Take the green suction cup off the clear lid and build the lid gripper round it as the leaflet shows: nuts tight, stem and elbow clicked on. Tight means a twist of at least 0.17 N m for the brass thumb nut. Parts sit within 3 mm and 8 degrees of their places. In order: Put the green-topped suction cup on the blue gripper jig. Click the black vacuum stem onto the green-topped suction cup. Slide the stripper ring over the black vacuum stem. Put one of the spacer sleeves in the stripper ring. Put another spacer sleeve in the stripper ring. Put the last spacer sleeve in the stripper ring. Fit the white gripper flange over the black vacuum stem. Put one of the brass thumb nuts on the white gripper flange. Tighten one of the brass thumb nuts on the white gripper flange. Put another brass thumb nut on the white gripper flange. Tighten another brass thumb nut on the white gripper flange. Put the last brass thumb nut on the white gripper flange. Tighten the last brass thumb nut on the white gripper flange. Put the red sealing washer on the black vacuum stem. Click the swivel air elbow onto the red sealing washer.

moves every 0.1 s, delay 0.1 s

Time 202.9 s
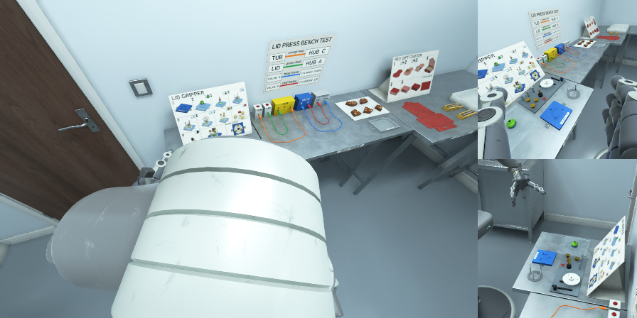C551 R459614327554529579579514440152t500408676i530590678m500590678r470590678e495531256

hold
Ri500503499r500503499
Ri500513494r500513494
Ri500520490r500520490
Ri500527483r500527483
Ri500521485r500521485
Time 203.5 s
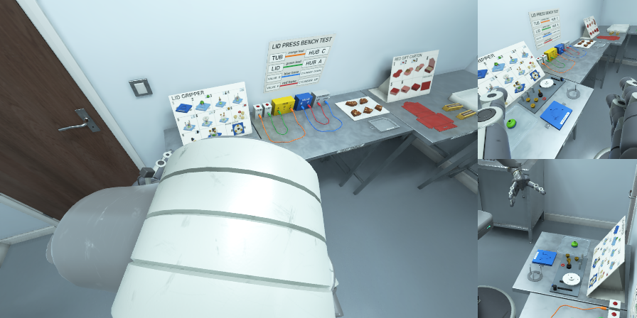C551 R459614327554529579579514440152t500408676i530606671m500590678r470606671e495531256

Ri500513490r500513490
Ri500507494r500507494
hold
Rt500501500m500499500
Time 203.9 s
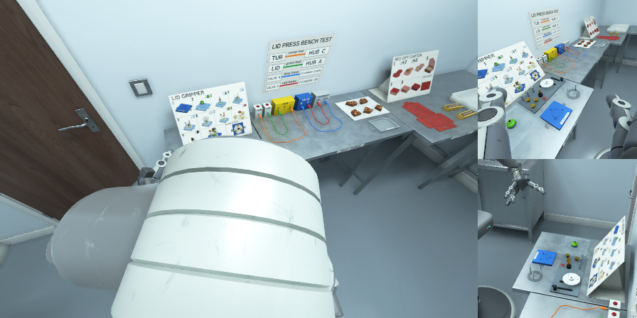C551 R459614327554529579579514440152t500407676i530624657m500590678r470624657e495531256

R500501501501501502500t500509500m500491500
R499504503503503506500t500512500m500488500e497501506
R498506505504505510500t500511499m500489499e496501508
R497508507506507513500t500509499m500490499e495502506
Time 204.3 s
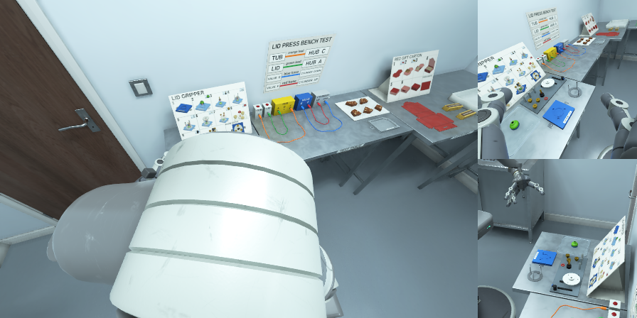C551 R459615328555530578576521438139t500417677i530625657m500579679r470625657e495531257

R497508506507508515500t500507500m500489500e494502504
R497509506507508516500t500507500m500488500
R498509507506507516500t500507500m500488500
R498509507506507515500t500507500m500488500
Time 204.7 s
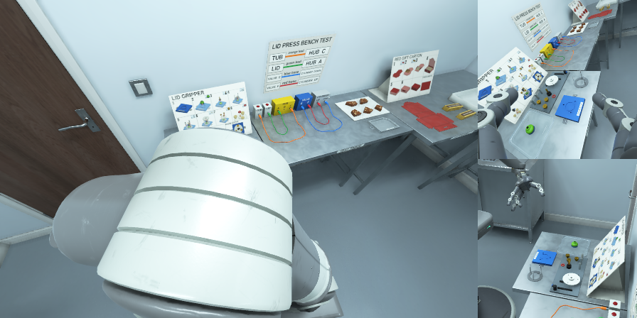C551 R457620331557536574558546433113t500427676i530625657m500564678r470625657e492532260

R497508507506508515500t500508500m500488500
R497509507507508515500t500508499m500488500
R498509507507508515500t500509499m500488500
R497509507506508515500t500509500m500488500
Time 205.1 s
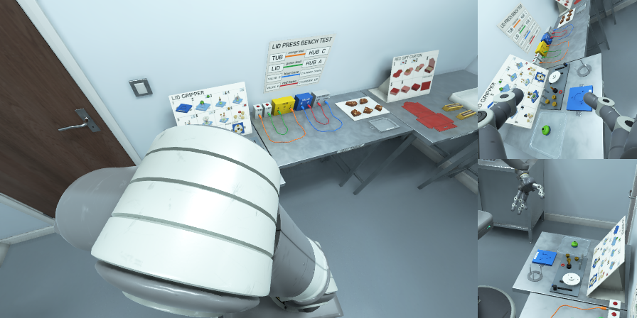C551 R456624334557541571537564433089t500436676i530625657m500549678r470625657e489533261

R497508507506508515500t500510500m500489500
R497509506507508515500t500510500m500495500
R497509506507509515500t500510500m500496500
R497509507506509515500t500511500
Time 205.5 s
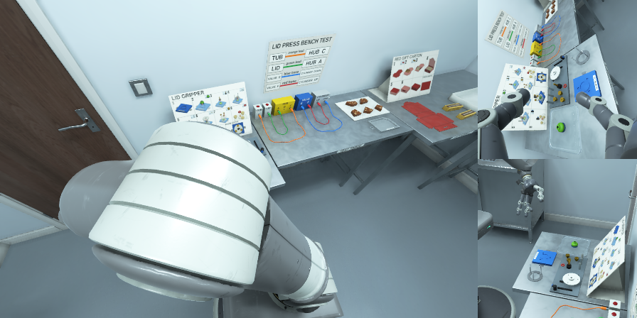C551 R455628337556546569515576437071t500446676i530625657m500540678r470625657e488533263

R497509507506509515500t500512500
R498508507506509514500t500503500i500499501m500494499r500499501
R497508506506510514500t500512498i500494505m500478495r500494505
R497509506506510514500t500502500i500500501m500498500r500500501
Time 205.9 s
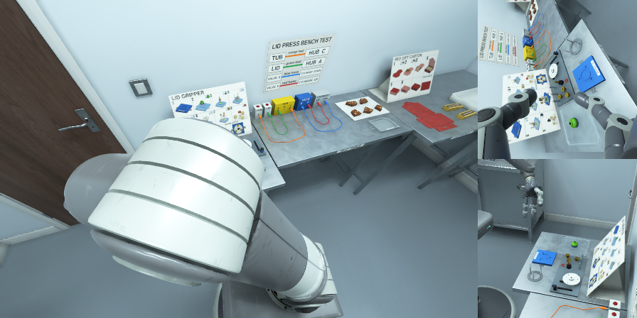C551 R453632340555552565488582444056t500455676i530624657m500535677r470624657e487534265

R497509507506510514500t500503500m500507501
R497508507507510514500i500503497r500503497
R497508506506510514500
R497508506506511514500
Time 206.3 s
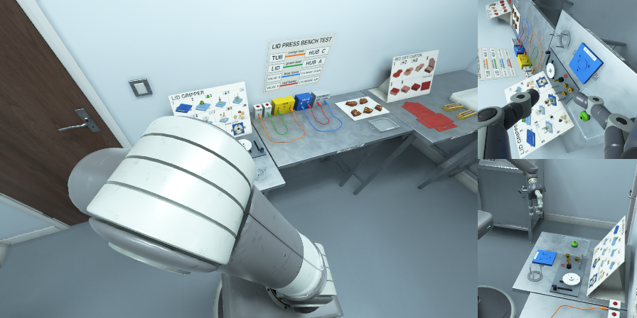C551 R452636343554557562462582457054t500459676i530624657m500536678r470624657e485535266

R497508507506511514500
R497508507506511514500
R498508506506511513500
R498508506506511513500e496502500
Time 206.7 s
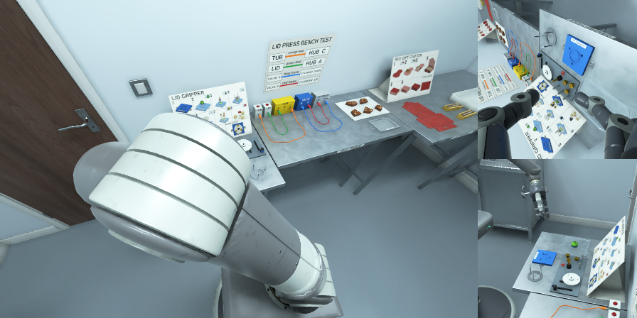C551 R450640345552563558439575474055t500459676i530625657m500537678r470625657e484536268

R496508507506511513500
R496508506505512513500
R497508507505512513500
R497507507505512513500
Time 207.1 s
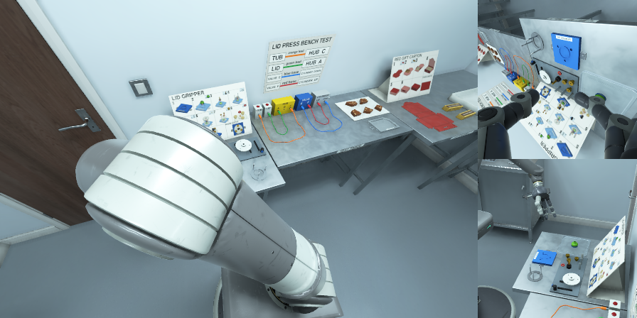C551 R448644349549568554421561495055t500459676i530625657m500537678r470625657e482537269

R497507506505512513500
R497507506505513512500
R497507507505513512500
R496507507505512512500
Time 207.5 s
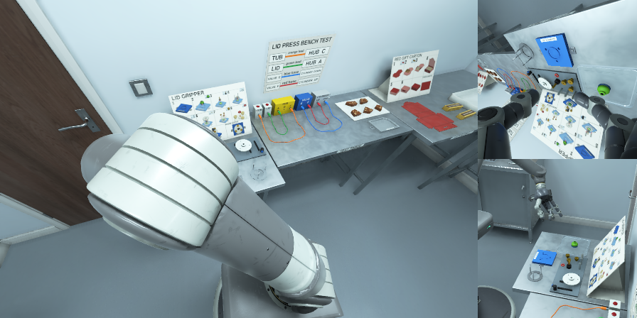C551 R447647351546573551412544517055t500459676i530625657m500537678r470625657e480538271

R497507507505513512500
R497507507505513512500
R496507507505513512500
R496506507505513512500
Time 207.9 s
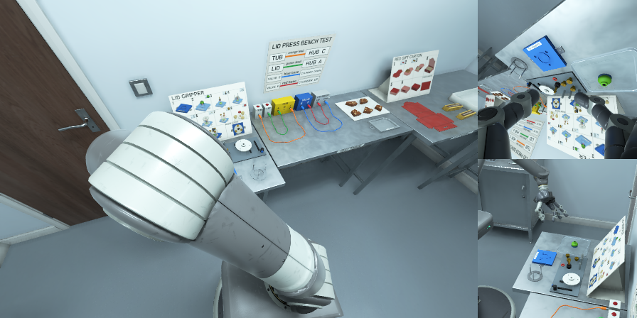C551 R445650354543576548411528535055t500459676i530625657m500537678r470625657e479539273

R497506507505514512500
R497506507505514512500
R497505507504513512500
R497505507504513511500
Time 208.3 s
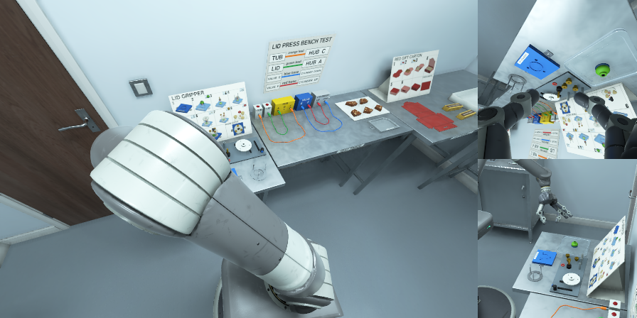C551 R443653357539580545417509556055t500459676i530625657m500537678r470625657e478540274

R497505507504514511500
R496505507504515511500
R496504508504515511500
R497504508504514511500
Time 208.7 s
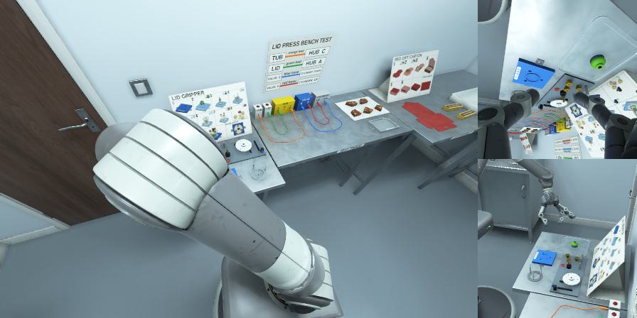C551 R442656360535584542432492573055t500459676i530625657m500537678r470625657e477541276

R498503506503510508500
R499501502501504504500
hold
hold
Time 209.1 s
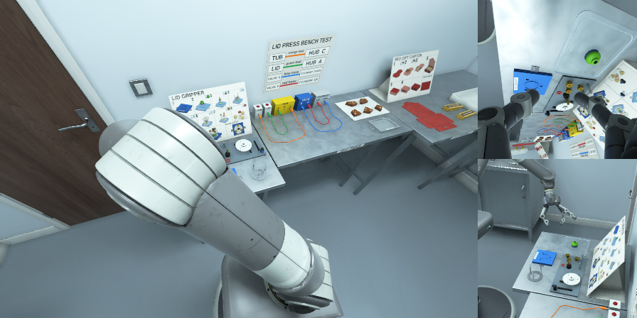C551 R441657362532586541443483580055t500459676i530625657m500537678r470625657e477541277

R500501500500501500500
R499502503501506504500
R498503507503512509500
R497503509504515511500
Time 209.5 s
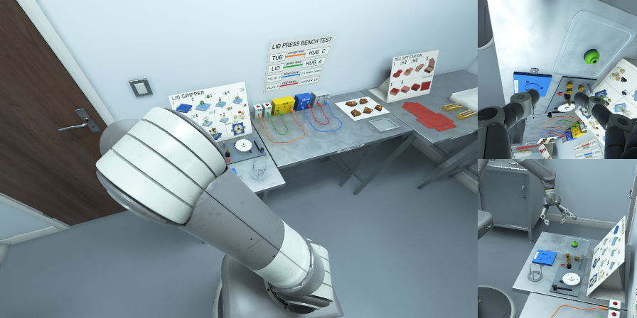C551 R440657363531587540449480583055t500459676i530625657m500537678r470625657e477541278

R497504508503515510500
R496503508503515510500
R496503508503515511500
R497503508503515511500
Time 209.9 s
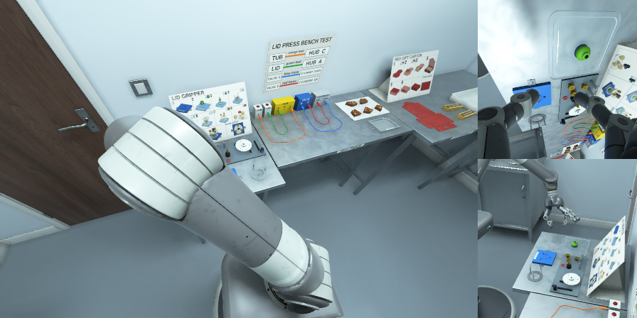C551 R438659367526589538474469591055t500459676i530625657m500537678r470625657e476542280

R498503509503515510500
R497503509503515510500e496503501
R497503509502515510500e496503501
R497503508502515510500e498503503
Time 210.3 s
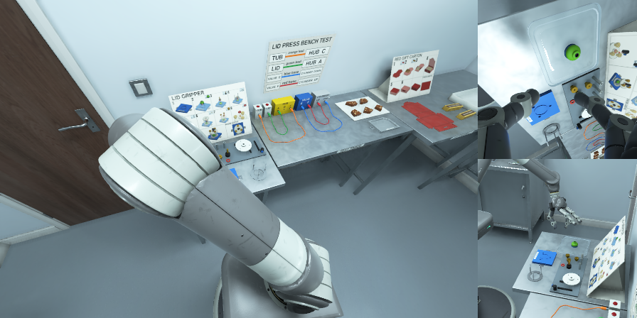C551 R437661370521591536501463593055t500459676i530625657m500537678r470625657e475544281

R497503509503515510500
R497503509502516510500
R497502509502516510500
R498503510502515510500
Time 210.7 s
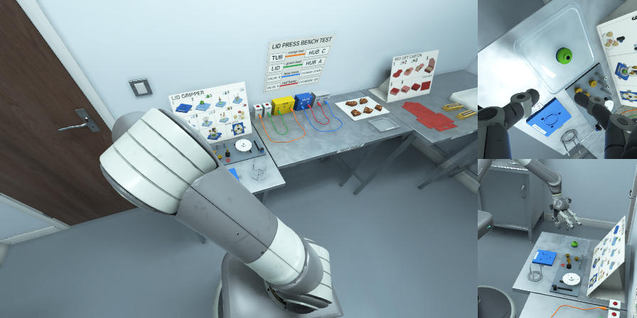C551 R435662375515593534530463588055t500459676i530625657m500537678r470625657e473545283

R498503510502515510500
R498502510502515510500
R498502509501516510500
R498502510501516510500
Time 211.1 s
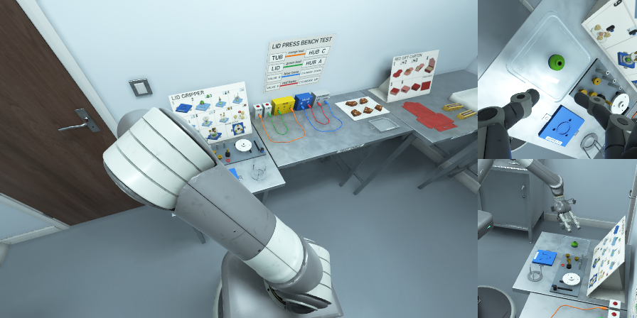C551 R434663379510594534555467577055t500459676i530625657m500537678r470625657e473546284

R498503511501515510500
R498503510501515510500
R498503510501516510500
R498505510501516510500
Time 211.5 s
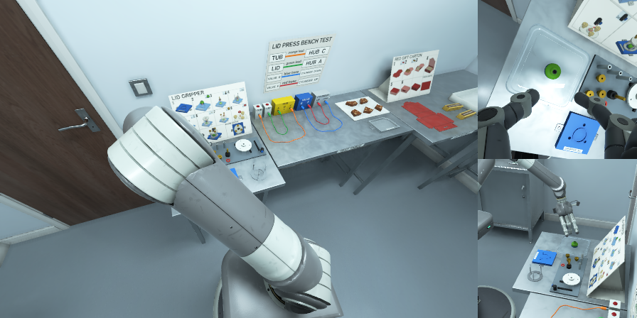C551 R433664383504594533576476560055t500459676i530625657m500537678r470625657e472547287

R498506510501516510500
R498508510501515509500
R498511510501515509500
R498519509501515509500
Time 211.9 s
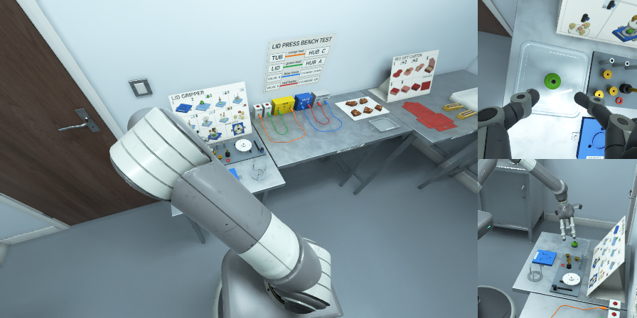C551 R431668389498594534593489536055t500459676i530625657m500537678r470625657e470550290

R498527508501513508500
R499529505501508505500
R500525501
R501514499
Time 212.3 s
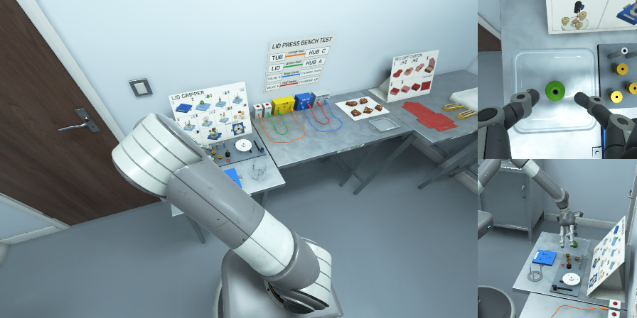C551 R431679391495593535597496523055t500459676i530625657m500537678r470625657e466555293

hold
R500500500
hold
R500500500
hold
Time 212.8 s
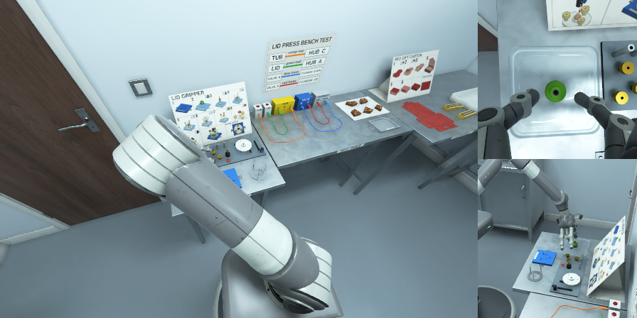C551 R431681391495593536597496523055t500459676i530625657m500537678r470625657e465556294

R500503502
R498510505
R498515505
R499516502
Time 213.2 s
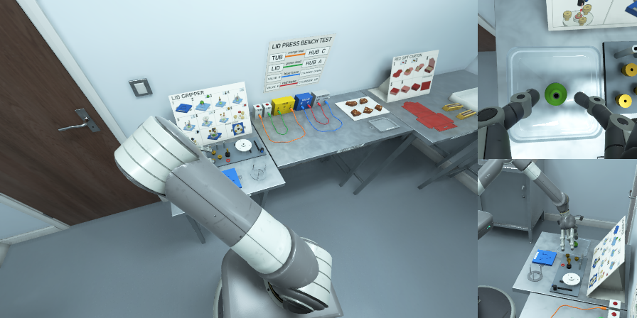C551 R430684392495593536597496523055t500459676i530625657m500537678r470625657e464558296

R500511500500500501500
R500505500
hold
hold
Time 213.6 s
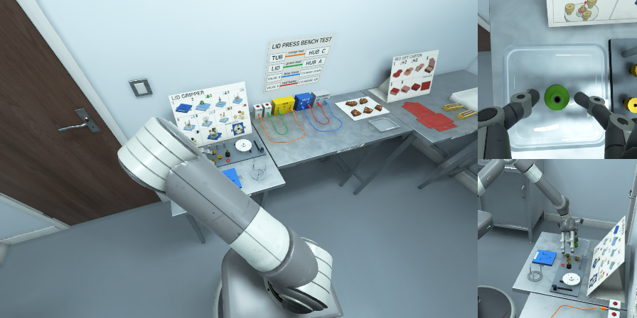C551 R430688392494593535597497524054t500460675i530625657m500537678r470625657e463560298

R501501499
hold
Rt500500501
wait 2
Rt500508500m500492500
Rt500502499i500500501m500498500r500500501
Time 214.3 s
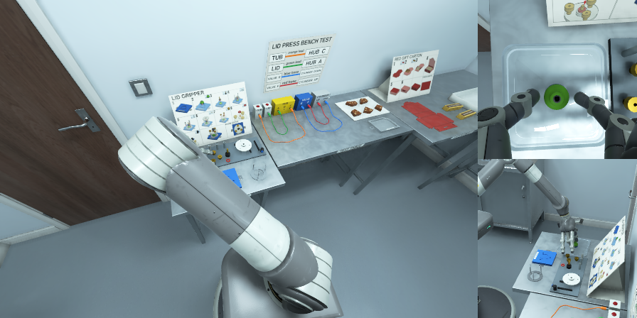C551 R430688392494593535597497523054t500460676i530625657m500537678r470625657e464560298

Rt500505499i500497503m500494499r500497503
Rt500507498i500493506m500492498r500493506
Rt500507499i500493506r500493506
Ri500492506m500494499r500492506
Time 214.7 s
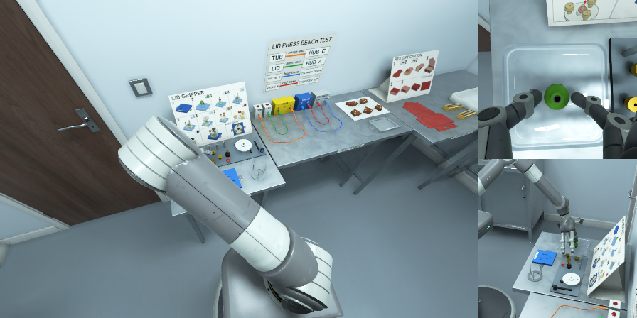C551 R430688392494593535597497523042t500465675i530622659m500530677r470622659e464560298

Rt500505500i500492506m500495500r500492506
Ri500492506r500492506
R501495500t500505499i500492505m500494499r500492505
R502486500t500505499i500492505m500493498r500492505
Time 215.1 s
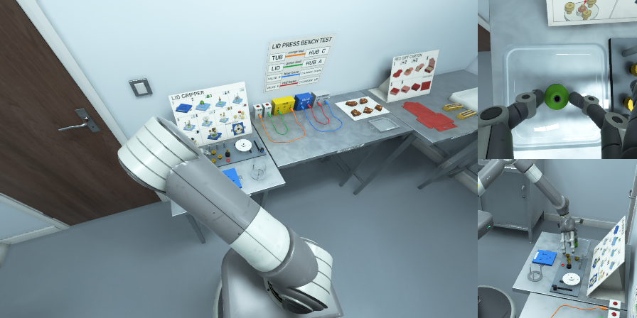C551 R430688392494593535597497523036t500468675i530612667m500528677r470612667e463560298

R510481496i500492505m500494499r500492505
R525485489500498500500t500502500i500493504m500497500r500493504
R537492484500497500500i500499500m500498500r500499500
R543497482500497500500i500504497r500504497
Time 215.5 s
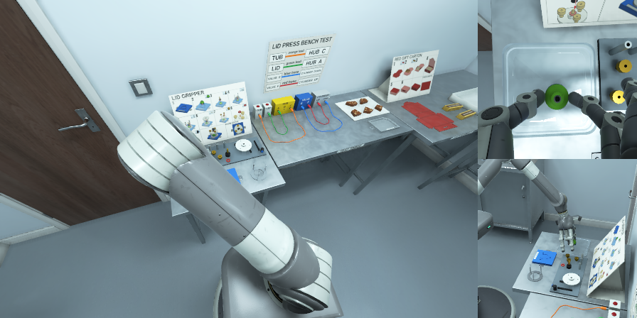C551 R438682389494593536597497525036t500469675i530602673m500528678r470602673e471551295

R544500481500497500500i500506497m500496499r500506497
R544500480500496500500t500503500i500503498m500495499r500503498
R545500480499496500500t500504499i500499501m500494498r500499501
R545500480499496500500i500495502r500495502
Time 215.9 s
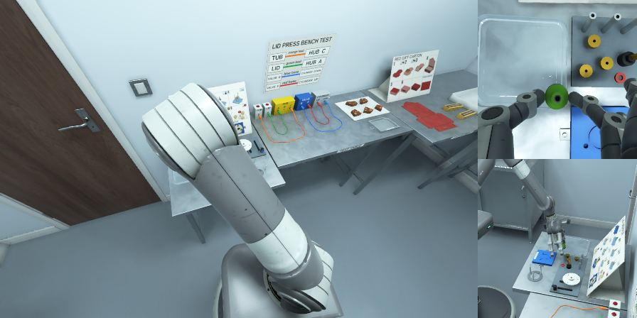C551 R457681380491593536595497531035t500469676i530606670m500527678r470606670e486541295

R544501481499496500500t500505499i500493504m500493498r500493504
R542501482499497499500i500493504r500493504
R535503485500498499500t500506499i500494503m500493498r500494503
R523508489500499500500i500495502m500492498r500495502
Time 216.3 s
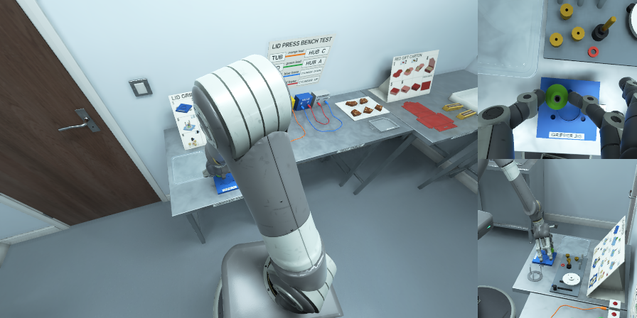C551 R474682373490593535593497536034t500470675i530600674m500527677r470600674e498535296

R512509495
R505505499499500500500t500503500i500501500m500495499r500501500
Rt500502500i500507497m500497500r500507497
Ri500509495r500509495
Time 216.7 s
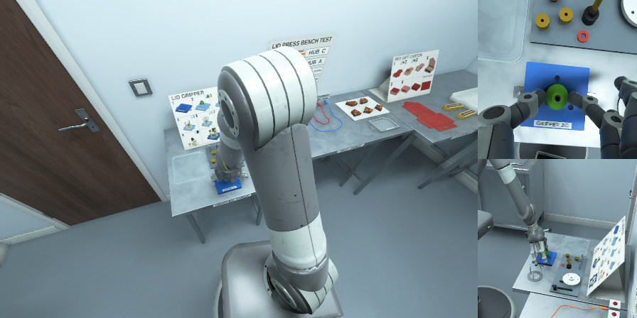C551 R481684370489593535593497537033t500470676i530596676m500526677r470596676e504534299

Ri500509495m500496499r500509495
R500502499t500503499i500507496m500495498r500507496
R500505498501500501500
R500506498i500503498m500495499r500503498
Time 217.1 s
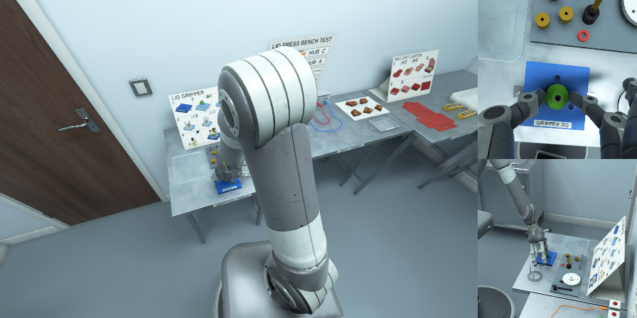C551 R481685370489593534593497537033t500470676i530606670m500527678r470606670e504534300

R500505499501500501500
R500503499
hold
R500501500
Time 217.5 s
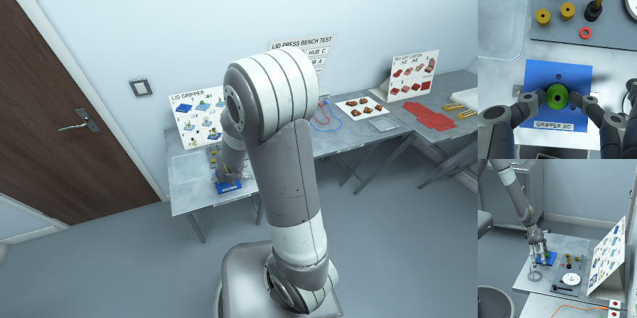C551 R481687369488593536593498537033t500470676i530609668m500527678r470609668e506535302

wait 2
Rt500501500m500498500
Rt500499500m500499500
Rt500498500m500501500
Rt500497500m500503500
Rt500496500m500504500
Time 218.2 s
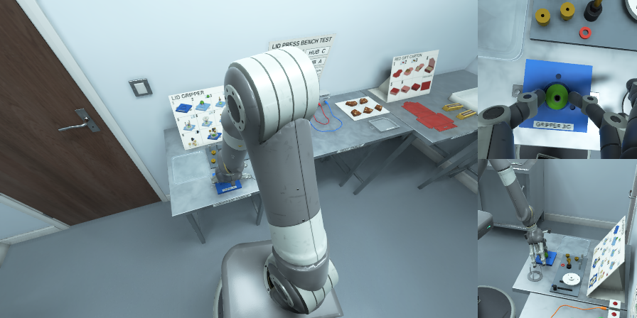C551 R481687370488593536593498537035t500469676i530609668m500527678r470609668e506535302

Rt500491500i500504497m500509500r500504497
Rt500490500i500510493r500510493
Rt500490500i500511492r500511492
Rt500492500i500509493r500509493
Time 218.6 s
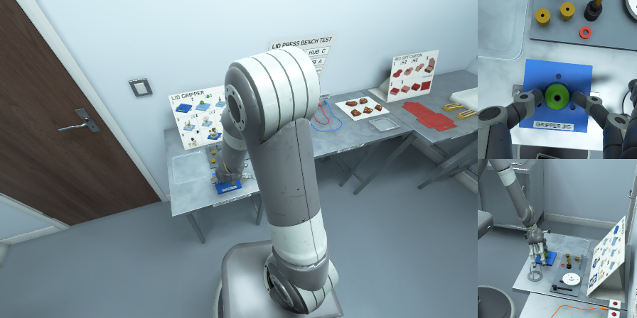C551 R481687369488593536593498537051t500461676i530616664m500536678r470616664e506535302

Ri500506495m500501500r500506495
R500494500i500504497r500504497
R500484500t500499500i500503498r500503498
R500473505t500508500m500492500
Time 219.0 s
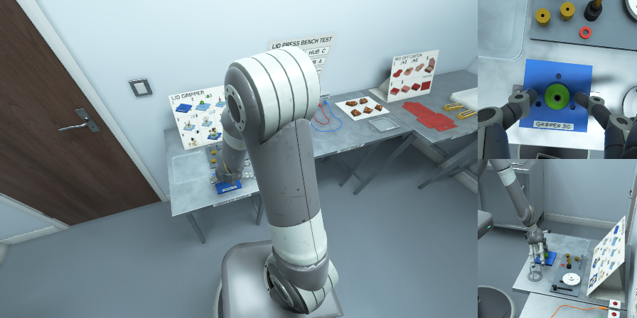C551 R481685369488593535593498537058t500456676i530624657m500537678r470624657e506534299

R500466515t500511500m500488500
R500471528500500499500t500512500m500488500
R499485541500500498500t500512500m500495500
R499496550500500497500t500507500
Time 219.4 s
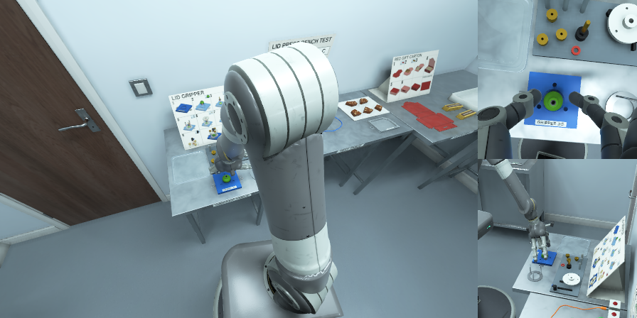C551 R480673376488593536593498537039t500465676i530625657m500527678r470625657e506531293

R499500552t500502500i500499501m500494499r500499501
R500500550500500498500t500502500i500500499m500497500r500500499
R500500548501500498500i500499500r500499500
R499504540t500505499i500498501m500495498r500498501
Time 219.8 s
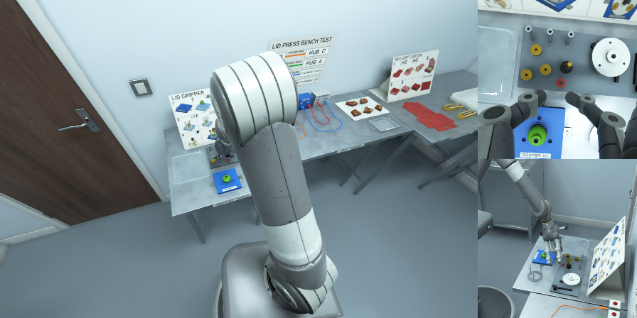C551 R480672398491593535593495537028t500471676i530624658m500522678r470624658e500538305

R499510527501500499500t500500501i500503497m500499500r500503497
R500510514t500502499i500504496m500496499r500504496
Rt500502500i500507494m500503501r500507494
Ri500505495m500499500r500505495
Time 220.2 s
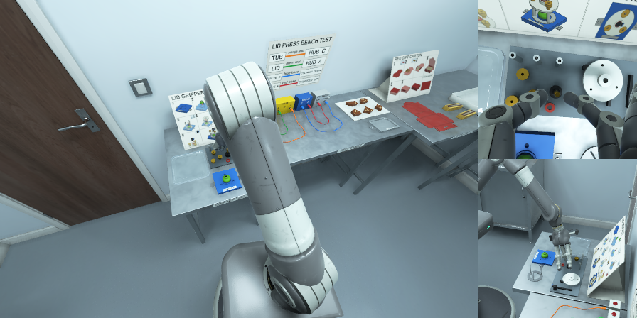C551 R480676411493593535593493537023t500474675i530619662m500519677r470619662e496545314

Ri500505495m500503501r500505495
R500500500
R501505501
R502512501i500501499
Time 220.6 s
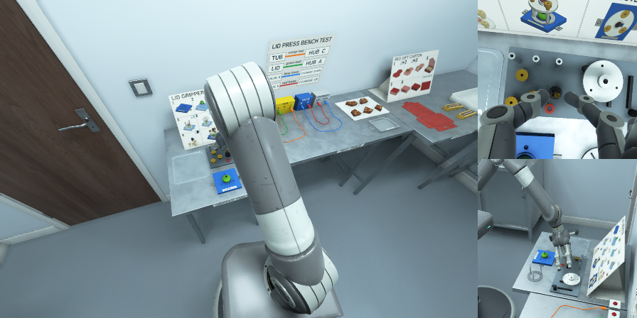C551 R480676411493593536593493537023t500475675i530624657m500522678r470624657e496545314

R501516501r500501500
R500516500
R500512500
hold
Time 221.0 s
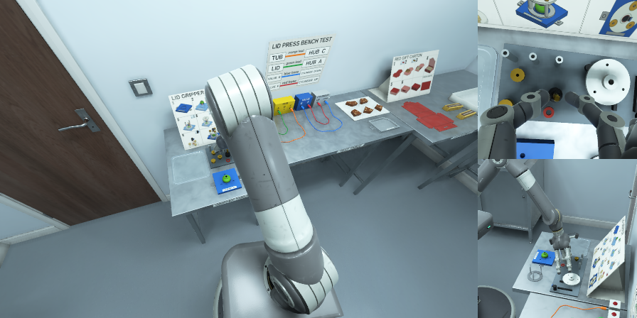C551 R480682411493593536593493537023t500475675i530624657m500522678r470625656e496548317

R500501500
hold
hold
Rt500504500m500495500
hold
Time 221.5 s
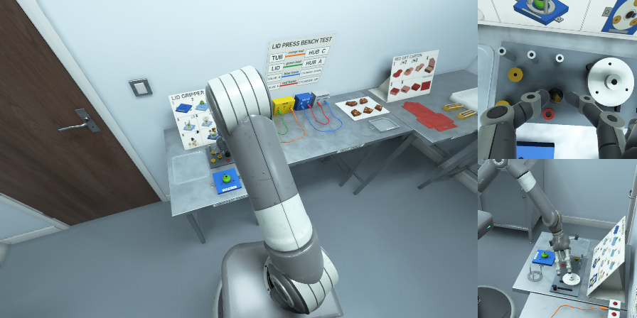C551 R480684411493593536593493537023t500475675i530624657m500522678r470625657e496548318

Rm500495500
Rt500504500m500495500
Rm500495500
Rt500504501m500495500
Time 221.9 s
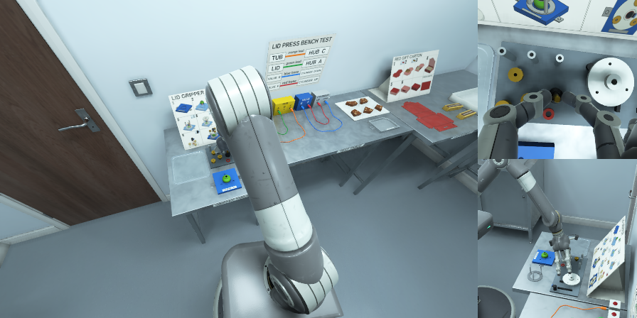C551 R480684411493593536593493537014t500479675i530624657m500516678r470625657e496548318

Rt500504501m500495500
Rt500501500m500495500
Rt500508497i500498502m500486494r500498502
Rt500517492i500495504m500473485r500495505
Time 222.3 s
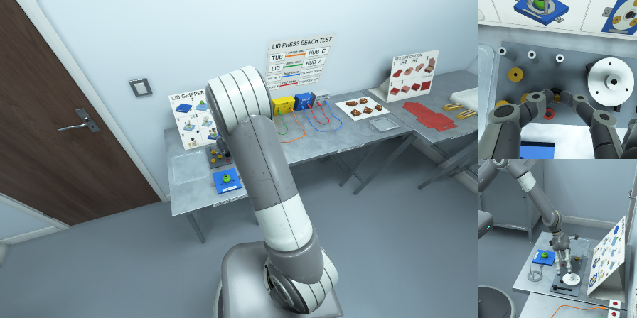C551 R480683411493593536593493537007t500482676i530624657m500512679r470625657e496548318

R500500500t500525487i500493506m500463477r500492507
Ri500492506m500465478r500492507
R500494497t500525488i500492506m500464478r500492506
R500483492i500492506r500492506
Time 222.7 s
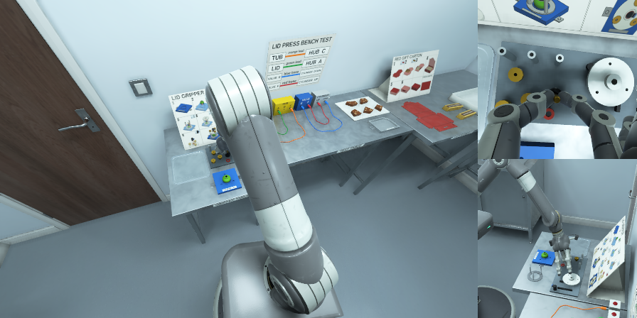C551 R480683411493593536593493537003t500484675i530616663m500510677r470617664e496548317

R500478479500499500500i500492505r500493505
R501481462i500492505m500463478r500493504
R501486451500498500500i500492505r500496502
R501488448500497500500i500492504r500496502
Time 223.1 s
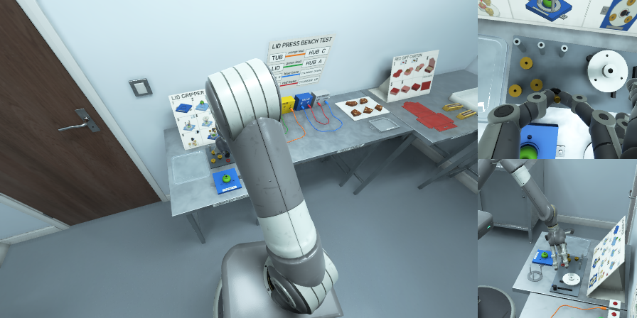C551 R480675399492593536592493538003t500484675i530607670m500510677r470607671e499538304

R501490448499497500500i500492504r500494503
R500490448499497500500i500493504r500493504
R500495456
R500505469499499499500i500496502r500495502
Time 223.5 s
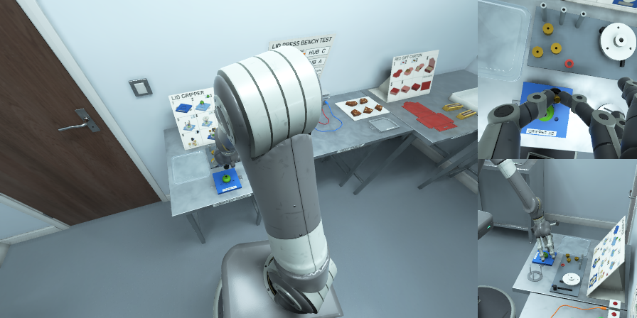C551 R481671379490593536591493542003t500484675i530598674m500510677r470601673e504531292

R500509483
R500505494
Rr500498501
hold
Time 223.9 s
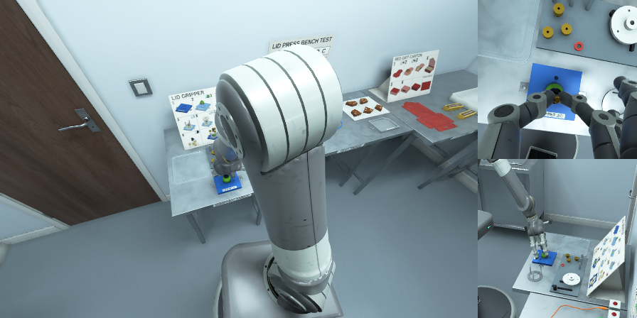C551 R481673370491593536590493543003t500484675i530594676m500510677r470596676e505530287

hold
R500505501
R500509501501500499500
R499510502
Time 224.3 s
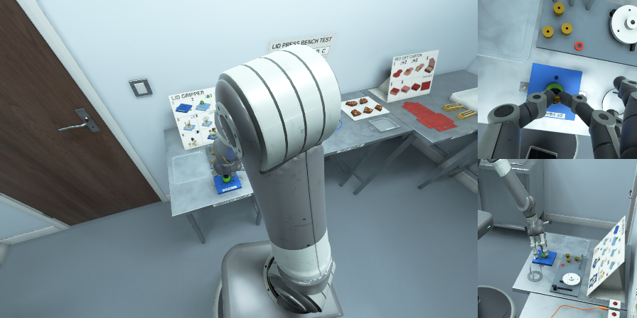C551 R481674370491593535590493543003t500484675i530594676m500510677r470595676e503531289

R499508501
R500507501
R500510501
R500510501
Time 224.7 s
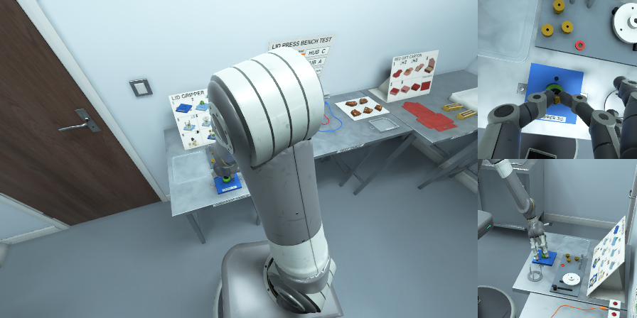C551 R480676371491593537590492543003t500484675i530594676m500510677r470595676e502532291

hold
R500505500
R500502499
R501499499
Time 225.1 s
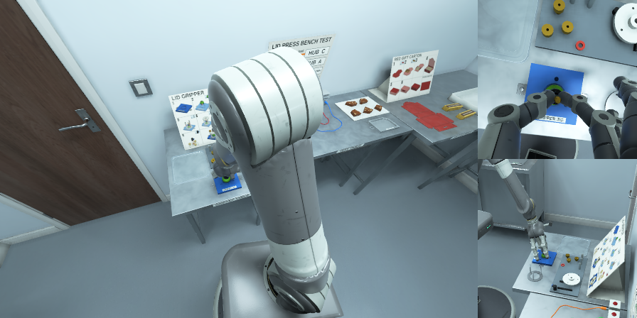C551 R480676371491593536590492543003t500485675i530594676m500511677r470595676e502532290

R501498500
R500498500
hold
hold
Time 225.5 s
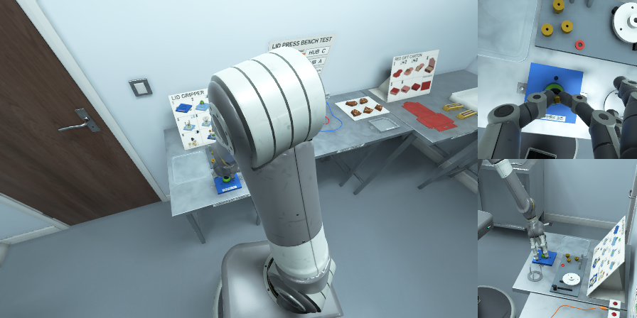C551 R481676370491593536590492543003t500484675i530594676m500510678r470595676e502531289

hold
R501501500
R501502499501500500500
hold
hold
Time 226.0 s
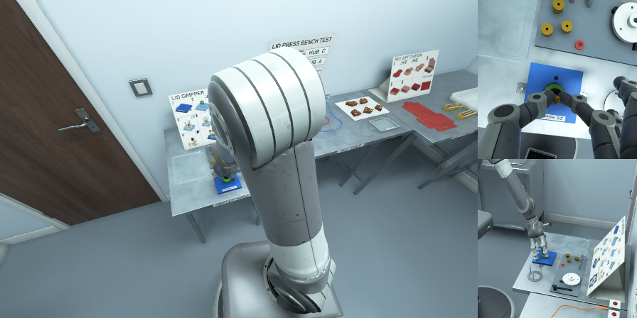C551 R481676370491593537590491543003t500484675i530594676m500510677r470595676e502531289

hold
Rt500519491m500471484
Rt500506498m500490496
Rt500499500m500501500
Rt500498500m500502500
Rt500497500m500502500
Rt500496500m500503500
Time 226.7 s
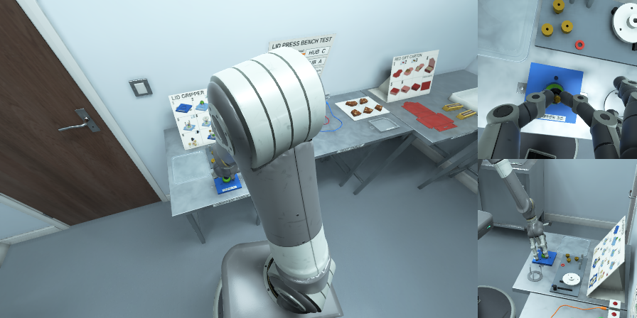C551 R481676370491593537590491543008t500482675i530594676m500513678r470595676e502531289

Rt500491500i500514493m500510500r500515492
Rt500493500i500517491m500509500r500517491
Rt500497500i500517490m500506500r500520487
Ri500516489r500515489
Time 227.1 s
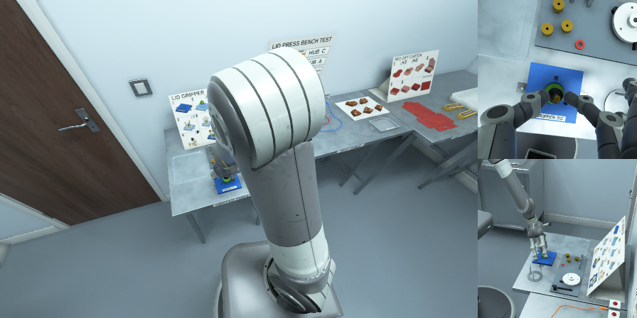C551 R481676370491593537590491543024t500475675i530610668m500522678r470611667e502531290

R500499500i500513490r500512491
R500490500i500509493r500508494
R500481500i500505496
R500478499r500501499
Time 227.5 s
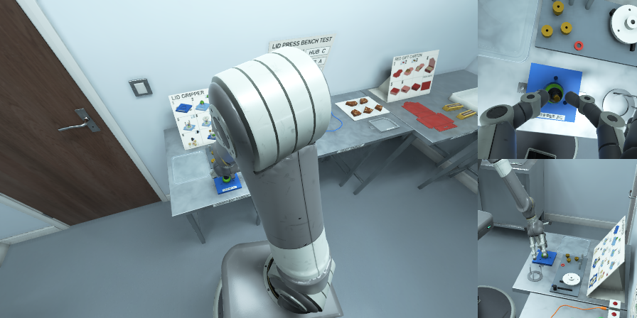C551 R481672370491593537590491543024t500475675i530624658m500522678r470624658e504530286

R500481500
R500490501r500501499
R500497501r500502498
hold
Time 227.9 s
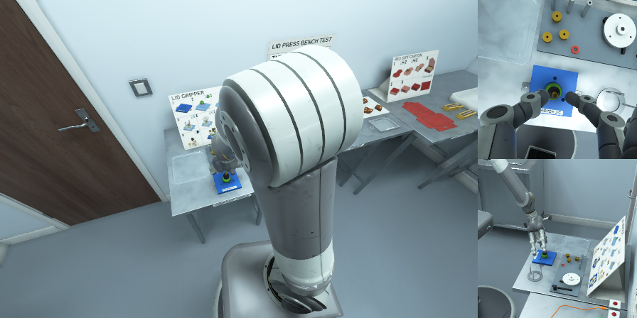C551 R481667370491593537590491543024t500475675i530625657m500522678r470623659e506528282

hold
Rt500500501
Rt500491504i500496503m500510503r500498501
Rt500471508i500486511m500531506r500490508
Rt500447504i500478515m500552503r500479514
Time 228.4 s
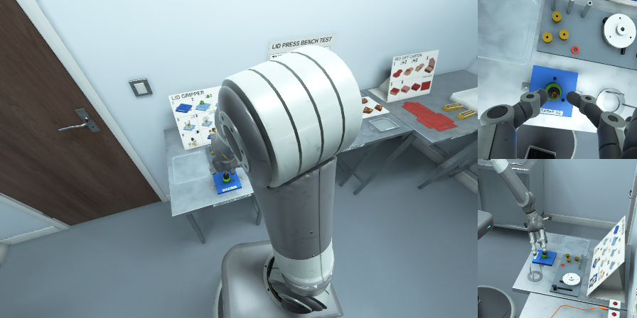C551 R481667370491593537590491543035t500470678i530621660m500528680r470619662e506529282

Rt500443497i500473516m500552498r500475514
Rt500459493i500479511m500534495r500482508
Rt500478494m500519495
Rt500490496
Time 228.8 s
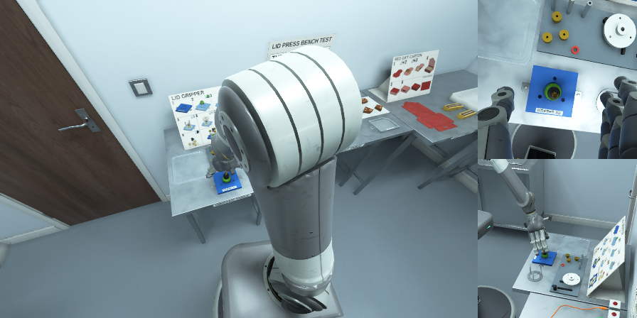C551 R481667370491593537590491543151t500411678i530592678m500586680r470589680e506529282

Rt500496498
R502500500t500502498i500495500m500497499r500497499
R510497502500497500500t500511499i500487500m500489499r500488500
R518495504500494500500m500489499r500488500
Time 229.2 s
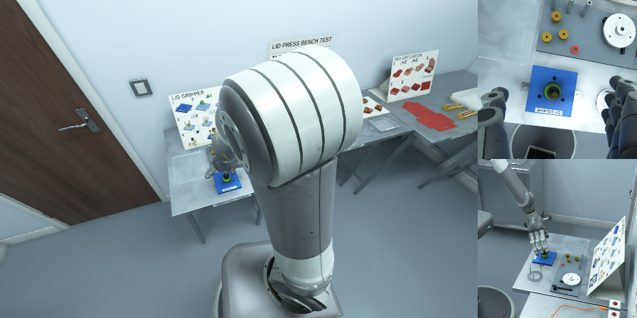C551 R482667370491593537590491543152t500411677i530587679m500587679r470587678e506528282

R520497505500492501500t500510500i500489500m500489500r500488500
R518500504499490501500t500508500i500489500m500488500r500489500
R516502504499488500500t500507500i500489500m500488500r500488500
R516501504499487501500t500506500i500489500m500489500r500488500
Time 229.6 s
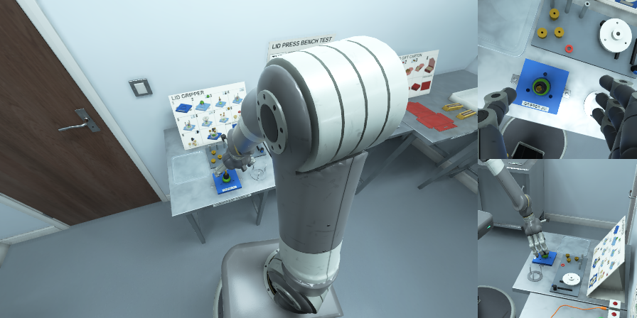C551 R490666372485593534581492557121t500424677i530569678m500569678r470569678e517527286

R517501504499486501500t500507499i500489500m500488500r500488500
R519502505499485501500t500507499i500489500m500488500r500488500
R520502506499484501500t500509499i500489500m500488500r500488500
R521502506500483501500t500509500i500489500m500495500r500495500
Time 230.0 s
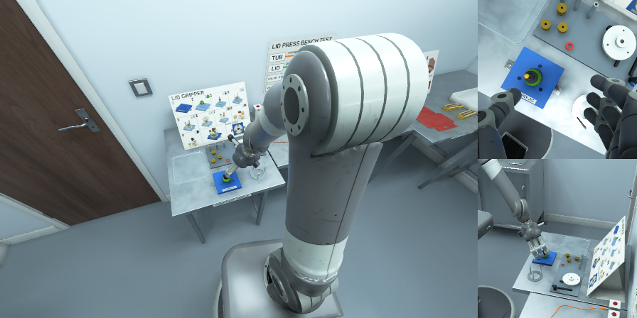C551 R498667374477593528567494574098t500433676i530556678m500554678r470554678e523528291

R522502506500482501500t500510500i500495500m500495500r500495500e507503514
R522502505499482501500t500511500i500496500m500496500
R521502506499483501500t500511500r500497500
R522503506499483500500t500503500i500497500r500497500
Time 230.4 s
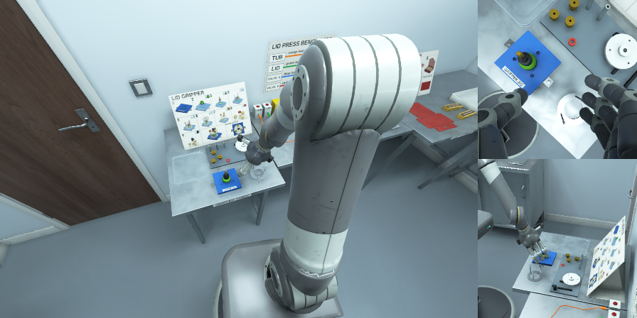C551 R506668376469593522547495588084t500442676i530550678m500550678r470550678e526529295

R522502506499483500500i500499500r500499500
R516502505499486501500t500503500i500499500m500498500r500499500
R510502503499492501500t500513499i500494499m500493499r500494499
R507502502500495500500t500504500i500500499m500501500r500501500
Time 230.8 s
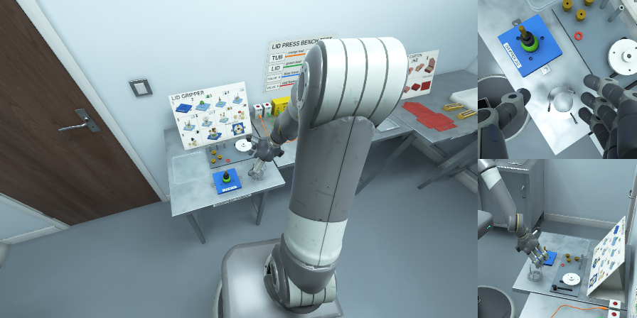C551 R515669378464593512526497597075t500449676i530547678m500546678r470547678e529532304

R506501502500496500500i500501500m500502500r500502500
R506501501500496500500
R506501501500496500500r500501500
R506501502500496500500i500501500
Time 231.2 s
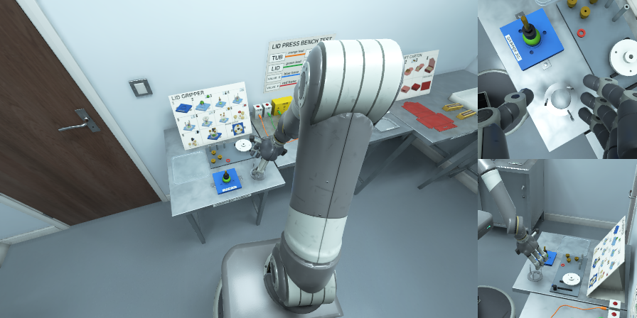C551 R517669379463593510519497598075t500450676i530548678m500548678r470548678e531533306

R506501502499497500500
R505503501
R503504501
R502503501
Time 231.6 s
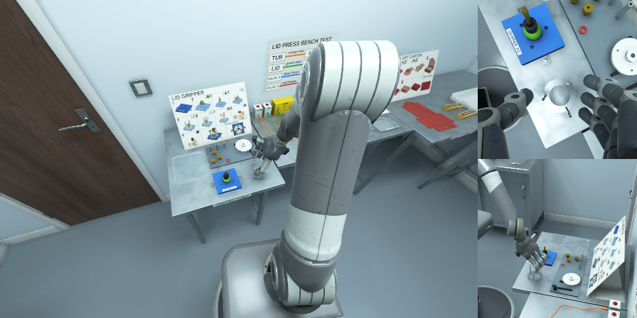C551 R519670380463593508516498599075t500450676i530548678m500548678r470548678e531534308

R503503501501499500500
R503503501
R503503500500500500500
R503503500
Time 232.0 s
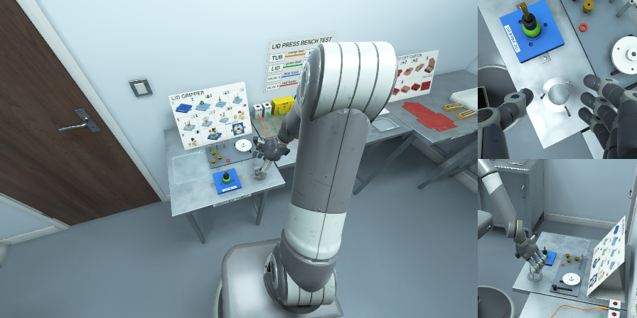C551 R520672380463592509515497599075t500450676i530548678m500548678r470548678e532535309

R503503501
R502502501
R502502500
hold
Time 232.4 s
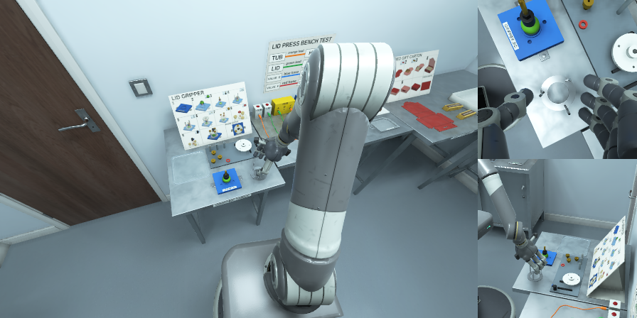C551 R521673380463592508516497599075t500450676i530548678m500548678r470548678e532535310

hold
R499508500
R499516499500501499500
R499518499
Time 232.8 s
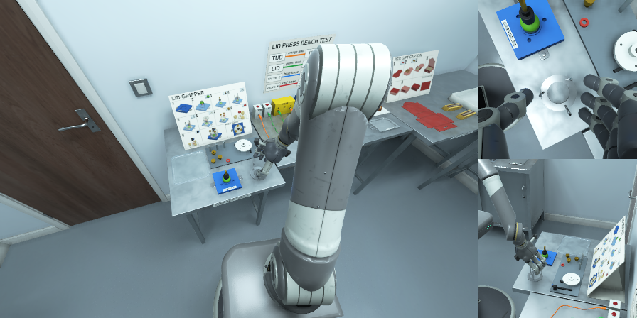C551 R522676380463593508516497599075t500450676i530548678m500548678r470548678e533536312

R500515500500500500500
R500509500
hold
hold
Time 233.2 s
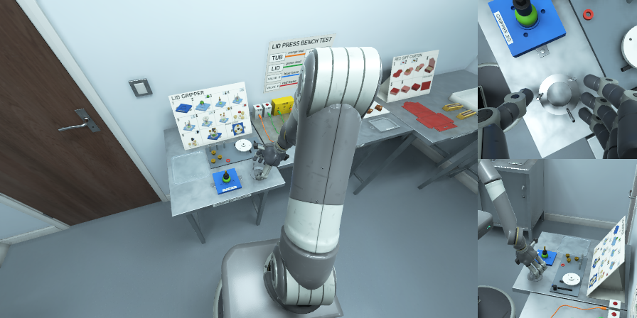C551 R521681380463593508516497599075t500450676i530548678m500548678r470548678e533538316

hold
Rt500504500i500496500m500496500r500496500
Rt500512500i500488500m500488500r500488500
Rt500512500i500488500m500488500r500488500
Rt500501500i500499500m500499500r500499500
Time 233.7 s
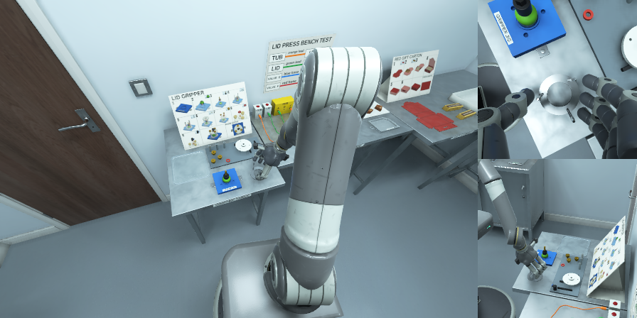C551 R521681380463593508516497599067t500453676i530544678m500544678r470544678e533538315

Rt500504499i500499500m500499500r500499500
Rt500509498i500495499m500495499r500495499
Rt500514497i500492499m500492499r500492499
hold
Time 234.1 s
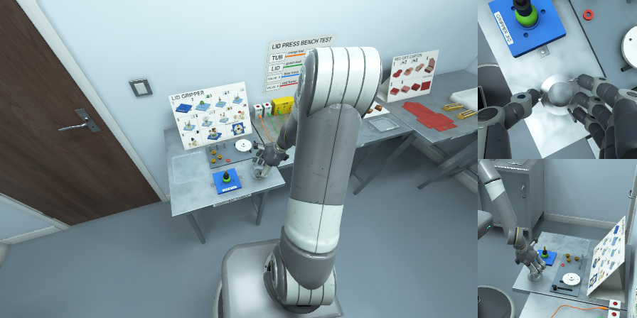C551 R521681380463593508516497599052t500461675i530538678m500536678r470538678e533538316

R500497500t500511498i500493499m500496500r500492499
R499487500i500492499m500497500
R498473499r500491499
R495459498i500491499
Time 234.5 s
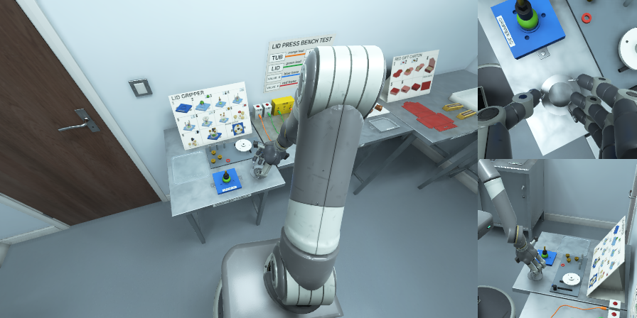C551 R521675380463593509516497599044t500463675i530538678m500531677r470538678e532536311

R490452497500501500500
R480455494500506500500
R469465491500512500500
R462479489499515500500
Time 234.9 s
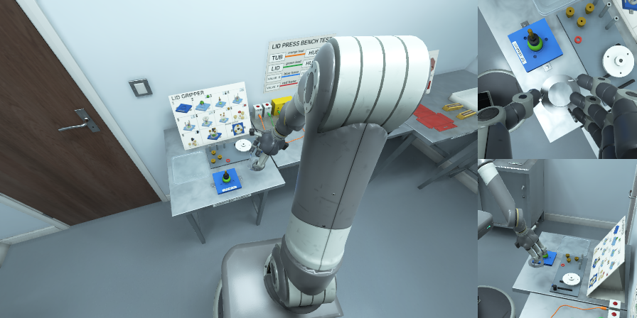C551 R514658378464593512523497597044t500463675i530538678m500530677r470538678e530530298

R460492489499517500500
R460498490500518501500
R460499489500518501500
R461499488500518500500
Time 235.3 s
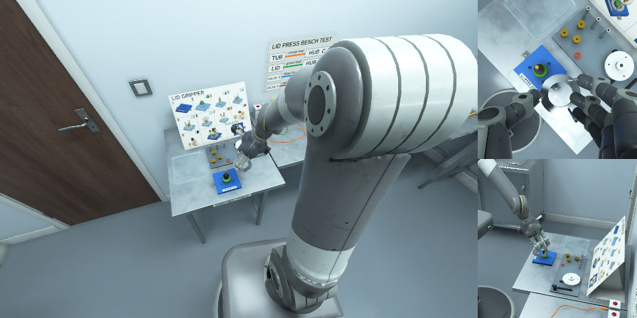C551 R495654373469593521551498586044t500463675i530538678m500530677r470538678e526526284

R463500489500517500500
R469509491500512500500
R475522493500506501500
R485531497
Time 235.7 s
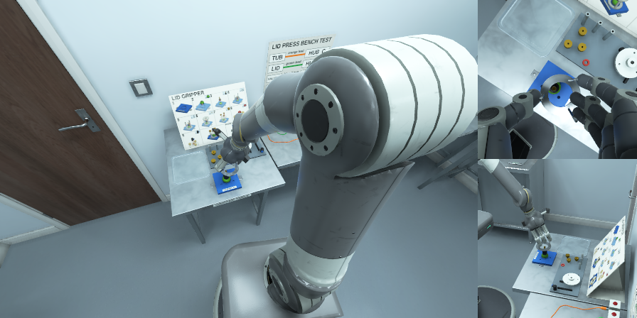C551 R482657369473593526565497576044t500463675i530538678m500530677r470538678e524525282

R496535499500501500500
R501533499
R502527499
R502516500
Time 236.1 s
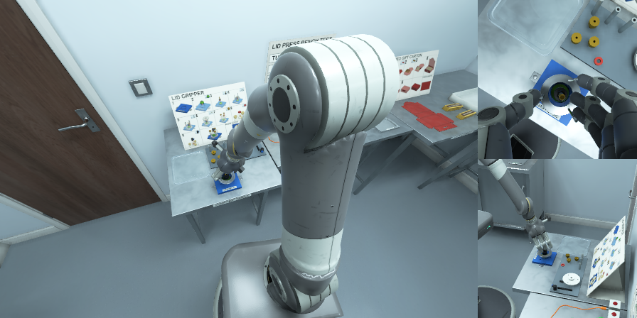C551 R479672368474593526566498575044t500463675i530538678m500530677r470538678e519529293

R501505500
hold
hold
R499504499501499500500
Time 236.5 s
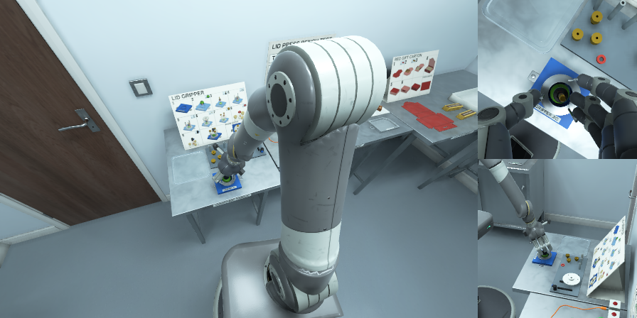C551 R480675368474593526566498575044t500463675i530538678m500530677r470538678e519530297

R499508498502499501500
R500508498
R500505499501500500500
R499502500
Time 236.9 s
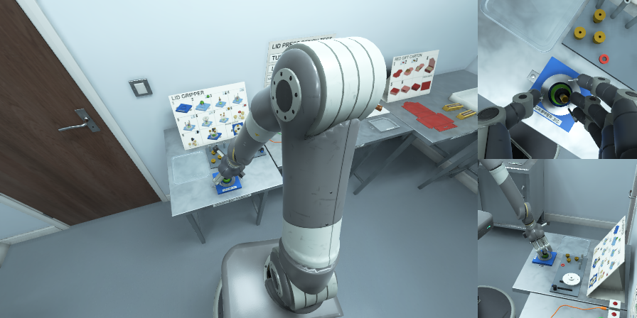C551 R479678368473592528566497575044t500463675i530538678m500530677r470538678e521531300

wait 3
R500500500t500505499i500496499r500496499
Rt500499500i500499500r500499500
Rt500499500i500502500m500502500r500502500
Rt500498500i500503500m500503500r500503500
Rt500497500i500504500m500505500r500504500
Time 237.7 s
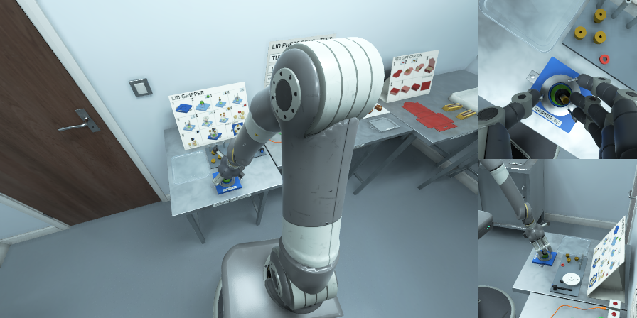C551 R479678368473592528566496575047t500461675i530539679m500531677r470539678e521531301

Rt500492500i500507500m500512500r500507500
Rt500490500i500507500m500514501r500507500
hold
hold
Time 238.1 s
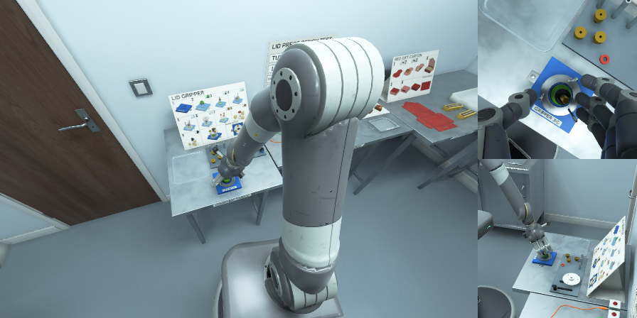C551 R479678368473592528566496575063t500455676i530545679m500541678r470545678e521531301

hold
R500496500m500501500
R500488500m500501500
R500481500
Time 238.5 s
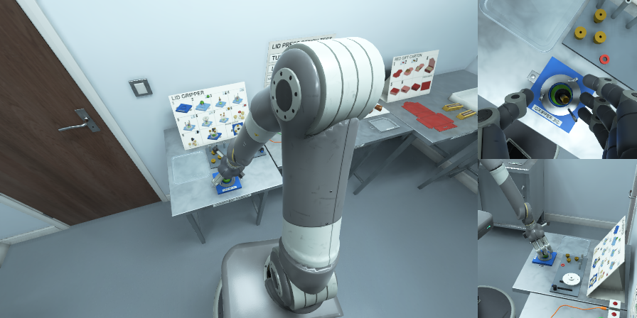C551 R479677368473592528566496575073t500450675i530547678m500547678r470547678e520530298

R500478499
R500479500
R500482500
R500487500
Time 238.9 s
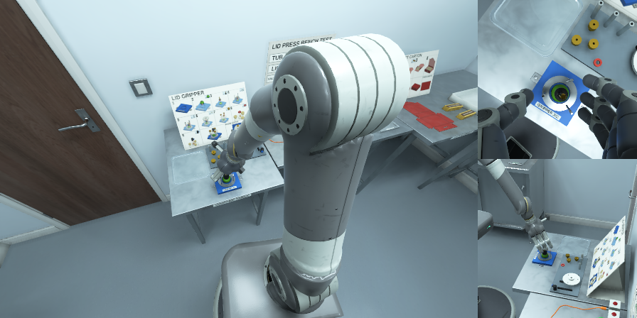C551 R479668368473592528566496575073t500450675i530547678m500547678r470547678e520527289

hold
hold
hold
hold
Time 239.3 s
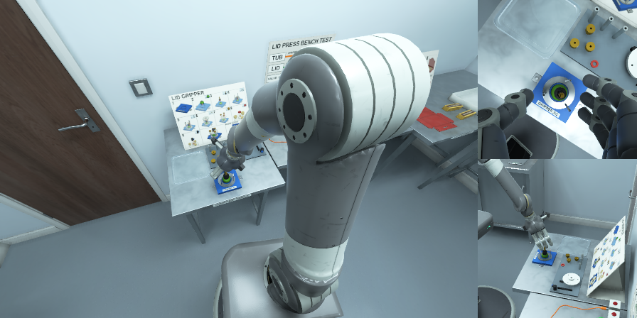C551 R479665368473592528566496575073t500450675i530547678m500547678r470547678e521527288

Rt500498501i500505500m500503500r500504501
Rt500487504i500518501m500513503r500518501
Rt500476505i500552494m500528503r500549495
Rt500467501i500556489m500531500r500562485
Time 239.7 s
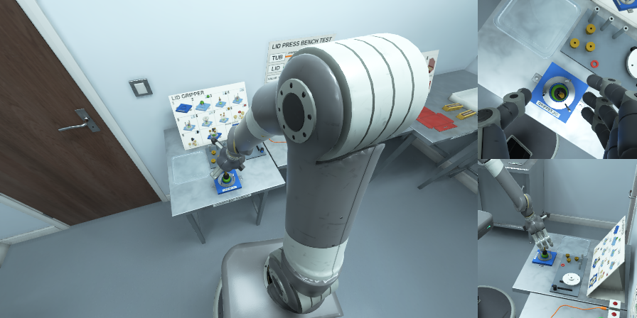C551 R479665368473592528566496575090t500443678i530560680m500556680r470560680e521527288

Rt500472498i500551480m500529497r500548482
Rt500482497r500523487
Rt500488497i500516488r500513491
Rt500494498r500507495
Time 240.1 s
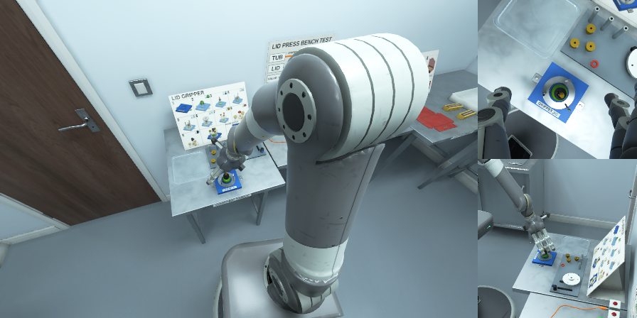C551 R479665368473592528566496575152t500412678i530619661m500590678r470616663e521527288

Rr500506495
R500498507t500507499m500492500
R499497520t500511499m500488500
R498500534t500510499m500489499
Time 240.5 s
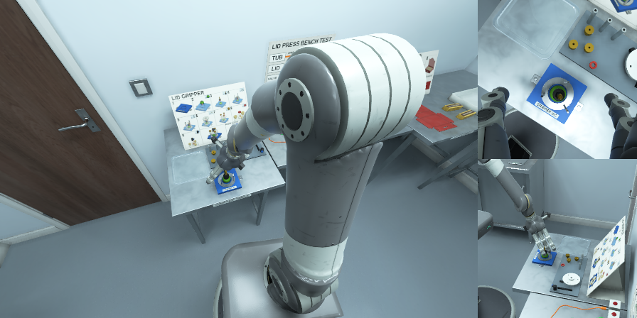C551 R479665372473592528566496575144t500415677i530625657m500582679r470624657e520528290

R497505545500500499500t500509499m500490499
R496508552500499499500t500508500m500489500
R496509554500499499500t500507500m500488500
R497510554t500507500m500488500
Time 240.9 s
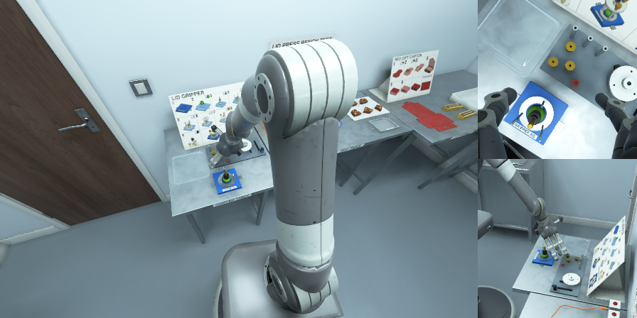C551 R477667391474593527565496576123t500424676i530625657m500570678r470624657e515533302

R496509553501500499500t500507500m500488500
R496509553501500498500t500507500m500488500
R496510552t500508499m500488500
R497508540t500509499m500488500
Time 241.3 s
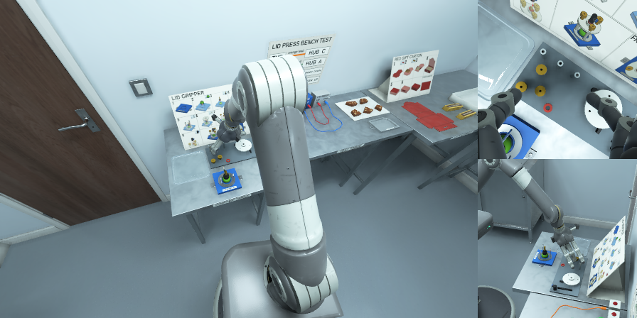C551 R475672417476593526564495577097t500433676i530625657m500553678r470624657e508547322

R499504519502500500500t500509500m500488500
R500500504t500509500m500488500
R500499500t500510500m500488500
R500501501t500510500m500488500
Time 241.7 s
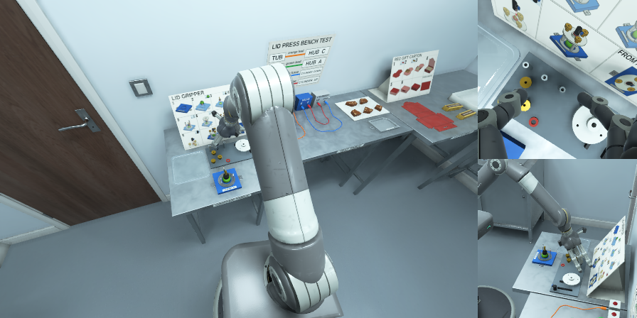C551 R475674422476593528564494577076t500442676i530625657m500541678r470624657e507550326

R500501501t500510500m500488500
R500501501t500512500m500488500
Rt500512500m500495500
R500501501t500512500m500495500
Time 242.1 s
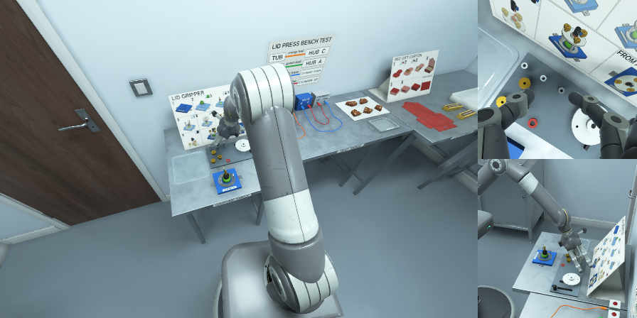C551 R475674423476593528564493576046t500456676i530625657m500526678r470624657e507550326

R500501501t500512500m500496500
R500501501t500512500
R500501501t500512500
Rt500502499m500496499
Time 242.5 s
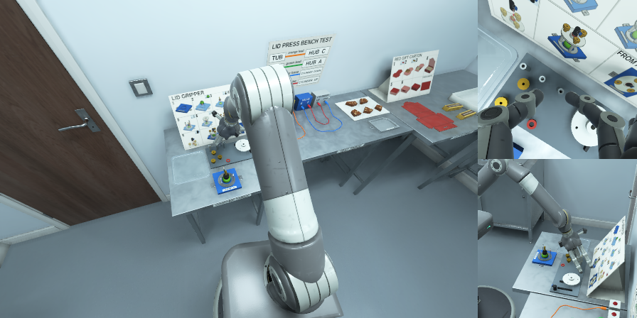C551 R475675423476593528564493576031t500468676i530625657m500522678r470624657e507550326

R500501501t500504498i500496504m500491497r500496504
Rt500501500i500501500m500499500r500501500
R500501501t500506499i500498502m500496498r500498502
Rt500509498i500496504m500491497r500496504
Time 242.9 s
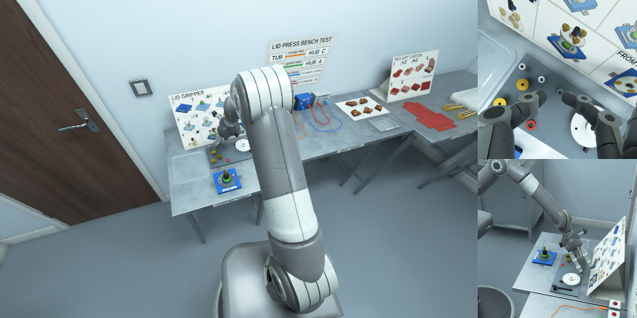C551 R475675423476593528564493576021t500473675i530624658m500517677r470623658e507551327

R500501501t500500501i500501499m500504501r500501499
Rt500501500i500501499m500501500r500502498
R500501501t500499502i500504497m500509503r500504496
R500501501t500500501
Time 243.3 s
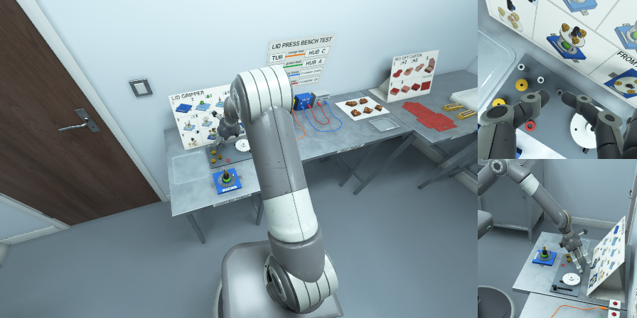C551 R475675424476593528564493576017t500476675i530623658m500517676r470623659e507551327

R500501501
hold
R500501501
hold
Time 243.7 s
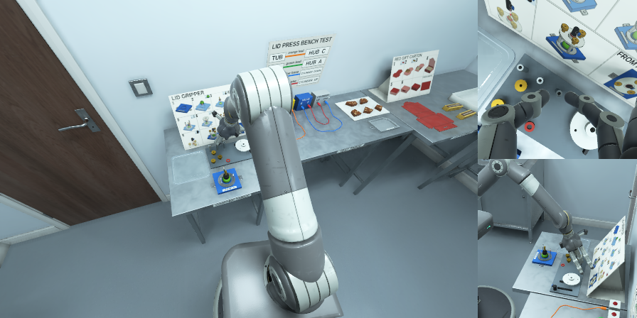C551 R475676424476593528564493576023t500476676i530624658m500522678r470625657e507551328

R500501501
hold
hold
R499501501
hold
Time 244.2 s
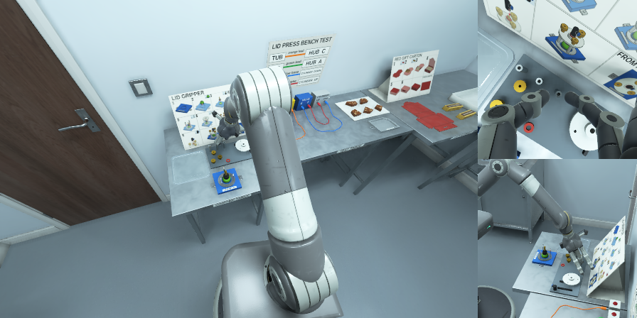C551 R475676425476593528564493576023t500476676i530624658m500522678r470625657e507552328

hold
R501500501
hold
R500501501
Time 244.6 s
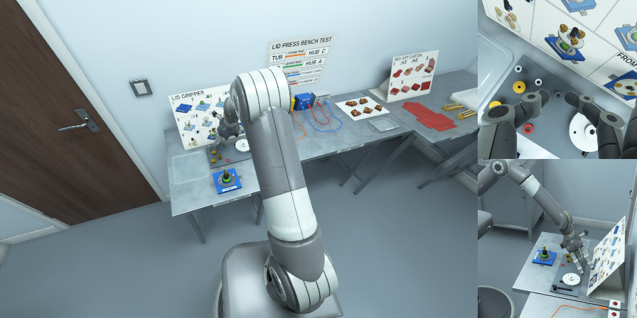C551 R475677425476593528564493576023t500476676i530624658m500522678r470625657e507552329

hold
hold
R500500500
hold
R500501500
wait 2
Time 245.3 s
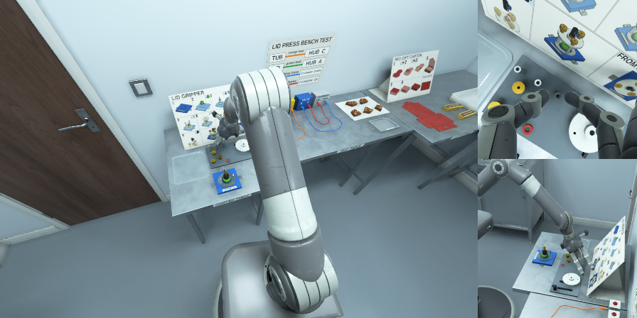C551 R475677425476593528564493576023t500476676i530624658m500522678r470625657e507553329

hold
R501506501
R502512502
R501515502
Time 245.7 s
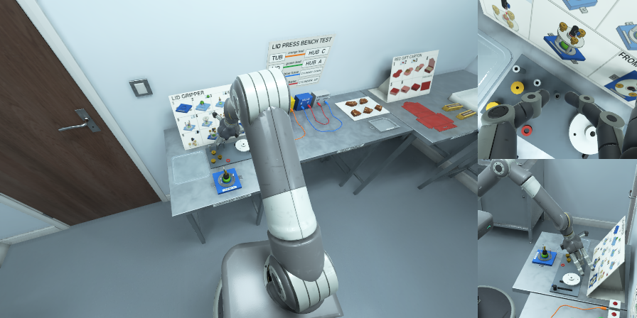C551 R475680426476593528564493576023t500476676i530624658m500522678r470625657e507554330

R501513501
R501507500500500500500
hold
hold
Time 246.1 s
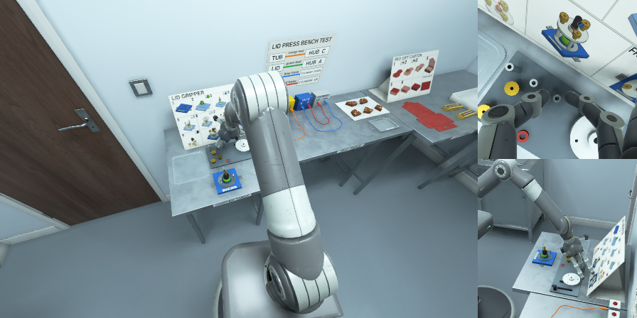C551 R475683426476593528564493577023t500476676i530624658m500522678r470625657e507556332

Rt500504500m500496500
Rt500505500m500495500
Rt500505500m500495500
Rt500505500m500495500
Rt500505500m500495500
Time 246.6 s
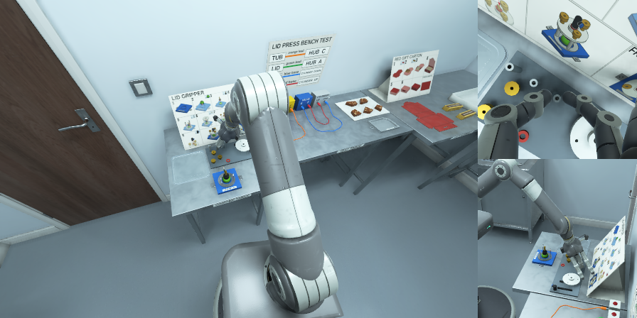C551 R475683426476593528564493577014t500480676i530624658m500518678r470625657e507556332

Rt500505500m500495500
Rt500501500m500498500
Rt500503498i500499500m500493497r500498502
Rt500507497i500496503m500487494r500494505
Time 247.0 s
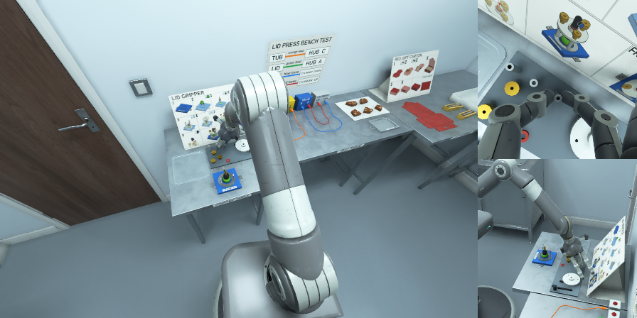C551 R475683426476593528564493577008t500483676i530624658m500515679r470625657e507556332

Rt500509496i500493506m500485493r500493506
R500498500i500493505r500492506
R500488499t500509496i500495504r500492506
R500478495i500495503r500492506
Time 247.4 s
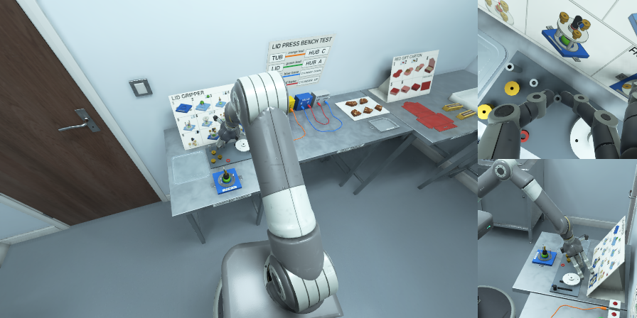C551 R475683426476593528564494577006t500484675i530613667m500513678r470616664e507555331

R501474479500502500500i500494504r500492505
R503477462500504500500t500509497m500486494r500492505
R502479453500506500500i500494504r500492505
R503481450499508499500r500492505
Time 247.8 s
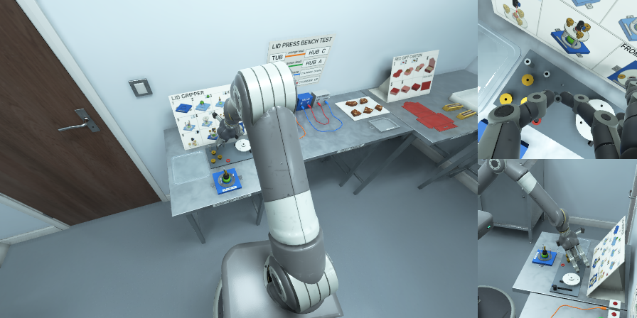C551 R476672414477593529567493574006t500484675i530607671m500513678r470607670e508543317

R503482450499508499500r500492504
R502482450499508500500
R503483450499508500500i500501499r500495502
R503486453499507499500
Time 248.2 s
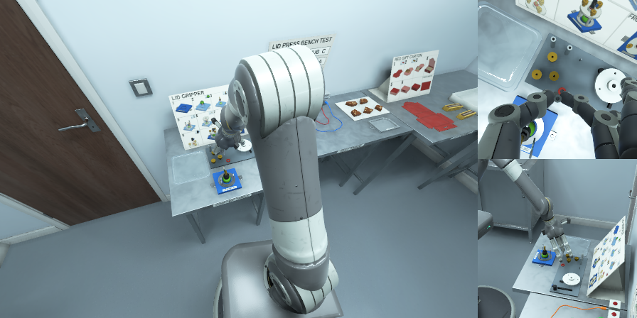C551 R477665395480593532575494566006t500484675i530603673m500513678r470598675e509534302

R502496464499505499500i500500499r500497501
R501506477i500497501
R501507490i500495502
Ri500494503
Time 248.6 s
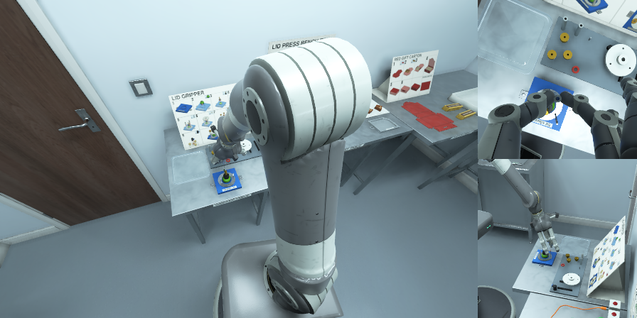C551 R478663379483593533580493560006t500484675i530602673m500513678r470594676e512529290

R500500499i500494503
hold
R500501500
R499503499501500500500
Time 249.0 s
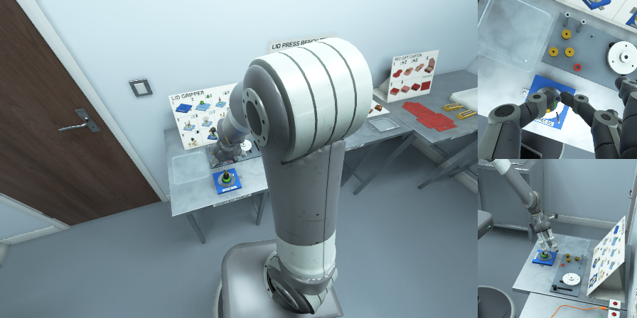C551 R478663378483593532580494560006t500484675i530596676m500513678r470594676e511529290

R499504498502500500500
R499505498
R499504499
R500504500
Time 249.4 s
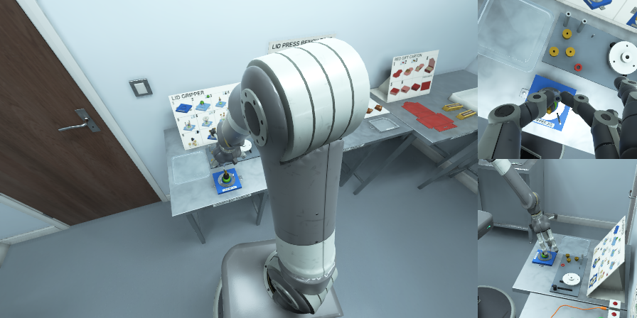C551 R478665378483593534580492560006t500484675i530595676m500513678r470594676e511529290

R500504500
hold
hold
hold
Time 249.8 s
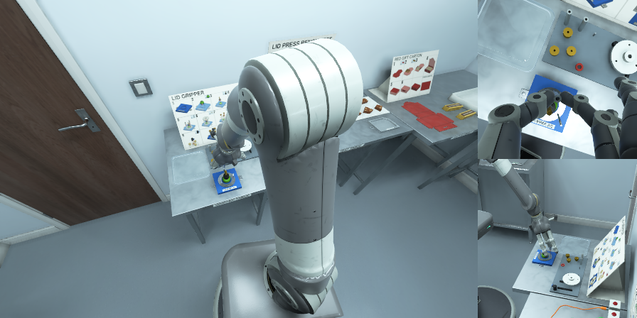C551 R478666378483593534580492560006t500484675i530595676m500513678r470594676e510530291

R500509500
R500519500
R500524501
R500523500
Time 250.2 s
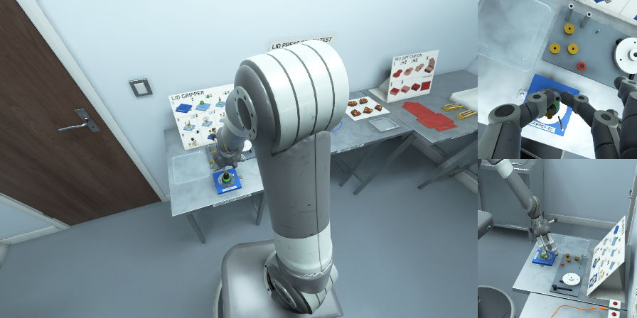C551 R478672378483593534580492560006t500484675i530595676m500513678r470594676e509531294

R501522499
R501519499
R500510500
R500502500
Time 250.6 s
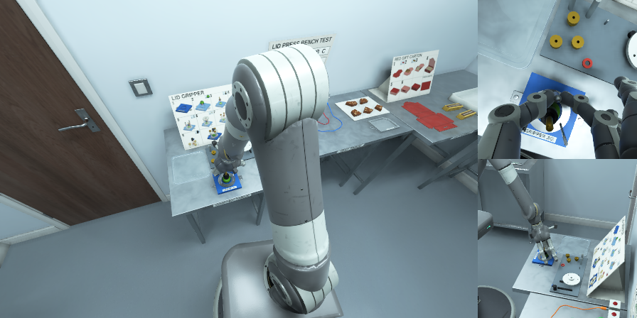C551 R478681378483593534580492560006t500484675i530595676m500513678r470594676e508535303

hold
hold
Rt500507497m500489496
R500500500t500502499m500496499
Rt500499500m500501500
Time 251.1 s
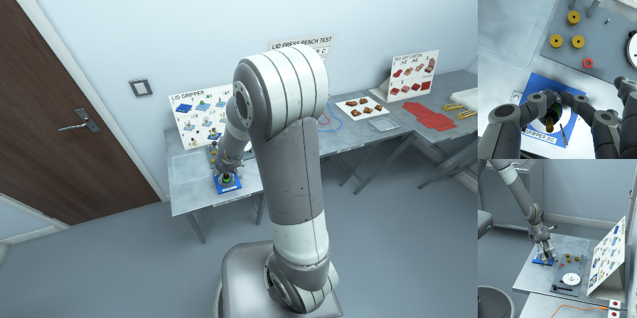C551 R478681378483593534580493560006t500484675i530595676m500513678r470594676e509535303

Rt500498500m500502500
Rt500497500m500503499
Rt500496500m500504500
Rt500494500i500514492m500505500r500514493
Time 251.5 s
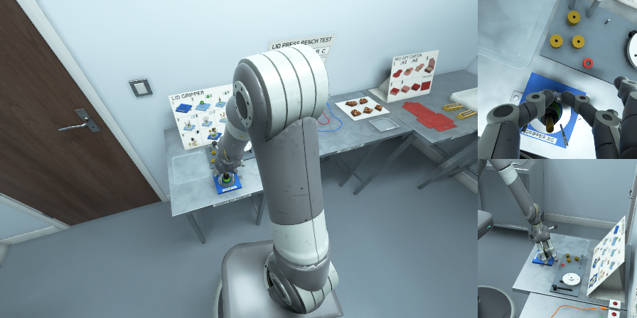C551 R478681378483593534580493560011t500482676i530595676m500516678r470594676e508535303

Rt500496500i500517491r500520489
Ri500516490m500503500
Rt500499500i500515489r500514490
R500498500i500513490r500511492
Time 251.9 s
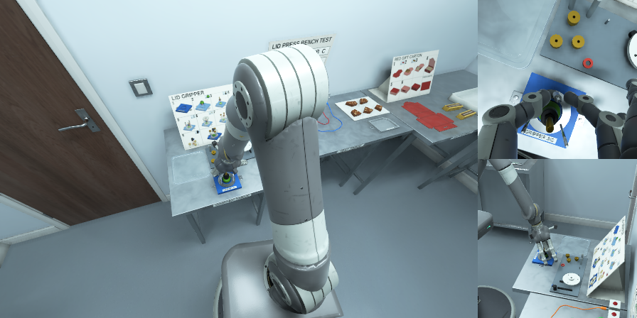C551 R478681378483593534580492560021t500477676i530612667m500521678r470613666e508535303

R500489500r500509493
R500479502t500499500i500504496r500506495
R496477513500499500500i500501499
R492482527500497500500i500502498
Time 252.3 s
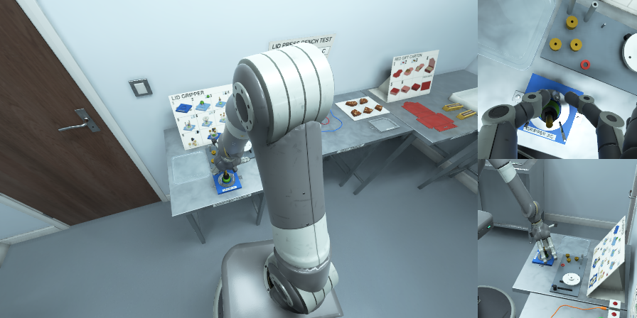C551 R478676378483593534580493560022t500477676i530624658m500521678r470623658e509533299

R488492541499495499500i500503497
R487500549499493500500i500504496
R486503552500491500500
R486503552500491500500
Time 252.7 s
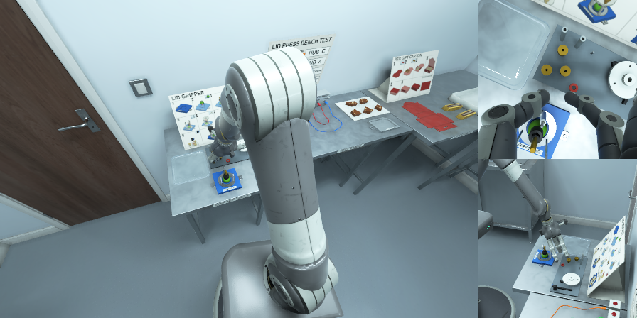C551 R472672397481593531574493567022t500476676i530622660m500521678r470624657e505539310

R485503550500491501500
R486504547500492501500
R490509535
R494513520
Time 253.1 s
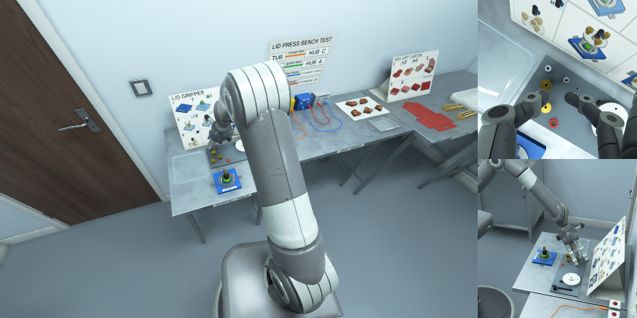C551 R467673416478593528566493575022t500476676i530622660m500522678r470624657e503548322

R497509508501500501500
hold
hold
hold
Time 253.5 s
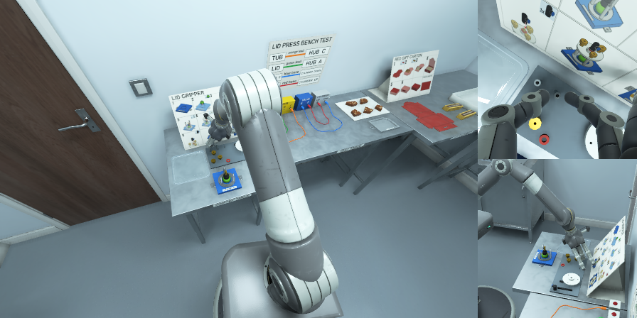C551 R465677422477593528565494576022t500476676i530622660m500522678r470624657e502553327

hold
hold
R501506501
R501513502
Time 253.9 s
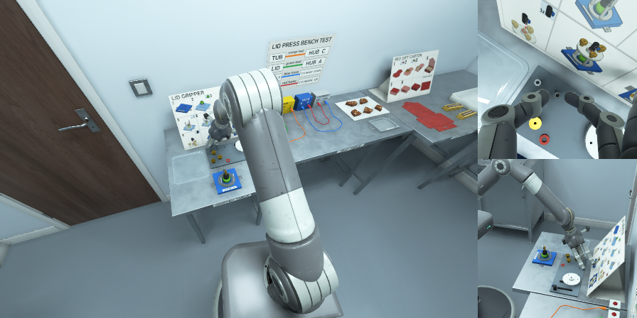C551 R465678422477593528565493576022t500476676i530622660m500522678r470624657e502553328

R501516502
R501513501
R500506500
R500502500
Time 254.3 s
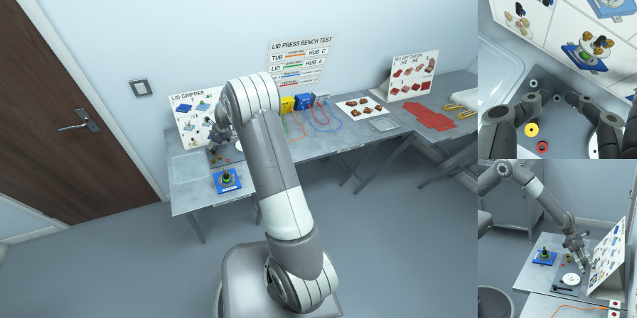C551 R465683423477593528565494576022t500476676i530622660m500522678r470624657e502555330

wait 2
Rt500504500i500503497m500496500
Rt500505500m500495500
Rm500495500
Rt500505500m500495500
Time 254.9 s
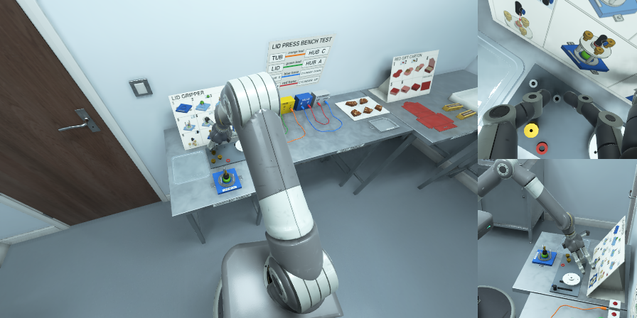C551 R465683423477593528565493576017t500478676i530621660m500519678r470624657e502556330

Rt500505500m500495500
Rt500505500m500495500
Rt500501500m500498499
Rt500503498i500502498m500493497r500498502
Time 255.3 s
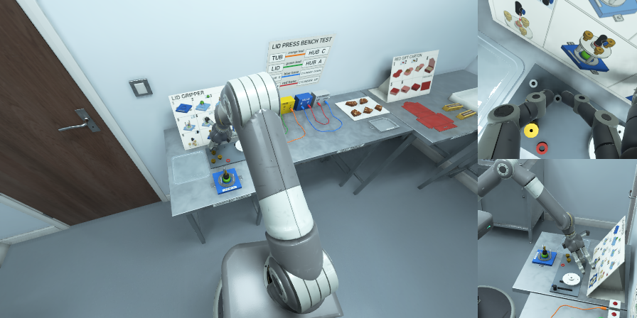C551 R465683423477593528565493576008t500483676i530621661m500515679r470624657e502556330

Rt500507497i500499501m500488494r500494505
Rt500509496i500495504m500485494r500493506
R500498500i500493505m500486494r500492506
R500489499i500492506r500492506
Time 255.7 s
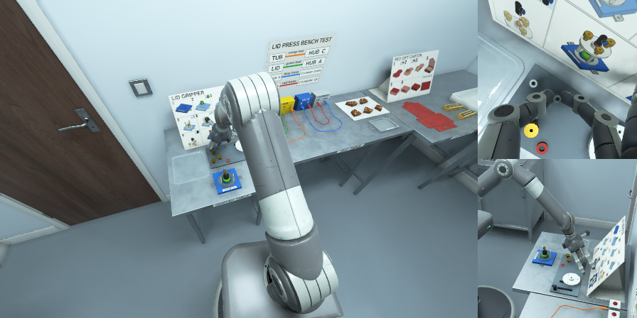C551 R465683423477593528565494576006t500483675i530618663m500513677r470620661e502556330

R501479496i500492505r500492506
R503477483500505500500i500492505r500492505
R504481471500510500500i500494504r500492505
R504485467500514500500i500493504r500492505
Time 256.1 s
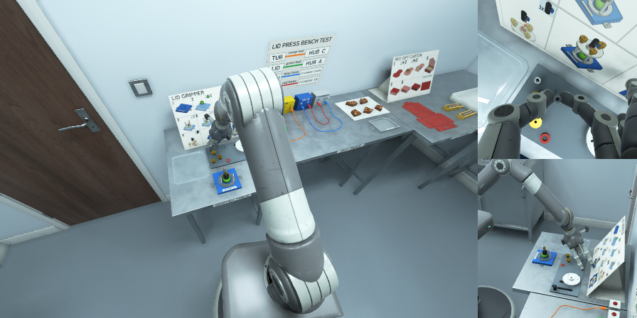C551 R466676419477593529567494574006t500484675i530607670m500513677r470610668e502551324

R504489468499516499500r500492505
R504492469499517499500i500497501r500491504
R504492469500518499500i500497501r500494503
R504492469500518499500i500496501r500495502
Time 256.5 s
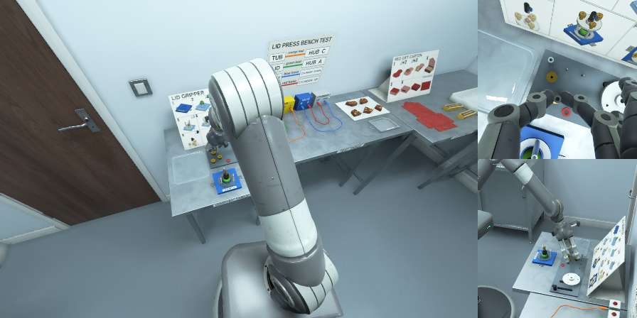C551 R468671404486593534584494553006t500484675i530601674m500513677r470598675e496541306

R504492469500518500500i500495502
R504492469500518500500
R504491469500518499500
R504491470499518499500
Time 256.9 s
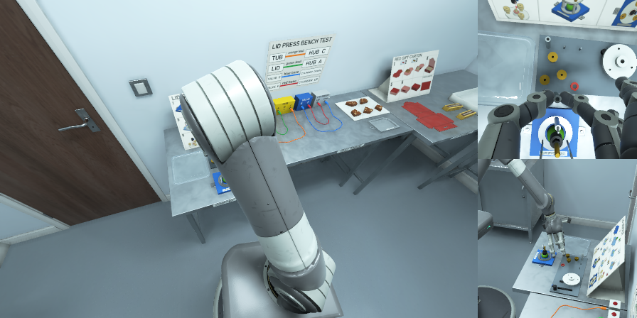C551 R470667392493593537595494532006t500484675i530596675m500513677r470595676e492537295

R503492471499517499500e482500464
R504492471500517499500e483501463
R504492469500518499500
R504492469500518499500
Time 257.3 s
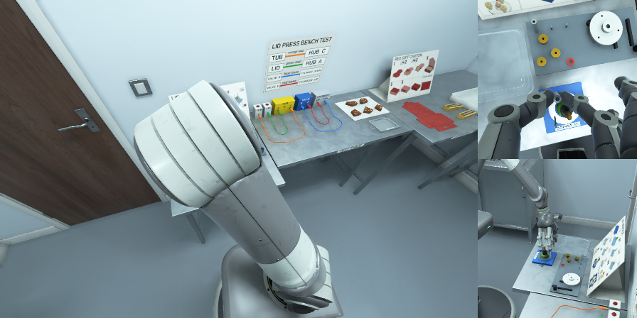C551 R473663377504593536600494502006t500484675i530595676m500513677r470595676e485536275

R504494471500516499500
R503501476499511499500
R503507481499505499500
R502507490
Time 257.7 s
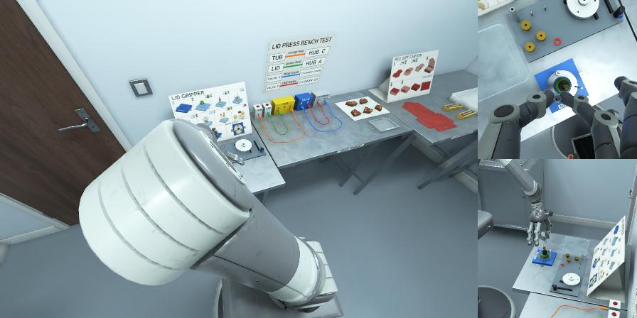C551 R474661366511593535598494483006t500484675i530595676m500513677r470595676e483536266

R501503496
hold
hold
R500502501500500499500
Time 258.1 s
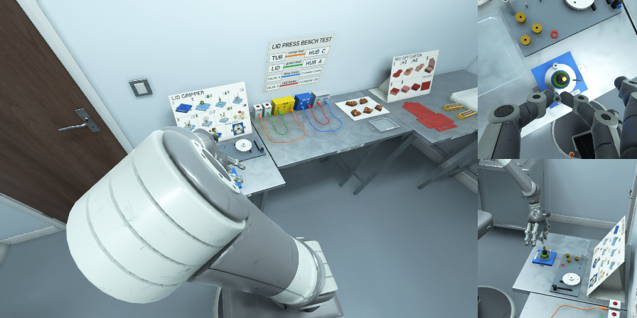C551 R475663363512593534598494482006t500484675i530595676m500513677r470595676e482537264

R499504500501500498500
R499505500
R500505500
R501504500
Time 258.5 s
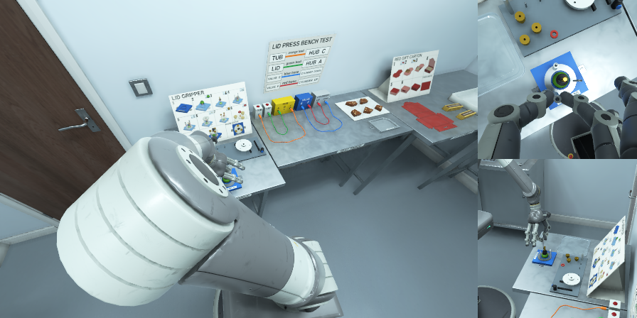C551 R475665363514593535598492482006t500484675i530595676m500513677r470595676e479538264

R500503500
R500502499
R500501500
hold
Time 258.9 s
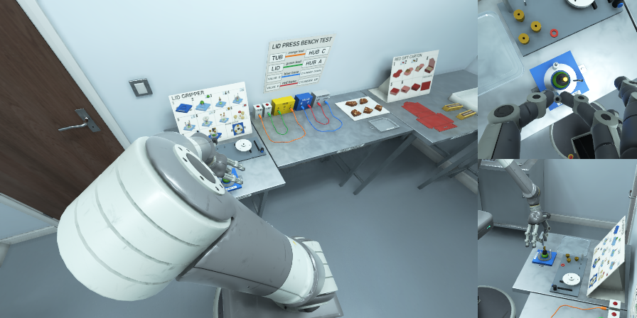C551 R475666363514593535598492482006t500484675i530595676m500513677r470595676e479539264

hold
R500509500
R500518500
R500523500
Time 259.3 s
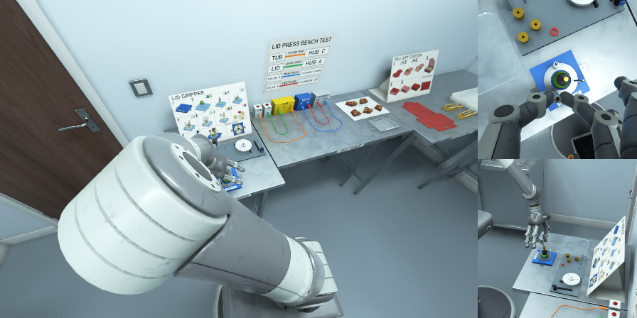C551 R475670363514593535598492482006t500484675i530595676m500513677r470595676e476540266

R500524500
R501522499
R501518500
R501510500
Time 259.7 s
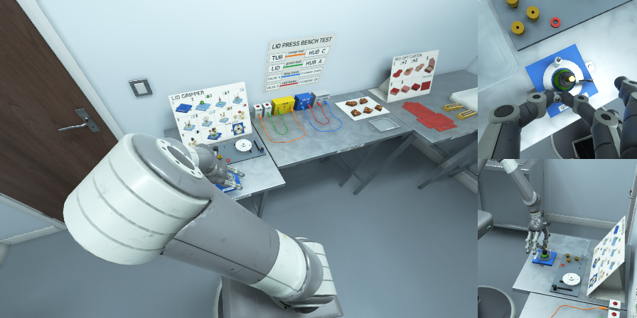C551 R475679363514593535598492482006t500484675i530595676m500513677r470595676e473543270

R500503500
R500500499
hold
Rt500507497m500490496
Rt500502499m500497499
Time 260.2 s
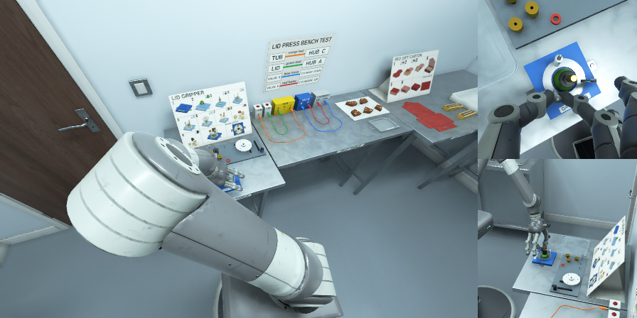C551 R475681363514593535598492482006t500484675i530595676m500513677r470595676e472544272

Rt500499500m500501500
Rt500498500m500502500
Rt500497500m500503500
Rt500496500m500504500
Rt500495500i500514493m500505500r500514493
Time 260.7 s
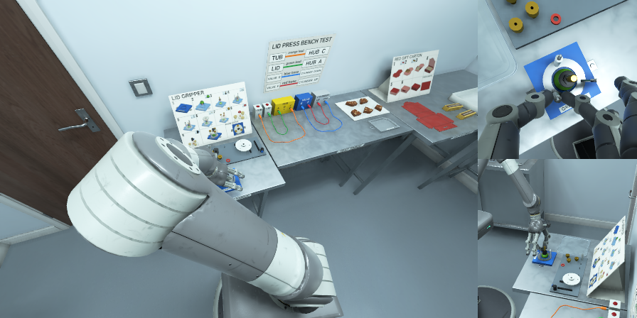C551 R475681363514593535598492482013t500480675i530595676m500517678r470595676e472544272

Ri500517491m500504500r500520489
Ri500516490m500503500r500519488
Ri500514490r500515489
R500498500i500513490r500511491
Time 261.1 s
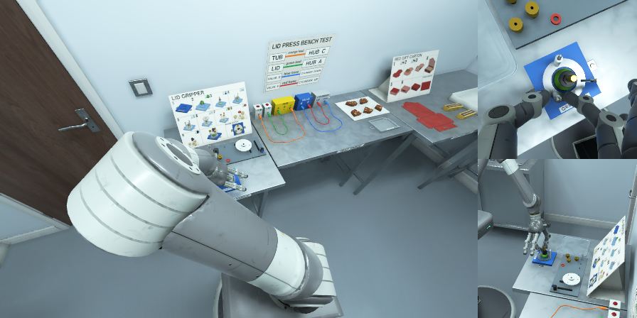C551 R475681363514593535598492482021t500477675i530613666m500521678r470615665e472544272

R500489500
R500479501t500499500i500505496m500501500r500504497
R498470506
R495468514500499500500
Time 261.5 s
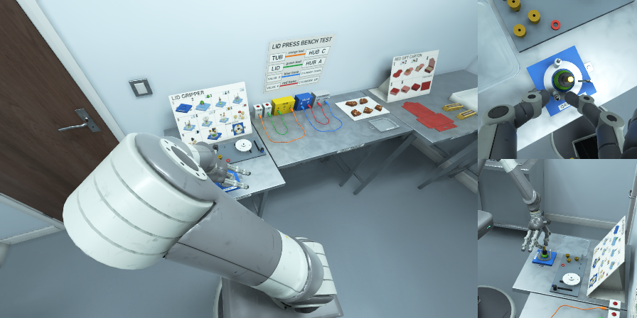C551 R474672364514593535598492482022t500476676i530625657m500522678r470625657e475541268

R490478529500493500500
R486491542500488500500
R485498549500486500500
R484501549500485500500
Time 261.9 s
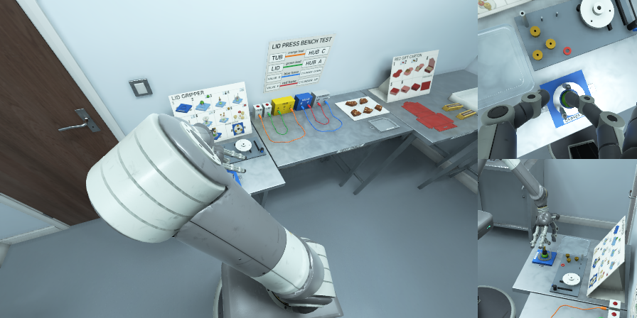C551 R469667380509593536600492497023t500476676i530624657m500522678r470624657e477541278

R484501548500484501500
R483502548500484502500
R484502548500484502500
R484503547500484501500
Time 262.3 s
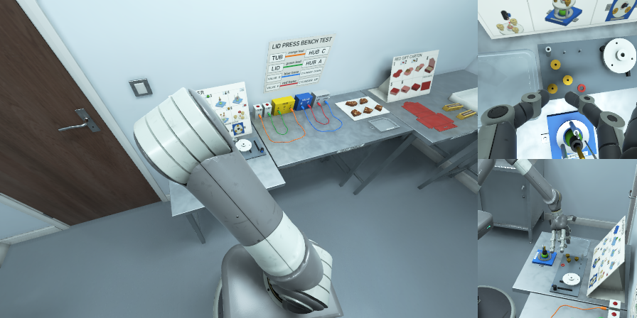C551 R461668401499593536598492521023t500476676i530624657m500522678r470624657e479546297

R485509544500487501500
R487516538500490501500
R491521524501494501500
R496521512
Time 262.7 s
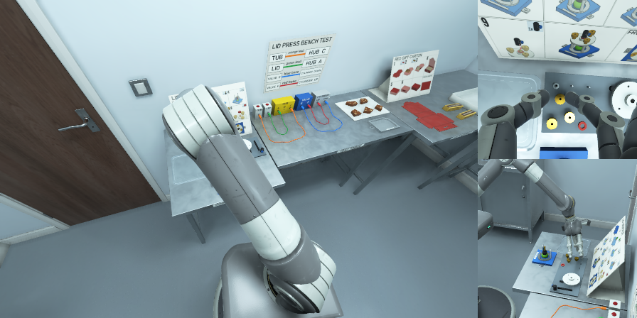C551 R456672417495593535593492535023t500476676i530624657m500522678r470624657e479553310

R498513503
hold
R500500500500500501500
hold
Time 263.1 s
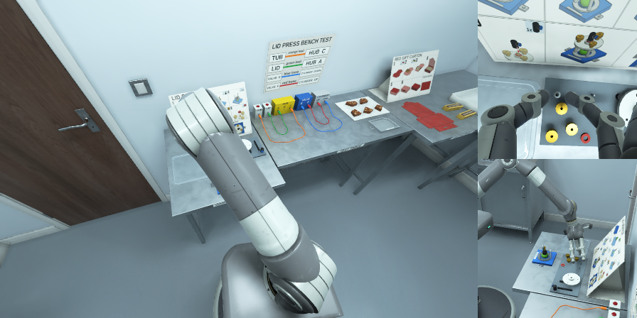C551 R455677418493593536593493536023t500476676i530624657m500522678r470624657e478557314

R501500500
R501501500
R501506501
R501512502
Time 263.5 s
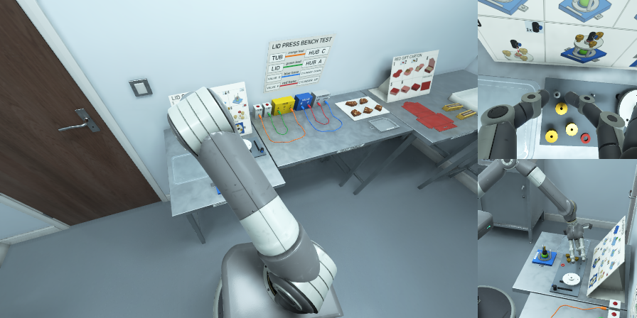C551 R455678419493593536593493536023t500476676i530624657m500522678r470624657e479557315

R501515502
R500513501
R500507500
hold
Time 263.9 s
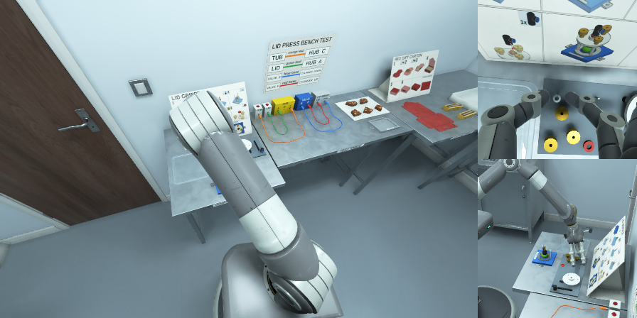C551 R455683419493593536593493536023t500476676i530624657m500522678r470624657e478559317

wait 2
Rt500503500m500496500
Rt500504500m500495500
Rt500504500
Rt500504500m500495500
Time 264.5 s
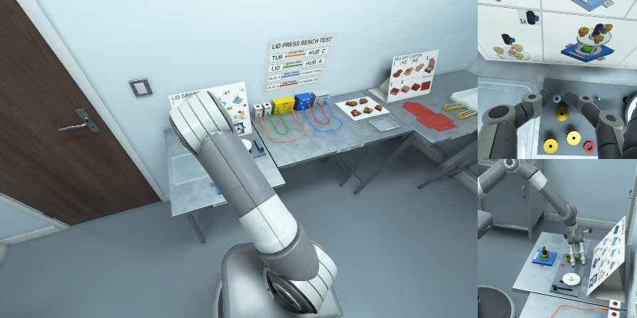C551 R455683419493593536593493536017t500478675i530624657m500519678r470624657e478559318

Rt500504500m500495500
Rt500504500m500495500
Rt500504500m500495500
Rt500501499m500496498
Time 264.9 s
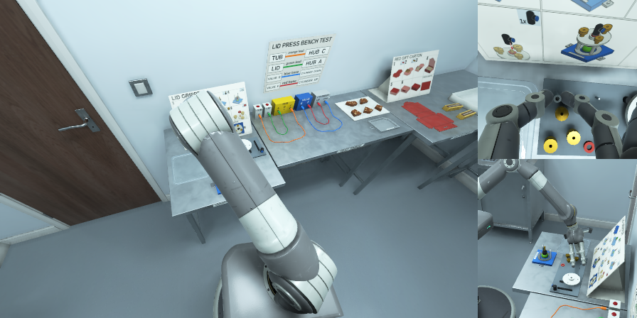C551 R455683419493593536593493536010t500482676i530624657m500515678r470624657e478559318

Rt500505498i500497502m500491496r500497503
Rt500508496i500493506m500486493r500493506
R500498499i500490508r500491508
R501488498t500509497i500492506m500487495r500492506
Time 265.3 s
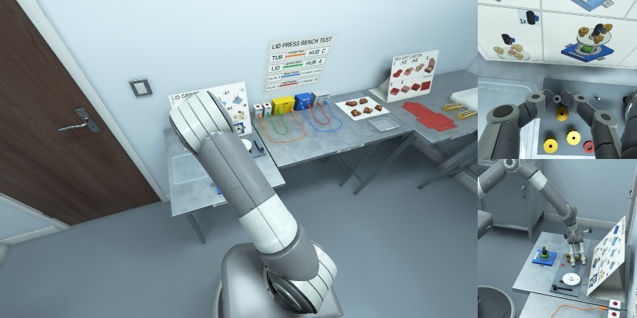C551 R455683419493593536593493536006t500482675i530617664m500512677r470620661e478559317

R504478495500499500500t500509497i500495504r500491506
R513475482500496500500i500498501r500494504
R522479467500492500500
R527482460500487500500i500499501r500502498
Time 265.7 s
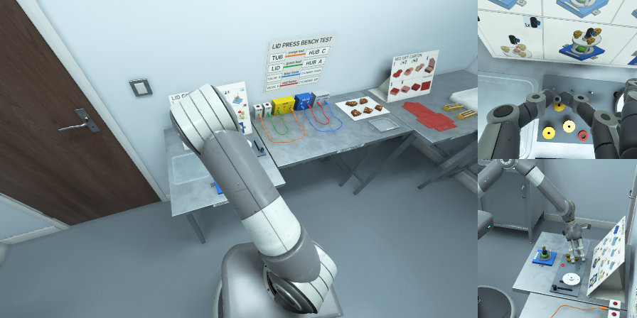C551 R459675413491593536592493540006t500483675i530608670m500512677r470605672e486549310

R530485458500485500500i500495503
R531486457499484500500
R530486457499484499500i500498501r500505497
R530486457499484499500i500498501
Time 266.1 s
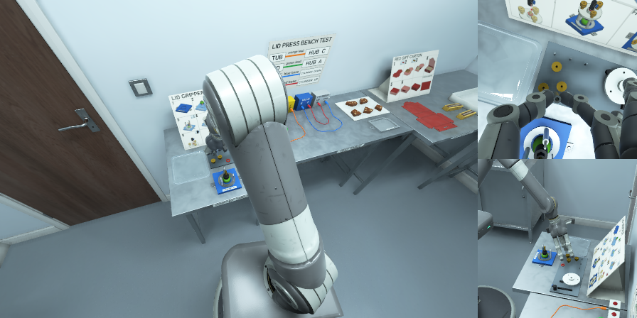C551 R470669397484593534582493557006t500483675i530605672m500513677r470602674e500537303

R530487457499484500500
R530487458499484500500i500497501
R528489460498485500500
R521498469498491500500i500497502
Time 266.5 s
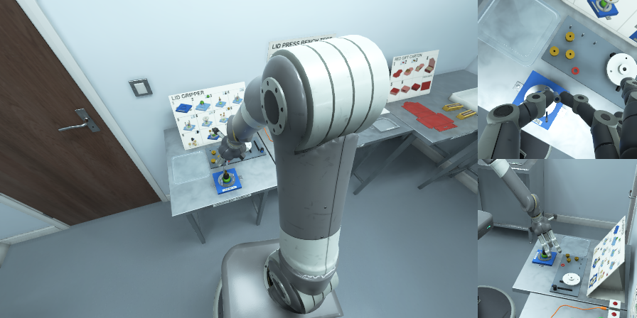C551 R483662378477593530566492575006t500483675i530602673m500513677r470607671e518528291

R513507481499496500500i500495502
R506508492
R502503498i500498501
Ri500498501
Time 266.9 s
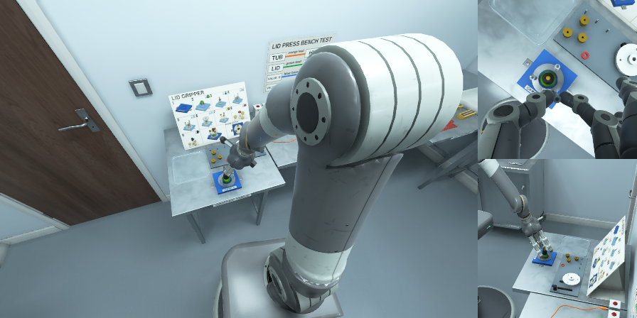C551 R490663369474593527559493581006t500483675i530597676m500513677r470608671e524526285

R500500500499500499500
hold
hold
R500502500500500501500
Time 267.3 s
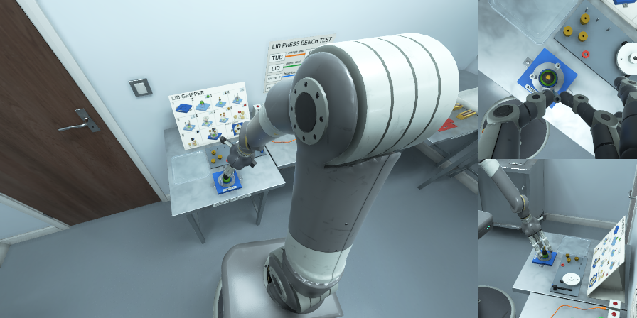C551 R490663368475593526559493581006t500483675i530595676m500513677r470608671e523526285

R500504500
R500505500
R500504500
R500504500
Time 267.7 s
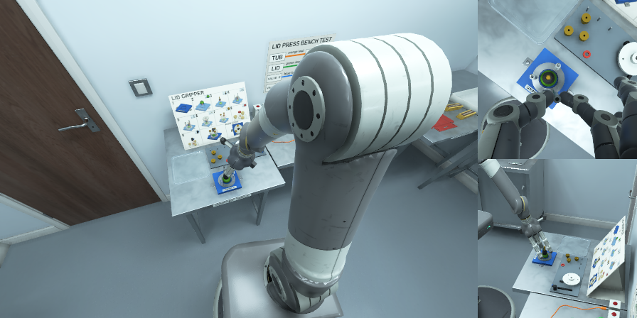C551 R490665368474593526558494581006t500483675i530595676m500513677r470608671e523527287

R500503500
R500502500
hold
hold
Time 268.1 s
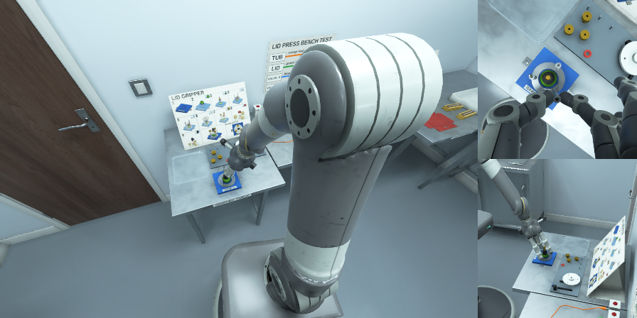C551 R490666369474593526559494581006t500483675i530595676m500513677r470608671e523527288

hold
R500509500
R500519500
R500524500
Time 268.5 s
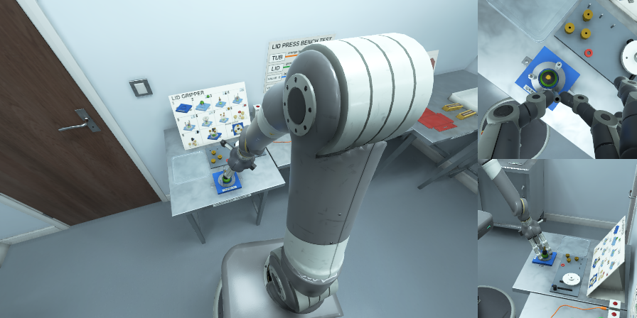C551 R490670368474593526559494581006t500483675i530595676m500513677r470608671e522528292

R500523500
R501521500
R501518500
R500510500
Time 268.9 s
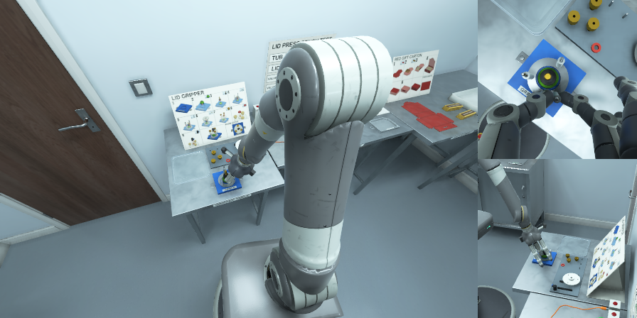C551 R490679369474593526559494581006t500483675i530595676m500512677r470608671e522531299

R500503499
hold
hold
Rt500507497m500491496
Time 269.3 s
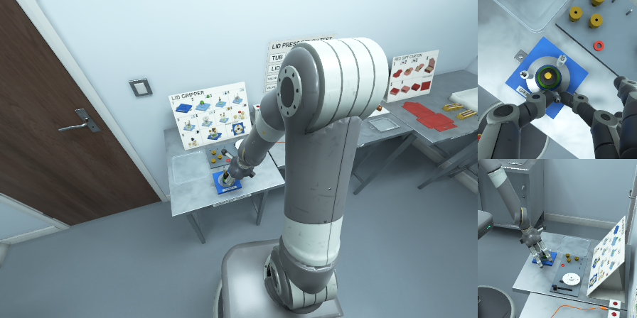C551 R490681368474593526559494581006t500483675i530595676m500512677r470608671e523532302

Rt500502499m500497499
Rt500499500m500501500
Rt500498500m500502500
Rt500497500m500503500
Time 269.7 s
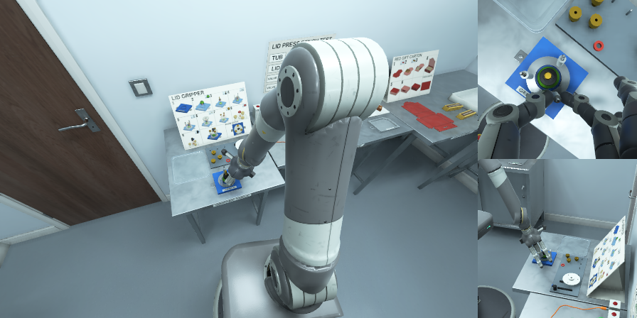C551 R490681368474593526559494581009t500482675i530595676m500514678r470608671e523532302

Rt500496500m500504500
Rt500495500i500514492m500506500r500508494
Rt500497500i500517491r500507495
Ri500517490r500513490
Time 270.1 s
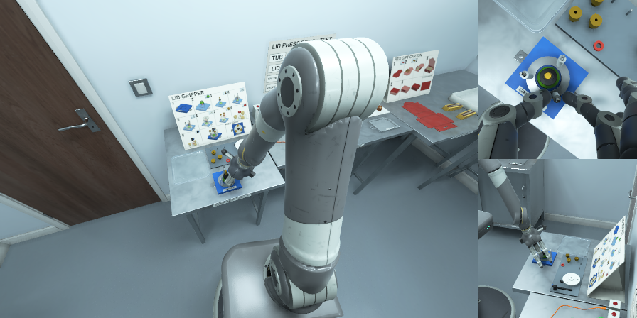C551 R490681368474593526559494581018t500477675i530602673m500519678r470610669e523532302

Ri500516489
R500499500i500512491r500506495
R500493500i500509493r500505495
R500485500r500504496
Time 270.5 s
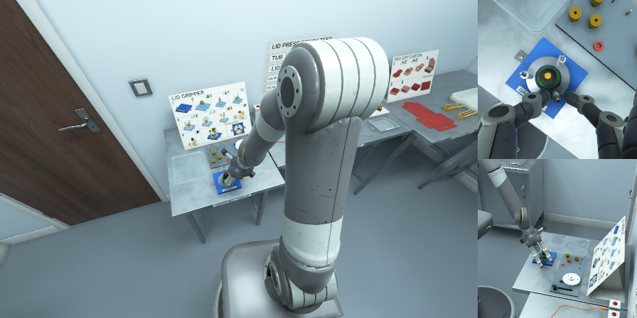C551 R490680368474593526559494581021t500477675i530622659m500521678r470620661e523531300

R500481500i500502498r500504496
R500480500i500503498
R500482501i500503497
R500485500i500502498
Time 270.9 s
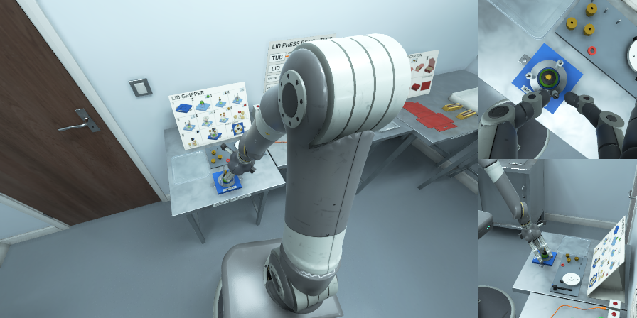C551 R490672368474593526559494581021t500477675i530623658m500521678r470624657e522529294

R500491500
hold
hold
hold
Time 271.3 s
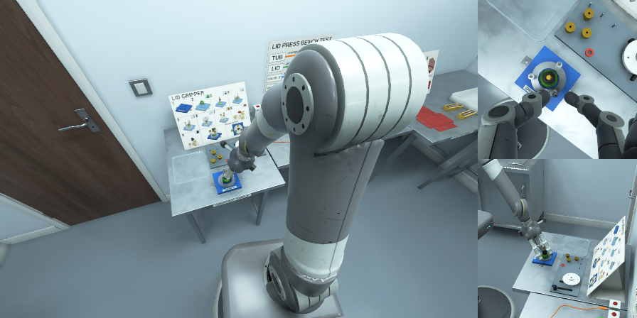C551 R490669368474593526559494581021t500477675i530625657m500521678r470624657e522527290

Rt500499501m500501501
Rt500490504m500510503
Rt500469507m500532506
Rt500445504m500554503
Rt500445498m500553497
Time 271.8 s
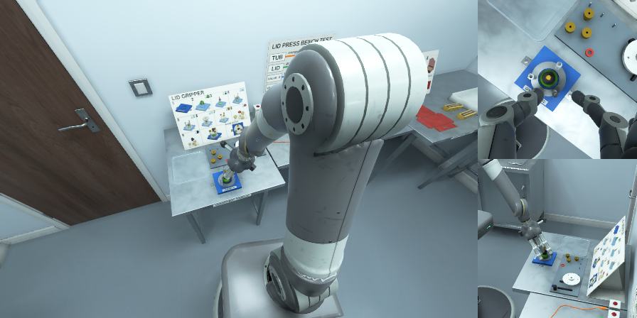C551 R490669368474593526559494581060t500459681i530625657m500542684r470624657e522528290

Rt500457493m500538494
Rt500477493m500519495
hold
Rm500502499
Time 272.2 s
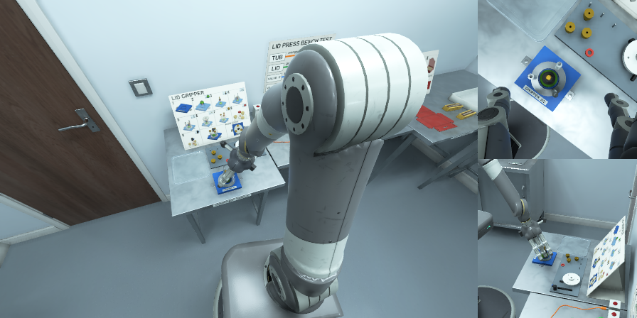C551 R490669368474593526559494581152t500410677i530625657m500590679r470624657e522528290

R501499502t500502499m500496499
R502493509500501500500t500511499m500488499
R504488519499502499500
R506490532496505497500t500510499m500489499
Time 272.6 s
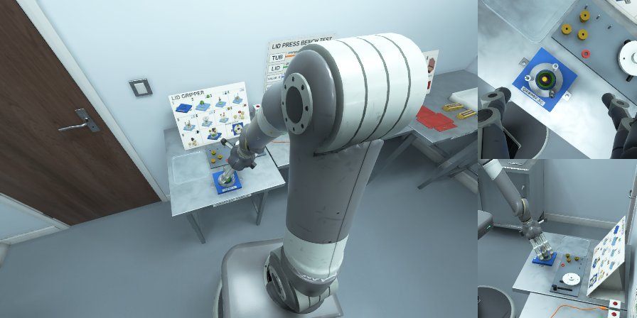C551 R490667371475593526559494580142t500416677i530625657m500581678r470624657e522528290

R508495543493509496500t500508500m500488500
R509499548491512495500t500507500m500487500
R509500549491512494500t500507500m500487501
R509500549492512494500t500507499m500487500
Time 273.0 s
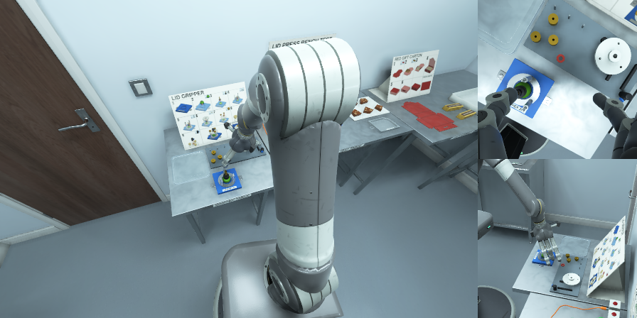C551 R494665390484597518570498571118t500425676i530625657m500566678r470624657e516532300

R509500549492512494500t500507499m500488500
R510500549492512494500t500508500m500488500
R510501549492512495500t500509500m500488497
R509509547493510495500t500510500m500488492
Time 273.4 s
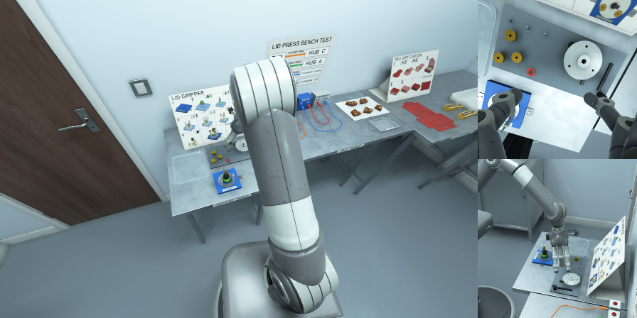C551 R499665414496600505584500555091t500435676i530625657m500549677r470624657e504549324

R508519542494509496500t500510500m500487486
R505531529497505498500t500510500m500488486
R504536517500502499500t500510500m500496493
R502525507t500510497m500497496
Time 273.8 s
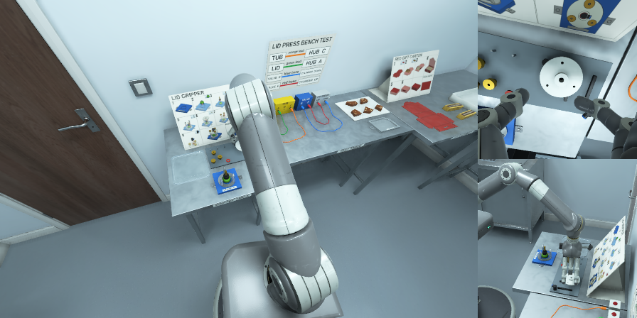C551 R501675426501600498588500548066t500445676i530625657m500534663r470624657e502563336

R500509502t500512490m500498498
R499501500t500512486
R499501499t500512485
R499502500t500507496i500499501m500496499r500500501
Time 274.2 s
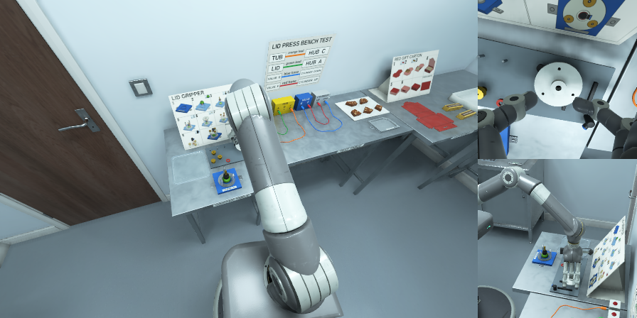C551 R502680428501600499588500547049t500460665i530625657m500532660r470624657e502567340

R500502500t500497503i500499500m500499500r500501500
R500502500t500499499i500500499
R500502500t500501496i500501499
Rt500504495m500501500
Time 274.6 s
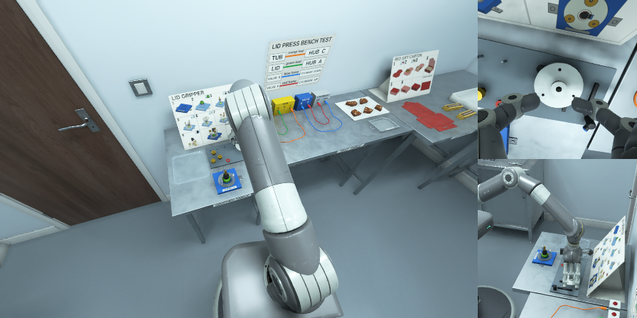C551 R501681428501600500588499547044t500463661i530624657m500531660r470625657e501568340

R500501500t500500501i500500501m500498499r500500499
R501502500t500502501i500495504m500494498r500497502
Rt500498500i500499501m500499500r500502498
R500502500t500502498i500498502m500498500r500503497
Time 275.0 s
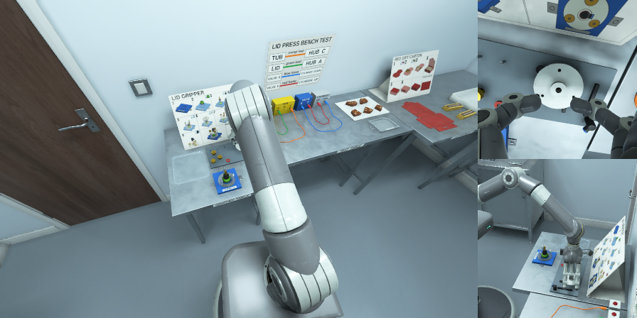C551 R502681428501600500588499547039t500465659i530622659m500528659r470619662e501568340

Rt500501499i500503498m500504501
R500501500r500505496
R500501501
R500502501
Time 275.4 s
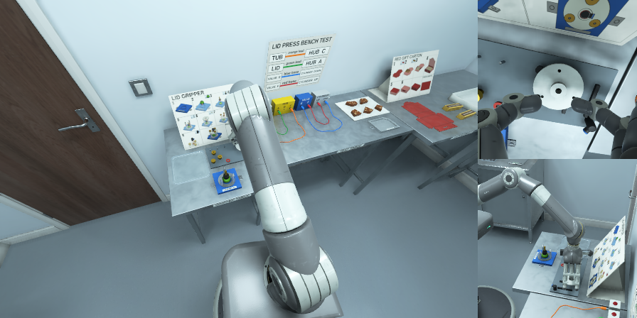C551 R502682428501600500588499547041t500466658i530624658m500530660r470620661e501568340

Rr500504496
R500501500
R500501500r500503497
Rr500504496
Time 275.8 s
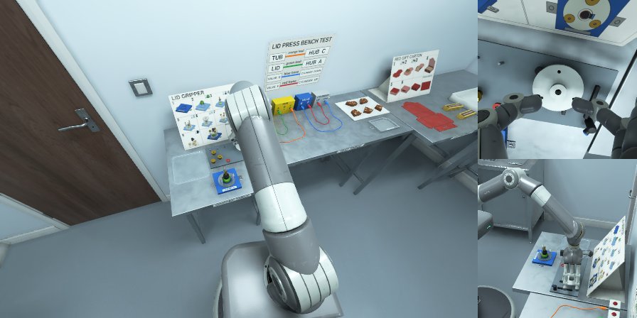C551 R502683428501600500588499547042t500466658i530624658m500531660r470622660e501569341

R500501500
R500502500
hold
R500501500
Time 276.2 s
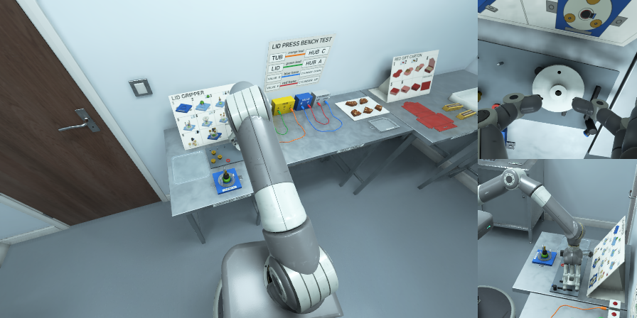C551 R502683428501600500588500547042t500466658i530624658m500531660r470622660e501569341

hold
R501501500
hold
R500501500
hold
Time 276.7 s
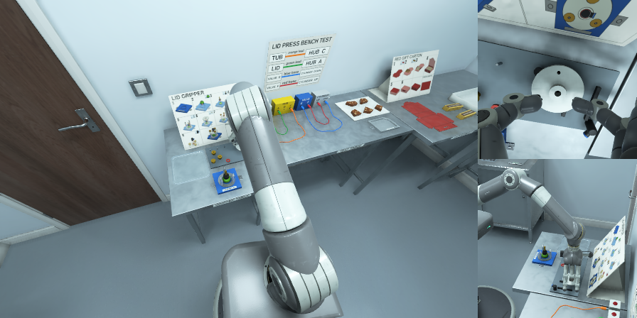C551 R502684428501600500588500547042t500466658i530624658m500531660r470622660e501569341

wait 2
R501506501
R502512501500499500500
R502514501
R501511501
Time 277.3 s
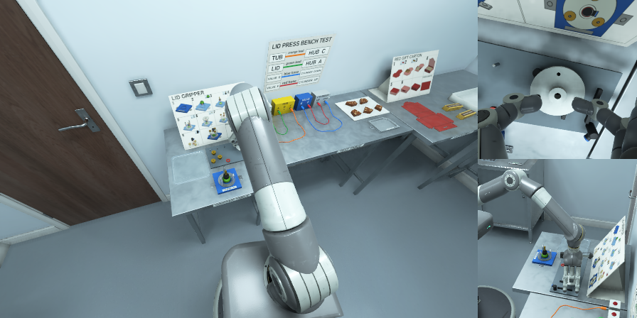C551 R502687429501600499588500548042t500466658i530624658m500531660r470622660e501571342

R501506500
hold
hold
hold
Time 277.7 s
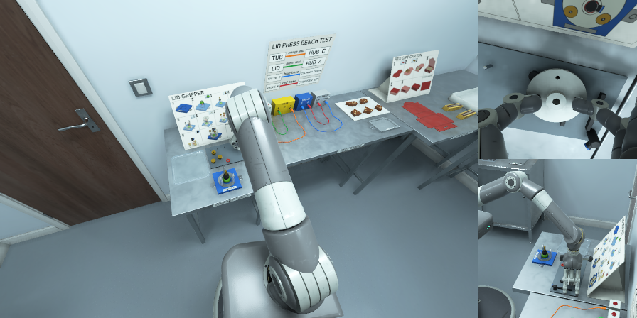C551 R502690429501600500588500548042t500466658i530624658m500531660r470622660e501572343

Rt500506500m500495500r500503497
hold
Rm500495500
Rt500504500m500495500
Rm500495500
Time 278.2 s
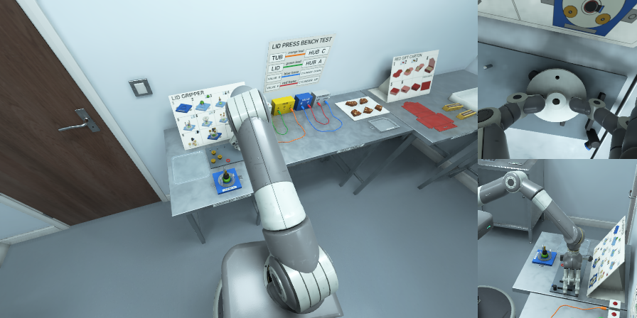C551 R502690429501600500588500548032t500471658i530624658m500527660r470621660e502572343

Rt500503499m500495500
Rt500503499m500495500
Rt500504499m500495500
Rt500499500m500500501
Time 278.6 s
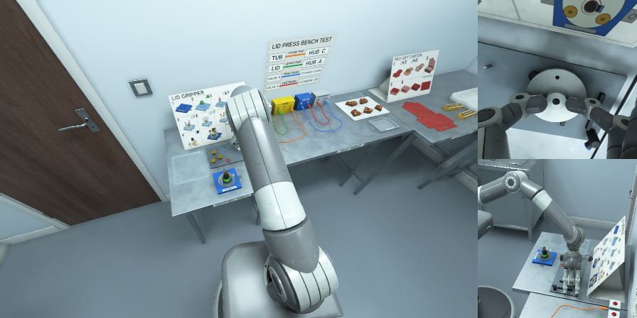C551 R502690429501600500588500548023t500474658i530624658m500520660r470621661e502572343

Rt500500499i500500499m500498498r500503497
Rt500502498i500496503m500496497r500499501
Rt500502499i500494505r500497503
R499494497t500503499i500496503m500496499r500496503
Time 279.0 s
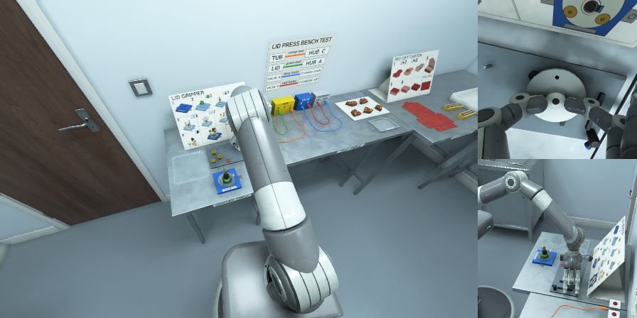C551 R502690429501600500588500548022t500474657i530618663m500519659r470619662e502572343

R497484493i500498501r500496503
R493478482500501500500t500503499i500499501m500496499r500495503
R487478467500502500500t500504499i500499500m500495498r500493505
R483480456500504500500i500499500r500492505
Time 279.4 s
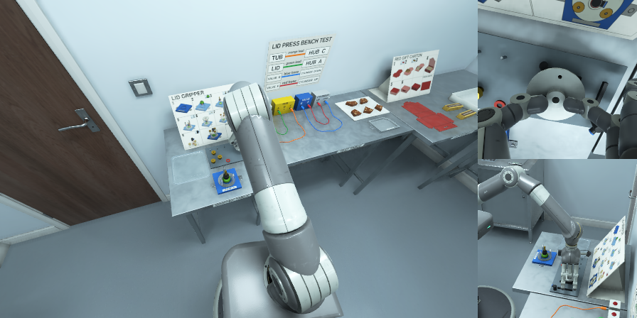C551 R500683423501600500588500547020t500475658i530610669m500518659r470613666e501567339

R482481452500505500500i500499501m500494498r500492505
R482482452499504500500r500493504
R482483453499504500500t500504498i500503498r500493504
R482483452499505500500r500494503
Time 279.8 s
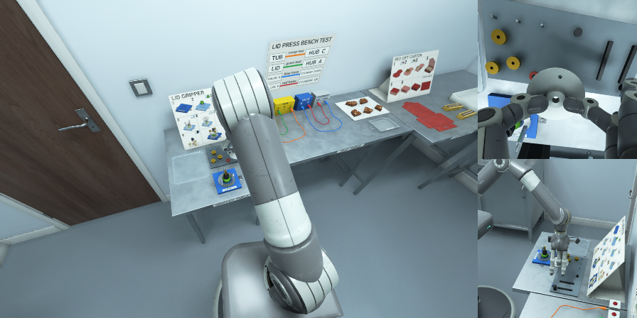C551 R491674400500600501591500540020t500475658i530607671m500518660r470603673e497548318

R482483452499505500500r500495503
R482483453499505500500r500496502
R482484454498504500500
R485491461499503499500
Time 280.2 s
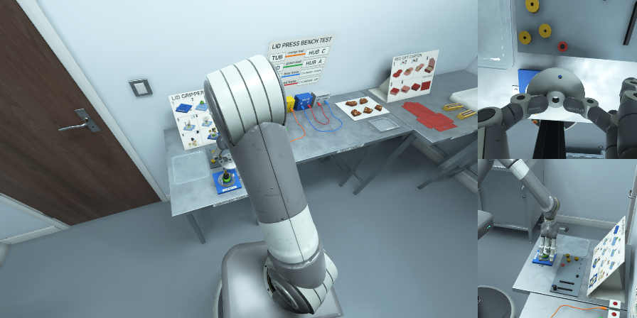C551 R485668381499600501594500534020t500475658i530606672m500518660r470598675e498539306

R490502472499502499500
R494507484r500498500
hold
R500501499
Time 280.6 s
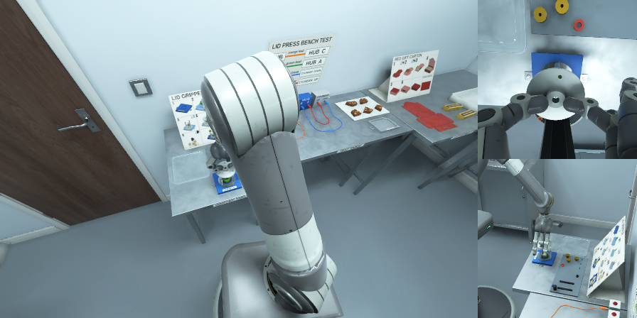C551 R481668371500600500595500532020t500475658i530606672m500518660r470595676e499535297

hold
hold
R500500500500496500500
R500501500500492500500
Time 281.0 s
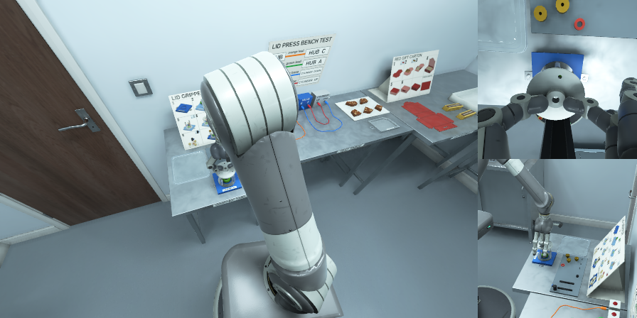C551 R481668371500600500594500534020t500475658i530606672m500518660r470595676e499535297

R501502500500490500500
R501503500500491500500
R501505500500495500500
R500507500
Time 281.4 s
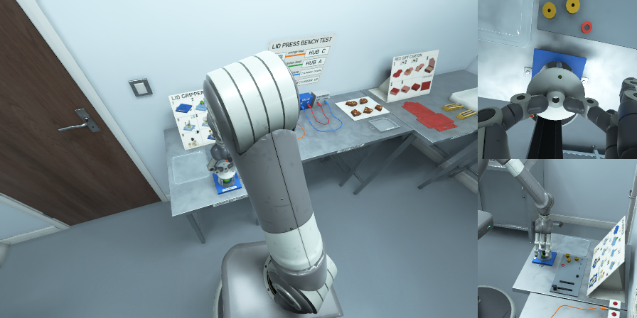C551 R481670371500600500589500545020t500475658i530606672m500518660r470595676e499536299

R500508500
R500508500
R500508500501499500500
R500508500
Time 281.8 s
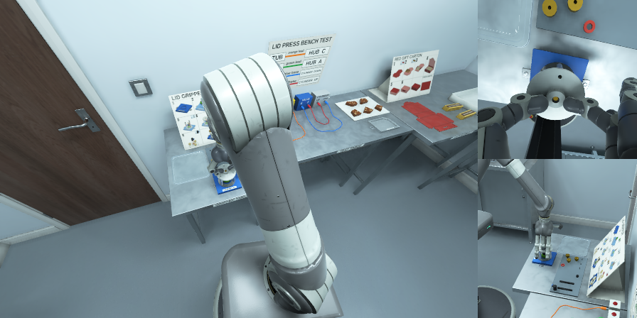C551 R481674371500600500589500546020t500475658i530606672m500518660r470595676e498537300

R500508500500500500500
R500508500
R500505500
hold
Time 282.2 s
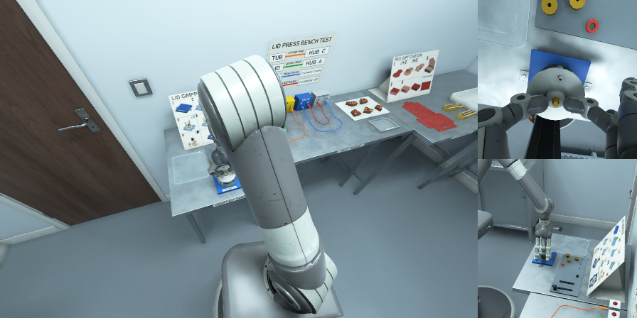C551 R481677371501600500589500546020t500475658i530606672m500518660r470595676e497538302

hold
Rt500502499i500501499m500497499
Rt500499500i500501500m500499500
Rt500498500m500502500
R501500500t500497500i500502499m500503500
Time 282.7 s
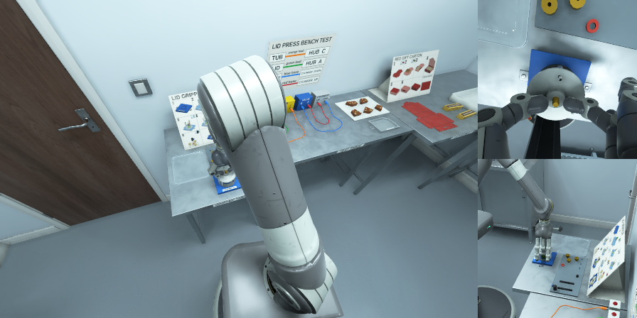C551 R481677371500600500589500546020t500475658i530604673m500518660r470595676e497538302

Rt500495500i500503498m500507500r500504498
Rt500494500i500510493m500510500r500516491
Ri500511492r500520489
Ri500511492r500516490
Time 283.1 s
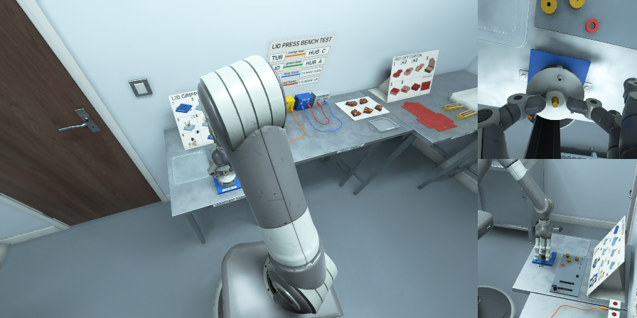C551 R481677371500600500589500546031t500471658i530609670m500525660r470600673e497538302

Rt500499500i500510492r500512492
Ri500508493r500510492
R500494500r500508494
R500482500
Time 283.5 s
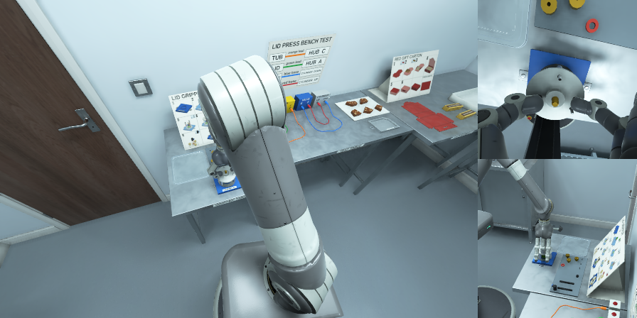C551 R481677371500600500589500546038t500468657i530622659m500529660r470620661e497538302

R500475500i500503497
R500474500i500504496
R500481500
R500491500
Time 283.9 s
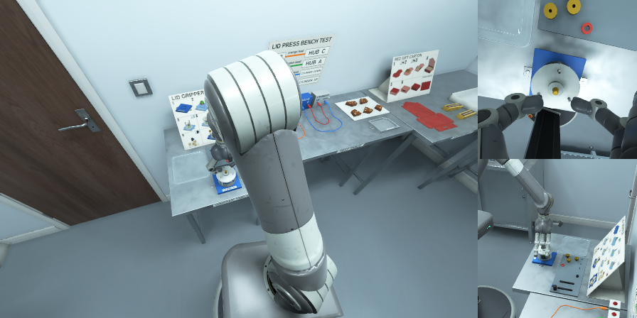C551 R481667371500600500589500546038t500468658i530622660m500529660r470625657e500535297

hold
hold
hold
Rt500498503m500502502
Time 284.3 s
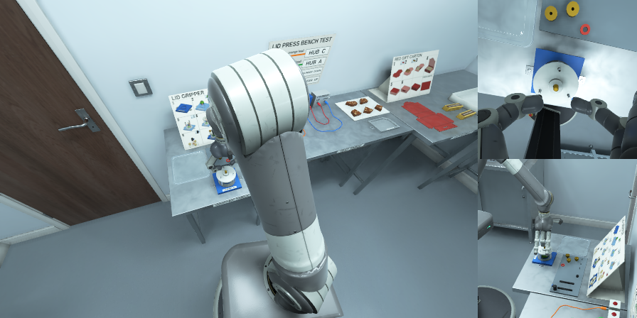C551 R481665371500600500589500546038t500468658i530622660m500530660r470624657e501534296

Rt500487512m500515512
Rt500466520m500537519
Rt500449516m500546515
Rt500455506m500538506
Rm500525499
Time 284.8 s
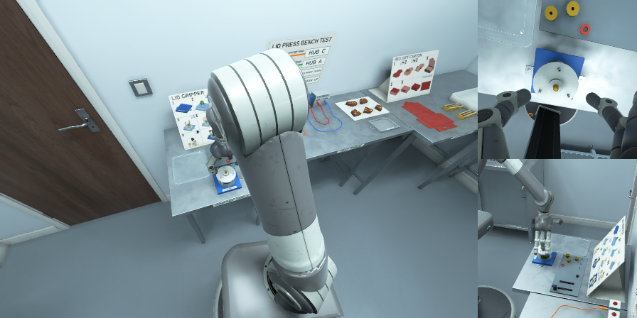C551 R481665371500600500589500546122t500427679i530622660m500573680r470624657e501534296

Rt500487497
hold
hold
R495499510t500508500i500503497m500492500
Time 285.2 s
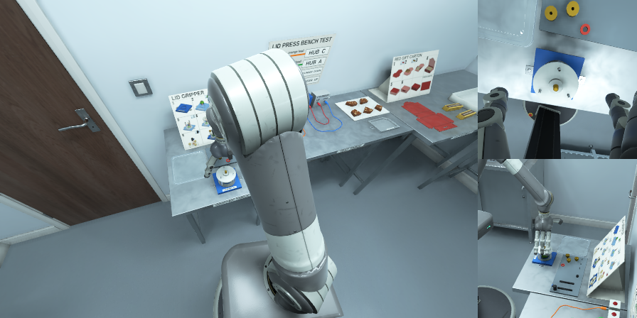C551 R481665371500600500589500546152t500408676i530622660m500590678r470624657e501534296

R490499521500499500500t500512500m500488500
R485505530500497499500t500510499m500489499
R482512537501496499500t500508499m500490499
R481517540501496499500t500507499m500489499
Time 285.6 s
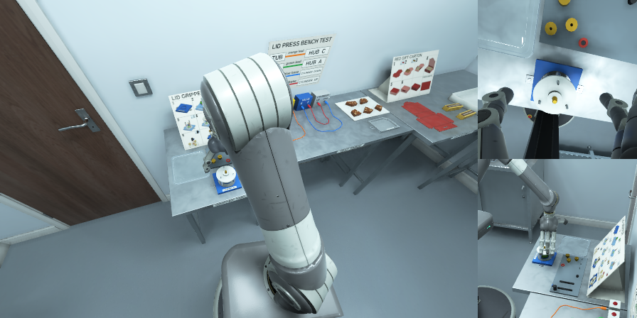C551 R476666381501600500587499548134t500419676i530621660m500577678r470624657e494541305

R481517540501495499500t500507500m500488500
R480517541502495499500t500507499m500487500e480530528
R481517541502496500500t500507500m500487501e482532527
R481517539502496500500t500508500m500487500e486532527
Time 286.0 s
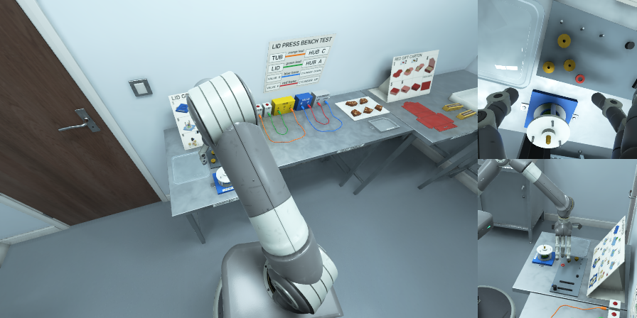C551 R467674399504600501584496554111t500428676i530621660m500562678r470624657e486555319

R483515535502496500500t500508500m500488500
R490509522t500509500m500488500
R496503508t500510500m500488500
R500500501501500500500t500510500m500488500
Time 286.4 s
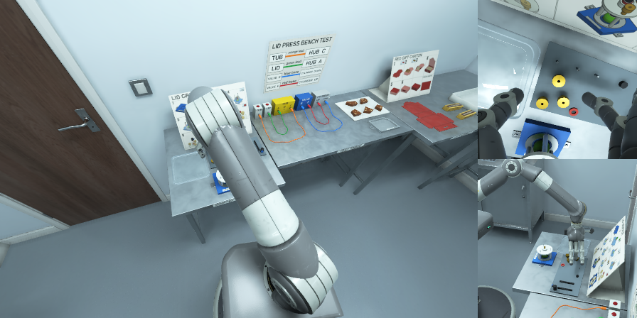C551 R462679410504600502581495558090t500435676i530621660m500549678r470624657e483563325

R500500500t500510500m500488500
R499501501t500510500m500488500
R500501501t500510500m500495500
Rt500511500m500495500
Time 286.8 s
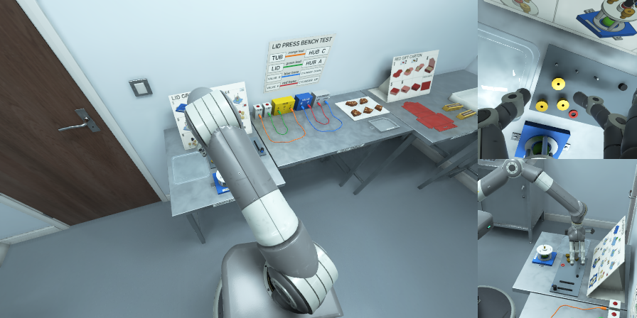C551 R461680411504600503581495558064t500446676i530621660m500534678r470624657e482564326

R500501501t500512500
Rt500512500
R499501500t500512500
R500501500t500502499i500503497m500496499
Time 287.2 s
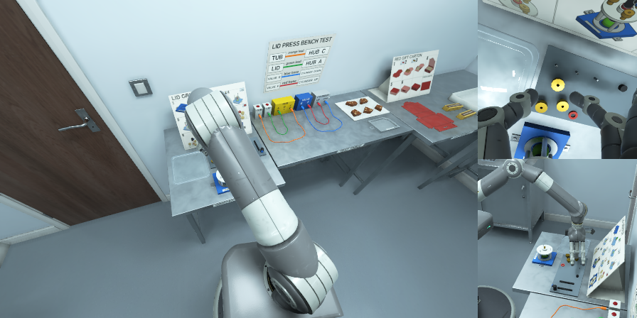C551 R461680411504600503581495558047t500459676i530621660m500529678r470624657e482564326

R500501501t500503499i500500499m500492498r500497503
R500501501i500504496m500499500r500500499
Rt500505499i500504497m500498499r500499500
R500501501t500503500i500507494m500505501r500502498
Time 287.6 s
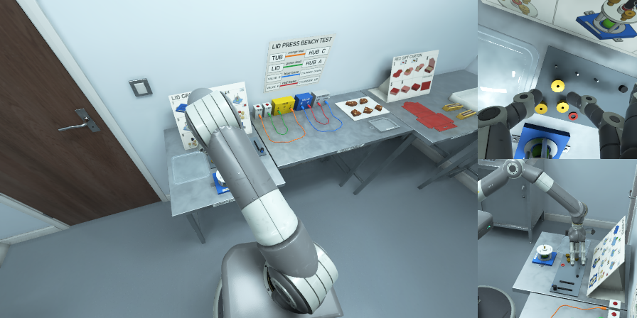C551 R461681412504600503581495558037t500464676i530618663m500524677r470622659e482564326

Rt500501500i500505496m500501500
R499501501t500502500i500499500m500497499r500497503
Rt500503499i500493506m500493498r500493506
R500501500i500492506r500493506
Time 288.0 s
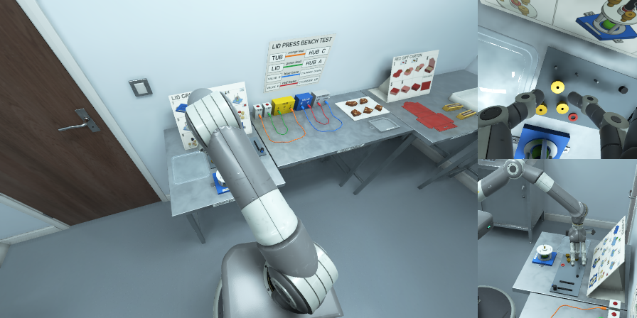C551 R461681412504600503581495558035t500467675i530623658m500526677r470624658e482565327

Rt500501501i500504497m500506502r500504497
R500501501
R500501501
hold
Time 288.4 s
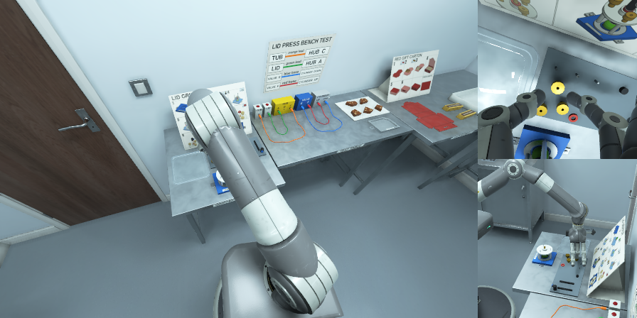C551 R461682412504600503581495558035t500469676i530624658m500528678r470624658e482566327

R500500500
R500501500
R499501501
hold
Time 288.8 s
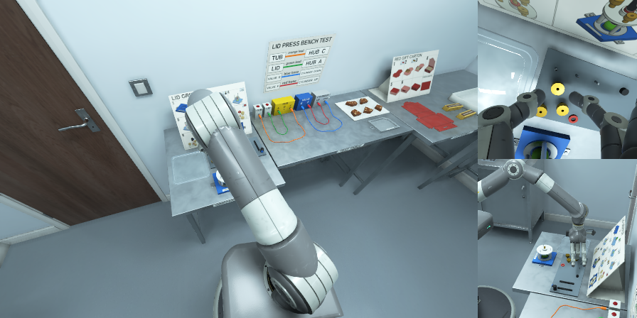C551 R460682412504600503581495558037t500469676i530624658m500529678r470624658e482566327

R500500501
hold
R500501500
hold
hold
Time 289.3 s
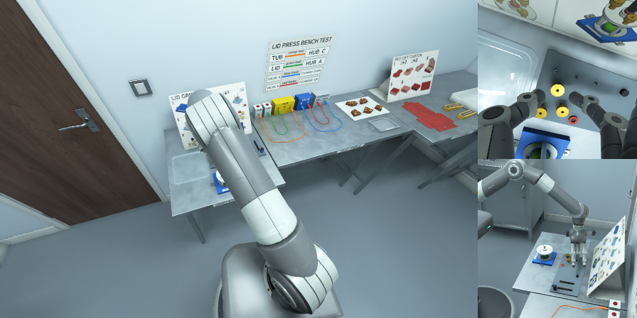C551 R460682413504600503581495558037t500469676i530624658m500529678r470624658e482566327

R500500501
hold
hold
R500501500
hold
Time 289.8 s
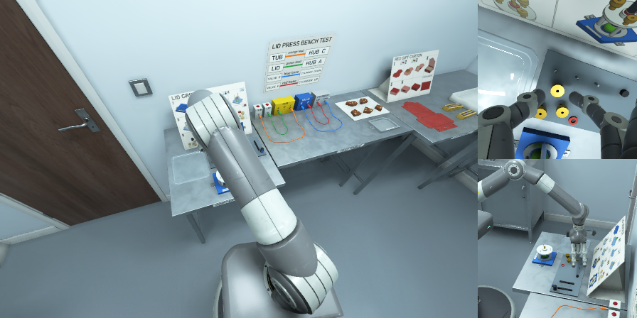C551 R460683413504600503581495558037t500469676i530624658m500529678r470624658e482567328

R500500500
hold
hold
R501505501
R501511502
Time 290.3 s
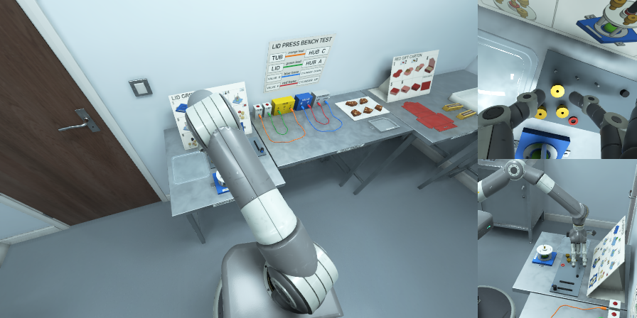C551 R460683413504600503581495558037t500469676i530624658m500529678r470624658e482567328

R501513502
R500511501
R500506500
hold
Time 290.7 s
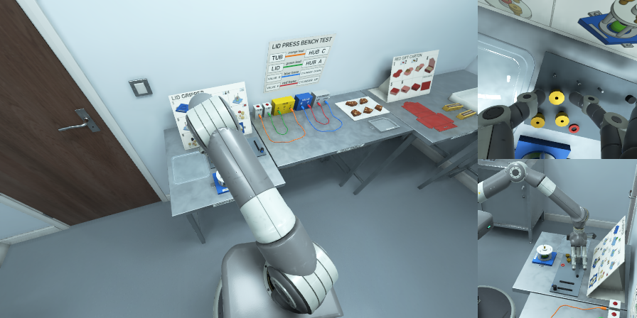C551 R460688414504600503581495558037t500469676i530624658m500529678r470624658e481569329

hold
hold
Rt500509500m500491500
Rt500502499m500497499
Rt500507498i500499501m500490497r500498501
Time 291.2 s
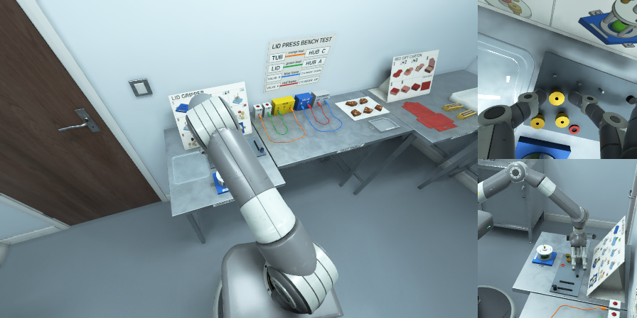C551 R460688414504600503581495558029t500472676i530624658m500525678r470624658e481569330

Rt500505500i500501499m500495500r500501499
Rt500504501m500497501
Rt500499501m500502501
Rt500503498i500499500m500493497r500501499
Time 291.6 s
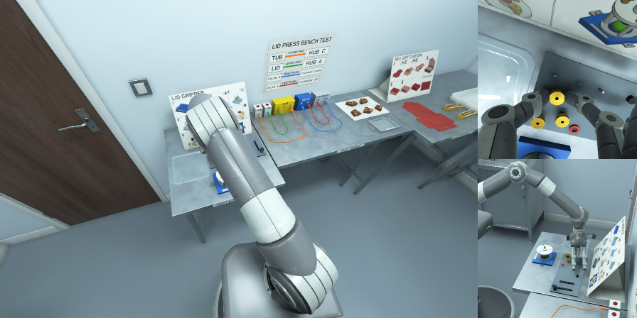C551 R460688414504600503581495558021t500476676i530623658m500521678r470622659e481569330

Rt500508496i500496504m500486494r500496503
Rt500512495i500493506m500482493r500492506
Rt500511496i500492506m500484494r500492506
R501495498t500511496i500492506m500483494r500495503
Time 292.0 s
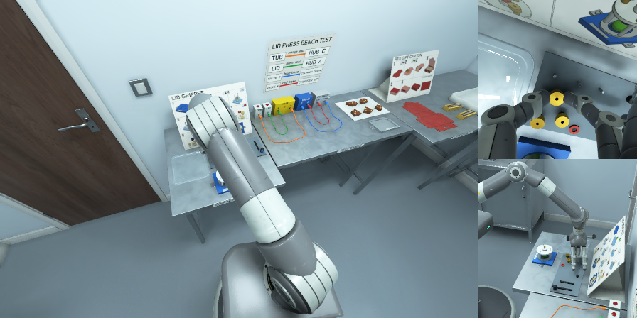C551 R460688414504600503581495558018t500477675i530617664m500518676r470613667e481569330

R503486495i500494504r500499501
R507479487500497500500i500494504r500501499
R512476476500493500500i500495503r500502499
R515475468500490500500i500494503
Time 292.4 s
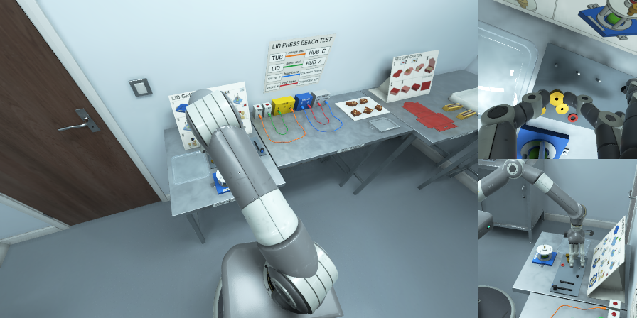C551 R464680408504600503578495562018t500477675i530608670m500518677r470606672e484560324

R517475465500488500500
R517476464499486500500i500495503
R517476464499486499500i500494503
R517476465499487499500
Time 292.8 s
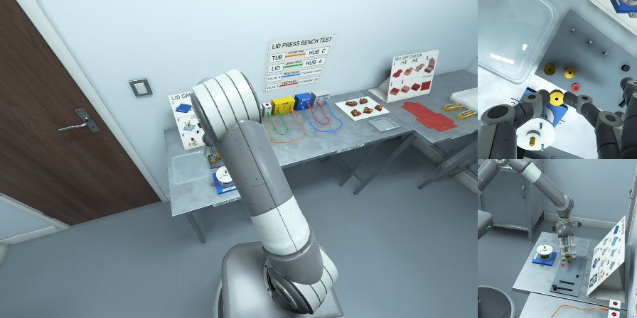C551 R471670392503600504565495576018t500477675i530601674m500518677r470607671e493545311

R516479466499487499500
R514488471499491499500i500497501
R510501480499496500500i500497501r500501499
R505507489
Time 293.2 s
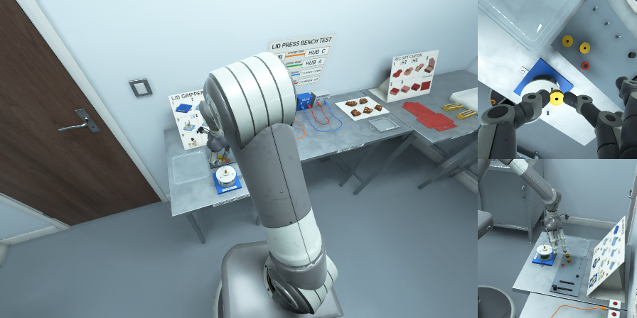C551 R477664381503600505554494584018t500477675i530596676m500518677r470607671e499537302

hold
R500500499499500499500
hold
hold
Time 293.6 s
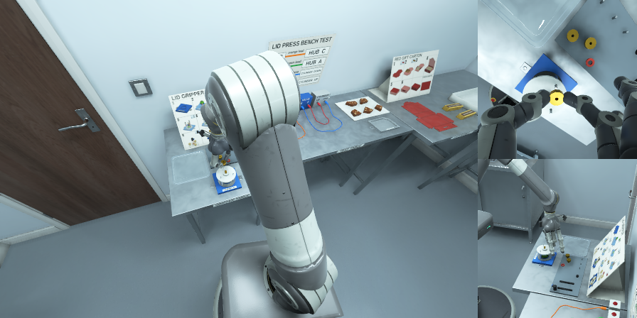C551 R478665379503600504553495584018t500477675i530595676m500518677r470603674e500536301

R500507501
R500513501
R500513500501500500500
R501509500
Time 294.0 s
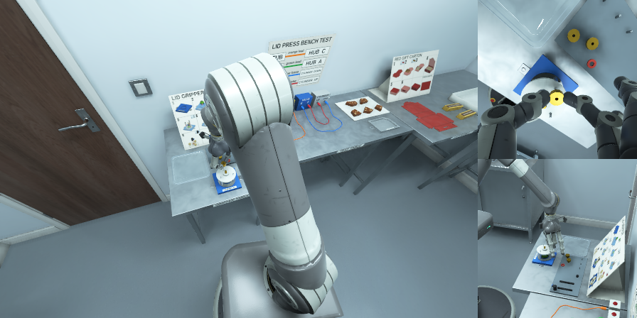C551 R477669379503600504553495584018t500477675i530595676m500518677r470603674e499538303

R501507500
R500507500
hold
hold
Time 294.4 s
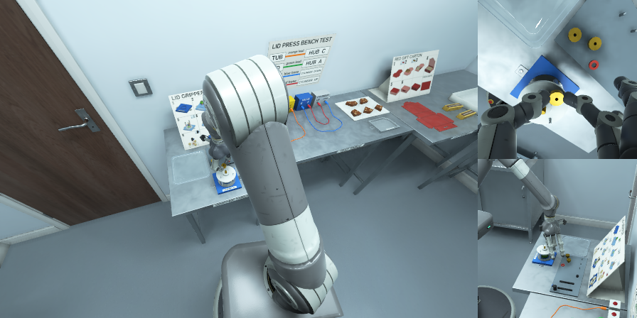C551 R478672379503600505553494584018t500477675i530595676m500518677r470603674e498539304

R500501500500514500500t500514495i500501500m500479491r500506496
R500501500500527500500t500524490i500503499m500465482r500507496
R500501500500531500500t500528487i500501499m500460477r500506496
R500501500500532500500i500499500m500459476
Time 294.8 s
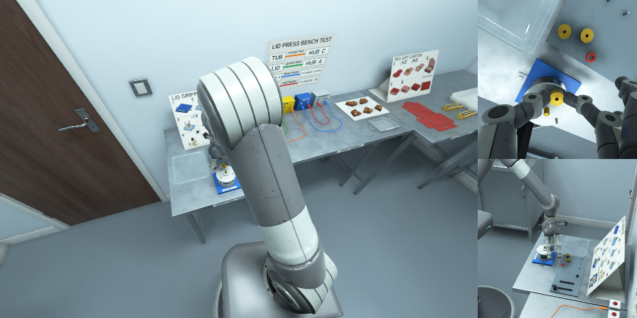C551 R478672379504600504577494563016t500478674i530597675m500518677r470607671e495540304

R500501500500532500500r500500499
R500500500500532500500i500499501r500497502
R500500500499532500500r500495503
R500501500499532500500r500494503
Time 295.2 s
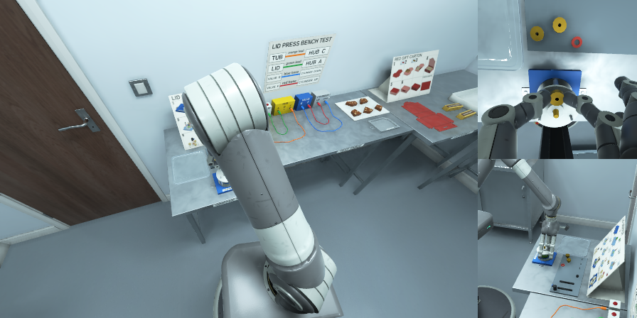C551 R478672379505600501597495525016t500479674i530596676m500518677r470607671e491541303

R500500500500531499500i500499500r500497501
R500500500500531499500r500497501
R500501500500531500500r500495502
R500501500500529500500t500521492m500467484r500496502
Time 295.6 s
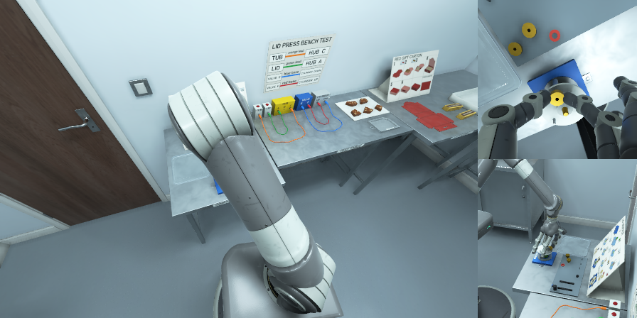C551 R478672379506600498595494470016t500479674i530594676m500518677r470600674e485544302

R500500500500518500500t500507498m500488496r500501500
Rt500499500m500501500r500504498
R500501500t500498500m500502500
Rt500497500m500502500
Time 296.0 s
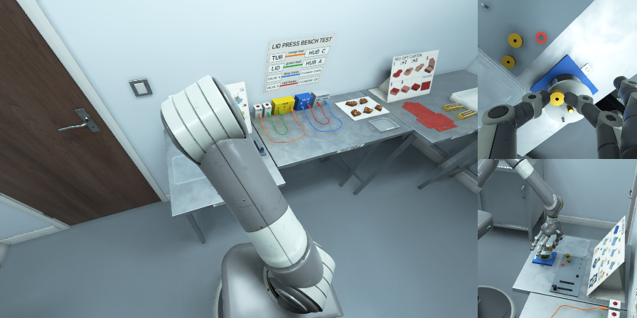C551 R478672379505600497589494455020t500477675i530594676m500520677r470601674e483545302

hold
Rm500501500
Rt500500499
R500498500i500502499m500501500r500501500
R500493500501500501500t500499500i500514493m500503500r500512493
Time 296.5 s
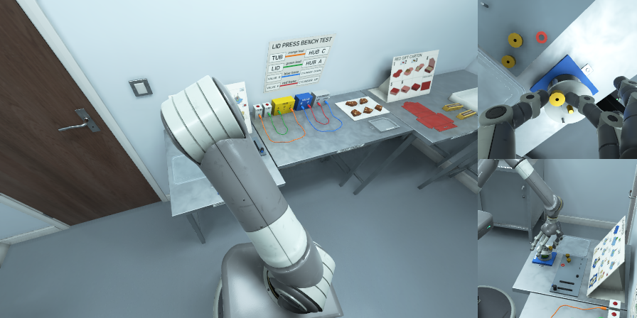C551 R478672379505600497589494456024t500475674i530595676m500522677r470603673e484545302

R501487500t500498501i500517491r500516489
R501487500t500497502i500520488m500503501r500514490
R500490500500496500500t500501501i500519486m500497501r500513490
R499495500500478500500t500503501
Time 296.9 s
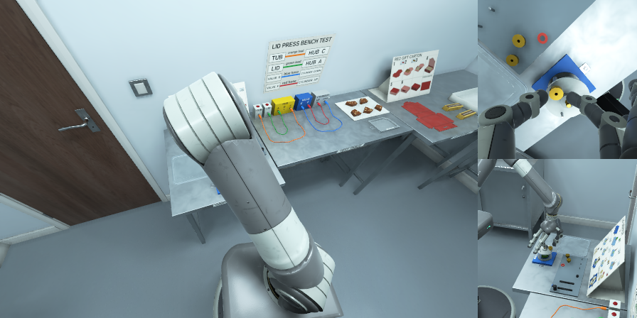C551 R478667379504600498591495458028t500473676i530618663m500524678r470620661e486542300

R500498500500460500500t500504500m500495500
R501500500500451500500t500505500m500495500
R501500500500449500500t500505500m500495500
R500500500500450500500t500505500m500495500
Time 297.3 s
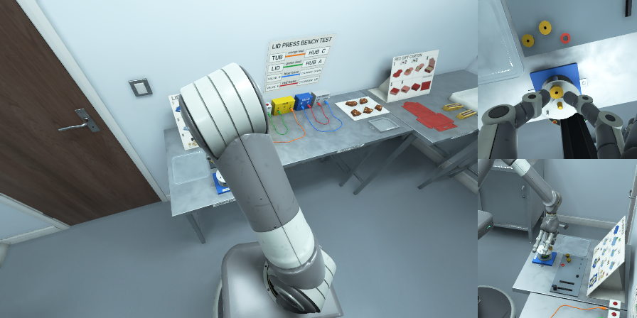C551 R478667379505600501599495516018t500478676i530624657m500519678r470624657e491540300

R500499500500450501500t500505500m500495500
R500500500500450501500t500505500m500496500
R500500500500451500500t500501500m500498499
R500500500500451500500t500506498i500497503m500490496r500499501
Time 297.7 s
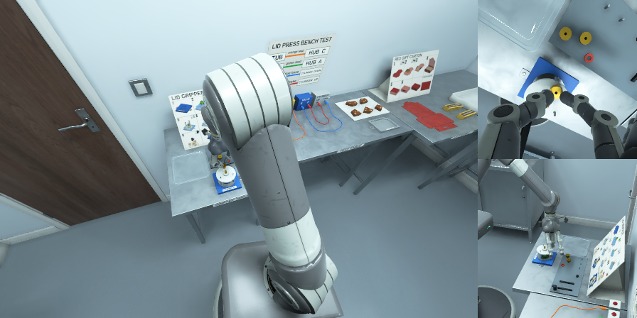C551 R477667379502600504551496586007t500483676i530625657m500513678r470624657e500537302

R500499500500450500500t500502500i500501500m500499500r500500499
R501499500500450500500t500505499i500498502m500493498r500499501
R501500500500450500500t500509496i500495504m500487494r500495504
R500500500500450500500t500499501i500501499m500504502r500504497
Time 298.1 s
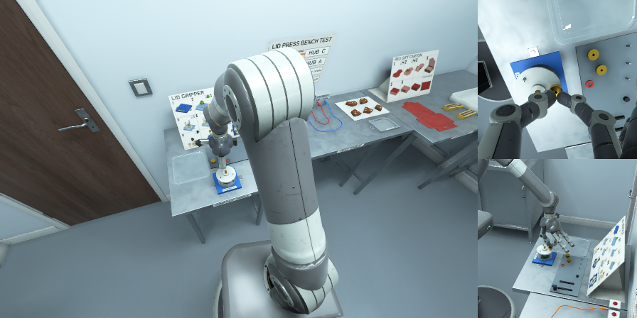C551 R477667379500600504486496599000t500487675i530623658m500508676r470622660e505536304

R500500500500450500500m500506502r500503497
R500500500500450500500e510500505
R500500500499450500500
R500500500499450500500
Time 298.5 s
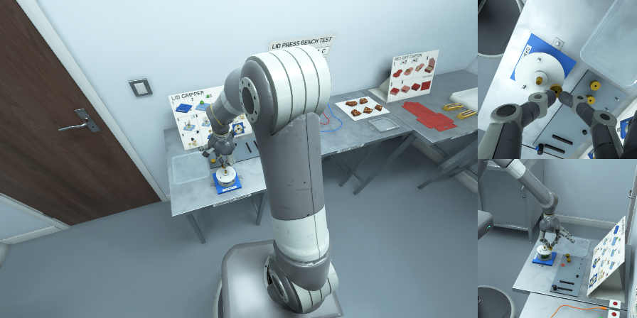C551 R477667379497600503420496560003t500486676i530625657m500512678r470624657e511536306

R501500500500450500500
R501500500500450501500
R500500500500450500500
R500500500500450500500
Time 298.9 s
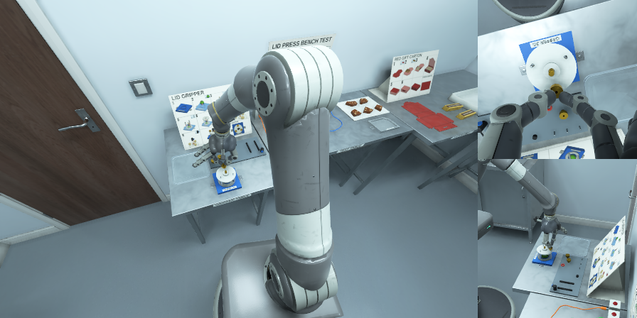C551 R477667379496600500401496487004t500486676i530625657m500513678r470624657e516536310

R500500500500451500500
R500500500500451500500
R500500500500454500500
R500500500500471500500
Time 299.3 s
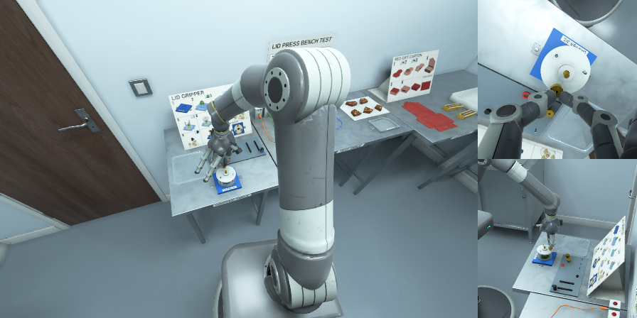C551 R477667379498600497444496417004t500486676i530625657m500513678r470624657e521538314

hold
hold
hold
R501504500
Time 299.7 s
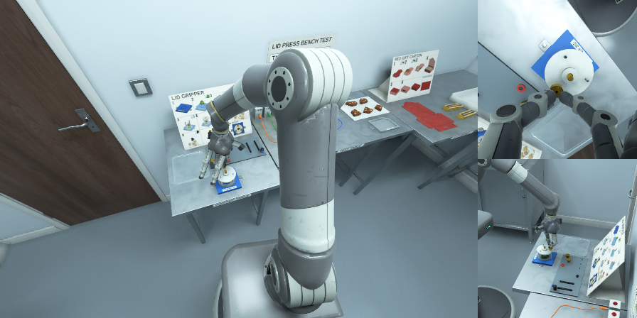C551 R477667379498600496452496412004t500486676i530625657m500513678r470624657e522538315

R500507500500504500500
R500506500500523500500
R500503500500543500500
R500503500500551500500m500500501e487497492
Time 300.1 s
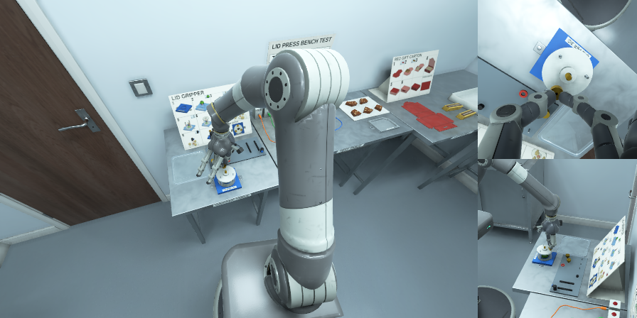C551 R477668379497600497432496427003t500485676i530625657m500512677r470624657e521539315

R500503501500552500500
R500503500500552500500m500501502
R500503501500552500500
R501503500500552500500
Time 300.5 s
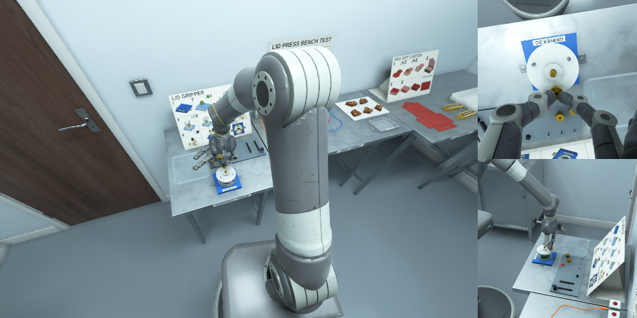C551 R477668379495600500400495497003t500485676i530625657m500512677r470624657e516537311

R501503500500552500500
R501503500500551500500m500502502
R501504500499551500500
R501504500499552500500m500503502
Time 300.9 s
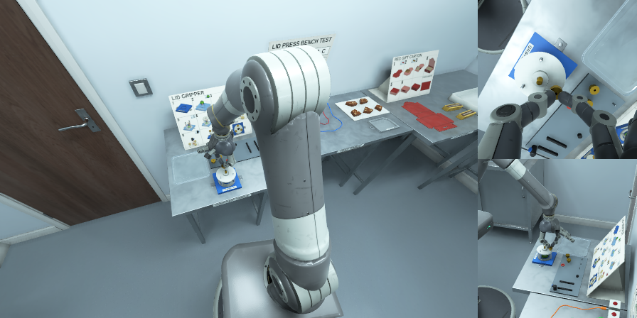C551 R477668379496600503427495568003t500485676i530625657m500511678r470624657e511536308

R501504500500552499500
R501504500500552499500m500504502
R501504499499551500500
R500504499499552500500e480505495
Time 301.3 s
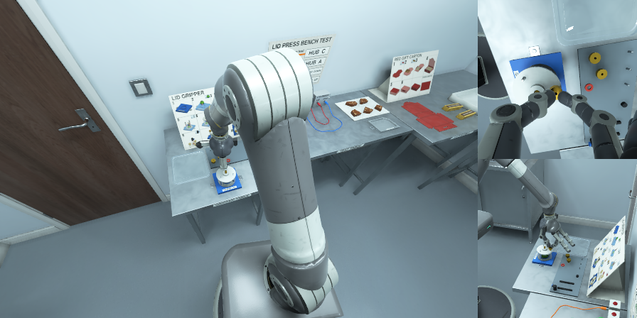C551 R478668379499600505498495600002t500485676i530625657m500511678r470624657e505536305

R500504499499553499500m500505503e478506495
R500504499499553499500e479506496
R500504500500554500500m500505502
R501504499500554500500
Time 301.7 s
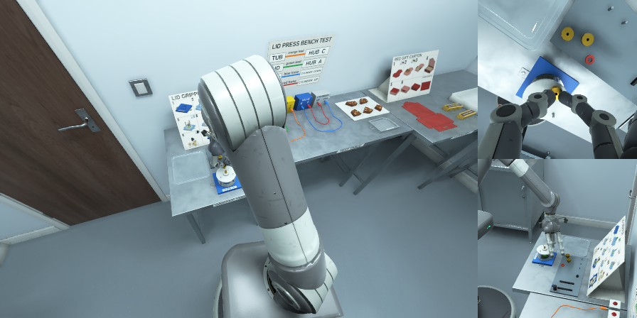C551 R478668379503600503578496563003t500485676i530625657m500511678r470624657e495539302

R500504499499554500500m500506502
R500504499499555500500
R500504499499554500500
R500504498500543500500
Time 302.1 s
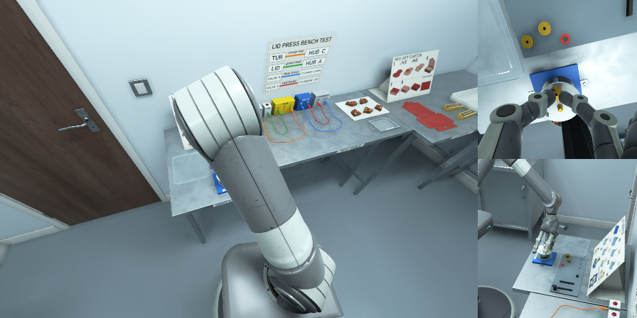C551 R478668379504600500600496495004t500485676i530625657m500512678r470624657e489541300

R500504499500522500500
Rm500505503
R500504499499501500500
hold
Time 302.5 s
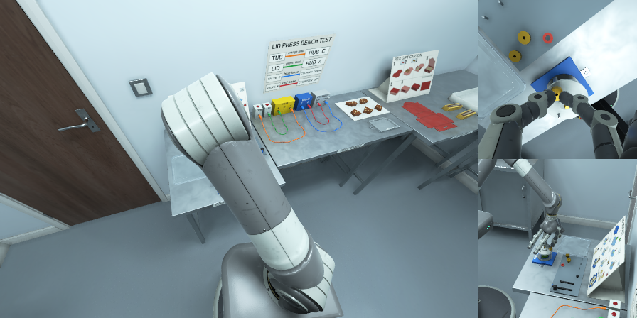C551 R478668379504600498594496466004t500485676i530625657m500512678r470624657e485543300

hold
R500500499m500506503
R500496498500496500500
R500496499500477500500
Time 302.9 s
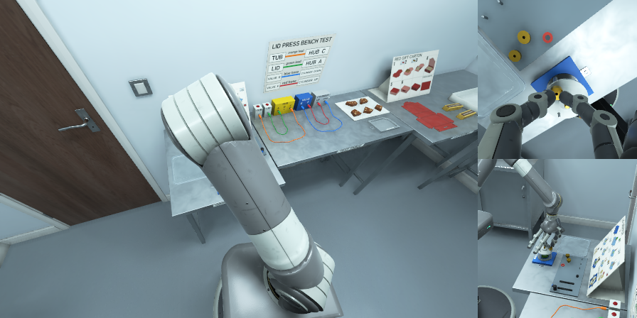C551 R478668379505600498595495468008t500485676i530625657m500516680r470624657e486542299

R500498500500457501500m500498499
R501500500500448500500m500496498
R500500500500446500500m500496498
R499499499500446500500
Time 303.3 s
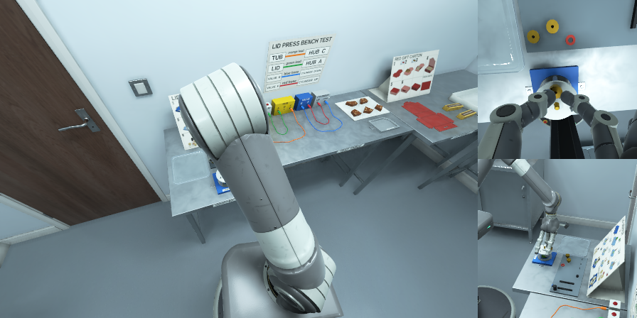C551 R478667379505600501595495531006t500485676i530625657m500515679r470624657e491540300

R500499500500447500500
R501500500500448500500
R501500500500449501500
R500500500500450501500
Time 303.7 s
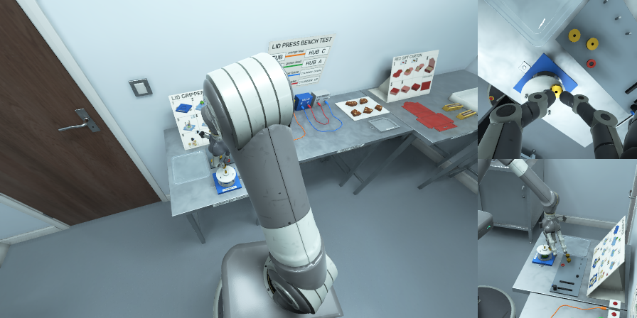C551 R478667379502600504543495590005t500485676i530625657m500513678r470624657e499537302

R500499500500449500500
R500500500500450500500
R500500500500451500500
R501500500500452500500
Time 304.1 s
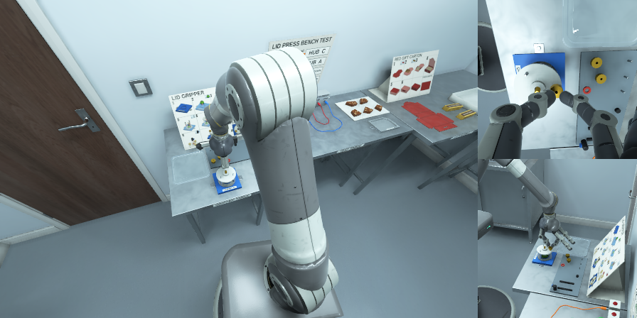C551 R478667379498600504458495591005t500485676i530625657m500513678r470624657e507536305

R500500500500452500500
R500500500500452500500
R500500500500451500500e508501507
R500500500499451500500
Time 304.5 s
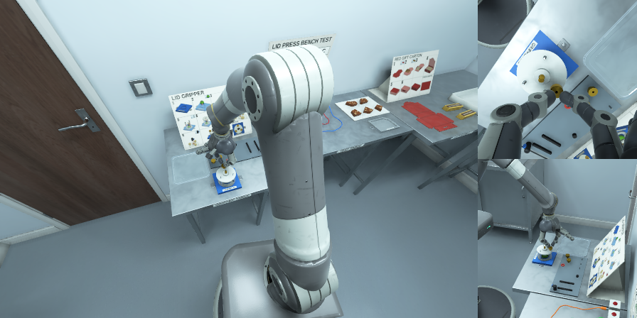C551 R477667379496600502407496537005t500485676i530625657m500513678r470624657e512536307

R500500500500451500500
R501500501500450500500
R501500500500449500500
R500501500500449500500
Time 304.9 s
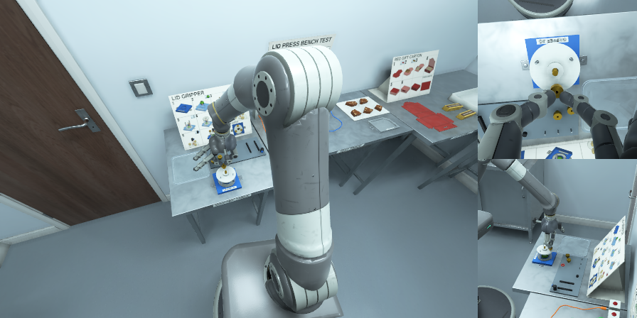C551 R478667379496600499405496471005t500485676i530625657m500513678r470624657e516537310

R500500500500449500500
R500500500500451500500
R500504500500470500500
R500508500500494500500
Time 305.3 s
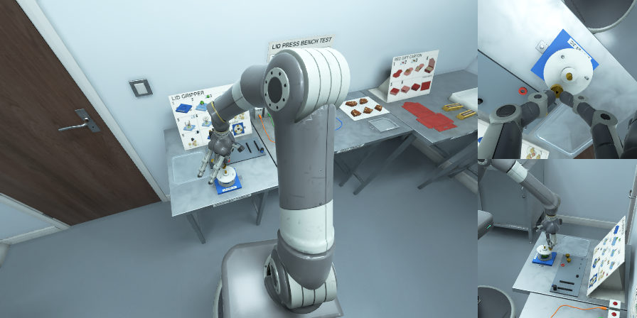C551 R478667379498600497449496414005t500485676i530625657m500513678r470624657e520538314

R500506500500522500500
R500504500500544500500
R500503501500553500500m500500501
R500503501500553500500
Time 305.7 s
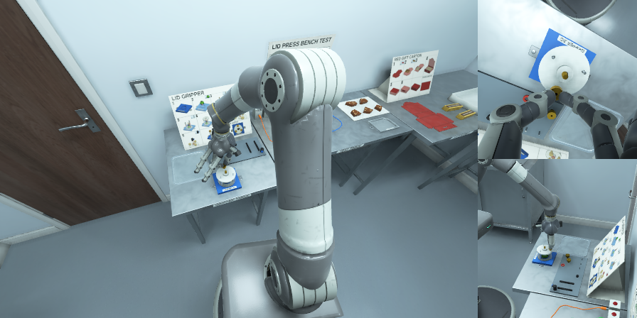C551 R477669379496600498420496441004t500485676i530625657m500513677r470624657e519538314

R501503501500552500500e486498491
R501503501500552500500
R501504500500553500500
R501503500500553499500
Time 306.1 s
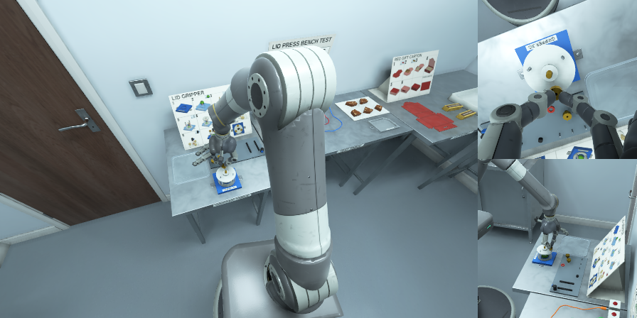C551 R477668379495600501401495516004t500485676i530625657m500512678r470624657e514537310

R501503501499552499500
R501504501500552500500
R502504500500552500500
R502503500500552499500m500501502
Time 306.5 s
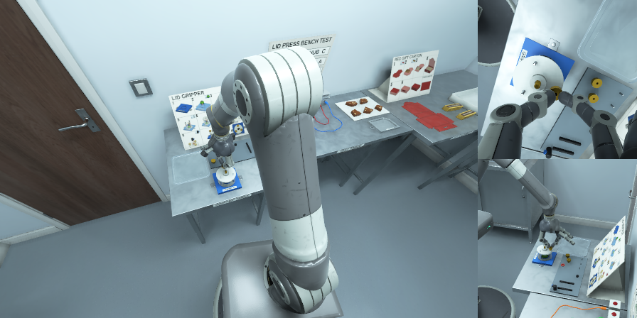C551 R477668379497600504442495581003t500485676i530625657m500512678r470624657e508536307

R501504500499552499500
R501504499499552500500m500502502
R502504499500553500500
R502504499500554499500
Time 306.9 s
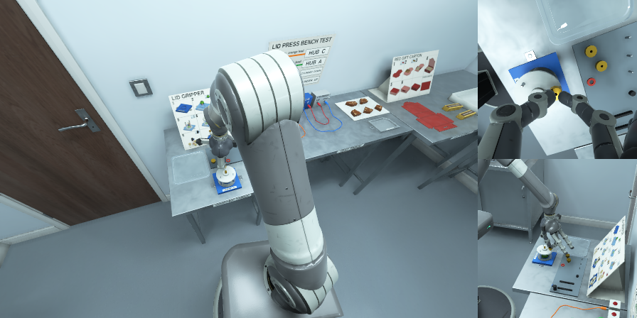C551 R477668379501600505527495596003t500485676i530625657m500511678r470624657e500537303

R501504498499554499500e477507495
R500504499499554500500m500503502e477508495
R500504498499555500500
R501504498499555500500m500503501
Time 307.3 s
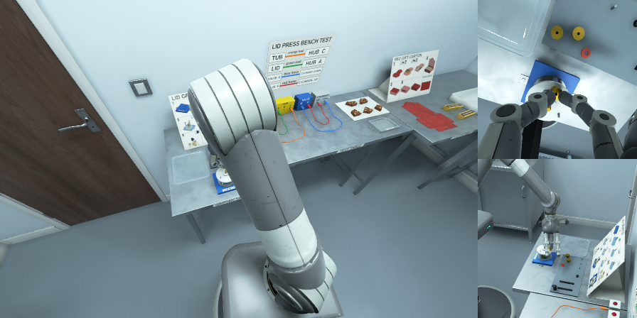C551 R478668379504600502589496545003t500485676i530625657m500512678r470624657e492540301

R500504499499554500500m500504501
R500504499500554500500
R499504499500545500500m500504502
R499503499499523500500
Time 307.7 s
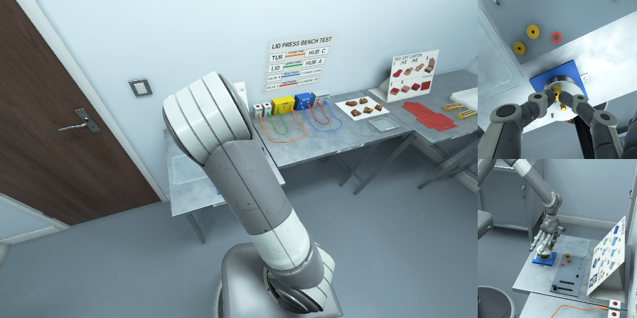C551 R478668379504600499597496478003t500485676i530625657m500512677r470624657e486542299

hold
hold
R500499499m500504502
R500496499500497500500
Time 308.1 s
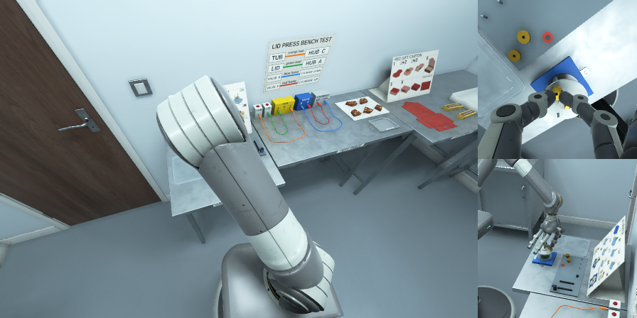C551 R478668379504600498594495467004t500485676i530625657m500512678r470624657e483544299

R500496499501478500500m500502501
R500498500500457501500m500498499
R501499501500448501500m500497499
R501500501500447500500
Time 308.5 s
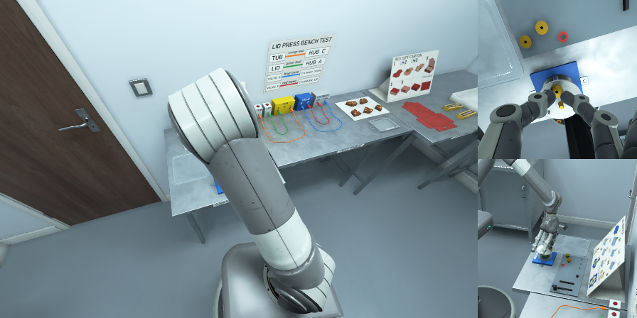C551 R478667379504600501598496521006t500485676i530625657m500514679r470624657e490540300

R500499499500447500500
R499499499500446500500
R500500500500446500500
R501500500500447500500
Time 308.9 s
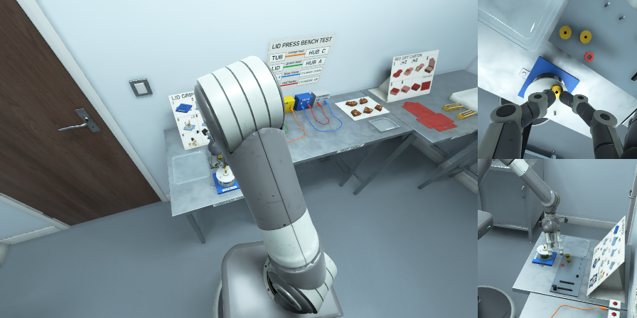C551 R478667379503600503550496586004t500485676i530625657m500513678r470624657e498537301

R501500500500448500500
R500499500500450501500
R500500500500450501500
R500500500500449500500
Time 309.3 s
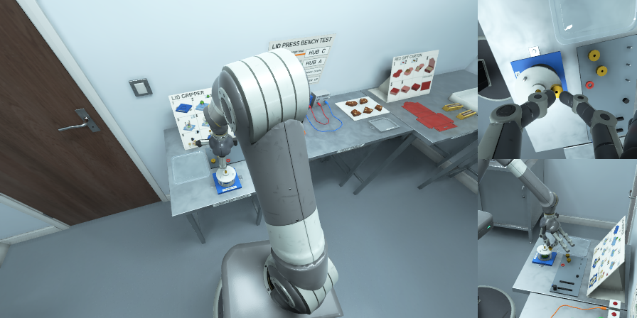C551 R478667379499600504483495599004t500485676i530625657m500513678r470624657e504536303

R500500500500449500500
R500500500500449500500
R501500500500450500500e509501506
R500500500500451500500
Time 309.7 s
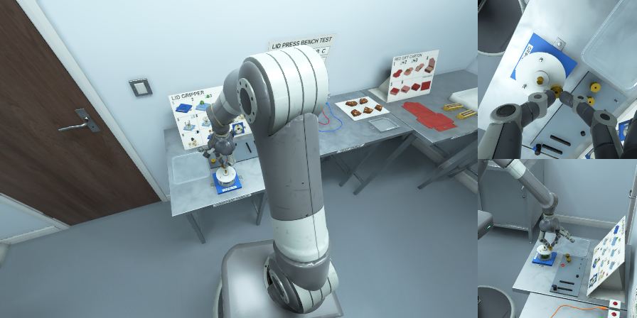C551 R478667379496600503413496549004t500485676i530625657m500513678r470624657e510536306

R500500500500451500500
R500500501500450500500
R501500501500450500500
R500500500500450500500
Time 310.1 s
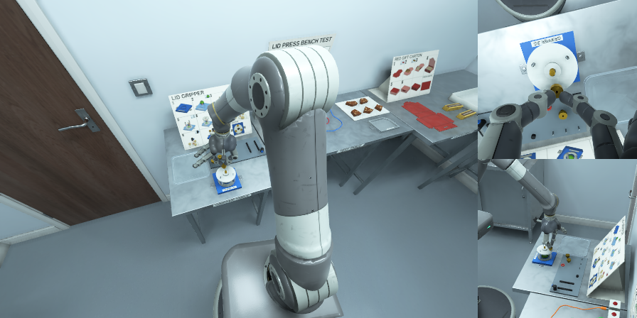C551 R478667379496600499403496474004t500485676i530625657m500513678r470624657e515537310

R500500499500450500500
R500500500500449500500
R500501500500455500500
R500505500499475500500
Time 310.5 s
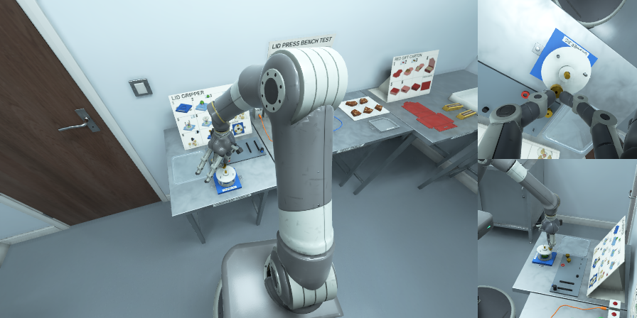C551 R478667379497600497441496420004t500485676i530625657m500513678r470624657e519538313

R500508500499500500500
R500505500500528500500
R500502499500547500500
R500502499500552500500
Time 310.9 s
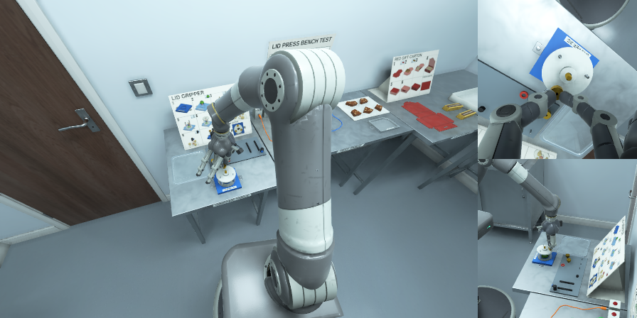C551 R477669379496600497423495436004t500486676i530625657m500513678r470624657e518538314

R500502499500553500500e486497491
R500502499500552500500
R500502499499552500500
R500502499499552500500m500499499
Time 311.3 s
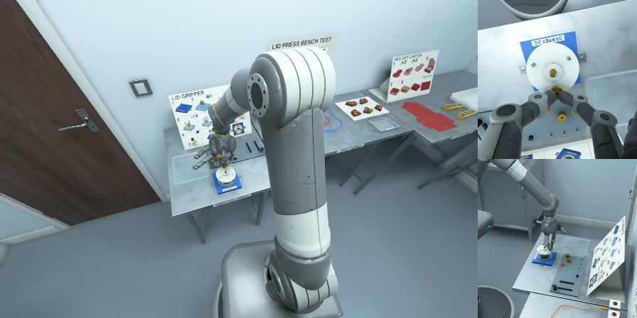C551 R478669379496600500400496500004t500486676i530625657m500513678r470624657e514537310

R500502499500552500500
R500502499500552500500t500499501
R500502500500552500500
R500502500500552500500t500498501
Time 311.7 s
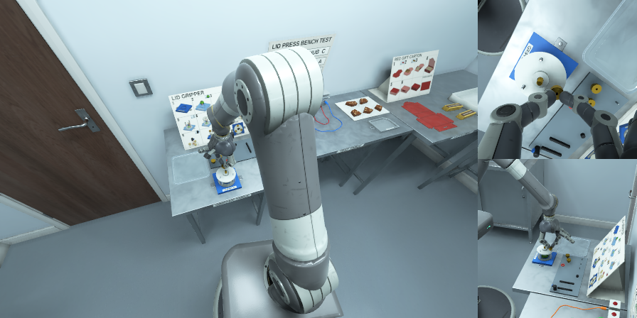C551 R478669379498600503437496578004t500486676i530625657m500513678r470624657e507536306

R499502499500552500500
R499503499500552500500
R499503500500552500500e480504493
R499502500500553500500m500498500
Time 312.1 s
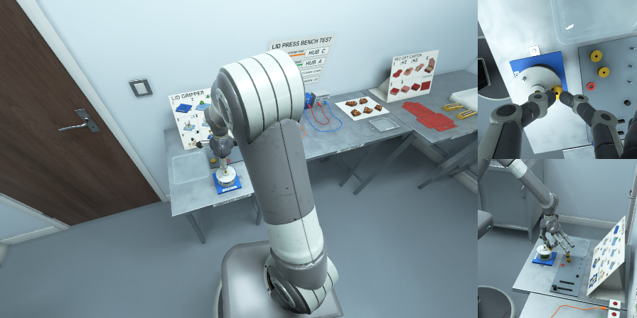C551 R478669379501600504511496599004t500486676i530625657m500513678r470624657e500537304

R499502500500554500500
R499502500501554500500
R499503500501554500500
R500503500500555500500
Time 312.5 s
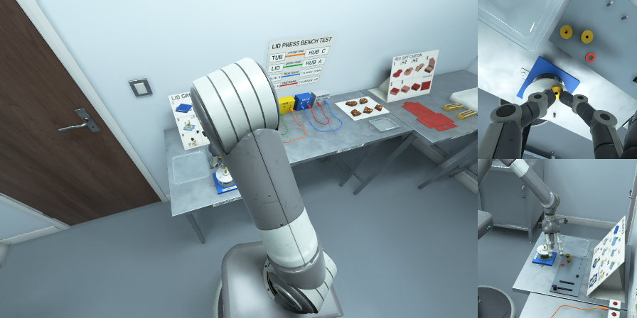C551 R478669379503600503580496560004t500485676i530625657m500513678r470624657e493539301

R500503500500555500500
R500503501500554499500
R500503501500554499500
R500503501500540500500
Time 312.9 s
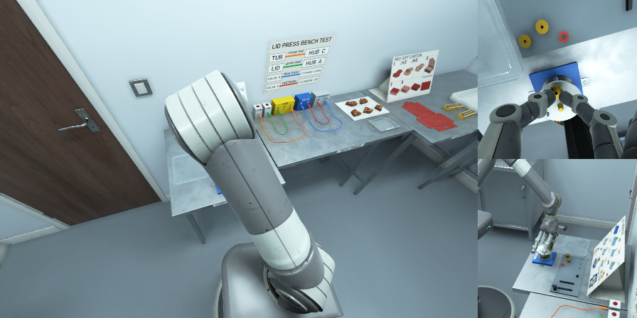C551 R478669379504600499600496492004t500485676i530625657m500512678r470624657e486542300

R500502500500518500500
hold
hold
R500499501
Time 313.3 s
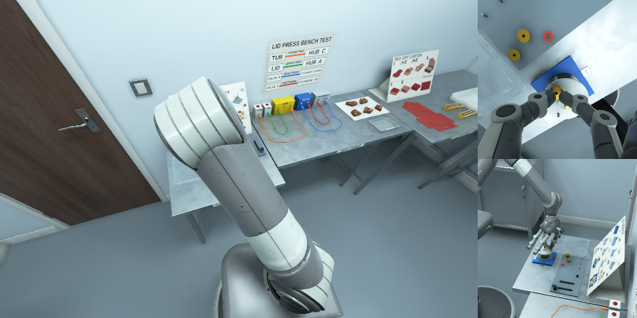C551 R478669379504600498594496467004t500485676i530625657m500513678r470624657e483544299

R500495501500497500500
R500495501500478500500
R500498500500457500500t500501500
R501500500500448500500m500501500
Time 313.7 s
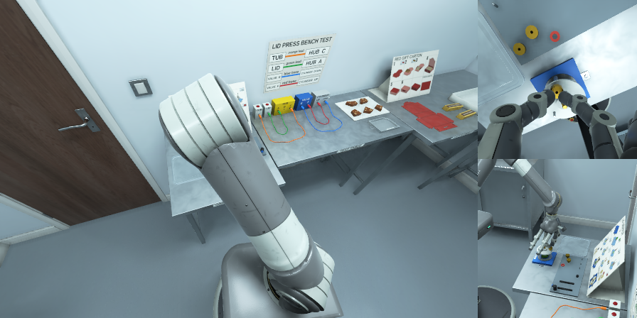C551 R478667379504600499599496490004t500484676i530625657m500512678r470624657e485543299

R501500500500447500500
R500499500501447500500
R500499500501447500500e516493502
R500500500500447500500
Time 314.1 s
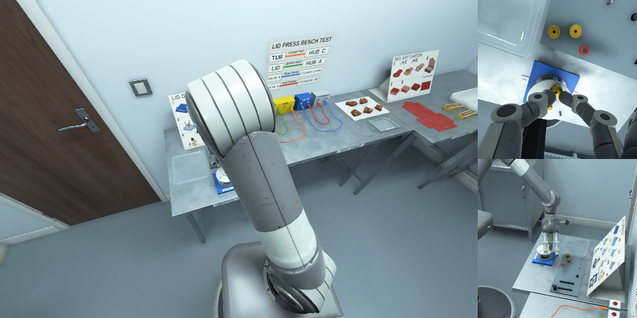C551 R478667379503600504567495574004t500485676i530625657m500512678r470624657e495538300

R500500500499447500500
R500500500500448500500
R500499500500449501500
R500499500500449500500
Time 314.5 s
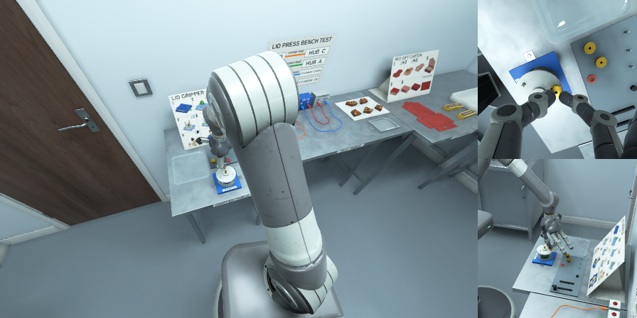C551 R477668379500600505502495600004t500485676i530625657m500513678r470624657e500537302

R501500500500449500500
R500500499500450500500
R500500500500450500500
R500500500500450500500
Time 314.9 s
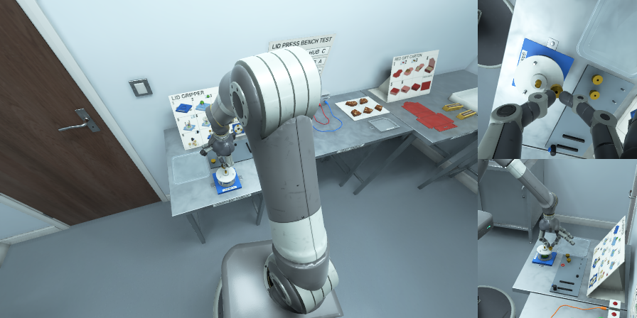C551 R477667379497600504431495572004t500485676i530625657m500513678r470624657e507536305

R501500500499451500500
R501500500499451500500e508502507
R500500500500450500500
R499500500500450500500
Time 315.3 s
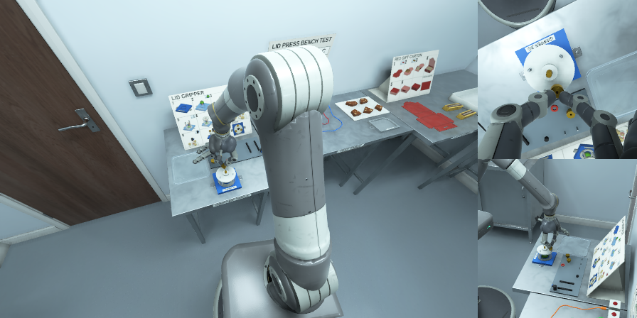C551 R477667379496600500400496504004t500485676i530625657m500513678r470624657e512536308

R500500500500450500500
R501501500500449500500
R500500500500447500500
R500501501500456500500
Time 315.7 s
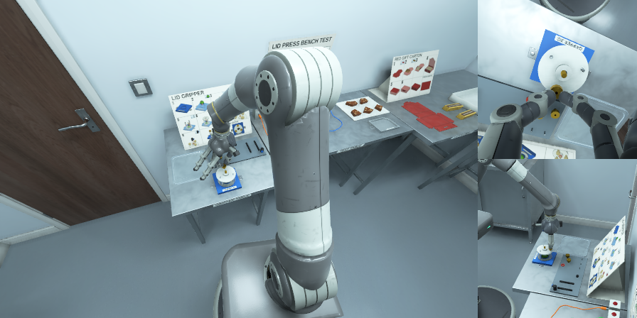C551 R478668379497600497427496431004t500485676i530625657m500513678r470624657e517537312

R500505500500477500500
R500508500500502500500
R500505500500530500500
R500504500500548500500
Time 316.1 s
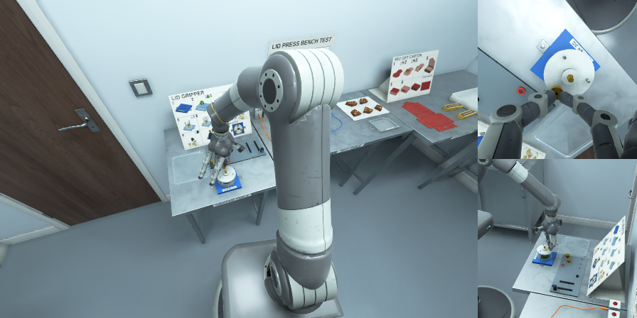C551 R477669379498600497443496418004t500485676i530625657m500512677r470624657e518539315

R500504500500553500500
R500504500500553500500t500500499
R500504500500552500500m500501501
R501504500500552500500e486499492
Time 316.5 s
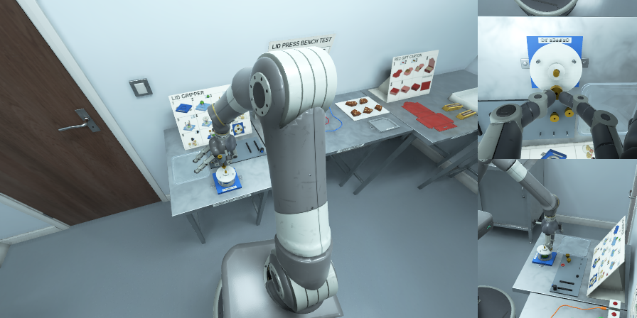C551 R477669379496600500402496483004t500485676i530625657m500512677r470624657e514537311

R501503500500552500500m500501502e485499492
R501503500500552500500t500502499i500499501m500498499r500499501
R501504501500552500500t500506498i500496504m500493497r500494505
R502504501500552500500t500500501i500499500m500501501r500501500
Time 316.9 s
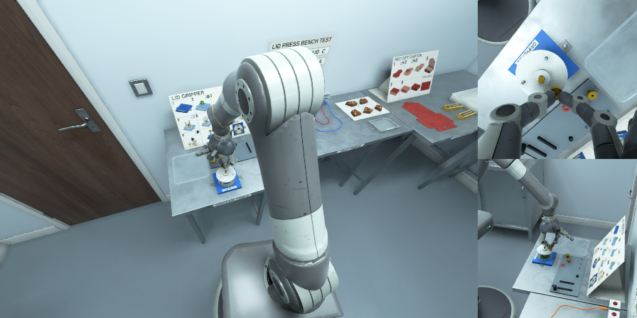C551 R477669379496600503418495557001t500486675i530625657m500511677r470624658e509536307

R501502500499553500500i500501499m500504503
R499502499499552500500t500497502i500504496m500504503
R499503500500552500500t500497501i500503497m500504502
R500503500500552500500t500497501i500504496e479504493
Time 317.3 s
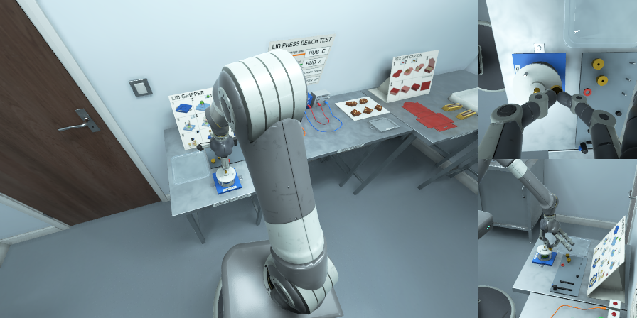C551 R478669379499600504483496598000t500487676i530622660m500509677r470624657e503537305

R500503500500553500500i500505496m500505502
R500503500500554499500t500497501m500506502
R500503500500555499500i500503497m500506503
R500503500500555500500m500507503
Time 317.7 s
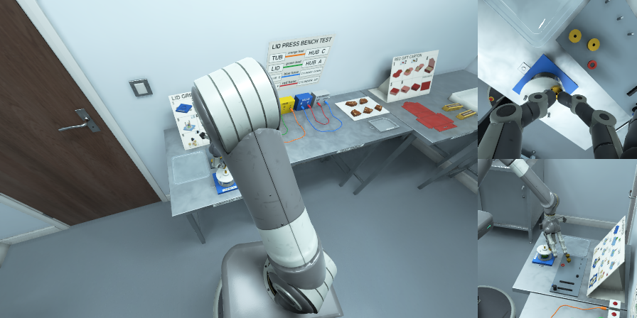C551 R478669379503600503568496573001t500486676i530625657m500510677r470624657e493539301

R500503500500554500500t500497501
R500504500500555500500m500507503
R500504500500555500500m500507503
R500504499500554500500m500508504
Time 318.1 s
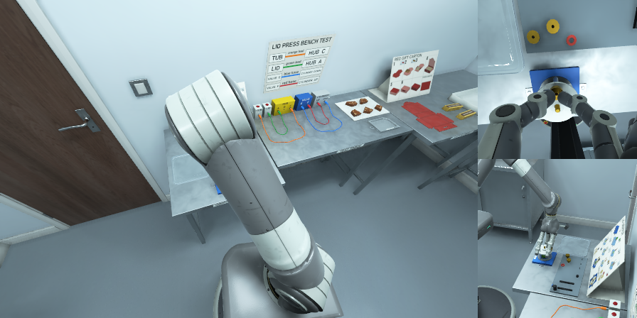C551 R478669379504600500600496500003t500484676i530625657m500511677r470624657e484543299

R500504499500538500500m500508504
R500504499499516500500t500499501
Rm500509504
R501504499500501500500t500501500
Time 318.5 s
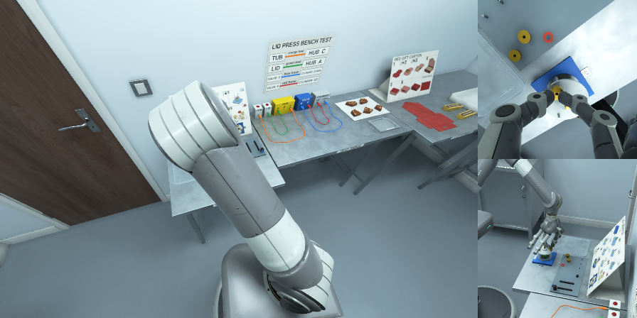C551 R478669379504600498594496466004t500483677i530625657m500511677r470624657e481545298

Rt500502499
Rm500510504
R500501499t500502499
R501497499500500500500
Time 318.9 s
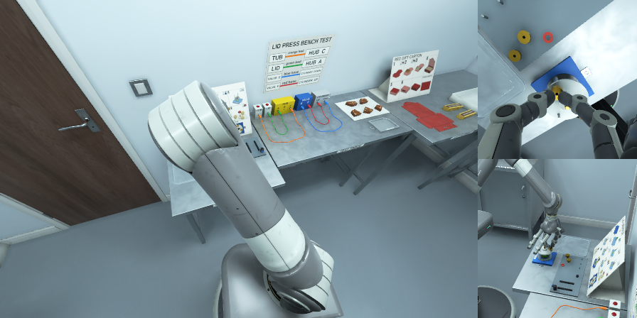C551 R478669379504600499594496466004t500485676i530625657m500512678r470624657e481545298

R501496499500484500500m500510504
R501497500500462500500m500501501
R500499501500450500500m500494498
R500500501500447500500m500493497
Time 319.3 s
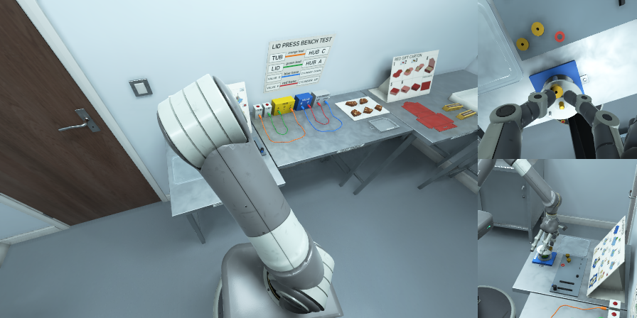C551 R478668379505600501599495514009t500485676i530625657m500518681r470624657e486542299

R500500500500446500500
R500499500500446500500m500497499
R500499500500447500500
R500500499500447500500
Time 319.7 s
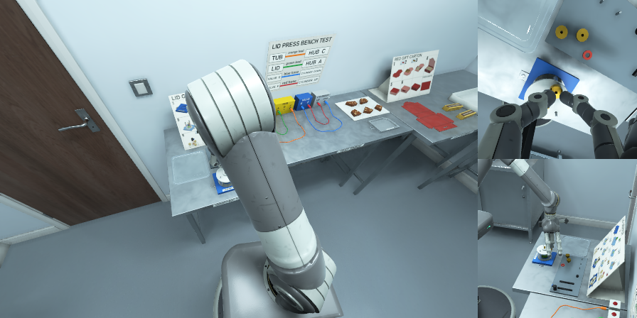C551 R478668379503600504556495583004t500485676i530625657m500513678r470624657e495538301

R500500500500448501500
R500500500499449500500e514497505
R500500500500449500500
R500500500500449501500
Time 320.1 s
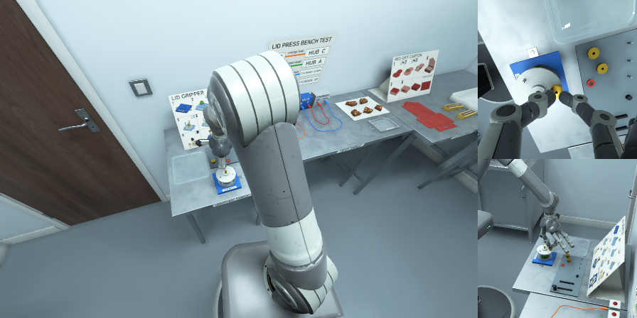C551 R477668379500600504489496599004t500485676i530625657m500512678r470624657e501537302

R501499500500450500500
R501500500500450500500
R500500500500450500500
R500500500500451500500
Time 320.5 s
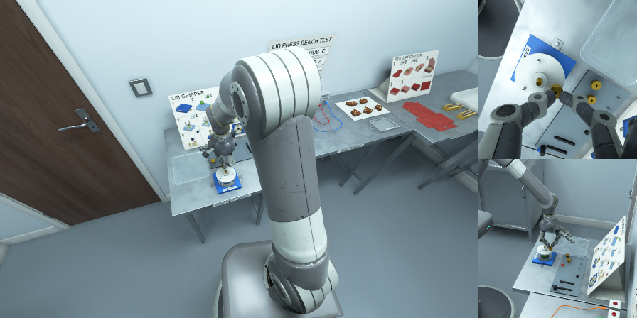C551 R478668379497600503422496562004t500485676i530625657m500512678r470624657e508536305

R501500500500451500500
R500500500500451500500
R500500500500450500500e507503508
R500500500500449500500
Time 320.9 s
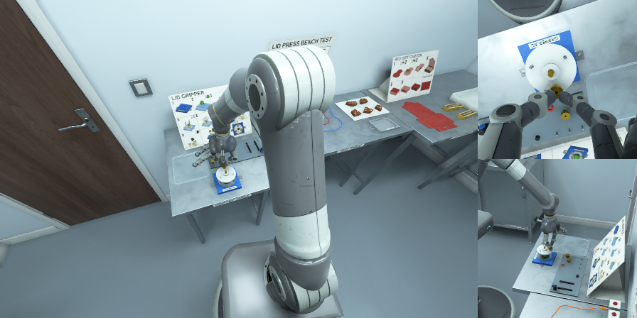C551 R477668379496600500401496490004t500485676i530625657m500512678r470624657e513536309

R500500500500449500500
R501500501500448500500
R500501500500451500500
R500504500500470500500
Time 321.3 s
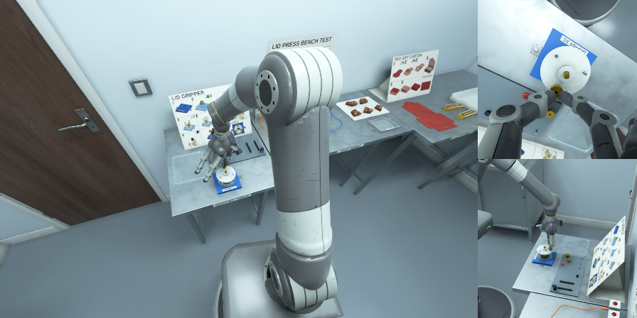C551 R477668379497600497444496417004t500485676i530625656m500512678r470624657e518538313

R500507500500494500500
R500506500500522500500
R501504500500544500500
R500504501500552500500m500501501
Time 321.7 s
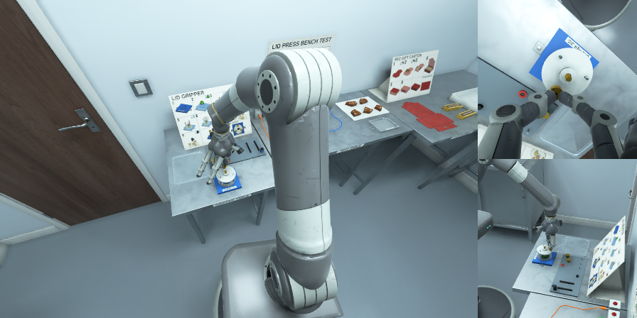C551 R477669379496600497426495433003t500485676i530625657m500511677r470624657e516538313

R500504501499553500500
R501504501500553500500m500502501
R501504501500552499500e484499491
R501504500500552499500t500499500
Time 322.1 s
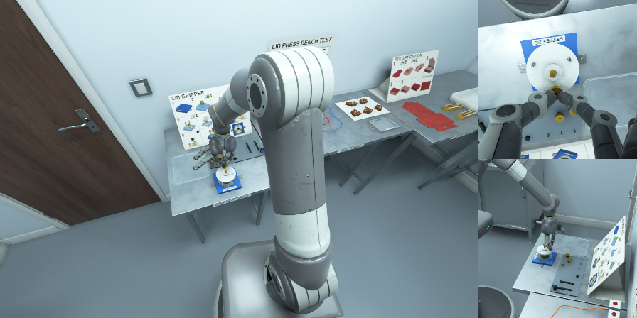C551 R477669379495600500400495497003t500486676i530625657m500512677r470624657e513537310

R501504500500552500500m500502502
R501503500500552500500
R501503500500552500500t500499501m500503502
R501504500500552499500
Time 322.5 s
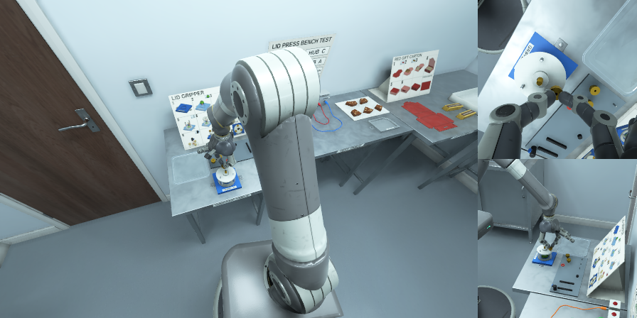C551 R477669379496600503427495568003t500485675i530625657m500512677r470624657e507536306

R501504500499552499500
R501504500499553500500
R501504500500552500500m500504502
R501504499500552499500e478505494
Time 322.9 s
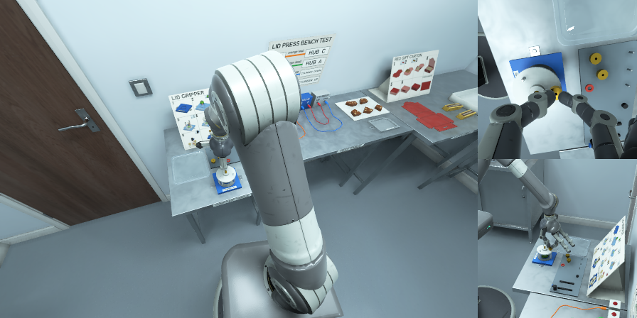C551 R477669379499600505497495600003t500485676i530625657m500511677r470624657e501537303

R501504499499554500500m500504503e476507494
R501504499499555500500m500504503e478508495
R501504499500555500500
R500504499500554499500
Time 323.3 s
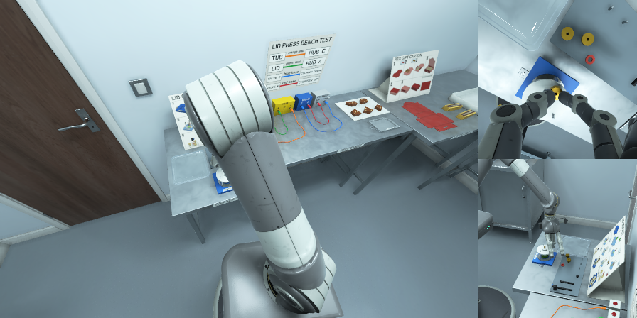C551 R478669379503600503571496570003t500485676i530625657m500511678r470624657e492539300

R500504499499554500500m500505503
R500505499499555500500
R500505499499555500500m500505502
R499504499500544500500
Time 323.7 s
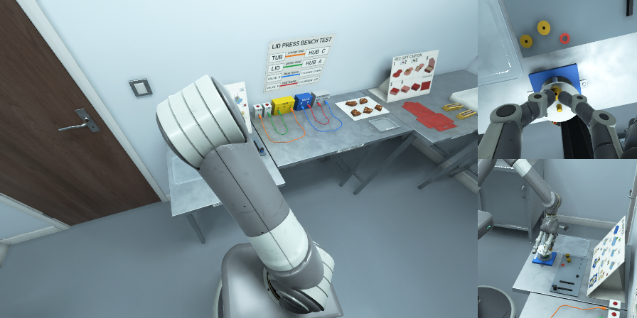C551 R478669379505600500600495495003t500485676i530625657m500511678r470624657e483543298

R499504499500522500500m500506503
hold
hold
hold
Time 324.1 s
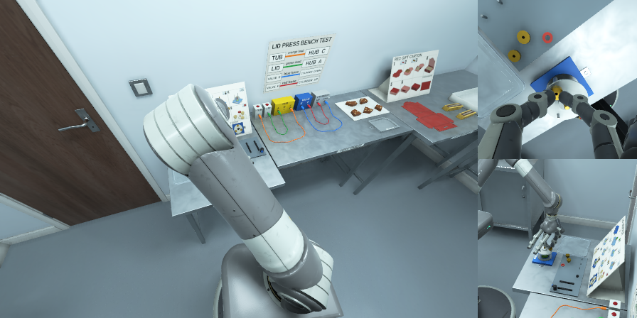C551 R478669379505600499594495467004t500485676i530625657m500512678r470624657e479546297

R500500499
R500497499500497501500m500506502
R501497499500479501500
R501498500500458500500m500498499
R500499501500449500500m500496498
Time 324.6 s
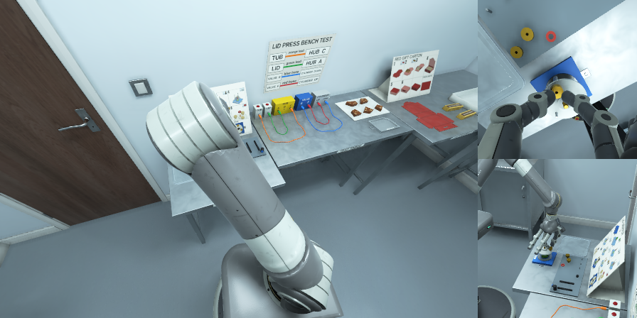C551 R478668379504600499598496480009t500485676i530625657m500517680r470624657e482544297

R500499500500448500500m500496498
R500499500500448500500
R500499500500448500500
R500500500500448500500m500499500
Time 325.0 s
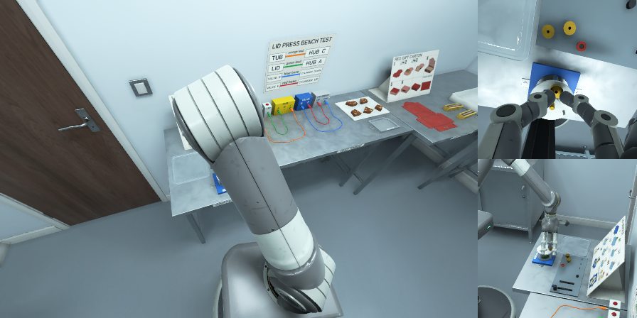C551 R478668379504600502582495557005t500485676i530625657m500514678r470624657e490540299

R500500500500448500500
R500500500500448500500e515495504
R500500500500448501500
R500500500500449501500
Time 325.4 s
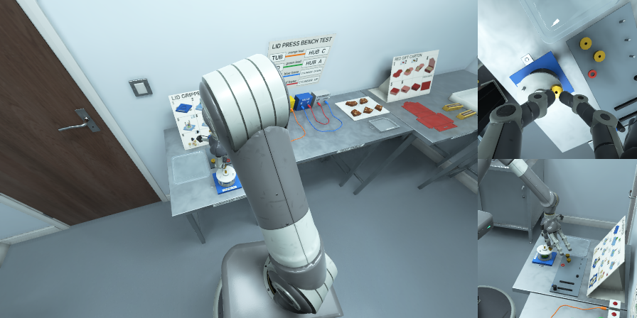C551 R478668379501600504505495600005t500485676i530625657m500513678r470624657e500537302

R501499500500450500500
R501500500500450500500
R500500500500450500500
R500500500500451500500
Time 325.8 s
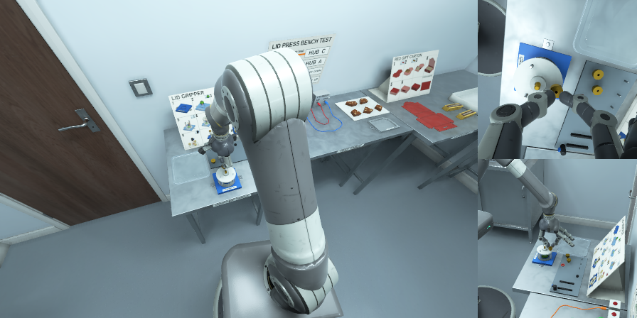C551 R478668379497600504433495574005t500485676i530625657m500513678r470624657e507536305

R500500500500451500500
R500500500500450500500
R500500500500450500500e508502507
R500500500500451500500
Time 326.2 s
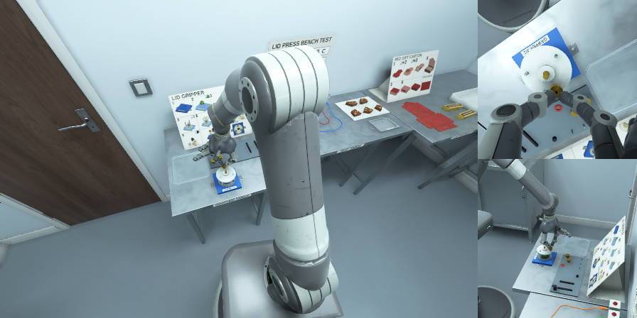C551 R477668379496600501401496516005t500485676i530625656m500513678r470624657e511536308

R500500500500450500500
R501500500500450500500
R501501500500449500500
R500500500500448500500
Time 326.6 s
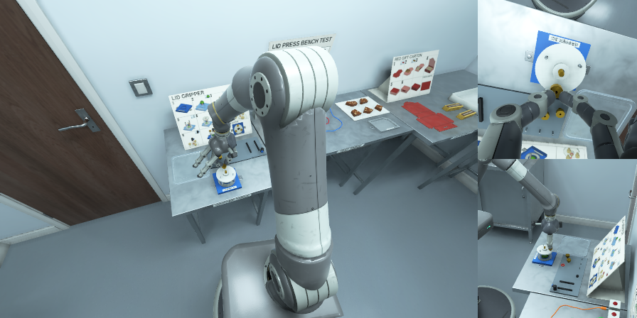C551 R478668379496600498424496435005t500485676i530625656m500513678r470624657e516537312

R500500500500448500500
R500500500500460500500
R500500500500482500500
hold
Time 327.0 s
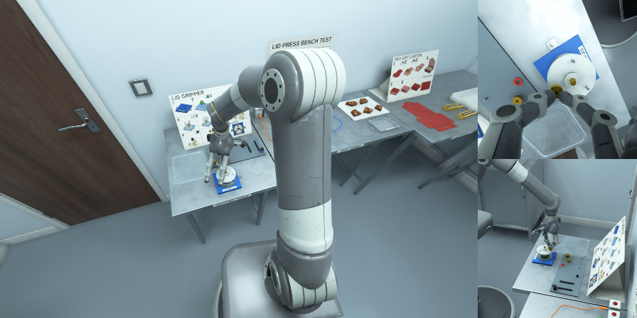C551 R478668379499600496481496402005t500485676i530625657m500513678r470624657e519538314

R500500500500500500500
hold
hold
R500504500
R500507500500504500500
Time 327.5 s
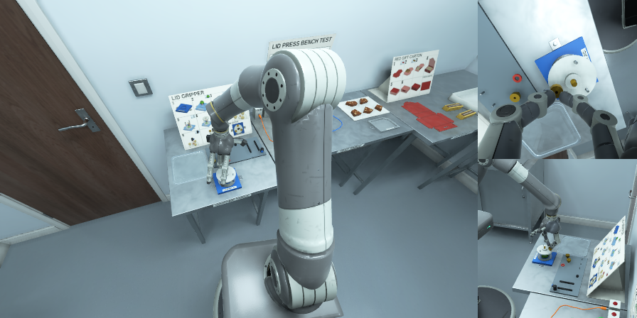C551 R478668379499600496482496402005t500485676i530625656m500513678r470624657e519539315

R500506500500521500500
R500504500500540500500t500501499
R500504500500548500500e487498493
R500504500500549500500
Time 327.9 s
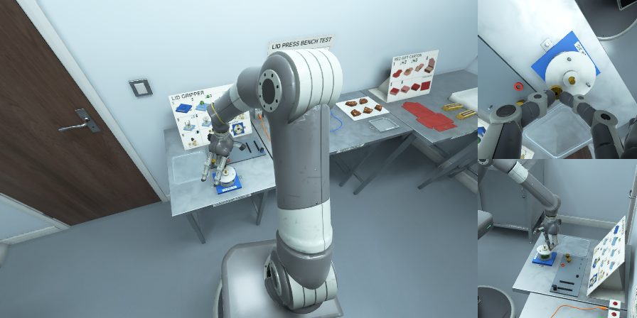C551 R477669379497600496452495412004t500485676i530625657m500513678r470624657e518539314

R500504500500550499500
R501503501500550499500
R501503501500549500500
R501504501500546500500m500501502
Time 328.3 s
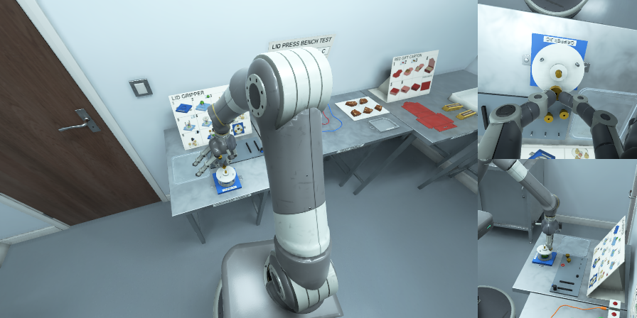C551 R477669379496600499405496469003t500486675i530625657m500512677r470624657e513537311

R501507501500529500500
R501511500t500499501
R502515500m500502502
R502518500499503499500
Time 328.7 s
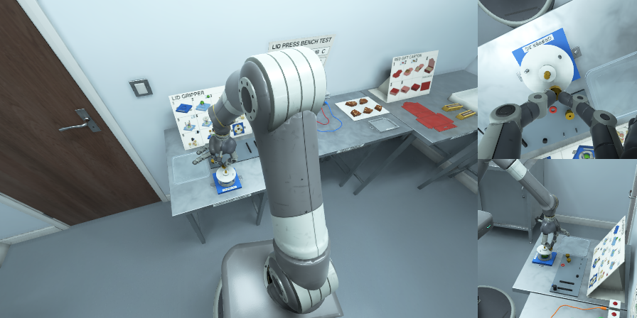C551 R477669379495600501401495513002t500486675i530625657m500511677r470624657e510537309

R502519500499517499500m500503503
R501519500499532499500
R501519500499539499500
R501519500499541499500
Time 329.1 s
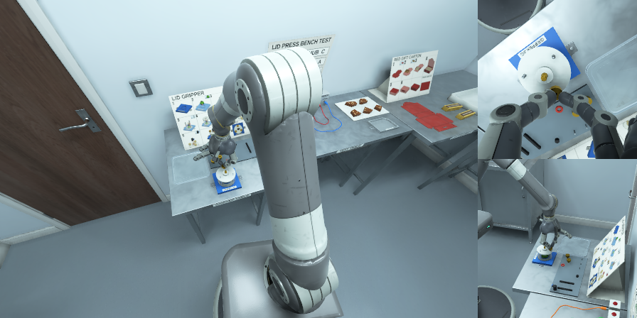C551 R477669380495600503410495544003t500486675i530625657m500512677r470624657e507537308

R502519499499541500500t500498502m500503504
R502519499499541500500e480507500
R501519499498541499500
R501519499498541499500m500504504
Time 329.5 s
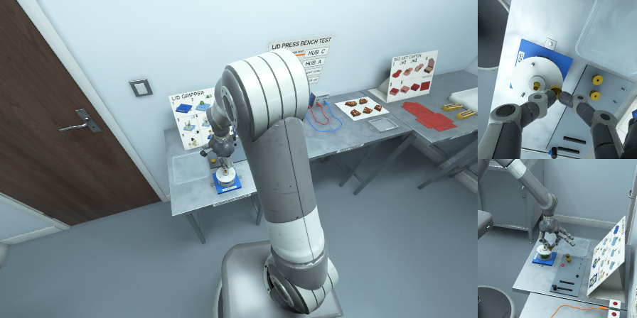C551 R477669380497600505447494584002t500486675i530625657m500512677r470624657e503537306

R501519499499540499500t500498502
R501519498499540499500
R501519498499540499500m500505505
R500519498499541499500m500506505
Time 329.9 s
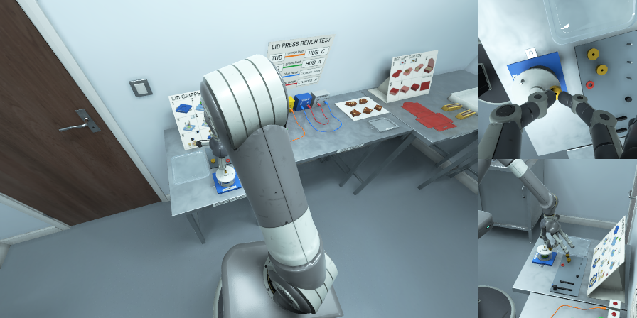C551 R477669380500600505505495600002t500486676i530625657m500511677r470624657e496538303

R500520498499541499500
R500520498498541500500t500498502m500507505
R500520498498540500500m500508505
R499520498498537499500
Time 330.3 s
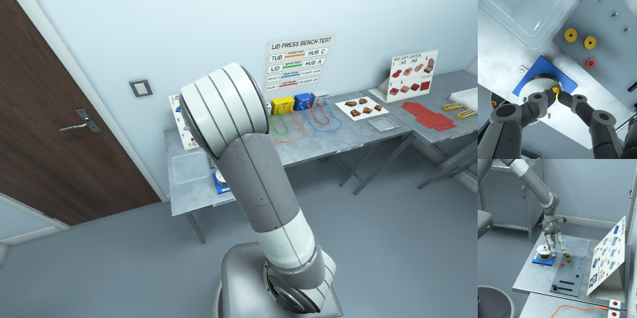C551 R478669380502600504562495578002t500485676i530625656m500511677r470624657e490540301

R499520498499524499500m500509505
hold
Rm500509505
Rm500509505
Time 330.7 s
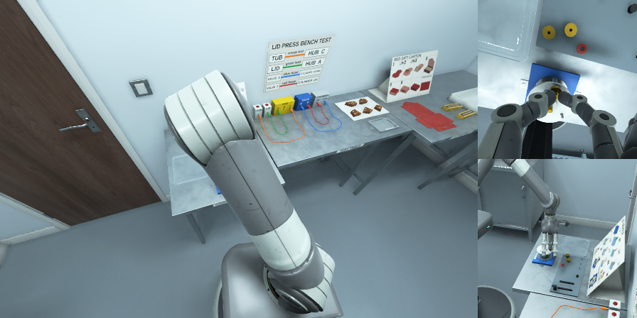C551 R477669380503600503586495551002t500486676i530625657m500511677r470624657e486542300

Rm500510505
R499520499498503499500
R499520499498518499500t500496502e483513504
R499520499499531500500m500510506e478515502
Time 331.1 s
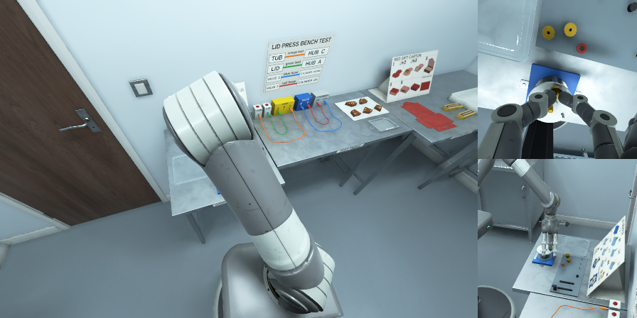C551 R477669380504600502591495541002t500486676i530625657m500512677r470624657e484543299

R499520499499523500500
Rm500511506
hold
Rt500495501
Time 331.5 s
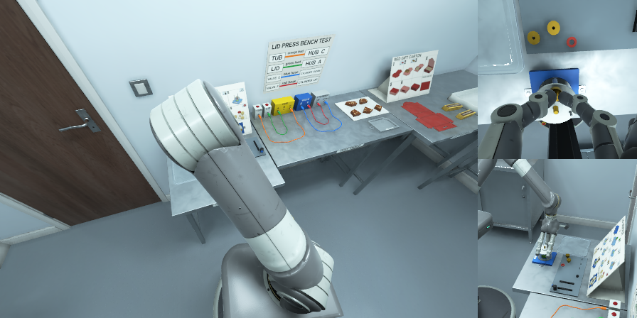C551 R477669380504600502597495523002t500486676i530625657m500511677r470624657e481544299

Rm500512506
R499519498499504500500
R499519498499518500500t500495502m500513507
R499519497498531500500
R499519497498523500500m500514507
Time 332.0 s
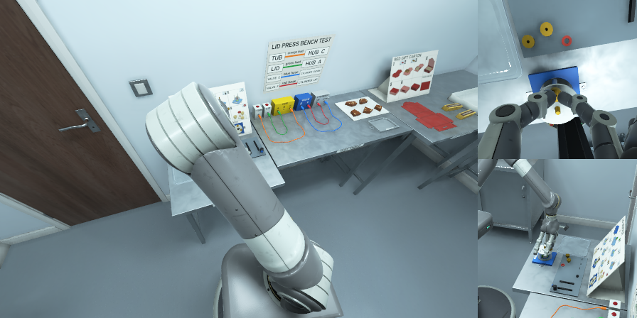C551 R478669381505600501600496498002t500486675i530625657m500510677r470624657e478546298

Rm500515508
Rm500516508
Rm500517508
Rt500496502
R498516496499498500500m500518508
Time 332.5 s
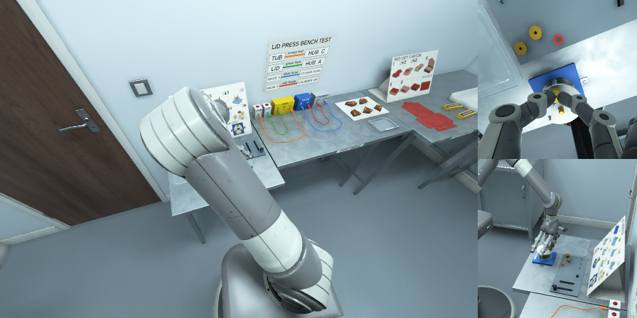C551 R478669381505600501600496491002t500485676i530625657m500510677r470624657e477547298

R498513495499496500500t500496503m500519509
R498510495498497500500
R499508496m500520508
R500506496t500499500
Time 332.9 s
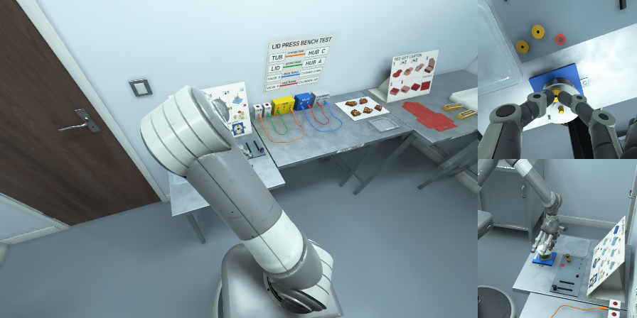C551 R478669380505600500600495496006t500482678i530625657m500511679r470624657e478546297

R501503496t500503498
R501500496t500504498m500519506
R501497497t500502498m500515503
R500488500t500495499m500498495
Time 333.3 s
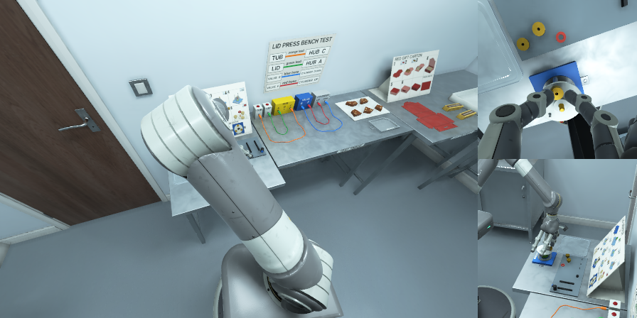C551 R478668379505600499600495495021t500484677i530625657m500528685r470624657e479545296

R500485500m500492494
R500490500m500493495
Rm500496498
hold
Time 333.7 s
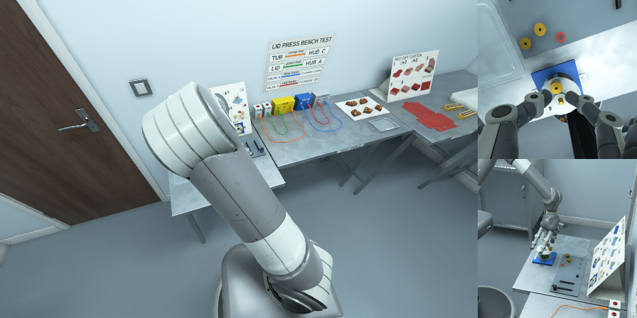C551 R478663379505600499600495495019t500479676i530625656m500522679r470624657e480544295

hold
R497502511t500496500m500503500
R493505524500501500500t500490500m500509500
R490517533500502500500
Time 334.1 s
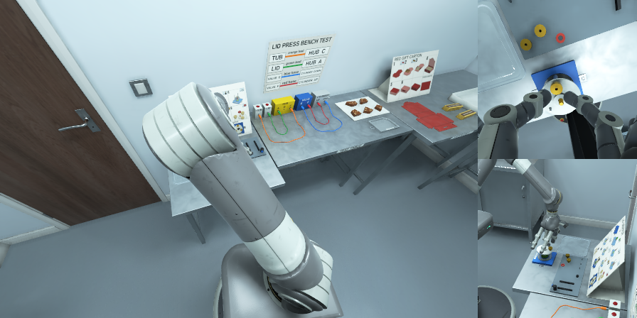C551 R477664382505600499600495495022t500477676i530625656m500522678r470624657e478547299

R488528537501503500500
R488533539501504500500
R489532538501504500500
R492527529
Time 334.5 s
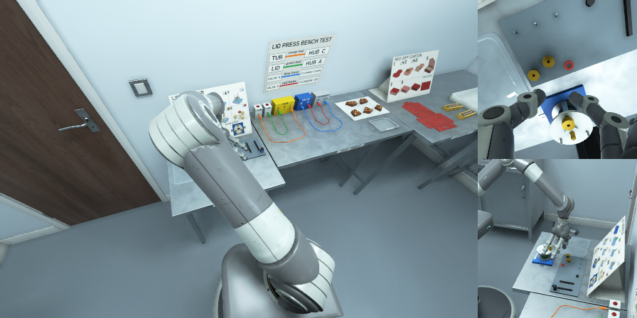C551 R472674396506600499599494491036t500469676i530625656m500529678r470624657e473558310

R495520518
R497511508
hold
R500500500501500501500
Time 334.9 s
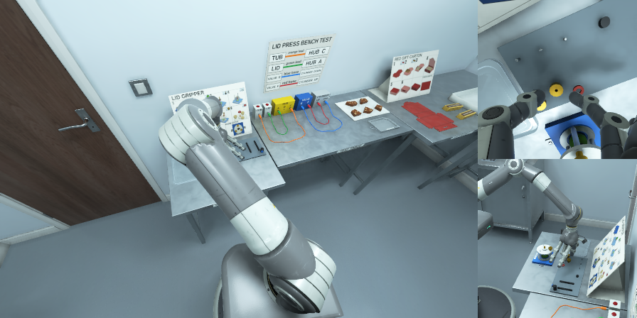C551 R470683405506600499599494489037t500469676i530625657m500529678r470624657e470568318

hold
R500501500
R500505500
R501510501
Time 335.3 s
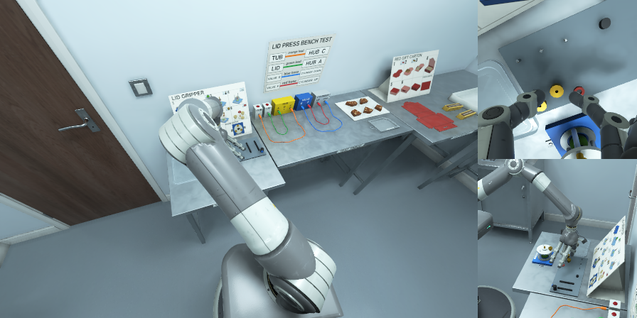C551 R469683405505600500599495489037t500469676i530625656m500529678r470624657e471568318

R502513501
R501512501
R500506500
hold
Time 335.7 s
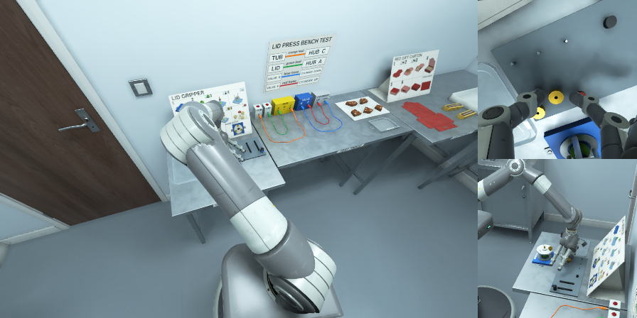C551 R470688406505600499599495489037t500469676i530625656m500529678r470624657e470570320

hold
Rt500509500m500491500
Rt500502499i500499501m500497499
Rt500506498i500496503m500490497r500497503
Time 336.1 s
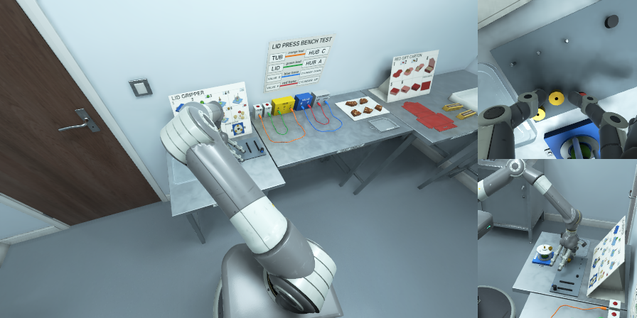C551 R470688406505600500599495489030t500472676i530625657m500525678r470624657e470570320

Rt500505500i500500501m500495500r500501500
Rt500503501i500501499m500497501
Rt500499501m500501501r500501499
Rt500503499i500497502m500492497r500498502
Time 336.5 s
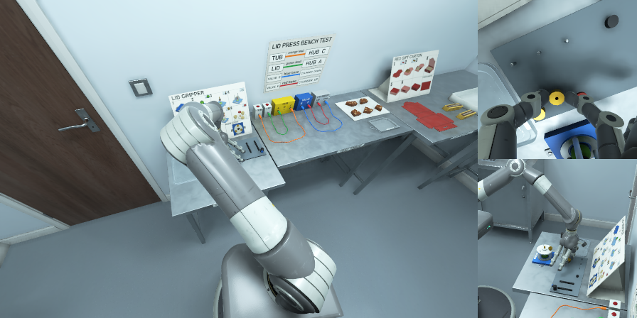C551 R470688406505600500599495489022t500475676i530624657m500521678r470624657e470570320

Rt500508496i500493506m500485493r500495505
Rt500511496i500492506m500483493r500491507
Rt500511496i500492506r500492507
R500494499t500513496i500492506m500484494r500492506
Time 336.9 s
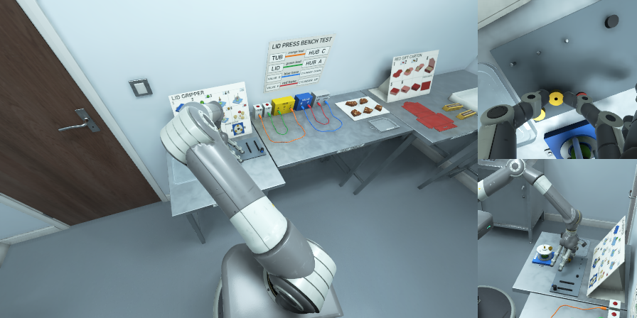C551 R470688406505600500599495489018t500476675i530617663m500518676r470617664e470570320

R500484498i500492505r500492505
R500471497t500512496i500492505r500492505
R501461494i500492505m500483494r500492505
R502458488i500492504r500492505
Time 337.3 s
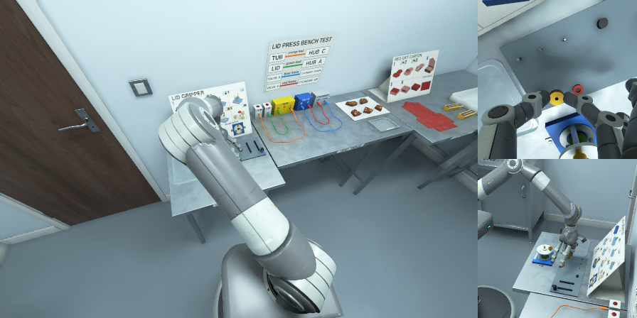C551 R470676404505600500599495489018t500477675i530606670m500519677r470606671e472564316

R503460480500498500500i500492504
R504469470500495500500i500493504
R505482461499493499500e507473467
R505492455499492499500i500496502
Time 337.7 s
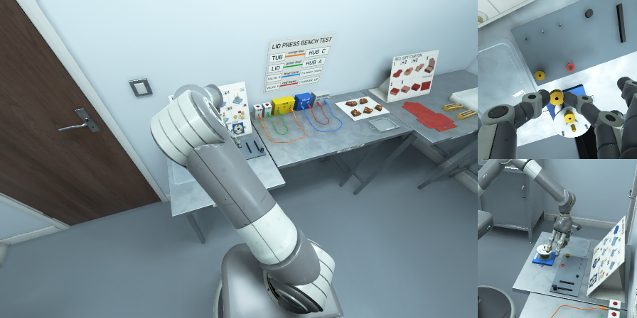C551 R472663392504600501600496495018t500477675i530598675m500518677r470600674e476551303

R505498452499492499500
R506500453499492499500
R506501455499492499500
R504504463499494500500
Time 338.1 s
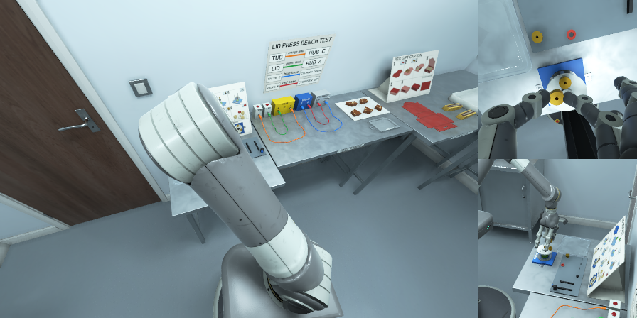C551 R474663374505600501600495506018t500477675i530595676m500518677r470600674e481542292

R503509475
R502509487
R501505495499500499500
hold
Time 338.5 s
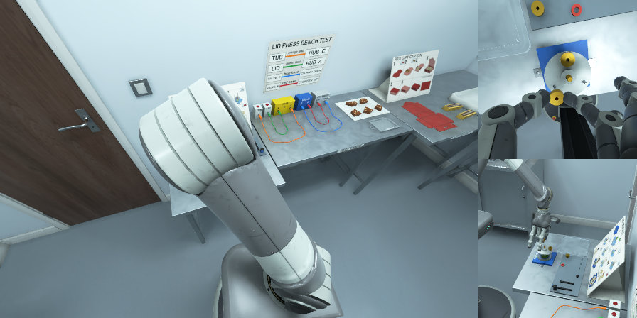C551 R475666364504600501599495510018t500477675i530595676m500518677r470600674e485538285

hold
hold
R499506501
R499512500501500501500
R499512500
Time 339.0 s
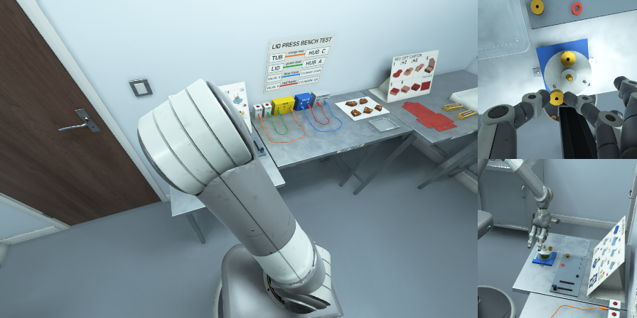C551 R475668364505600501599495510018t500477675i530595676m500518677r470600674e484539286

R500509500
R500507500
R500507500
R500504500
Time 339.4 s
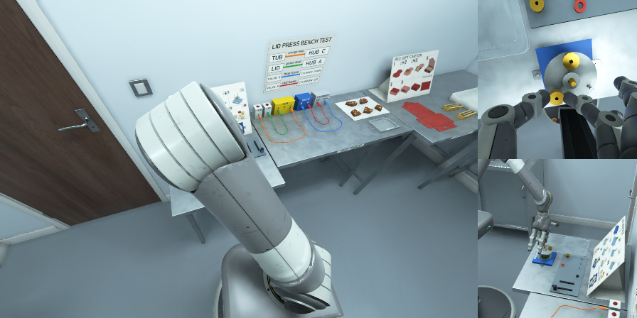C551 R475672364504600501599496510018t500477675i530595676m500518677r470600674e483540287

hold
hold
R500501500500515500500t500514495i500501500m500478491
R501501500500530500500t500523490i500503499m500465482r500501499
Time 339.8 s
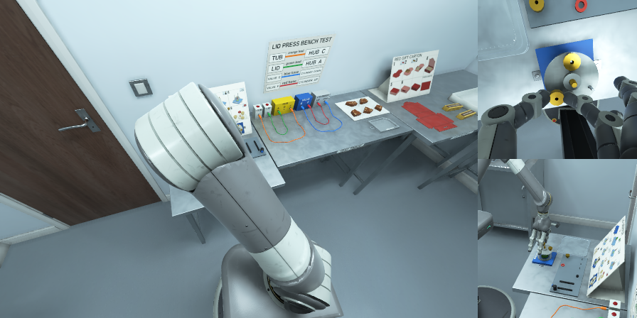C551 R475672364504600501599496510018t500477675i530595676m500518677r470600674e482540288

R501501500500535500500t500528487i500501500m500460477r500500499
R500501500500535500500t500529487i500499500m500459477r500499500
R500501500500535500500r500497501
R501501500500533500500t500522491m500468484r500497501e481513495
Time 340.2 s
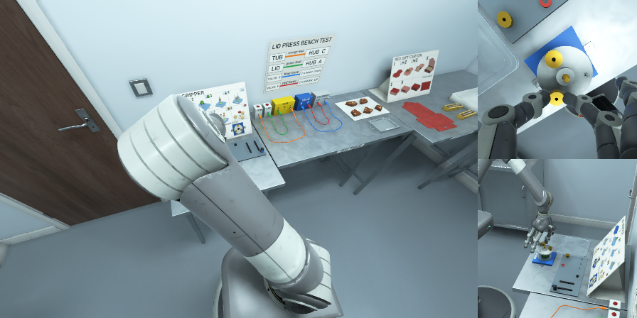C551 R475672364504600499593496463016t500478675i530596676m500517677r470600674e476543286

R501501500500521500500t500507498i500501500m500488496r500499500
Rt500499500m500501500r500502499
Rt500498500i500501500m500501500
Rt500497500m500502500
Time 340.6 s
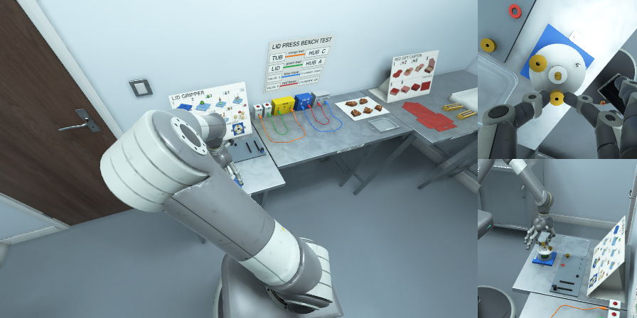C551 R475672364504600498576496435019t500477675i530596676m500519677r470598675e471547284

Rt500497500m500502500
R500500500
Ri500504498m500503500r500504498
R500498500i500515491m500503500r500513492
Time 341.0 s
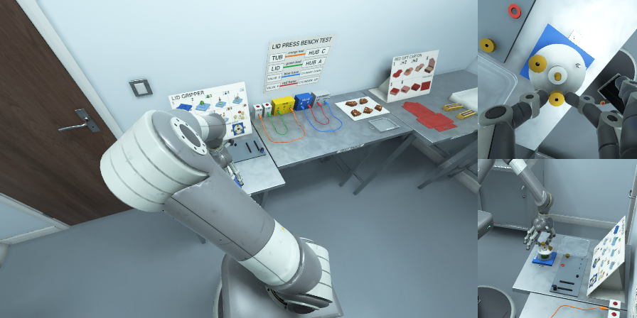C551 R475673364504600498576496436025t500473675i530597675m500521677r470599674e471547284

R500493500499500500500i500517490m500503500r500516490
R500488500t500499501i500516490m500503501r500515490
R500487500i500513491r500511492
R500490500500497501500t500503501i500511491m500497501r500510492
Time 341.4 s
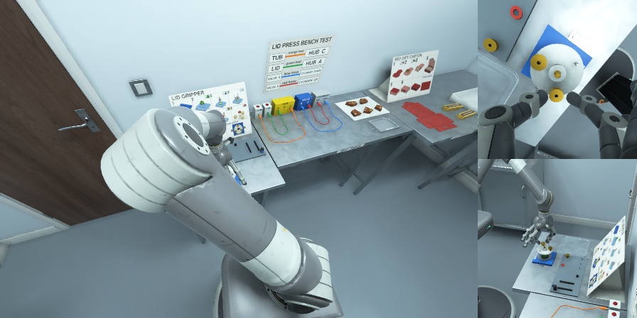C551 R475669364504600497576495436029t500473676i530616664m500525678r470616663e472546283

R500495500500479501500t500505500m500495500
R501499500500460500500t500506500m500495500
R500499500500452500500t500506500m500494500
R500499500500450500500t500505500m500495500
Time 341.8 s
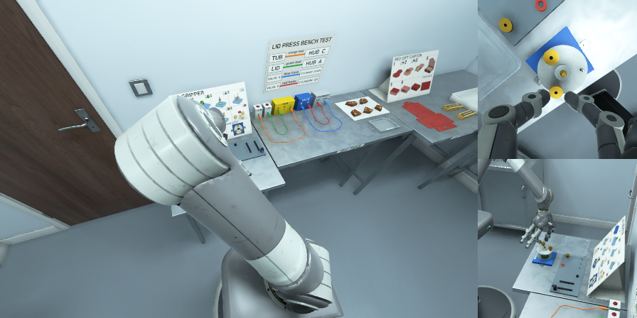C551 R475667364504600499596496472020t500477676i530624657m500521678r470624657e478542284

R501500500500450500500t500505500m500495500
R501500500500451500500t500505500m500495500
R500500500500451500500t500504499i500499501m500494498r500499501
R500499500501451500500t500513495i500494505m500481492r500495505
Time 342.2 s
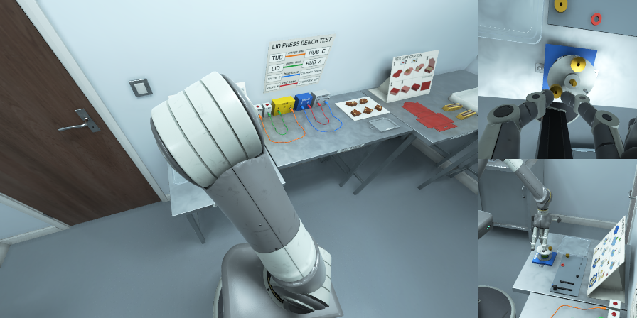C551 R475667364504600502588496547008t500483676i530625657m500515678r470624657e488537287

R500499500501451500500t500504499i500499501m500494498r500500501
R500500500500451500500t500509496i500495504m500488495r500495504
R500500500500451500500t500498502i500503497m500506503r500502498
R500500500500451500500r500504496
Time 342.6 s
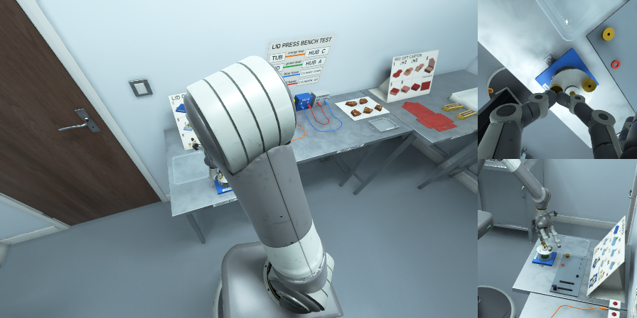C551 R475667364501600505522495598000t500487675i530621660m500507676r470618663e498533290

R500499500500451500500t500498501r500505496
R501500500500451500500m500502501r500505496
R500500500500451500500r500504496e509499505
R500500500500451500500r500502498
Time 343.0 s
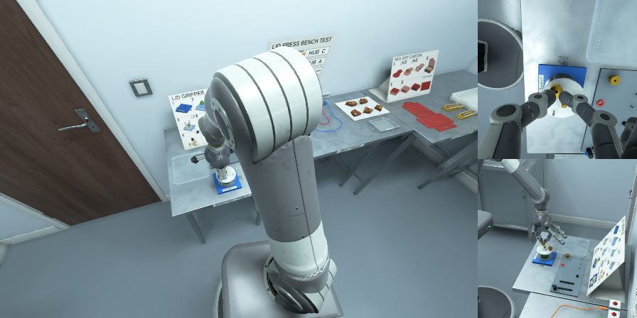C551 R475667364498600504457495590004t500486676i530624657m500512678r470623659e503532292

R500500500500452500500r500503497
R501500500500453500500
R501499500500452500500
R500499500500451500500
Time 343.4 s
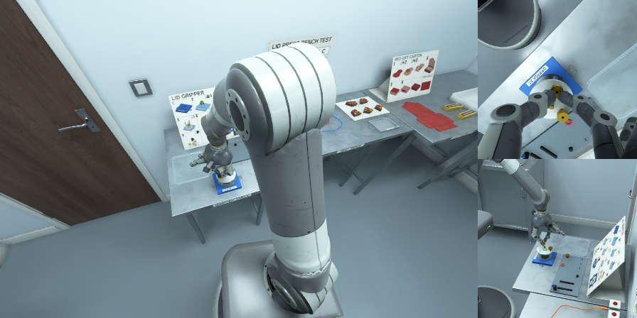C551 R475667364496600502407495536004t500485676i530624657m500513678r470622659e507532295

R500500500500451500500
R500501500500451500500
R500500500500451500500
R500500500500450500500e503502506
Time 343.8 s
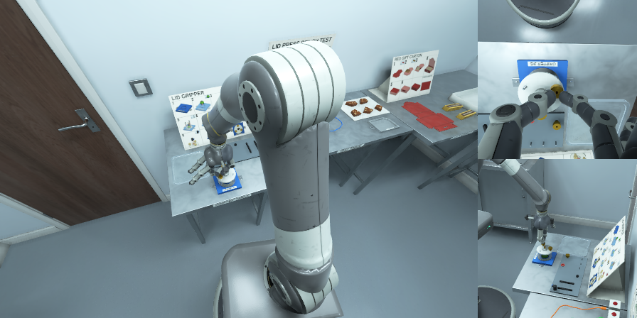C551 R474667364496600499408495462004t500485676i530624657m500513678r470622659e510532298

R500500500500450500500
R500500500500453499500
R501500501500470499500
R500500500500490500500
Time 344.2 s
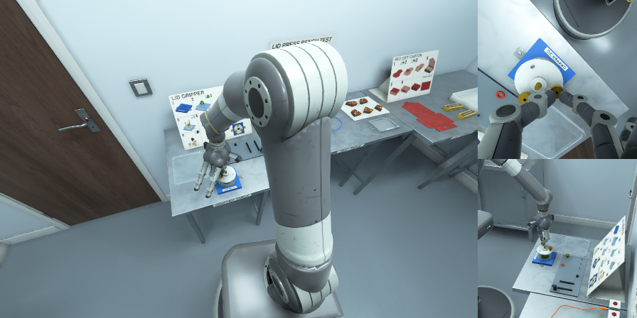C551 R475667364499600496458496409004t500485676i530624657m500513678r470623659e512533302

hold
hold
R500504500
R500507500500504500500
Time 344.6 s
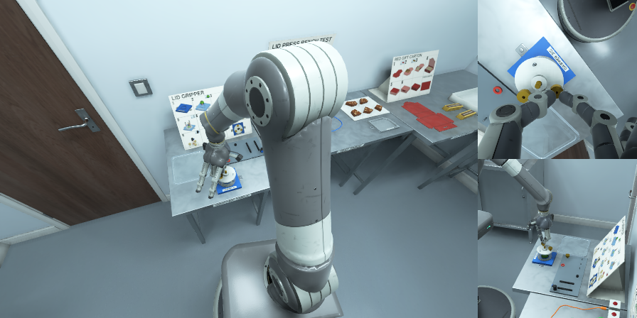C551 R475667364498600496459496409004t500485676i530624657m500513678r470623659e513533302

R500506500500523500500
R501504500500543500500
R500503501500551500500
R500503501500552500500m500501501
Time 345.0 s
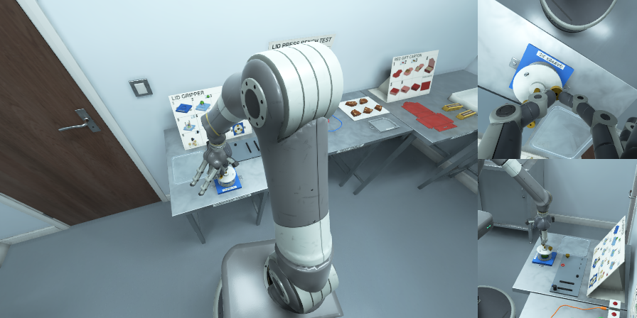C551 R474668364497600497424496435003t500485676i530624657m500512677r470623659e511533302

R501503501500552500500
R501503501500552500500e489500492
R501503501500551499500
R501503501500550499500m500501502
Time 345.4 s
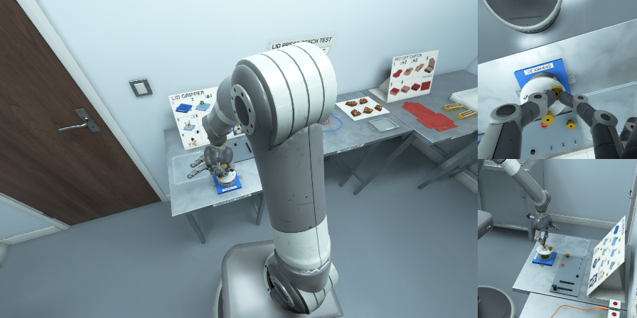C551 R474668364495600501402495518003t500485676i530624657m500512677r470623659e507532297

R501503501500549500500
R502503500500549500500m500502502
R502504500500549499500
R501504500500550499500
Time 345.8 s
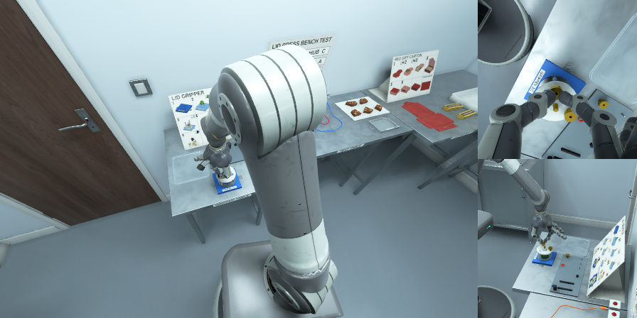C551 R474668364497600504441495580003t500485676i530624657m500512678r470623659e503532294

R501504500499550500500e483504494
R502504500499550500500
R501504500499551499500m500503502
R501504499499553499500
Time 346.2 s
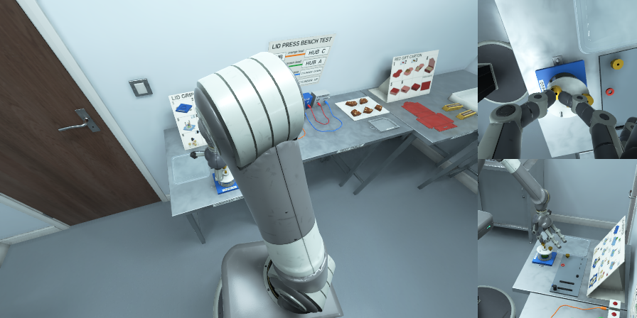C551 R474668364499600504504496600002t500485676i530624657m500511678r470623659e498533291

R501504499500554500500m500504502
R501504499500554500500
R501504499499554500500m500505502e475510493
R501504499499555500500
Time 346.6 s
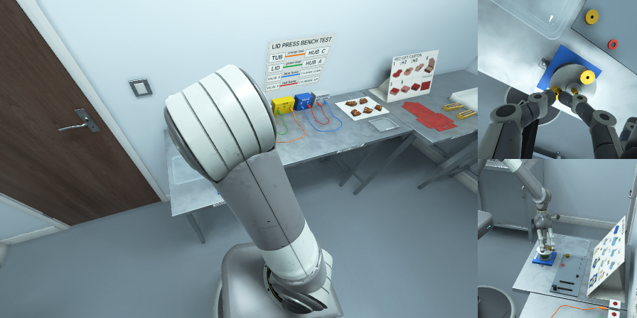C551 R475668364503600503582496557002t500485676i530624657m500511677r470623659e488537287

R500504499499554500500
R500504499499554500500
R500504499499549500500m500505503
R500504499500529500500
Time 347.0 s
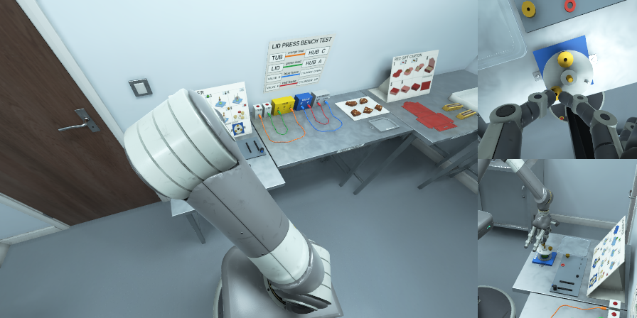C551 R475668364504600499598496481003t500485676i530624657m500512677r470623659e478542285

R500504499500509500500m500505503
hold
Rm500506503
R500503499
R500499499
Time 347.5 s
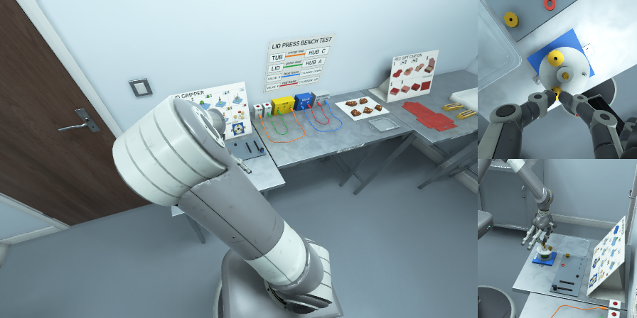C551 R475668364504600499596496474003t500485676i530624657m500512678r470623659e477542284

R500496499500495500500
R501497499500475500500m500503501
R501498500500456500500m500497498
R501499500500448500500m500496498
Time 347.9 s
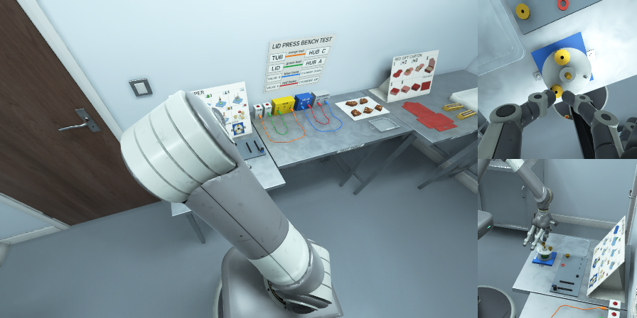C551 R475667364504600500600496500008t500485676i530624657m500517680r470623659e480540284

R500500500500446500500
R500500500500446500500
R500500500500447500500
R500499500500447500500e517493505
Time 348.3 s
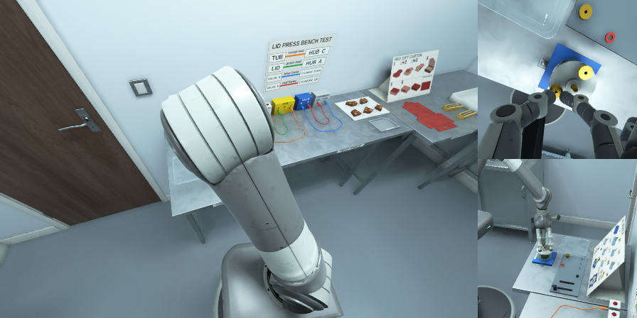C551 R475667364503600503568496574005t500485676i530624657m500513678r470623659e490536287

R500499500500447500500
R500500500500448500500
R500500500500450500500
R500500500500451500500
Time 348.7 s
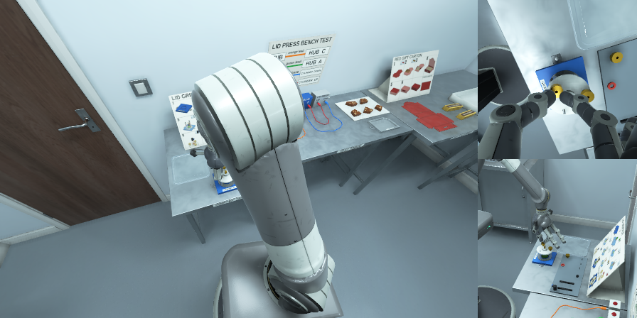C551 R475667364500600504493496600005t500485676i530624657m500513678r470623659e498533290

R500500500500451500500
R501500500500452500500
R501500500500452500500
R500500500500452500500e507500506
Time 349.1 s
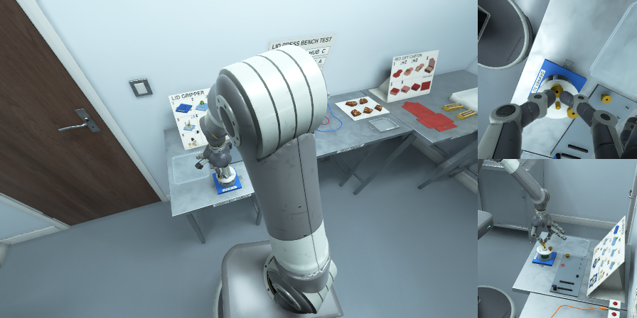C551 R475667364497600503420496560005t500485676i530624657m500513678r470623659e505532294

R500500500499451500500
R500500500499451500500
R500500501500452500500
R500500500500452500500
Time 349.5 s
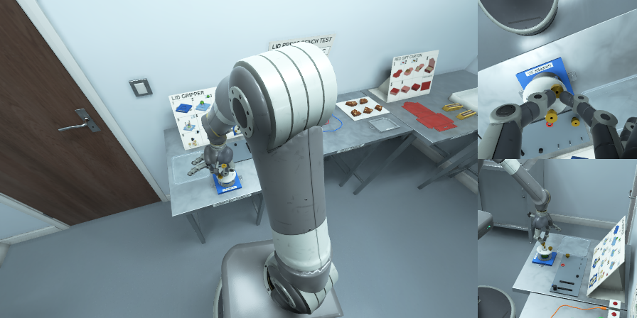C551 R475667364496600500400496499005t500485676i530624657m500513678r470623659e508532296

R500500499500450500500
R501500500500449500500
R501500500500450500500e504502506
R500501500500453500500
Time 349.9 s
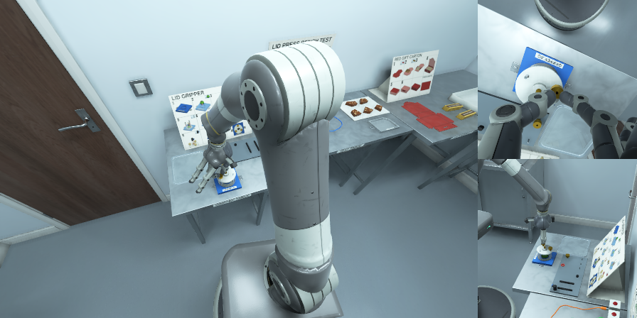C551 R475667364497600497429496429005t500485676i530624657m500513678r470623659e511533300

R499504500500471500500
R500507500500495500500
R500505500500522500500
R500502500500544500500
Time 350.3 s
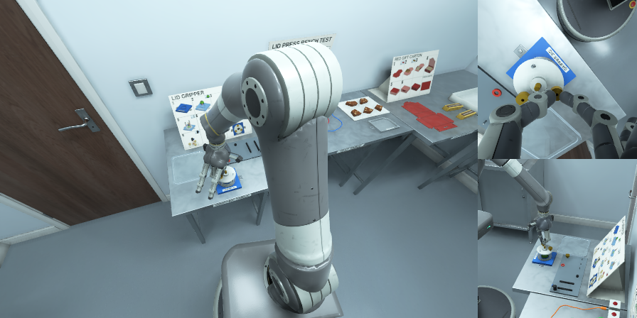C551 R475669364498600496453496412004t500486675i530624657m500513678r470623659e511533302

R500502500500552500500m500499500
R500502500500553500500
R500502500500552500500t500499501e490499492
R500502500500552500500
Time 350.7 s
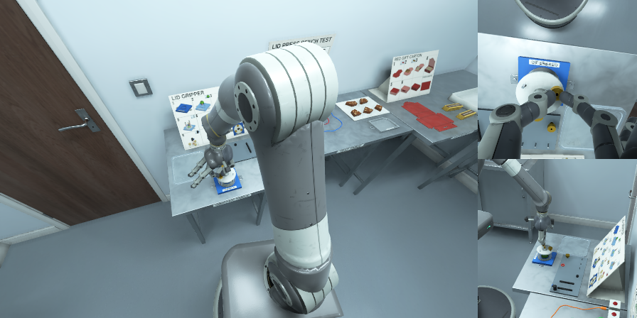C551 R474669364496600499405496470004t500486675i530624657m500513678r470623659e509533300

R500502500500551500500
R501502500500550500500m500499500
R501502500500549500500
R501502501500550500500
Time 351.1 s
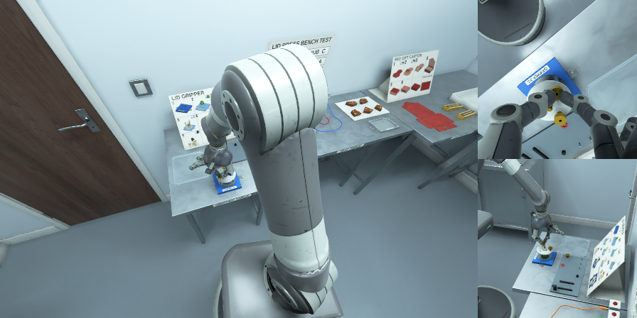C551 R474669364496600502411496545004t500486676i530624657m500513678r470623659e505533296

R501502501500550500500e486502492
R501502500500551500500
R500502500500551500500m500498499
R500503500500552500500
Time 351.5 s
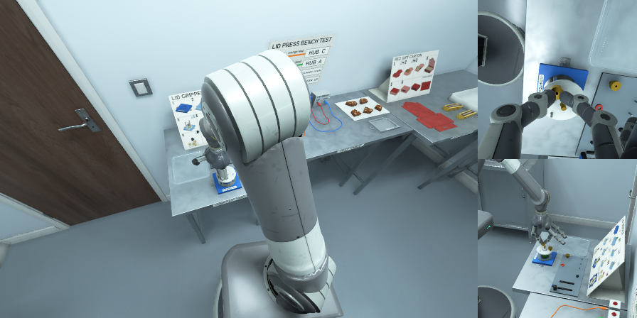C551 R475669364499600504476496597004t500485676i530624657m500513678r470623659e499533292

R500502500500552500500
R500502500500553500500e479506491
R500503500500554500500m500497499
R500503500500554499500
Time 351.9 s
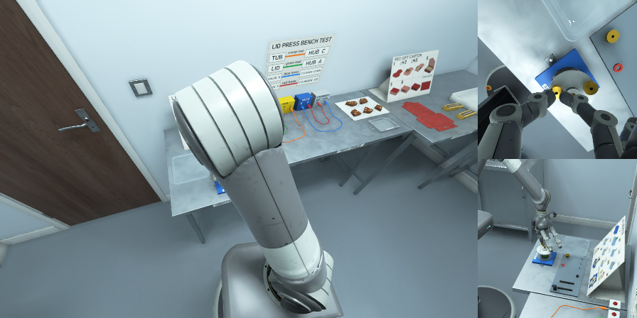C551 R475669364501600503545496589005t500485676i530624657m500513678r470623659e493535289

R500502501500554499500
R500503501500554500500
R500503501501554500500
R500503501500554499500e470516491
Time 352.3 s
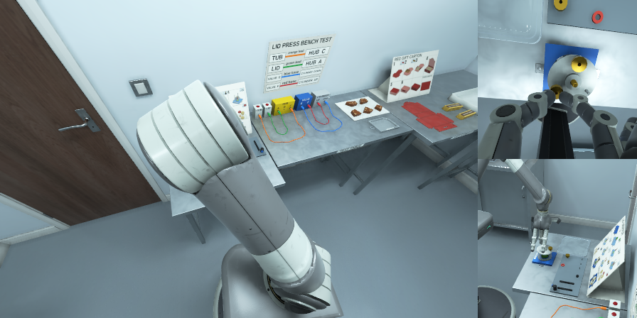C551 R475669364503600501596497527004t500485676i530624657m500513678r470623659e484539286

R500503501500547499500
R500503501500527499500
hold
hold
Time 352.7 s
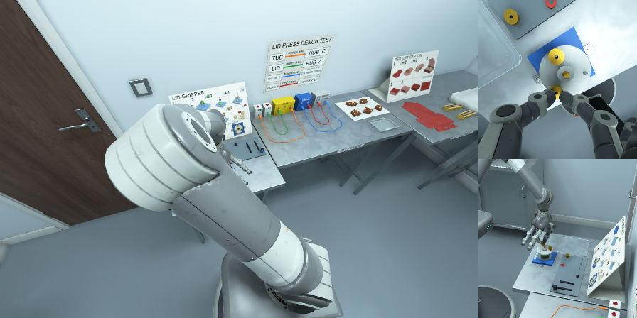C551 R475669364504600499596496474004t500485676i530624657m500513678r470623659e475544283

hold
R501498501
R501495501500497500500
R500496500500478500500m500498500
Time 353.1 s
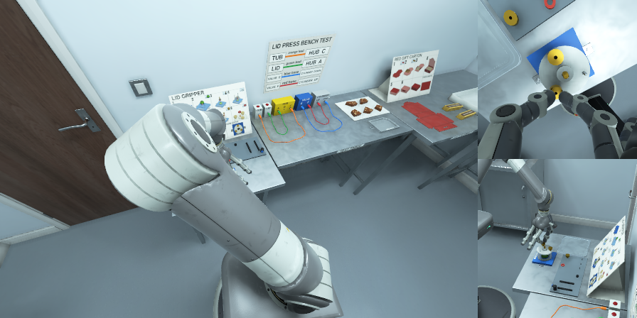C551 R475668364504600499597496475003t500485676i530624657m500511678r470623659e475544283

R500498500501457500500m500501501
R501499500501448500500
R500500500500447500500
R500500500500447500500m500501500
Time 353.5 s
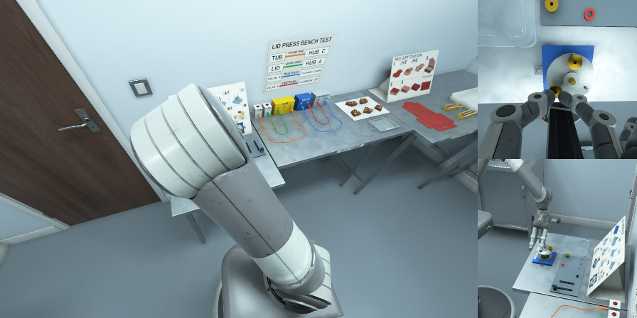C551 R475667364504600502593496538004t500485676i530624657m500511678r470623659e483539285

R500499500500446500500
R500499500500446500500
R500500500500447500500
R500500500500448500500e515495505
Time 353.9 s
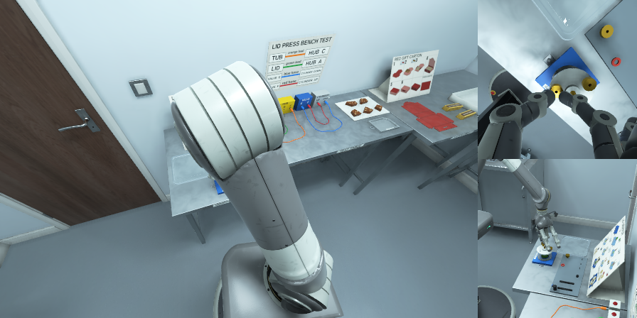C551 R475667364501600504525496597004t500485676i530624657m500512678r470623659e495534289

R501500500500449500500
R500500500500451500500
R500500500500451500500
R500500500500452500500
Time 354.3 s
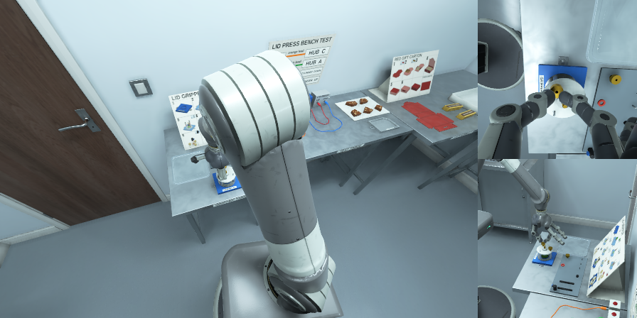C551 R475668364498600504449496586004t500485676i530624657m500512678r470623659e501533292

R501499500500452500500
R501499500500452500500
R500500500500452500500
R500500500500451500500
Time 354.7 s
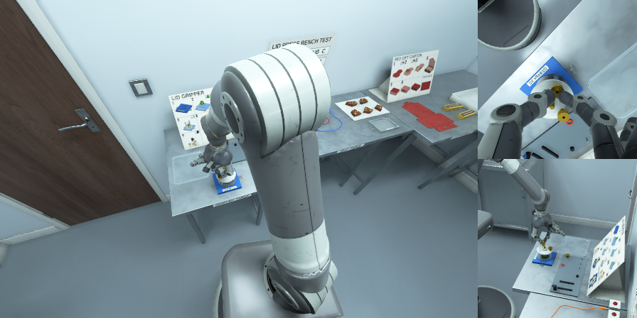C551 R475667364496600502407496538004t500485676i530624657m500512678r470623659e505532294

R500500500500452500500e505501507
R500500500500452500500
R500501500500450500500
R501501500500449500500
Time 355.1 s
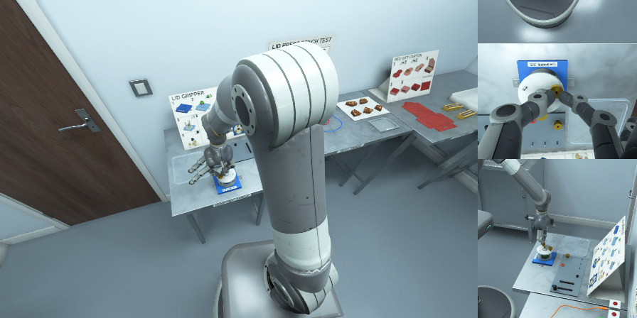C551 R475667364496600499407496464004t500485676i530624657m500512678r470623659e508532297

R500500500500450500500
R500500500500452500500
R500503500500469500500
R500507500500492500500
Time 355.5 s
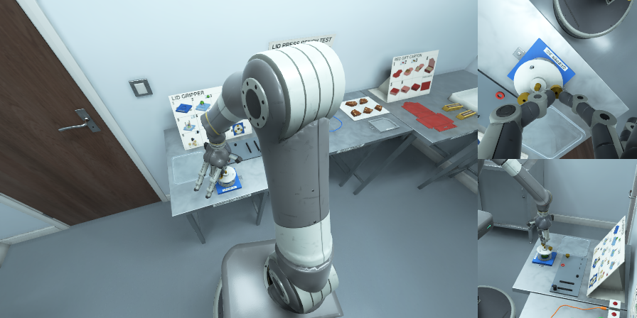C551 R475668364498600497455496411004t500485676i530624657m500512678r470623659e512533301

R500506500500519500500e492502499
R500504501500542500500
R500504501500552500500t500501500m500501501
R500504501500553500500t500501499
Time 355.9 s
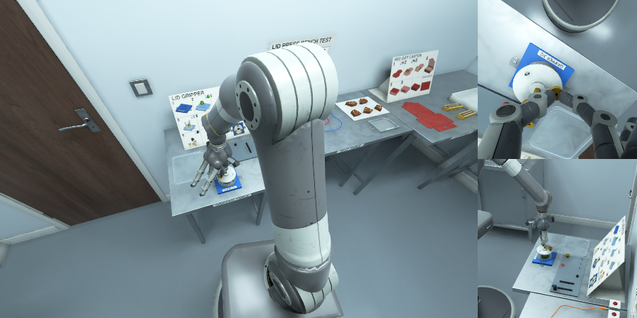C551 R474669364496600498419495441004t500485676i530624657m500512677r470623659e509533300

R500504501500553500500
R500504501499553500500
R501504501499552500500
R501504501500550499500
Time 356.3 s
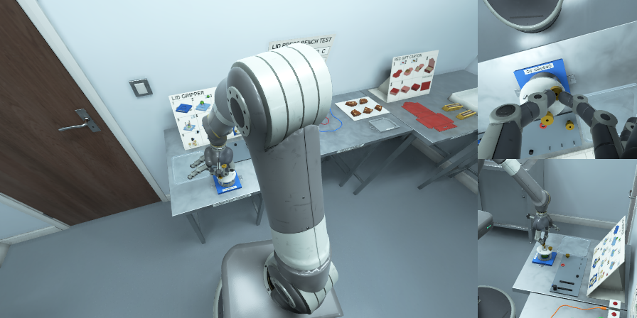C551 R474669364495600500400495507003t500485676i530624657m500512677r470623659e507533298

R501504501500550499500m500502502e486502491
R502504500500550499500e485502491
R502503500500550499500e486502493
R502504500500551500500
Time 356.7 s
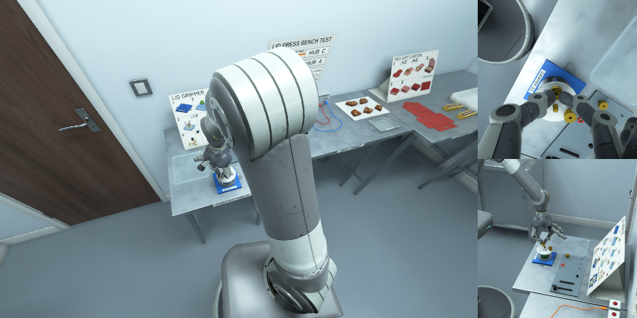C551 R474668364497600504439495579003t500485675i530624657m500512678r470623659e501533293

R502504500500552500500m500502502
R502504500499552500500
R501504500499552500500m500503502e478507493
R501504499499553499500
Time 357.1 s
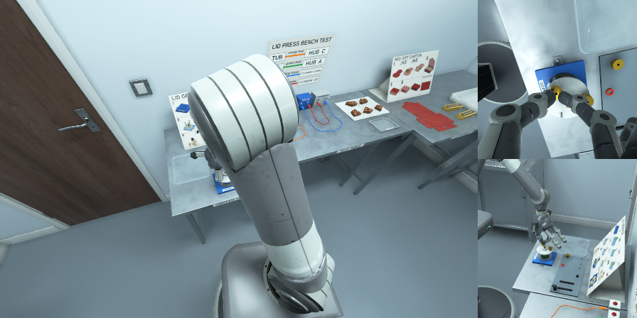C551 R474669364500600505513495599002t500485675i530624657m500511677r470623659e494534289

R501504499499554499500m500504503
R501504499499555500500m500505503
R501504499499555500500
R501504498500555500500
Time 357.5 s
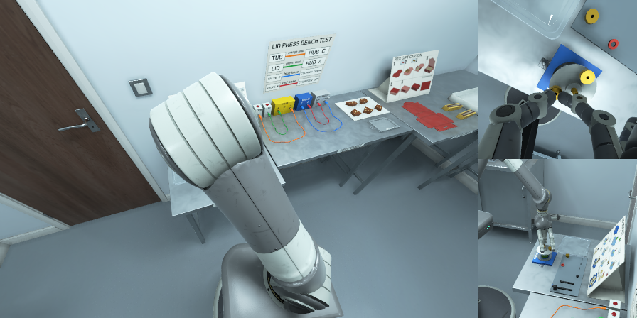C551 R475668364503600503575496566002t500485675i530624657m500511678r470623659e487537287

R500504499500555500500m500506503e470516492
R500504499499554500500m500507503
R500504499499549500500
R500504499500529500500m500507503
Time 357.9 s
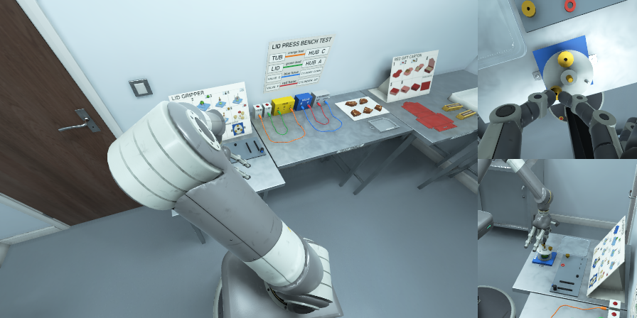C551 R475669364504600500599496490002t500485675i530624657m500511678r470623659e476543283

R500504499500510500500
Rm500507503
Rm500508503
R500503499
R500500499
R500496499500495500500m500508503
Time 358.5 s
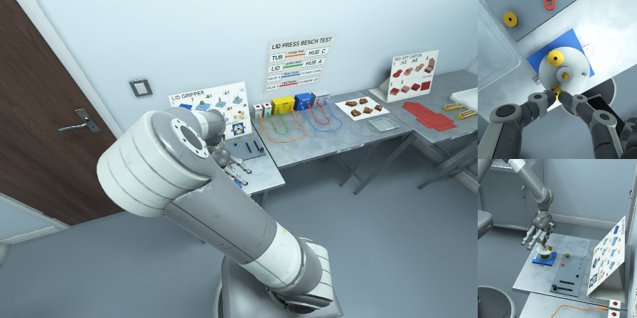C551 R475669364504600499596496473003t500485675i530624657m500512678r470623659e472545282

R500496499500475500500
R500498500500456500500m500497499
R501500501500448500500m500495498
R501500500500447500500m500495498
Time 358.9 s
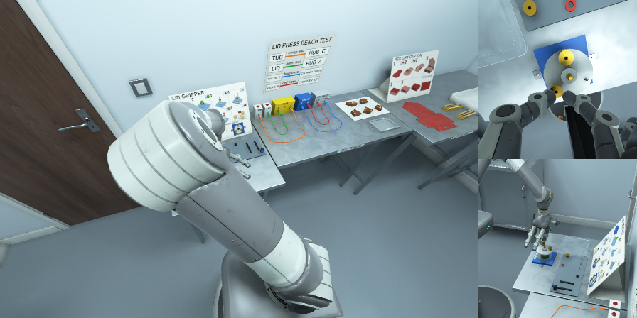C551 R475668364505600501598495520008t500485675i530624657m500517680r470623659e481540284

R500499499500447500500m500497499
R500499500500446501500
R500500501500447501500
R500500500500448500500e518494506
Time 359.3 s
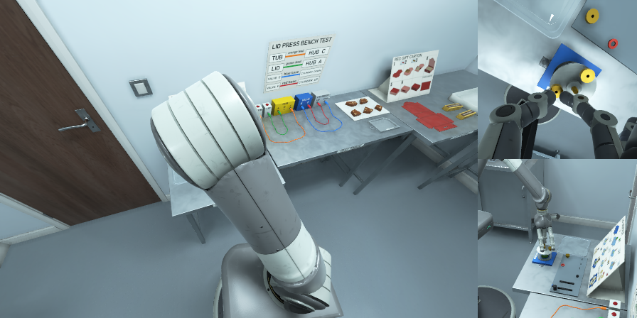C551 R475668364502600504551496586004t500485675i530624657m500513678r470623659e492535288

R500500499500448500500
R500499500500449500500
R501499501500450500500
R501500500500450500500
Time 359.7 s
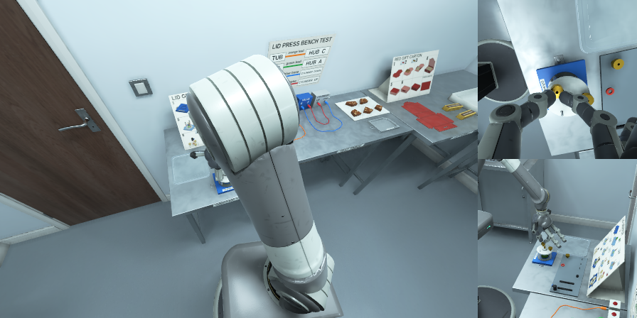C551 R475667364499600504483496599004t500485675i530624657m500513678r470623659e498533290

R500500500500450500500
R500500500500451500500
R500500500500451500500e507500506
R500500500500452500500
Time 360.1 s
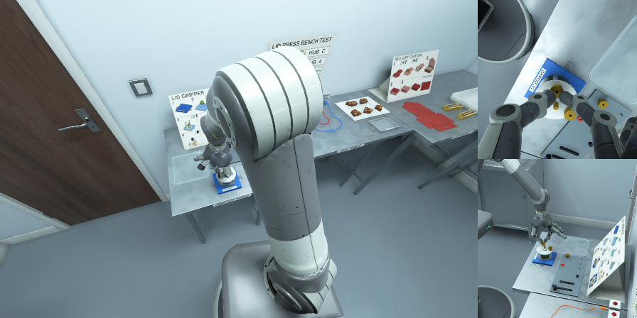C551 R475667364497600503419496559004t500485675i530624657m500513678r470623659e504532294

R500500500500452500500
R500500500500452500500
R500500500500451500500
R500500500500450500500
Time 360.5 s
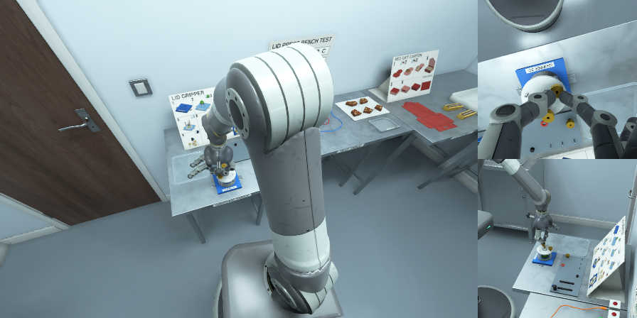C551 R474667364496600500401496488004t500485675i530624657m500513678r470623659e507532296

R501500500500450500500
R501500500500449500500
R500501500500454500500e502502506
R500505500500473500500
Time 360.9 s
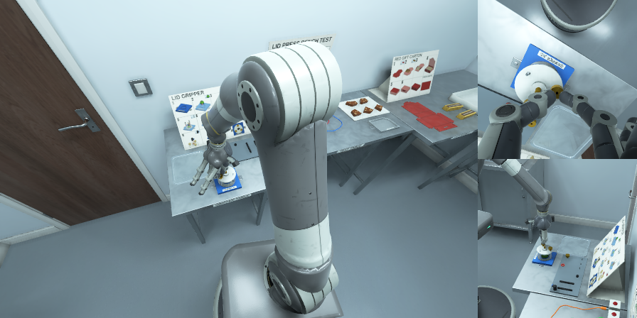C551 R475667364497600497438496422004t500485675i530624657m500513678r470623659e510533300

R500507500500497500500
R500505500500525500500
R500502500500546500500
R500503500500552500500t500499501
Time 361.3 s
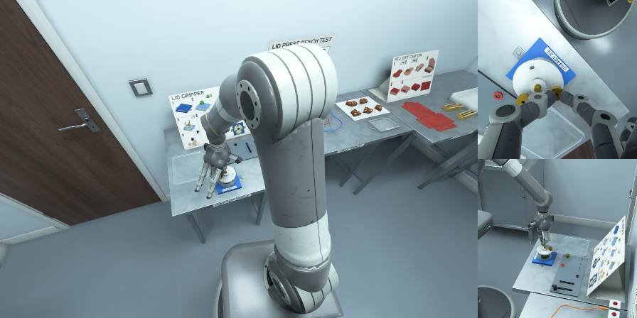C551 R475669364497600497445496417004t500486675i530624657m500513678r470623659e509533301

R500502500500552500500
R500502501500552500500
R500503500500553500500m500498499e488500492
R501502500500552500500
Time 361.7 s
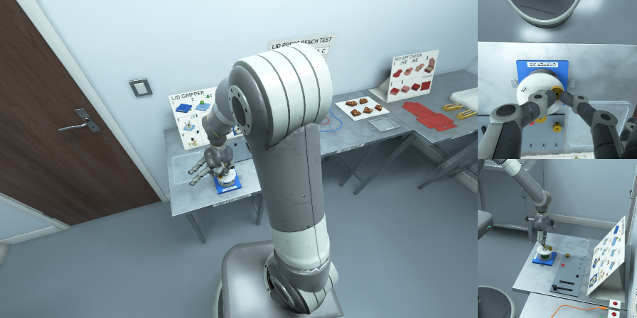C551 R474669364496600500401496491004t500486675i530624657m500513678r470623659e505533297

R500502500500550500500t500498501
R500502500500550500500
R500502499500551500500
R500502499500552501500e485503492
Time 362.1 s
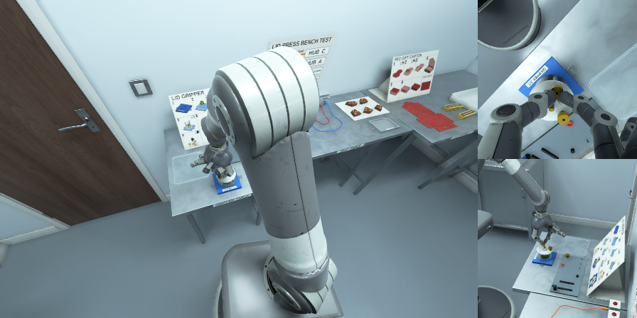C551 R474669364497600503416496555004t500486675i530624657m500513678r470623659e502533294

R500502499500552501500
R500503499500552500500t500498502m500498500
R500503500500552500500
R499503500500552500500
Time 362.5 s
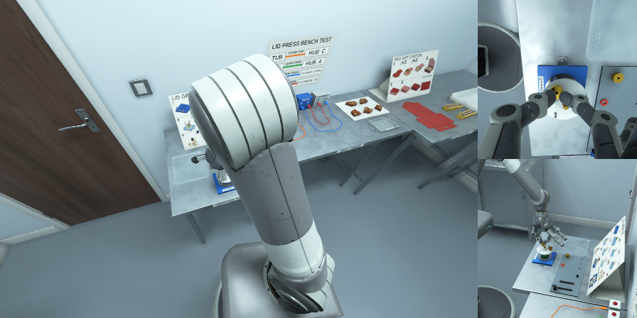C551 R475669364499600504480495598004t500486676i530624657m500513678r470623659e496534291

R499503500500553500500t500497501e477509491
R499503500500554500500
R499503500500555500500
R500503501500555500500
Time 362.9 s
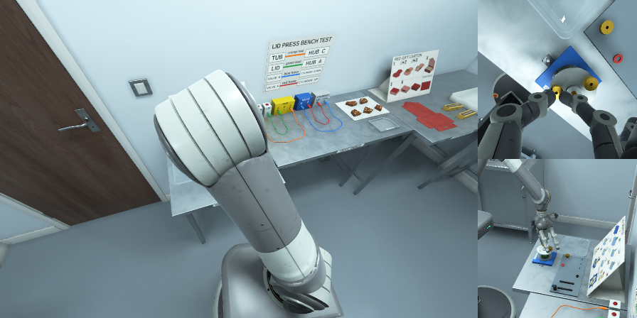C551 R475669364502600503557496582004t500485676i530624657m500512678r470623659e488537287

R500503501500554500500e470515491
R499503500500554499500
R499503501500554499500m500501500
R500503501501544500500
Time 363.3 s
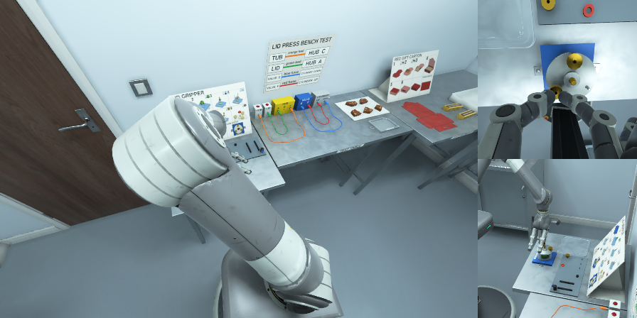C551 R475669364504600500600496503004t500485676i530624657m500512678r470623659e473545282

R500503501501522500500
R500503501500506499500t500498501
hold
hold
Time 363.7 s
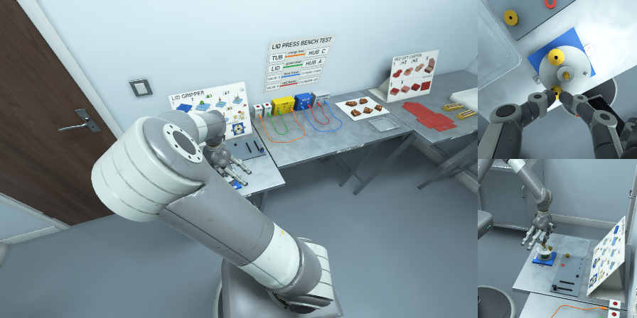C551 R475669364504600499596496474004t500485676i530624657m500512678r470623659e470547281

hold
R501499500
R501495500500497500500
R500496500500478500500
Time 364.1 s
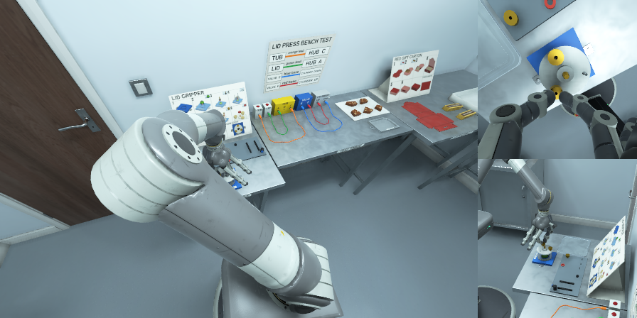C551 R475668364504600499597496476005t500484676i530624657m500512678r470623659e471546281

R500498500500457500500t500501500
R501499501500448500500
R501499500500447500500
R500499500500447500500t500501499
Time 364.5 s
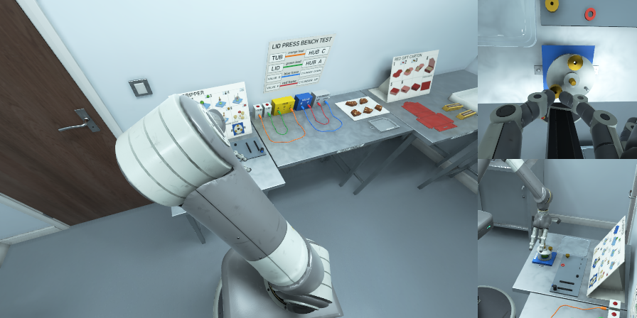C551 R475668364504600501592496538005t500485676i530624657m500512678r470623659e479541283

R499500500501447500500
R500500500500447500500
R501499500500447500500
R500499500500448500500e518494506
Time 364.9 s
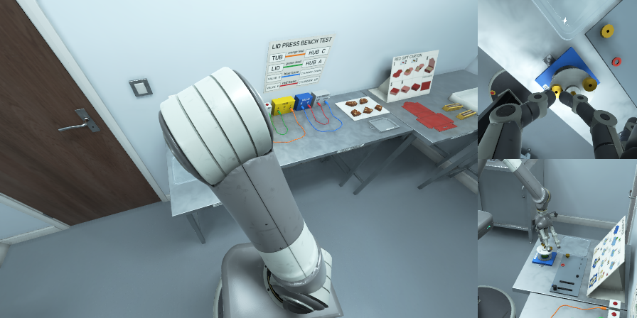C551 R475668364501600504525495597004t500485676i530624657m500512678r470623659e493535288

R500500500500449500500
R500500499500450500500
R500500500500450500500
R501500500500450500500
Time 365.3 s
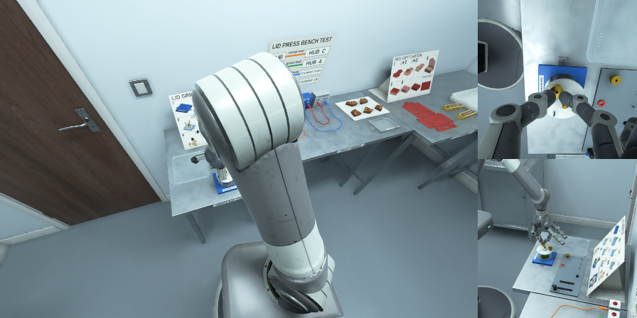C551 R475667364498600504457495590004t500485676i530624657m500512678r470623659e498533290

R500500500500451500500
R500500500500452500500
R500500500499452500500e506500507
R500500500499451500500
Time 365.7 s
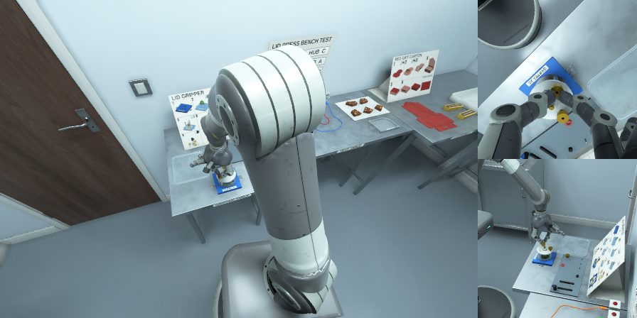C551 R475668364496600502407496536004t500485676i530624657m500512678r470623659e504532294

R500500501500450500500
R501500500500450500500
R501500500500449500500
R500500500500449500500
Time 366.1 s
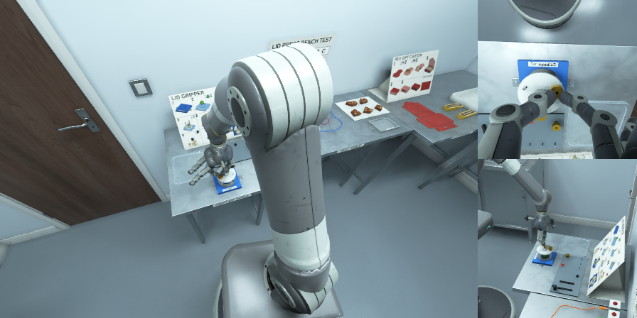C551 R475668364496600498413496451004t500485676i530624657m500512678r470623659e508533298

R500500500500449500500
R500501500500454500500e502501505
R500504500500473500500
R500507500500497500500
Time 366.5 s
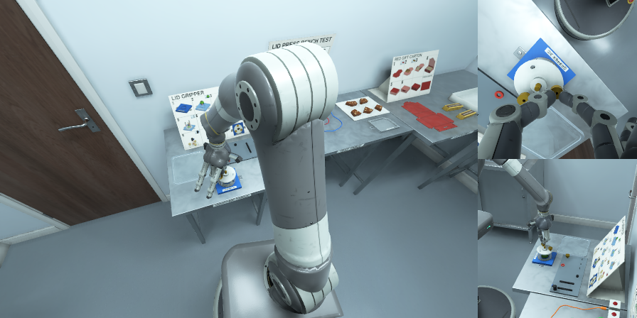C551 R475668364498600496457496410004t500485676i530624657m500512678r470623659e509533300

R500506500500525500500
R500504501500546500500
R500504501500553500500
R501504501500553500500
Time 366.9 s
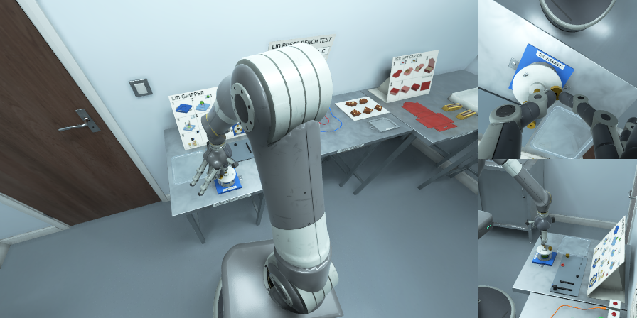C551 R474669364496600497423495437003t500486676i530624657m500512677r470623659e508533300

R501504501500552500500t500502500i500499501m500498500r500501499
R501504501500552499500t500505498i500497503m500493497r500499501e488501492
R501504500500553499500t500508497i500494505m500488495r500494505e486501491
R501503500500552500500i500492506m500489496r500492507e487501492
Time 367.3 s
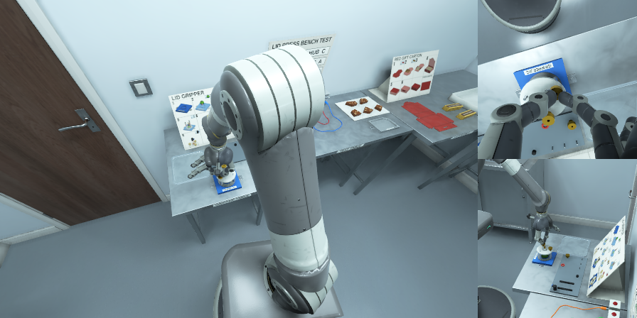C551 R475669364496600501402496520000t500488674i530622659m500508675r470620661e504533296

R500502499500552500500i500492506m500493498r500491507
R499502499500552500500t500503499i500492506m500496499r500492506
R499502499500552500500t500502499i500492505m500498499r500495504
R499502500500552500500t500501500i500492505m500499500
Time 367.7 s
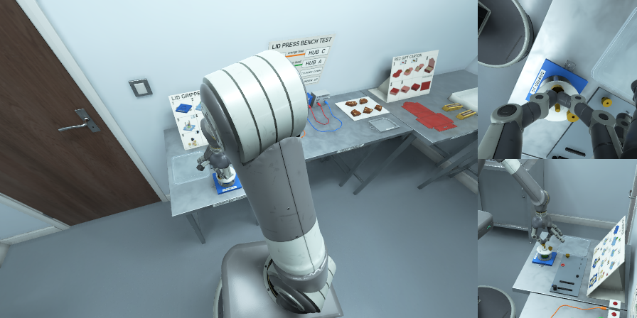C551 R475669364497600504437496578000t500488674i530613666m500508676r470610669e500533293

R499502500500553500500t500500501i500493504m500501500r500502499
R499502500500554501500i500497503r500504497e479506491
R499503500500554501500t500501500i500497502
R499503500500555500500i500499501m500499500r500503497
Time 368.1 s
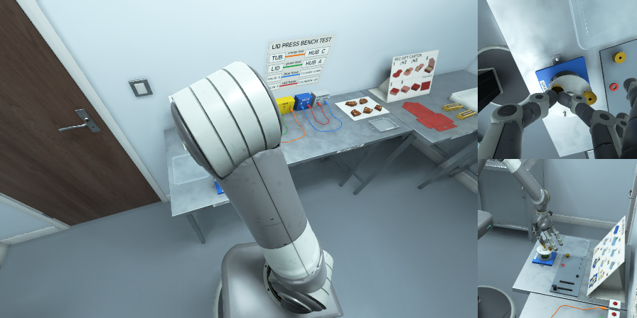C551 R475669364500600504523496597000t500488675i530606671m500509676r470610669e490536288

R500503501500555500500r500504497
R500503501500554499500m500498500
R500503501500555499500i500499501r500504497e470516490
R500503501501555499500i500498501r500503498
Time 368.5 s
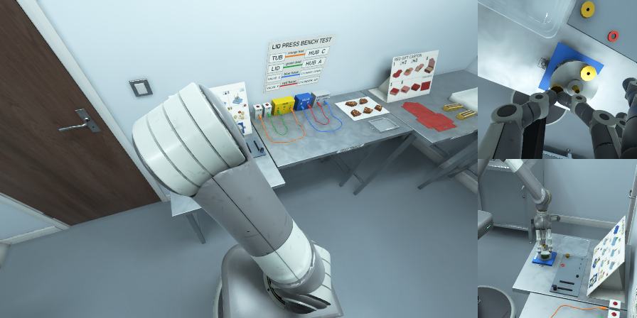C551 R475669364503600501587496549000t500487675i530605671m500509676r470610669e480541284

R500503501501555500500i500499501m500499500
R501503502500554500500i500501499m500500501r500504497
R501503502500540499500t500501500i500504498m500501501r500504497
R501503502500518499500t500500499i500505497m500502501r500504497
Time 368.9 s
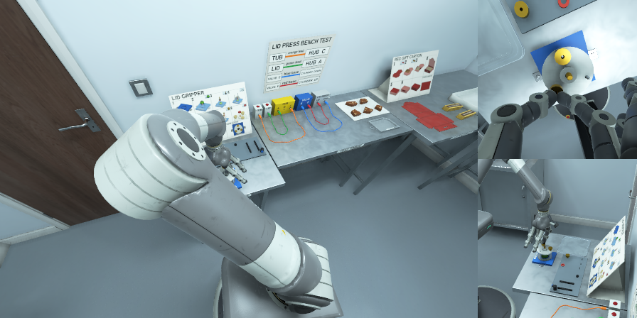C551 R475669364504600499598496482000t500487675i530605671m500508676r470612667e471546282

Rt500499500i500506496r500505496
R502503501501501500500i500506496m500503501r500505496
Rt500501500i500506496m500501501r500504496
Rt500504499i500499500m500497499r500502499
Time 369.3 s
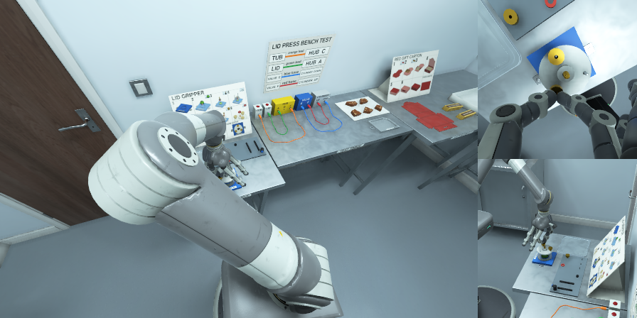C551 R475669364504600499596496474000t500487675i530612667m500508676r470615665e469548281

R501500501t500505498i500493504m500495498r500498502
R501496501i500492505r500496503
R501495501500487499500t500498501i500515489m500505502r500509492
R500497500500465500500e516488503
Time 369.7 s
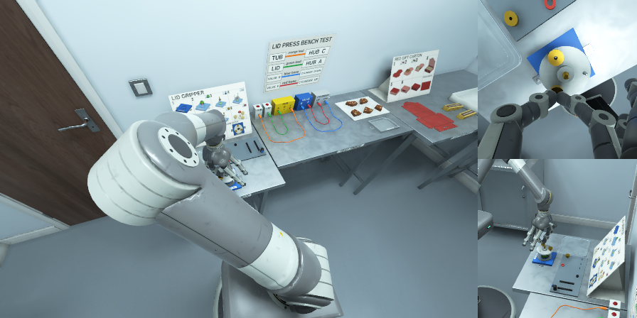C551 R475668364504600500598496482000t500488675i530611668m500509676r470614666e471547280

R500499500500451500500m500504502r500511490
R501500500500448500500r500508493
R500499500500448500500r500505496
R500499500500448500500r500505496
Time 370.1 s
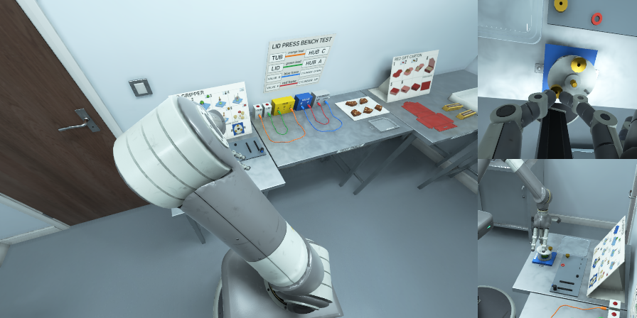C551 R475668364504600502588496547003t500486675i530624657m500512678r470622659e479541283

R500499500500448500500r500501499
R500500500500448500500
R500500500500448500500r500501499
R500500500500448500500e518494507
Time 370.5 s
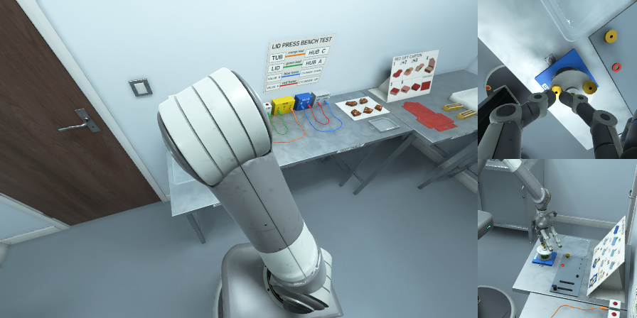C551 R475668364501600504516496599003t500486676i530625657m500512678r470623659e492535288

R500499500500448500500
R500500500500450500500
R501500500500450500500
R500500500500450500500
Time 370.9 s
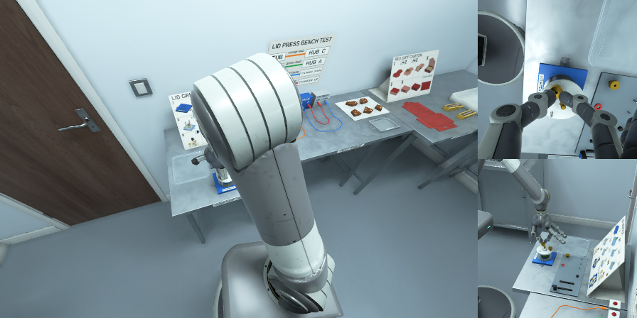C551 R475668364498600504449496586003t500486676i530625657m500512678r470623659e498533290

R500500500500451500500
R500500500500451500500e508499507
R500499500500450500500
R500500500500450500500
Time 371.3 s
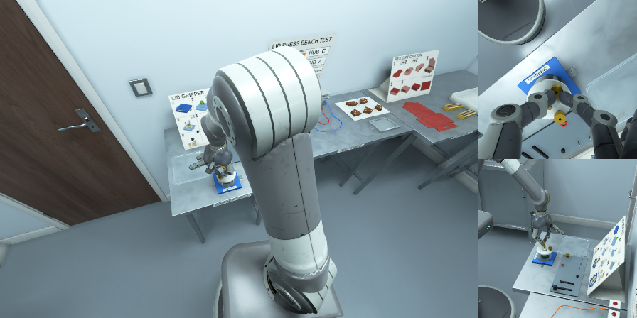C551 R474668364496600502404496526003t500486676i530625657m500512678r470623659e503533294

R501500501500451500500
R501500500499450500500
R500500499499450500500
R500500500500449500500e504502506
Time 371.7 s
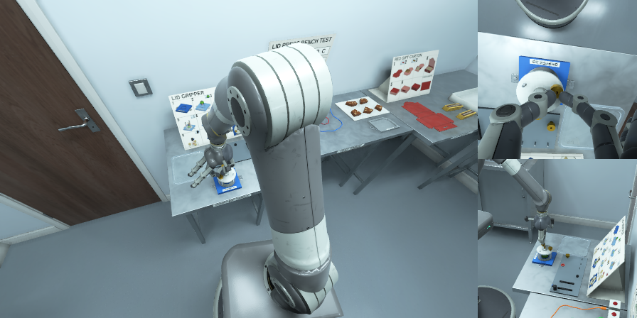C551 R475668364496600498413496451003t500486676i530625657m500512678r470623659e507533298

R500500500500449500500
R500500500500448500500
R500500500500453500500
R500500500500473500500
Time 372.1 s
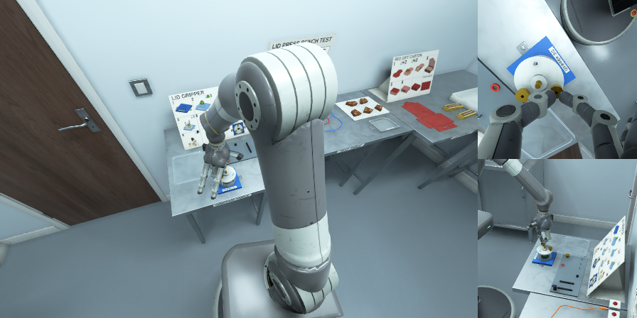C551 R475668364499600496481496402003t500486676i530625657m500512678r470623659e510533301

R500500500500491500500
hold
hold
R500504500
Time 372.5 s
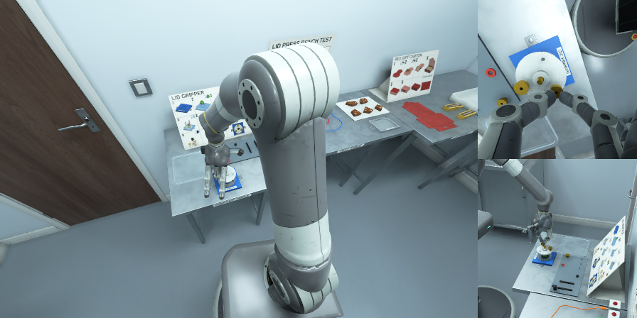C551 R475668364500600496489496401003t500486676i530625657m500512678r470623659e510533301

R500508500500504500500
R500506500500523500500
R500504501500542500500
R500504501500550500500e491500494
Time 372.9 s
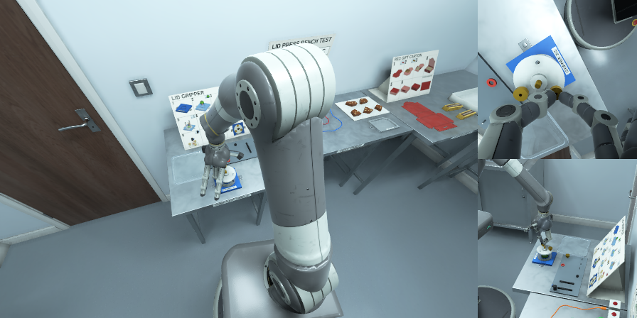C551 R474669364499600496466496406003t500486675i530625657m500512677r470623659e509534302

R500504500500552500500m500500501e490499492
R500504500500552500500e491499493
R500504501500552500500t500499501m500501502
R500504501500552500500
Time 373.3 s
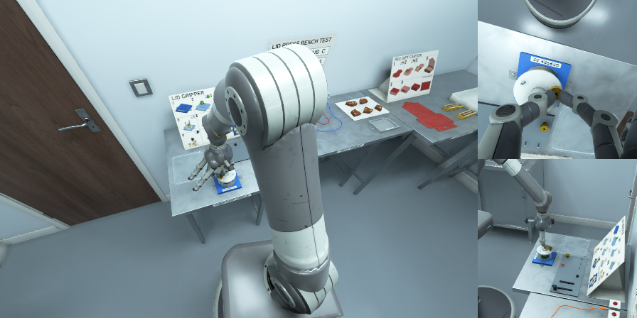C551 R474669364495600498406495467003t500486676i530625657m500512677r470623659e505533298

R500504501500552500500
R501504501500552499500
R501504500500552499500m500502502
R501504500500552500500e484503492
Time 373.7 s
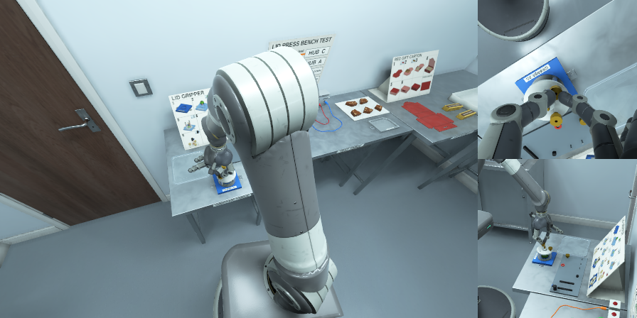C551 R474669364496600502410495544003t500485676i530625657m500511678r470623659e502533294

R501505500500548500500m500503502
R501508500500530500500
R501512500
R500500501500496500500m500504502
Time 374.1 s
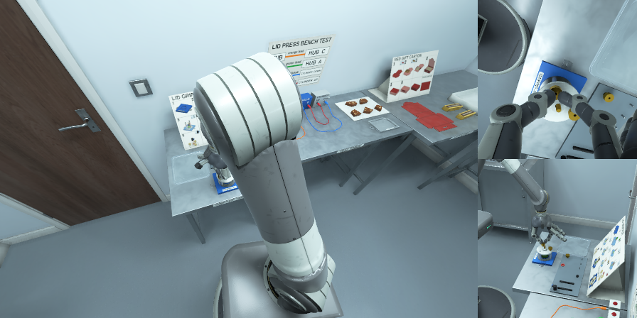C551 R474669365496600504439494579003t500485676i530625657m500511678r470623659e498534292

hold
hold
Rm500499499
hold
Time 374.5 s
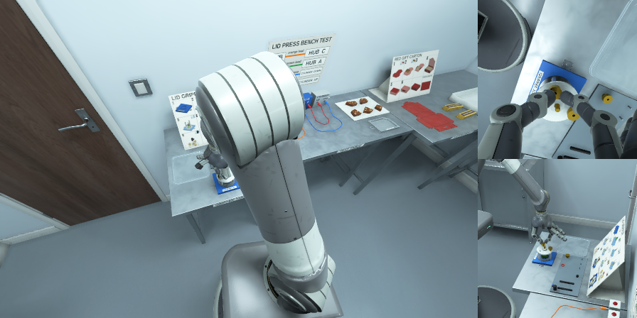C551 R474669365497600504436495576006t500485676i530625657m500514679r470623659e499533292

R500502500500501500500t500500499
R500507499500502500500
R501512499499503499500
R500515499499503499500t500498501
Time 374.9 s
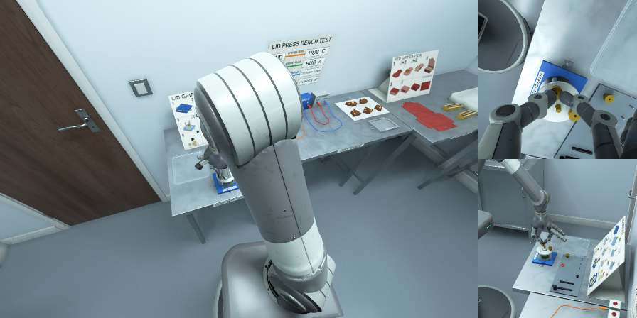C551 R474670365497600504438495578004t500487674i530625657m500514678r470623659e497534293

R500518499499508500500t500498502m500499500
R500518499499522500500
R500518499500535499500t500497503m500498501
R500518499500540499500t500497504
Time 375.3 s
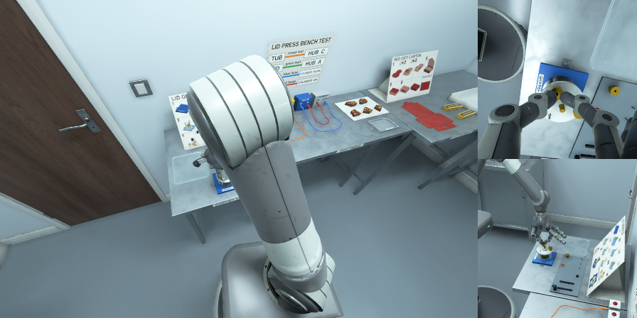C551 R474670365498600504465496594004t500487674i530625657m500514677r470623659e494535292

R500518499499541500500t500496504m500497501e475511498
R500518500499541500500
R499519500500540499500t500495504m500496501
R500519500500540499500m500496501
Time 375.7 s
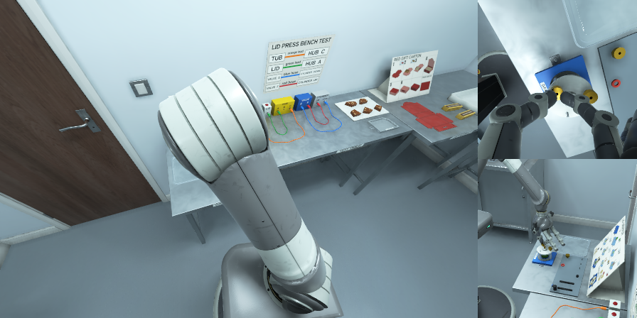C551 R474670365500600504518496598004t500487674i530625657m500514678r470623659e489537290

R500519500500541499500t500494505
R499519499500541499500m500496501
R499519499500541499500t500494505m500496501e470519496
R500520500499540499500t500493505e468521496
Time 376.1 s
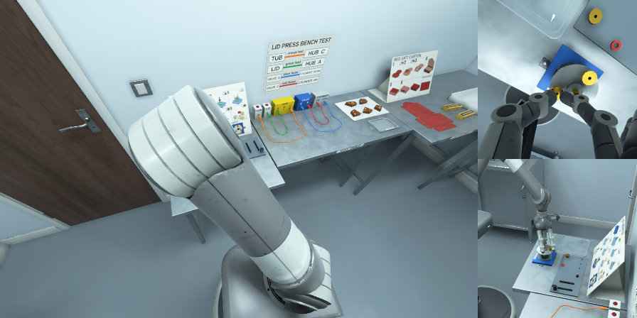C551 R474670365502600503572496569003t500487675i530625657m500514678r470623659e481540286

R500520500499540499500m500495500
R500520500499541498500t500492504
R499520499499541498500
R499520499500541498500t500492504
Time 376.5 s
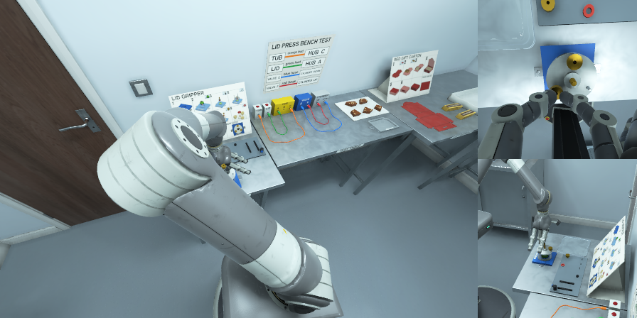C551 R474669365503600500599497515003t500487676i530625657m500513679r470623659e472546283

R499520500500536498500t500491504
R500520501499520498500m500496499
R500520501t500490504
hold
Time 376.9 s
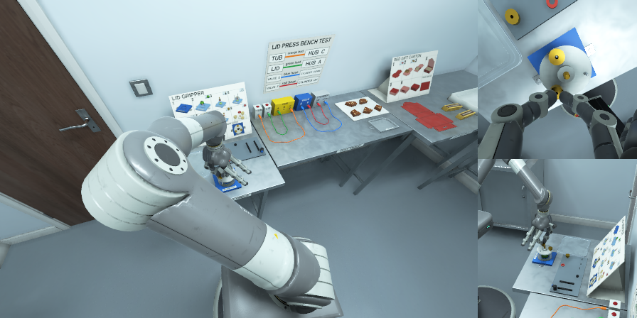C551 R474669365503600499597497475002t500487675i530625657m500513679r470623659e465551281

Rm500495499
R500520500499506499500t500489504
R500520500499522499500t500489505
R500519501499531498500t500489505
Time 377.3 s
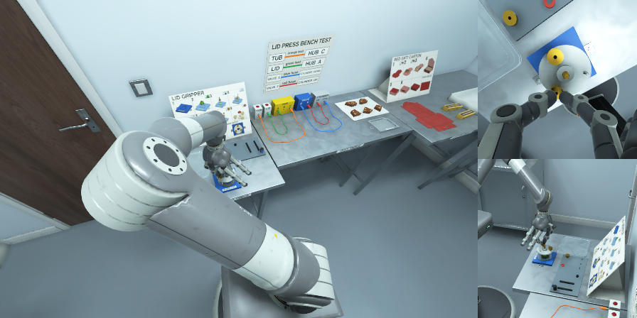C551 R474670364502600499592498462002t500487675i530625657m500512678r470623659e463553280

R500519501499520498500t500488505
R500519501499507498500
R501519501
Rt500488506
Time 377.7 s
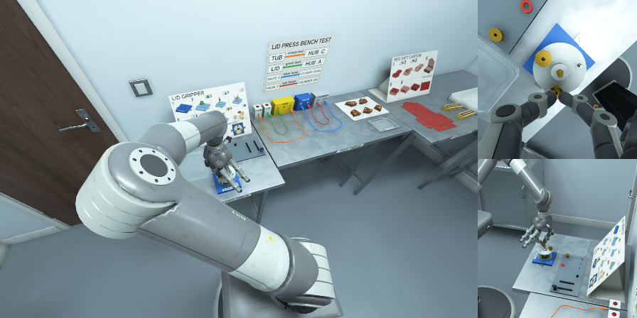C551 R474670364502600498584497446002t500487675i530625657m500512678r470623659e460555280

Rm500497500
R500518501
R500516501499498498500
R501513501499496498500t500487506
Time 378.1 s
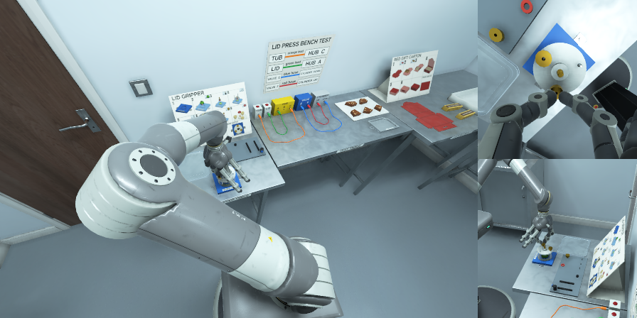C551 R474670365502600499585497447002t500487675i530625657m500512678r470623659e461555280

R501510501499497499500
R500507501
R500505501m500498500
R500502501t500488504
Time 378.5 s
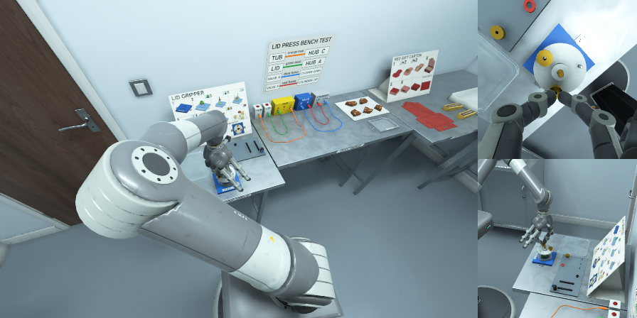C551 R475669364503600498587497450002t500486676i530625657m500510678r470623659e462554279

R500498501
R499494501t500487503m500505500
R500488500t500494499m500510500
R500486500t500501497
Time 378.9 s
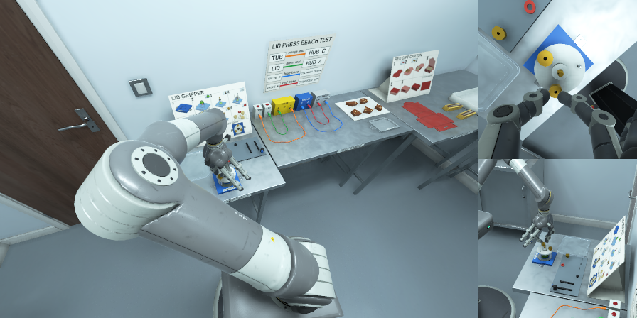C551 R475667364503600498586496450014t500474680i530625657m500512678r470623659e463553278

R500492500t500504497
hold
Rt500502499
hold
R499499503500499500500t500496499m500505500
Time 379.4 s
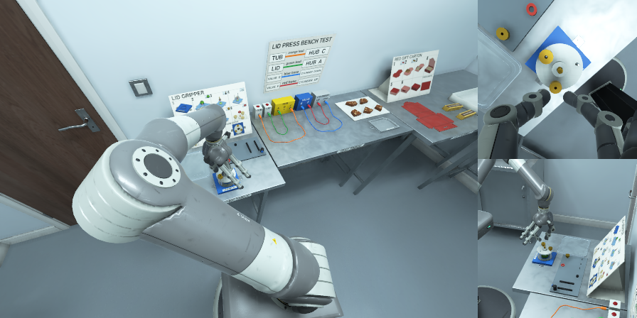C551 R475664364503600498586496450019t500477677i530625657m500519678r470623659e464552276

R496497510500495500500t500491499m500510500
R495496515500491500500
R495498515500487500500t500495500m500505500
R495499512500483500500
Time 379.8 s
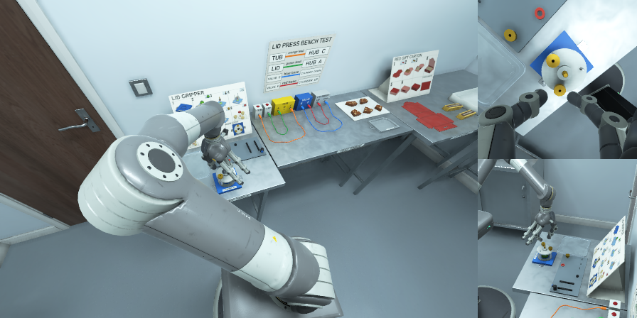C551 R473662368504600498591496459035t500470676i530625657m500528678r470623659e465552281

R496500510500481500500
R496500510500481500500
R497500510500481500500
R496500510501481500500
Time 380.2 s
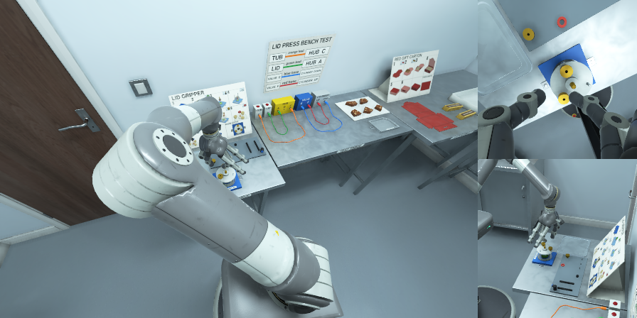C551 R471662372505600499598495483036t500469676i530625657m500529678r470623659e467551284

R496500509501482500500
R496500509500482500500
R497500510500482501500e504499508
R497500510500482501500
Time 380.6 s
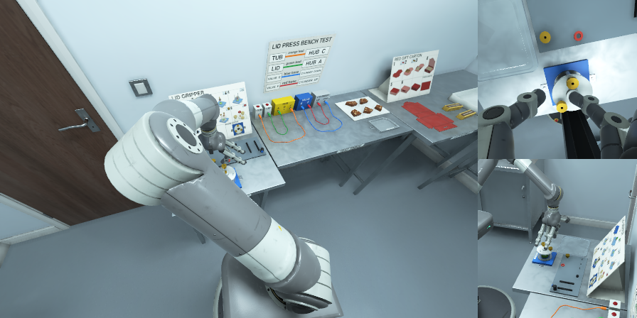C551 R469662377505600500599495512036t500469676i530625657m500529678r470623659e469550288

R496500509500481500500
R497500510500481500500
R497500510501482500500
R496500509501482500500
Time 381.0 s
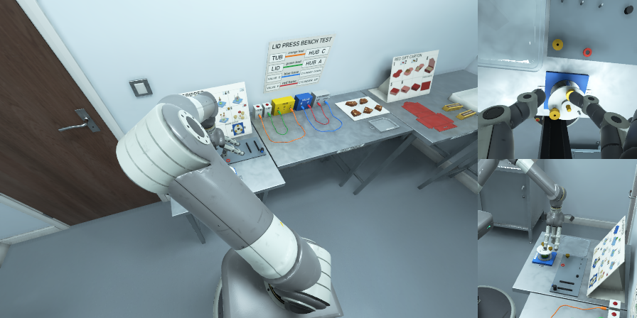C551 R468662381504600501592496540036t500469676i530625657m500529678r470623659e472549292

R496500509500481500500
R497500510500481500500
R497501510500482501500
R496501510500482501500
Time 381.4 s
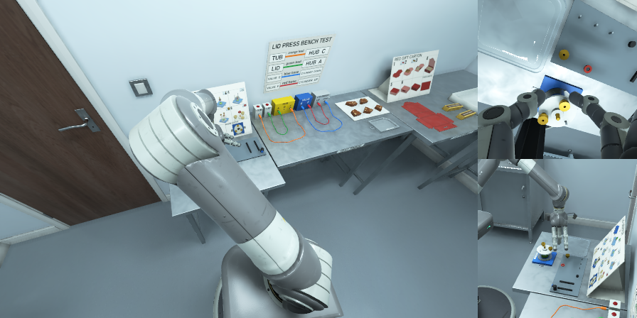C551 R466662386504600503574495567036t500469676i530625657m500529678r470623659e475549297

R496501510500481500500
R497502510501481500500
R497503510501482500500
R496505510500482500500
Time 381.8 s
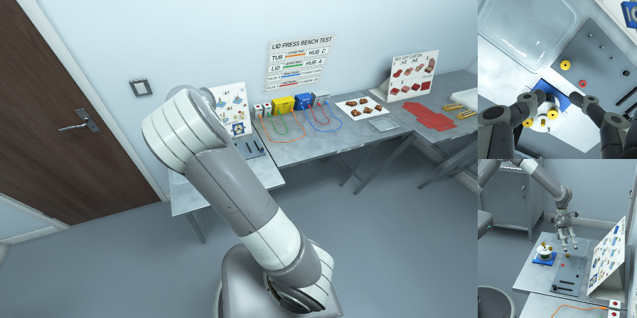C551 R464663390503600504551495586036t500469676i530625657m500529678r470623659e477549301

R495509511500481500500
R496517512500483500500
R496529513500488500500
R496538511500493501500e490521519
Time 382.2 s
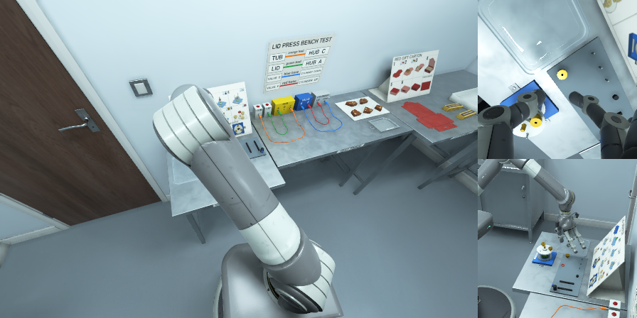C551 R462669396502600504526496596036t500469676i530625657m500529678r470623659e477554309

R497536508501497501500
R499526503
R500512500
R501503500
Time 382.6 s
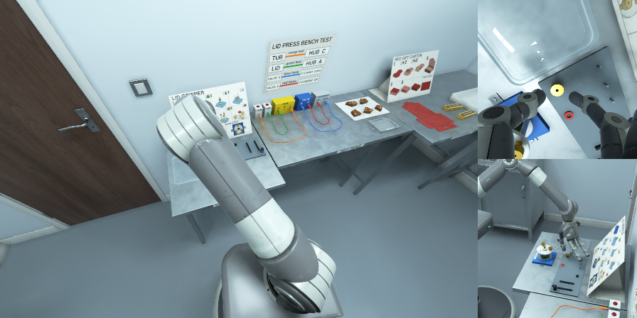C551 R461682398501600504522496598036t500469676i530625657m500529678r470623659e474560313

hold
R500500500500500500500
hold
hold
R500505501
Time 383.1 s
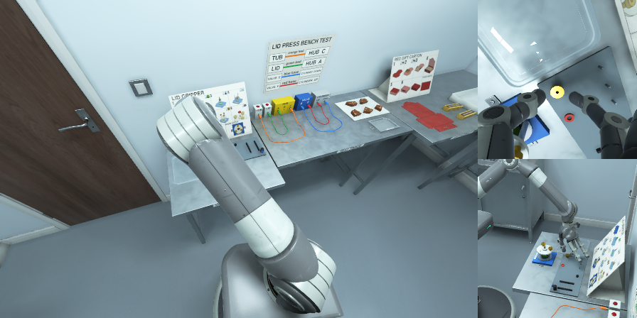C551 R461683398501600504522495597036t500469676i530625657m500529678r470623659e474560313

R500511501
R500513501
R501511500
R501506500
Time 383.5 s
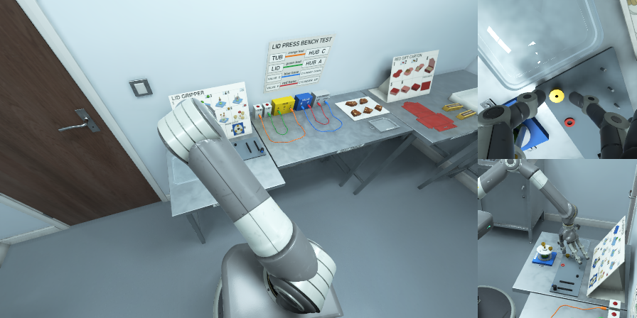C551 R461687399501600504522495597036t500469676i530625657m500529678r470623659e473563315

hold
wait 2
Rt500508500m500491500
Rt500502500m500496499
Rt500507498i500498502m500490497r500499500
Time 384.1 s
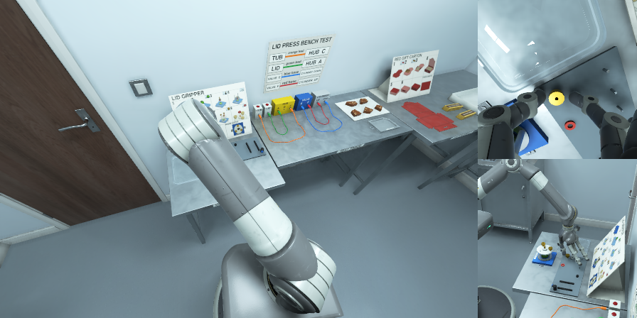C551 R461688399501600504522495597033t500471676i530625657m500527678r470623659e473563316

Rt500505500i500500499m500495500r500502498
Rm500497501
Rt500501500i500501499m500499500r500504496
Rt500505498i500500499m500491496r500501499
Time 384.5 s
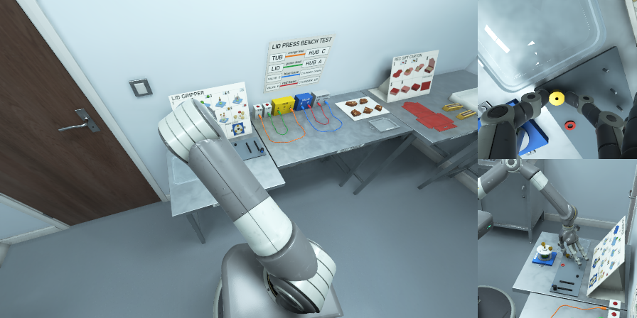C551 R461688399501600505522495597022t500476676i530621660m500521678r470621660e473563316

Rt500510496i500497502m500483493r500496503
R500493500t500511496i500493505m500482493r500494505
R501480499t500513496i500494504m500482493r500493505
R503465496i500497502r500495503
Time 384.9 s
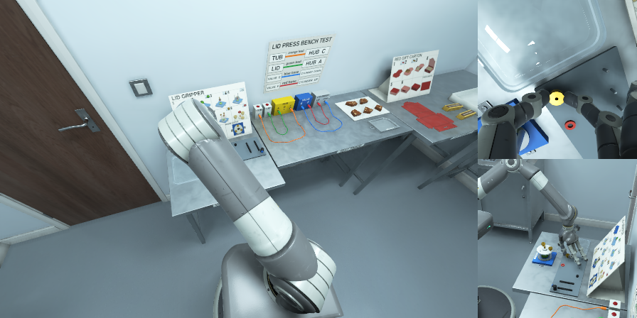C551 R461687399501600504522495597018t500477675i530613667m500518677r470615665e473562315

R506455493500499500500i500499500r500496503
R513454487500497500500m500482493r500493504
R522462477499492500500
R530475468499488499500r500497502
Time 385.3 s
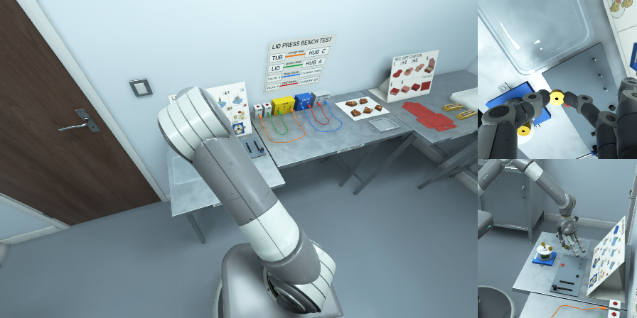C551 R464670396501600505520495598018t500477675i530604673m500518677r470609670e479551308

R536488463499486499500i500505497r500495502
R537497460499484499500
R537500460499484499500e530478477
R531504466499488499500r500495502e523484482
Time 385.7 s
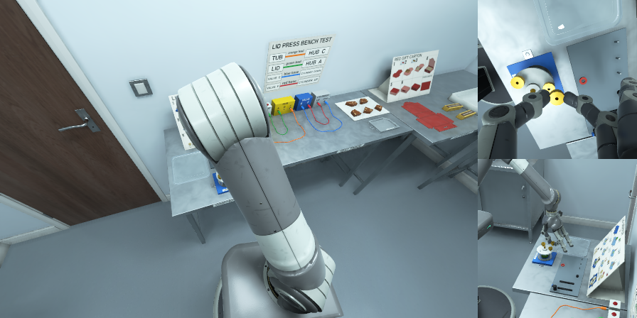C551 R479663380500600505499495600018t500477675i530605672m500518677r470601674e493537297

R521509476499494500500e513492491
R512510488e505497498
R505505496499499499500
hold
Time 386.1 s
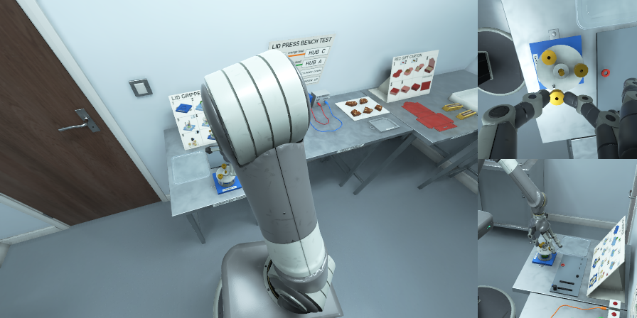C551 R489666369499600505488495599018t500477675i530607671m500518677r470596675e500533291

hold
hold
R499507499499500500500
R499512499498500500500
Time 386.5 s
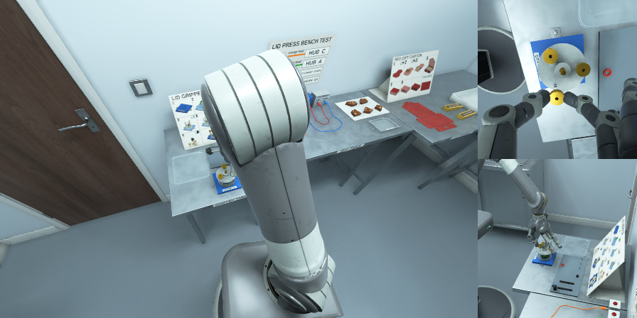C551 R489666369500600504487496599018t500477675i530607671m500518677r470596676e500533292

R499512500
R500509500
R501507499
R500506500500500501500
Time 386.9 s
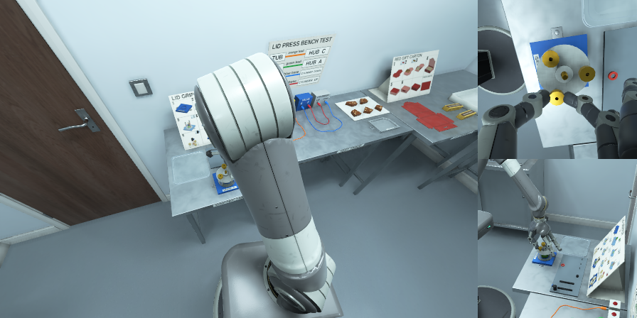C551 R489671369500600502487498599018t500477675i530607671m500518677r470596676e497535295

R500504500
hold
hold
R500501500500516500500t500515494i500501499m500477490
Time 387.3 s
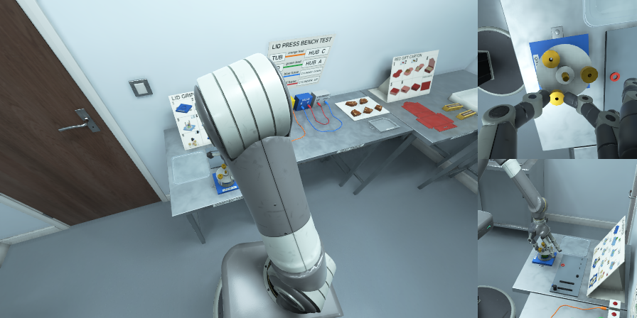C551 R489673369499600502487498599018t500477675i530607671m500519677r470596676e497535296

R500501500500531500500t500524489i500502499m500465482r500501499
R500501500500536500500t500527487m500460478r500501500
R500501500500537500500t500528487i500502499m500459477r500500501
R500500500500537500500r500499501e481507495
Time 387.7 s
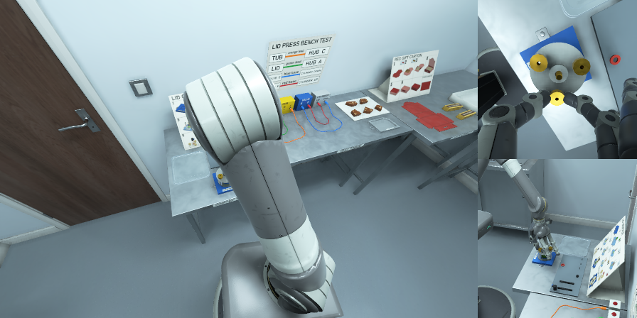C551 R489673369500600502530498595016t500478675i530608670m500518677r470597675e492537294

R500500500500537500500r500498501
R500501500500536500500
R501501500500533500500t500521491m500468484
R500500501500521500500t500507498i500501499m500488496
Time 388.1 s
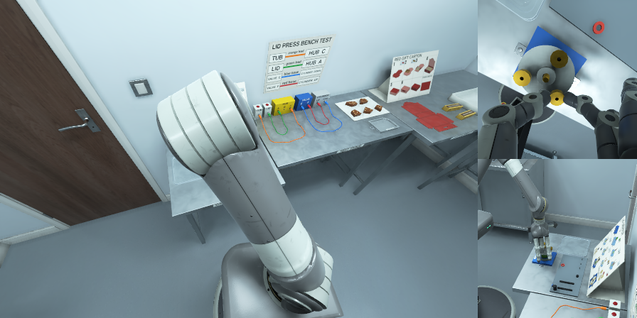C551 R489673369501600502572498570016t500478675i530607671m500518677r470595676e486539292

Rt500499500m500501500r500501500
Rt500498500i500501499m500502500
R500501500t500497500i500503498m500503500
hold
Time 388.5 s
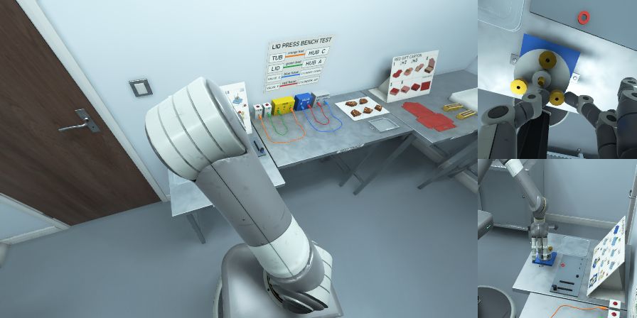C551 R489673369501600502583498555021t500476675i530603673m500520677r470596676e484541292

hold
Ri500508495m500502500r500506496
R501499500t500498500i500511492m500503500r500514492
R500493500500500499500i500515489m500503501r500520487
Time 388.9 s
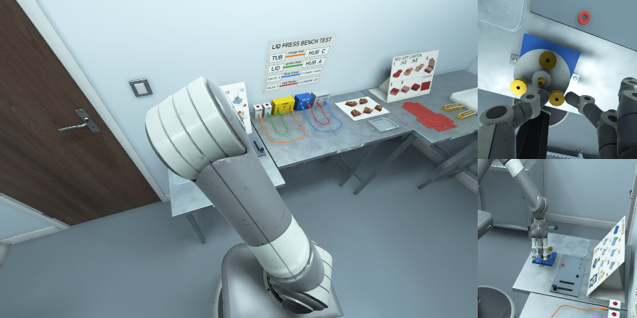C551 R489673369501600502583498555025t500474675i530605672m500522677r470597676e484541292

R500487500500500498500r500516489
R499487500i500508494m500502501r500514490
R500490500500497499500t500503500i500508493m500497500r500510492
R500495500500478499500t500504500m500495500
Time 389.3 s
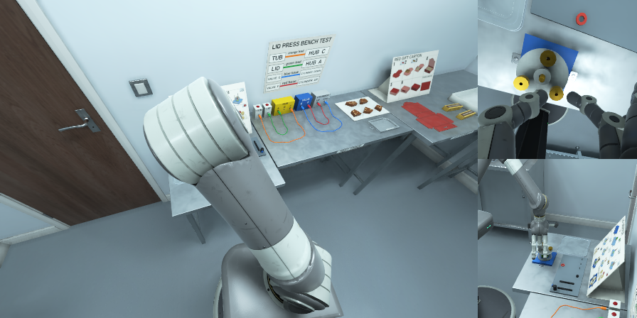C551 R489669369503600502583496555029t500473675i530619662m500525678r470618662e485539289

R500498500500458500500
R501500500500450500500t500504500m500495500
R501500500500449500500t500504500i500503497m500495500e521493505
R500499500500449500500t500504500m500495500
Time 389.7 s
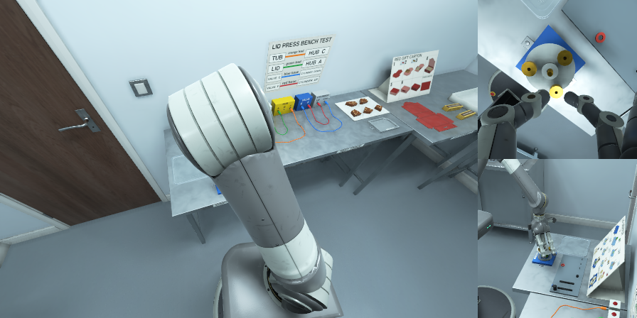C551 R489667369502600504534496594019t500477675i530622660m500519678r470624657e494535291

R499499500500449500500t500504500m500495500
R500500500500450500500t500504500m500495500
R500500500500449500500t500504500m500497500
R500500500500450500500t500504501
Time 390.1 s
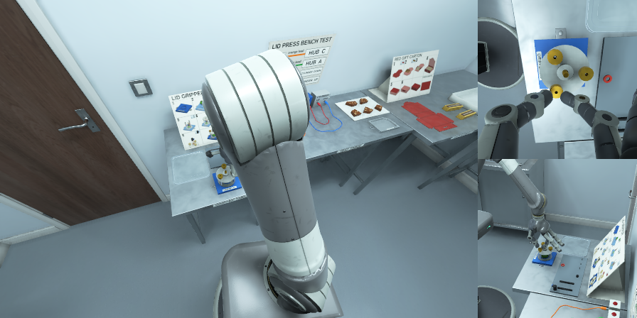C551 R489667369499600504458496590009t500482675i530621660m500514678r470625657e503532293

R501499500500452500500t500502499m500495498r500499501
R501500500499452500500t500501500m500499500r500501500e508500506
R500500500499451500500t500501500i500505496m500501500
R499500500500451500500m500502501
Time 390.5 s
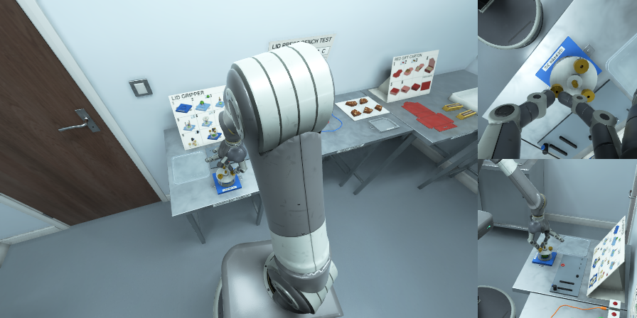C551 R489667369497600502411496545003t500484675i530621660m500511677r470625657e507532295

R500500500500452501500i500503497
R501500500500451500500
R501500501500449500500
R500500500500449500500
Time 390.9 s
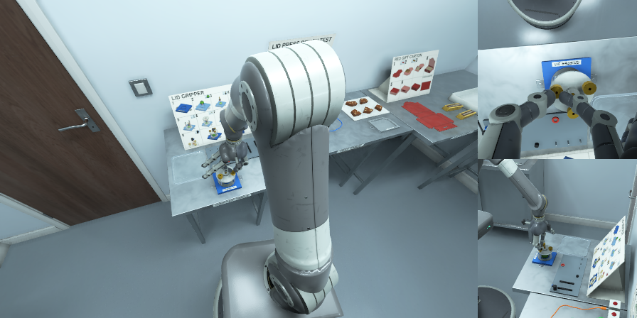C551 R489667369496600499404496471004t500485676i530625657m500513678r470624657e511532298

R500500500500450500500e503501505
R500500500500465500500
R499500500500486500500
hold
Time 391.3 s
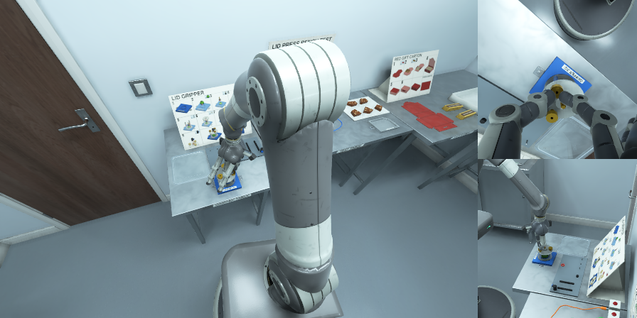C551 R489667369498600497445496417004t500485676i530625657m500513678r470624658e513532300

hold
R500504500
R500508500500504500500
R500506500500523500500
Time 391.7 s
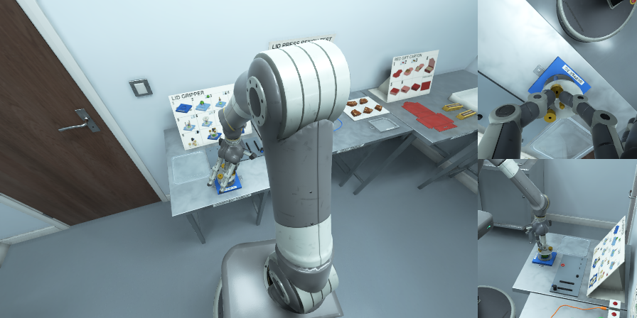C551 R489668369498600497447496415004t500485676i530625657m500513678r470624658e513533301

R501503501500543500500
R501503501500551500500t500502499i500499501m500498499r500500499
R501503500500553500500t500505498i500494505m500493497r500497502
R501503500500552500500t500508497i500493506m500488495r500494505e488501494
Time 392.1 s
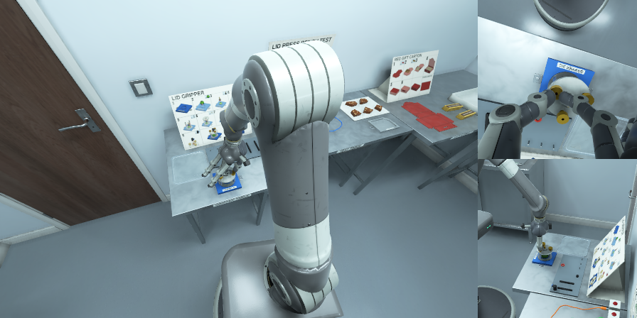C551 R489668369496600498411495454004t500485675i530625657m500512677r470623658e511533300

R501503501500552499500t500510496i500492506m500484494r500493505
R499502499500552499500i500492506m500488495r500494504
R499502499500552500500t500506498i500492506m500492497r500496503
R500502499500551501500t500504499i500492505m500495498r500499500
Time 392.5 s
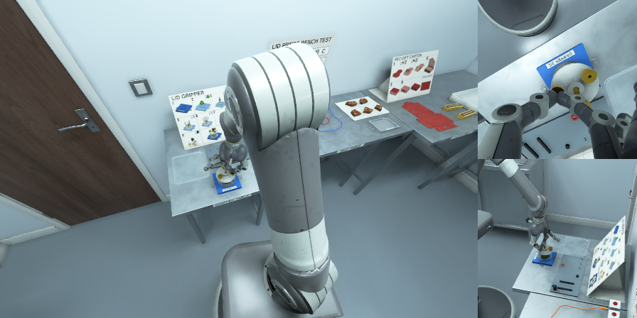C551 R489669369497600502409496541000t500488674i530614665m500507675r470608670e505533296

R500502499500551501500t500502499i500492505m500497499r500501499
R499502499500552500500t500501500i500492505m500499500e483503493
R499502500500552500500i500492505m500500501r500505497
R499502500500552500500t500500501i500495503r500508495
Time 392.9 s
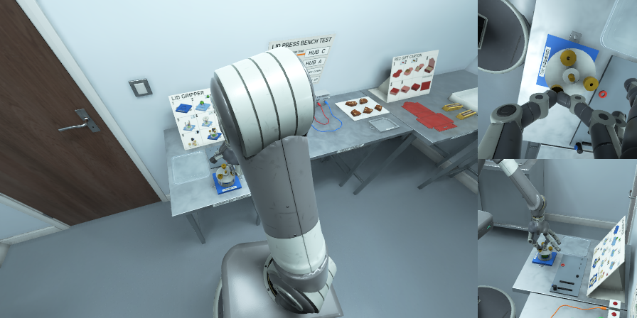C551 R489669369498600504455496589000t500488674i530606671m500507675r470604673e501533294

R499502500500553500500i500499500m500501500r500508494e477507493
R499502500500554500500t500499500i500504498m500502501r500506495
R499503500500554500500i500507496m500502501r500505496
R499503500500554500500i500509495m500502501r500500499e471513494
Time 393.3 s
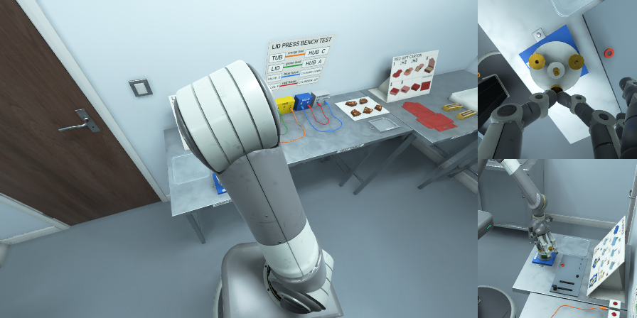C551 R489669369502600504543496590000t500487675i530604672m500509676r470612667e489537290

R499503500500554500500i500508495r500500499
R499503500500555500500t500502500i500503498m500498500r500498501
R500503501500555500500t500504499i500497502m500495499r500495504
R500503500500554500500t500505498i500493504m500493497r500494504e466524495
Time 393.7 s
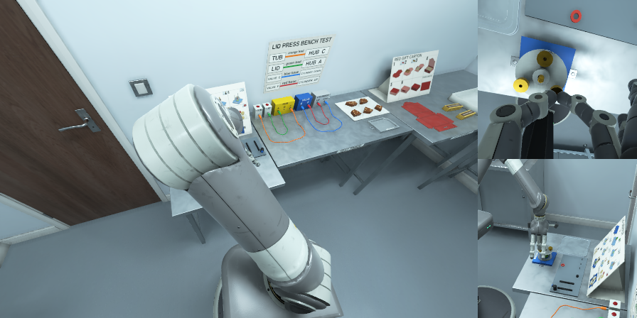C551 R489669369504600501592496538000t500487675i530612667m500509676r470612666e480542288

R500503500500554500500t500505498i500492505m500495498r500492505
R500502501500542499500t500503499i500493504m500498499r500492505
R500502501500520499500t500502500i500494503m500499500r500492504
R501502501500505500500t500501500i500497501m500499500r500496502
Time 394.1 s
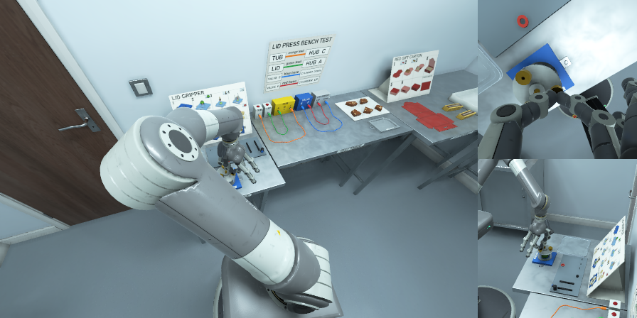C551 R489669369504600498592496462000t500488674i530603673m500508676r470602673e466552286

Rm500499500r500500499
Ri500502499m500500501r500504498
R501500500t500500501i500505497m500501501r500506497
R501496500i500507496r500507497
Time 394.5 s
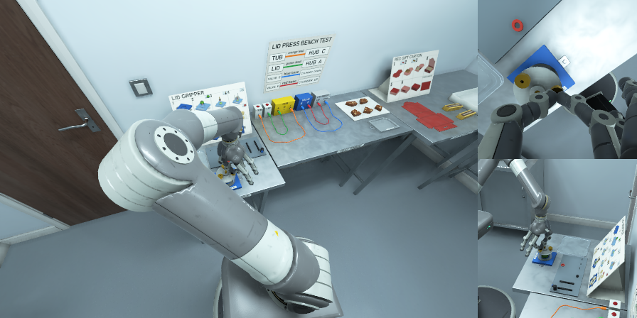C551 R489669369504600498592496461000t500488675i530601673m500508676r470602673e467552286

R501495500500488500500i500508496r500507496
R500497500500466500500t500498500i500520486m500504501r500517488
R500499500500451500500t500498500
R501499500500446500500r500513490
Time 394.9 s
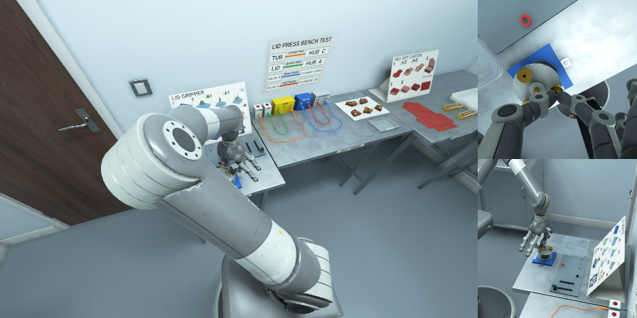C551 R489667369504600500600496494001t500486676i530617663m500511677r470616664e474545286

R500500500500447500500
R500500500500447500500
R500499500500447500500
R500499500500447500500e526488505
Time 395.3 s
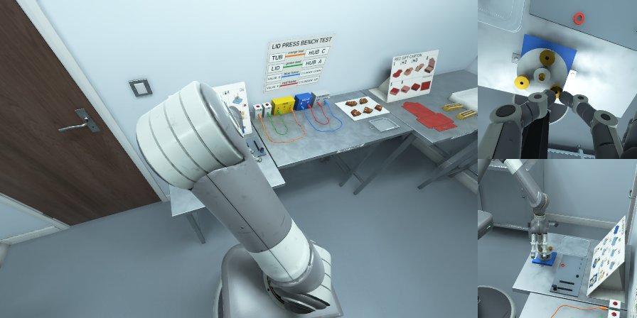C551 R489667369504600502578496562004t500485676i530624657m500513678r470625657e485539288

R500500500500447501500
R500500500500447501500
R501500500500447500500
R501500500500448500500e516495505
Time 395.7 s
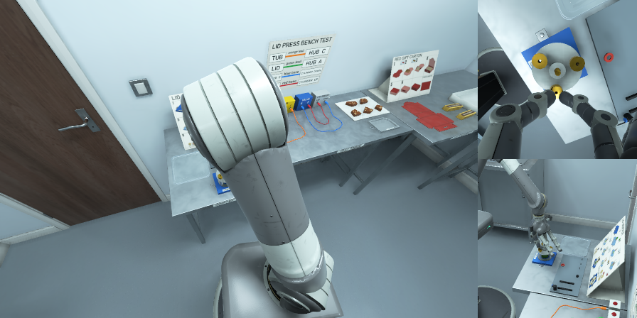C551 R489667369500600504508496600004t500485676i530624657m500513678r470625657e496534291

R500500500500450500500
R500500500500450500500
R501499500500450500500
R500499500500451500500
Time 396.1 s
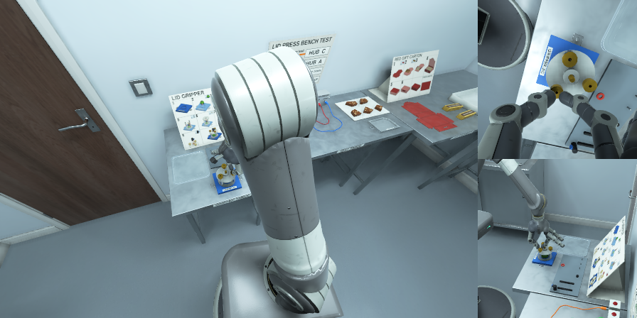C551 R489667369498600503434496575004t500485676i530624657m500513678r470625657e503532294

R500500500500451500500
R500501500500450500500
R500500500499450500500e506501506
R500500500499450500500
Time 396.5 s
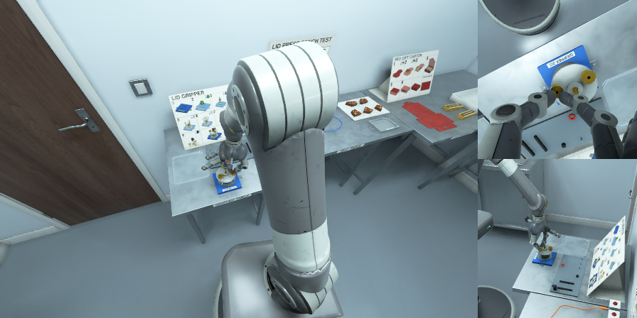C551 R489667369496600501400496507004t500485676i530624657m500513678r470625657e509532297

R499500500500449500500
R501500500500449500500
R501500500500451501500
R500504500500467501500
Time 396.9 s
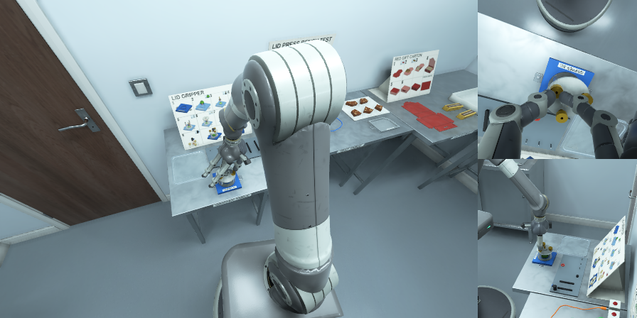C551 R489667369497600497424496435004t500485676i530624657m500513678r470625657e512532300

R500507500500489500500
R500506500500517500500e492501501
R500504500500541500500m500500501
R500504501500551499500
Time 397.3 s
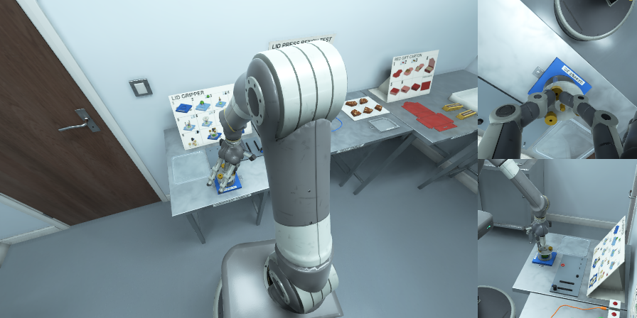C551 R489669369497600496438495422004t500485676i530624657m500513677r470625657e512533301

R500503501500553499500
R501504501500553500500m500500502
R501504501500553500500
R501504501500552500500m500501502e487502493
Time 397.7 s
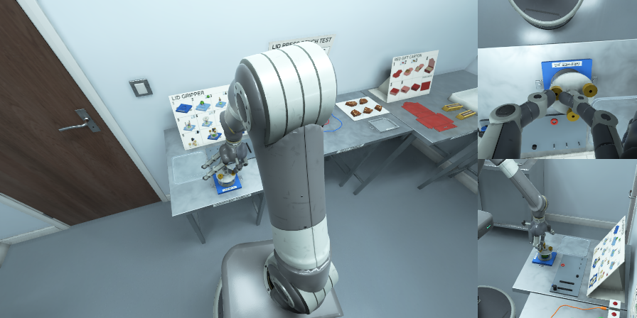C551 R489669369496600499401495488004t500485676i530624657m500512677r470625657e509533299

R501504501500552499500m500501502
R501504500500552499500
R502504500500552499500m500502502
R502504500500553500500
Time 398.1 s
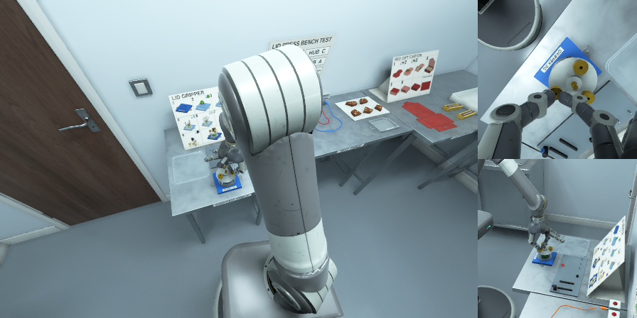C551 R488668369496600503422495562003t500485676i530624657m500511677r470625657e504533295

R502504500499552500500m500503502e479505495
R502504499499552499500
R501505499499553499500m500504502
R501505499499555499500
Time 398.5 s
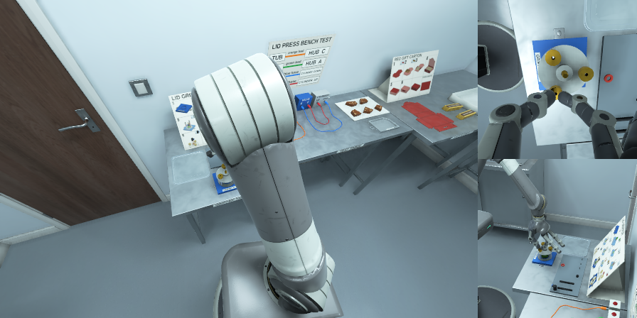C551 R489668369500600504499496600003t500485676i530624657m500511678r470625657e494535291

R501504499499555500500
R501504499500555500500m500505503e469514493
R501504498500555499500
R500504498499554499500m500506503
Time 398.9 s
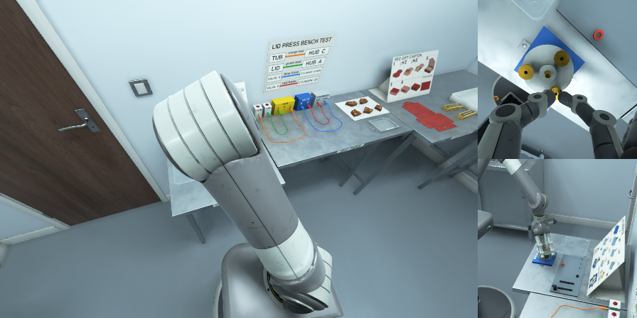C551 R489669369502600504566496575002t500485676i530624657m500511677r470625657e485539289

R500504499499555500500
R500505499500555501500m500506503
R500505499500554500500e467527497
R499504499499546500500e471525499
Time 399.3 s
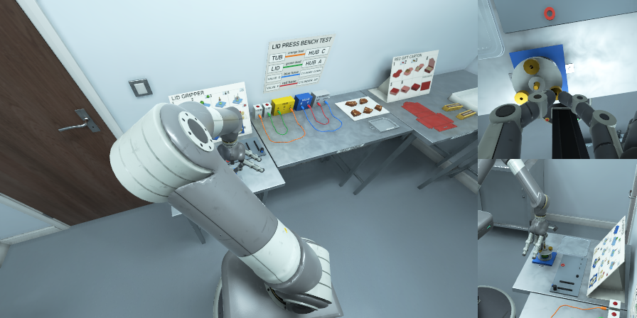C551 R489669369504600501600496502003t500485676i530624657m500511677r470625657e472547286

R499504500499525501500m500507503e485514501
R500504500500507501500m500507503
hold
hold
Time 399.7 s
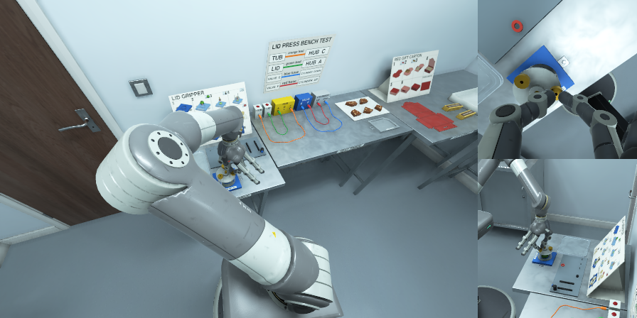C551 R489669369504600498592496461003t500485676i530624657m500512678r470625657e464553286

R500500499m500508504
R500497499500497500500
R500497499500478500500
R500498500500457500500m500497498
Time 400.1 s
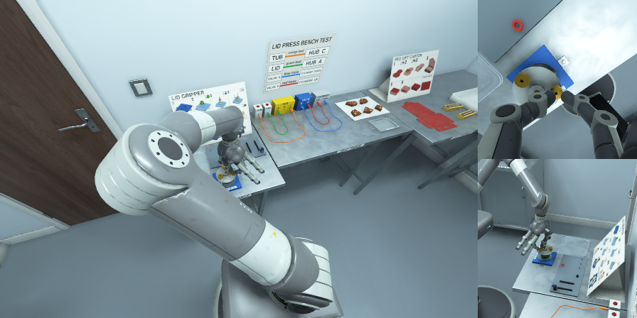C551 R489668368504600498593495463009t500485676i530624657m500517681r470625657e465553285

R501499501500448500500m500494497
R500499500500453501500
R499499500500475501500
R500499500500494500500
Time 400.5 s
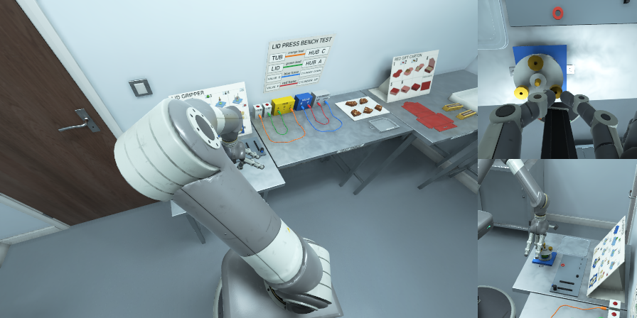C551 R489668369504600501595496532006t500485676i530624657m500514679r470625657e477543287

hold
hold
R500500500500497500500
R500500500500491500500
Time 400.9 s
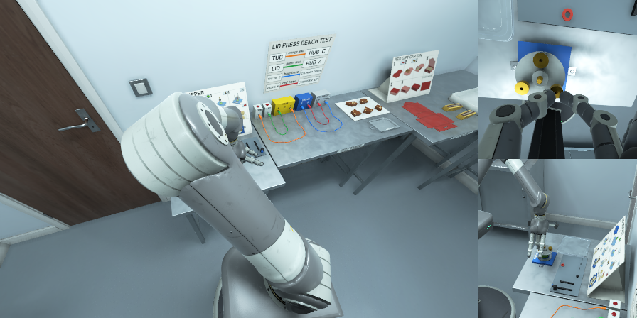C551 R489667369504600501593496537005t500485676i530624657m500513678r470625657e478542287

R500500500500474500500
R501500500500456500500
R501499500501448500500
R500499500501447501500
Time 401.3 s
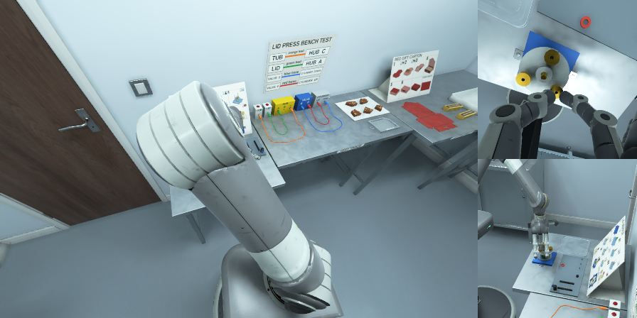C551 R489667369503600503564496577005t500485676i530624657m500513678r470625657e488537289

R500500500500447500500
R500500500500447500500e520494507
R500500500500448500500
R500500500500449500500
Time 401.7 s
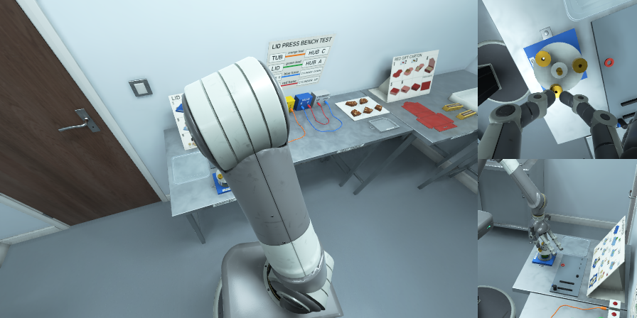C551 R489667369500600504497496600005t500485676i530624657m500513678r470625657e496534291

R500500500500449500500
R500499500500449500500
R500499500500449500500
R501500500500450500500e509500506
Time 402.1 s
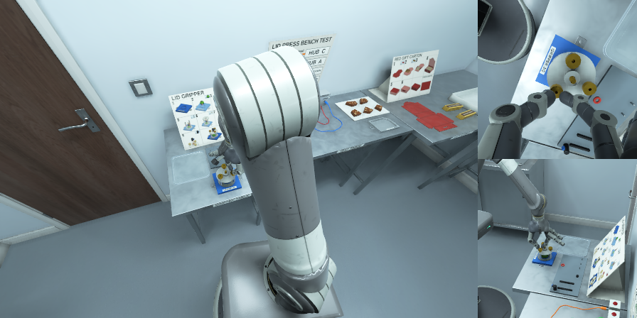C551 R489667369497600503426496567005t500485676i530624657m500513678r470625657e504532294

R501501500500450500500
R500500500500449500500
R500500500500449500500
R500500500500449500500
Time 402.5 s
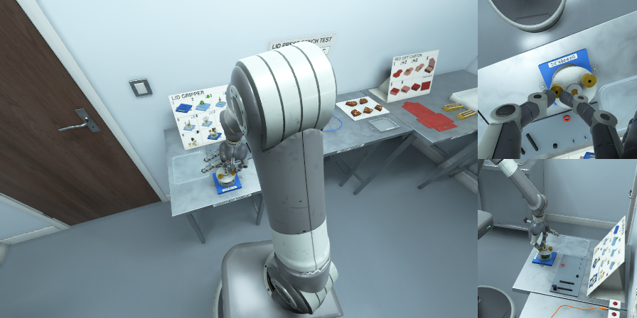C551 R489667369496600500401496486005t500485676i530624657m500513678r470625657e509532298

R500500500500450500500
R500500500500450500500
R501502500500459500500e501502506
R500506500500479500500
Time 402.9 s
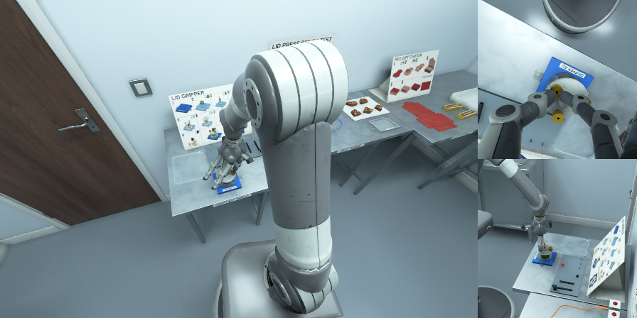C551 R489667369497600497439496421005t500485676i530624657m500513678r470625657e512533300

R499507500500506500500
R500504500500532500500
R500502500500548500500
R500502500500553500500m500499500
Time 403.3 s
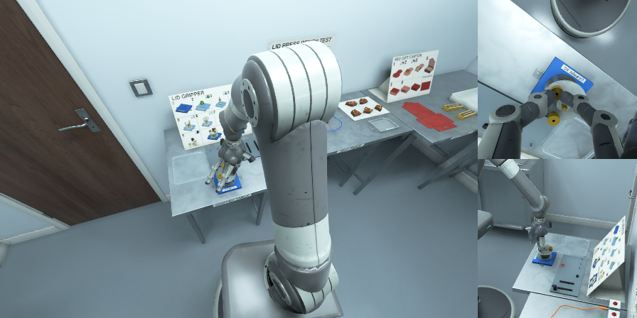C551 R489669369497600498424496436005t500485675i530624657m500513678r470625657e510533300

R500502500500553500500t500500501
R501502500499553500500e488501494
R501502500499552500500m500499500
R500502500500552500500
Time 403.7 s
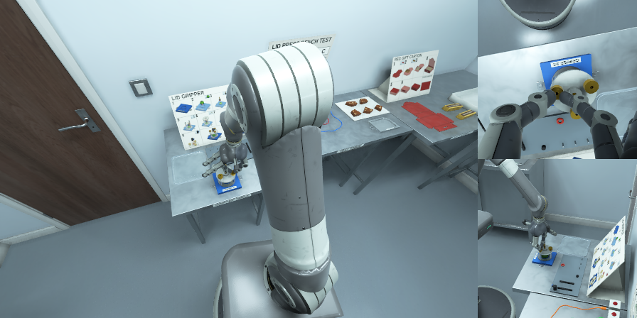C551 R489669369496600500400496500004t500486676i530624657m500513678r470625657e507533298

R500502499500552500500
R500503499500552500500
R499503499500552500500t500499500m500498499e482503493
R499503499500552500500
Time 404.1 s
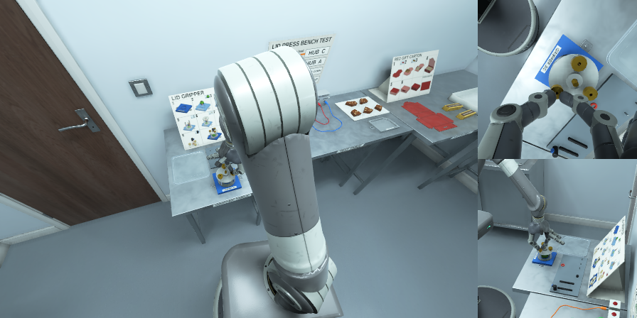C551 R489669369497600503430496571004t500486676i530624657m500513678r470625657e502533295

R499503500500552500500
R499502500500553500500t500499501
R499502500500554500500e474509492
R499503500500554500500
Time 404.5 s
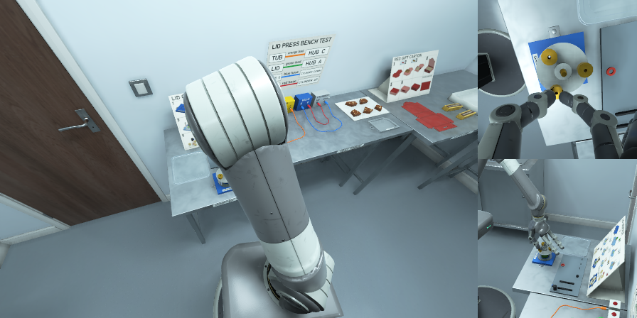C551 R489669369501600504512496599004t500485676i530624657m500512678r470625657e491536291

R499503500500554500500
R499503501500555500500e469516493
R499503501500555500500m500499500
R499503501501554499500
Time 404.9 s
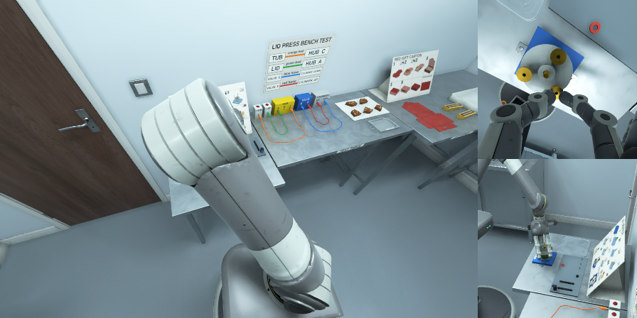C551 R489669369503600502581497558004t500485676i530624657m500512678r470625657e479542288

R500503501500554499500
R500503501500555500500e465527496
R500503501500552500500
R500503501500534499500
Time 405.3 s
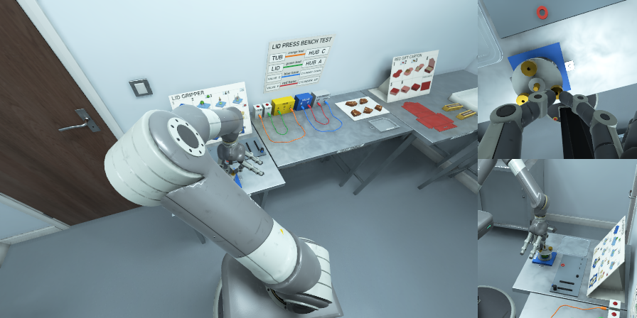C551 R489669369504600499599496490004t500485676i530624657m500512678r470625657e468550286

hold
hold
R501502501500501500500t500498501
hold
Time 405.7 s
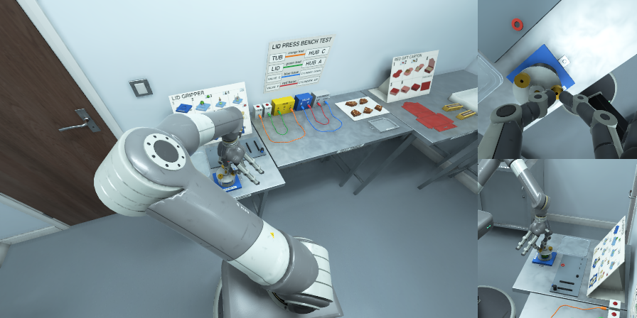C551 R489669369504600498592496461004t500486676i530624657m500513678r470625657e463555286

hold
R501499501
R501495501500498500500
R500495500501479500500
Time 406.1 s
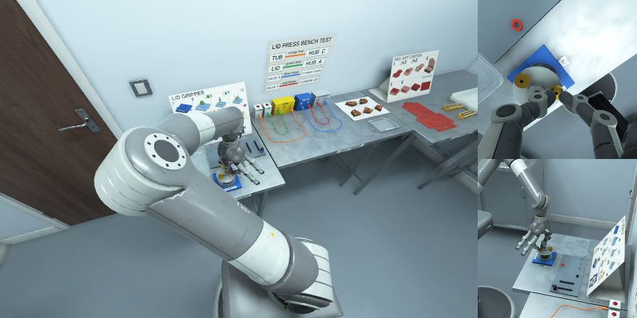C551 R489669369504600498592496461004t500485676i530624657m500512678r470625657e463554285

R500498500501458500500t500500499m500501500
R500500500500449500500t500501499
R500500500500447500500
R500499500500447500500
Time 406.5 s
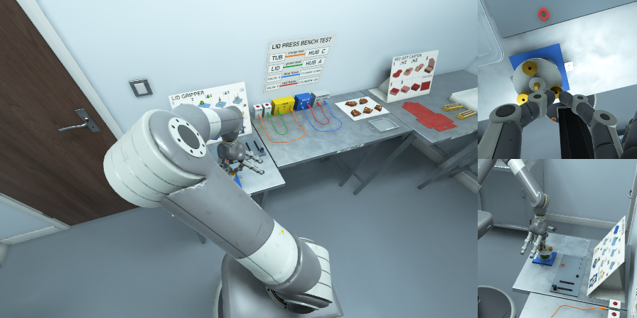C551 R489668369504600500599496513005t500485676i530624657m500512678r470625657e472546286

R500499500500447500500
R500499500500447500500
R500500500500447500500e526488505
R500500500500447500500
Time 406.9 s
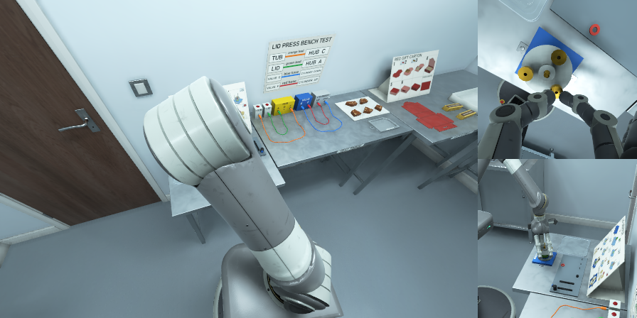C551 R489668369502600503557496582005t500485676i530624657m500513678r470625657e487538289

R500500499500447500500
R501499500500448500500
R501499500500449501500
R500500500500450501500e515496506
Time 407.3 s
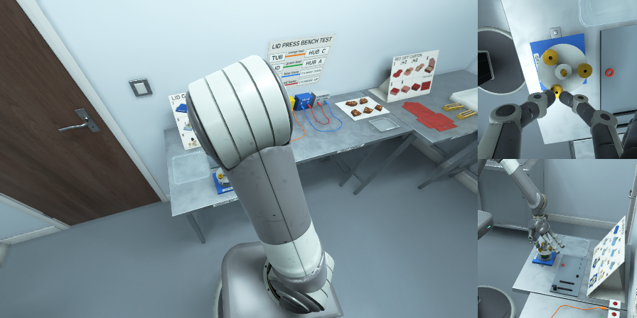C551 R489667369500600504479496598005t500485676i530624657m500513678r470625657e497534292

R500500500500450500500
R499500500500449500500
R500500500500449500500
R501500500500450500500
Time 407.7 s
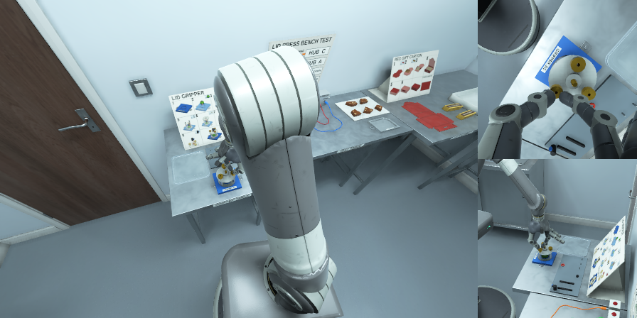C551 R489667369496600502411496545005t500485676i530624657m500513678r470625657e505532295

R500500500500449500500
R500500500500449500500
R500500500500449500500e505501506
R500500500500449500500
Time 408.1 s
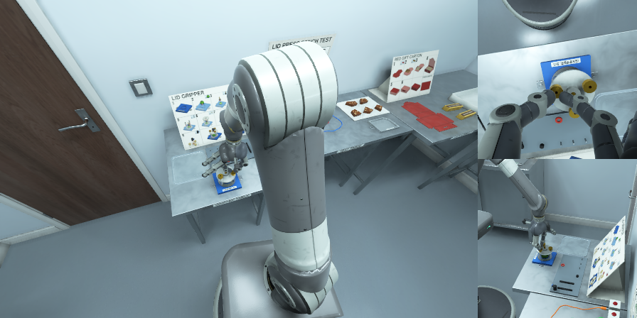C551 R489668369496600499403496478005t500485676i530624657m500513678r470625657e509532298

R500500500500448500500
R501502500500458500500
R501506500500479500500
R500507500500505500500
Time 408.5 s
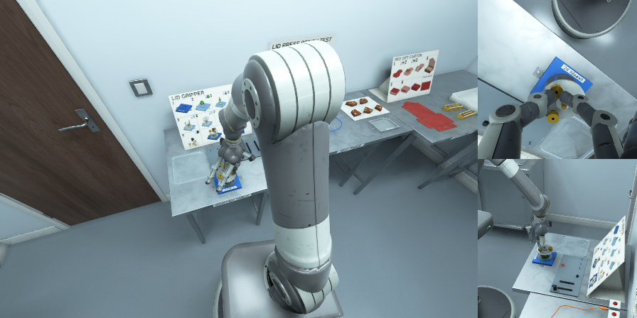C551 R489668369498600497443496418005t500485676i530624657m500513678r470625657e511533300

R500504500500532500500
R500504501500549500500e490501496
R500504501500553500500e488501494
R500503501500553500500e488501494
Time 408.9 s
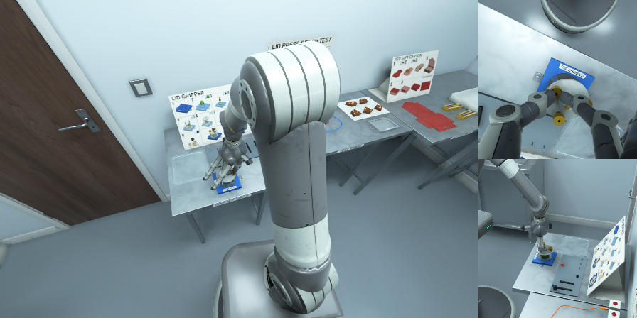C551 R489669369496600498418496444004t500485676i530624657m500512677r470625657e509533300

R500503501500553500500m500501502
R501503501500553500500
R501503501500552499500
R501504501500552499500
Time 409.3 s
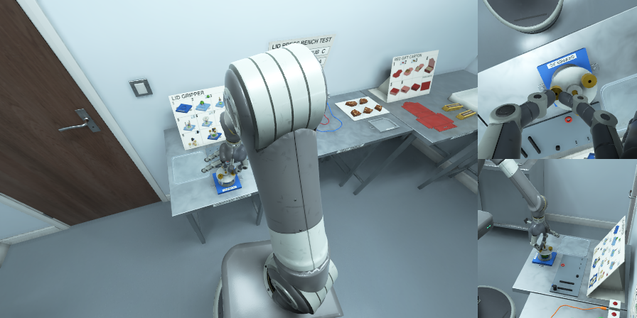C551 R489669369495600501402495520004t500485676i530624657m500512677r470625657e505533297

R501504500500552500500
R502504500500553500500m500503502e480505493
R502504500499554499500
R501504499499554499500
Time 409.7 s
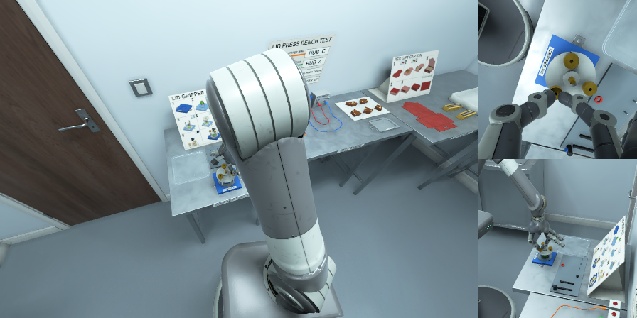C551 R489669369497600504445495583003t500485676i530624657m500511677r470625657e499534294

R501504500500555500500m500503502
R501504499500555500500m500504503e473510493
R501504499499554500500e469513493
R500504499499554500500
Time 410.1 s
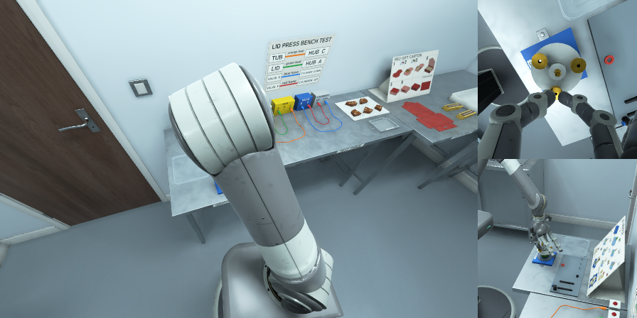C551 R489669369501600505534495594003t500485676i530624657m500511678r470625657e487538289

R501504499499555500500
R501504499499555500500m500505503
R500504499499555500500
R499504499499555500500m500506503e464527496
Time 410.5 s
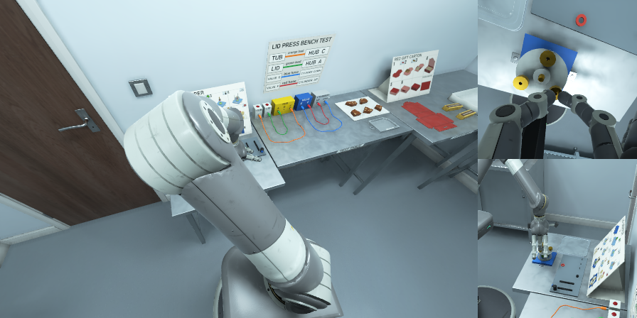C551 R489669369504600502592496539003t500485676i530624657m500511678r470625657e474546287

R499505499499554500500
R499505499500550500500
R499505499500532500500m500506502
hold
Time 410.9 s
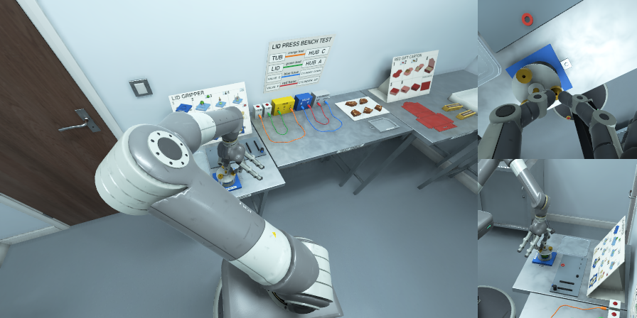C551 R489669369504600499594495465003t500485676i530624657m500511678r470625657e462556285

Rm500507503
hold
R499503500
R500500500500501501500
R500496500500497501500
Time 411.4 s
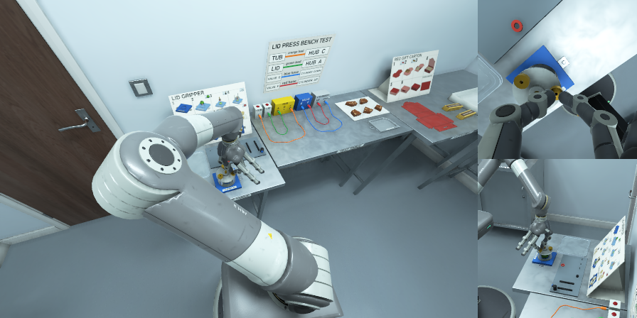C551 R489669369504600498592495462004t500485676i530624657m500512678r470625657e462556285

R501496499500478500500m500506503
R500498500500457500500m500499499
R500499500500448501500m500496498
R500500500500447501500m500495497
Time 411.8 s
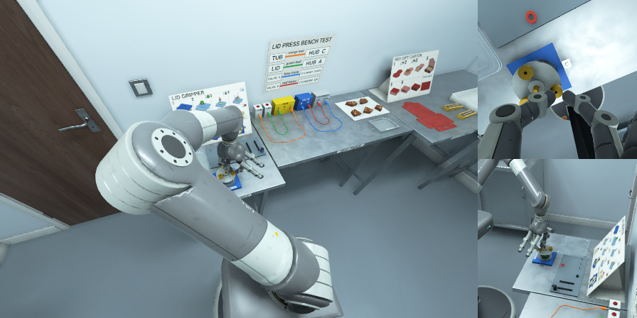C551 R489668369504600499600496495009t500485676i530624657m500518681r470625657e468550285

R500500500501447500500e529480503
R500499500501447500500
R500499500500447500500m500499500
R501500500500447500500
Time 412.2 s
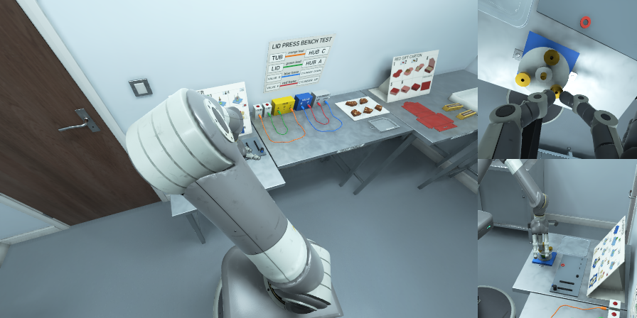C551 R489668369503600503571496570005t500485676i530624657m500513678r470625657e482540287

R500500500500447500500
R500499500500447500500e523491506
R500499500500448500500
R500500499500449500500
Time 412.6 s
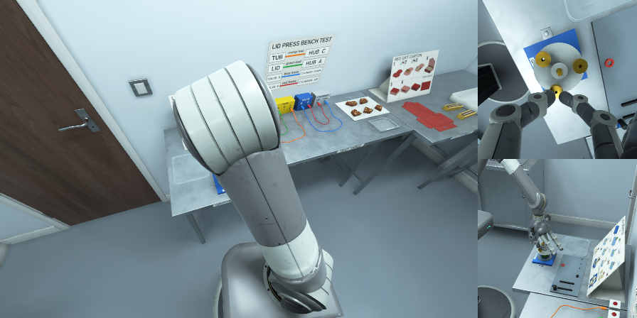C551 R489667369500600504486496599004t500485676i530624657m500512678r470625657e496534291

R500500500500450500500
R500500500500450500500
R500500500500449500500
R501500500500449500500e510499507
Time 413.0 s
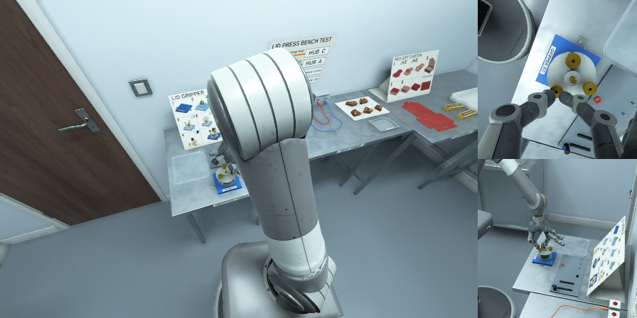C551 R489668369497600503420496560004t500485676i530624657m500512678r470625657e504533295

R501500500500450500500
R500500500500449500500
R500500500499449500500
R500500500499450500500
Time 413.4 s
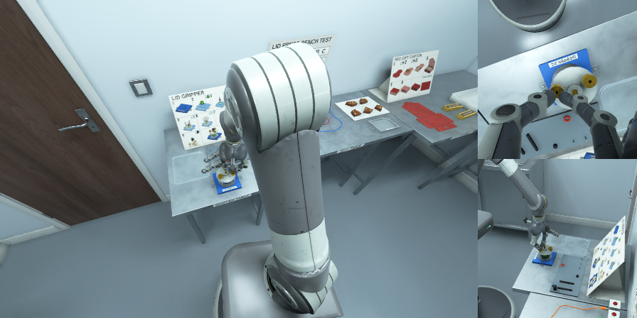C551 R489668369496600500401496485004t500485676i530624657m500512678r470625657e508532298

R500500500500449501500
R500500500500447501500e505501505
R501502500500460500500
R500507500500481500500
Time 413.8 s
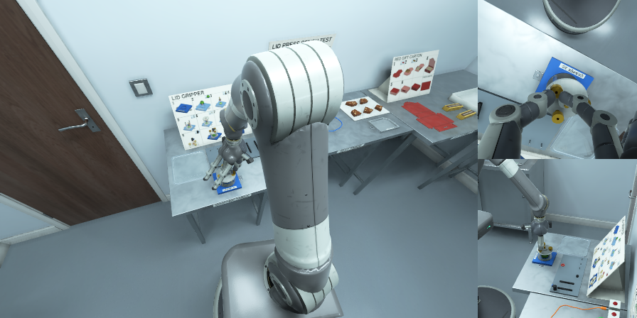C551 R489667369497600497434495425004t500485676i530624657m500512678r470625657e510533300

R499507500500508500500
R500504500500535500500
R500504501500550500500
R500503501500553499500m500501501
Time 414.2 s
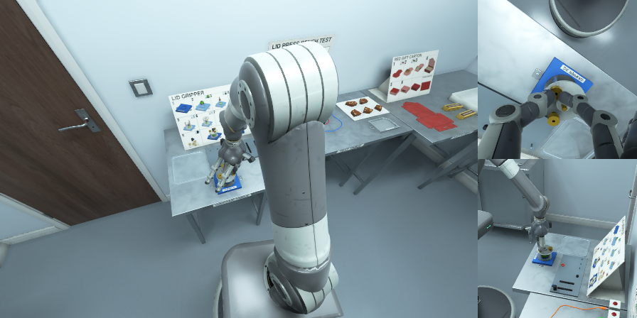C551 R489669369497600497429495430004t500485676i530624657m500512677r470625657e510533301

R501503501500553499500
R501503501500552500500e487501494
R501503501500552500500m500501502
R501504501500552499500
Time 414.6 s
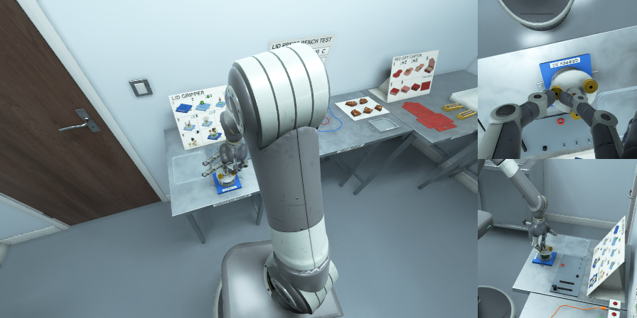C551 R489669369495600500400495502004t500485676i530624657m500512677r470625657e506533298

R501504500500553499500
R501504500500552499500m500502502
R502504500500553500500e480505493
R502504499500553500500m500503502
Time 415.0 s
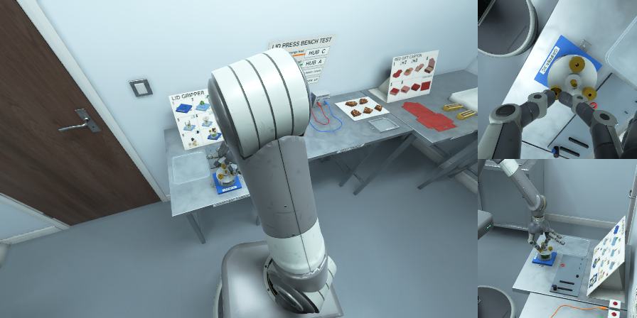C551 R489669369497600503438496579003t500485676i530624657m500511677r470625657e498534294

R501504499499554499500
R501504499499555499500m500503502
R501504500499555500500m500503502e471512493
R501504499499555500500e468515493
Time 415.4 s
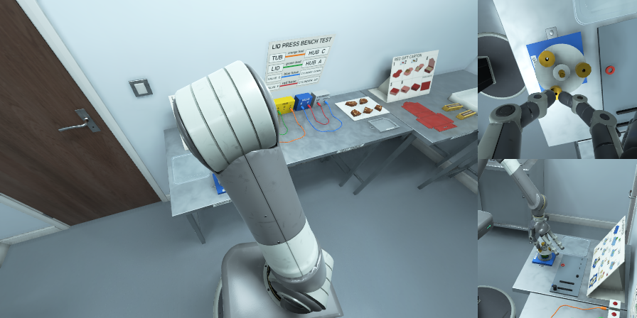C551 R489669369500600504505496600003t500485676i530624657m500511678r470625657e491536291

R501504499499554499500m500504502e467517493
R501504499499554499500e466519494
R500504499500555500500m500505503e466521494
R500504499500555500500e466524495
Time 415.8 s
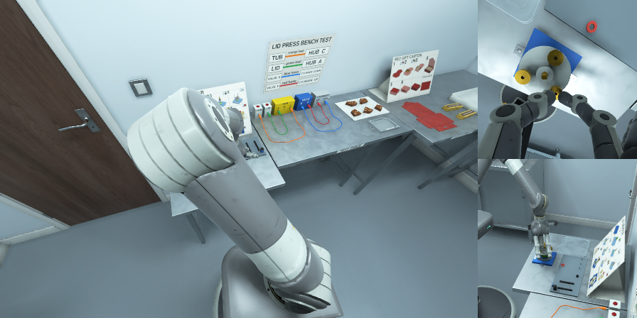C551 R489669369504600502583496555003t500485676i530624657m500511677r470625657e474545287

R500504499500555500500m500506503e467527497
R500504499499554500500e468529498
R499504499499549501500m500506503
R499504499500530501500
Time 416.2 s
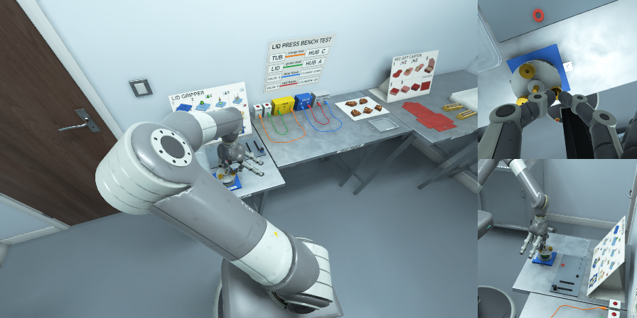C551 R489669369505600499599495486003t500485676i530624657m500511678r470625657e464554285

Rm500506503
hold
hold
R499500500m500507503
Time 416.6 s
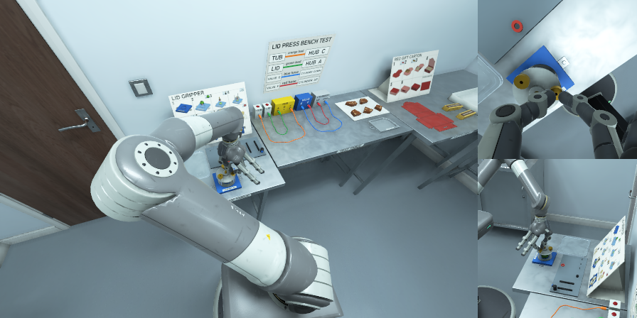C551 R489669369504600499592496461003t500485676i530624657m500512678r470625657e460557285

R499496500500497500500
R500497499500478500500
R501498499500458500500m500498499
R501499500500450500500m500495498
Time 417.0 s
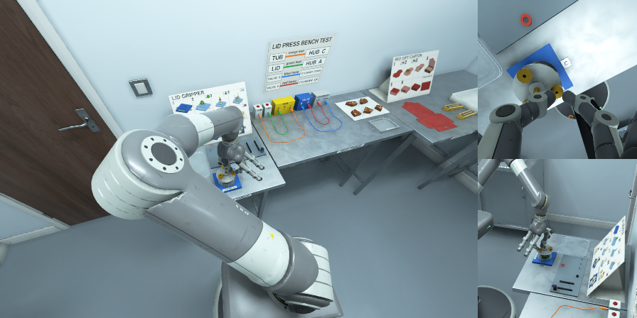C551 R489668369504600500600496494009t500485676i530624657m500518680r470625657e466552285

R500499501500448500500m500495498
R499499500500448500500
R500500500500448500500
R501500500500448500500e529483506
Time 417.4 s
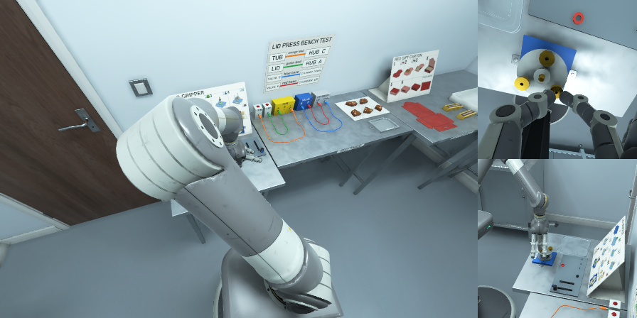C551 R489668369504600502580496560005t500485676i530624657m500513678r470625657e477543286

R500499500500448500500
R500499500500448500500
R501500500500448501500
R501500500500448501500e522492507
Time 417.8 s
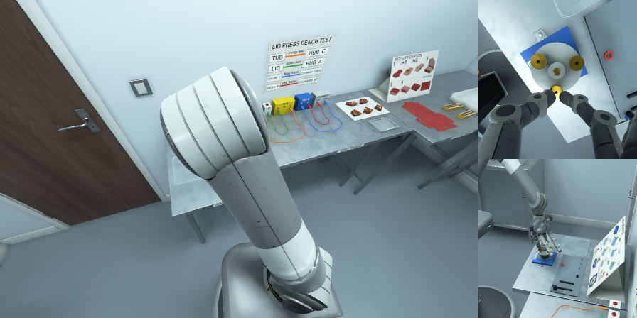C551 R489668369500600504500496600005t500485676i530624657m500513678r470625657e493535290

R500500500500448500500
R499500499500448500500
R500500500500449500500
R501499500500449500500
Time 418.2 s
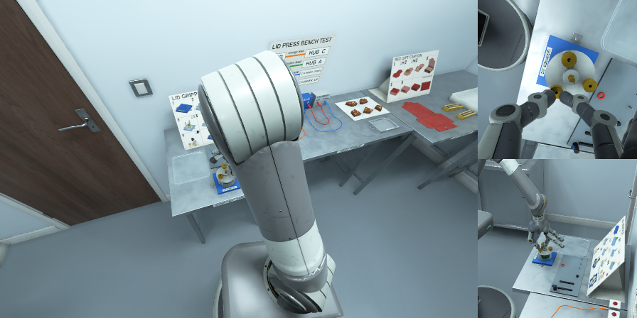C551 R489668369497600503428496570005t500485676i530624657m500513678r470625657e501533294

R500499500500450500500
R500500500500450500500e509500506
R500500500500450500500
R500500500500450500500
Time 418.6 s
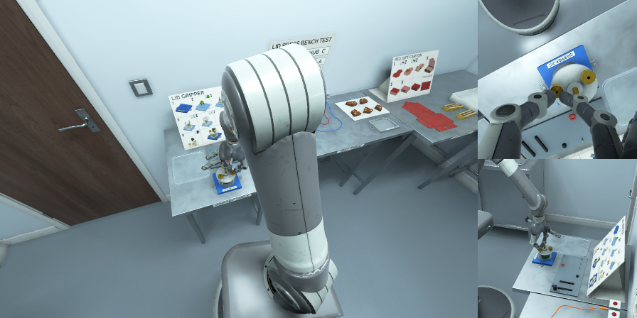C551 R489668369496600501400496508005t500485676i530624657m500513678r470625657e505533296

R501500500500449500500
R501500500500448500500
R500500500500448500500
R500500500500448500500e504501506
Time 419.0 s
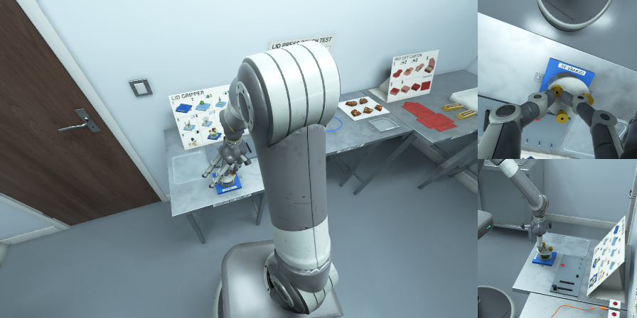C551 R489668369497600497432496427004t500485676i530624657m500513678r470625657e511533299

R500501500500449500500
R499501500500466500500
R500500500500488500500
R500499500500498500500
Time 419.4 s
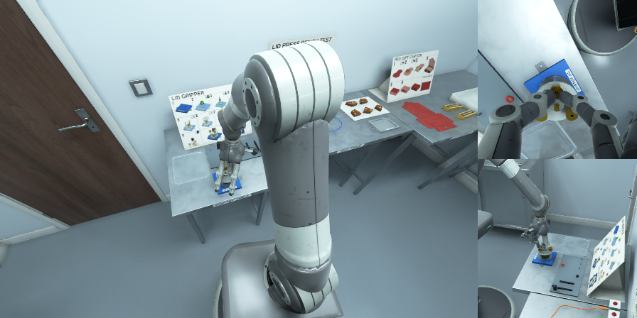C551 R489668368499600496476496403004t500485676i530624657m500513678r470625657e512533301

hold
hold
R500503500
R500507500500502500500
R500507500500518500500
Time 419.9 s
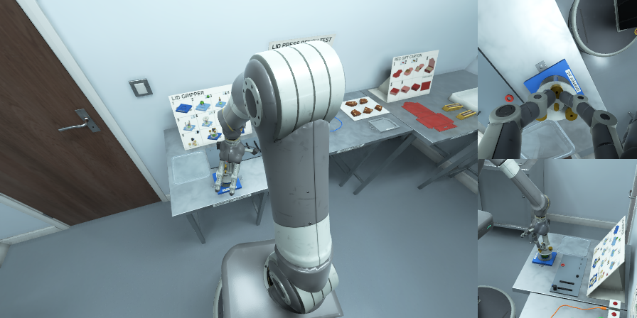C551 R489669369499600496476496403004t500485676i530624657m500513678r470625657e511533302

R501503500500538500500
R500502500500549500500
R500502500500552500500e490501495
R500502500500551500500
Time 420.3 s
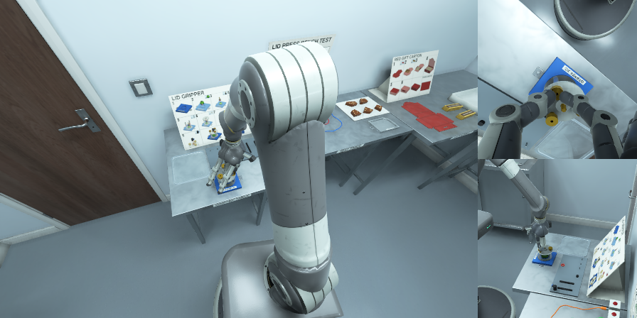C551 R489669369497600497434496425005t500486675i530624657m500513678r470625657e510533301

R500502500500551500500t500499501
R501502500500551500500m500498499
R501503500500550500500e487502494
R500506500499534500500
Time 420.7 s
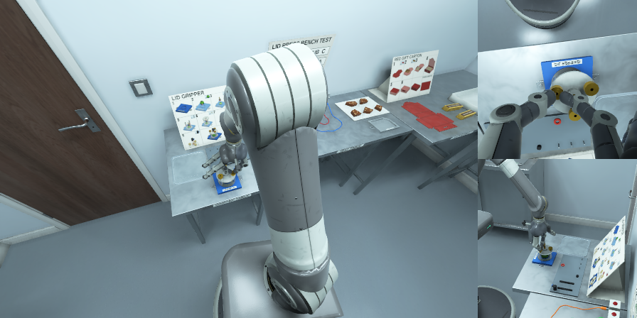C551 R489669369496600500400496494005t500486676i530624657m500513678r470625657e506533298

R500509500500513500500
R500513500
R500517500500501500500
R500518500499514500500m500497500
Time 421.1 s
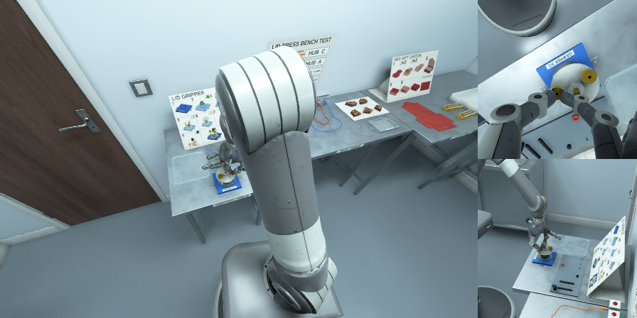C551 R489670370496600502403496524005t500486675i530624657m500514678r470625657e503534298

R500517500499530500500t500498502m500496500
R499517500499538500500t500498503
R500517500500540500500m500495501e480508501
R500517500500541500500e478509500
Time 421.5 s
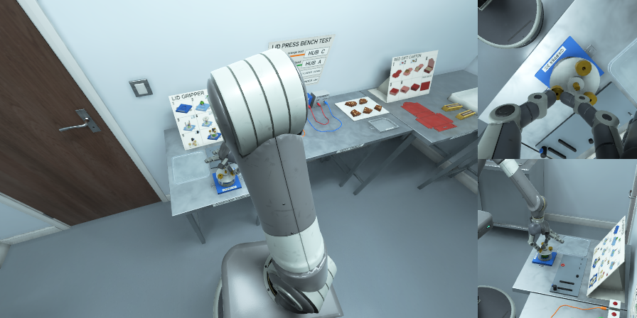C551 R489670370497600503419496558005t500486675i530624657m500514677r470625657e500534297

R500518500499541500500t500497503e477510501
R500518500499540500500m500495500e477511501
R500518499500540500500t500497503e476512500
R500518499500541499500m500495500
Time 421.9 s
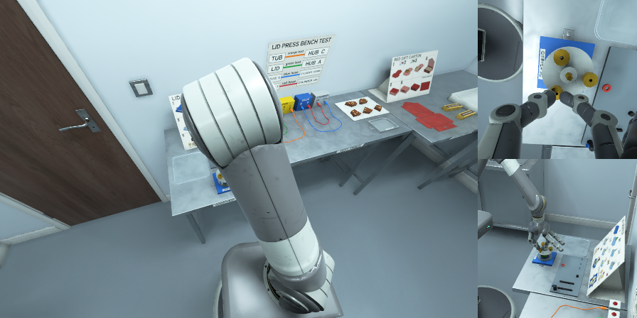C551 R489670370498600504468496595004t500486675i530624657m500513678r470625657e493536294

R500518500499541499500
R500518500499540500500
R500518499500540500500t500497503
R500519499500541499500e467520498
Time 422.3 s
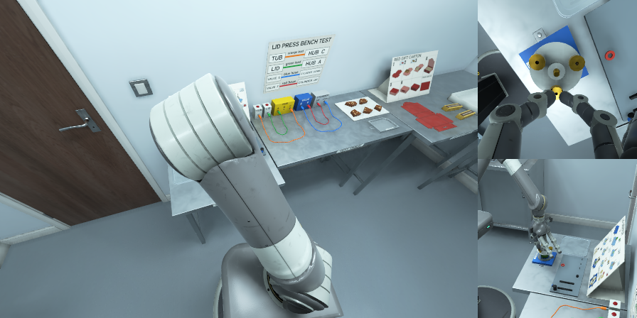C551 R489670370500600504529496596004t500485676i530624657m500513678r470625657e485539291

R500519499500541499500
R500519500500540499500
R500519500499539499500
R499519500499527499500m500495499
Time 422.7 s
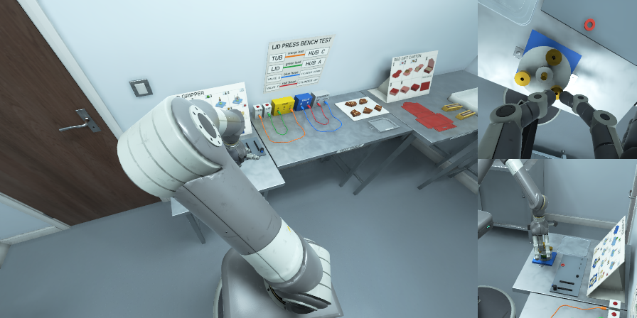C551 R489670370502600503579497561004t500485676i530624657m500513678r470625657e474545288

hold
Rt500497503
hold
R500519500500502498500
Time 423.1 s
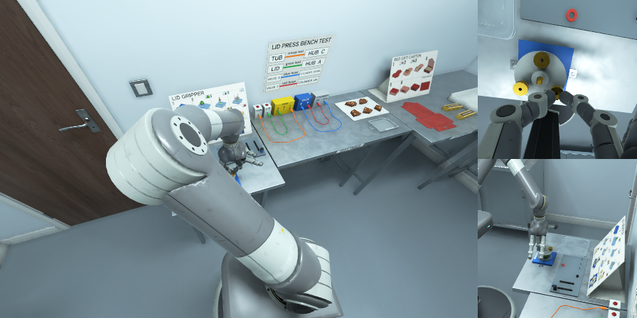C551 R489670370502600502591497542004t500485676i530624657m500513678r470625657e471548288

R500519500499515498500
R500519501499530499500e473526502
R500519501500526499500m500494499e476523502
hold
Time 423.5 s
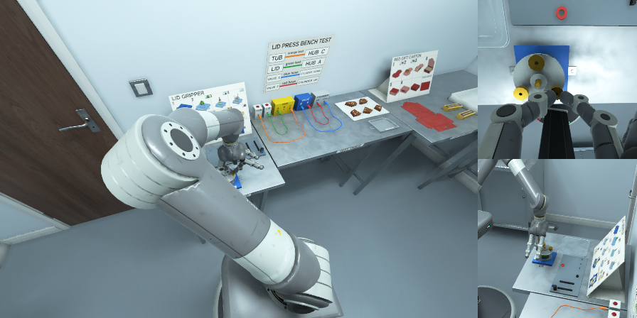C551 R489669370502600501599497516004t500486676i530624657m500513678r470625657e465552286

hold
R500519501499501498500t500496503
hold
R500519501499502499500
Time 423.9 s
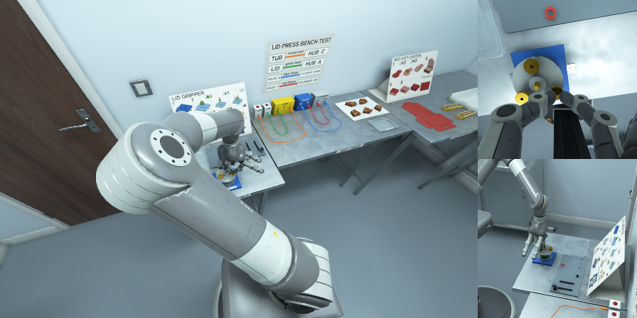C551 R489670370503600501599497512004t500486676i530624657m500513678r470625657e465553287

R500519501499515499500m500493498
R500519501499530498500
R500519501500526498500
R500519501500512499500t500495503
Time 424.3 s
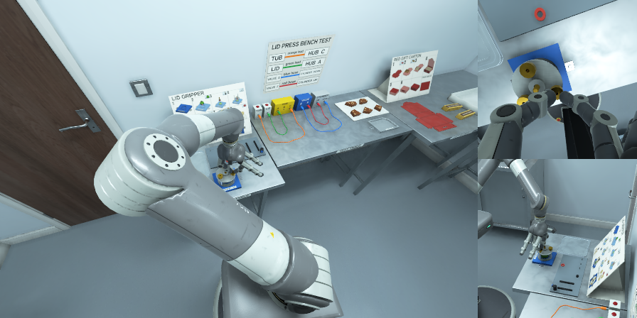C551 R489670370503600500599497485004t500486676i530624657m500514678r470625657e461557286

Rm500492498
hold
Rm500492498
R500519501499502498500t500494503
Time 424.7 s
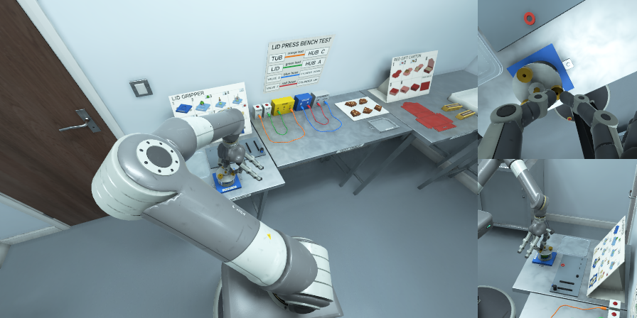C551 R489670370502600500598498480004t500486676i530624657m500514678r470625657e460557286

R500519501499515498500m500491498
R500519501499530498500
R500519501499525499500t500493504
R500518501499511499500
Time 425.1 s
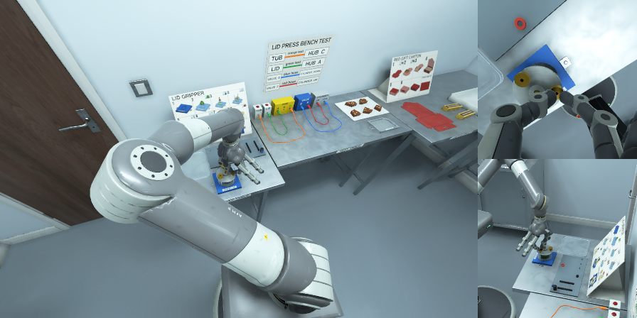C551 R489670370502600499591497459003t500487675i530624657m500513678r470625657e457561286

hold
hold
R500516501499498498500
R500513501499495498500
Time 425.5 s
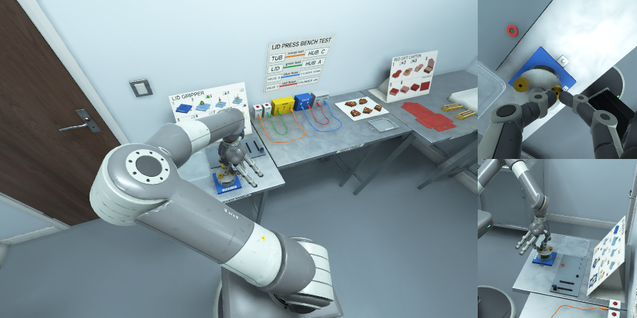C551 R489670370502600499587498451002t500487675i530624657m500513678r470625657e456562286

R500510501t500492504
R500507501499499499500
R500504501t500492504
R500501501t500492504
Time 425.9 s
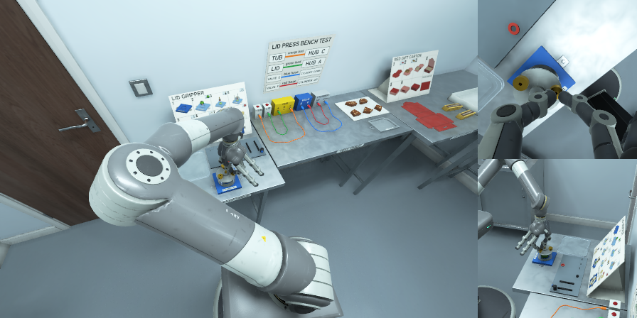C551 R489669369503600498589497455002t500486676i530624657m500511679r470625657e457561285

R500498501m500494498
R499495502t500491502m500498498
R499490501t500492499m500510500
R500486500t500498497m500513501
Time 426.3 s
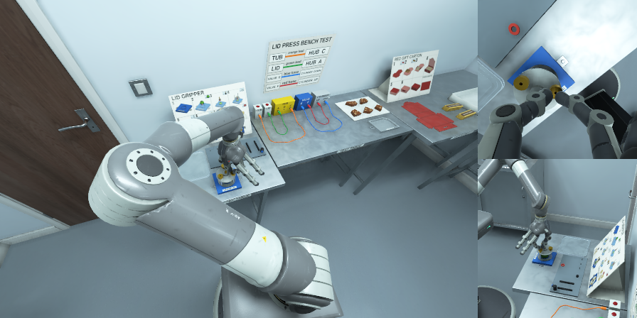C551 R489668369504600498589496455004t500479679i530624657m500506677r470625657e458560284

R500485500
R501487500t500502498m500505501
R500493499
hold
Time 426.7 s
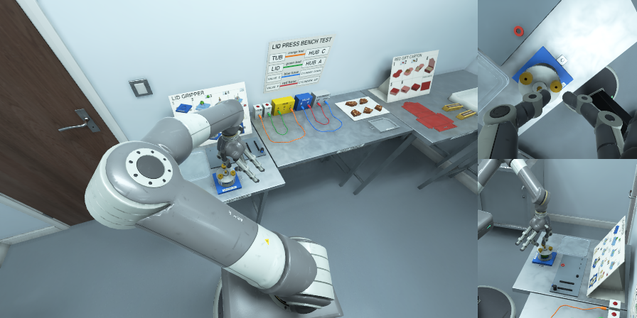C551 R489662369504600498589496455018t500477676i530624657m500519678r470625657e459558282

hold
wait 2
Rm500501500
Rt500490504m500511503
Rt500467508m500533507
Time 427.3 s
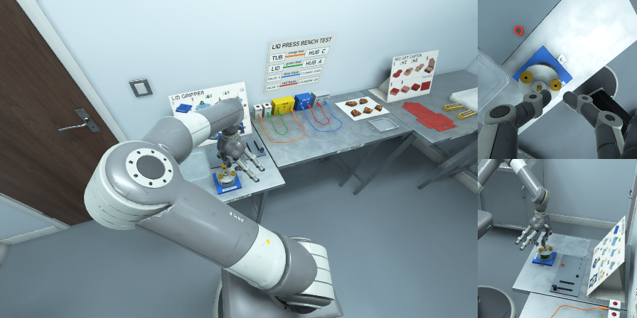C551 R489661369504600498589496455018t500478676i530624657m500520678r470625657e460557281

Rt500443504m500551504
Rt500444498m500557497
Rt500457492m500540493
Rt500477493
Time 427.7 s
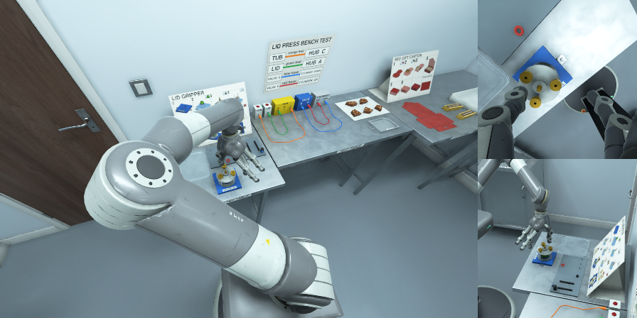C551 R489661369504600498589496455116t500430683i530624657m500570684r470625657e459557281

hold
hold
R498502512t500502499m500496500
R495505524t500510499m500488500e496512520
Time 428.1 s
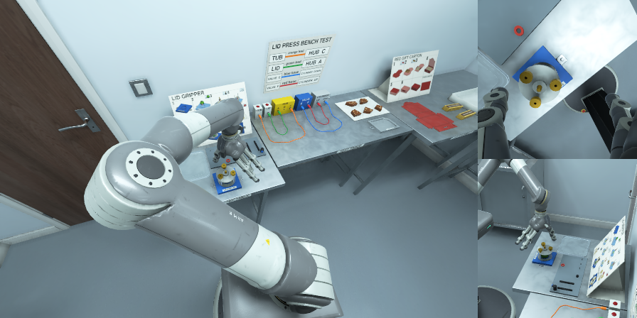C551 R489661369504600498589496455152t500409676i530624657m500590678r470625657e459557281

R492517532500500501500t500511499m500488500e493520529
R491529534501500502500t500510499m500489499
R491534536t500508500m500489500
R491535538502501502500t500507500m500489500
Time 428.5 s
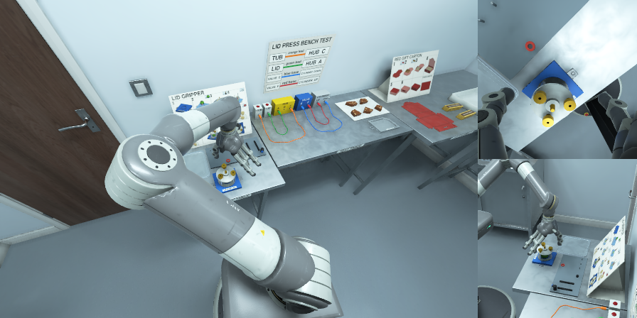C551 R485670383503600498589497455129t500421676i530624657m500574678r470625657e457569298

R491535537t500507500m500488500
R492531533502500502500t500507500m500488500
R495519521t500507500m500488500
Rt500508500m500488500
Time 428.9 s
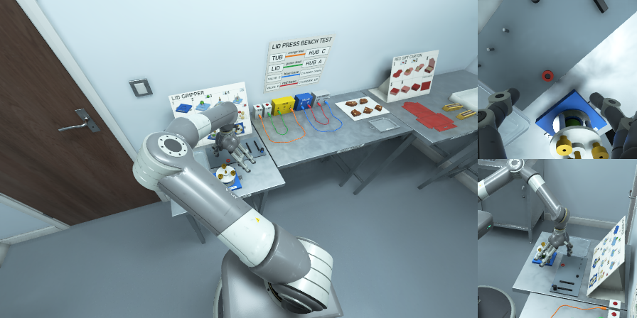C551 R482684398501600499589499454107t500429676i530624657m500559678r470625657e457580311

R499500501t500509500m500488499
R499501500t500509500m500488493
R500502501t500510499m500488487
R500501501t500510499m500488484
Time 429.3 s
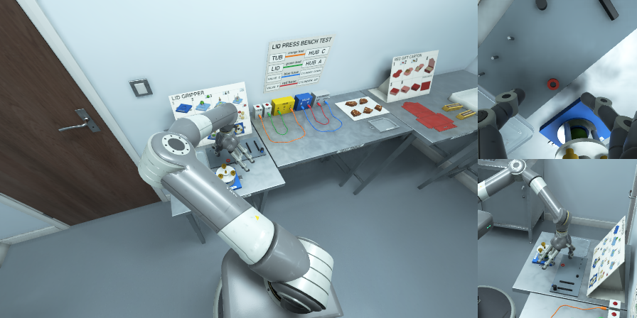C551 R481685399500600500589500454081t500439676i530624657m500543674r470625657e456580311

R500500501t500510500m500489489
R500501501t500510497m500490495
R500502501t500512491m500497499
Rt500512486m500497499
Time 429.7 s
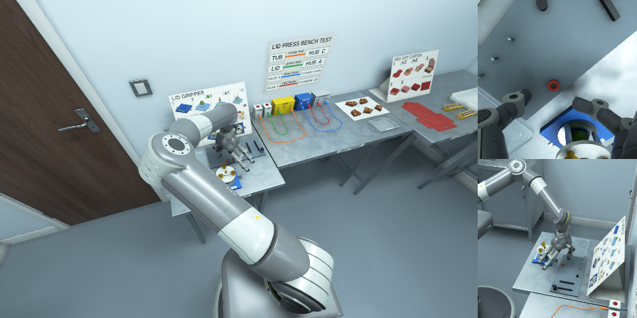C551 R481685400500600500589500454058t500449675i530624657m500530660r470625657e456580311

R500501501t500513485m500498500
Rt500511490m500498500
R500501501t500508495
Rt500500503m500497499
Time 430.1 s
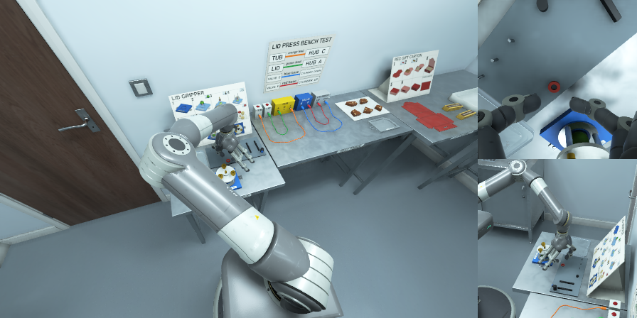C551 R481686400500600500589500454038t500466659i530624657m500527660r470625657e456581311

R500501501t500501503i500496503m500487495r500497503
Rt500501500i500500499m500501500r500499500
R500501500t500503498r500500499
R500501500i500503498r500502498
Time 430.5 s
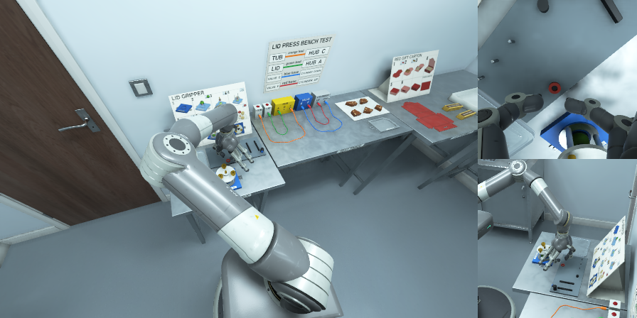C551 R481686400500600500589500454029t500468660i530622659m500520658r470623659e457581312

R500501501
R500501501
R500501501
hold
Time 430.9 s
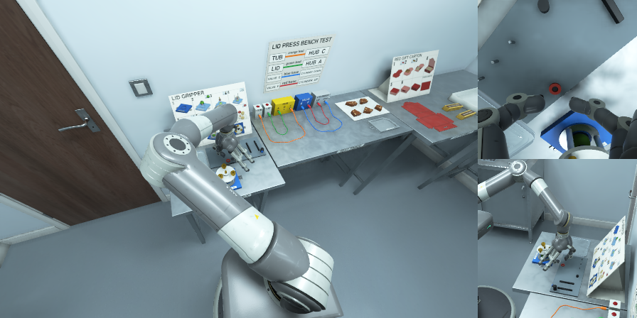C551 R481687401500600500589500454033t500471658i530625657m500527660r470625657e457581312

R500501501
hold
R500501501
hold
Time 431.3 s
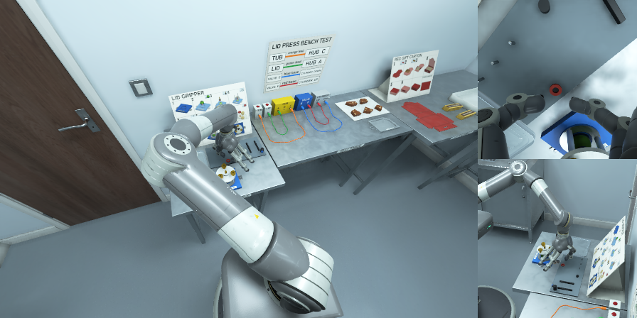C551 R481687401500600500589500454033t500471658i530625657m500527660r470625657e457582313

R500501500
R500501500
R500501501
hold
hold
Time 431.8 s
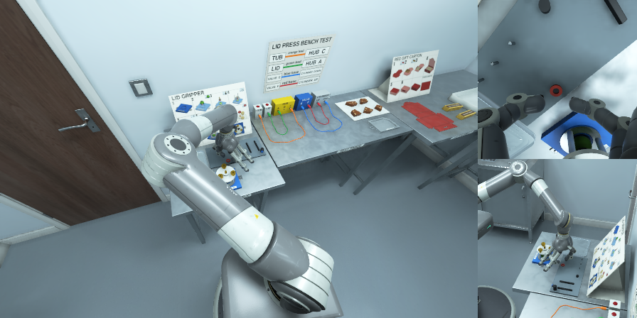C551 R481688401500600500589500454033t500471658i530625657m500527660r470625657e457582313

R500500500
R500501501
hold
hold
R500500500
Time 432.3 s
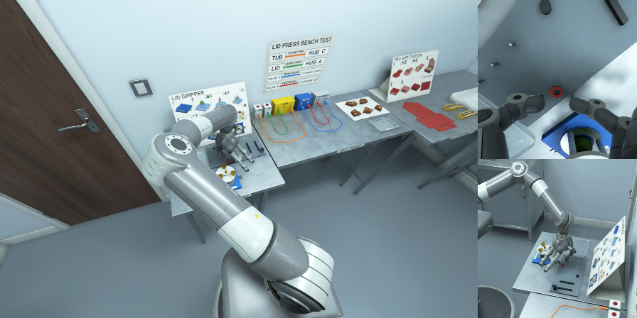C551 R481688402500600500589500454033t500471658i530625657m500527660r470625657e457583313

hold
R500501501
hold
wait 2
R501505500
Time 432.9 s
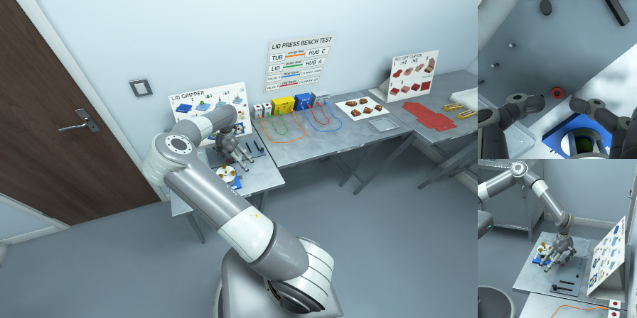C551 R481688402500600500589500454033t500471658i530625657m500527660r470625657e457583313

R501511500
R501513500
R500511500
R500507500
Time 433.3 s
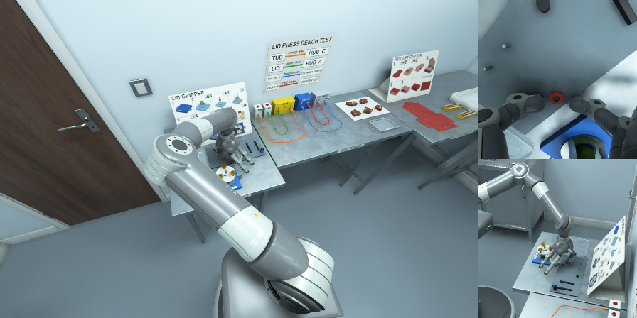C551 R481693402500600500589500454033t500471658i530625657m500527660r470625657e456585314

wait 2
Rt500505500m500496500
Rt500506500m500495500
hold
Rt500503500m500495500
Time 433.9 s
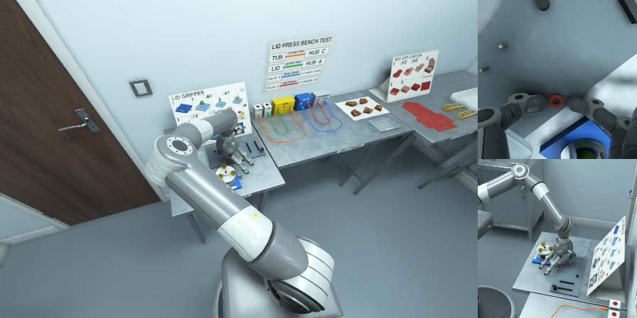C551 R481694402500600500589500454026t500475658i530625657m500524660r470625657e456586315

Rt500502500m500495500
Rt500503500m500495500
Rt500503500m500495500
Rt500504500m500495500
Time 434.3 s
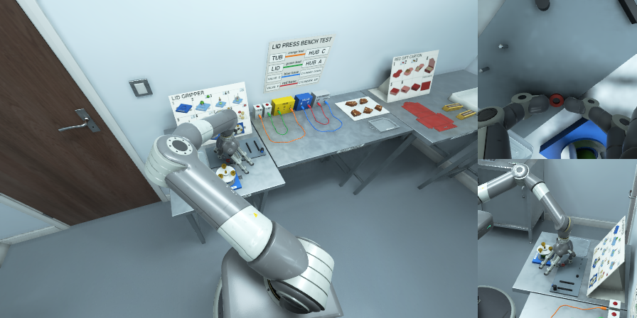C551 R481694402500600500589500454017t500478658i530625657m500518660r470625657e456586315

Rt500504500m500495500
Rt500500499m500499499
Rt500502498i500497503m500496497r500495505
Ri500493506r500493506
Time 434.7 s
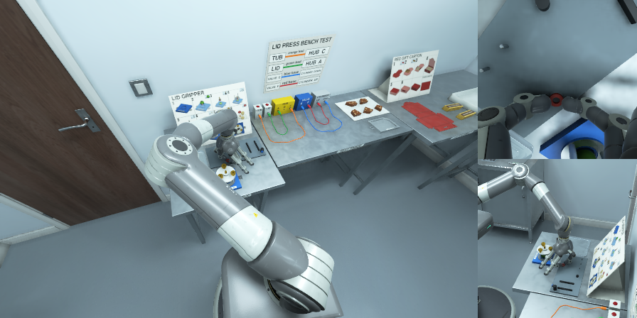C551 R481694402500600500589500454014t500479659i530625657m500516661r470625657e456586315

R500498500t500503498i500491508m500495498r500493506
R500489499i500492506r500492506e499497496
R500477498i500493505r500492506
R500465495r500492506
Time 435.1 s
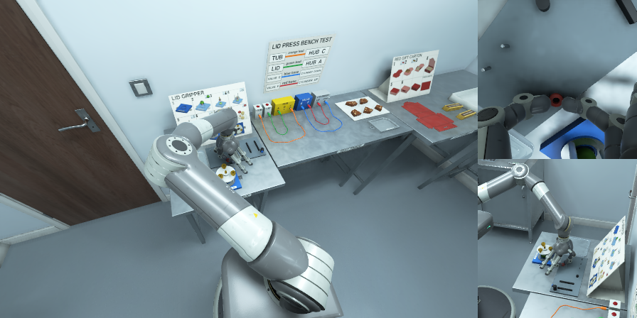C551 R481690402500600500589500454014t500479658i530613667m500516660r470615665e456583313

R500457492500501500500i500501499r500492505
R500457484500503500500
R500462476499505500500
R499475465499509500500i500504497r500495502
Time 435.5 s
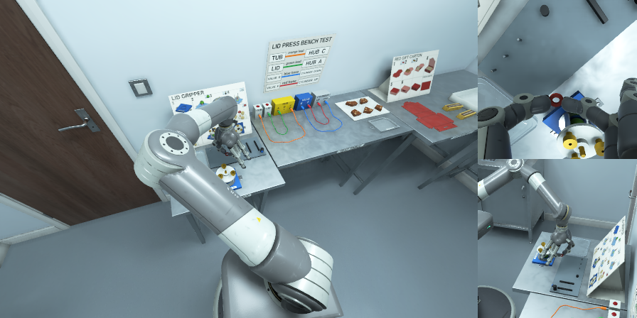C551 R481672396500600501588501452014t500479658i530607671m500516660r470606671e458571303

R499488456499512500500e489488460
R499496453499512500500r500495502
R498501456500511500500
R500507468499507499500
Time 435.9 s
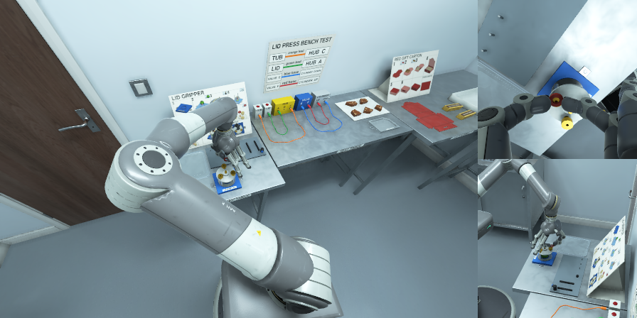C551 R481667380499600501579501439014t500479658i530606671m500516660r470601673e455567290

R500510480499503499500
R500508491
hold
R500500500499500500500
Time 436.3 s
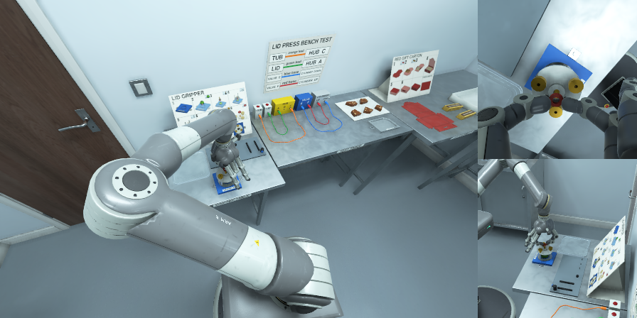C551 R481671370500600501575501434014t500479658i530606672m500516660r470600673e452567281

hold
R500500500
R500503499499500499500
R500506500499500498500
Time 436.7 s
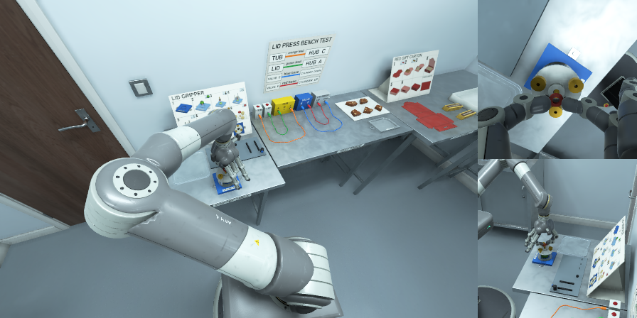C551 R481671370500600500575500434014t500479658i530606672m500516660r470600673e452567282

R500507501
R500505500
R501505499
R500505500
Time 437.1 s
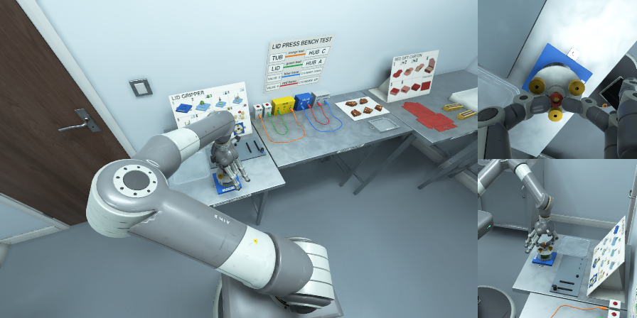C551 R481673370502600499575498434014t500479658i530606672m500516660r470600673e451569282

hold
hold
hold
hold
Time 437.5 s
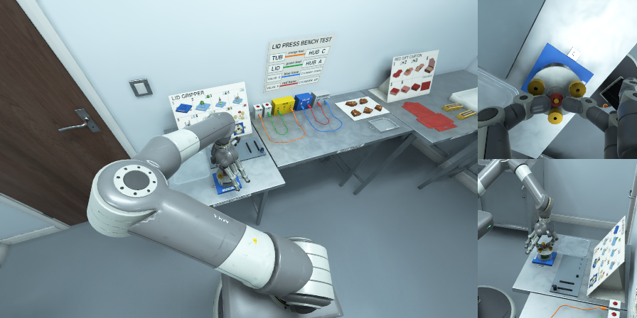C551 R480674370502600499575498434014t500479658i530606672m500516660r470600673e450570283

Rt500502499i500504497m500496498
Rt500501500i500501499m500498500
Rt500499500i500501500m500501500
Rt500498500m500502500
Rt500496500m500504500
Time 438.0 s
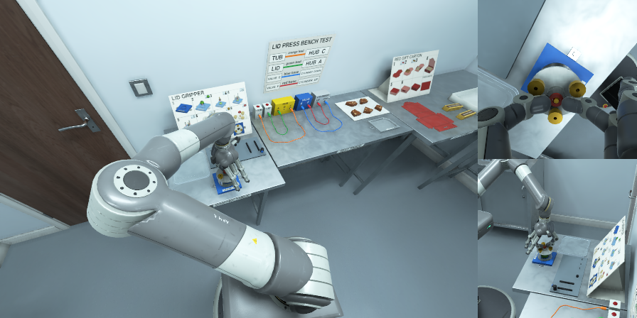C551 R480674370502600499575498434015t500478658i530604673m500516660r470600673e451570283

Rt500498500i500509494m500504500r500510495
Ri500512492r500515491
hold
R501499500
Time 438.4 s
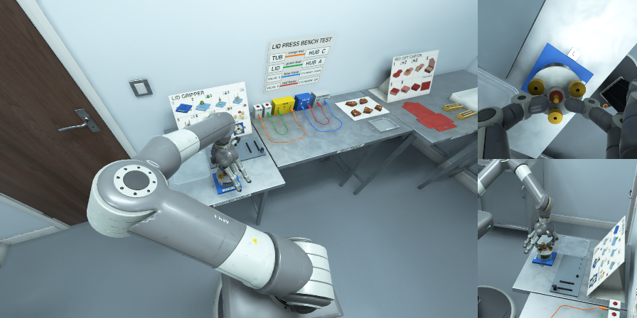C551 R480674370502600499575498434021t500476658i530614666m500520660r470611667e451570283

R501493500
R500486500i500505496r500504498
R500484499t500501500i500506495r500506496
R500486499r500507495
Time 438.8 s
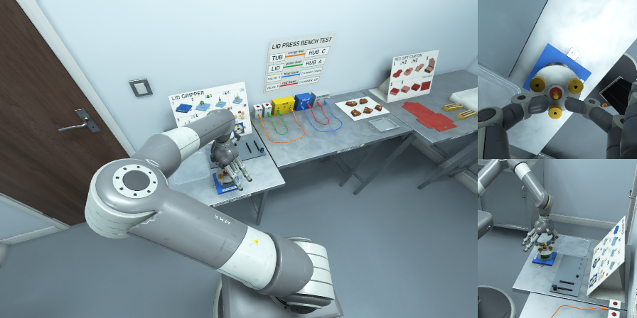C551 R481669370502600500575498434021t500476658i530618663m500521660r470618662e452567281

R500492501i500505496r500505495
Ri500505496r500504496
R500500500i500505496
Ri500503497
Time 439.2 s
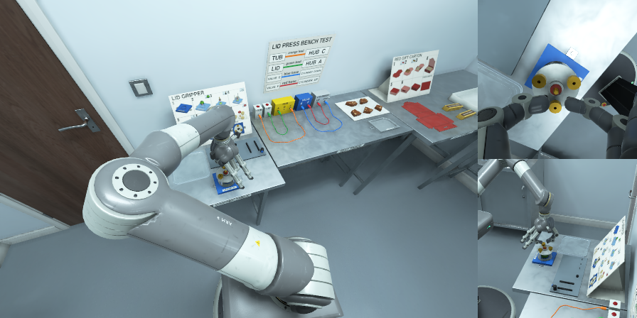C551 R481667370502600500575498434021t500477658i530622660m500521660r470623658e453566281

Rm500501500
Rt500492508i500502498m500508507
Rt500473518m500530518
Rt500448520m500547519
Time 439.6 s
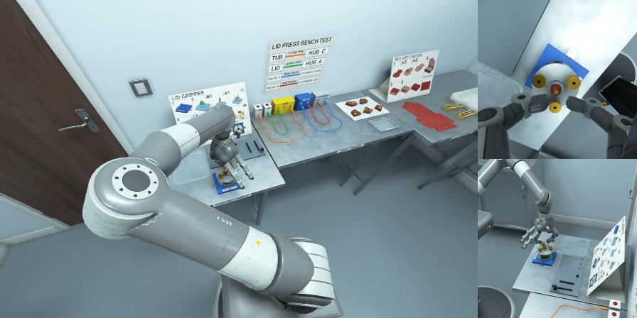C551 R481667370502600499575498434030t500473663i530624657m500526665r470624657e453566281

Rt500445511m500553509
Rt500456500m500535501
Rm500523497
Rt500489497
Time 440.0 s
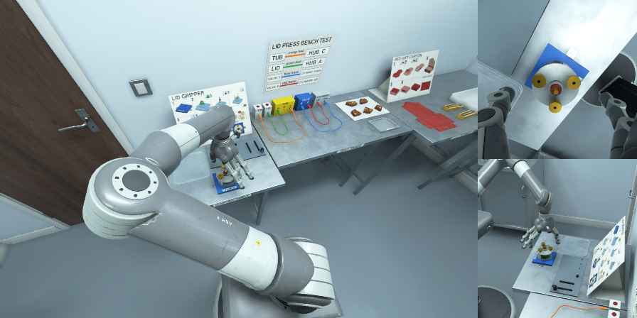C551 R481667370502600499575498434145t500414678i530624657m500583680r470624657e453566281

hold
R501500501t500502500m500496500
R508498508500498500500t500511500m500488500
R516497516500495499500m500489500
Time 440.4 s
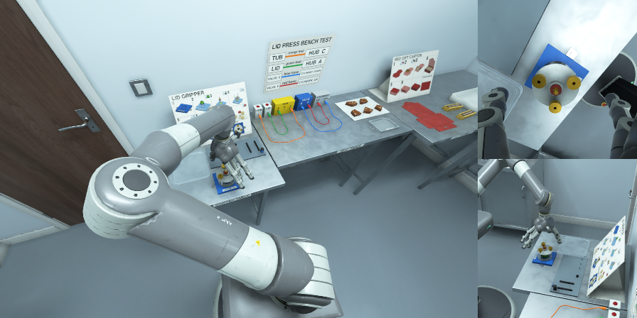C551 R481667371502600499576498435152t500411677i530624657m500587679r470624657e453566281

R521500521500490499500t500510499m500490499
R522503523500486500500t500508499m500489500
R523505524500484500500t500507499m500489499
R524506524500483499500t500506500m500488500
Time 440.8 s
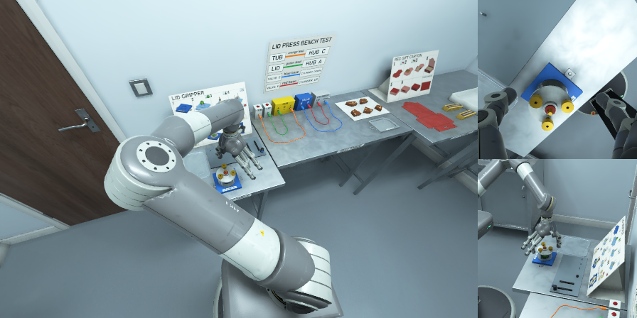C551 R490668380503600499586497448125t500423676i530624657m500571678r470624657e457564291

R524507524500483499500t500507500m500488500
R523506523500483500500t500507500m500487500
R523506524501483500500t500508500m500488500
R524506524501483500500t500509499m500488500e514503525
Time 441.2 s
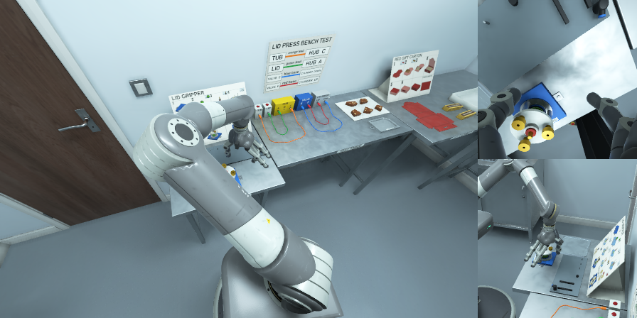C551 R502671392503600499597496477099t500432676i530624657m500554678r470624657e466563308

R524506524501483499500t500509499m500488500e515505525
R523506524500484499500t500510500m500488500
R523506523500484499500t500510500m500488500
R523506523501483500500t500510500m500488500
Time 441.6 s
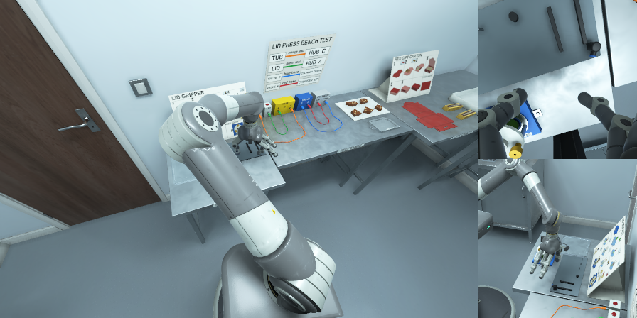C551 R511673402505600500600495499078t500441676i530624657m500542678r470624657e472565317

R524506524501483500500t500510500m500488500
R524506524501484499500t500512500m500490500
R523507524500484499500t500512500m500495500
R521507522500485500500t500512500m500497500
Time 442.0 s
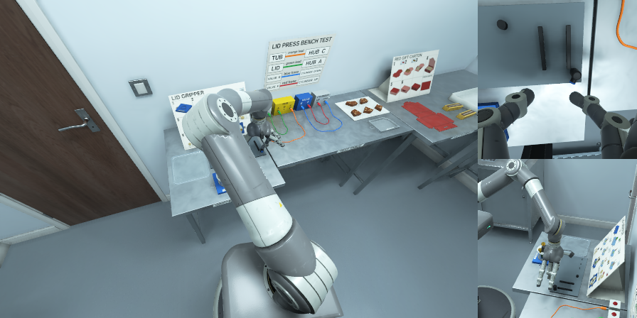C551 R521676412505600501597495526052t500453676i530624657m500528678r470624657e480567327

R514505514501492500500t500512500
R506502505t500512500
Rt500501500m500497500
R500501500t500502499i500496504m500493498r500497503
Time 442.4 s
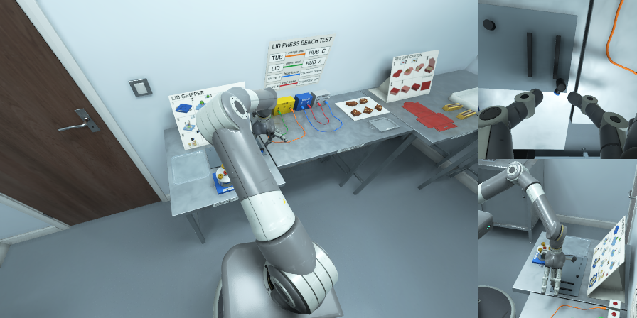C551 R526678418505600502593495536037t500467676i530624657m500527678r470624657e487569333

R501502501500500500500t500502500i500501500m500499500r500501500
R501502501t500505499i500499501m500497499r500499501
Rt500502500i500501499m500504501r500501499
R501501500i500501499m500501500
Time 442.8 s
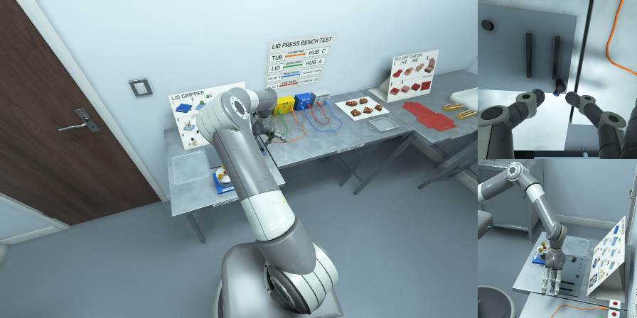C551 R526679418505600502593494536031t500469675i530623659m500523677r470623658e487570334

R501501500t500503499i500499500m500497499r500498502
R501501501t500500501i500502498m500501500r500501499
R501501501t500503499i500501499m500497499r500498502
R501501501t500504499i500499501m500496499r500493506
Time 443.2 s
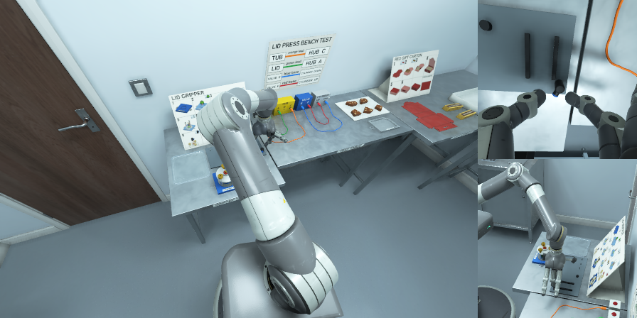C551 R527679418505600502593494536030t500470675i530620661m500523677r470623658e487570334

Ri500495504
R500501500t500501501i500505496m500505502r500503497
R501501501
R501501501t500499501
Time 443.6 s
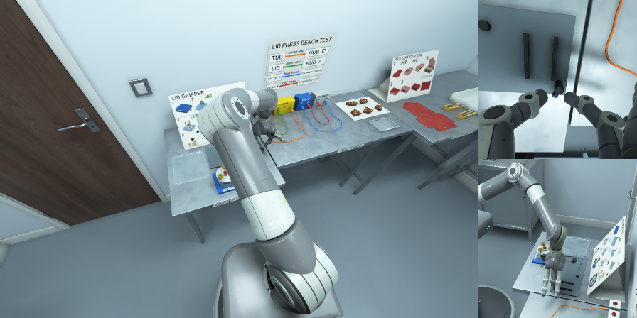C551 R527680418505600502593494536027t500473675i530620661m500522677r470620661e487571334

R501501501i500503497m500502500
hold
R501501500
hold
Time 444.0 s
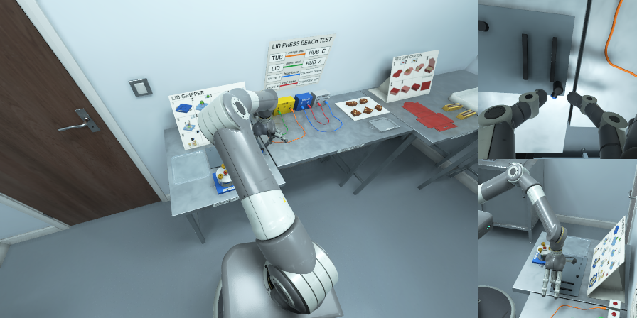C551 R527680419505600502593494536030t500472676i530624657m500526678r470624657e487571335

R501501501
R500501501
R500501501
R500501500
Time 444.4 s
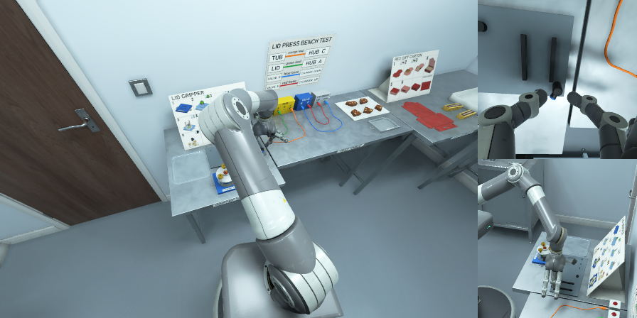C551 R527681419505600502593494536031t500472676i530625657m500526678r470624657e487571335

R501501500
hold
hold
R500501501
hold
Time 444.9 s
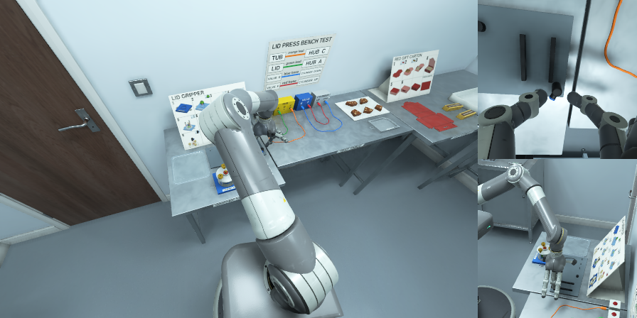C551 R528681419505600502593494536031t500472676i530625657m500526678r470624657e487572336

hold
hold
R501506499500499500500
R502512499
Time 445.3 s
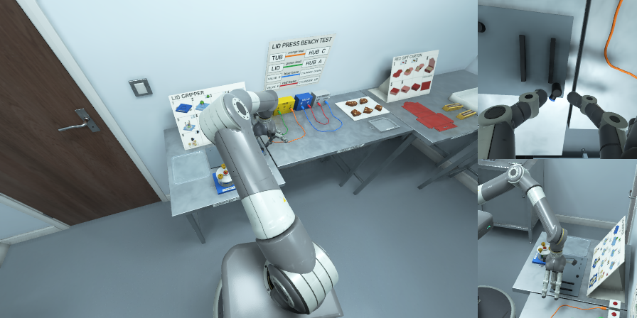C551 R528682419505600502593494536031t500472676i530625657m500526678r470624657e488572336

R502513499
R501511500
R500506500
R500502500
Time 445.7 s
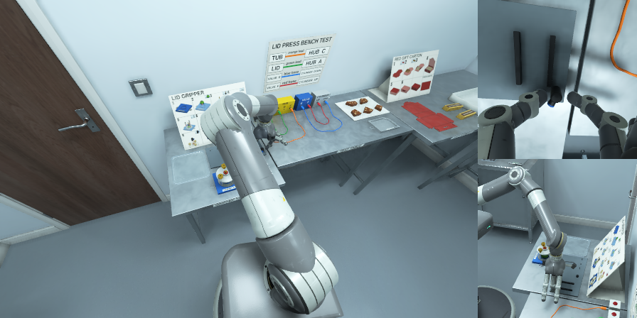C551 R528687419505600502593495536031t500472676i530625657m500526678r470624657e488574337

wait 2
Rt500504500m500496500
Rt500511500m500488500
Rt500511500
Rt500503499i500499501m500495498r500499501
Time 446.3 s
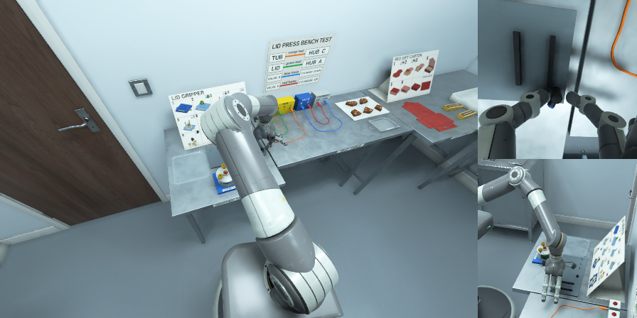C551 R528687419505600502593494536023t500476676i530625657m500522678r470624657e488574337

Rt500511495i500494505m500482492r500495505
Rt500521490i500493506m500468483r500493506
R500498499t500526487i500492506m500462478r500493506
R497489496i500492506m500463479r500492506e495494494
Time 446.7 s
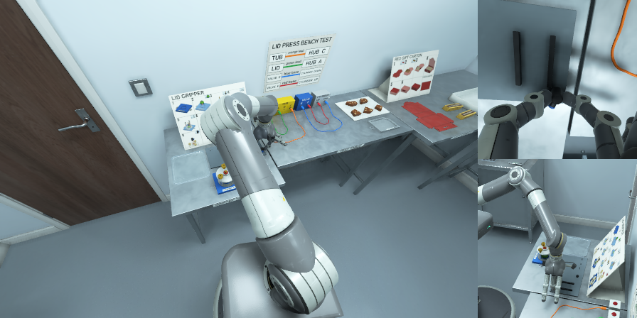C551 R528687419505600502593494536012t500480675i530620661m500516677r470621661e488574337

R492480493500498500500t500525488i500492506m500462479r500492506e493488488
R487481488500492500500i500492505r500492506
R485488484500486500500i500492505r500492505
R485492484500483500500i500492505r500493504
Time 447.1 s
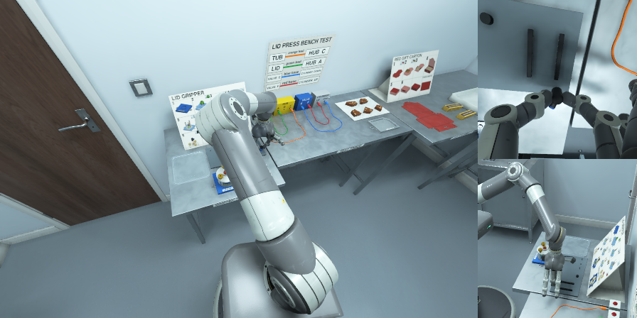C551 R524680415505600503590494544011t500481674i530609668m500516677r470610669e485567331

R486493485500482500500i500492505r500495503
R487493486499482500500i500492504r500494503
R486493487499482500500i500493504
R486494487500482500500i500494503r500496502
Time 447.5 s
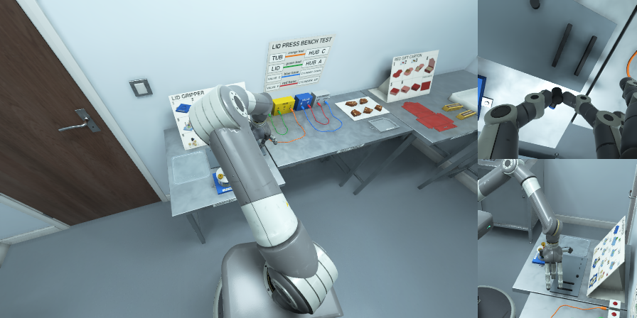C551 R519678409504600504576494564011t500481674i530601674m500516677r470603673e486561326

R486494486500482500500r500496502
R486494485499482500500
R487494486499482500500
R487494486499482500500r500497501
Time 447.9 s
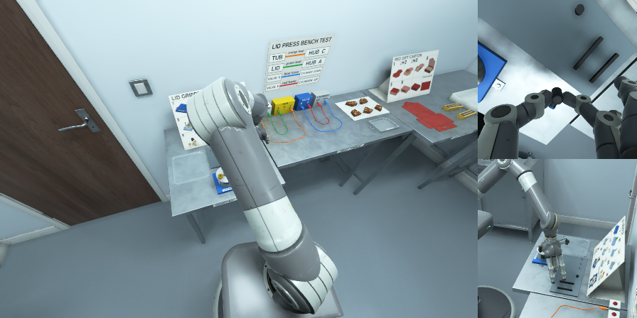C551 R512675403503600505555494583011t500481674i530595676m500516677r470598675e487554319

R486493487500482500500e501488486
R486493486500482500500e502489485
R486494486499482500500e505488486
R487494487499482500500
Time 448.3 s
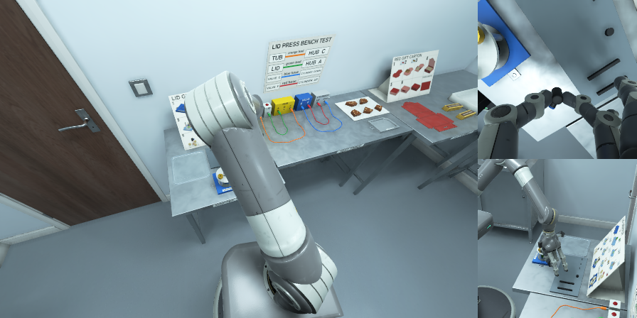C551 R506672397502600506530494595011t500481674i530595676m500516677r470595676e489548313

R487494487500483500500
R486494486500482500500
R487494486500482500500
R487494486499482500500
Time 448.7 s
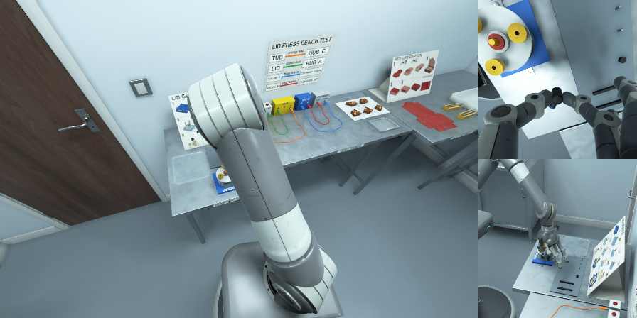C551 R500670391500600506502494600011t500481674i530595676m500516677r470595676e492543307

R486494486499482500500
R486493487500482500500
R486493486500482500500
R487494486500482500500
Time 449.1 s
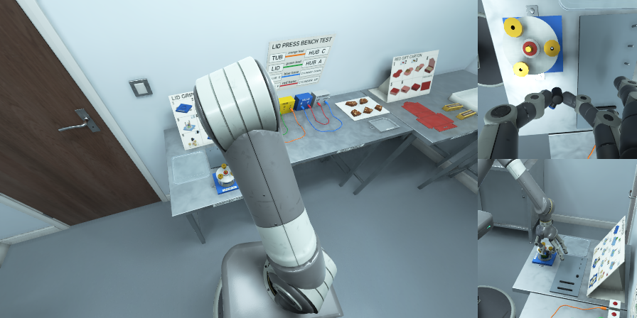C551 R494666384498600505470494595011t500481674i530595676m500516677r470595676e497537301

R487494486499482500500
R487494486499482500500
R486494487500482500500
R486494487500483500500
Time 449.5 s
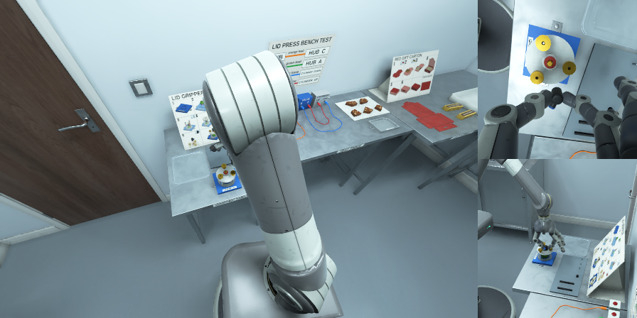C551 R488664378497600505448495585011t500481674i530595676m500516677r470595676e500535297

R486496486500484500500
R486502486500490500500
R488508488499495500500
R493507493
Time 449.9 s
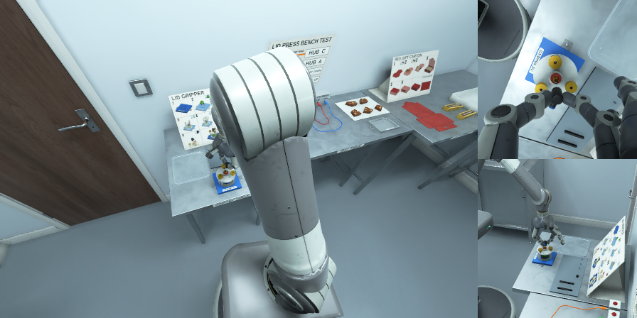C551 R481663372496600504430494571011t500481674i530595676m500516677r470595676e501533294

R498502498500500500500
hold
hold
R501504500
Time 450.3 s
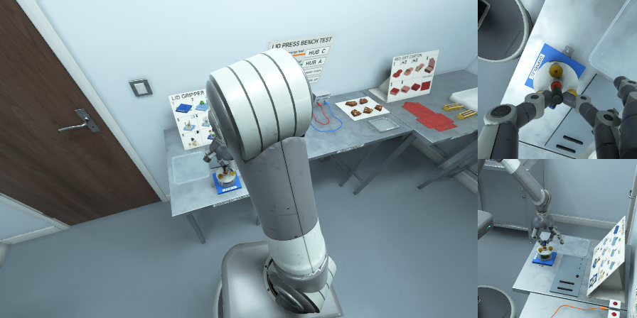C551 R480664371496600504429495570011t500481674i530595676m500516677r470595676e501533294

R501508500499501500500e494503503
R501508500e493504503
R500506500
R501505500
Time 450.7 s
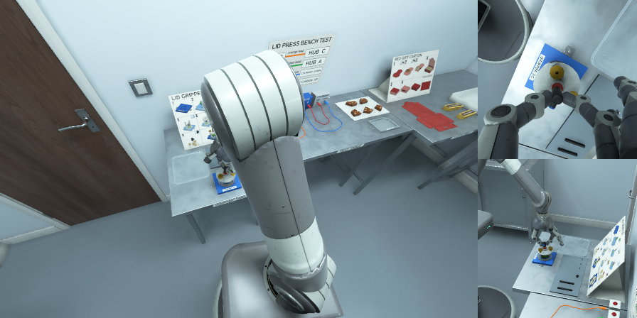C551 R481667370496600503430495571011t500481674i530595676m500516677r470595676e499534295

R501506500
R500507500
R500507500
R500509499
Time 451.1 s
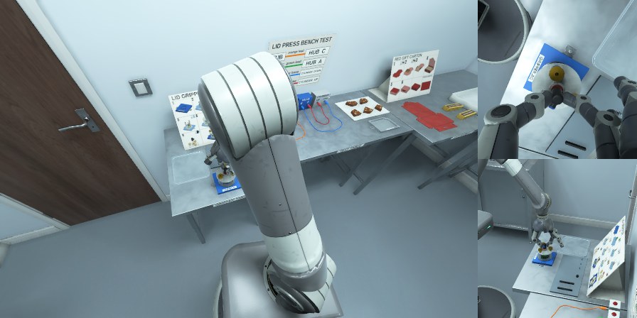C551 R481669371496600503430495571011t500482674i530595676m500516677r470595676e498535296

R500511499
R500511499
hold
hold
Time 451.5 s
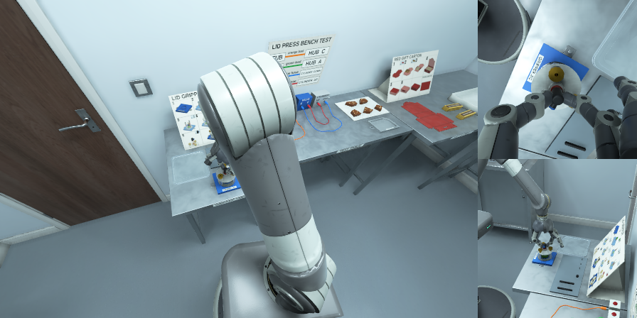C551 R480670371496600504430494571011t500482674i530595676m500516676r470595676e498535297

R500507499
R500503499
R501501499
R501498499
R500498499500500500500
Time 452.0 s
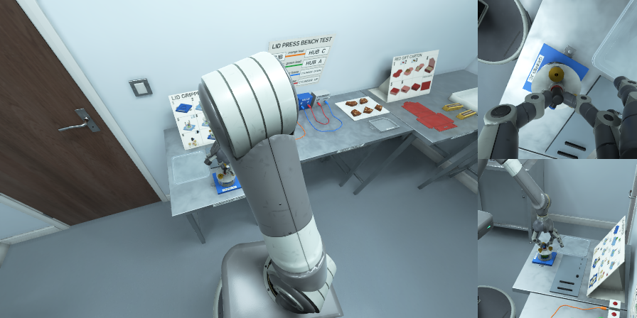C551 R481669371496600503430495571011t500482674i530595676m500516677r470595676e499535296

R500499500
hold
hold
R500500500
R500502500
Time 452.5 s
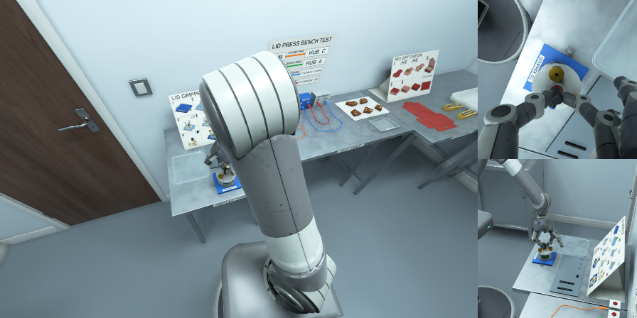C551 R481669370496600503430495571011t500482674i530595676m500516677r470595676e499535296

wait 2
Rt500519492m500470485
Rt500507498m500489496
Rt500499500m500501500
Rt500498500m500502500
Rt500497500m500502500
Rt500496500m500503500
Rt500493500i500514492m500507500r500514492
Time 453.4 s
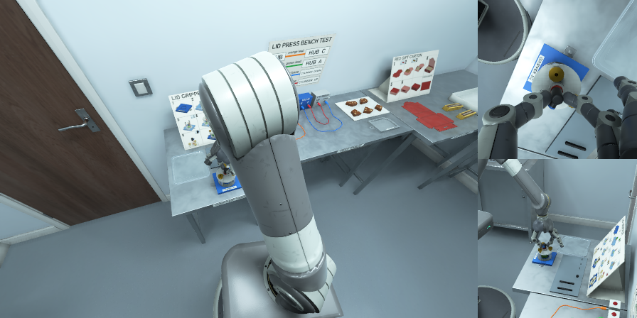C551 R481670370496600503430495571017t500479675i530595676m500519677r470595676e499535296

Rt500491501i500519489r500520489
Rt500491502i500520488m500505501r500520488
Ri500516488m500505502r500516489
R500499500i500511492m500505502r500510492
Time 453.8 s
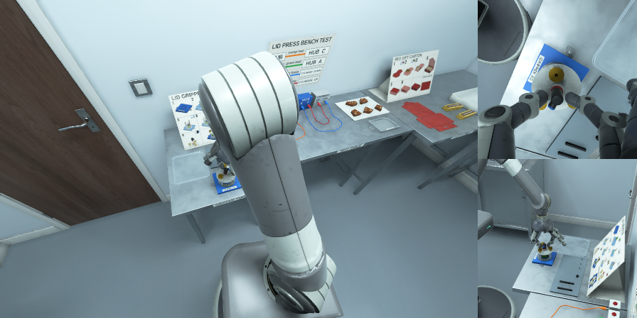C551 R481670370496600503430495571027t500472675i530613666m500523677r470613666e499535296

R500491501i500507494m500506502r500506494
R500481500t500495500m500511501r500503497
R501473497502500501500t500493500m500511500
R503470494505500502500i500501499m500507500r500502499
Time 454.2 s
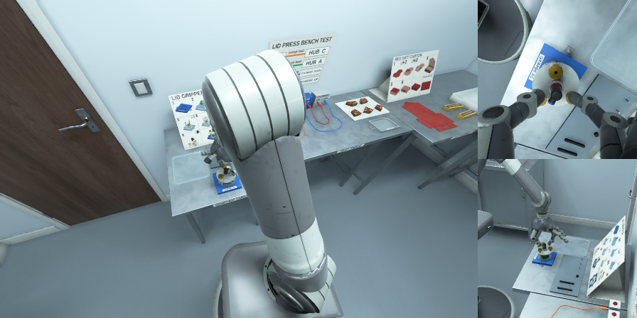C551 R481664370496600504430494571041t500467676i530624658m500531679r470623658e503532291

R506471489509500504500t500497500
R507474485513500506500
R508477484514500507500
R508479485513500506500
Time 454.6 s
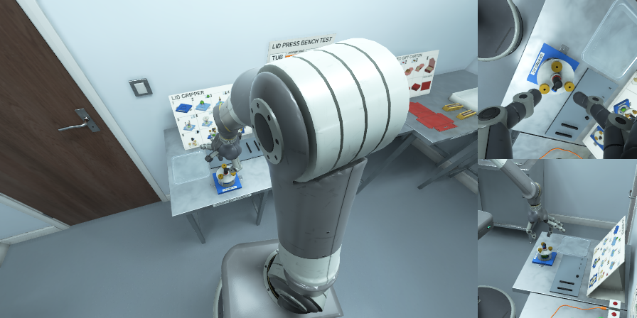C551 R483653366490598517431481569050t500463676i530624657m500536679r470625657e516526280

R506484488511500504500
R503489491508500503500
R501494496
hold
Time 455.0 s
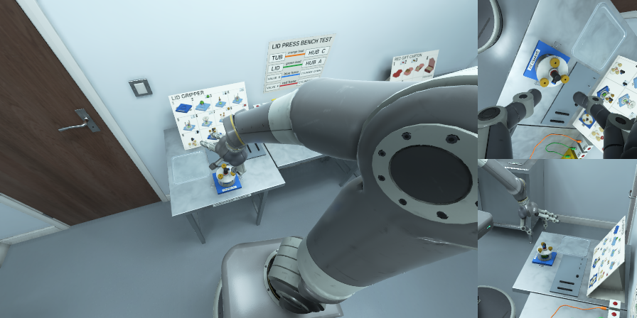C551 R485645361482592534433463564050t500463676i530624657m500536679r470625657e537524267

R500501500500500500500
hold
hold
hold
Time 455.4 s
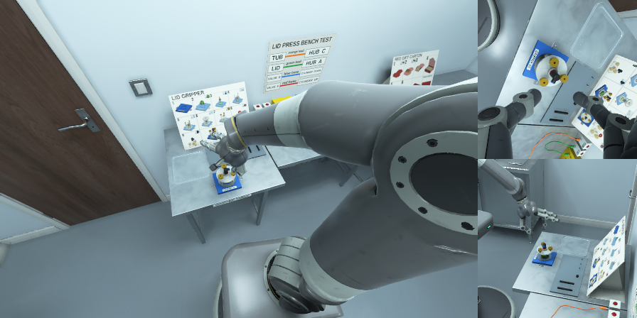C551 R485645361482592534433463564050t500463676i530624657m500536679r470625657e537524267

hold
hold
hold
hold
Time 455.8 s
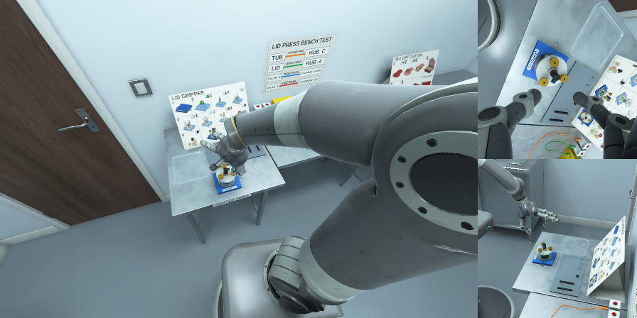C551 R485645361482592534433463564050t500463676i530624657m500536679r470625657e537524267

hold
hold
hold
hold
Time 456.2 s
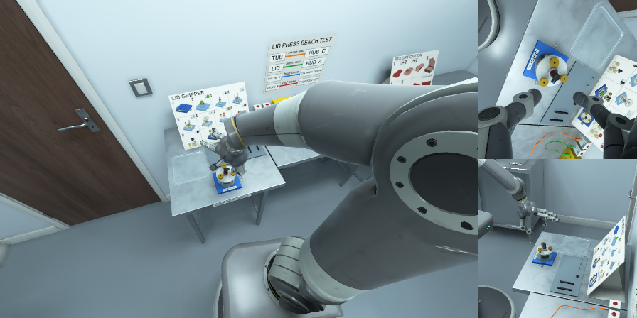C551 R485645361482592534433463564050t500463676i530624657m500536679r470625657e537524267

hold
hold
hold
hold
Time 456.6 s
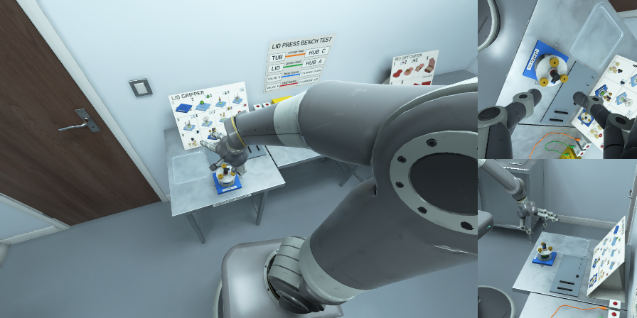C551 R485645361482592534433463564050t500463676i530624657m500536679r470625657e537524267

done
